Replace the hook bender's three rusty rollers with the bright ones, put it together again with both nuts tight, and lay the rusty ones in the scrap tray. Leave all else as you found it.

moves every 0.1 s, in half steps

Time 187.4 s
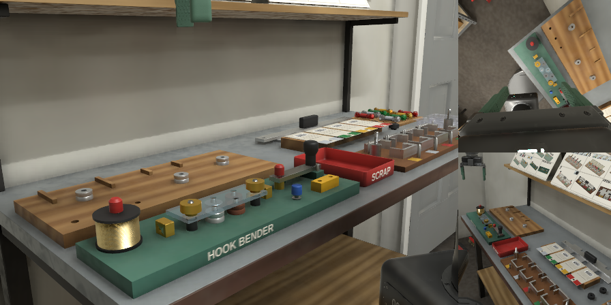C514 R491494380500600500475500597110e582421370

R500500500500500500470
R502504504500516500500
R505510511500540500500
R510514515500556500500
R508516516500562500500
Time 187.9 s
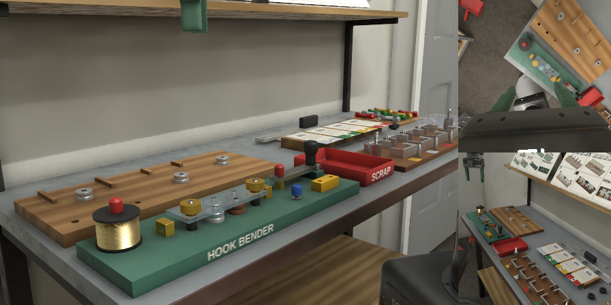C514 R492496382500600500506500600080e582421371

R507518514500564500500
R507520514500564500500
R510518515501562502500
R510518515500562500500
R507518514500564500500
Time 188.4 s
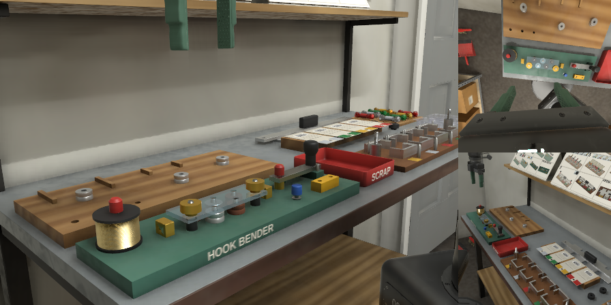C514 R494501386500600500560500580080e583421371

R506520513500564500500
R506520513500562500500
R506520513500562500500
R507520514500564500500
R506520513500564500500
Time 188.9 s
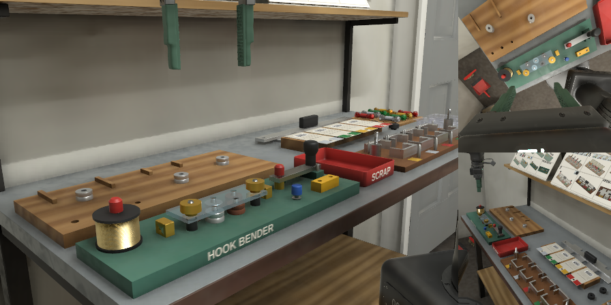C514 R495507390500600500594500533080e582421371

R506520513500562500500
R505522511500562500500
R505522511500564500500
R507522510500564500500
R506522508500562500500
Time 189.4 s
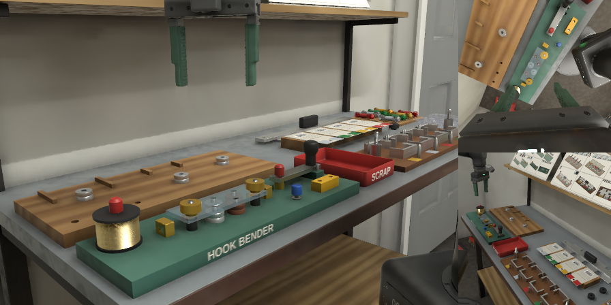C514 R497513393500600499597500475080e580421371

R503522507500562500500
R503524507502564499500
R503524507502564499500
R503522505501562502500
R503522505501562502500
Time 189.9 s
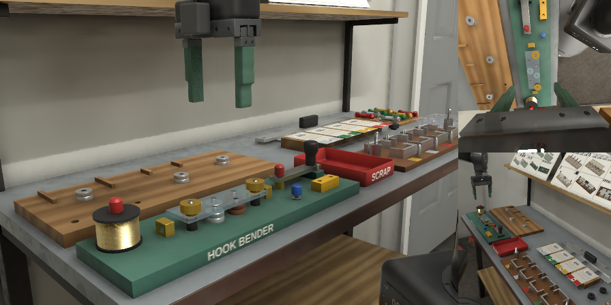C514 R497519395500600500567500426080e578421372

R504524503500562500500
R501524502500560500500
R500518500500544500500
hold
R502500499500504500500
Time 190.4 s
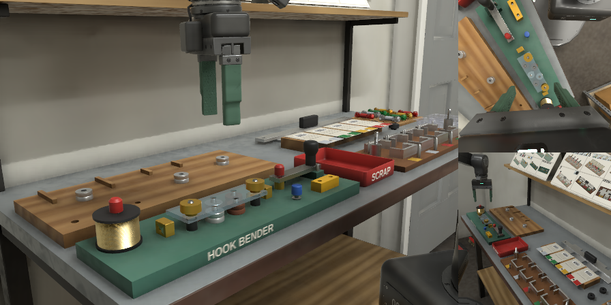C514 R497524395500600500536500407080e576422372

hold
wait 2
R512508507500506500460
R523522516500514500500
R536540525500522500500
R543556530500528500500
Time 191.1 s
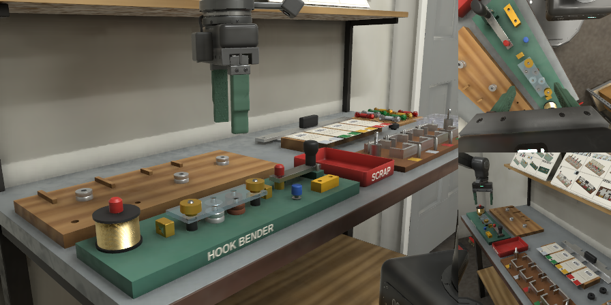C514 R502528398500600500527500404080e576422372

R541566529501532502500
R534568524500532500500
R522556514500526500500
R510540506502516499500
R504520503503508501500
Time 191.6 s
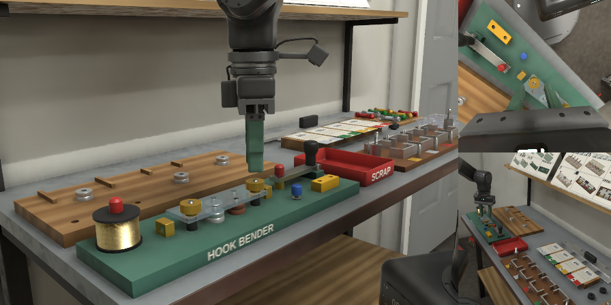C514 R509544404500600500503500400040e570422374

hold
hold
hold
R501502497500486500500
R501504497500470500500
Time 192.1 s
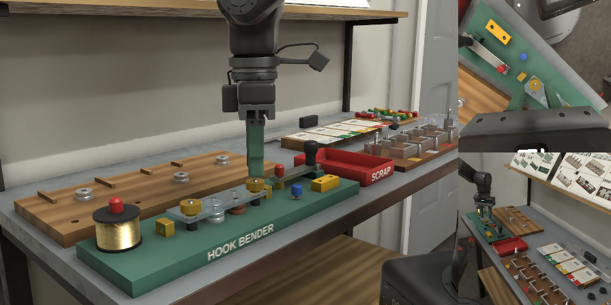C514 R509545404500600500505500400040e570422374

R500504500500464500500
R500504500500464500500
R500504500500466500500
R501506497500466500500
R500510500500468500500
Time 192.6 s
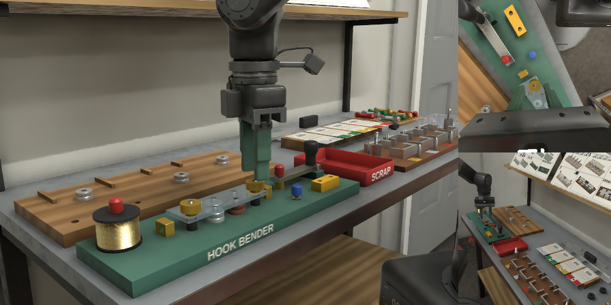C514 R509546404500600500537500407040e569423375

R500514500500472500500
R502522499500484500500
R502526499
R502518499
hold
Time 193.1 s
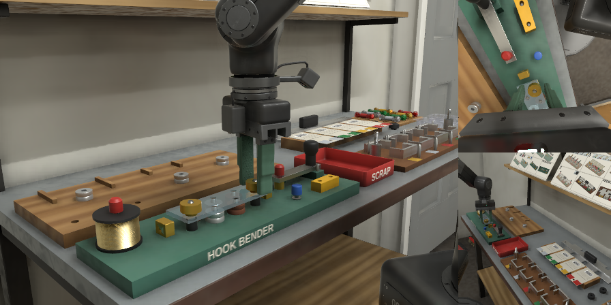C514 R509551404500600500549500413040e564424376

hold
R500498500500500500460
hold
hold
hold
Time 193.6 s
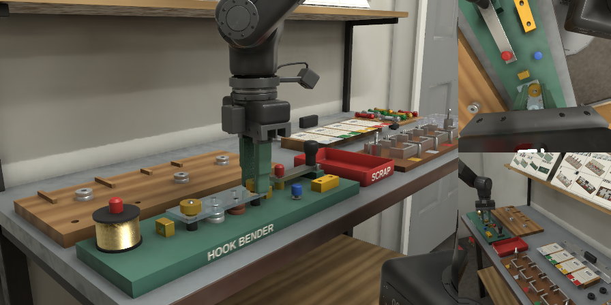C514 R509551404500600500549500413026e564424376

hold
hold
R501500497500454500500
R501500497500410500500
R501500497500390500500
R502500499500388500500
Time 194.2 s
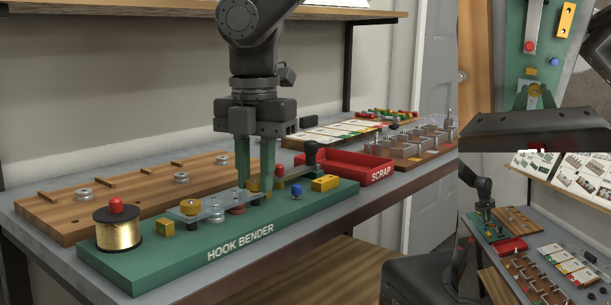C514 R509551404500600500591500458026e564424376

R502500499500390500500
R502500499500390500500
R501500497500388500500
R501500497500388500500
R501500497500390500500
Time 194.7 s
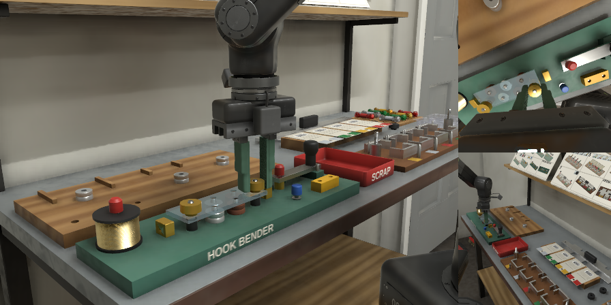C514 R509551404500600500584500555026e564424376

R502500499500390500500
R502500499500390500500
R502500499500388500500
R502500499500388500500
R502500499500390500500
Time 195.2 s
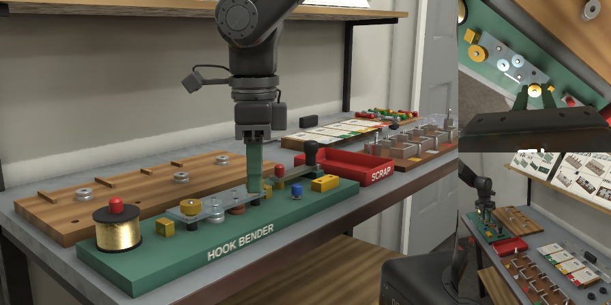C514 R509551404500600500497500600026e564424376

R502500499500390500500
R502500499500388500500
R502500499500388500500
R502500499500390500500
R502500499500390500500
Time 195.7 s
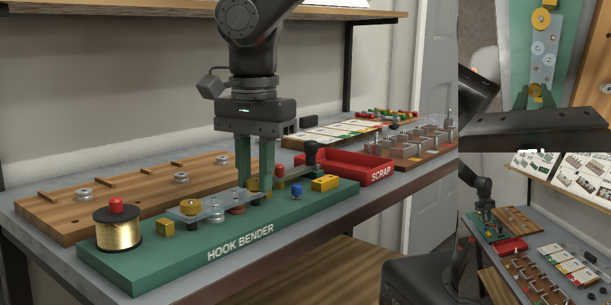C514 R509551404500600500413500550026e564423376

R502500499500390500500
R502500499500388500500
R502500499500388500500
R502500499500390500500
R502500499500390500500
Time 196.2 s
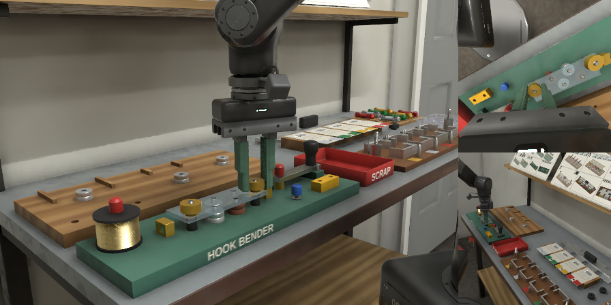C514 R509551404500600500412500453026e564423376

R502500499500388500500
R500500500500396500515
R500500500500434500509
hold
hold
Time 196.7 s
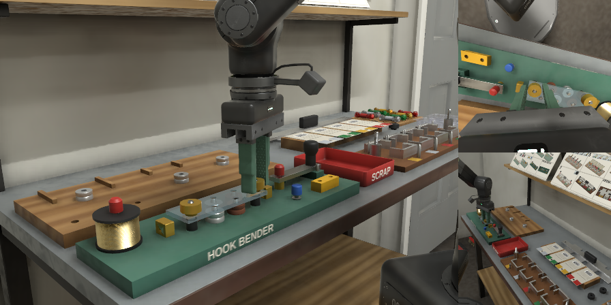C514 R509551404500600500454500411040e564424376

hold
hold
R501498497500508500500
R501498497500546500500
R502500499500586500500
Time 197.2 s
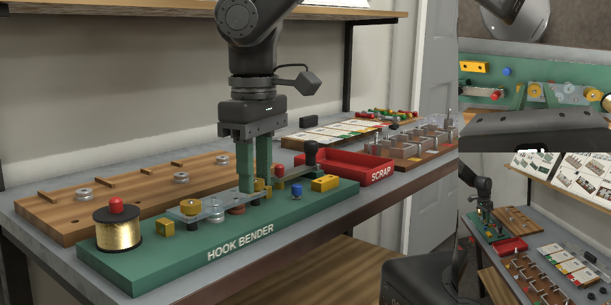C514 R509551404500600500435500424035e564423376

R500500500500606500500
R500500500500612500500
R500498500500612500500
R502498499500612500500
R502500499500612500500
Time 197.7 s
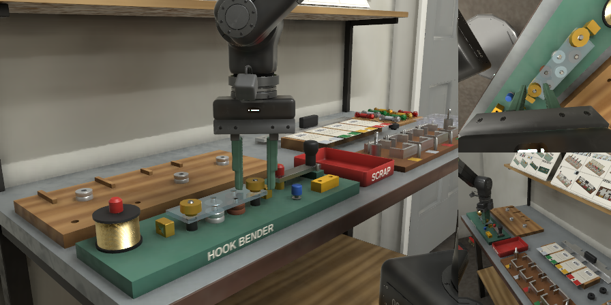C514 R509551404500600499401500515035e564423376

R502500499500612500500
R500500500500612500500
R500498500500612500500
R502500499500612500500
R502500499500610500500
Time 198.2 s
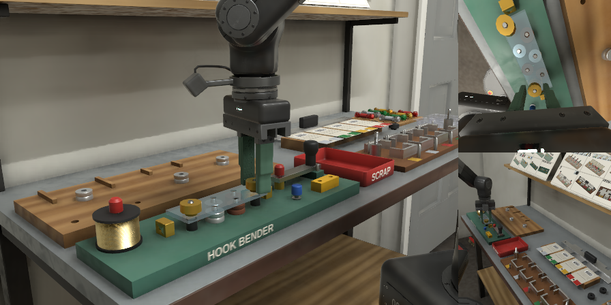C514 R509551404500600500462500593035e564423376

R499500498500610500500
R499498498499612498500
R502498499499612498500
R502500499500612500500
R500500500500612500500
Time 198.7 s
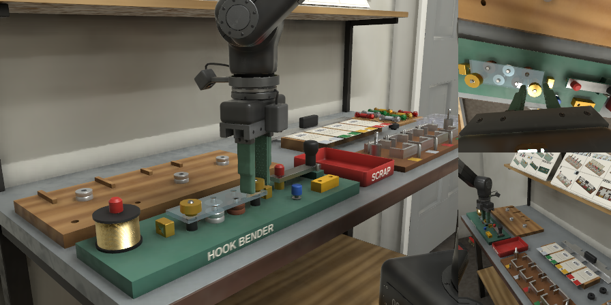C514 R509551404500600500559500580035e564423376

R500500500500612500500
R500500500500612500500
R502500499500612500500
R502498499500612500500
R502498499500612500500
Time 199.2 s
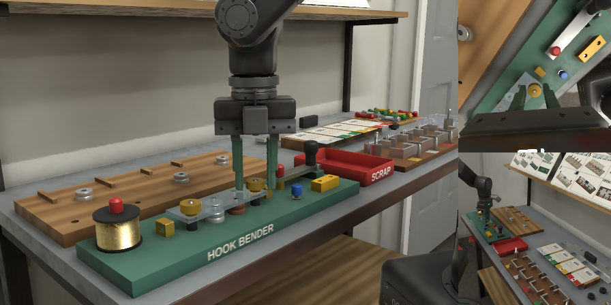C514 R509551404500600500600500490035e564423376

R500500500500612500500
R499500498500612500500
R499500498500612500500
R502498499500610500500
R502500499500612500500
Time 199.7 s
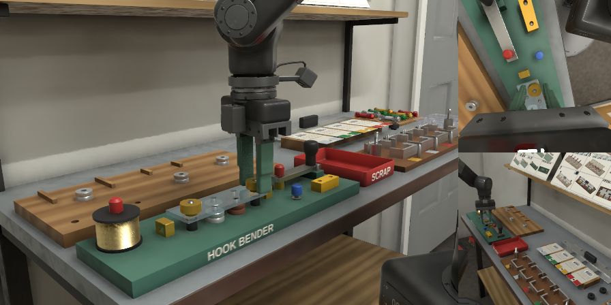C514 R509551404500600499543499410035e564424376

R502500499500604500500
R500500500502566499500
hold
R502498499501504502500
R502498499501500502486
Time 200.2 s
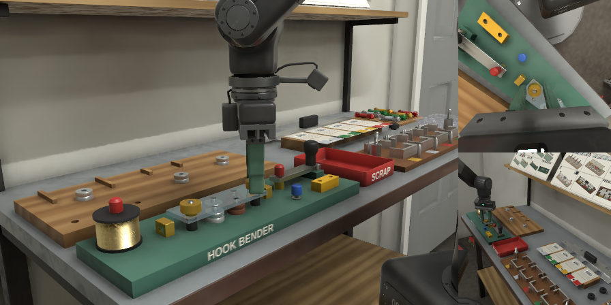C514 R509551404500600500505500400035e564423376

R502500499500500500500
hold
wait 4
R499498498500500500492
hold
hold
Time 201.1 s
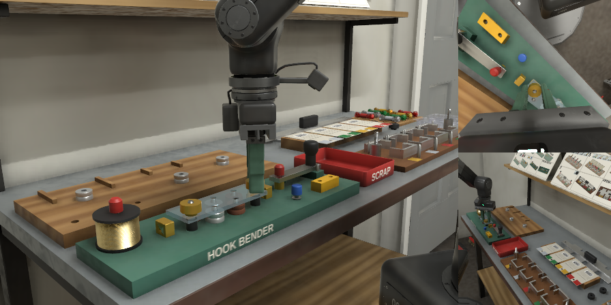C514 R509551404500600500505500400026e564424376

R499498498500454500500
R499498498500408500500
R499498498500390500500
R502498499500388500500
R502498499500388500504
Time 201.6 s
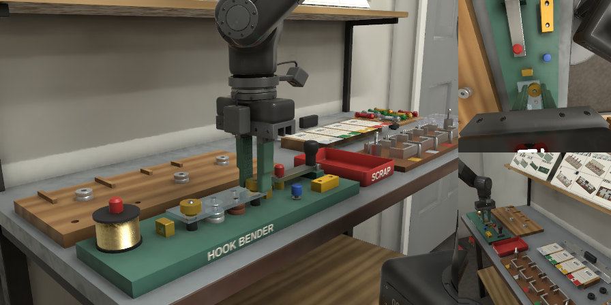C514 R509551404500600500577500437025e564423376

R502498499500388500500
R502498499500388500500
R502498499500388500500
R502498499500388500500
R502498499500388500500
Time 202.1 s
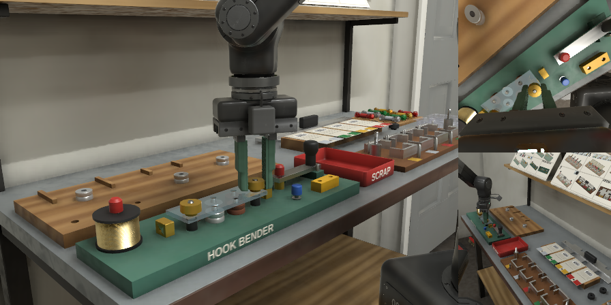C514 R509551404500600500594500534025e564423375

R502498499500388500500
R500498500500388500500
R500498500500388500500
R500498500500388500500
R500498500500388500500
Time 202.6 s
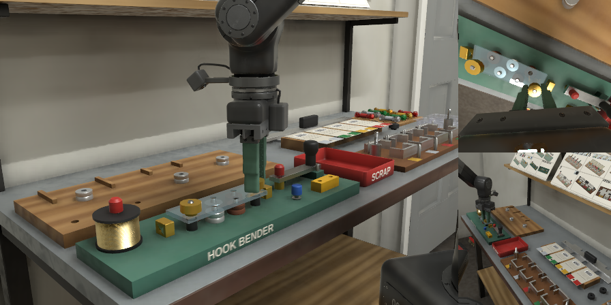C514 R509551404500600500520500598025e564423376

R500498500500388500500
R502498499500388500500
R502498499500388500500
R501498497500388500500
R501498497500388500500
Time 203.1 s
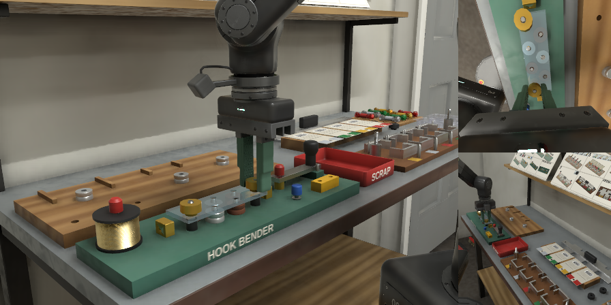C514 R509551404500600500426500568025e564423376

R502498499500388500500
R502498499500388500500
R502498499500388500500
R501498497500388500500
R501498497500388500500
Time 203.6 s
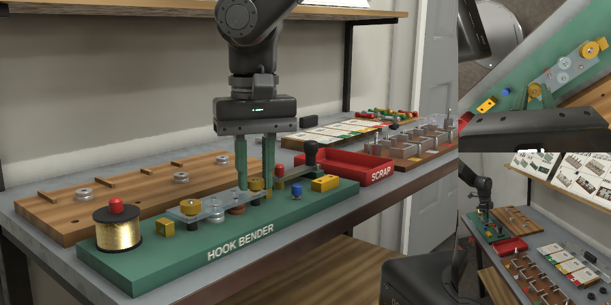C514 R509551404500600500404500472025e564423376

R501498497500388500500
R502498499500388500500
R502498499500396500515
R502498499500434500509
hold
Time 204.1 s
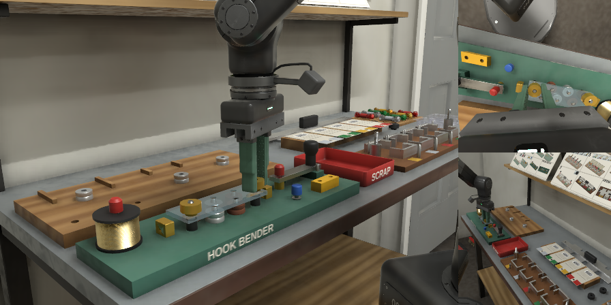C514 R509551404500600500454500411036e564423375

hold
R499498498500508500500
R499500498500546500500
R500500500500586500500
R502500499500608500500
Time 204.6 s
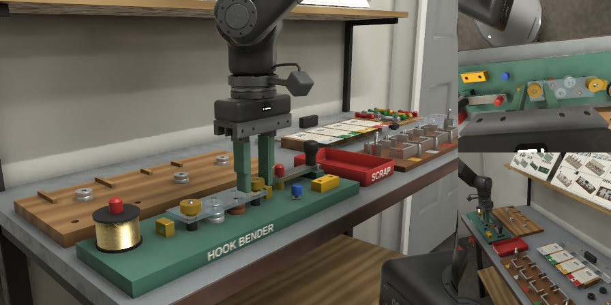C514 R509551404500600500422500438034e564423375

R502500499501612502500
R502500499500612500500
R500498500500612500500
R500498500500612500500
R502500499500612500500
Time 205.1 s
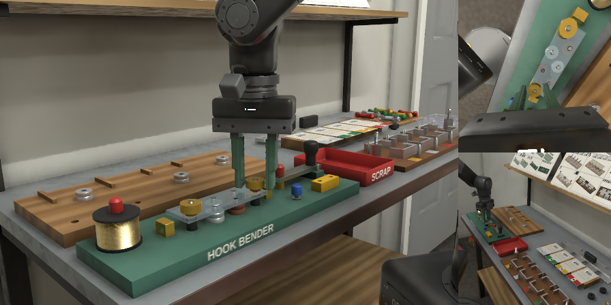C514 R509551404500600500406500535034e565423375

R502500499500612500500
R500500500500612500500
R500498500500610500500
R500498500500610500500
R501500497500612500500
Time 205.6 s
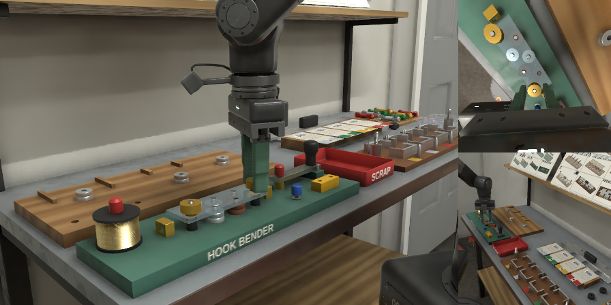C514 R509551404500600500481500598034e565423375

R501500497500612500500
R500500500500612500500
R500498500500612500500
R502500499500612500500
R502500499500612500500
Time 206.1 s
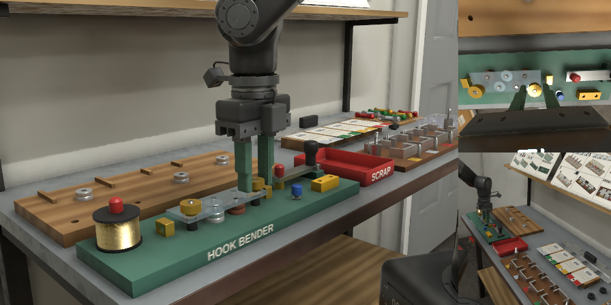C514 R509551404500600500575500566034e564423375

R500500500498612501500
R500498500498612501500
R502498499500612500500
R502500499500612500500
R499500498500612500500
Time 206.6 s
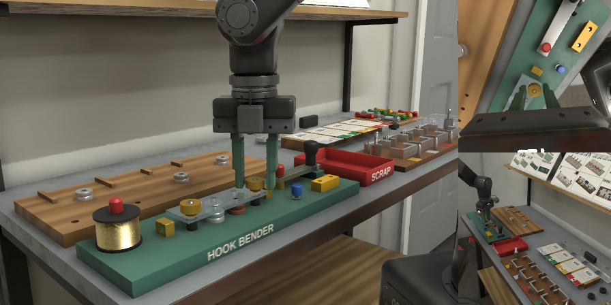C514 R509551404500600500595500470034e565423376

R500500500500612500500
R502498499500610500500
R502500499500610500500
R500500500500612500500
R500500500500606500500
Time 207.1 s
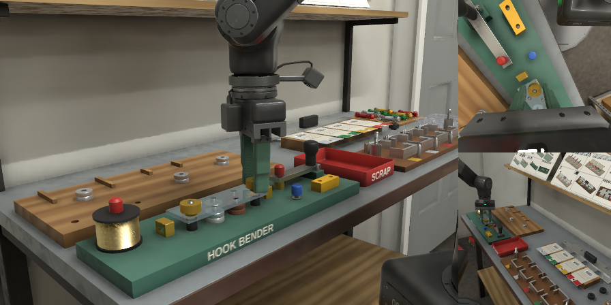C514 R509551404500600500524500403034e564423376

R502498499500566500500
R501498497500524500500
hold
R500500500500500500487
hold
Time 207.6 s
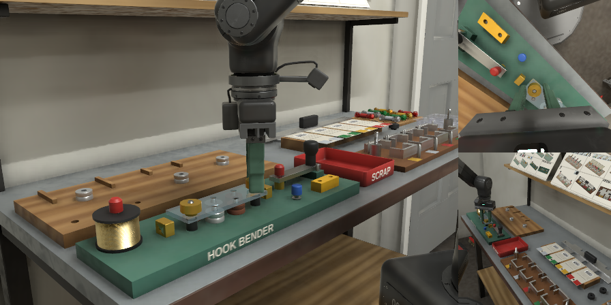C514 R509551404500600499505499400034e564423376

hold
hold
hold
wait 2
R502500499500500500490
hold
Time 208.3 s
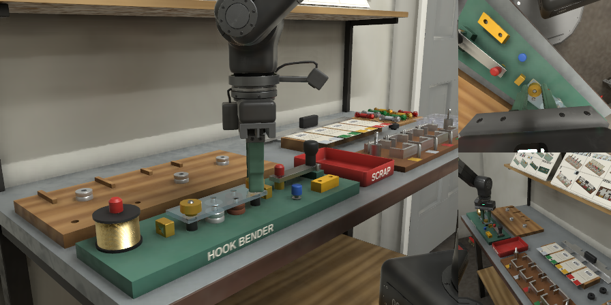C514 R509551404500600499505499400027e564423376

hold
R502500499500454500500
R502500499500408500500
R502498499501390502500
R502498499501388502500
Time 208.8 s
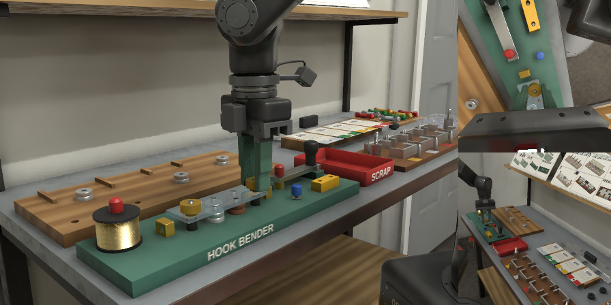C514 R509551404500600499563500422027e565423376

R502498499500388500500
R502498499502388499500
R502498499502388499500
R502498499500388500500
R502498499500388500500
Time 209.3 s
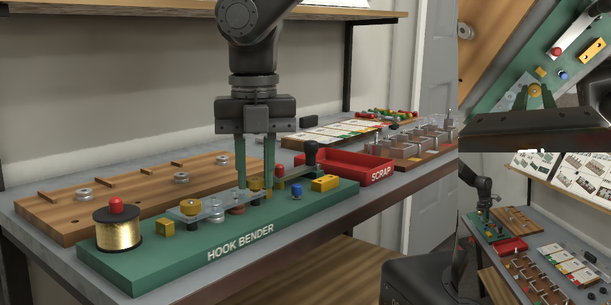C514 R509551404500600500599500514027e564423375

R502498499500388500500
R502498499500388500500
R502498499500388500500
R502498499500388500500
R502498499500388500500
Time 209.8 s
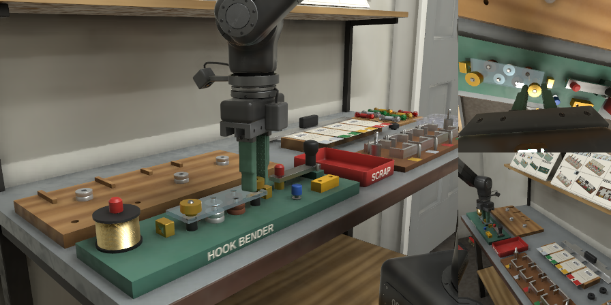C514 R509550404500600500539500592027e565423375

R502498499500388500500
R502498499500390500500
R502498499500388500500
R502498499500388500500
R502498499500388500500
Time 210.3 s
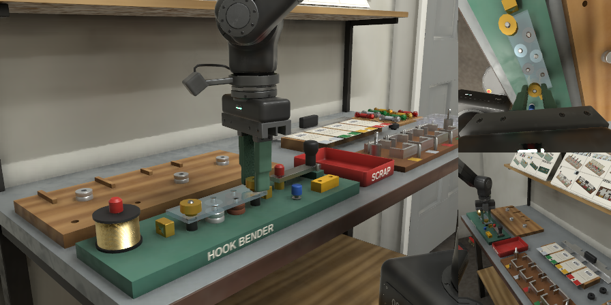C514 R509550404500600500442500581027e565423375

R502498499500388500500
R502498499500388500500
R502498499500388500500
R502498499500388500500
R502498499500388500500
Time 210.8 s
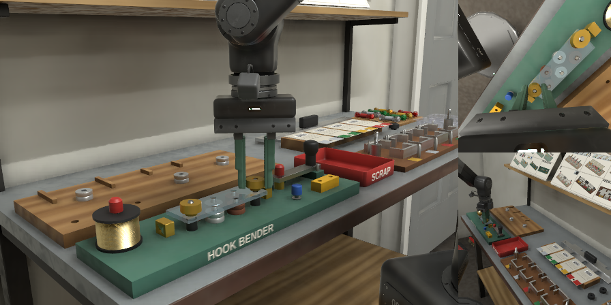C514 R509550404500600500400500492027e565423375

R502498499500388500500
R502498499500388500500
R502498499500388500500
R502498499500396500515
R502498499500434500508
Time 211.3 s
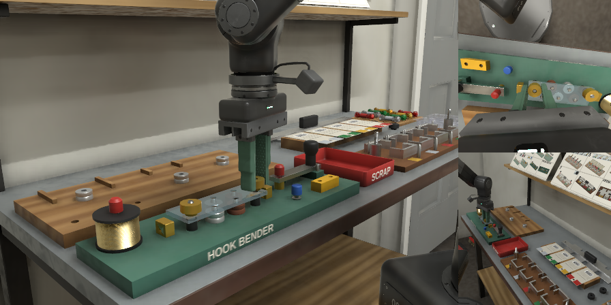C514 R509550404500600500450500413031e565423375

hold
R500500500500496500500
R499500498
hold
R502498499500508500500
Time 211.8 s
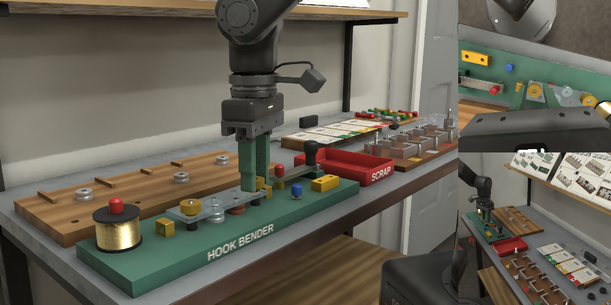C514 R509550404500600500454500411035e565423375

R500500500500546500500
R500500500500588500500
R500500500500608500500
R502498499500612500500
R502498499500612500500
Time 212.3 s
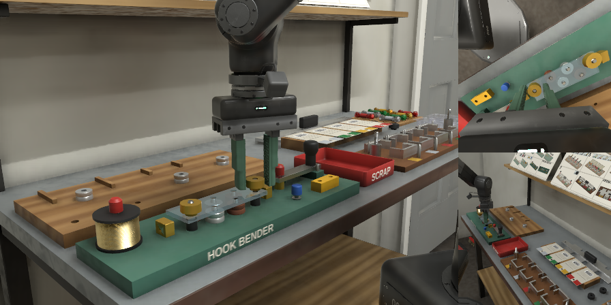C514 R509550404500600500403500475035e565423375

R502500499500612500500
R500500500500612500500
R500500500500612500500
R500500500500610500500
R501500497500610500500
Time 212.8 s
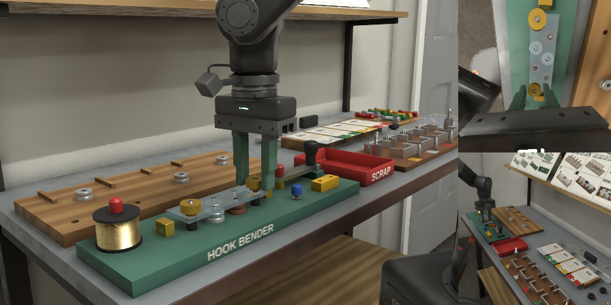C514 R509550404500600500428500569035e565423375

R501498497500612500500
R502498499500612500500
R500500500500612500500
R500500500500612500500
R500500500500612500500
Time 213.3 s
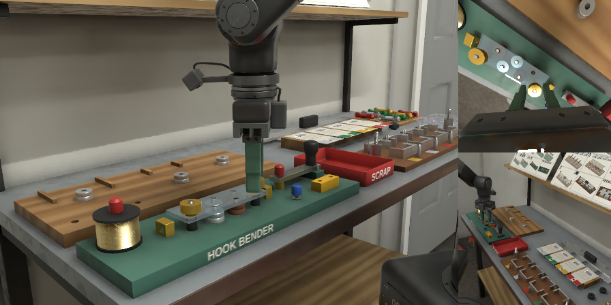C514 R509550404500600500522500597035e565423375

R502498499498612501500
R502498499498612501500
R502500499500612500500
R500500500500612500500
R499500498500612500500
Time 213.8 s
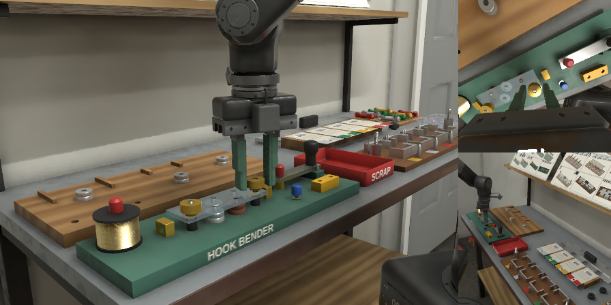C514 R509550404500600500595500531035e565423375

R500498500500612500500
R502500499500610500500
R502500499500612500500
R501500497500612500500
R500498500500612500500
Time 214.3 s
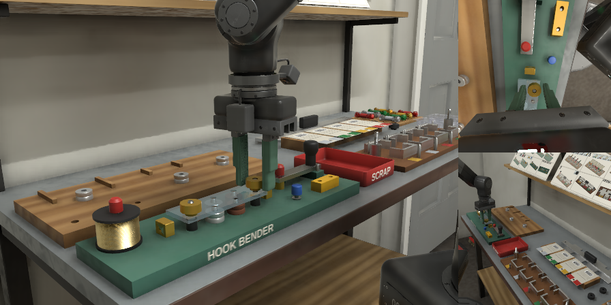C514 R509550404500600500582500443035e565423375

R500498500500612500500
R500500500500612500500
R502500499500604500500
R502500499500566500500
hold
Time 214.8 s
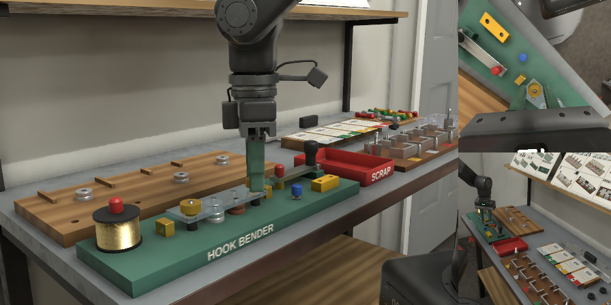C514 R509550404500600500505500400035e565423375

hold
R500498500501500502486
hold
hold
R501500497
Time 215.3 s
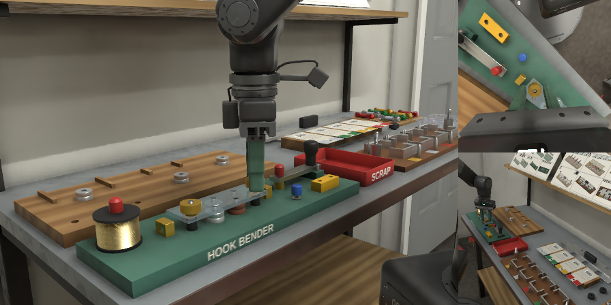C514 R509550404500600500505500400031e565423375

hold
hold
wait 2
R502500499500454500490
R502500499500408500500
R502500499500390500500
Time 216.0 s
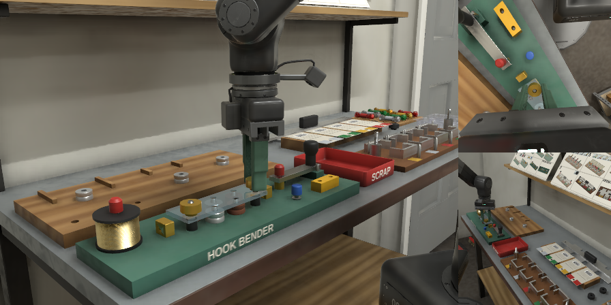C514 R509550404500600500537500407027e565423375

R502500499500390500500
R502500499502388499500
R502500499502388499500
R502500499500388500500
R502500499500388500500
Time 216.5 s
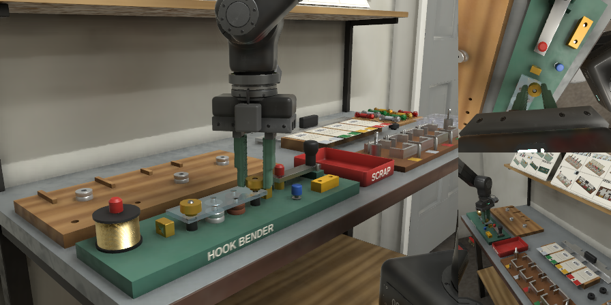C514 R509550404500600500598500483027e565423375

R502500499500388500500
R502500499500388500500
R502500499500388500500
R502500499500388500500
R502500499500388500500
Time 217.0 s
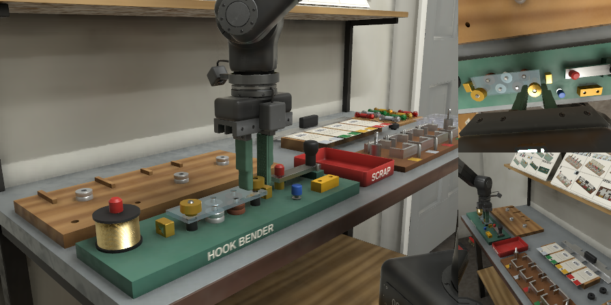C514 R509550404500600500566500575027e565423375

R502500499500388500500
R502500499500388500500
R502500499500388500500
R502500499500388500500
R502500499500388500500
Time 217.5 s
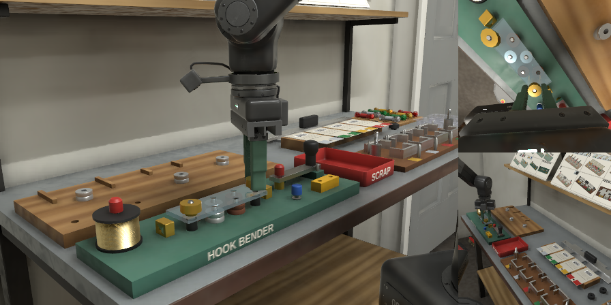C514 R509550404500600500469500595027e565423375

R502500499500388500500
R502500499500388500500
R502500499500388500500
R502500499500388500500
R502500499500388500500
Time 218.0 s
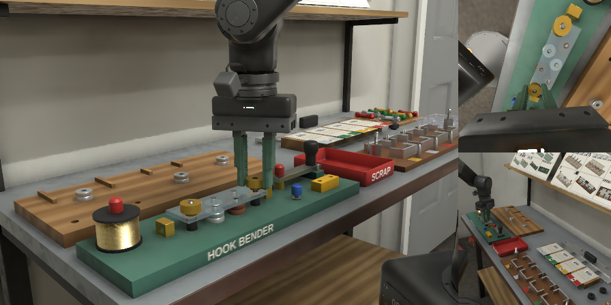C514 R509550404500600500403500523027e565423375

R502500499500388500500
R502500499500388500500
R502500499500388500500
R502500499500388500500
R502500499500396500515
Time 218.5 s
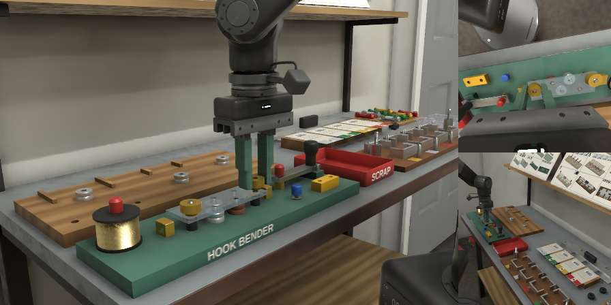C514 R509550404500600500430500428027e565423375

R502500499500434500508
hold
R502500499500496500500
R499498498500508500500
R499498498500546500500
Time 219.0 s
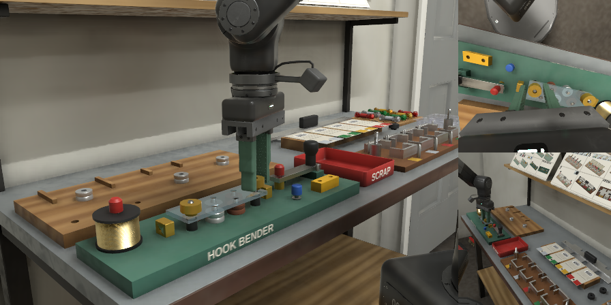C514 R509550404500600500452500412035e565423375

R500500500500586500500
R500500500500608500500
R500500500500612500500
R500498500500612500500
R502498499500612500500
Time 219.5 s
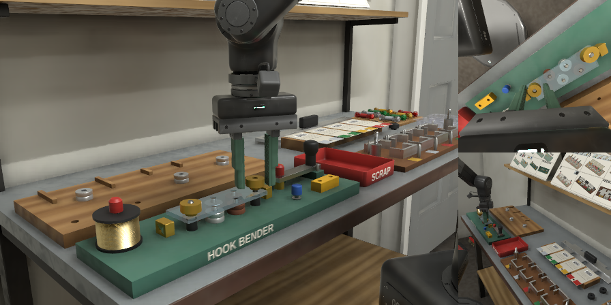C514 R509550404500600500401500484035e565423375

R502500499500612500500
R502500499500612500500
R500500500500612500500
R500498500500612500500
R499500498500612500500
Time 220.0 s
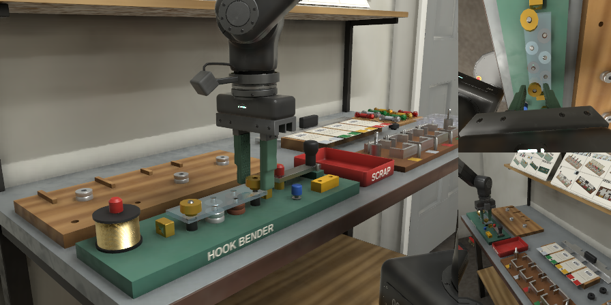C514 R509550404500600500436500577035e565423375

R501500497500612500500
R502500499500610500500
R500498500500610500500
R500498500500612500500
R502500499500612500500
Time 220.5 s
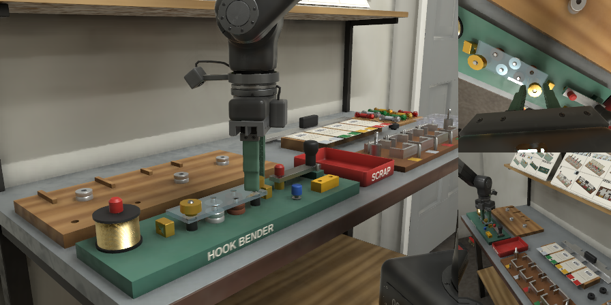C514 R509550404500600500532500595035e565423375

R502500499500612500500
R500500500500612500500
R500500500500612500500
R502500499500612500500
R502498499500612500500
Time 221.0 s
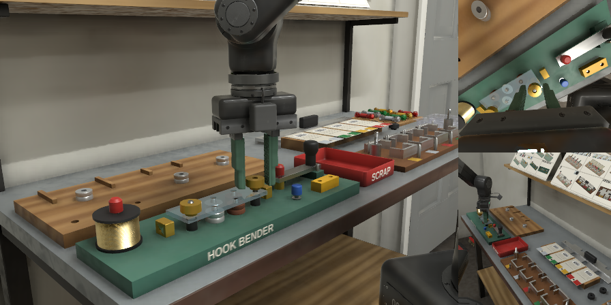C514 R509550404500600500598500521035e565423375

R501498497500612500500
R499500498501612502500
R500500500501612502500
R502500499500612500500
R502498499498612501500
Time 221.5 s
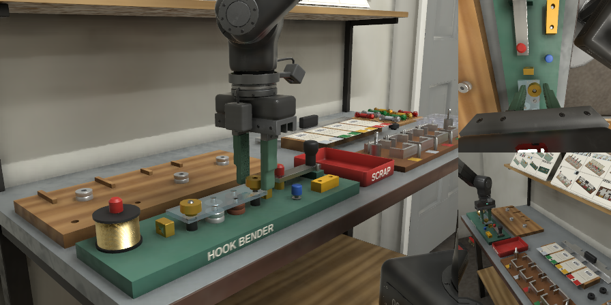C514 R509550404500600500568500427035e565423375

R500500500500610500500
R500500500500604500500
R500500500500566500500
R502498499
R502498499500504500500
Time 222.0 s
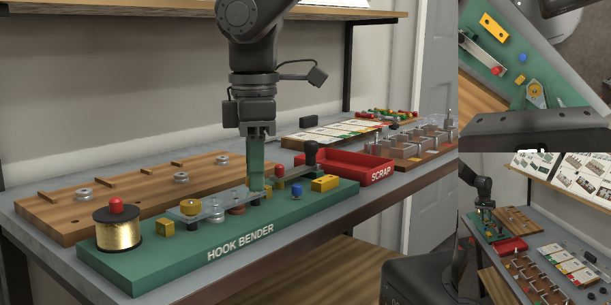C514 R509550404500600500505500400035e565423375

R502500499500500500486
R500500500
hold
hold
hold
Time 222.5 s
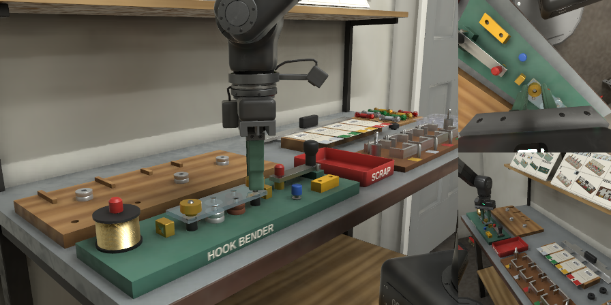C514 R509550404500600500505500400026e565423375

hold
hold
R502500499500500500493
R502500499500500500504
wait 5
R502500499500458500500
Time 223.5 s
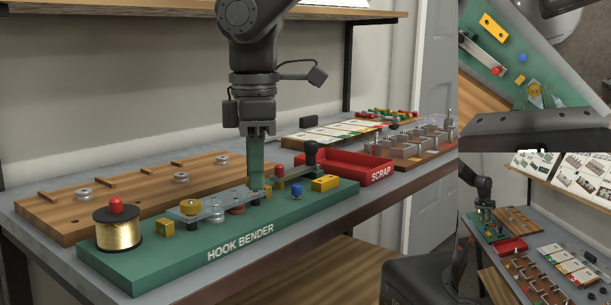C514 R509550404500600500505500400025e565423375

R502500499500414500500
R502500499500396500500
R502500499501396502500
R502498499501396502500
R502498499500396500500
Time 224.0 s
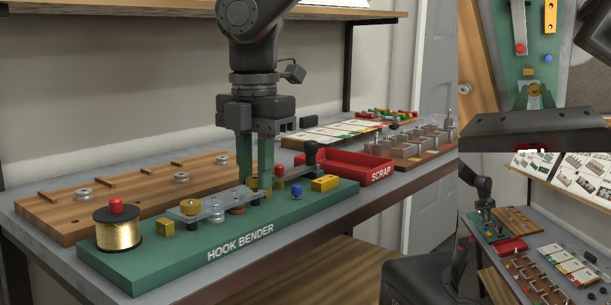C514 R509550404500600500580500440025e565423375

R502498499500394500500
R502498499500394500500
R502498499500396500500
R502498499500396500500
R502498499500396500500
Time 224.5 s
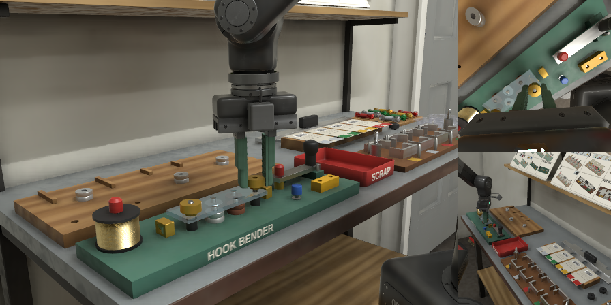C514 R509550404500600500595500531025e565423375

R502498499500394500500
R502498499500394500500
R502498499500396500500
R502498499500396500500
R502498499500394500500
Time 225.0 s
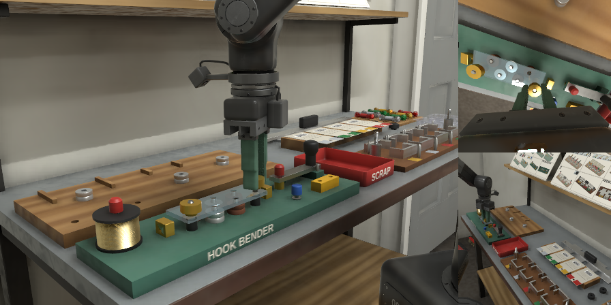C514 R509550404500600500528500596025e565423375

R502498499500394500500
R500498500500398500500
R500498500500406500500
R499496498500414500500
R501494497500418500500
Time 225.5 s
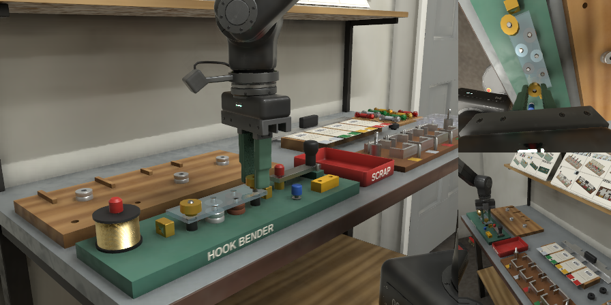C514 R509549404500600500443500582025e565423375

R502494499500424500500
R500496500501452502500
R500498500501482502500
hold
hold
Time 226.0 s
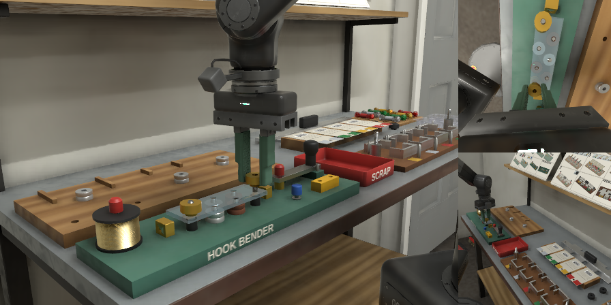C514 R509549404500600500417500556025e566423375

R502486499
R500474500500504500500
R494476512500524500500
R486484527499548498500
R480494541500570500500
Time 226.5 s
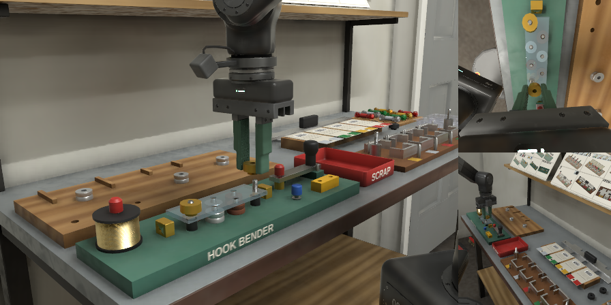C514 R508544407500600500428500570025e568423375

R475500550500584500500
R474504552500590500500
R474506552500592500500
R474510552500592500500
R474512552500590500500
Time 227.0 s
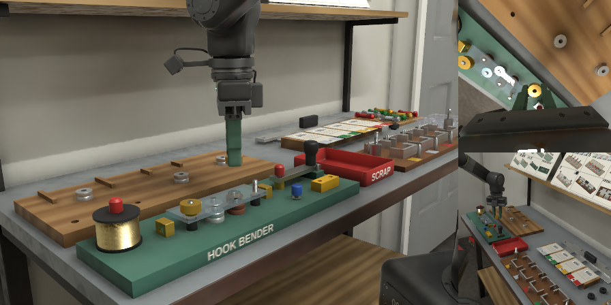C514 R501546420500600499502501600025e558425382

R475514550502590499500
R477518549502590499500
R477526544501590502500
R481532535501582502500
R490532520500554500500
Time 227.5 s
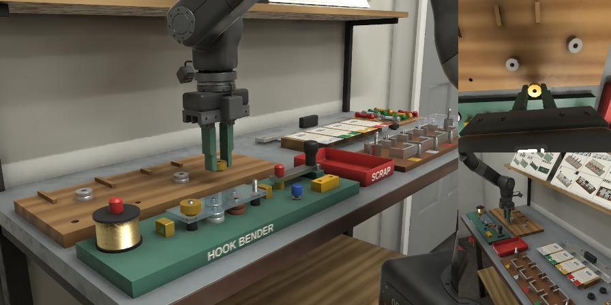C514 R494552433500600500574500568025e547430390

R496528506500524500514
R502516499501506502513
hold
hold
hold
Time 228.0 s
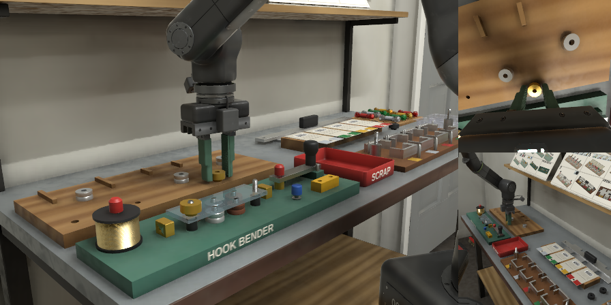C514 R494556434500600500580501560032e544432391

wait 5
R501498497
hold
hold
hold
R502482499
R502464495500504500500
R499448479500528500500
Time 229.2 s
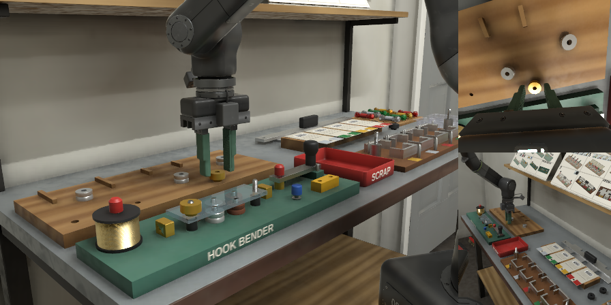C514 R494552433500600500581501559038e546431390

R495444458500556500500
R494452432500574500500
R491464411500584500500
R487476400499590498500
R488484397500592500500
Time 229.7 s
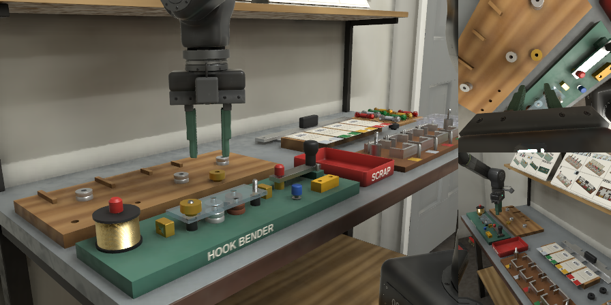C514 R492542415500600500600500496038e556426379

R488492397500592500500
R490496396498590501500
R489504399498588501500
R491510407498582501500
R491518431498564501500
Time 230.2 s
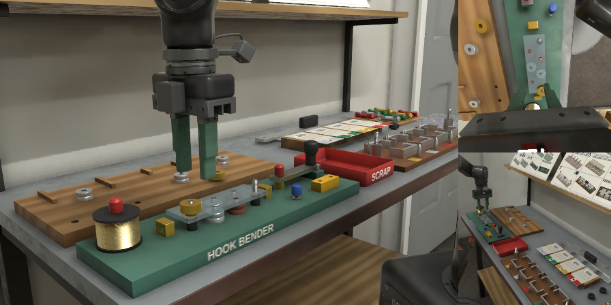C514 R489541391500600501572500430038e559425371

R495520456498544501500
R497512479498524501500
R499504494
hold
R503500501
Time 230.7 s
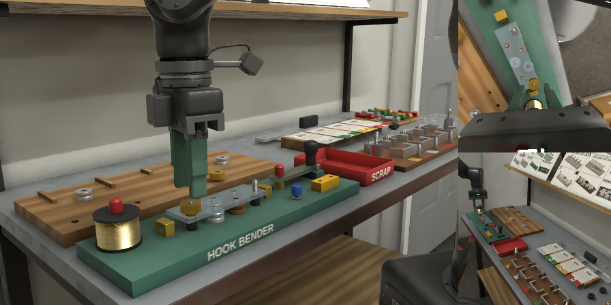C514 R488544382500600500549500413038e557425369

hold
hold
hold
R501500502
hold
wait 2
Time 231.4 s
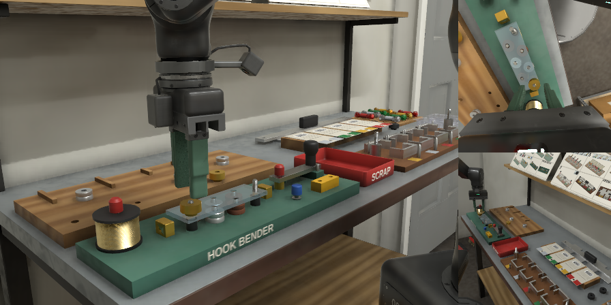C514 R488544383500600500550500413038e557425369

R502512499
R502526499500498500500
R500532500
R500528500
R502518499
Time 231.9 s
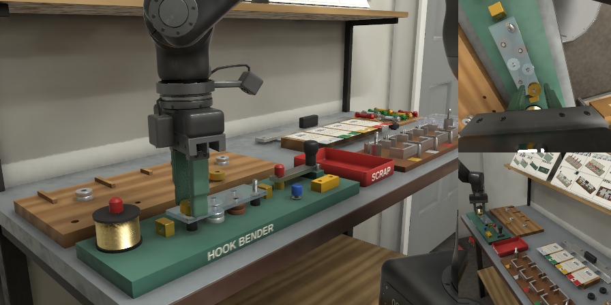C514 R488551383500600500550500414038e552427369

hold
hold
R500498500500500500462
hold
hold
hold
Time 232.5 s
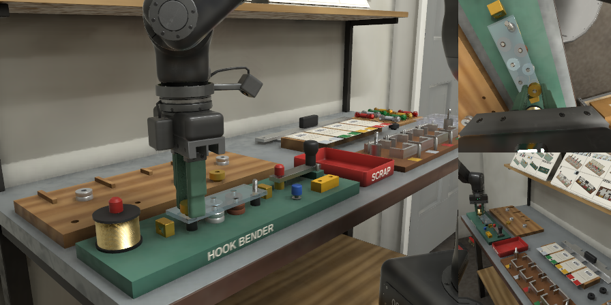C514 R488551383500600500550500414026e552427369

hold
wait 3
R502498499500456500500
R502498499500412500500
R502498499500394500500
R502498499500394500500
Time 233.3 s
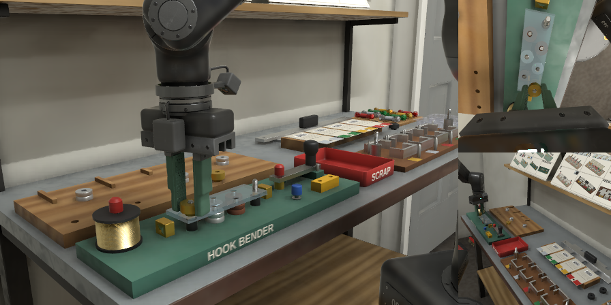C514 R488551383500600500590500457026e552427369

R502498499500392500500
R502498499500392500500
R502498499500392500500
R502498499500392500500
R502498499500392500500
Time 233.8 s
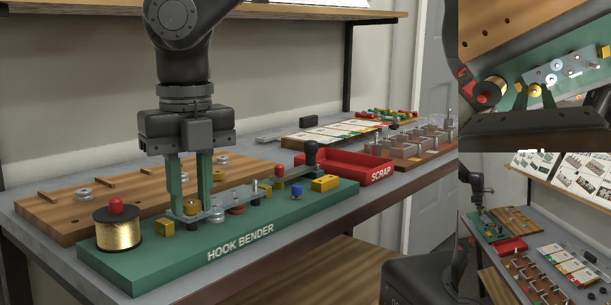C514 R488551383500600500585500552026e552427369

R502498499500392500500
R502498499500394500500
R502498499500394500500
R502498499500392500500
R502498499500392500500
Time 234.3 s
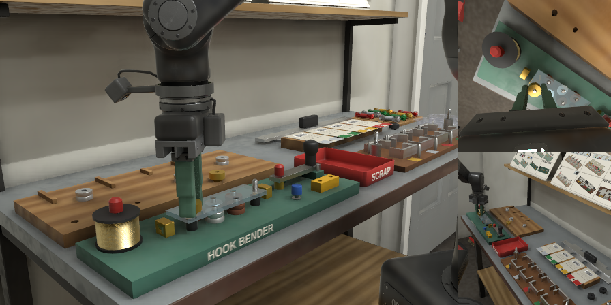C514 R488551383500600500503500600026e552427369

R502498499500392500500
R502498499500392500500
R502498499500392500500
R502498499500392500500
R502498499500392500500
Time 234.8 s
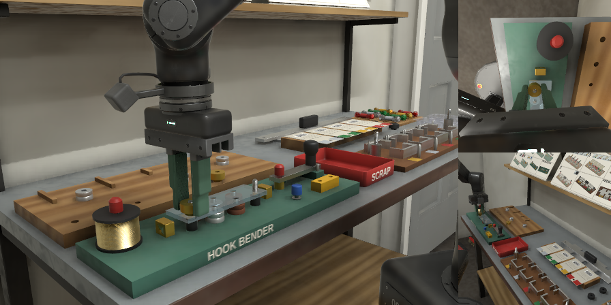C514 R488551383500600500418500557026e552427369

R502498499500394500500
R502498499500394500500
R502498499500392500500
R502498499500392500500
R502498499500392500500
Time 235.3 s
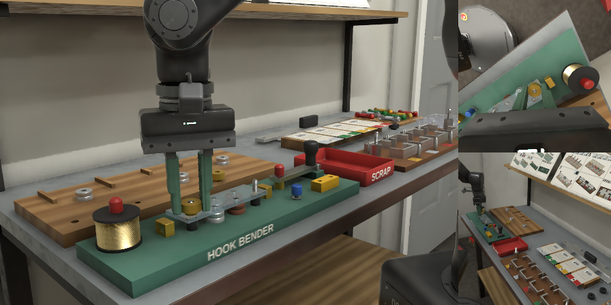C514 R488551383500600500407500464026e552427369

R504498498500392500500
R504498498500392500500
R504498498500392500500
R504498498500400500514
R504498498500438500509
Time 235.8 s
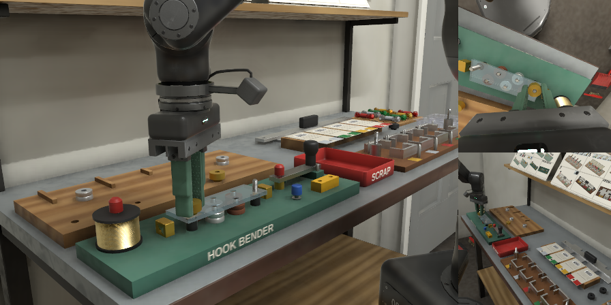C514 R488551383500600500468500405026e552427369

R504498498500476500500
hold
hold
hold
R500500500500508500500
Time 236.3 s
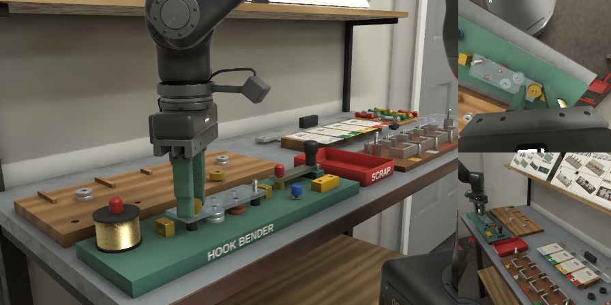C514 R488551383500600500478500402035e552427369

R500500500500546500500
R500498500500588500500
R502498499500608500500
R502498499500612500500
R502500499500612500500
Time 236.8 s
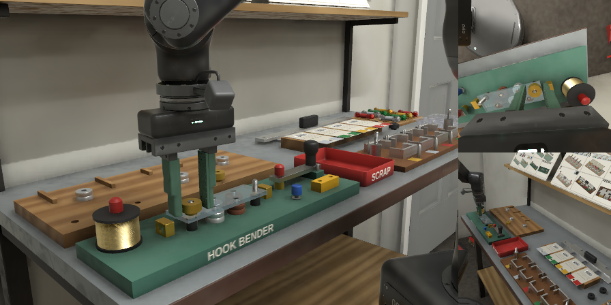C514 R488551383500600500413500451035e552427369

R500500500500612500500
R501500502500612500500
R503498501500612500500
R502498499500612500500
R502500499500612500500
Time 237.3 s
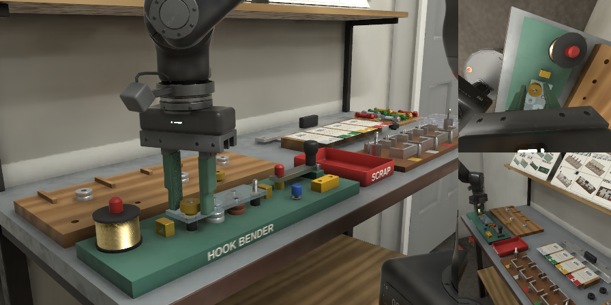C514 R488551383500600500413500549035e552427369

R500500500500612500500
R502498499500612500500
R502498499500610500500
R502500499500610500500
R500500500500612500500
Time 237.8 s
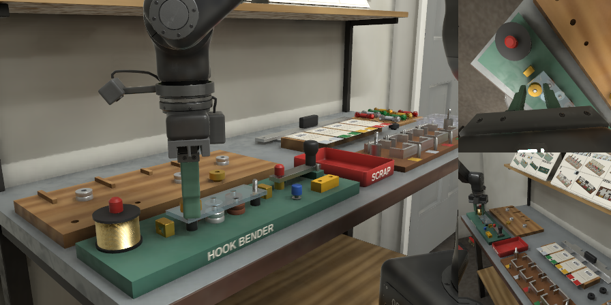C514 R488551383500600500497500600035e552427369

R500498500500612500500
R502498499500612500500
R502500499498612501500
R502500499501612502500
R501498502500612500500
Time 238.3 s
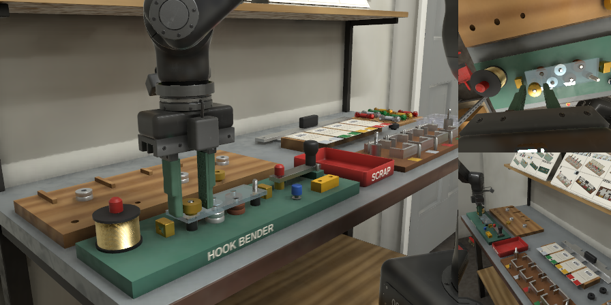C514 R488551383500600500584500554035e552427369

R502498499500612500500
R502500499500612500500
R502500499500612500500
R500500500500612500500
R500498500500612500500
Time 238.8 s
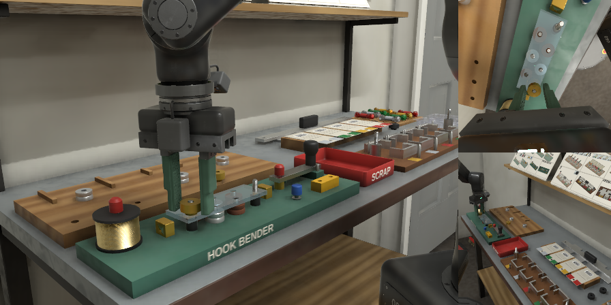C514 R488551383501600500590499456035e552427369

R502498499501610502500
R502498499501610502500
R502500499500604500500
R500500500500568500500
hold
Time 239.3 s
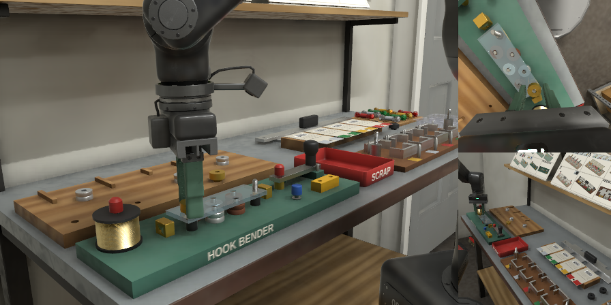C514 R488551383500600500530500405035e552427369

hold
R503498501500500500486
hold
hold
hold
hold
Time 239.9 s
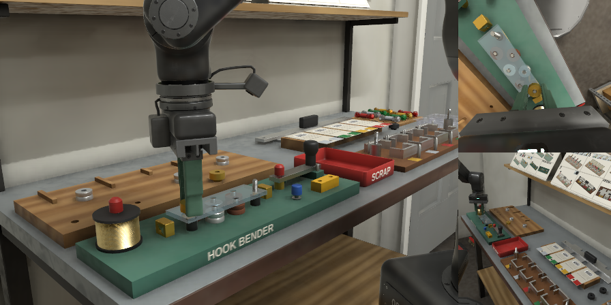C514 R488551383500600500530500404026e552427369

hold
R502500499500500500492
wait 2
R502500499500454500500
R502500499500408500500
R501500497500390500504
R501500497500388500500
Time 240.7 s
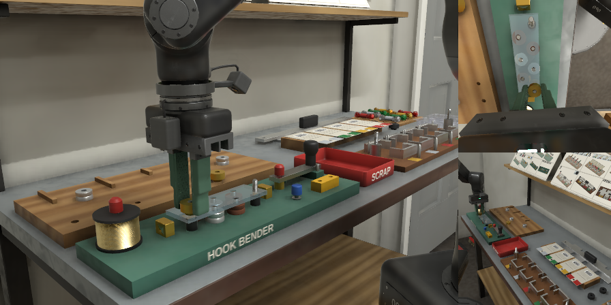C514 R488551383500600500580500440025e552427369

R501500497500388500500
R501500497500388500500
R501500497500388500500
R501500497500388500500
R503500496500388500500
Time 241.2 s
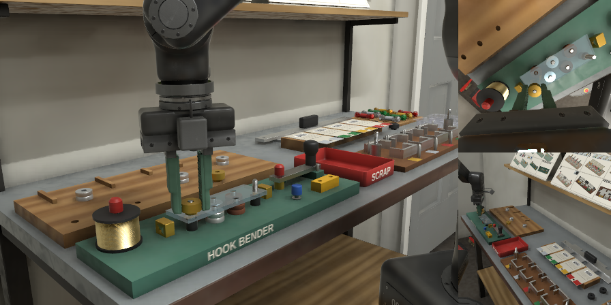C514 R488551383500600500592500538025e552427369

R503500496500388500500
R504500498500388500500
R504500498500388500500
R504500498500388500500
R504500498500388500500
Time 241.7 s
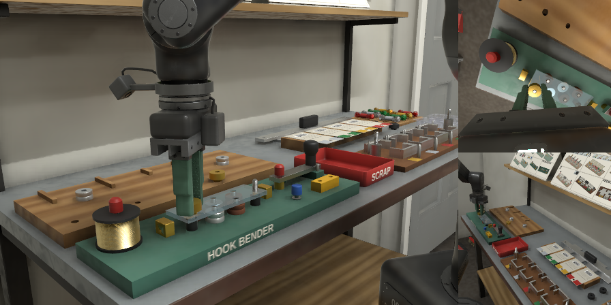C514 R488551383500600500515500599025e552427369

R504500498500388500500
R504500498500388500500
R504500498500388500500
R504500498500388500500
R504500500500388500500
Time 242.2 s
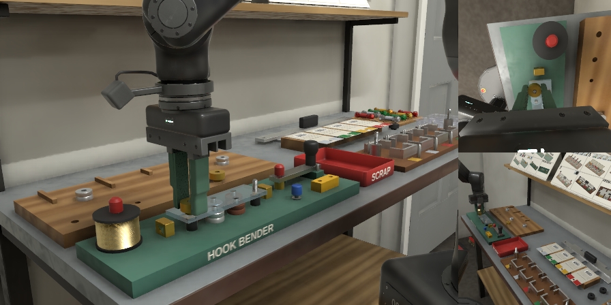C514 R488551383500600500423500564025e552427369

R504498500500388500500
R503498501500390500500
R503498501500390500500
R503498501500388500500
R503498501500388500500
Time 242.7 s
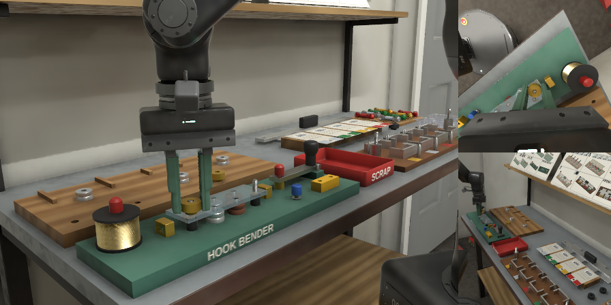C514 R488551383500600500406500467025e552427369

R503498501500388500500
R502498499500388500500
R502498499500388500500
R500498500500396500515
R500498500500434500509
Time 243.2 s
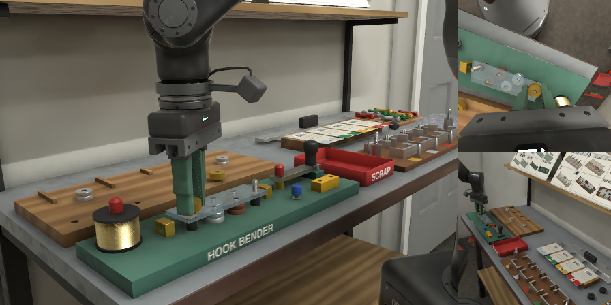C514 R488550383500600500473500404025e552427369

R500498500501474502500
hold
R502500499500500500500
hold
R502500499500508500500
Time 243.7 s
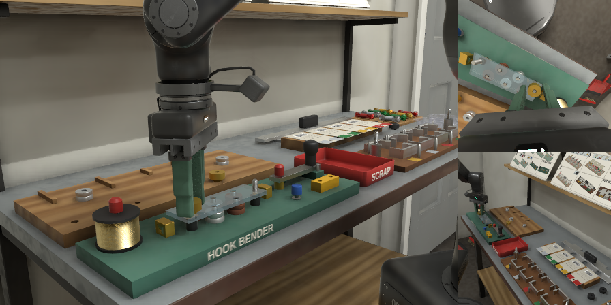C514 R488551383500600500478500402034e552427369

R502498499500546500500
R502498499500588500500
R500500500500608500500
R500500500500610500500
R503500501500612500500
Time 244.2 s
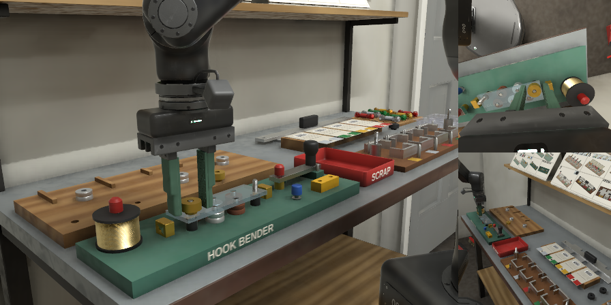C514 R488551383500600500413500450034e552427369

R503498501500612500500
R502498499500612500500
R502498499500612500500
R502500499500612500500
R500500500500612500500
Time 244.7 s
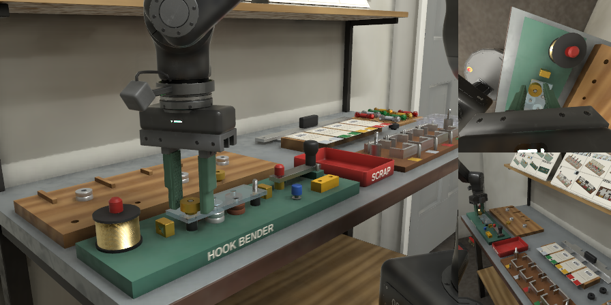C514 R488551383500600500413500549034e552427369

R500500500500612500500
R502498499500612500500
R502498499500612500500
R502500499500612500500
R500500500500612500500
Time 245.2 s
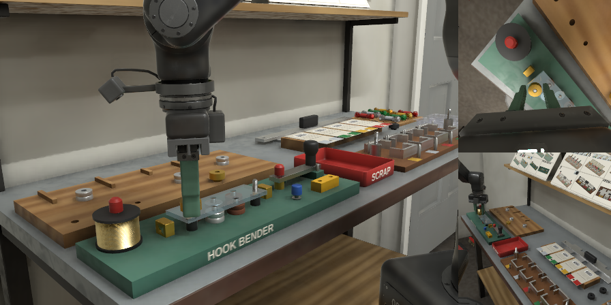C514 R488551383500600500497500600034e552427369

R500500500500610500500
R502498499500610500500
R502498499500612500500
R502498499500612500500
R500500500500612500500
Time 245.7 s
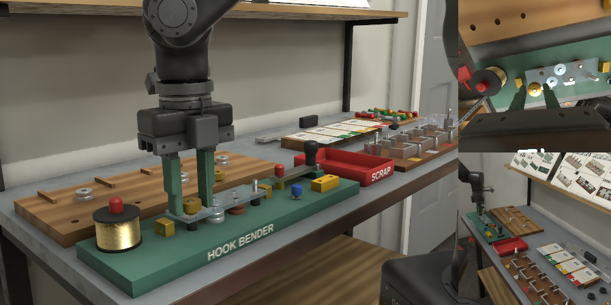C514 R488550383501600500584499554034e552427369

R501500502501612502500
R503500501501612502500
R502498499498612501500
R502498499498612501500
R500498500500612500500
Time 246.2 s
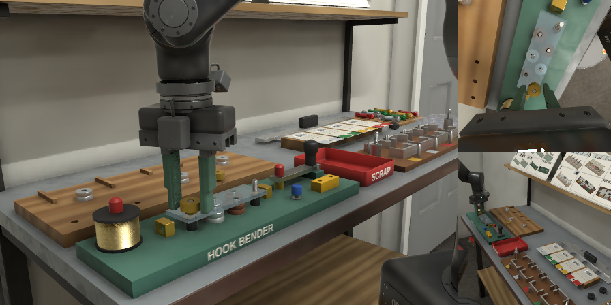C514 R488550383500600500590500456034e552427369

R502500499500612500500
R502500499500612500500
R502500499500604500500
R500498500500566500500
hold
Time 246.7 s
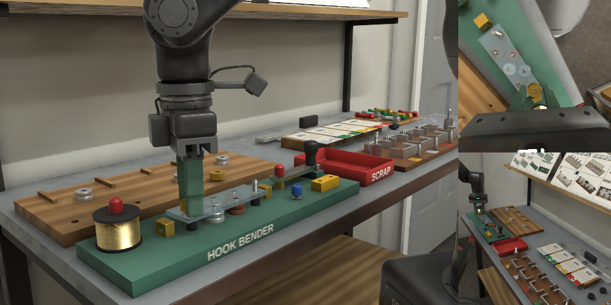C514 R488550383500600500530500405034e552427369

hold
R502500499500500500487
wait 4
R502498499
hold
hold
R502498499500500500490
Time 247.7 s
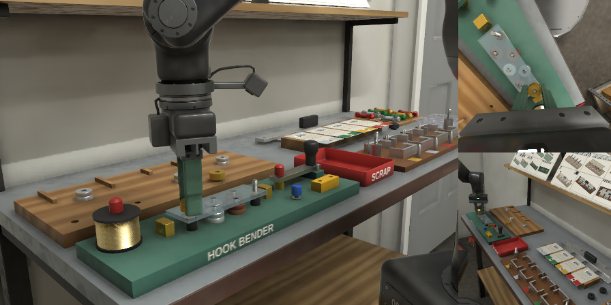C514 R488551383500600500530500405027e552427369

R502498499500492500500
R502498499500454500500
R502498499500412500500
R502498499500392500500
R502498499500390500500
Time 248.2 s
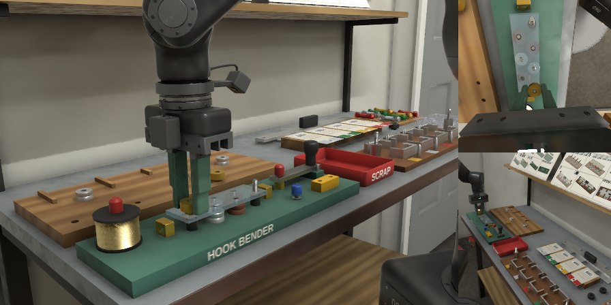C514 R488551383500600500580500441027e552427369

R502498499500388500500
R502498499500388500500
R502498499500388500500
R502498499500388500500
R502498499500388500500
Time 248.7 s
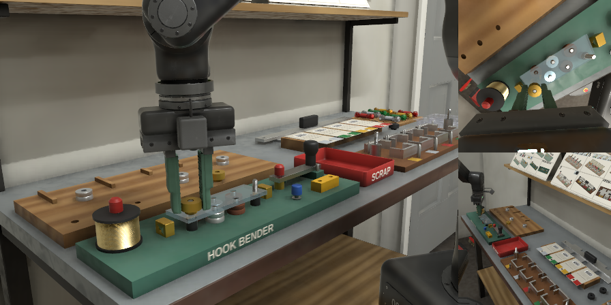C514 R488550383500600500592500538027e552427369

R502498499500388500500
R502498499500388500500
R502498499500388500500
R502498499500388500500
R502498499500388500500
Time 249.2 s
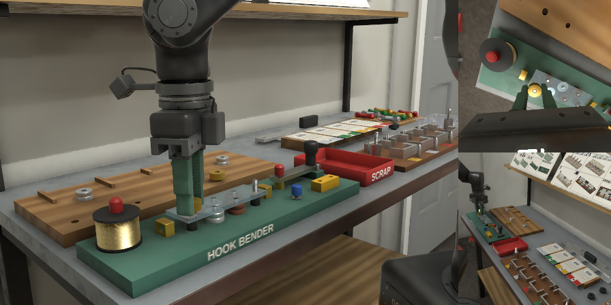C514 R488550383500600500515500599027e552427369

R502498499500388500500
R502498499500388500500
R502498499500388500500
R502498499500388500500
R502498499500388500500
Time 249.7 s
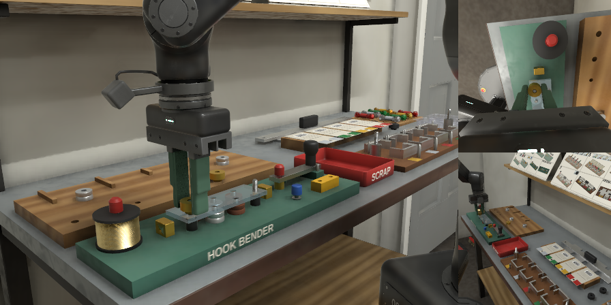C514 R488550383500600500430500571027e552427369

R502498499500388500500
R502498499500388500500
R502498499500388500500
R502498499500390500500
R502498499500388500500
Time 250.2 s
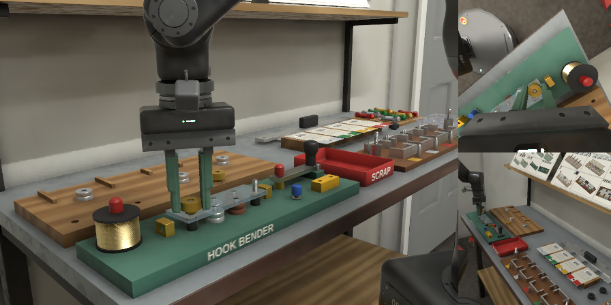C514 R488550383500600500405500467027e552427369

R502498499500388500500
R502498499500388500500
R502498499500388500500
R502498499500396500515
R502498499500434500508
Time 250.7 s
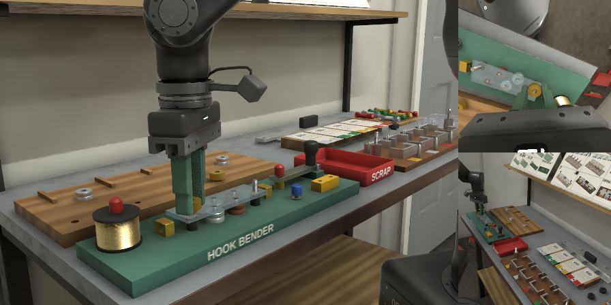C514 R488550383500600500474500404027e552427369

hold
R502498499500496500500
hold
hold
R502498499500508500500
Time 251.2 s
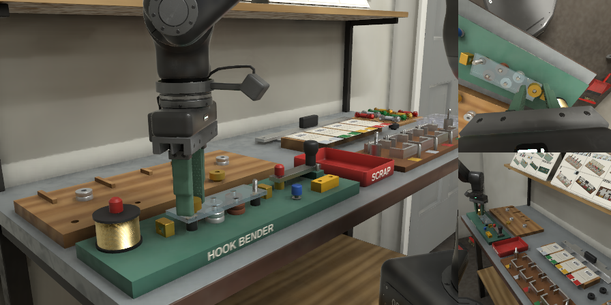C514 R488550383500600500478500403035e553427369

R502498499500546500500
R500500500500586500500
R500500500500608500500
R502500499500612500500
R502498499500612500500
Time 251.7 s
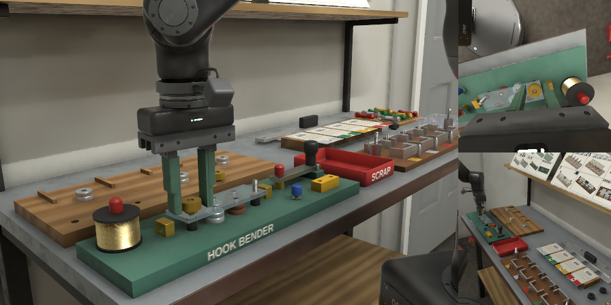C514 R488550383500600500413500451035e553427369

R502498499500612500500
R501500502500612500500
R501500502500612500500
R502500499500612500500
R502498499500612500500
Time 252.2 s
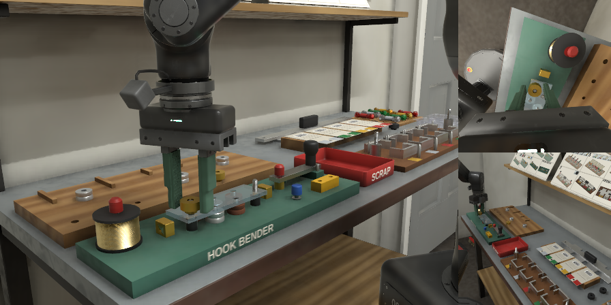C514 R488550383500600500408500540035e553427369

R502498499500612500500
R502498499500612500500
R502500499500610500500
R500500500500610500500
R500500500500612500500
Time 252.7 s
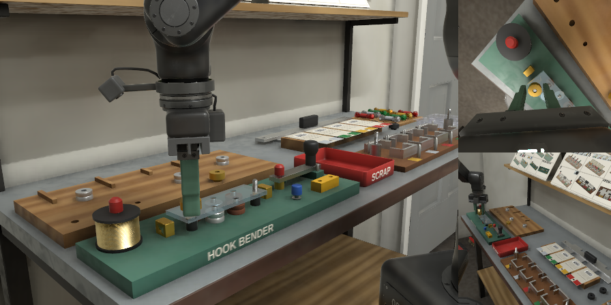C514 R488550383500600500497500600035e553427369

R502498499500612500500
R502498499498612501500
R502500499498612501500
R500500500500612500500
R502500499500612500500
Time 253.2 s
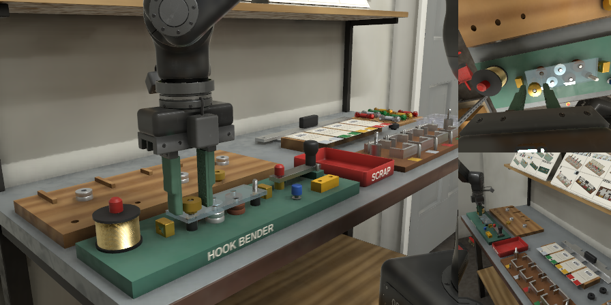C514 R488550383500600500584500554035e552427369

R502498499500612500500
R503498501500612500500
R500498500500612500500
R500500500500612500500
R500500500500612500500
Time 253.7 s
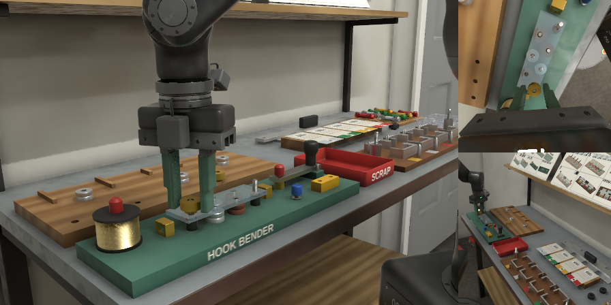C514 R488550383500600500590500456035e552427369

R502498499500612500500
R502498499501610502500
R502498499501604502500
R502500499500566500500
R500500500500524500500
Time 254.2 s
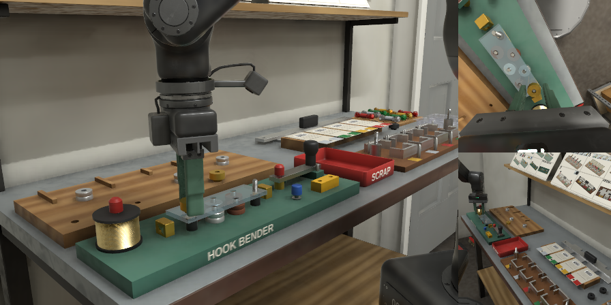C514 R488550383500600500530500405035e553427369

hold
R503498501500500500486
hold
hold
R500500500
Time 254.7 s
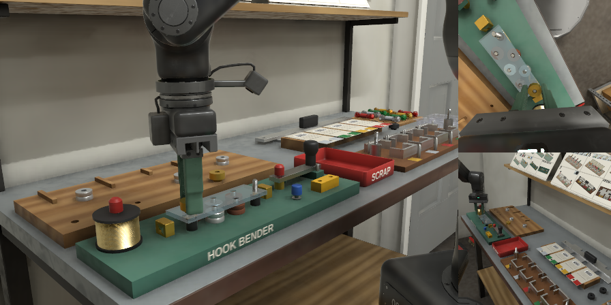C514 R488550383500600500530500405027e553427369

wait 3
R501500497500500500490
hold
hold
R501500497500454500500
R501500497500408500500
R501500497500390500500
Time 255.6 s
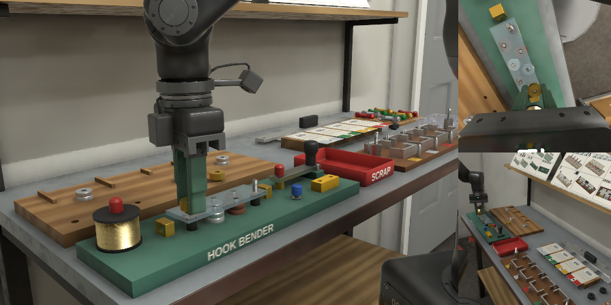C514 R488550383500600500558500419027e553427369

R501500497500388500500
R501500497500386500500
R501500497500386500500
R501500497500386500500
R501500497500386500500
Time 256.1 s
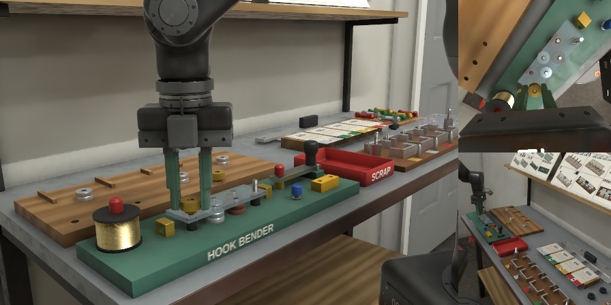C514 R488550383500600500600500508026e553427369

R503500496500386500500
R503500496500388500500
R503500496500388500500
R504500498499386498500
R504500498499386498500
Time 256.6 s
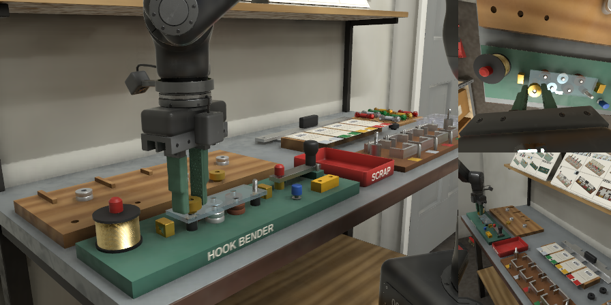C514 R488550383500600500545500589026e553426369

R504500498500386500500
R504500498500386500500
R504500498500388500500
R504500498500388500500
R504500498502388499500
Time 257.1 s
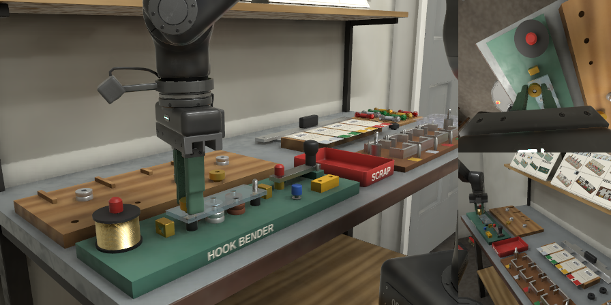C514 R488550383500600500447500585026e553426369

R504500500502386499500
R504500500500386500500
R503500501500388500500
R503500501500388500500
R503500501500388500500
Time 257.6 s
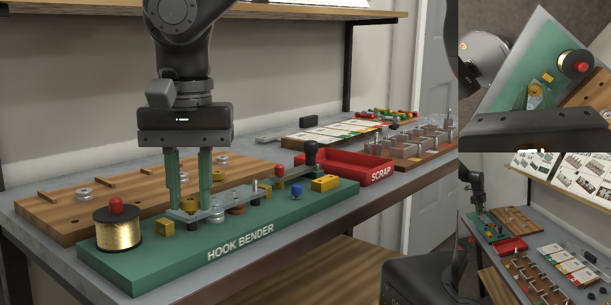C514 R488550383500600500400500497026e553426369

R503500501500388500500
R503500501500388500500
R502500499501388502500
R502500499501388502500
R500500500500396500514
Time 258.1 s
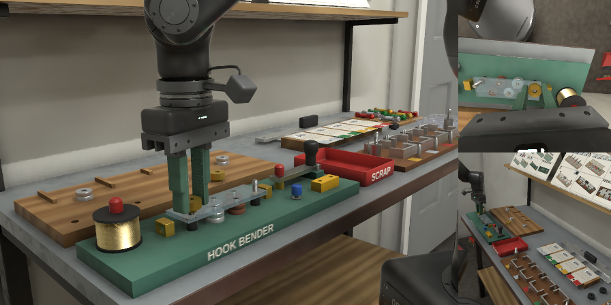C514 R488550383500600500451500413026e553426369

R500500500500434500508
R500500500500474500500
hold
R502498499500508500500
R502498499500548500500
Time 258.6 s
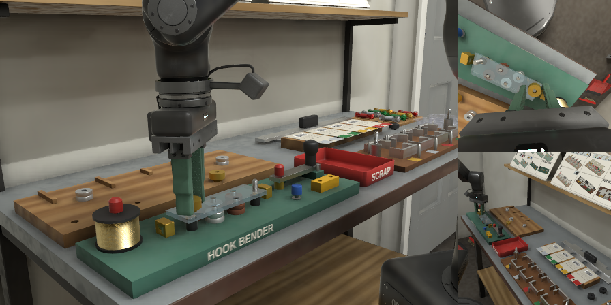C514 R488550383500600500477500403034e553426369

R502498499500588500500
R500500500500608500500
R500500500501612502500
R500498500500612500500
R502498499500610500500
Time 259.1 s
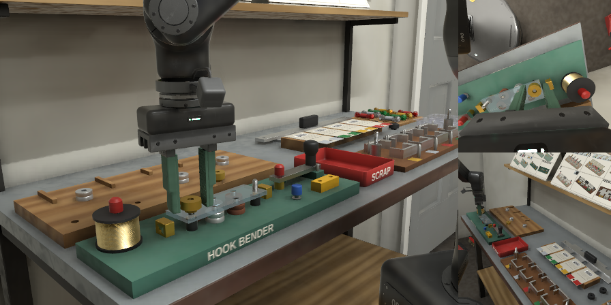C514 R488550383500600500413500451034e553426369

R503500501500612500500
R502500499500612500500
R502498499500612500500
R502498499500612500500
R502500499500612500500
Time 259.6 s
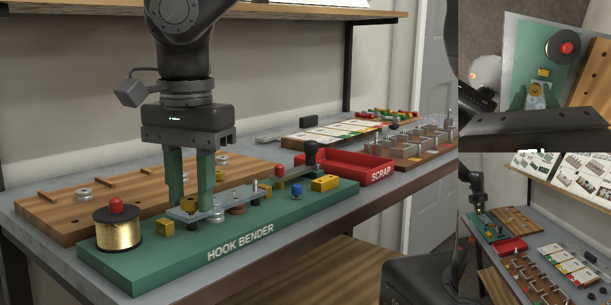C514 R488550383500600500418500558034e553426369

R500500500500612500500
R500500500500612500500
R502498499500612500500
R502498499500610500500
R502500499500610500500
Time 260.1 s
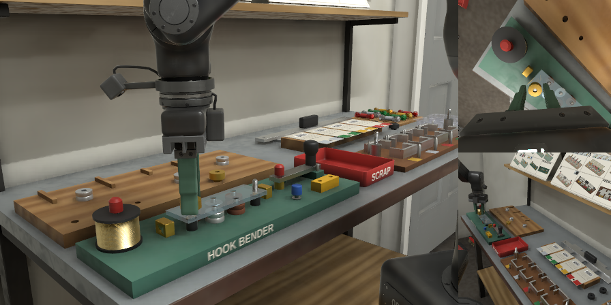C514 R488550383500600500507500600034e553426369

R500500500500612500500
R500500500498612501500
R503498501498612501500
R503498501500612500500
R502498499500612500500
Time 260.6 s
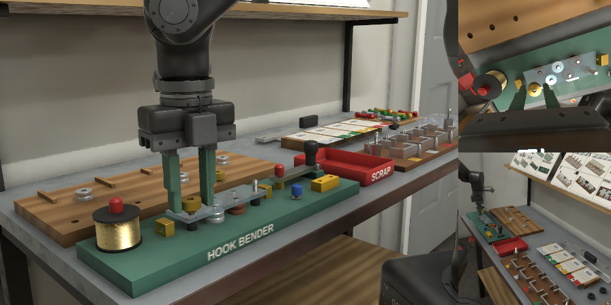C514 R488550383500600500584500554034e553426369

R500500500500612500500
R500500500500612500500
R502500499500612500500
R502498499500612500500
R502498499500612500500
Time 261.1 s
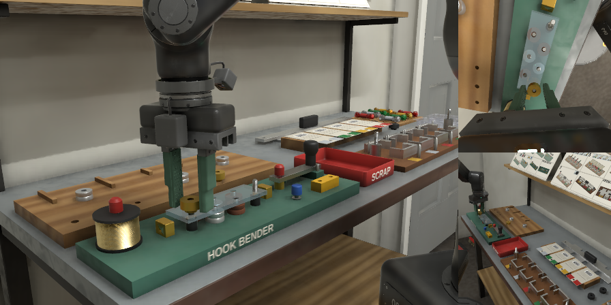C514 R488550383500600500585500447034e553426369

R500498500500612500500
R500500500500604500500
R502500499501566502500
hold
R502498499500504500500
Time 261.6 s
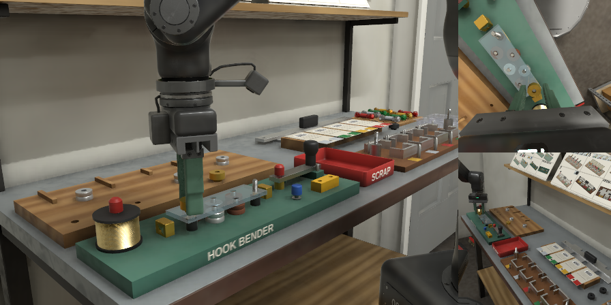C514 R488550383500600500530500405034e553426369

R500500500500500500486
hold
hold
R503498501
hold
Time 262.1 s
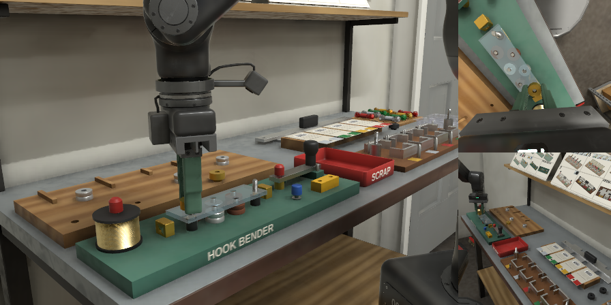C514 R488550383500600500530500405025e553426369

hold
R504498498500500500493
R504498498500500500504
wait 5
R504498498500454500500
R504498498500410500500
R504498498500392500500
R502498499500390500500
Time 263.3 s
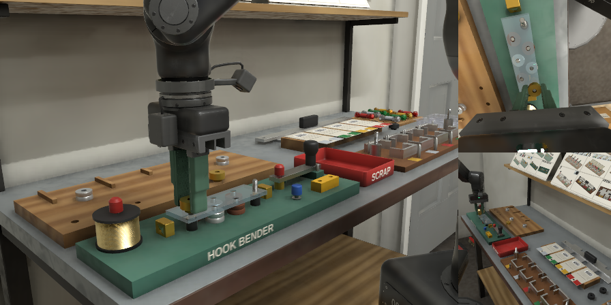C514 R488550383500600500573500431025e553426369

R502498499500388500500
R502498499500388500500
R502498499500390500500
R502498499500390500500
R502498499500390500500
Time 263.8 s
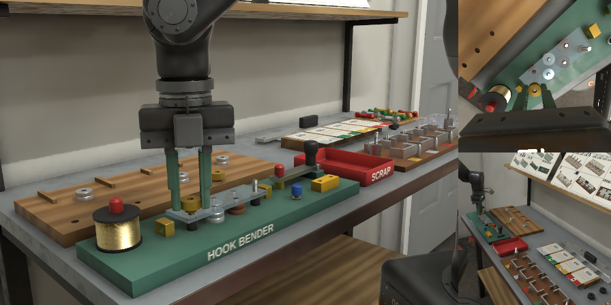C514 R488550383500600500597500526025e553426369

R502498499500390500500
R502498499501390502500
R502498499501390502500
R502498499500390500500
R502498499500390500500
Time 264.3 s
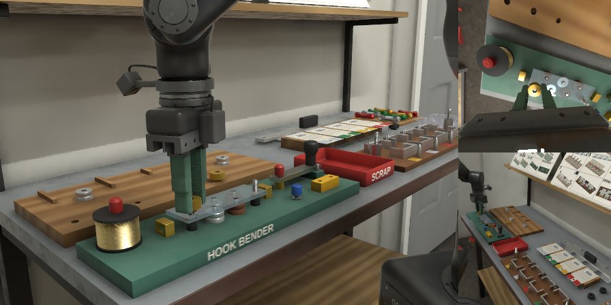C514 R488550383500600500529500596025e553426369

R502498499500390500500
R502498499501392502500
R502496499500402500500
R502494499500412500500
R502494499500418500500
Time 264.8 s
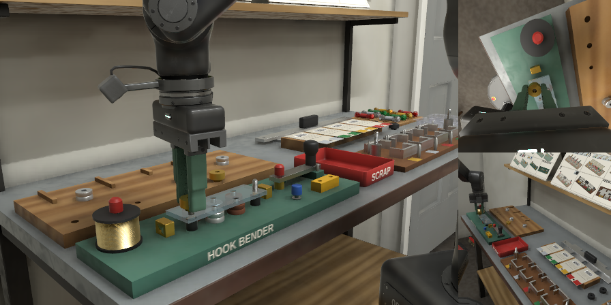C514 R488549383500600500441500581025e553426369

R502496499500424500500
R502496499500452500500
R502498499500482500500
hold
hold
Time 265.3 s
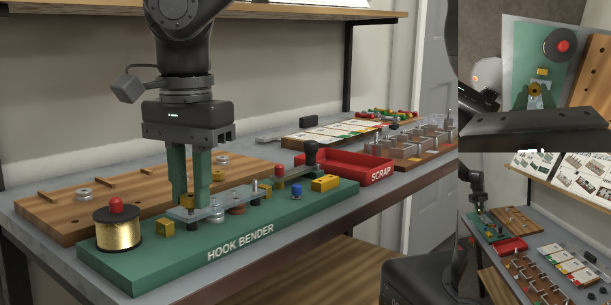C514 R488549383500600500416500554025e554426369

R502486499
R501474502
R505476511
R508484527500502500500
R516492552500504500500
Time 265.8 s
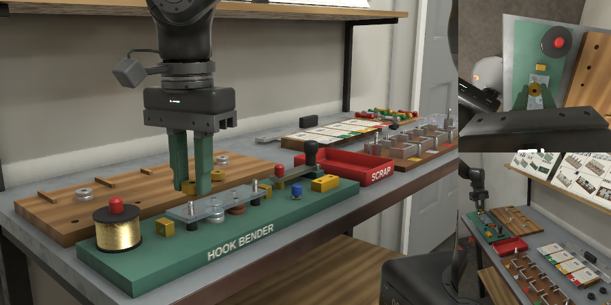C514 R489545385500600500416500555025e557425370

R521496576
R527500594500504500500
R531504603502506499500
R530506605503506501500
R530508605503504501500
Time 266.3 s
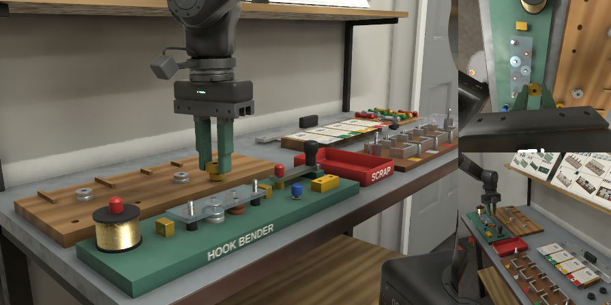C514 R495545410500600499419500558025e557425378

R529510603502504499500
R529514603502506499500
R529518602502506499500
R529520597502504499500
R524524577502504499500
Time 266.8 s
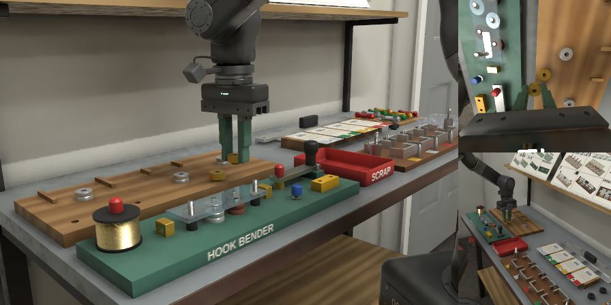C514 R503549437500600499421500562025e553428390

R517528554
R507528528
R502526508500500500515
R502516499501500502513
hold
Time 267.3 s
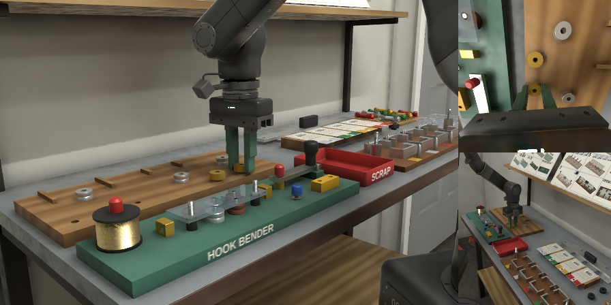C514 R505556444500600499422500563036e548431396

hold
hold
hold
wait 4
R500498496
hold
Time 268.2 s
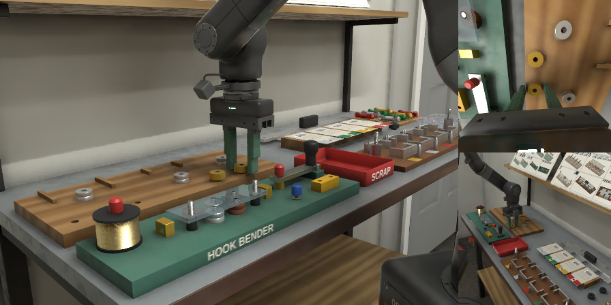C514 R505556444500600500422500563038e548431396

hold
hold
R500482500
R500464496500500500526
R498452477500502500500
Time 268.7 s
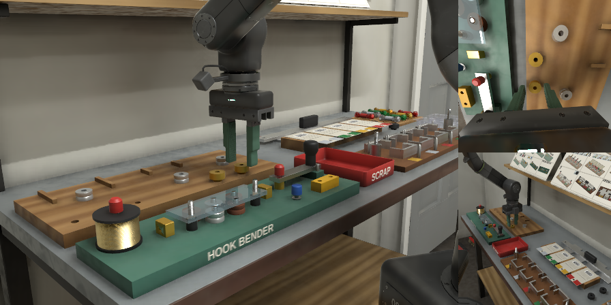C514 R504551443500600500422500563038e550430394

R494450454500504500500
R489456426500506500500
R485466403500506500500
R481480391500506500500
R482488389499506498500
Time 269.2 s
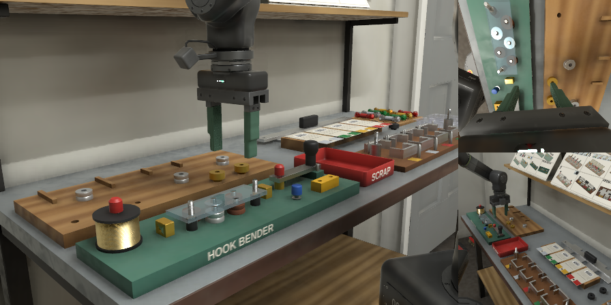C514 R501543421500600501426499567064e559425382

R482496389499506498500
R481504391498506501500
R485512403498506501500
R489518421498506501500
R493524452
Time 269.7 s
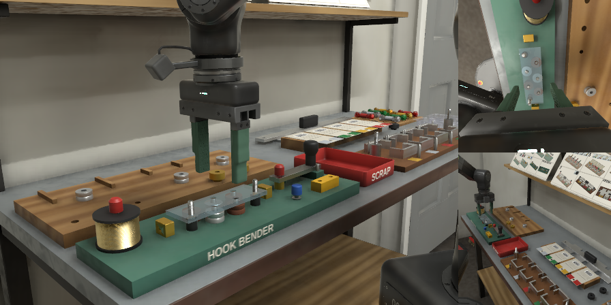C514 R497545396500600501429500571064e562424374

R498526481
R498518496
hold
hold
hold
R502510499
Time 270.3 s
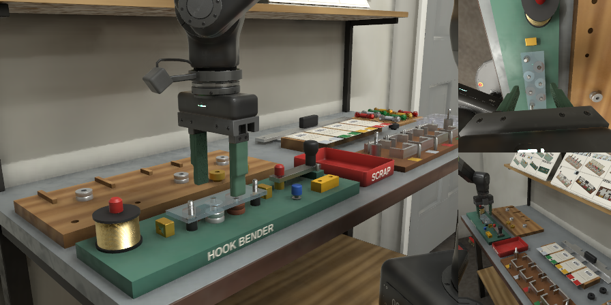C514 R496548395500600500429500571064e559425373

R503520501
R503524501
R500522500
R502514499
hold
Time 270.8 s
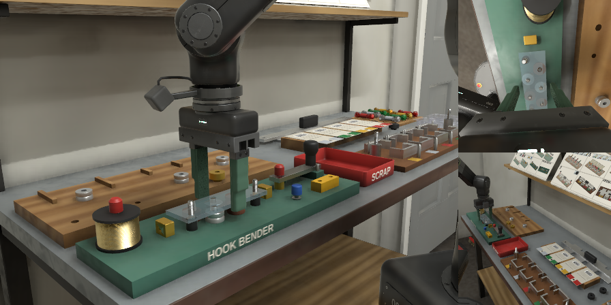C514 R496553395500600500429500571064e555426374

hold
R500498500500500500477
hold
hold
hold
hold
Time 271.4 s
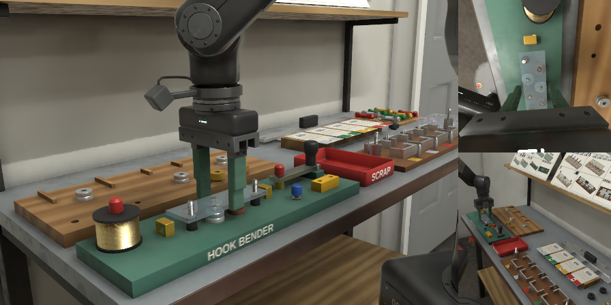C514 R496553396500600500429500571047e555426374

hold
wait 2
R502482499500500500490
R500466500
R499460498
R494464501
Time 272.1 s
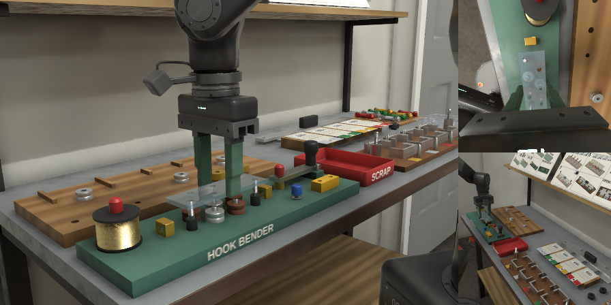C514 R496548396500600500429500571047e559425373

R470474508
R444486518
R418500524
R405510528
R399518530
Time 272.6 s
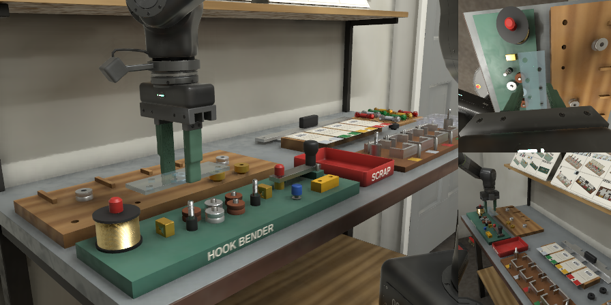C514 R480545400501600500429501571047e547428376

R403526529
R422534522
R443540516
R471538509
R493530503501500502514
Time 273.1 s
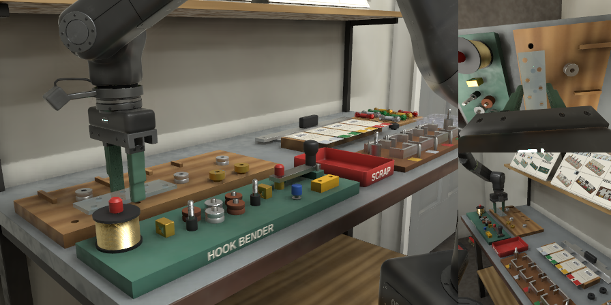C514 R461555406501600500429501571047e529438379

R502516499501500502513
hold
hold
hold
hold
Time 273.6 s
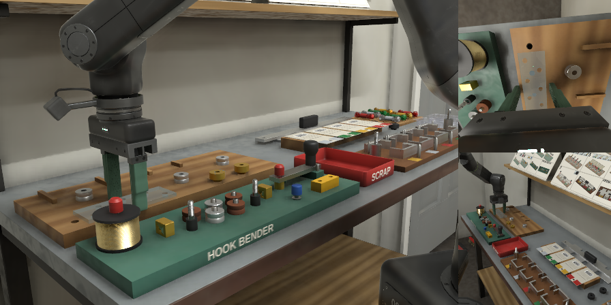C514 R461557406500600500429500571060e528439379

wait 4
R504498500
hold
hold
hold
R504480498500510500500
R507462497500524500469
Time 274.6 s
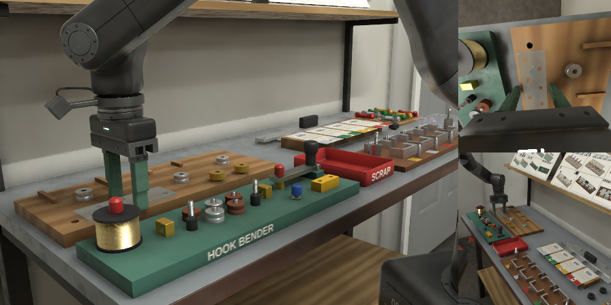C514 R462556406500600500431500573060e529438379

R521454488500550500500
R538460477500576500500
R552470469500588500500
R557480466500592500500
R559490465500592500500
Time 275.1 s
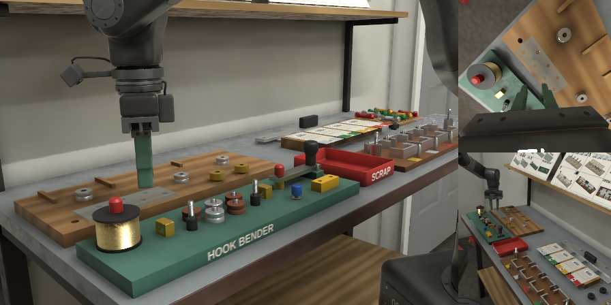C514 R470547401500600500482500598029e541431376

R560494467500592500500
R559502465500592500500
R556508469497588499500
R542516476497570499500
R524520486500546500500
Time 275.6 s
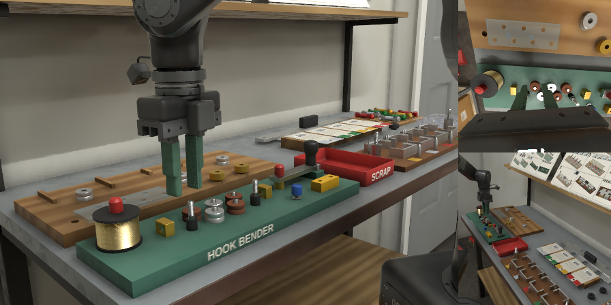C514 R486548392500600500563500577029e551427373

R510516493500524500500
hold
hold
hold
R502508499
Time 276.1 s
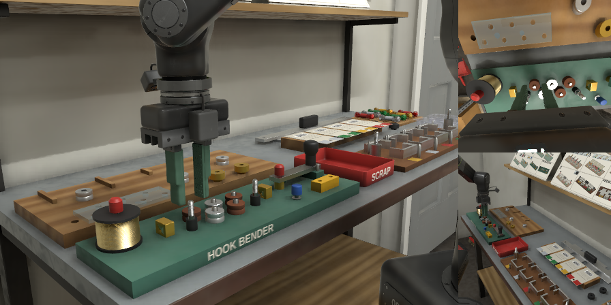C514 R487550391500600500571500570029e551427372

R500516500
R500520500
R502518499
R502516499
R502516499
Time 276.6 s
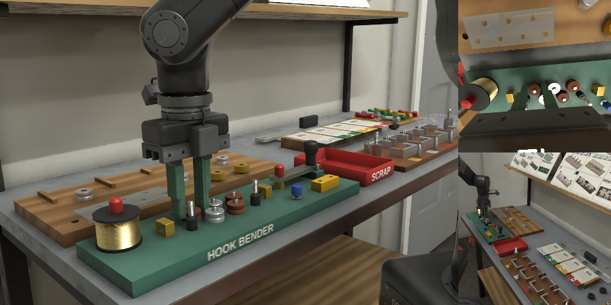C514 R487555391500600500571500570029e547429372

hold
R500502500
hold
R502498499500500500491
R502498499
hold
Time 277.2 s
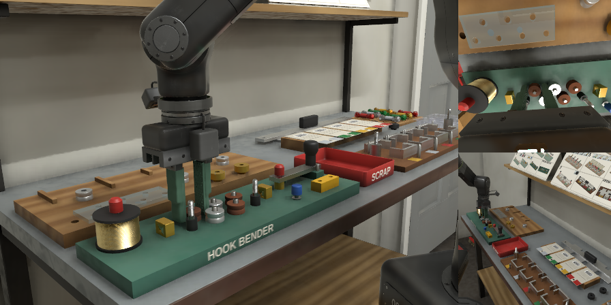C514 R487556391500600500571500570025e546429372

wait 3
R500500500500500500492
hold
hold
R503482501
R503462501
R508444507
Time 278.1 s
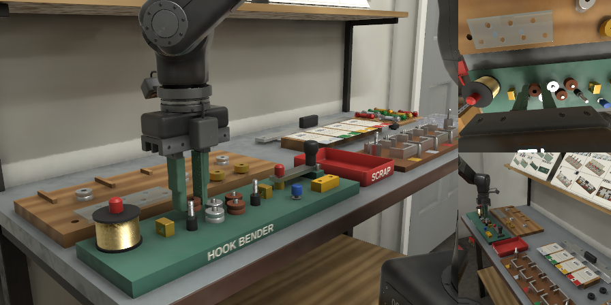C514 R487551391500600500571500570025e549428372

R518438520
R539440544
R555446564
R568458576
R572470581
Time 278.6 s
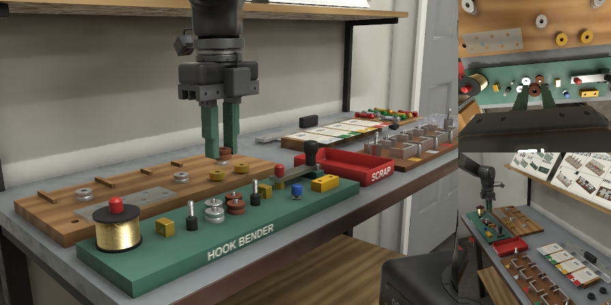C514 R499538406500600499571501570025e565423375

R574480584
R573486587
R575492586
R574496584
R574500584
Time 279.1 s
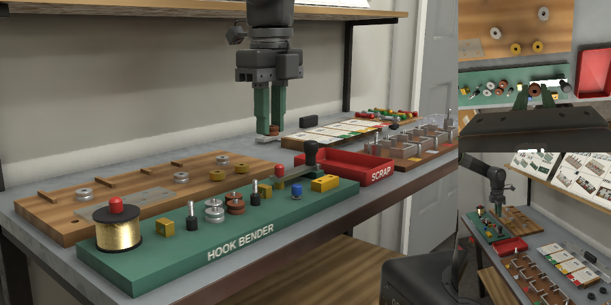C514 R518535429500600499571501570025e573422378

R573504587
R573510587
R573516587
R574524584
R570530582
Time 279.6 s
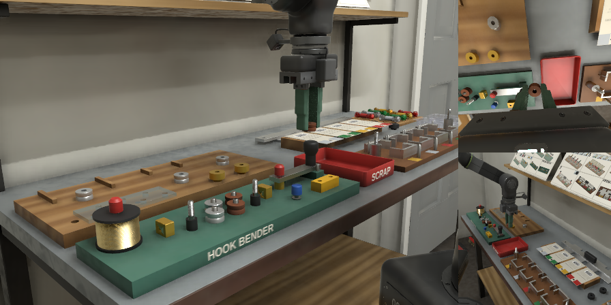C514 R537539452500600499571501570025e572423386

R562542574
R554552563
R537550540
R518540520
R507524505
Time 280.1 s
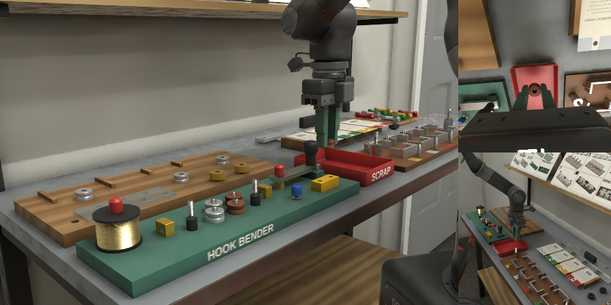C514 R547550464500600499571500570025e568427400

hold
hold
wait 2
R497500499
hold
R496500497
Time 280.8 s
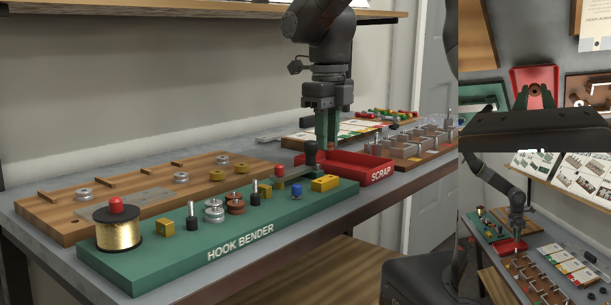C514 R547551464500600500571500570025e567427401

hold
hold
hold
R504510498
R506522499
R504530498
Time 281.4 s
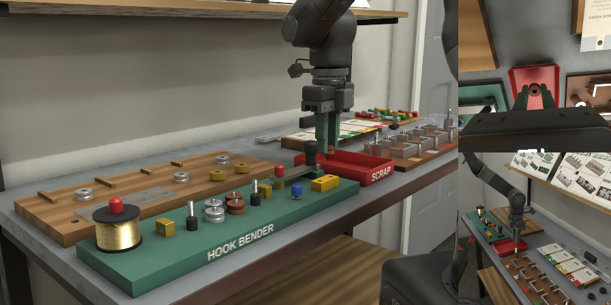C514 R547554464500600499571500570025e566428403

R501530497
R501530497
R499524498500500500514
R499514498501500502509
hold
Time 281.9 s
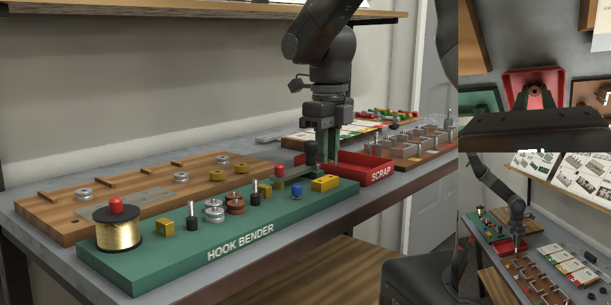C514 R547560464500600500571500570025e564430407

hold
hold
hold
R500482500
R500466500
R498458496
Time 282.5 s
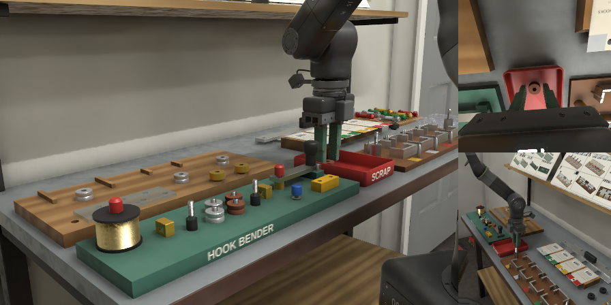C514 R547557464499600500571501570034e565429405

R490458494501500497508
R466462485
R441466475500500500500
R423474464
R412480460
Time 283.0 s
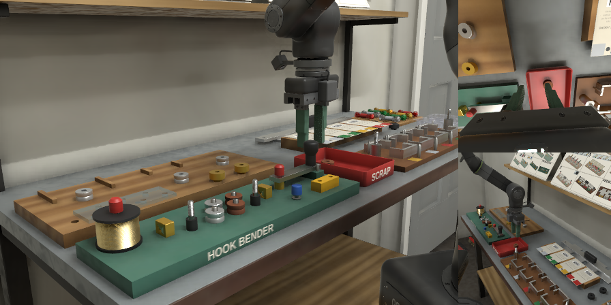C514 R536548459500600500571500570042e565426397

R407486458
R405492459
R406496456
R405496459
R405498459
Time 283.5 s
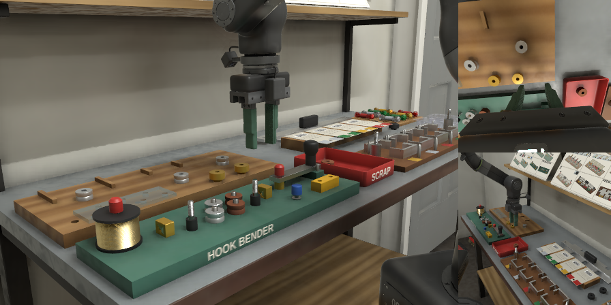C514 R511546448501600500571499570042e557428393

R405502459
R406504456
R407506458
R413512462
R424516466
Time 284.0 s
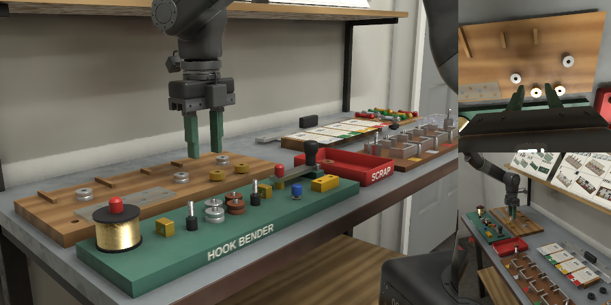C514 R486547437501600500571499570042e544432391

R445518473
R468518484
R486512493
hold
hold
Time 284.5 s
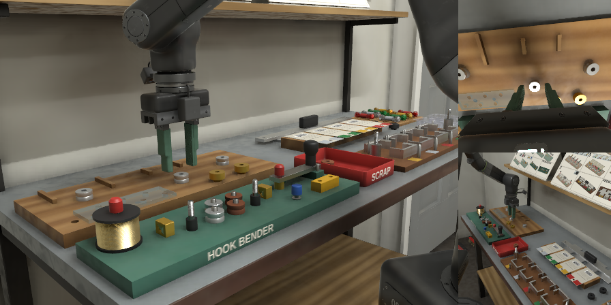C514 R478551434500600500571500570042e537435391

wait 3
R504496498
hold
R504498498
hold
hold
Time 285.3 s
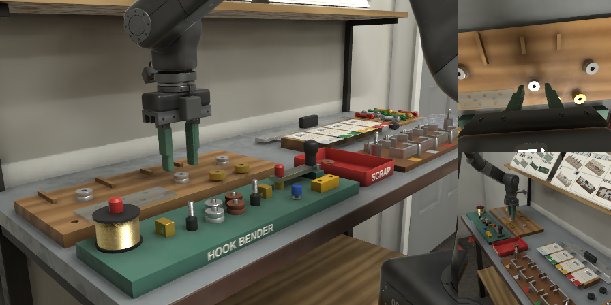C514 R478551433500600500571500570042e537435391

R502510499
R500520500
R500524500
R500522500
R502514499
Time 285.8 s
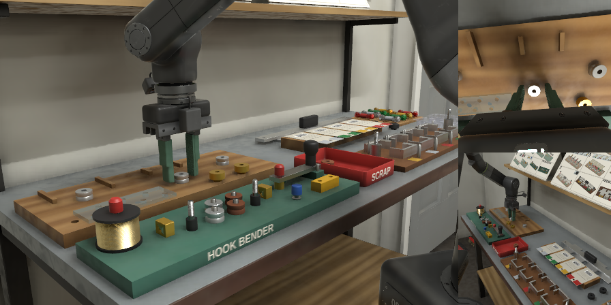C514 R478556434500600500571500570042e535437392

hold
hold
R502496499500500500478
hold
R501498497
hold
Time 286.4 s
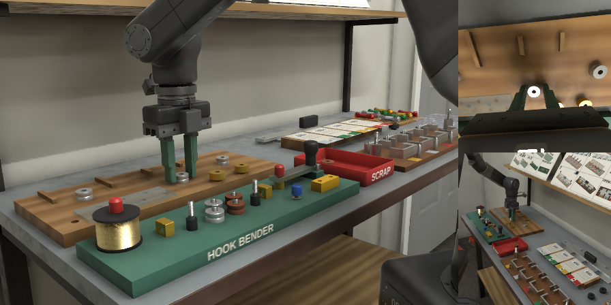C514 R478556434500600500571500570025e534437392

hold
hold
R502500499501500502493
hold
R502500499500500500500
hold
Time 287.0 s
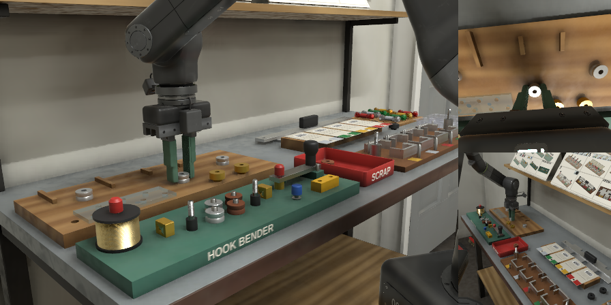C514 R478556434500600500571500570025e535437392

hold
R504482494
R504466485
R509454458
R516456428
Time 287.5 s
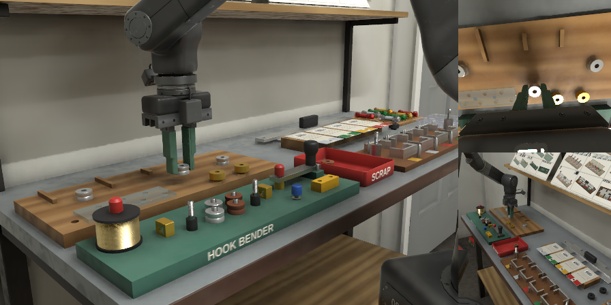C514 R479551430500600500571500570025e539434389

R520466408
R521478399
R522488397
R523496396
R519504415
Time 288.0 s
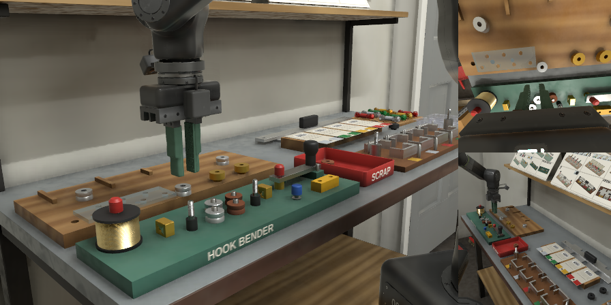C514 R484546404500600501571500570018e550428377

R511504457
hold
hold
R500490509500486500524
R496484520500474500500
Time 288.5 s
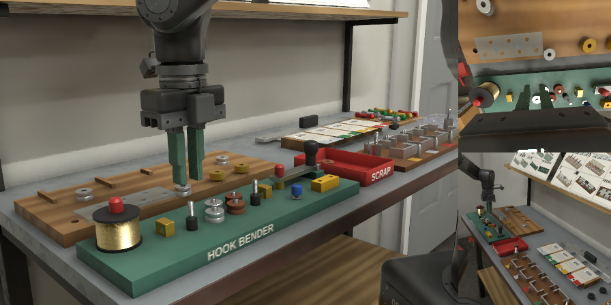C514 R485546399500600500568500573018e552427375

R494484529498466501500
R492492535500464500500
R490498536500462500500
R490502536500462500500
R491506537500464500500
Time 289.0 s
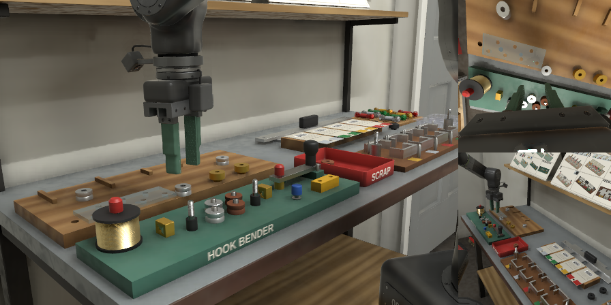C514 R483544408500600500541500591042e549428378

R493510537500464500500
R491516533501462502500
R493520528503462501500
R496524520502466499500
R499526512500472500500
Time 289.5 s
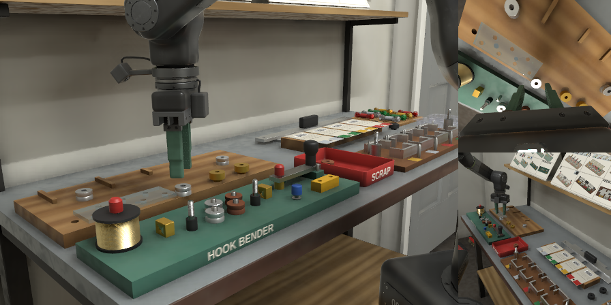C514 R481549416500600500508500600042e543431382

R500516504500482500500
hold
hold
R502498499
R502500499
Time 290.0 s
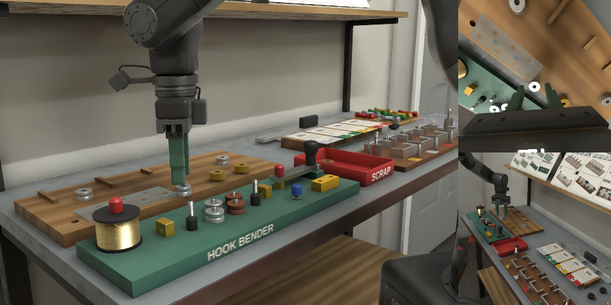C514 R480551417500600500500500600042e541432383

R502510499
R502520499
R502524499
R502522499
R502514499
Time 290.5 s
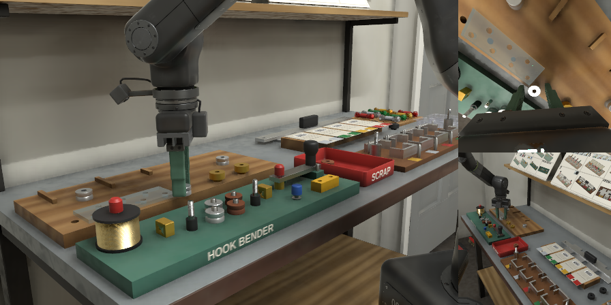C514 R480556417500600500500500600042e539433384

hold
R501498497501500502500
R501498497501500502478
hold
hold
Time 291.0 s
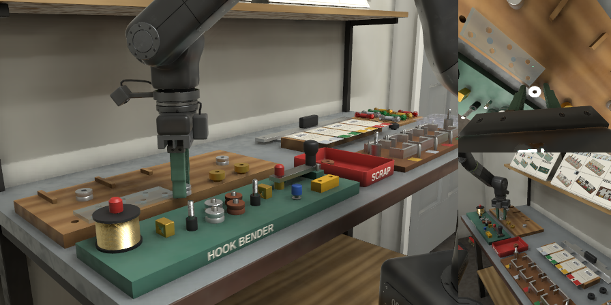C514 R480557417500600500500500600026e538433384

hold
hold
hold
R502498499500500500493
R502498499500500500504
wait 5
R501484497500508500500
R503468492500518500500
R507462481500526500500
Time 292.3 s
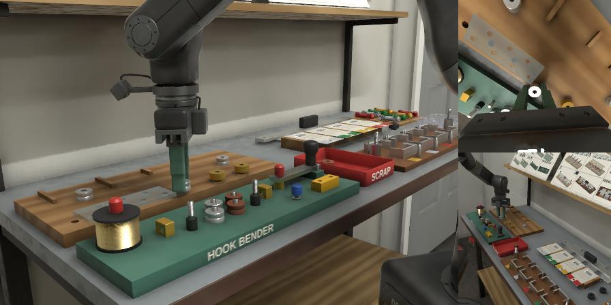C514 R480553416500600500507500600024e540432383

R509466469500532500500
R511472459500536500500
R512480455500536500500
R512486452500534500500
R512490452498534501500
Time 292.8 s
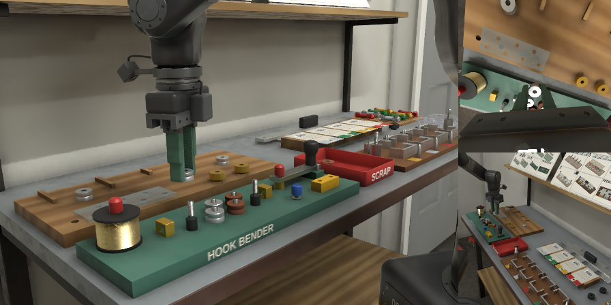C514 R483547406500600501537499593024e548428378

R512494452498536501500
R512498452500536500500
R512502452500534500500
R514508456500534500500
R509516467498528501500
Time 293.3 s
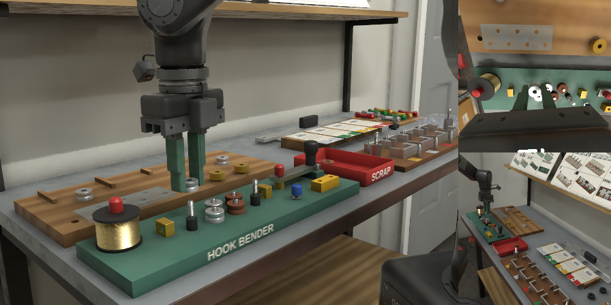C514 R486547394500600501565500576024e552427373

R506520480498518501500
hold
R501504497500502500500
hold
hold
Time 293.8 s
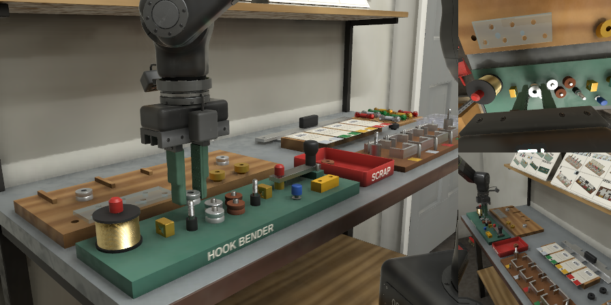C514 R486550391500600500571500570024e550427372

hold
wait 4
R501502502
R501506502
R502508499
R502508499
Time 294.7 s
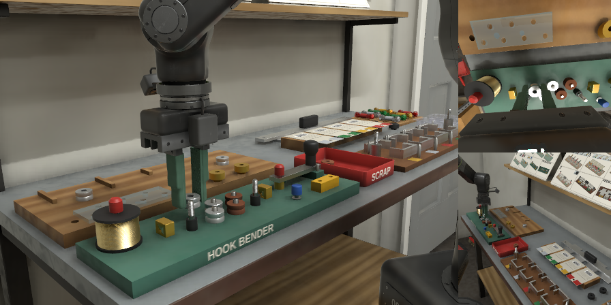C514 R486552391500600500571500570024e549428372

R502508499
R502508499
R502508499
R500508500
R500508500
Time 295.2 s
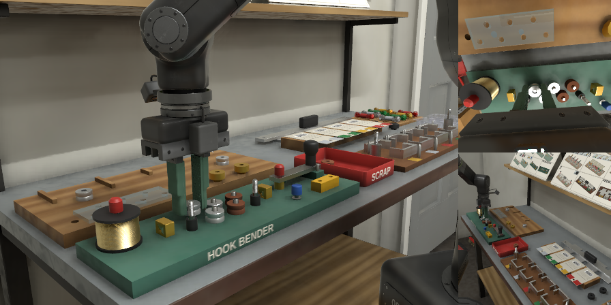C514 R486554391500600500571500570024e548428372

R502508499
R502508499
R500510500
R500506500
hold
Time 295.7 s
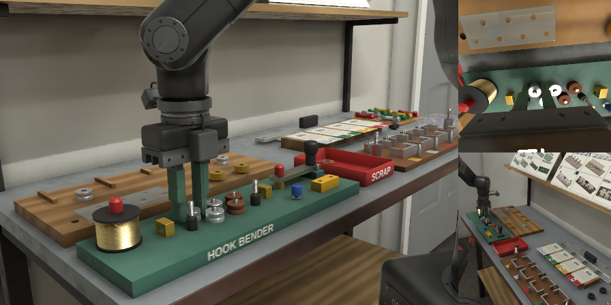C514 R486557391500600500571500570024e546429372

R502500499
hold
hold
R502500499500500500514
R502500499500500500505
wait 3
R503500501
hold
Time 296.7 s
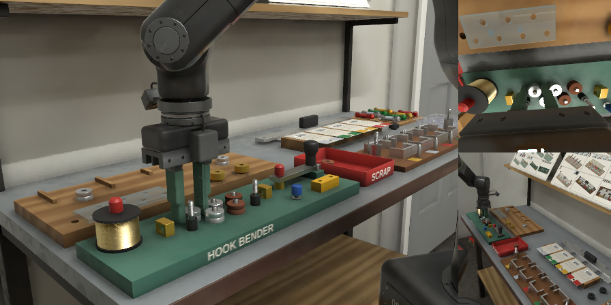C514 R486557391500600500571500570029e546429372

hold
R500490500
R500474500
R505454502
R512440503
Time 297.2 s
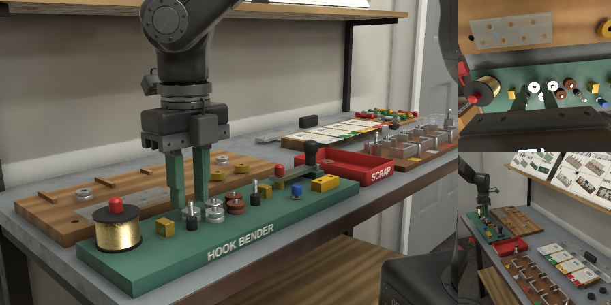C514 R487550392500600500571500570029e550428372

R530440508
R552454515
R565482520
R563516521
R547536515
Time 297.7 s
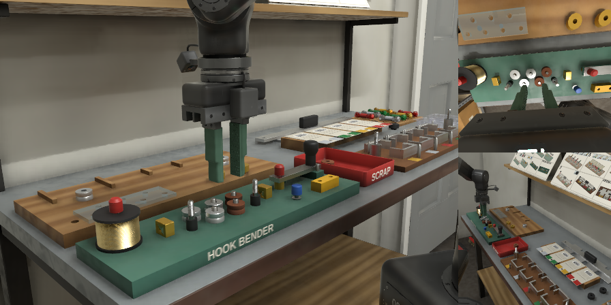C514 R501545396499600500571501570029e564423373

R526540508
R510530502
R502516499
hold
hold
hold
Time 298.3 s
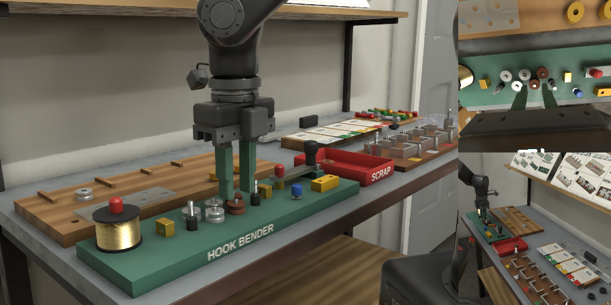C514 R502551396500600500571500570029e561424374

R502506499
R502514499
R502518499
R500518500
R500518500
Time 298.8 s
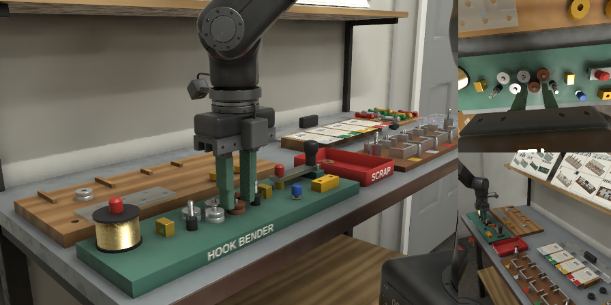C514 R502555397500600500571500570029e558425374

R500516500
R502510499
hold
hold
R500498500500500500491
hold
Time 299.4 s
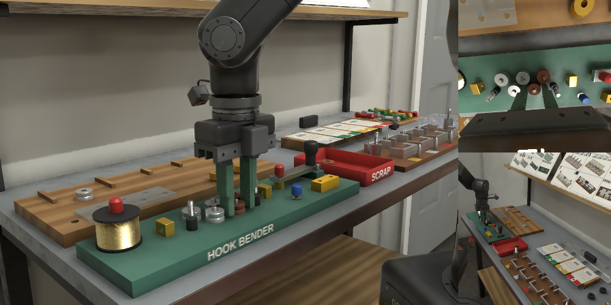C514 R503556397500600500571500570029e556426374

hold
R502500499500500500492
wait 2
R502482499
R502464499
R507446505
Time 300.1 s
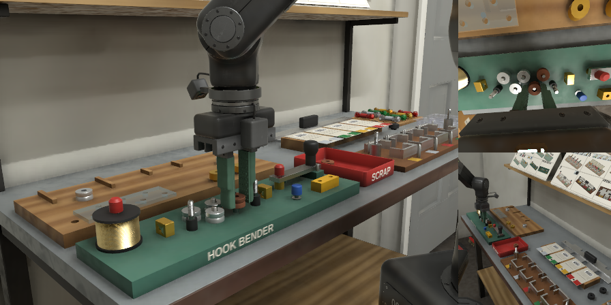C514 R503553397500600500571500570025e559425374

R517440516
R534440539
R553446559
R564458574
R569470580
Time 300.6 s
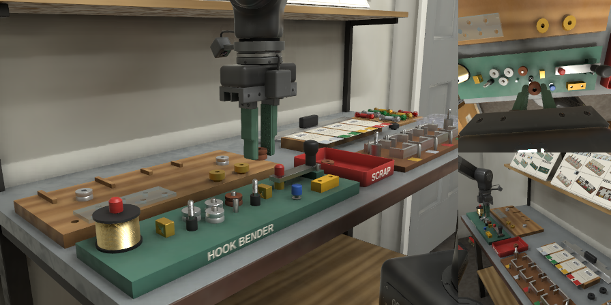C514 R513539408499600499571501570025e576422374

R571482584
R573488583
R573494583
R573500583
R571508584
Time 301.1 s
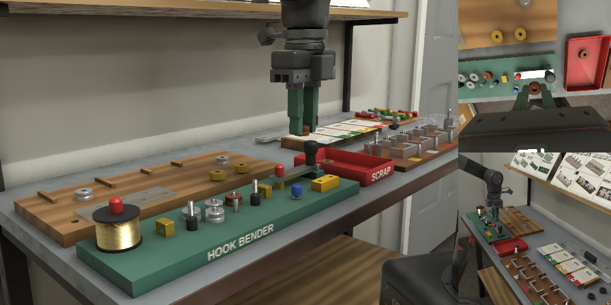C514 R531536430499600499571501570025e580421375

R571514584
R571520584
R569530580
R563542572
R553552559
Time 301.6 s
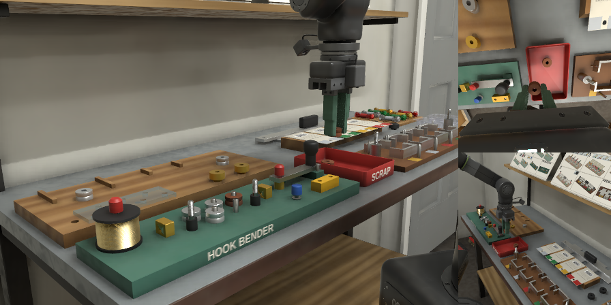C514 R549542451499600499571501570025e575423387

R534550539
R516542519
R504524505
hold
hold
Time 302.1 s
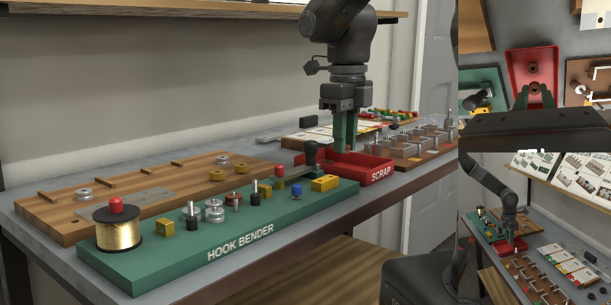C514 R554551457500600500571500570025e572425396

hold
hold
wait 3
R498510496
R500522496
R501530497
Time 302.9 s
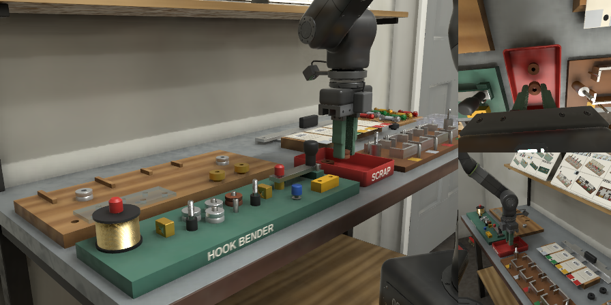C514 R554554457500600500571500570025e570426398

R501532497
R499530498
R499524498500500500514
R499514498500500500509
hold
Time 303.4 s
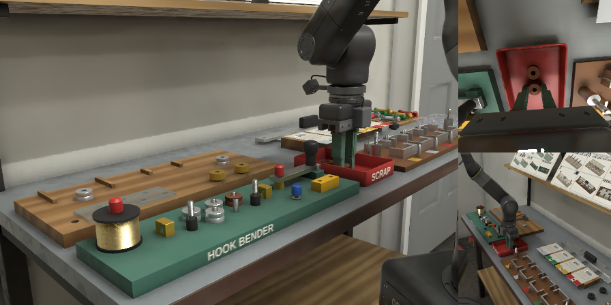C514 R554561457500600500571500570033e567428403

hold
hold
hold
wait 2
R502482499
R499464498
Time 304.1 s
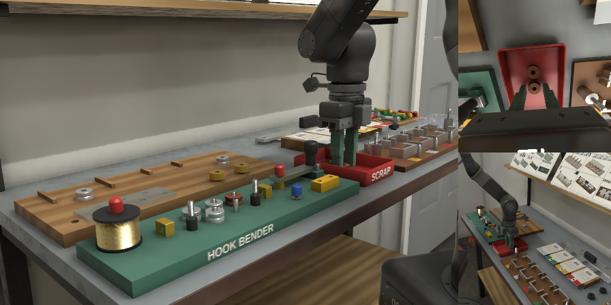C514 R554558457500600500571500570034e568427402

R495454498
R484456499503500501508
R458462500504500503500
R428468503504500503500
R407476505504500505500
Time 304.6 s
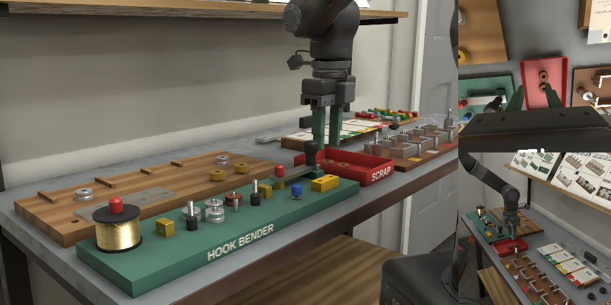C514 R543548457498600502571500570042e570425395

R396484505504500505500
R393490503505500506500
R391496503505500506500
R393500504505500506500
R393504504505500506500
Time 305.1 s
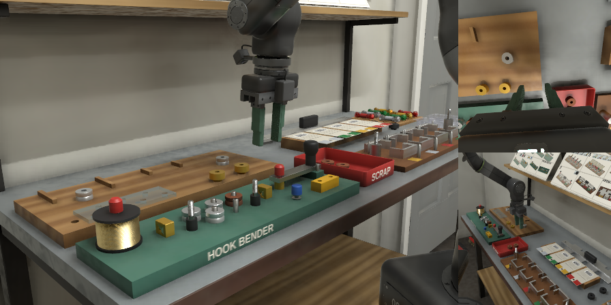C514 R514547459494600507571500570042e559428396

R398508504505500506500
R407512505505500506500
R433518503
R460518499502500504500
R484512499
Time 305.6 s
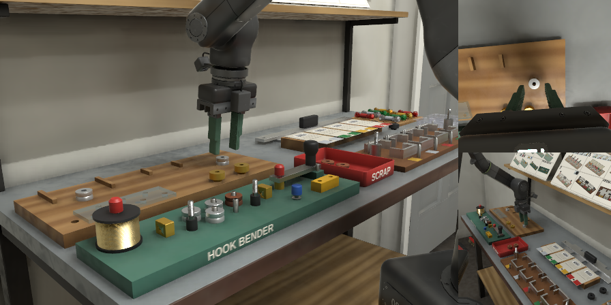C514 R496551459491599510571500570042e547433400

hold
hold
R502498499
hold
hold
hold
R502498499
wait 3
R502506499
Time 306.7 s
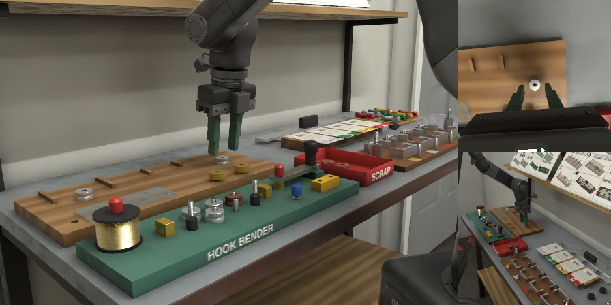C514 R496551460490599510571500570042e547433400

R503516501
R501524502
R500526500
R501516497
hold
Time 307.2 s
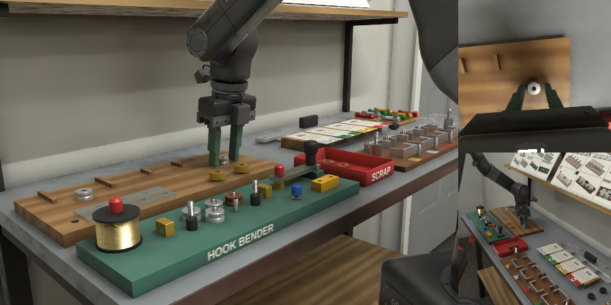C514 R496556460490599510571500570042e544435402

hold
R502498499500500500478
hold
hold
hold
hold
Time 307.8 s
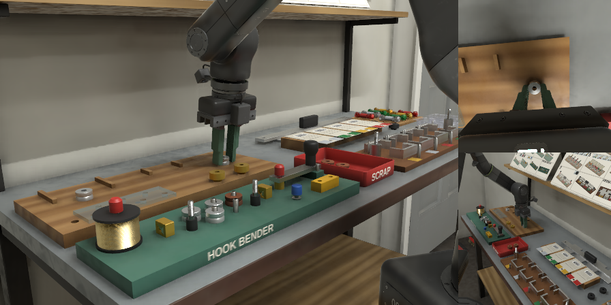C514 R496556460490599510571500570024e544435402

hold
R499500498500500500494
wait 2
R502500499
hold
R502496499
R503482496
R501462488
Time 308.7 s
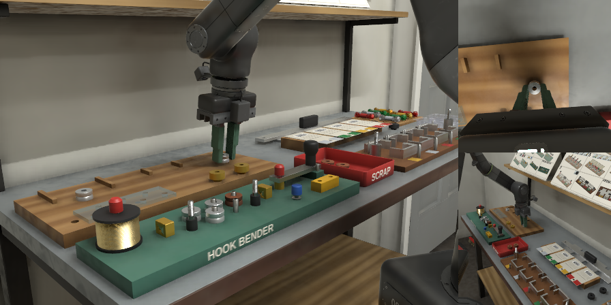C514 R496554460490599510571500570024e545434402

R505446464
R506438439
R510446415
R511460402500500500500
R512472395
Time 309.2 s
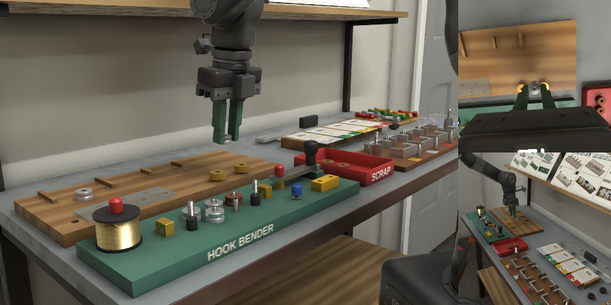C514 R498541440490599510571500570024e557427388

R511482393
R512490390
R512498390
R512506390
R511516393
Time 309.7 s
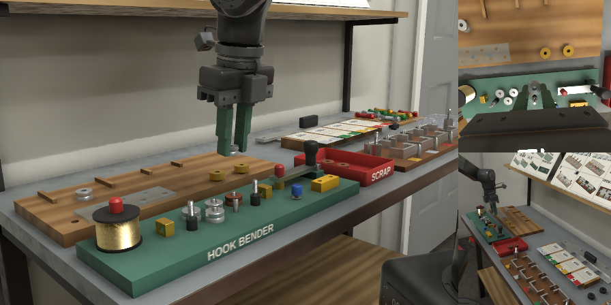C514 R501540411490599511571499570024e569423375

R509528403
R508538414
R505542445
R503538474
R501522493
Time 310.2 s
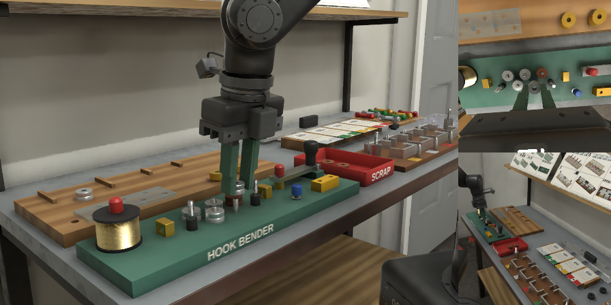C514 R503550396490599510571500570024e567423372

hold
hold
R500500500
R500504500
R500506500
R502508499
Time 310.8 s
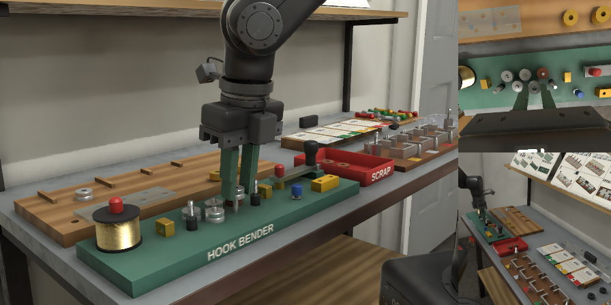C514 R502551396490599510571500570024e566423372

R502508499
R499510498
R499510498
R500510500
R500510500
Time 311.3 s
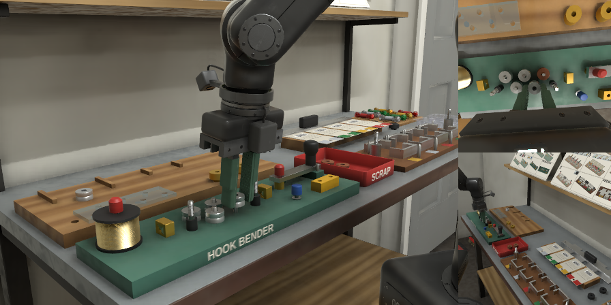C514 R502554396490599510571500570024e563424372

R500510500
R502508499
R502508499
R502510499
hold
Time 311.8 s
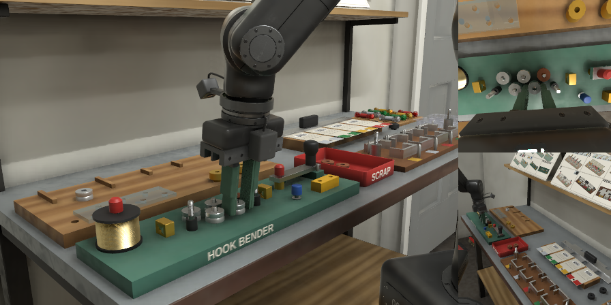C514 R503556396490599510571500570024e560424372

hold
hold
R500500500
R500500500500500500515
R500500500500500500505
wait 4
R502498499
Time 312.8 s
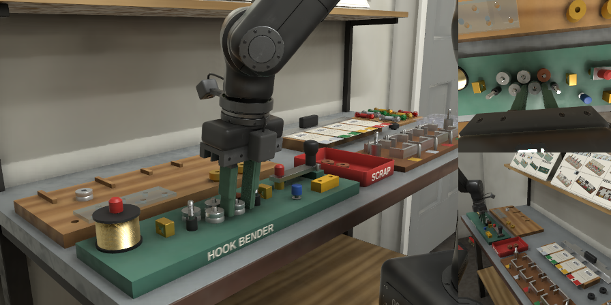C514 R502556396490599510571500570029e560424372

R502486499
R500470500
R499452503497500499500
R499444507496500495500
R497450521492500493500
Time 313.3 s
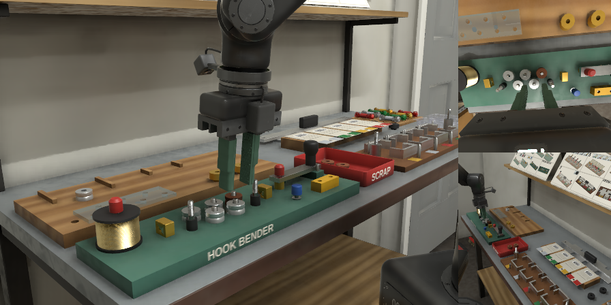C514 R502546397492599508571500570029e568423372

R494466534491500491500
R493498537491500491500
R495526531494500492500
R497538521495500494500
R498532510496500495500
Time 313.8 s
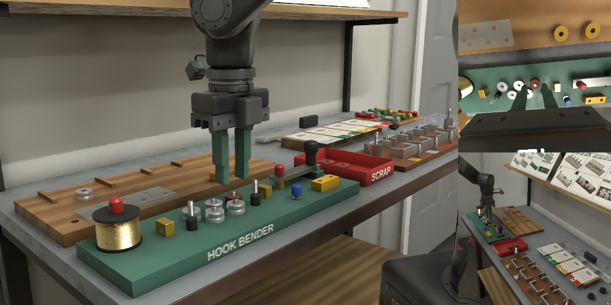C514 R501549405499600500571500570029e561424376

R501518502
hold
hold
hold
R499508498
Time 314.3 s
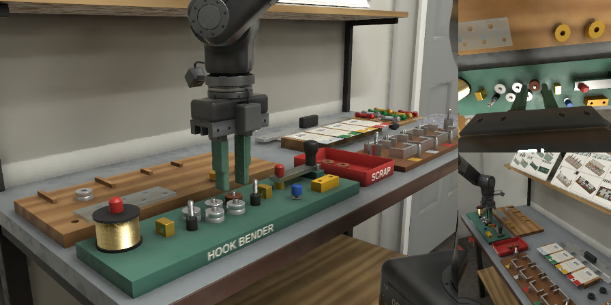C514 R501551405500600500571500570029e558425377

R500516500
R502518499
R502518499
R502518499
R502516499
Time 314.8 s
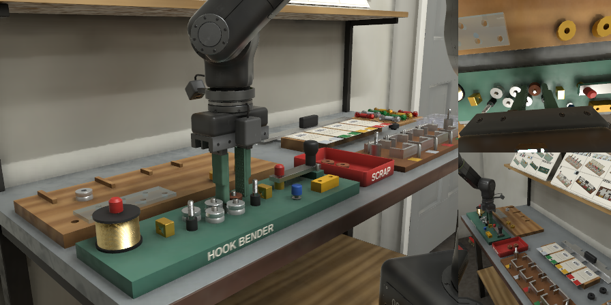C514 R501556405500600500571500570029e554426377

R502510499
hold
hold
R500498500500500500491
hold
hold
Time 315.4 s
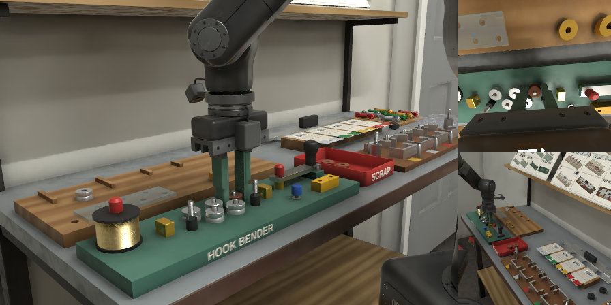C514 R501557405500600500571500570025e553427378

hold
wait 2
R502482499500500500492
R502466499
R506450504
R516442510
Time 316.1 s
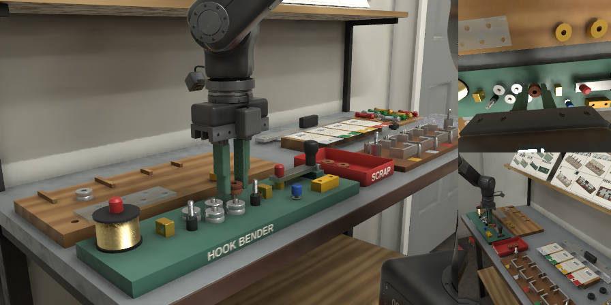C514 R501551406500600500571500570025e558425377

R537440527
R556444544
R571456557
R579468560
R583480562
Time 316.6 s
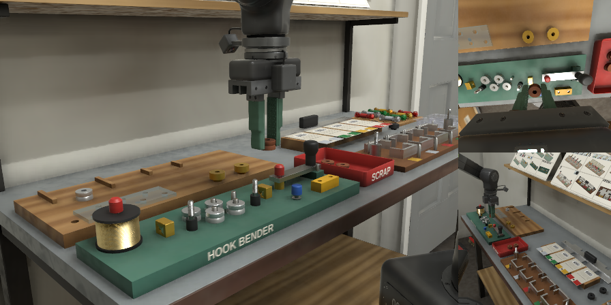C514 R516538417499600499571501570025e575422375

R584488564
R583496567
R582500565
R582506565
R584512564
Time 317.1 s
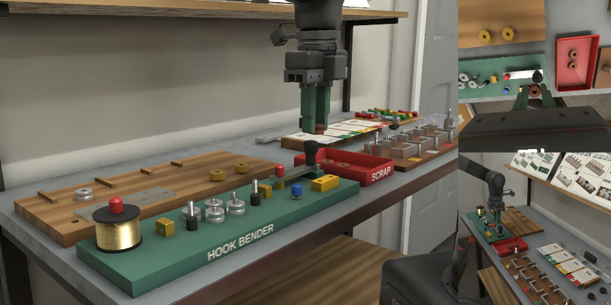C514 R538536435499600499571501570025e581421376

R582522565
R579530562
R571544555
R559552545
R536550529
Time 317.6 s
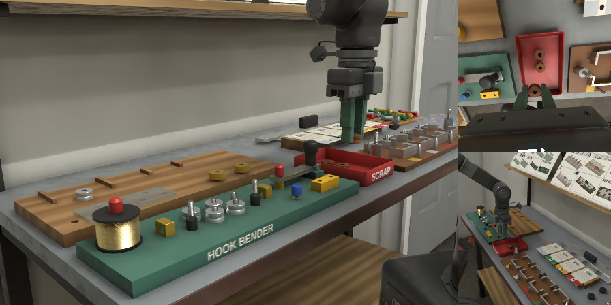C514 R557546450499600499571501570025e577423387

R517538512
R505522502
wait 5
R499500498
hold
hold
R499498498
hold
R499500498
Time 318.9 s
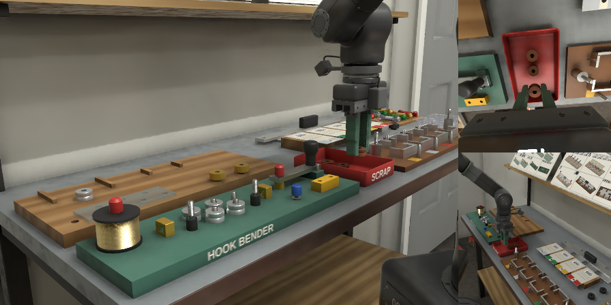C514 R559551452500600500571500570025e574424392

R499510498
R499520498
R499528498
R499532498
R501530497
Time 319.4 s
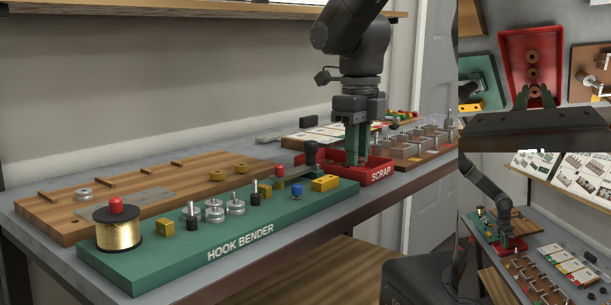C514 R558557452500600500571500570025e572425396

R502526499500500500514
R500514500500500500509
hold
hold
R501498497
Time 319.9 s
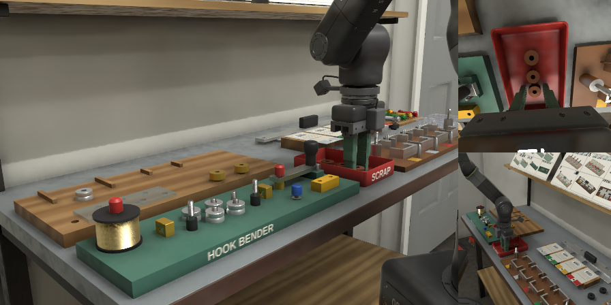C514 R559560452500600499571500570034e570426400

hold
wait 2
R499482498
R499464498
R501450497
R496446497
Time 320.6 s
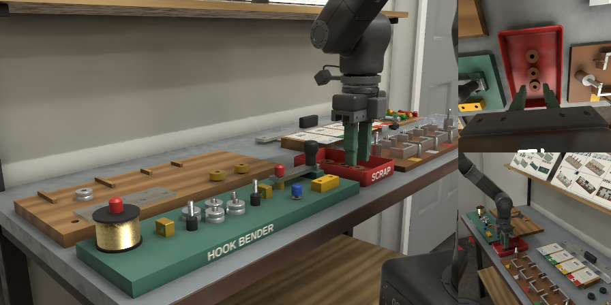C514 R559554452500600500571500570034e573424394

R484440494503500501500
R467438487504500503508
R439444478504500505500
R413456471504500505500
R399470469504500505500
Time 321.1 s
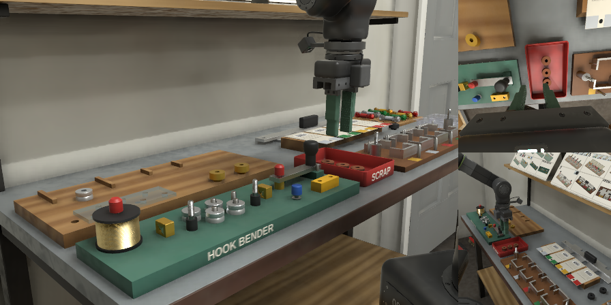C514 R546540448498600503571500570034e578422382

R395478466505500506500
R394486464505500506500
R392490465505500506500
R393496467503500505500
R391500466503500505500
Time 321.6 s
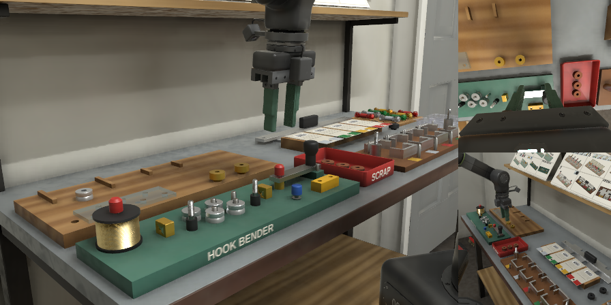C514 R519536439494599508571499570042e573422380

R392502465503500505500
R392504465505500506500
R393506467
R392510465503500505500
R393512467503500505500
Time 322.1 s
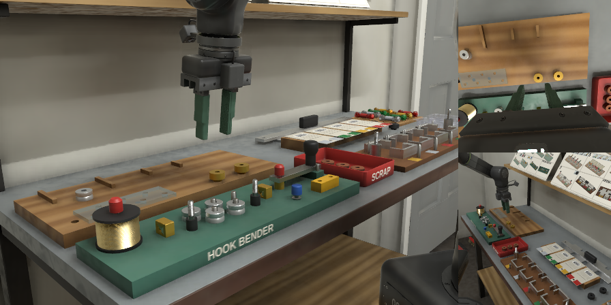C514 R490537430490599511572499570042e559425381

R393514467503498505500
R393518467503498505500
R393520467504500505500
R396524468
R398528467502500504500
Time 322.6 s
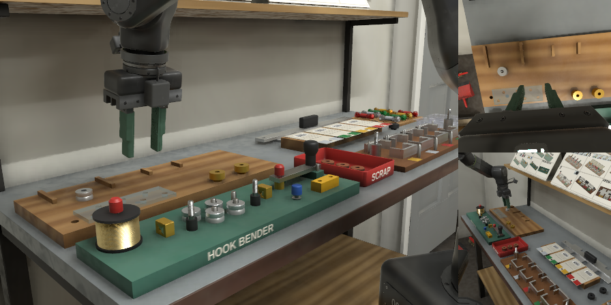C514 R462542421487598514571499570042e539432381

R403532469
R414536473502500504500
R437532479
R461526488
R482512495
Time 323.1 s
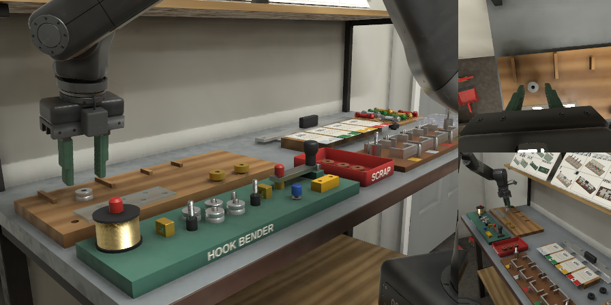C514 R442550414486598515571499570042e523442379

R495504498
hold
hold
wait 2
R504498500
hold
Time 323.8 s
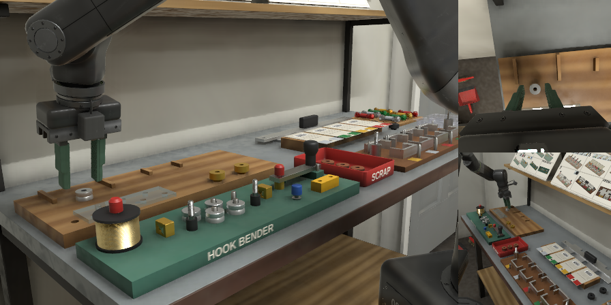C514 R441551414486598515571500570042e522442379

hold
hold
R504508498
R504518498
R504524498
R502522499
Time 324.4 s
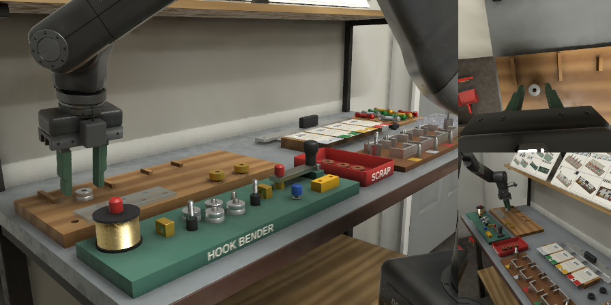C514 R442554414486598515571500570042e521443380

R502512499
hold
hold
R502498499500500500478
hold
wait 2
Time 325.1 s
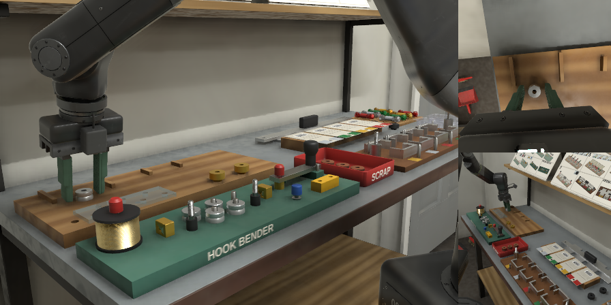C514 R442556414486598515571500570042e520444380

hold
hold
hold
R502498499500500500493
hold
R502498499500500500504
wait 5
R508482498
R521464497
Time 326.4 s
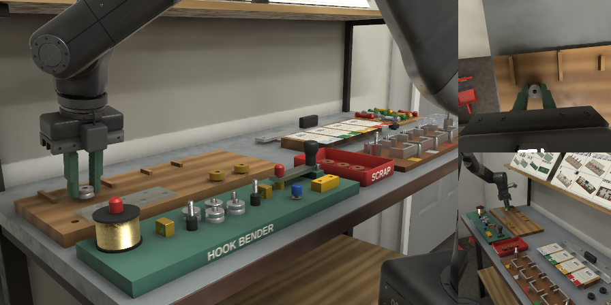C514 R443554414486598515571500570025e521444380

R551454491
R581456488
R600464483
R609476481
R613486481
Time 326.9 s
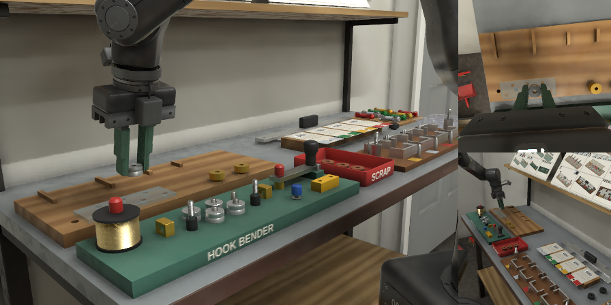C514 R466545411485598515571500570025e540432377

R613490481
R613496481500500500500
R611502482
R603510484
R591516485
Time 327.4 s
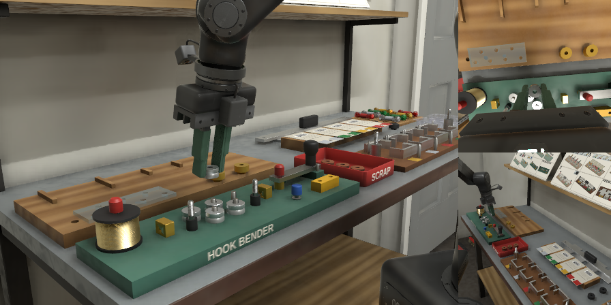C514 R494546406485598515571500570025e562424374

R562520490
R533522495
hold
R504506498
hold
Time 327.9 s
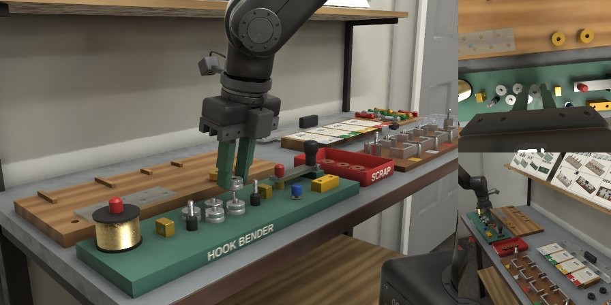C514 R501550406485598515571500570025e565423374

hold
R500498500
hold
R498498501
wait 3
R500502500
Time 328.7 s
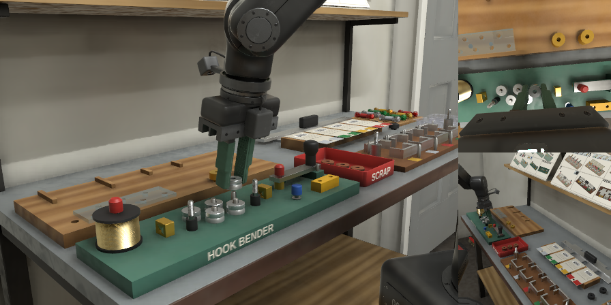C514 R500550406485598515571500570025e565423374

R500504500
R500506500
R501508497
R501510497
R502510499
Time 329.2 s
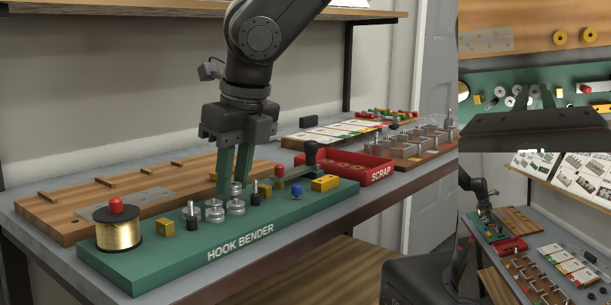C514 R500552406485598515571500570025e563424374

R500510500
R500510500
R500510500
R500508500
R500508500
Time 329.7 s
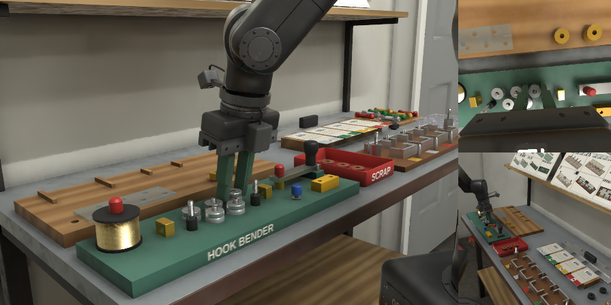C514 R500555406485598515571500570025e560424374

R500510500
R500508500
hold
hold
R500500500500500500515
R500500500500500500504
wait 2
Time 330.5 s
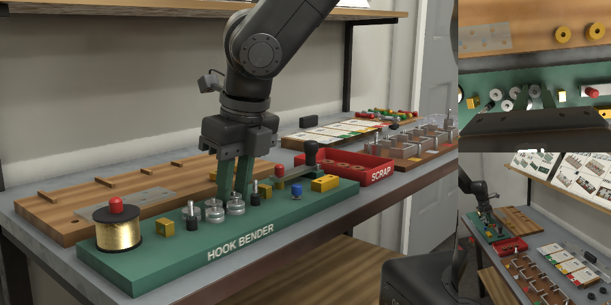C514 R500556406486598515571500570025e559425374

hold
hold
R502496499
R502482499
R499468498500498500500
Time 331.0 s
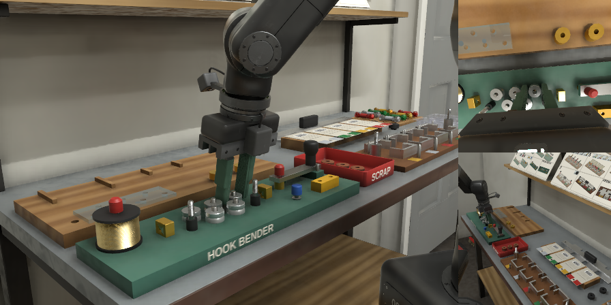C514 R500555406486598515571500570029e560424374

R490464498500484500500
R478468500498468496537
R456476501497446493500
R434484501496426491500
R423490501495416489500
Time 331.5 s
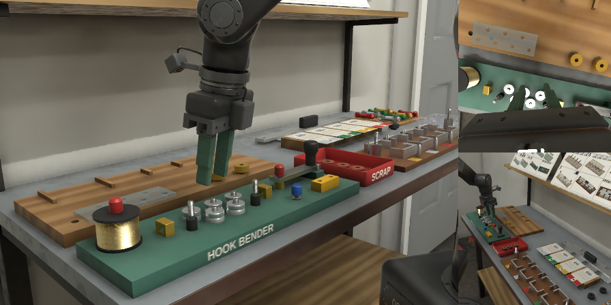C514 R491547406485599507540499592048e560424375

R420494500497412488500
R420500500498412487500
R422504500501412488500
R422508500504412489500
R427514500505416491500
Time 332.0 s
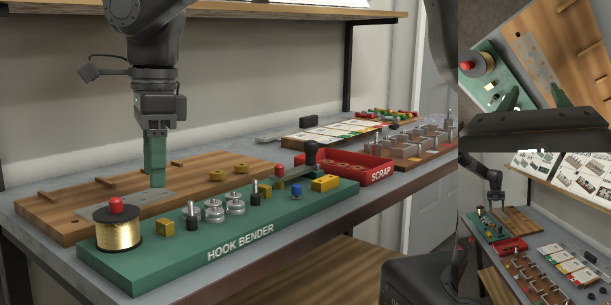C514 R470548406496600498462500592066e540432379

R445520500504432494500
R467520500505450496500
R487512500504474498500
hold
hold
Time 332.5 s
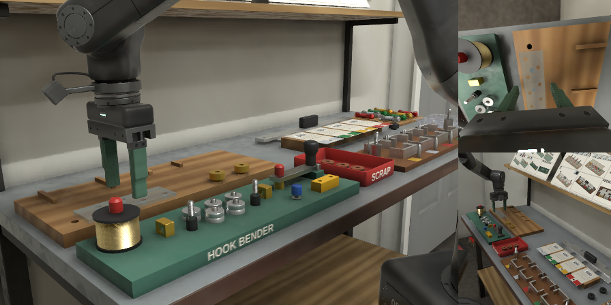C514 R461552406500600500430500571066e530437379

hold
R502498499500500500500
R502504499
R502514499
R502522499
R502524499
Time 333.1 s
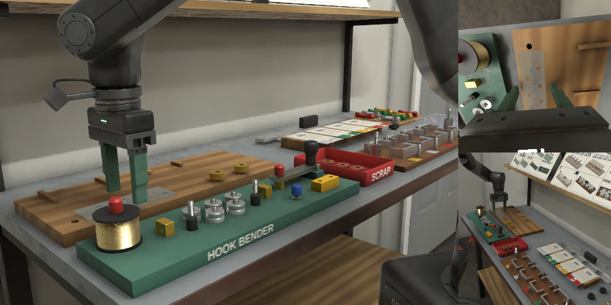C514 R461555406500600500430500571066e529438379

R502516499
R502506499
hold
hold
R502498499500498500475
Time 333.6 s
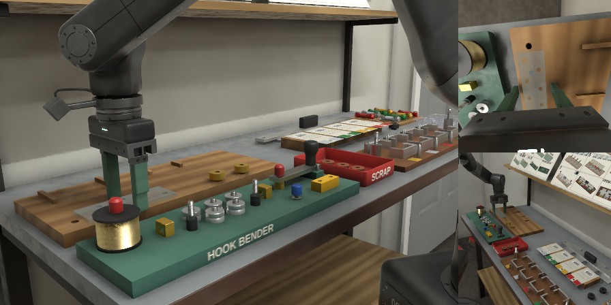C514 R461557406500600500430500571066e527439379

hold
hold
hold
hold
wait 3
R502498499501500502490
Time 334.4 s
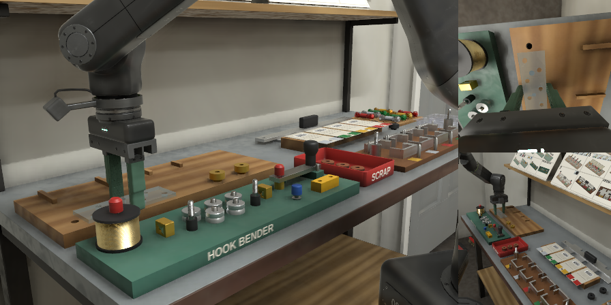C514 R461557406500600500429500571047e527439379

R502496499
R504482498
R510466497
R527450492
R549444486
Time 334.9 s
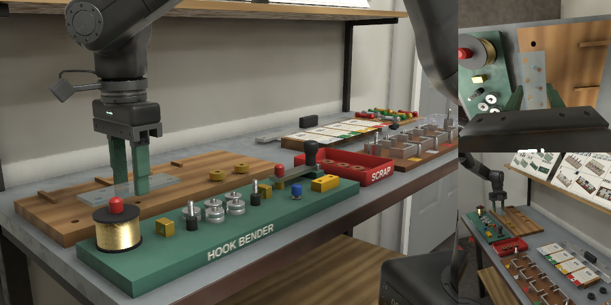C514 R465550405499600500429499571047e532436379

R569450478499502498500
R585462473
R593476471
R594486473
R585500475500500500500
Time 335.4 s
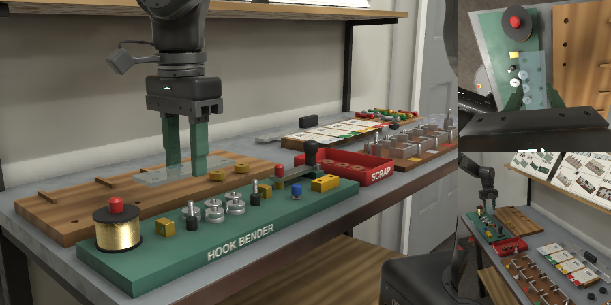C514 R487542398500600500430500571047e553426375

R574510478
R550516485
R527518492
R509512496
hold
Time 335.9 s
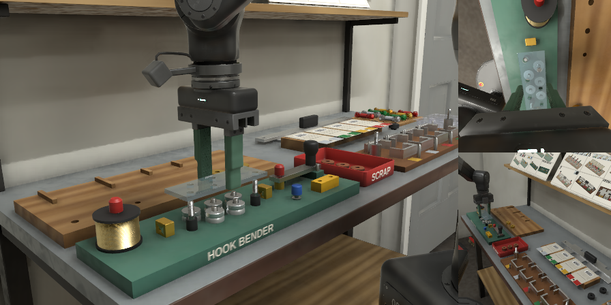C514 R496546395500600500430500571047e560424373

hold
hold
R502502499
R502506499
R500510500
R500510500
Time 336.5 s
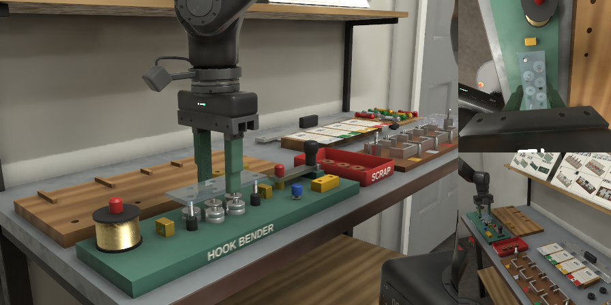C514 R496548395500600500430500571047e559425373

R500510500
R500510500
R502512499
R503512501
R502510499
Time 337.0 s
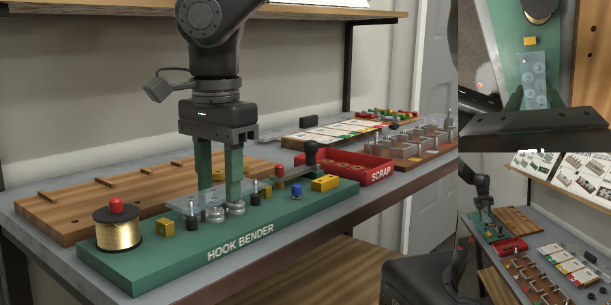C514 R496551396500600500430500571047e557425374

R502510499
R502510499
R500510500
R500508500
hold
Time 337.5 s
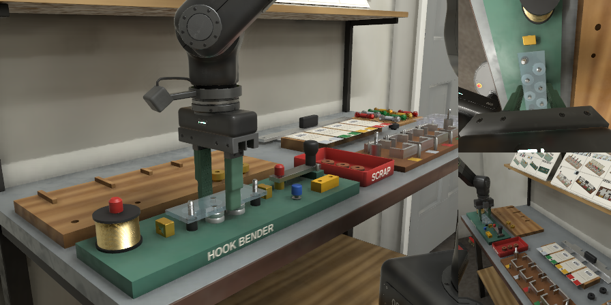C514 R496553396500600500430500571047e554426374

hold
hold
R502500499500500500514
R502500499500500500513
hold
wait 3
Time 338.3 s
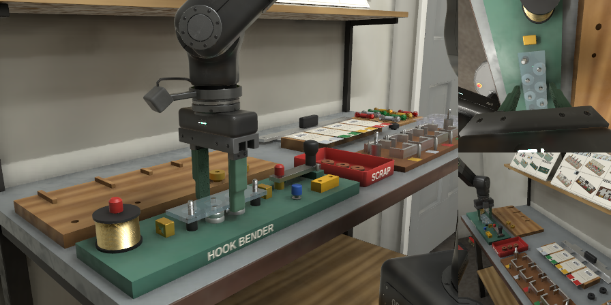C514 R496554396500600500430500571060e554426374

R500494500
R500480500500496500500
R500468504500490500480
R501462517500478500500
R500466533500470500500
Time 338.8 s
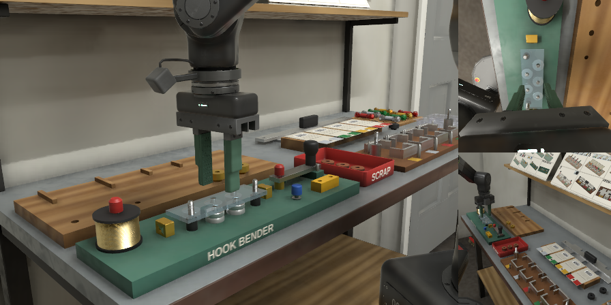C514 R496547398500600500422500563040e558425374

R498474543500466500500
R498482547500464500500
R497486550500464500500
R497490550500464500500
R497494550501464502500
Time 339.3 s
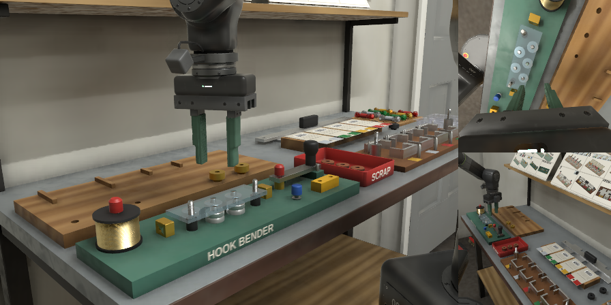C514 R495543411500600499406500534040e558425378

R500498551501464502500
R498500552502464499500
R498502552502464499500
R497506550500464500500
R499510549500464500500
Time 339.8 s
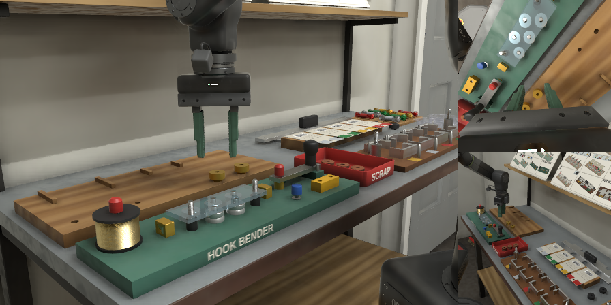C514 R494544425500600499400500501040e554427383

R498514547503464501500
R498520543503466501500
R499524531500470500500
R500524518500478500500
R501514506
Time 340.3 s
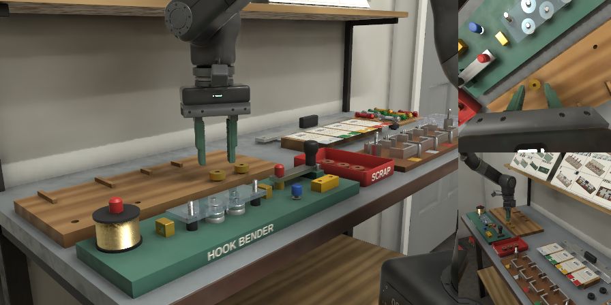C514 R494550434500600500403500475040e548430389

R502504499500496500500
hold
R502498499
R502498499503496501500
R501502497503484501500
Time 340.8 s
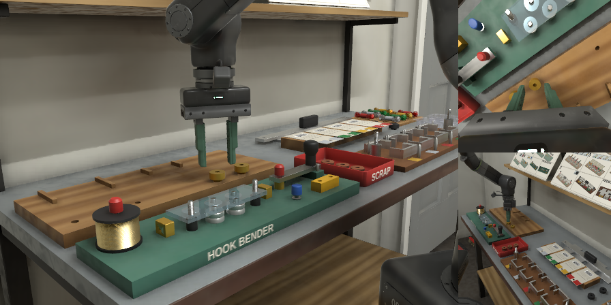C514 R494550434500600500404500472040e548430390

R501508497500472500500
R501514497500470500500
R502520499500474500500
R501524497
R500524500500496500500
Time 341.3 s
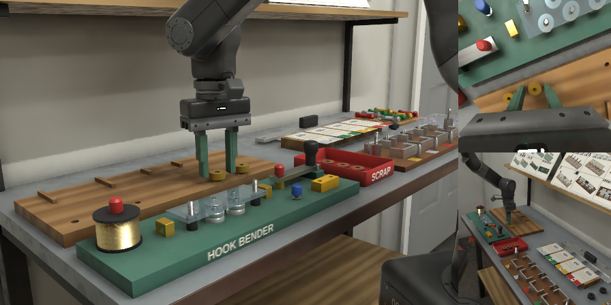C514 R494555434500600500411500453040e545431391

R502514499
hold
R501498497
R501498497500500500481
hold
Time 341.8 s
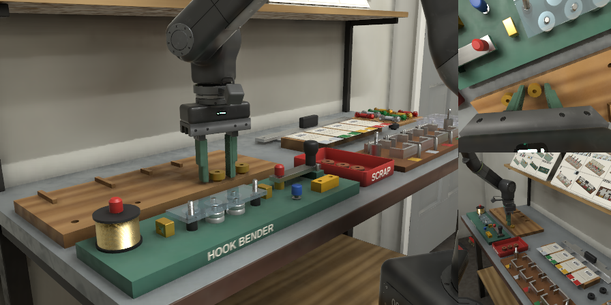C514 R494556433500600500412500453040e544432391

hold
hold
hold
hold
hold
R502498499500500500492
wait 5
R501498497
hold
hold
R502484499
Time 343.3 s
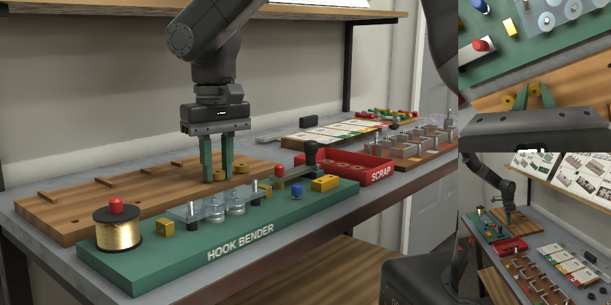C514 R494556433500600500412500453026e544432391

R503468496
R505454493501492502500
R508450485500484500500
R518454467500476500500
R525462450500470500500
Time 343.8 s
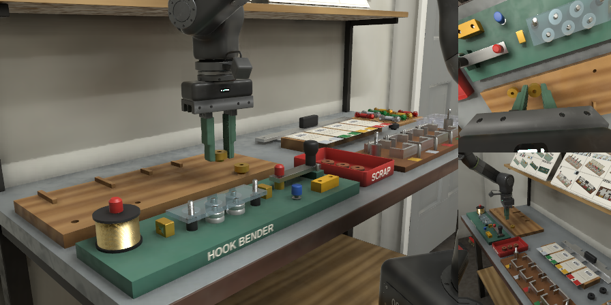C514 R496546430500600500417500444026e552428386

R532472438500466500500
R533482435500466500500
R535490434500466500500
R533496435500466500500
R533502435499468498500
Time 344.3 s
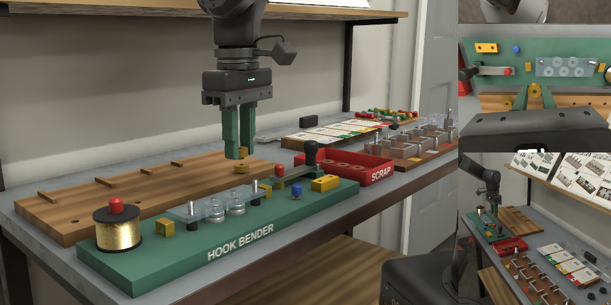C514 R504542413500600501438500421026e566423377

R531510441497470499500
R521516457498476501500
R512518474500484500500
R506510488500492500500
hold
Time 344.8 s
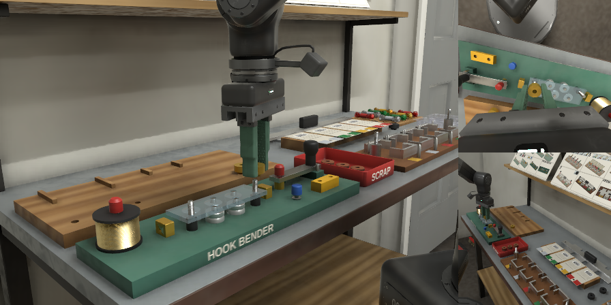C514 R509545404500600500454500411026e570422374

hold
R500500500
hold
R500504500
R498508501
R498512501
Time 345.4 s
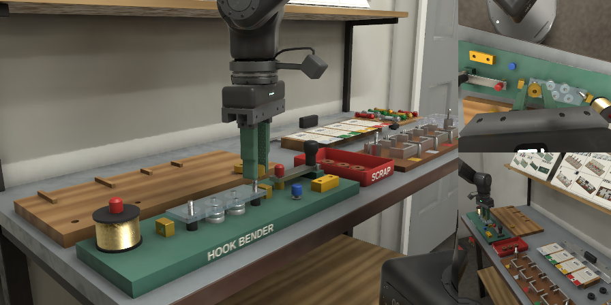C514 R509546404500600500454500411026e569423375

R500510500
R502510499
R502510499
R502510499
R502510499
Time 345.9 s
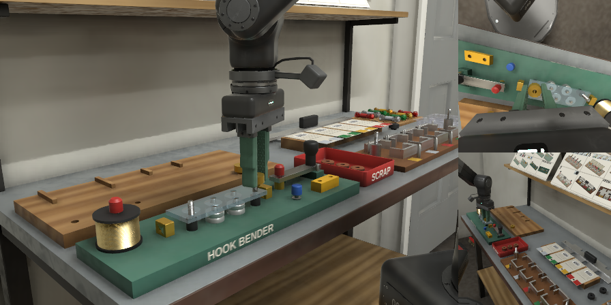C514 R509549404500600500454500411026e566423375

hold
hold
R502500499500500500504
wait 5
R502500499500546500500
R502500499500592500500
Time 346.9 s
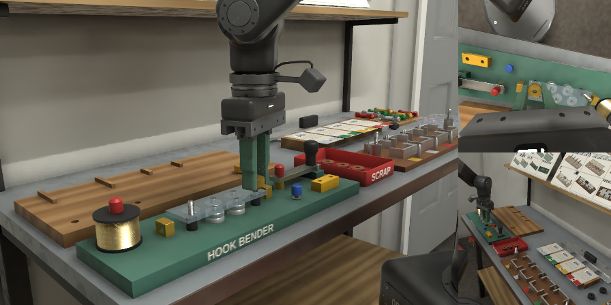C514 R509550404500600500444500417026e565423375

R502500499500610500500
R502500499500612500500
R502500499500612500500
R502500499500612500500
R502500499500612500500
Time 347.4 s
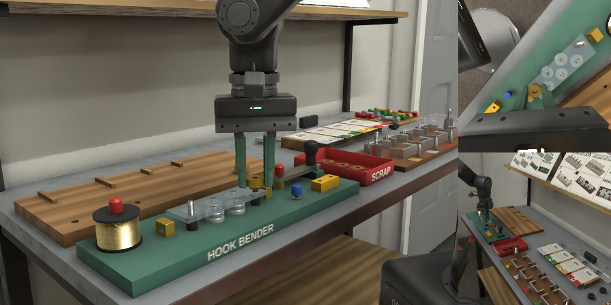C514 R509550404500600500400500505026e565423375

R502500499500612500500
R502500499500612500500
R502500499500612500500
R502500499500612500500
R502500499500612500500
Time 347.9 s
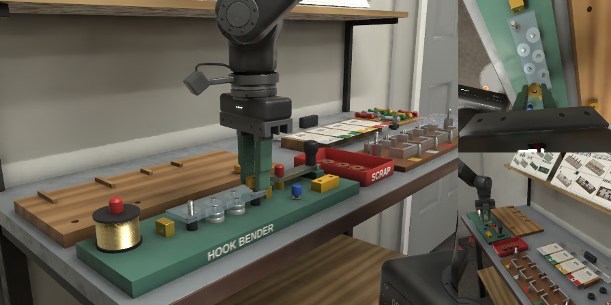C514 R509550404500600500453500588026e565423375

R502500499500612500500
R502500499500612500500
R502500499500612500500
R502500499501612502500
R502500499501612502500
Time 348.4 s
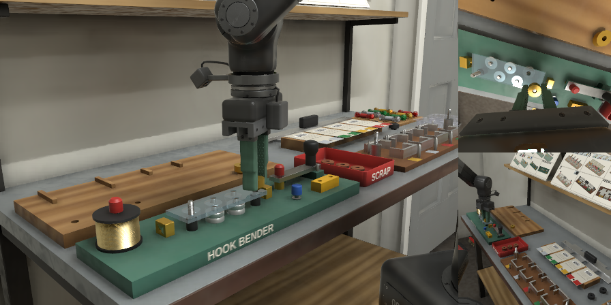C514 R509550404500600501551500586025e565423375

R502500499498612501500
R502500499498612501500
R502500499500612500500
R502500499500610500500
R502500499501612502500
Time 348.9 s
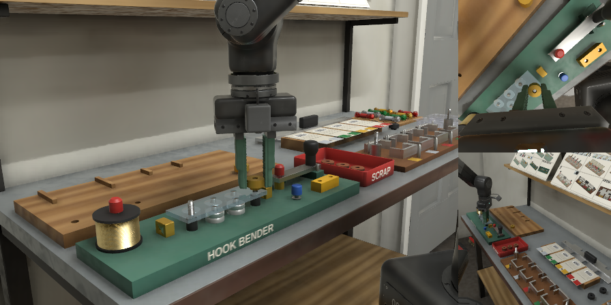C514 R509550404500600500600500501025e565423375

R502500499501612502500
R502500499501612502500
R502500499500612500500
R502500499500612500500
R502500499501612502500
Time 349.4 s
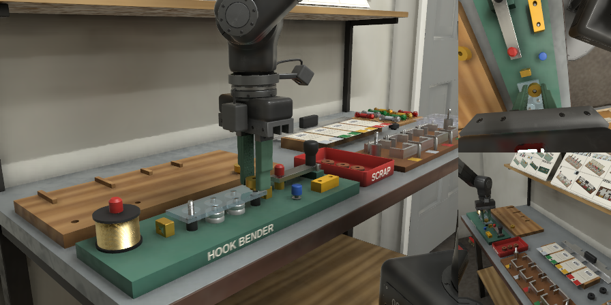C514 R509550404500600500552500415025e565423375

R502502499501604502514
R502502499500566500509
hold
R502500499500504500500
hold
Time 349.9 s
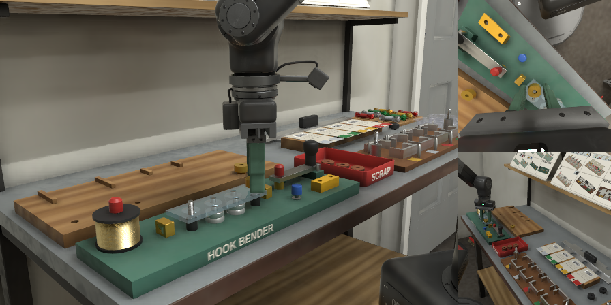C514 R509550404500600500505500400034e565423375

hold
R500500500500492500500
R500500500500454500500
R500500500500412500500
R502500499500392500500
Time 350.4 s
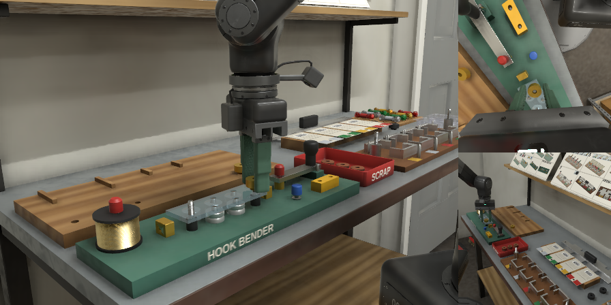C514 R509551404500600500546500411034e565423375

R502500499500390500500
R501498497500388500500
R499498498500388500500
R500500500500388500500
R500500500500388500500
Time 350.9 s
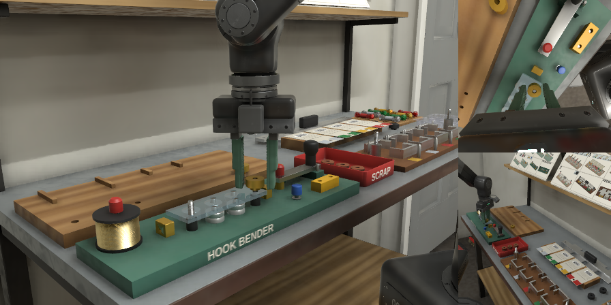C514 R509551404500600500600500493034e565423375

R502500499500388500500
R502498499500388500500
R502500499500388500500
R500500500500388500500
R500500500500388500500
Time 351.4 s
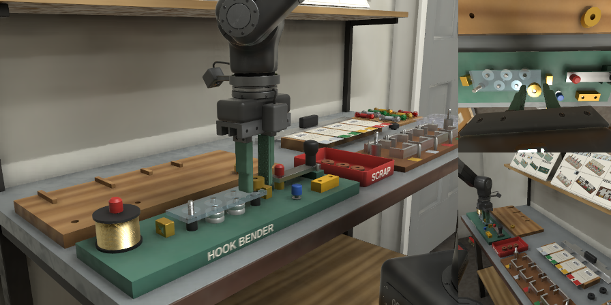C514 R509551404500600500557500582034e565423375

R500498500500388500500
R502498499500390500500
R502500499503390501500
R502500499503388501500
R499500498500388500500
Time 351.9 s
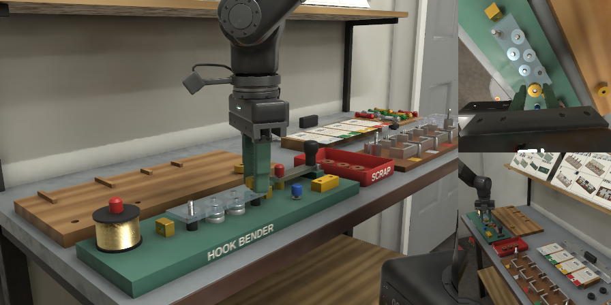C514 R509551404500600500460499591034e565423375

R500498500499388498500
R500500500500388500500
R502500499500388500500
R502500499500388500500
R500498500500388500500
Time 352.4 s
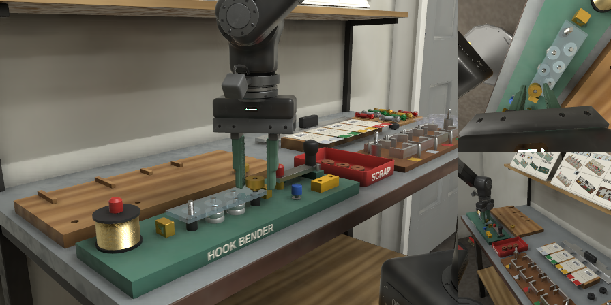C514 R509551404500600500401500513034e565423375

R500498500501388502500
R502500499501388502500
R502500499502388499500
R499500498502388499500
R499498498500396500500
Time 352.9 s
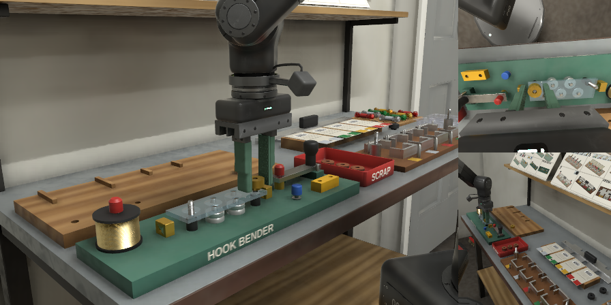C514 R509551404500600500438500422034e565423375

R502498499500434500500
hold
hold
R500500500500500500487
hold
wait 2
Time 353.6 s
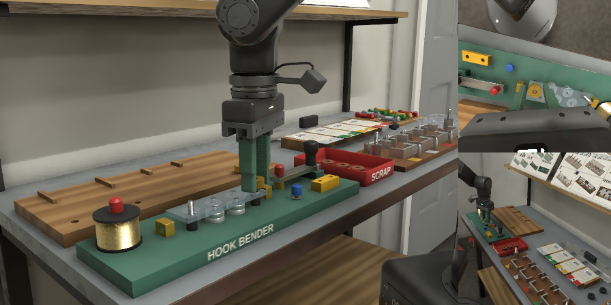C514 R509550404500600500454500411027e565423375

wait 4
R502500499500500500492
hold
hold
hold
R502502499500546500500
R502502499500592500500
R503502501500610500500
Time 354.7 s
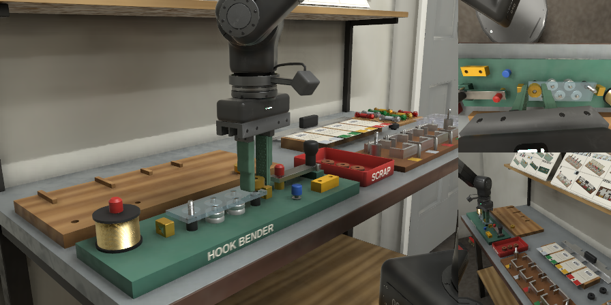C514 R509550404500600500436500423027e565423375

R503502501500612500500
R503502501500614500500
R503502501500614500500
R503502501501612502500
R503502501501612502500
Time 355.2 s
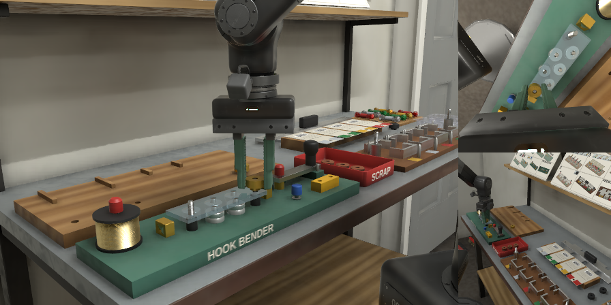C514 R509551404500600500403500525027e565423375

R503502501500614500500
R503502501500614500500
R503502501500612500500
R504502500500612500500
R504502500500614500500
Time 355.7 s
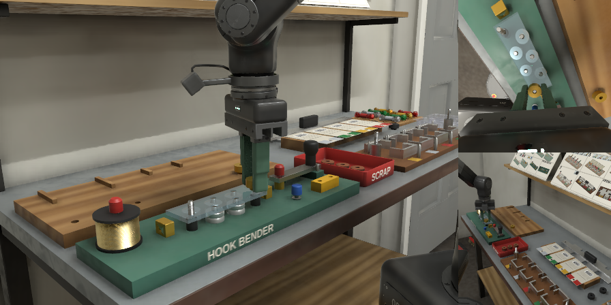C514 R509551404500600500471500596027e564423375

R504502500500614500500
R504502500500612500500
R504502500500612500500
R504502500500614500500
R504502498500614500500
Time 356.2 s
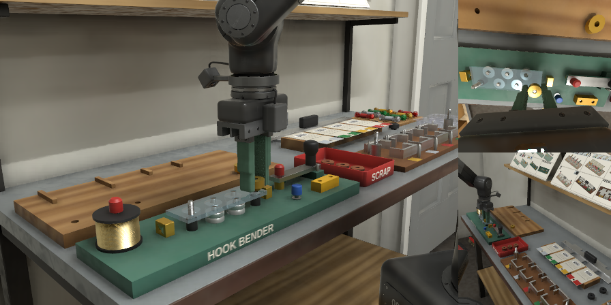C514 R509551404500600500567500574026e564423375

R504502498498612501500
R504502498498612501500
R504502498500614500500
R504502498500614500500
R504502498498612501500
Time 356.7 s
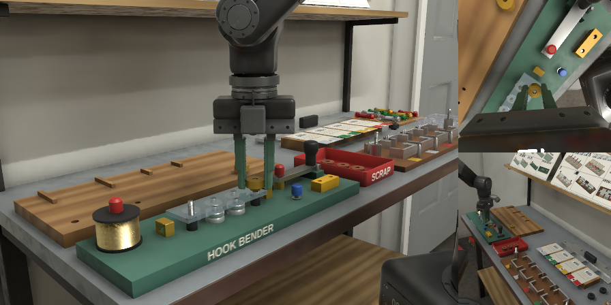C514 R509551404500600501600500491026e565423375

R502502499498612501500
R502502499500614500500
R502502499500614500500
R502502499500612500500
R502502499500606500515
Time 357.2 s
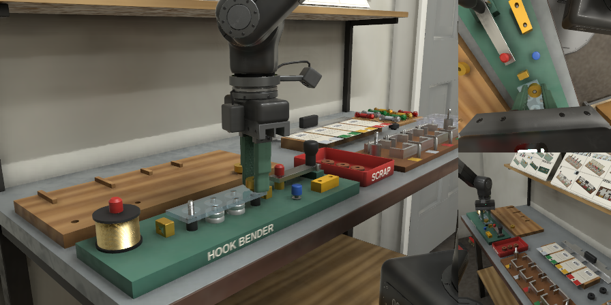C514 R509551404500600500534500406026e564423375

R502502499500568500508
R502502499500526500500
hold
R500500500500492500500
R500498500500454500500
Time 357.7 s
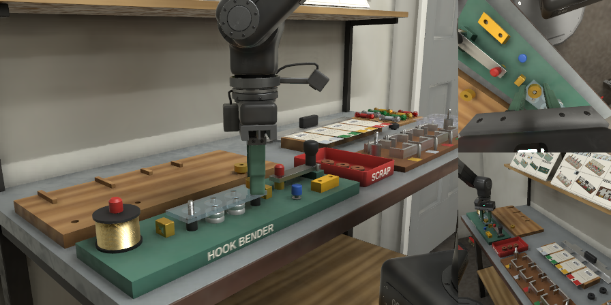C514 R509551404500600500507500400034e564423376

R500498500500414500500
R502500499500394500500
R502500499500388500500
R500500500500388500500
R500498500500388500500
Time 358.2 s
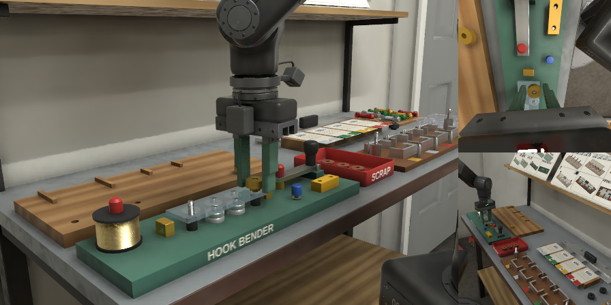C514 R509551404500600500583500445034e564423376

R502500499500388500500
R501500497500388500500
R499500498500388500500
R500498500500388500500
R502500499500388500500
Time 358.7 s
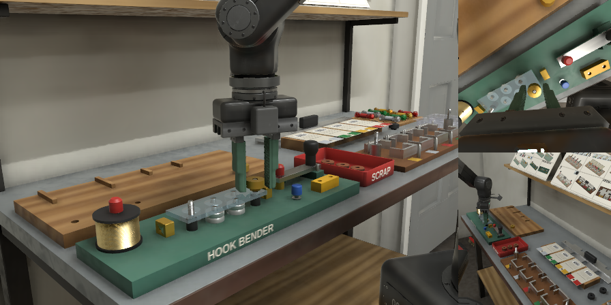C514 R509551404500600500590500543034e564423376

R502500499500388500500
R500500500502388499500
R500498500502388499500
R502498499500388500500
R502500499500390500500
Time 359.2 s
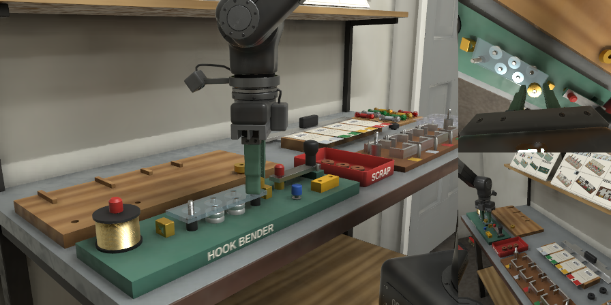C514 R509551404500600500509500600034e564423375

R500500500500390500500
R500500500500388500500
R500498500500388500500
R502500499500388500500
R501500497500388500500
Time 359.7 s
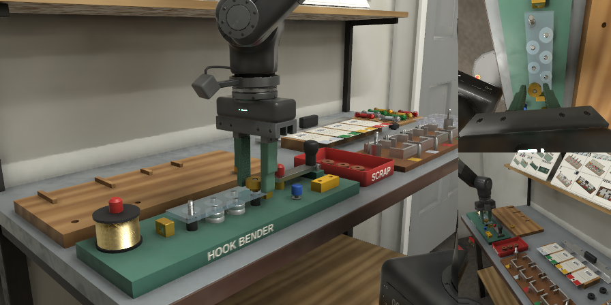C514 R509551404500600500420500560034e564423376

R502500499500388500500
R500498500501388502500
R500498500501388502500
R502500499502388499500
R502500499502388499500
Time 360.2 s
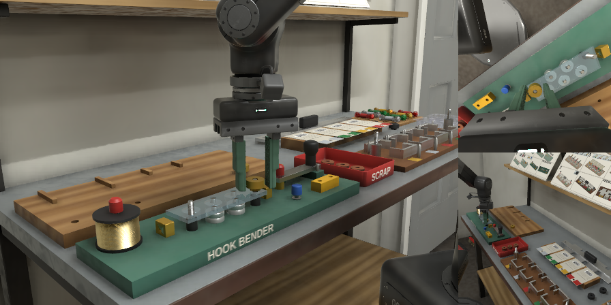C514 R509551404500600500404500472034e564423376

R500500500500388500500
R500498500500396500500
R500500500500434500500
hold
hold
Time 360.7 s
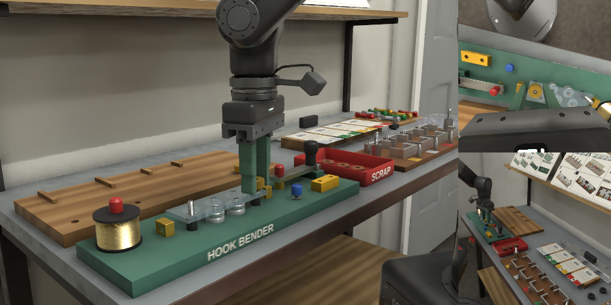C514 R509551404500600500454500411034e564423376

R501498497500500500487
hold
hold
hold
hold
hold
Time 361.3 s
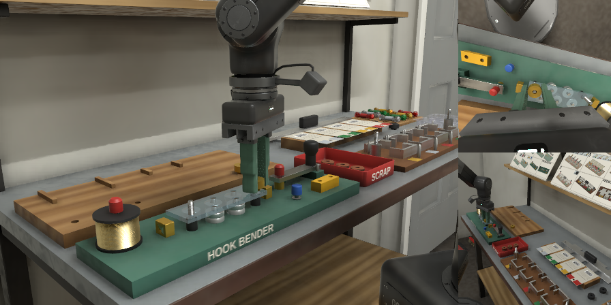C514 R509551404500600500454500411027e564423375

R500500500500546500490
R500500500500592500500
R501500502500610500500
R501500502500612500500
R503500501500612500500
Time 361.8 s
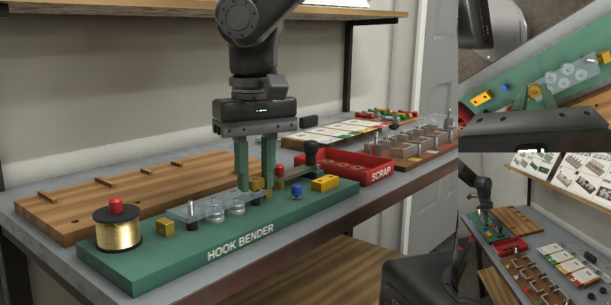C514 R509551404500600500406500465027e564423375

R503500501500612500500
R503500501500612500500
R503500501500612500500
R503500501500612500500
R503500501501612502500
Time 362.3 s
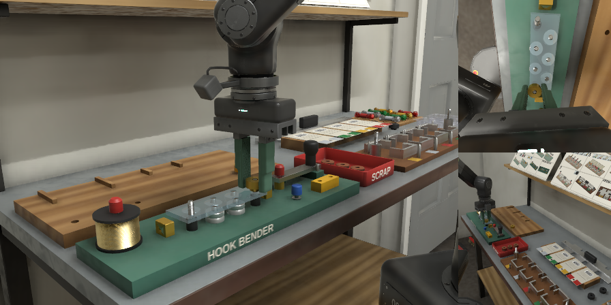C514 R509551404500600500428500570027e564424376

R503500501501612502500
R504500500500612500500
R504500500500612500500
R504500500500612500500
R504500500500612500500
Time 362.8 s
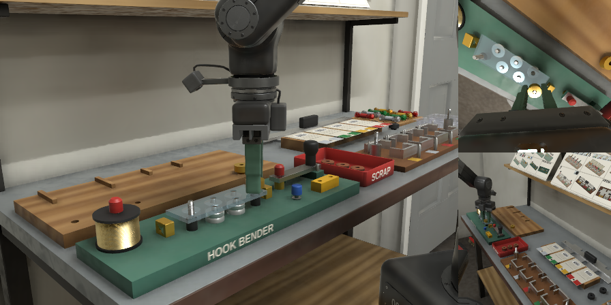C514 R509551404500600500523500597027e564423376

R504500500500612500500
R504500500500612500500
R504500498500612500500
R504500498500612500500
R504500498498612501500
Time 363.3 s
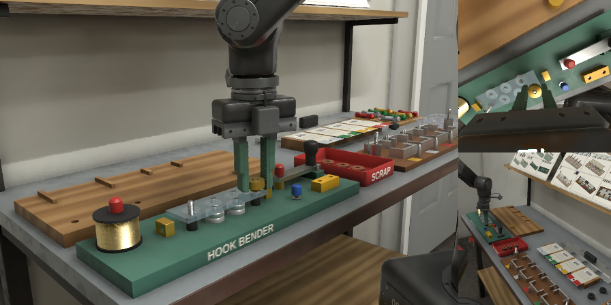C514 R509551404500600500595500531027e564424376

R504500498498612501500
R504500498500612500500
R504500498500612500500
R502500499500612500500
R502500499500612500500
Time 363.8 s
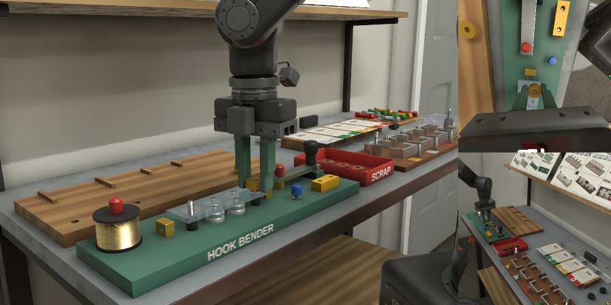C514 R509551404500600500576500435027e564424376

R502500499501612502500
R502500499501612502500
R502500499500604500515
R502500499500566500508
hold
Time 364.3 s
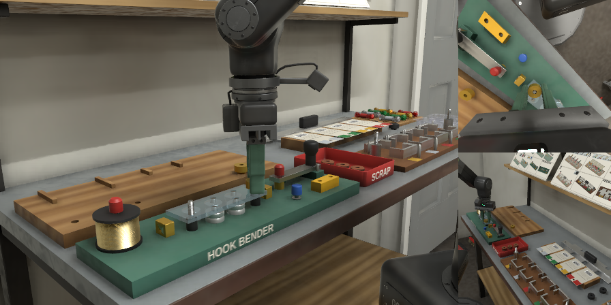C514 R509551404500600500505500400035e564424376

R500500500501504502500
R500500500501494502500
R502500499500454500500
R502500499500412500500
R499498498500392500500
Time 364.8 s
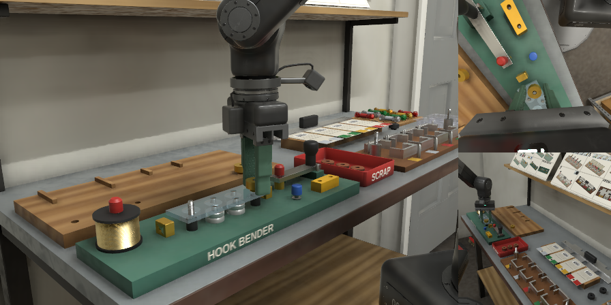C514 R510551404500600500545500411035e564423376

R499498498500388500500
R500500500500388500500
R500500500500388500500
R502500499502388499500
R502498499502388499500
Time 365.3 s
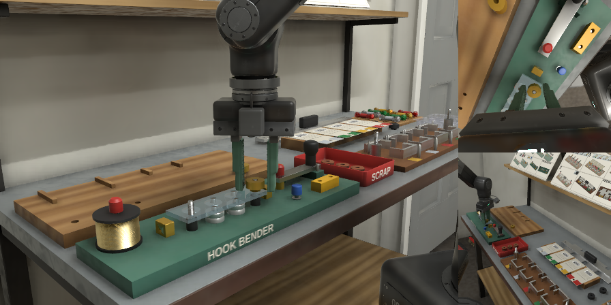C514 R509551404500600501600500493035e564424376

R502498499500388500500
R500500500500388500500
R500500500500388500500
R500500500500388500500
R500500500500390500500
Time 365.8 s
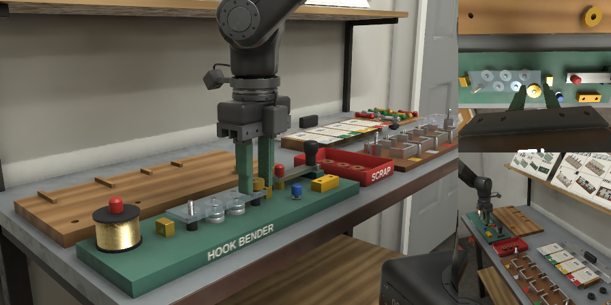C514 R509551404500600500557500582035e564423376

R502500499502390499500
R502498499502388499500
R502498499500388500500
R500500500500388500500
R500500500500388500500
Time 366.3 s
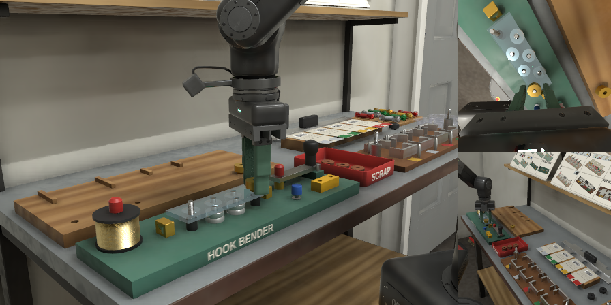C514 R509551404500600500460500591035e564423376

R499500498500388500500
R501498497502388499500
R502498499502388499500
R502500499500388500500
R500500500500388500500
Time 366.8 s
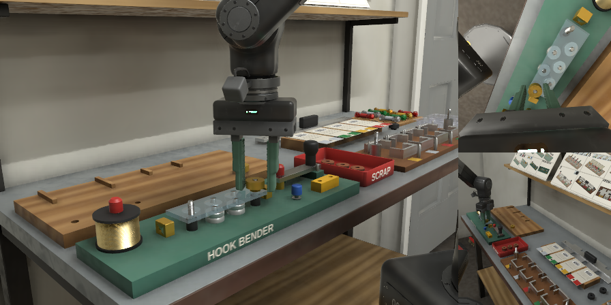C514 R509551404500600500401500512035e564424376

R500500500500388500500
R500498500500388500500
R502500499500390500500
R502500499500390500500
R502500499500396500500
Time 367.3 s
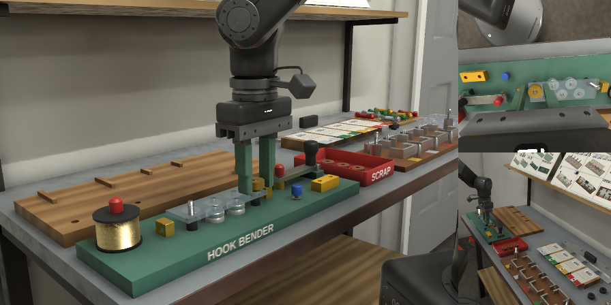C514 R509551404500600500437500422035e564424376

R500498500500434500500
R500498500500474500500
hold
R502500499501500502486
hold
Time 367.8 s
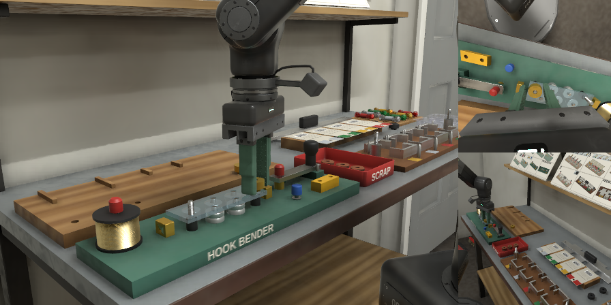C514 R509551404500600500455500411035e564424376

hold
hold
hold
hold
hold
R502500499499500498493
R502500499499500498504
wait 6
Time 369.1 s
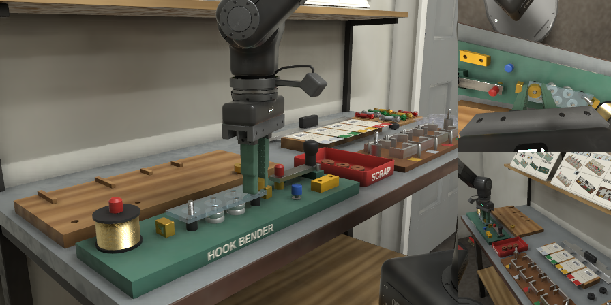C514 R509551404500600500454500411025e564423376

R503500501500546500500
R503500501500592500500
R503500501500612500500
R503500501500612500500
R503500501500612500500
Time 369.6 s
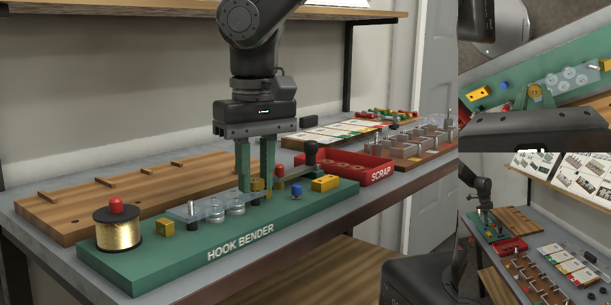C514 R509551404500600500411500455025e564423375

R503500501500614500500
R503500501500614500500
R503500501500614500500
R503500501500612500500
R503500501498612501500
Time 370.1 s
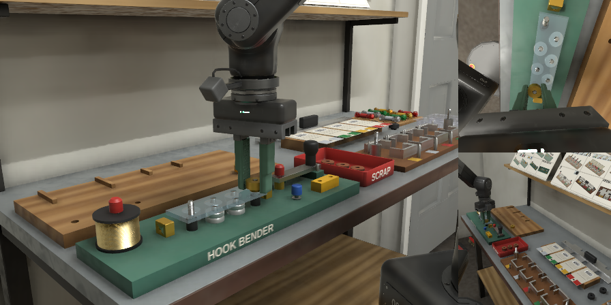C514 R509551404500600500421500561025e564424376

R503500501498614501500
R504500500500614500500
R504500500500612500500
R504500500500612500500
R504500500500614500500
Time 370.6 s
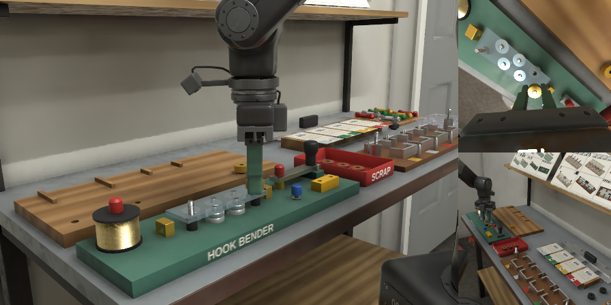C514 R509552404500600500511500599025e564424376

R504500500500614500500
R504500500500614500500
R504500498498614501500
R504500498498612501500
R504500498500612500500
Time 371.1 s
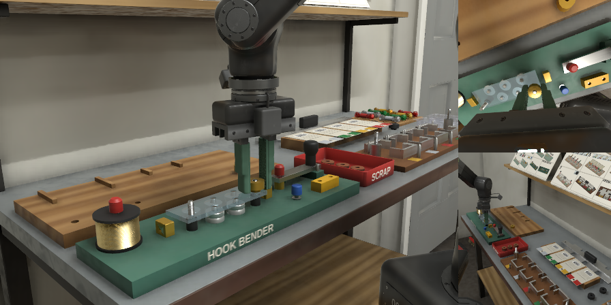C514 R509552404500600500591500541025e564424376

R504500498500614500500
R504500498500614500500
R502500499501612502500
R502500499501612502500
R502500499501614502500
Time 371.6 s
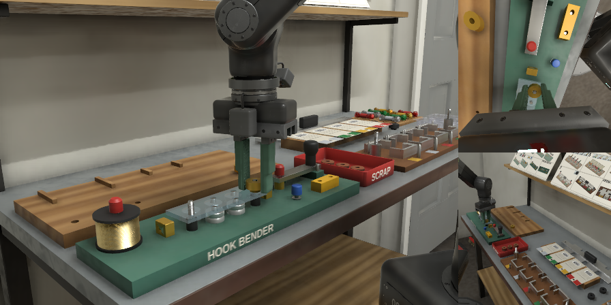C514 R509552404500600500582500443025e563424376

R502500499501614502500
R502500499501612502500
R502500499501604502514
R502500499501566502509
hold
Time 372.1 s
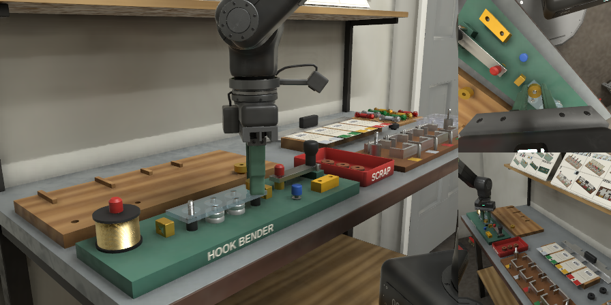C514 R509552404500600500506500400025e564424376

R502500499500504500500
R500498500500494500500
R500500500500458500500
R500500500500418500500
R500500500500400500500
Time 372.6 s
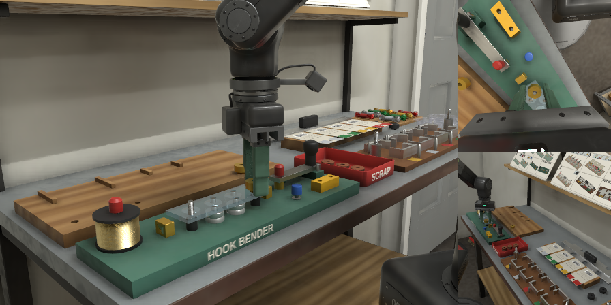C514 R509552404500600500534500406034e563424376

R500498500500396500500
R502498499500396500500
R501498497500396500500
R499500498500398500500
R500500500500398500500
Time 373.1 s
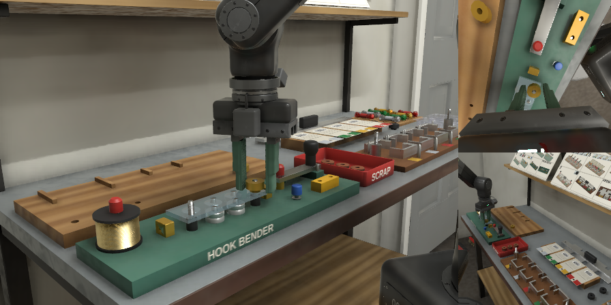C514 R509552404500600500596500473034e564424376

R500500500500396500500
R502500499500396500500
R502500499500396500500
R502498499500396500500
R500498500500398500500
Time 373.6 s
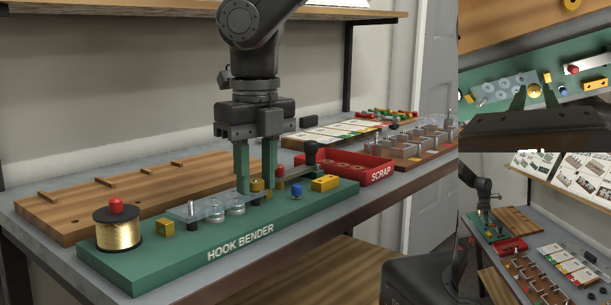C514 R509552404500600500578500563034e564424376

R500500500500398500500
R500500500500396500500
R502500499500396500500
R502500499500396500500
R502500499502396499500
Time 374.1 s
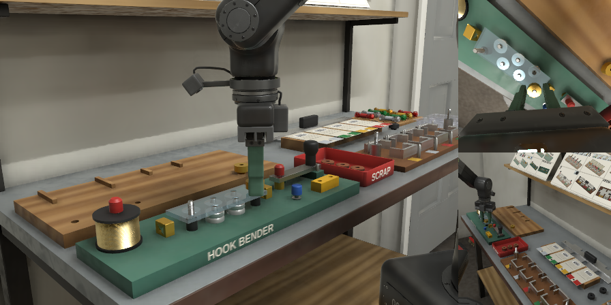C514 R509552404500600500494500600034e564424376

R500498500502398499500
R499498498500398500500
R500500500500396500500
R502500499500404500500
R502500499500440500500
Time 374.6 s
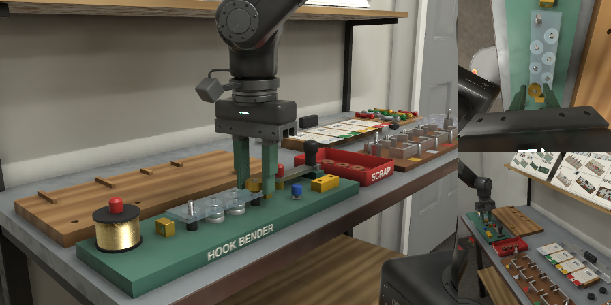C514 R509552404500600500416500555034e563424376

R500498500500476500500
hold
R502500499500500500466
R502500499
hold
hold
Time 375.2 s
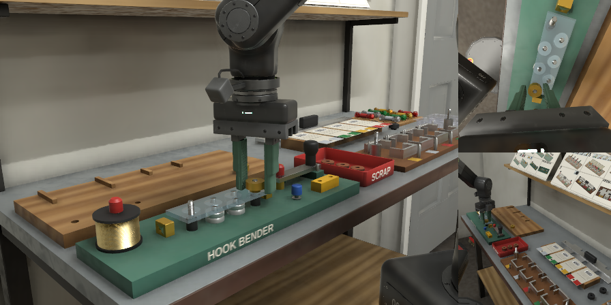C514 R509552404500600500411500545033e563424376

hold
hold
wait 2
R502500499500542500500
R502500499500584500500
R502500499501600502500
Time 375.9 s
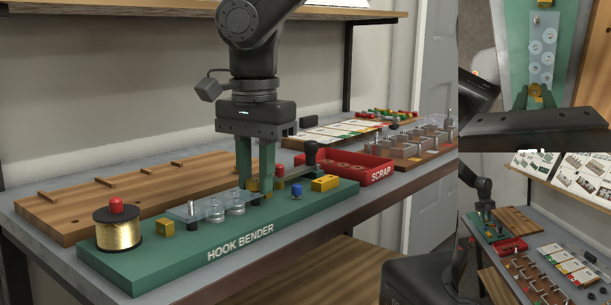C514 R509552404500600500428500570026e563424376

R502500499501600502500
R502500499500600500500
R502500499500602500500
R502500499500602500500
R500500500500602500500
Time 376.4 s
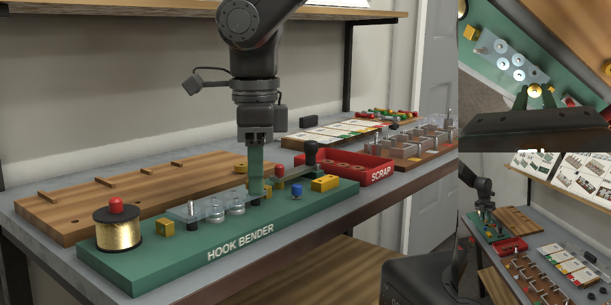C514 R509552404500600500513500599026e564424376

R500500500500600500500
R500500500500600500500
R500500500500602500500
R501500502500600500500
R501500502500588500500
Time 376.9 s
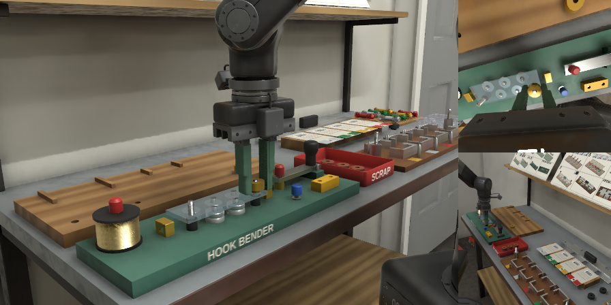C514 R509552404500600500587500550026e563424376

R503500501500578500500
R503500501500572500500
R502500499500572500500
R502500499500572500500
R502500499500572500500
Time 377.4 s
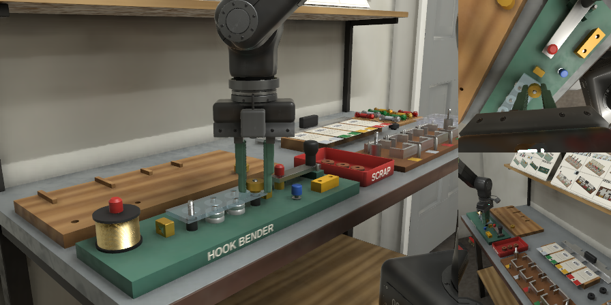C514 R509552404500600500599500486025e563424376

R503500501500574500500
R503500501500576500500
R502500499500576500500
R502500499500570500500
R502500499500546500500
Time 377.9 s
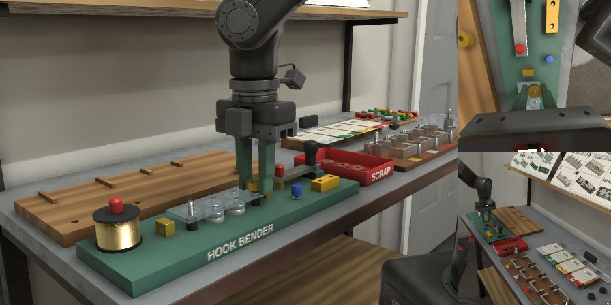C514 R509552404500600500571500429027e563424376

hold
hold
hold
R502498499500500500514
hold
hold
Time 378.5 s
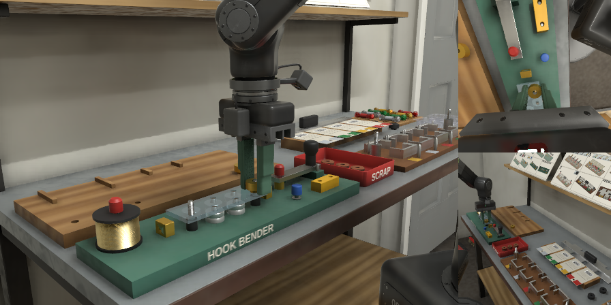C514 R509552404500600500564500423036e563424376

hold
hold
R499500498
R499490498
R500474500
R501466506500486500500
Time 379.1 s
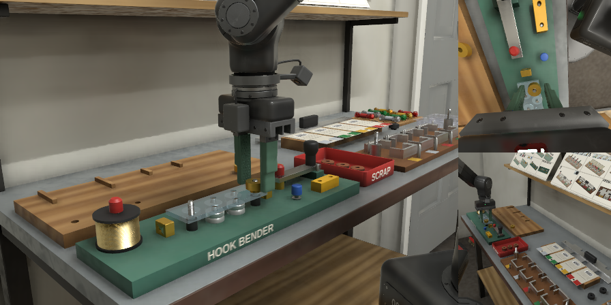C514 R509549404500600500565500424040e566423375

R499468516500460500500
R498476528500436500500
R497484539502422499500
R496490546502416499500
R494494547500414500500
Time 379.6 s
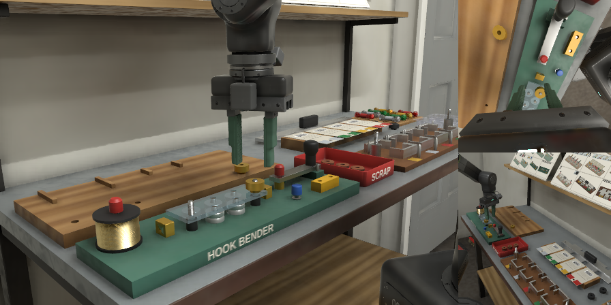C514 R508544412500600500596500471040e567423377

R496496546500414500500
R496498546500414500500
R496498546500414500500
R496500548502414499500
R496502548503414501500
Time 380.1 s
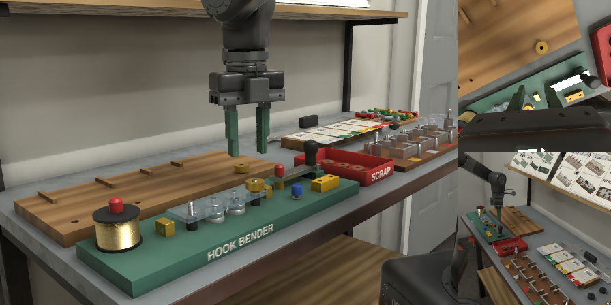C514 R507543425500600500588500547040e562424382

R496504546501414502500
R494504547500414500500
R496508546502412499500
R497510546502412499500
R497514544502414499500
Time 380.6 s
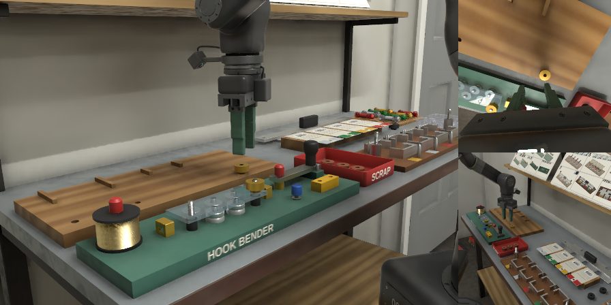C514 R505545438500600500527500596040e556427389

R496518537500420500500
R497522526500428500500
R501518515501450502500
R500510504503476501500
hold
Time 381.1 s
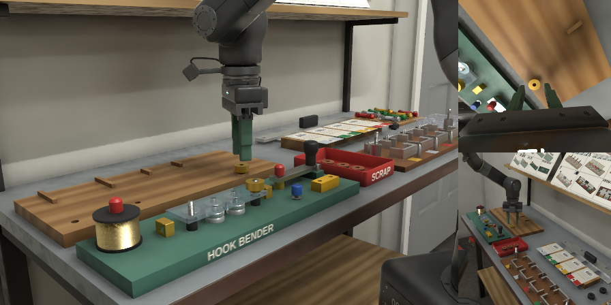C514 R505550444500600500475500597040e552429394

hold
R502498499
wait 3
R501496497
hold
hold
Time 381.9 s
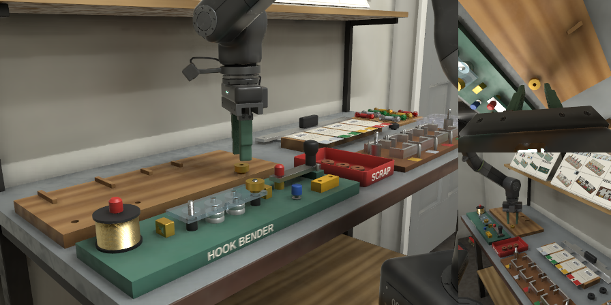C514 R505550444500600500475500597040e552429393

hold
R500514500500502500500
R497526499500504500500
R499532498
R501528497
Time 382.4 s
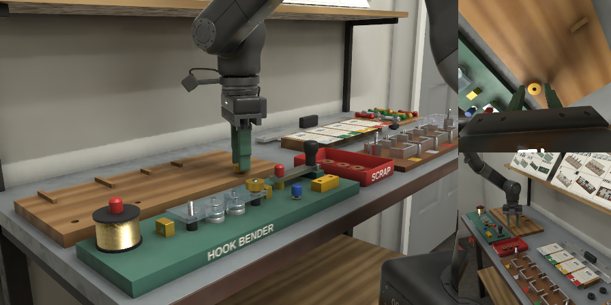C514 R504555444500600500477500597040e549431395

R502516499
hold
hold
R499498498500500500481
hold
hold
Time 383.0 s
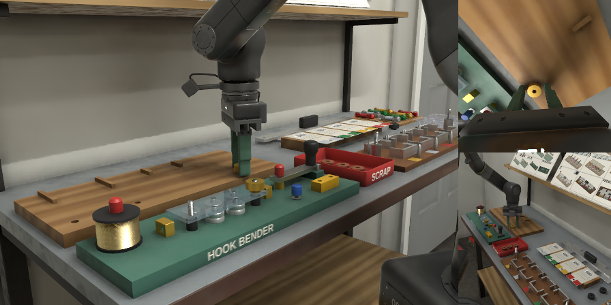C514 R504556444500600500477500597040e548431396

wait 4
R502498499500500500492
hold
hold
hold
R501482497
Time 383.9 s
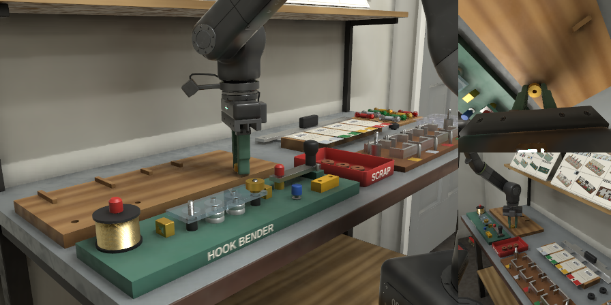C514 R504556444500600500477500597026e548431396

R500464496500496500500
R498452486500474500500
R494450474500450500500
R489456454500430500500
R485466436500416500500
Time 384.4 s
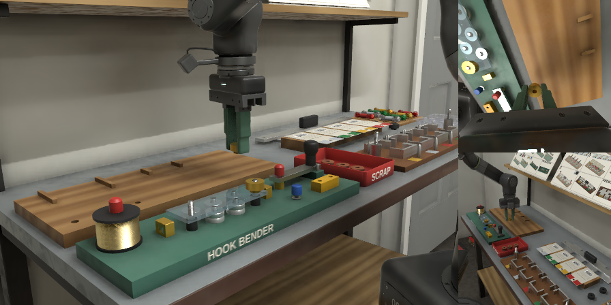C514 R502545437500600500440500580026e554428390

R483476426500412500500
R480482425500412500500
R479486424498410501500
R481490423498410501500
R481492423500412500500
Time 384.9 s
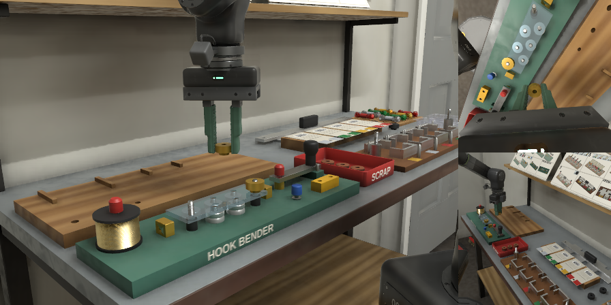C514 R497541417500600500400500510026e559425380

R481494423500412500500
R479496424500410500500
R480498425498410501500
R480502425498412501500
R481504423500412500500
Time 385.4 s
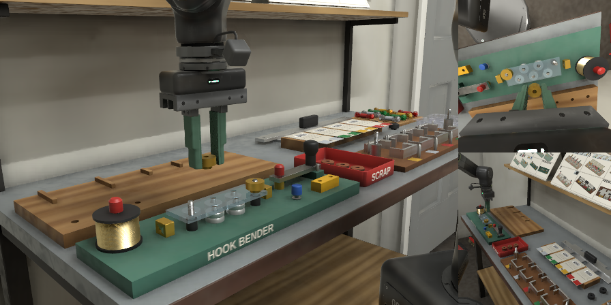C514 R492541397500600501425500434026e560424374

R481508423500412500500
R482514429498414501500
R487520449498432501500
R492520469500454500500
R498512486500476500500
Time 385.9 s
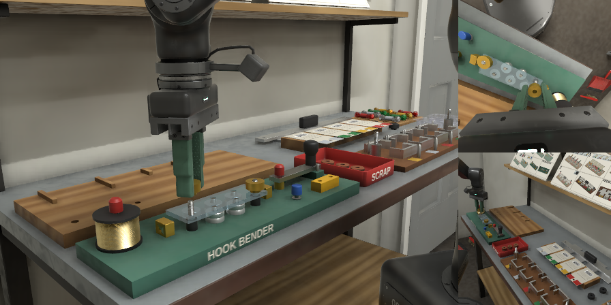C514 R488545383500600501477501403026e557425370

R500504496
hold
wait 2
R502500499
R502504499
R503508501
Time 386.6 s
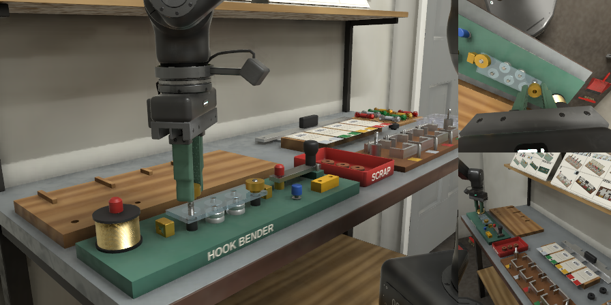C514 R488546383500600500478500402026e556425369

R503510501
R500510500
R500510500
R502510499500500500504
R502510499
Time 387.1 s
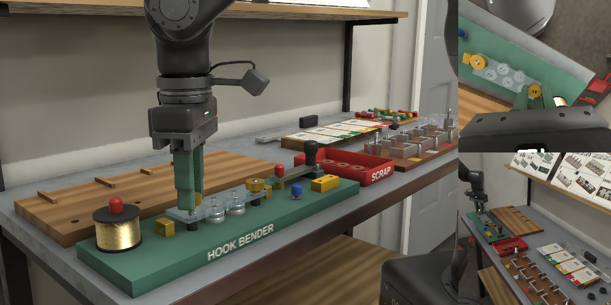C514 R488549383500600500478500402025e554426369

R500508500
R500506500
hold
hold
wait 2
R500500500500546500500
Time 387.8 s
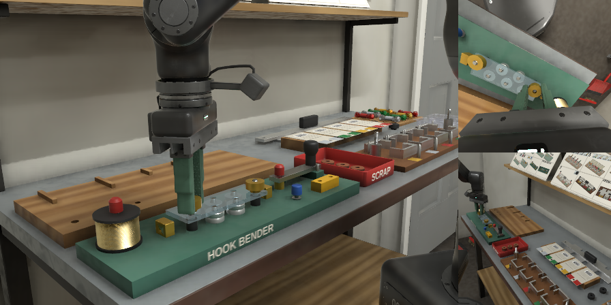C514 R488550383500600500478500402025e553427369

R500500500500592500500
R501500502501610502500
R501500502501610502500
R501500502500612500500
R501500502500612500500
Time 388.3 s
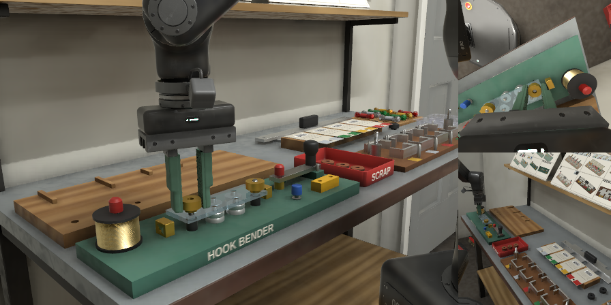C514 R488550383500600500405500470025e552427369

R503500501500612500500
R503500501500612500500
R503500501500612500500
R503500501500612500500
R503500501500612500500
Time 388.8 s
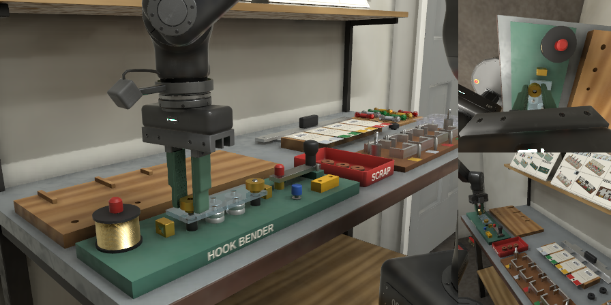C514 R488550383500600500425500566025e552427369

R503500501500612500500
R503500501500612500500
R503500501500612500500
R503500501500612500500
R503500501500612500500
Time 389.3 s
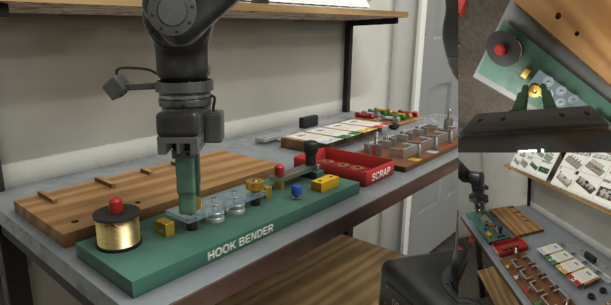C514 R488550383500600500518500598025e552427369

R503500501500612500500
R503500501500612500500
R503500501500612500500
R503500501500612500500
R502500499500612500500
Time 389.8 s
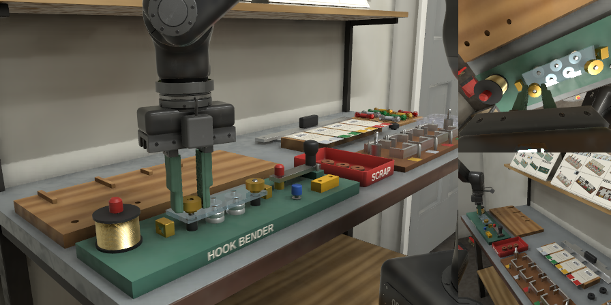C514 R488550383500600500593500536025e552427369

R502500499500612500500
R502500499500612500500
R502500499500612500500
R502502499500612500500
R502502499500612500500
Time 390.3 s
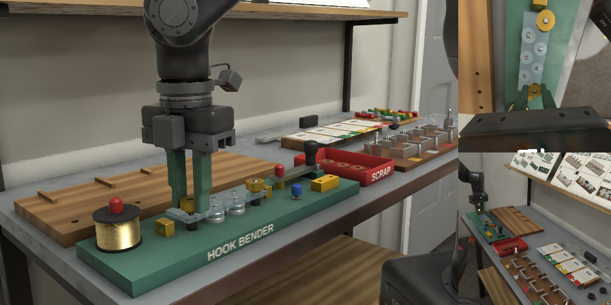C514 R488550383500600500579500438025e552427369

R502502499500612500500
R502502499500604500514
R502502499500566500509
R502502499500526500500
hold
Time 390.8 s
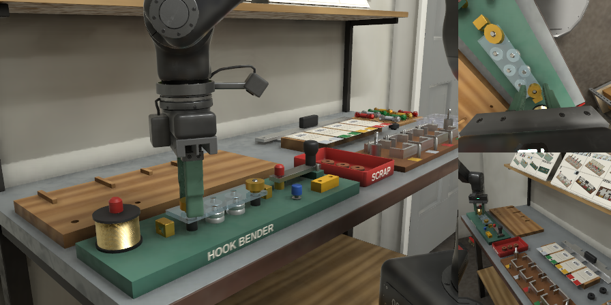C514 R488551383500600500529500404034e552427369

R500498500500496500500
R500498500500484500500
R500498500500468500500
R500500500500436500500
R500500500500406500500
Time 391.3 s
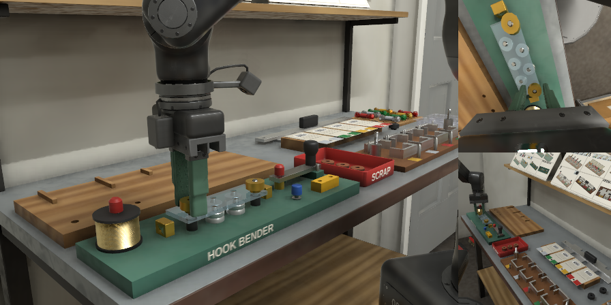C514 R488551383500600500560500420034e552427369

R500498500500394500500
R502498499500392500500
R502498499500390500500
R502500499500390500500
R500500500500390500500
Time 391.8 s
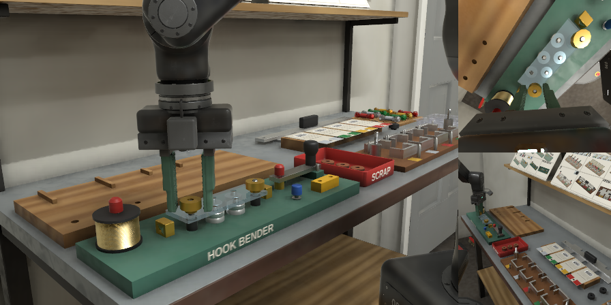C514 R488551383500600500600500508034e552427369

R502500499500392500500
R503498501500392500500
R503498501500390500500
R500500500500390500500
R500500500500392500500
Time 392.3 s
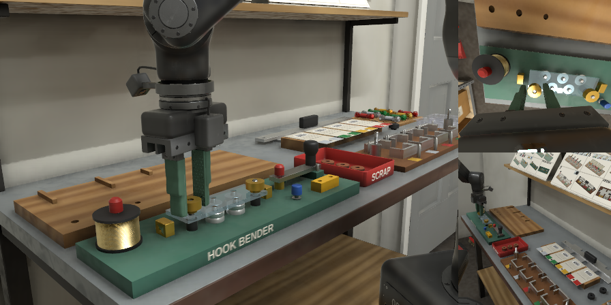C514 R488551383500600500547500588034e552427369

R502498499500392500500
R502498499500390500500
R502500499500390500500
R500500500500390500500
R500498500500390500500
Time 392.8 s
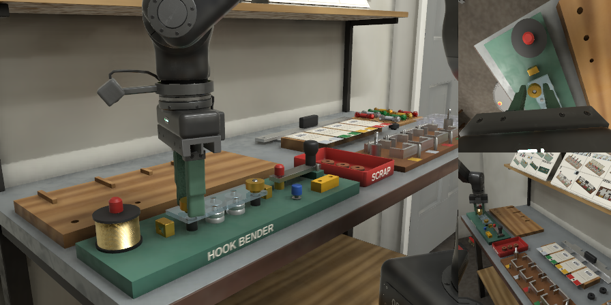C514 R488551383500600500450500587034e552427369

R502498499503392501500
R503500501501392502500
R502500499500390500500
R500500500500390500500
R502498499500392500500
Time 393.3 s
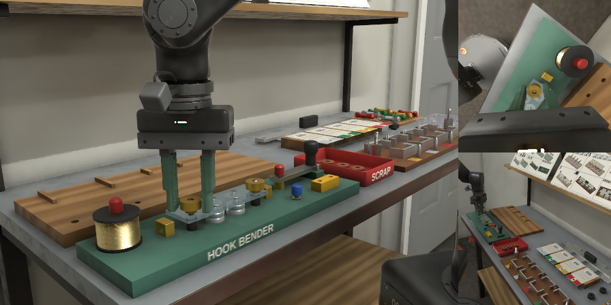C514 R488551383500600500400500504034e552427369

R503498501500392500500
R500498500500390500500
R500500500501390502500
R502500499501390502500
R502498499500392500500
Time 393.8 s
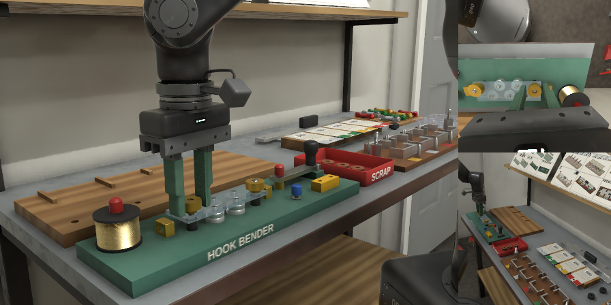C514 R488551383500600500443500418034e552427369

R502498499500398500500
R500500500500436500500
R502500499500476500500
hold
R503498501500500500487
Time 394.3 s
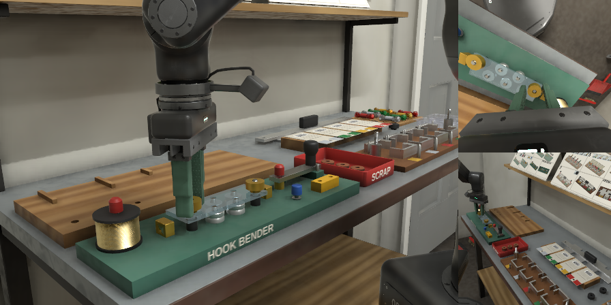C514 R488551383500600500478500402034e552427369

hold
hold
hold
R500500500
hold
R500500500501500502491
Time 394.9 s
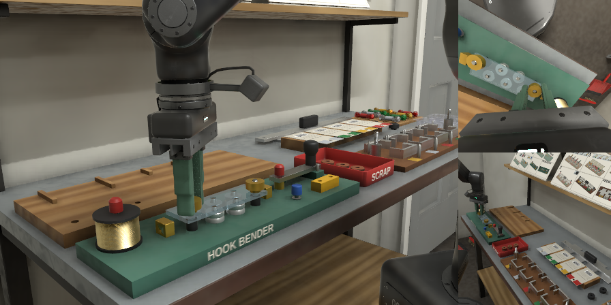C514 R488551383500600500478500402027e552427369

hold
hold
R500500500500546500500
R500500500500592500500
R500500500500610500500
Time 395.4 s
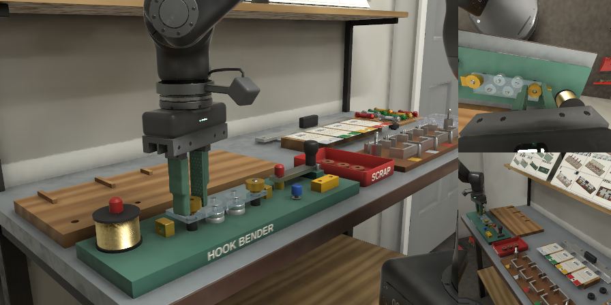C514 R488551383500600500440500420026e552427369

R500500500500612500500
R500500500500612500500
R500500500500612500500
R500500500500612500500
R500500500500612500500
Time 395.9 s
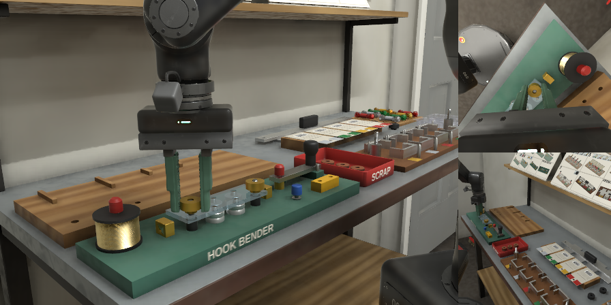C514 R488551383500600500401500511026e552427369

R500500500500612500500
R500500500500612500500
R500500500500612500500
R500500500498612501500
R500500500498612501500
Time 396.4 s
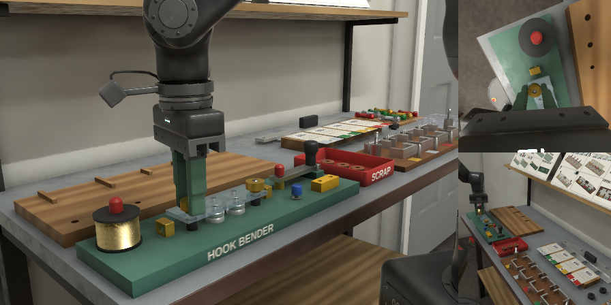C514 R488551383500600500458500591026e552427369

R500500500500612500500
R500500500500612500500
R500500500500612500500
R500500500500612500500
R500500500500612500500
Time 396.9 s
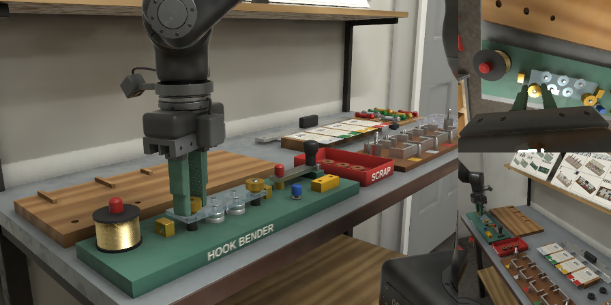C514 R488551383500600500556500583026e552427369

R500500500501612502500
R500500500501612502500
R500500500500612500500
R500500500498612501500
R500500500501612502500
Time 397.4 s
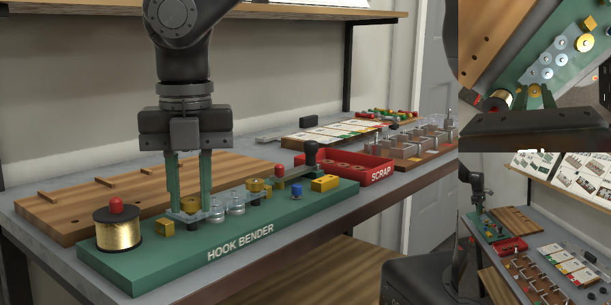C514 R488551383500600500600500505026e552427369

R500500500501612502500
R500500500501612502500
R500500500498612501500
R500500500499610503500
R500500500501604502515
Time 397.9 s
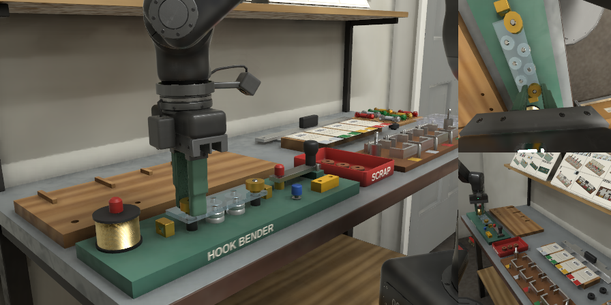C514 R488551383500600500548500412026e552427369

R500500500500566500508
R500500500500526500500
hold
hold
hold
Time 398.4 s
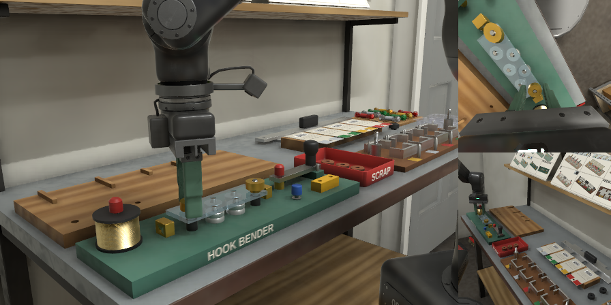C514 R488551383500600500529500404034e552427369

R502498499500492500500
R502498499500454500500
R502500499500412500500
R502500499500392500500
R502500499500388500500
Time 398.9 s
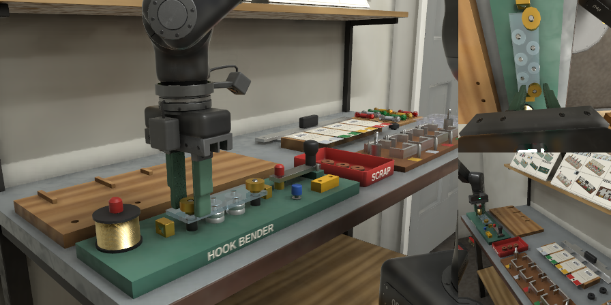C514 R488551383500600500580500440034e552427369

R501498502500388500500
R501498502500388500500
R502500499500388500500
R502500499500388500500
R502498499500388500500
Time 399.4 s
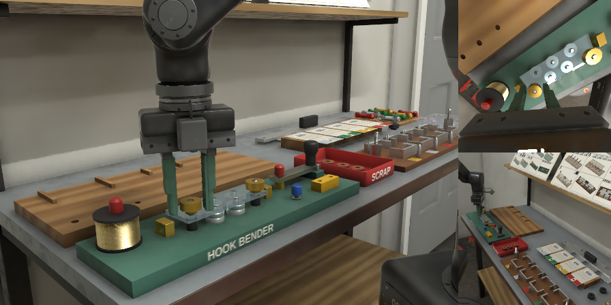C514 R488551383500600500592500538034e552427369

R500498500500388500500
R502500499500388500500
R502500499500388500500
R502498499500388500500
R500498500500390500500
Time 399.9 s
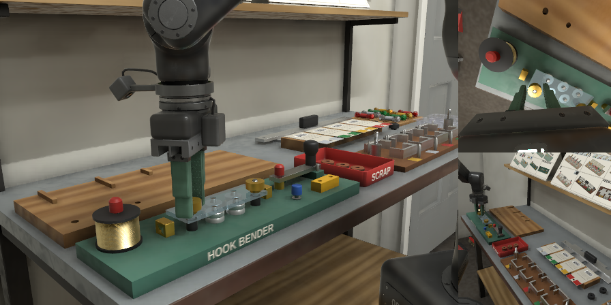C514 R488551383500600500515500599034e552427369

R500500500500390500500
R503500501500388500500
R503500501500388500500
R502498499500388500500
R500498500501388502500
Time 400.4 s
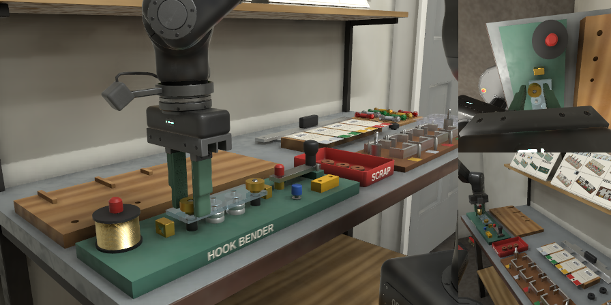C514 R488551383500600500423500564034e552427369

R500498500501388502500
R502500499500388500500
R502500499500388500500
R502500499500388500500
R502498499500388500500
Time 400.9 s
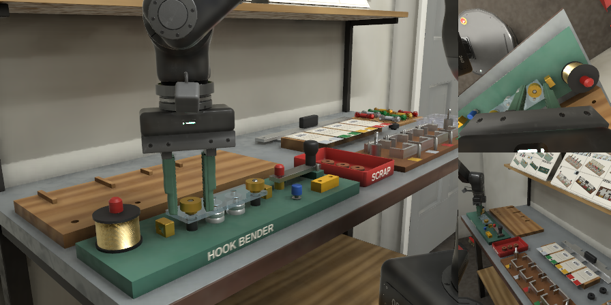C514 R488551383500600500406500467034e552427369

R500498500501388502500
R500498500501388502500
R503500501500388500500
R502500499500396500500
R500500500500434500500
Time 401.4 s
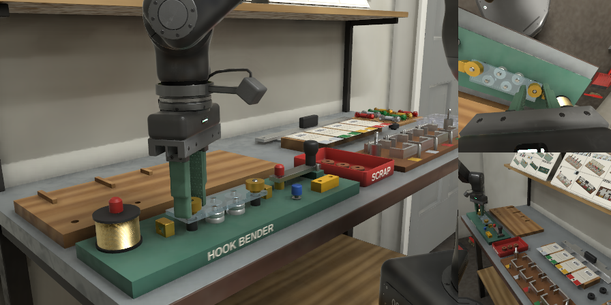C514 R488551383500600500474500403034e552427369

hold
hold
R502498499500500500487
hold
hold
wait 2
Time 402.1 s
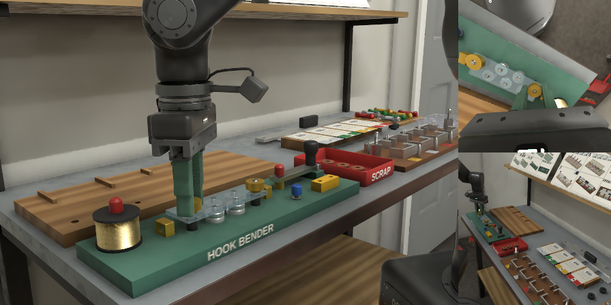C514 R488551383500600500478500402027e552427369

hold
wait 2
R502500499500546500490
R502500499500592500500
R502500499500610500500
R502500499500612500500
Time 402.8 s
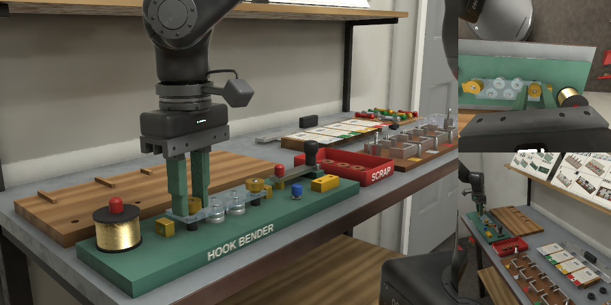C514 R488551383500600500432500427027e552427369

R502500499500612500500
R502500499500612500500
R502500499500612500500
R502500499500612500500
R500500500500612500500
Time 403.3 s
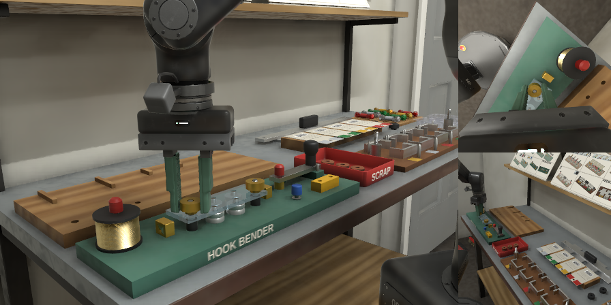C514 R488551383500600500402500521027e552427369

R500500500500612500500
R500500500500612500500
R500500500500612500500
R500500500500612500500
R500500500500612500500
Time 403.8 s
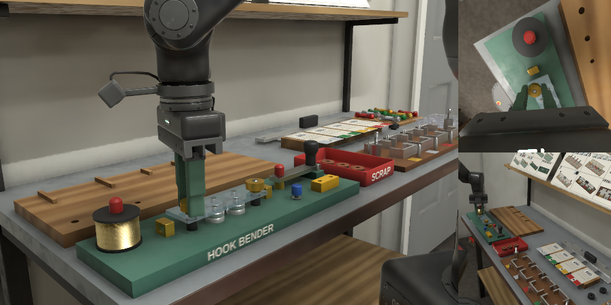C514 R488551383500600500467500594027e552427369

R500500500500612500500
R500500500500612500500
R500500500500612500500
R500500500500612500500
R500500500500612500500
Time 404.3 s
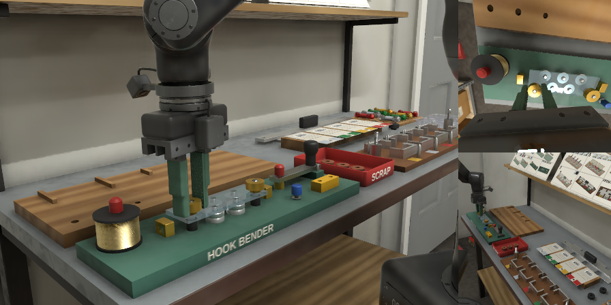C514 R488551383500600500564500577027e552427369

R500500500500612500500
R500500500500612500500
R500500500500612500500
R501500502501612502500
R501500502501612502500
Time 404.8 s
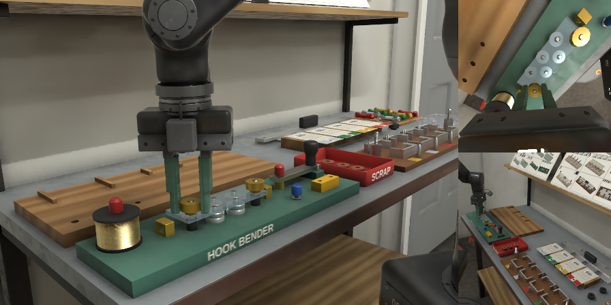C514 R488551383500600500599500485027e552427369

R501500502500612500500
R501500502501612502500
R501500502501612502500
R501500502500604500515
R501500502501566502508
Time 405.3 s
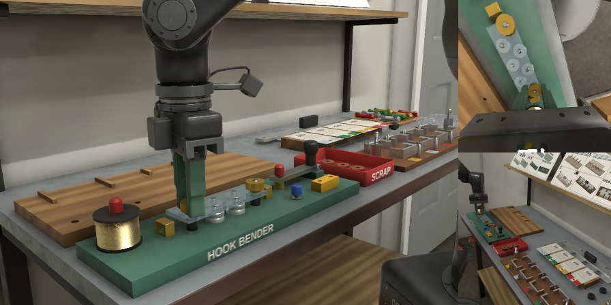C514 R488551383500600500540500408027e551427369

R502500499501524502500
hold
hold
hold
R501498502500492500500
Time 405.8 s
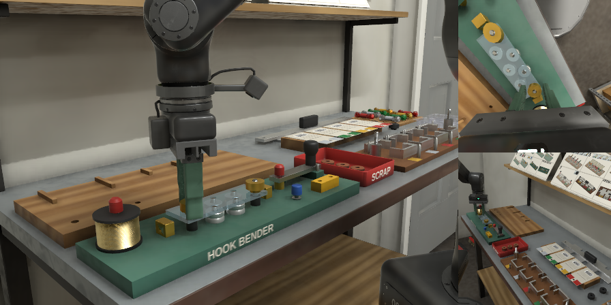C514 R488551383500600500530500405035e552427369

R501498502500454500500
R500500500500414500500
R502500499500394500500
R502500499500388500500
R502498499500388500500
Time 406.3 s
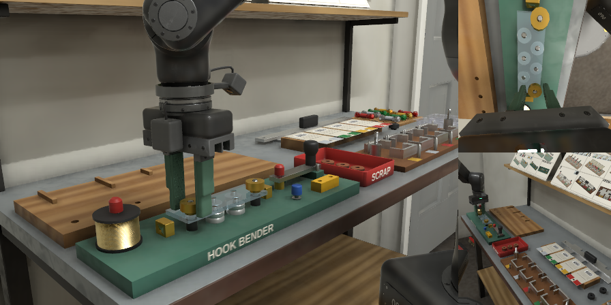C514 R488551383500600500586500449035e552427369

R502498499500388500500
R502500499500388500500
R500500500500388500500
R500500500500388500500
R502498499500388500500
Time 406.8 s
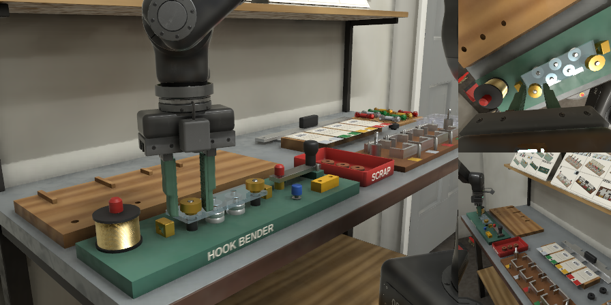C514 R488551383500600500588500547035e551427369

R502498499500388500500
R502498499500388500500
R501500502500388500500
R501500502501388502500
R502500499501390502500
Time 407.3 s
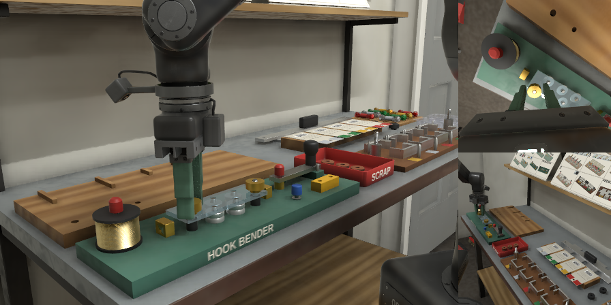C514 R488551383500600500505500600035e552427369

R502498499502390499500
R502498499502388499500
R500500500500388500500
R502500499500388500500
R502498499500388500500
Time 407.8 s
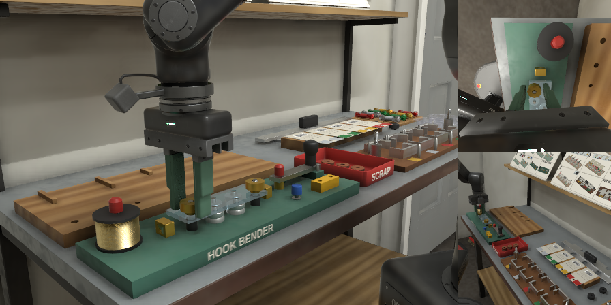C514 R488551383500600500417500556035e551427369

R502498499500388500500
R500500500500388500500
R500500500500388500500
R502498499500388500500
R503498501500388500500
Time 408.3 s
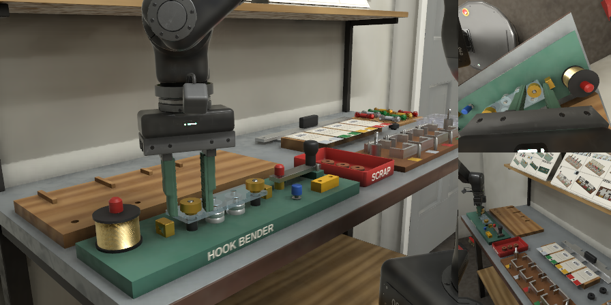C514 R488551383500600500409500458035e551427369

R503500501500388500500
R500500500501388502500
R500500500501396502500
R502498499500434500500
hold
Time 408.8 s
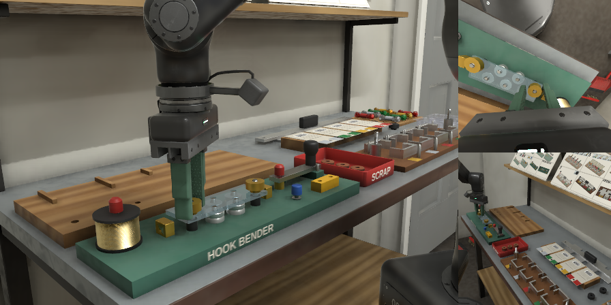C514 R488551383500600500477500403035e552427369

hold
R500500500500500500486
hold
hold
hold
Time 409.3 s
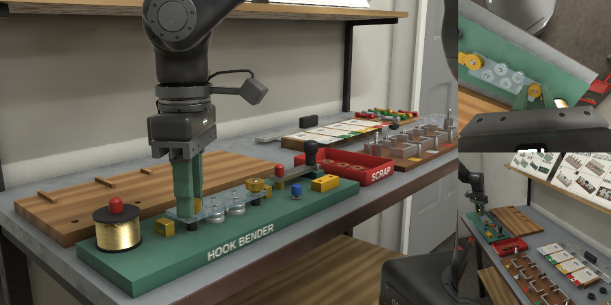C514 R488551383500600500478500402026e551427369

hold
hold
R502498499500546500493
R502498499500592500504
R502498499500610500500
R502498499500612500500
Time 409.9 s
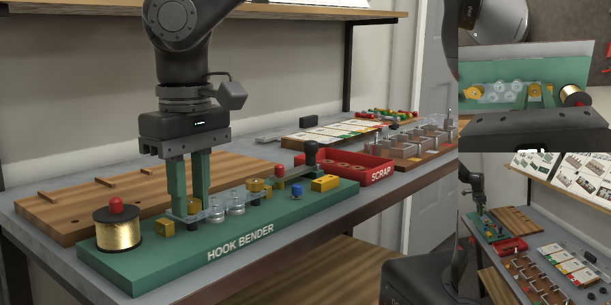C514 R488551383500600500425500434025e551427369

R502498499500612500500
R502498499500612500500
R502498499500612500500
R502498499500612500500
R501498497500612500500
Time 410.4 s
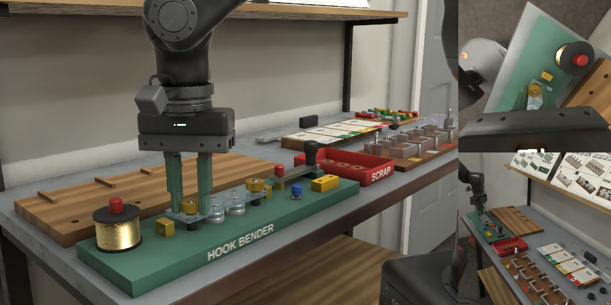C514 R488551383500600500405500531025e551427369

R499498498500612500500
R499498498501612502500
R499498498501612502500
R499498498500612500500
R500498500500612500500
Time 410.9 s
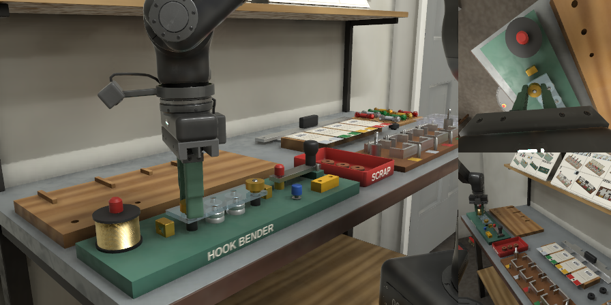C514 R488551383500600500477500597025e551427369

R500498500500612500500
R500498500501612502500
R500498500501612502500
R498498501500612500500
R498498501500612500500
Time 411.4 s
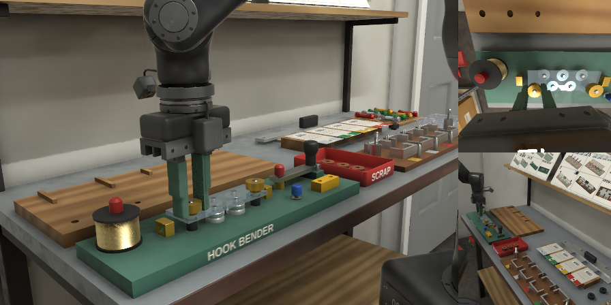C514 R488552383500600500572500570025e551427369

R498498501500612500500
R500498500500612500500
R501498502500612500500
R501498502500610500500
R501498502500610500500
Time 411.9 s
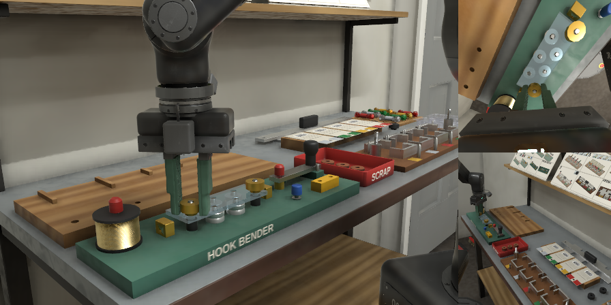C514 R488552383500600500597500475025e551427369

R501498502500612500500
R501498502500612500500
R501498502500612500500
R503498501500606500515
R503498501500568500509
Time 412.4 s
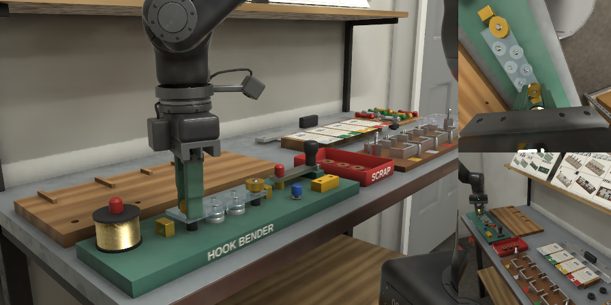C514 R488552383500600500540500408025e551427369

hold
hold
hold
hold
R500500500500494500500
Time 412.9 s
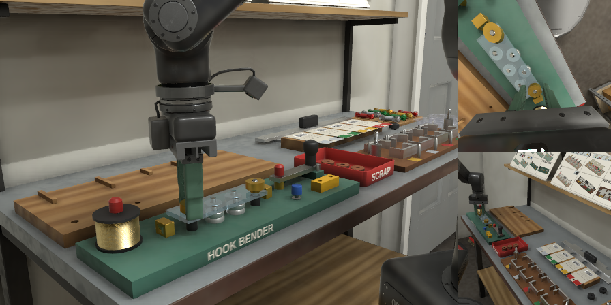C514 R488551383500600500530500405034e551427369

R500500500500458500500
R502500499500418500500
R502500499500400500500
R502498499500398500500
R500498500500396500500
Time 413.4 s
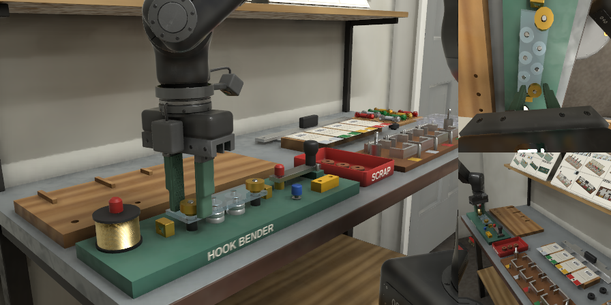C514 R488552383500600500588500452034e551427369

R502498499500396500500
R502500499500396500500
R502500499500398500500
R501500502500398500500
R501498502500396500500
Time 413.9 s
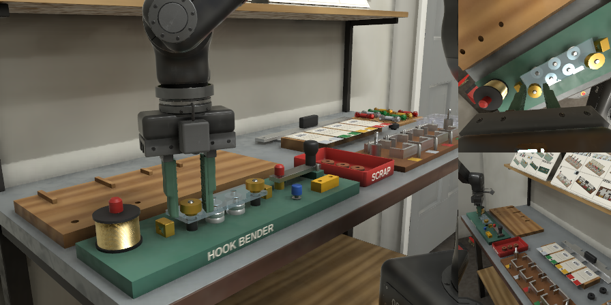C514 R488552383500600500590500544034e551427369

R502498499500396500500
R502500499500396500500
R502500499500396500500
R500500500500398500500
R502498499500398500500
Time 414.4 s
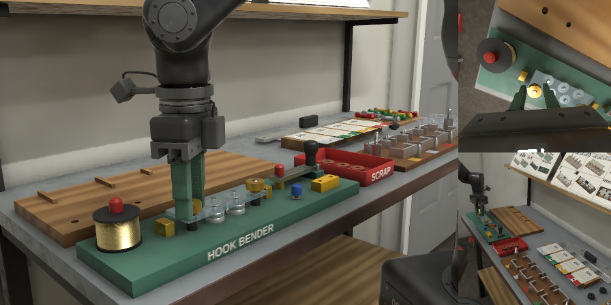C514 R488552383500600500516500599034e551427369

R502498499500396500500
R502498499500396500500
R500500500500396500500
R500500500500396500500
R502500499501398502500
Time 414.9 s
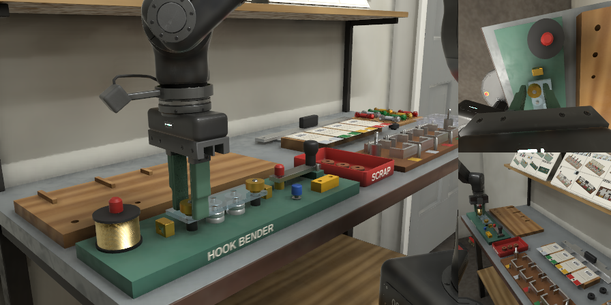C514 R488552383500600500429500570034e551427369

R503498501501398502500
R503498501500404500500
R500498500500438500500
hold
hold
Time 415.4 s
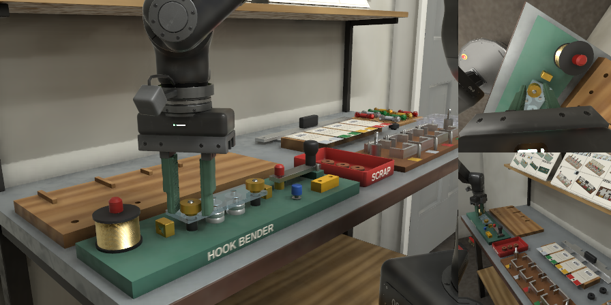C514 R488552383500600500402500522034e551427369

R502500499500500500466
hold
hold
hold
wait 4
R500498500500542500500
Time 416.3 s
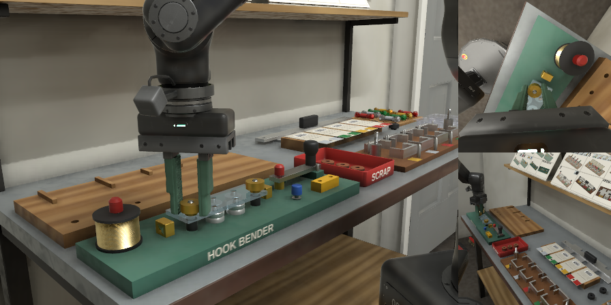C514 R488552383500600500402500522026e551427369

R500498500500582500500
R500498500500600500500
R500498500500600500500
R500498500500600500500
R500498500500602500500
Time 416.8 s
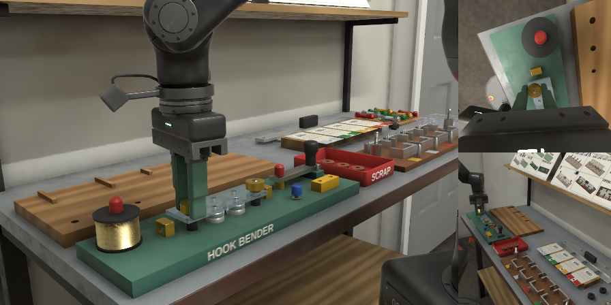C514 R488552383500600500452500588026e551427369

R500500500500602500500
R500500500500600500500
R500500500500600500500
R500500500500602500500
R500500500500602500500
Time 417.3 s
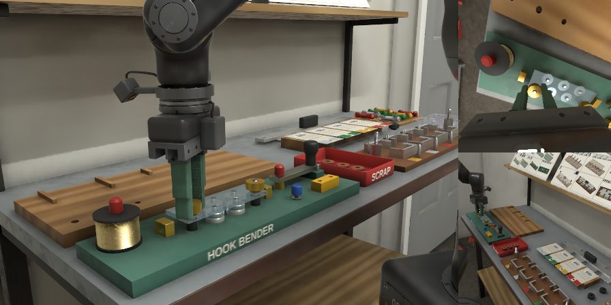C514 R488552383500600500542500591026e551427369

R500500500500600500500
R500500500500588500500
R500500500500578500500
R502498499500572500500
R502498499500570500500
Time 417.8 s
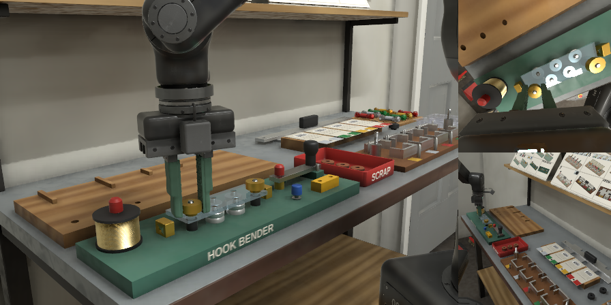C514 R488552383500600500594500535025e551427369

R502498499500572500500
R502498499501572502500
R502498499501574502500
R500498500498574501500
R500498500498576501500
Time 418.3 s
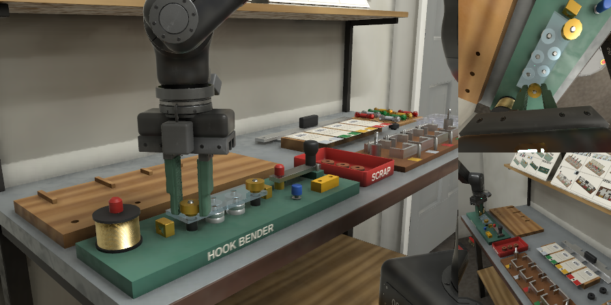C514 R488552383500600500596500473027e551427369

R500498500500570500500
R500500500500546500500
R500500500
hold
hold
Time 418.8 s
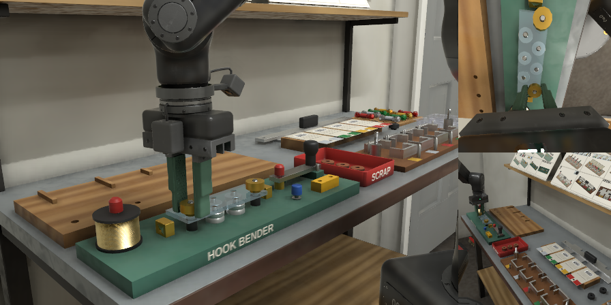C514 R488552383500600500582500443026e551427369

R500500500501500502514
hold
hold
hold
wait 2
R502488499
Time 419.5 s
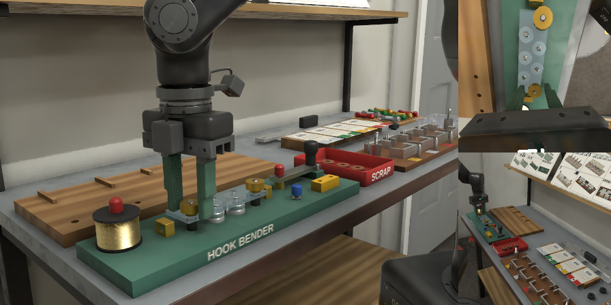C514 R488552383500600500582500443040e551427369

R502472499
R502456499500482500500
R502442499502450499500
R504436498502426499540
R505434497500416500540
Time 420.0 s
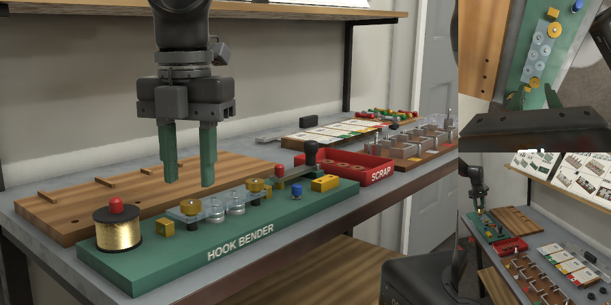C514 R488540383500600501596500471040e560424370

R506434495500412500540
R507434492499412498540
R512436488499414498540
R518442482500416500533
R519458480500428500500
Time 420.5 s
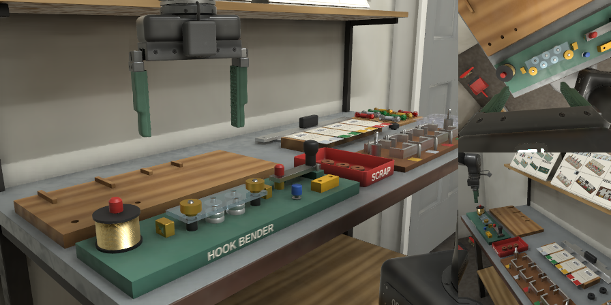C514 R491523380500600500588500548110e572422370

R518486482500446500500
R512502488500466500500
hold
R502500499
hold
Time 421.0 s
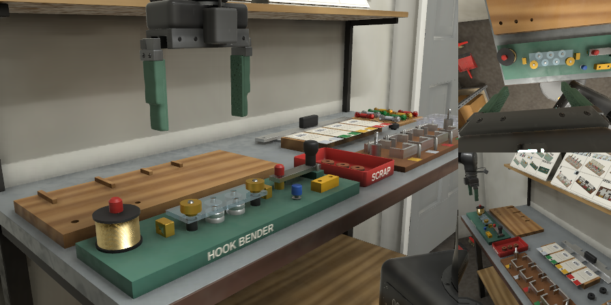C514 R493521377500600500571500570110e576422370

R500500500500500500500
hold
hold
hold
hold
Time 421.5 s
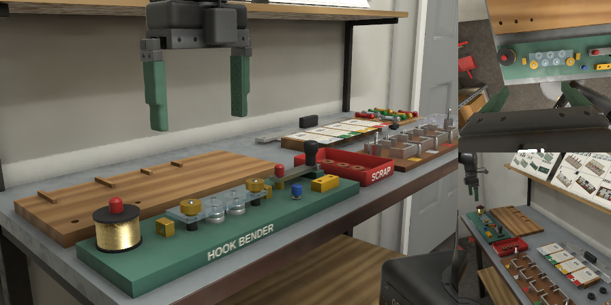C514 R493521378500600500571500570110e576422370

hold
hold
hold
hold
hold
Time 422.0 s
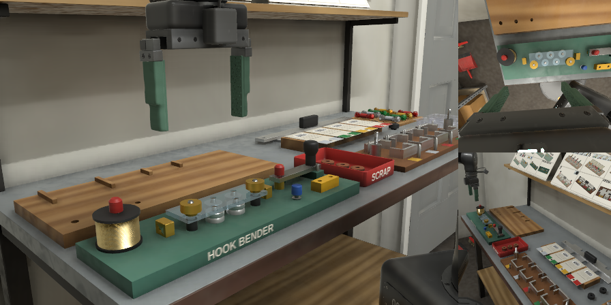C514 R493521378500600500571500570110e576422370

done
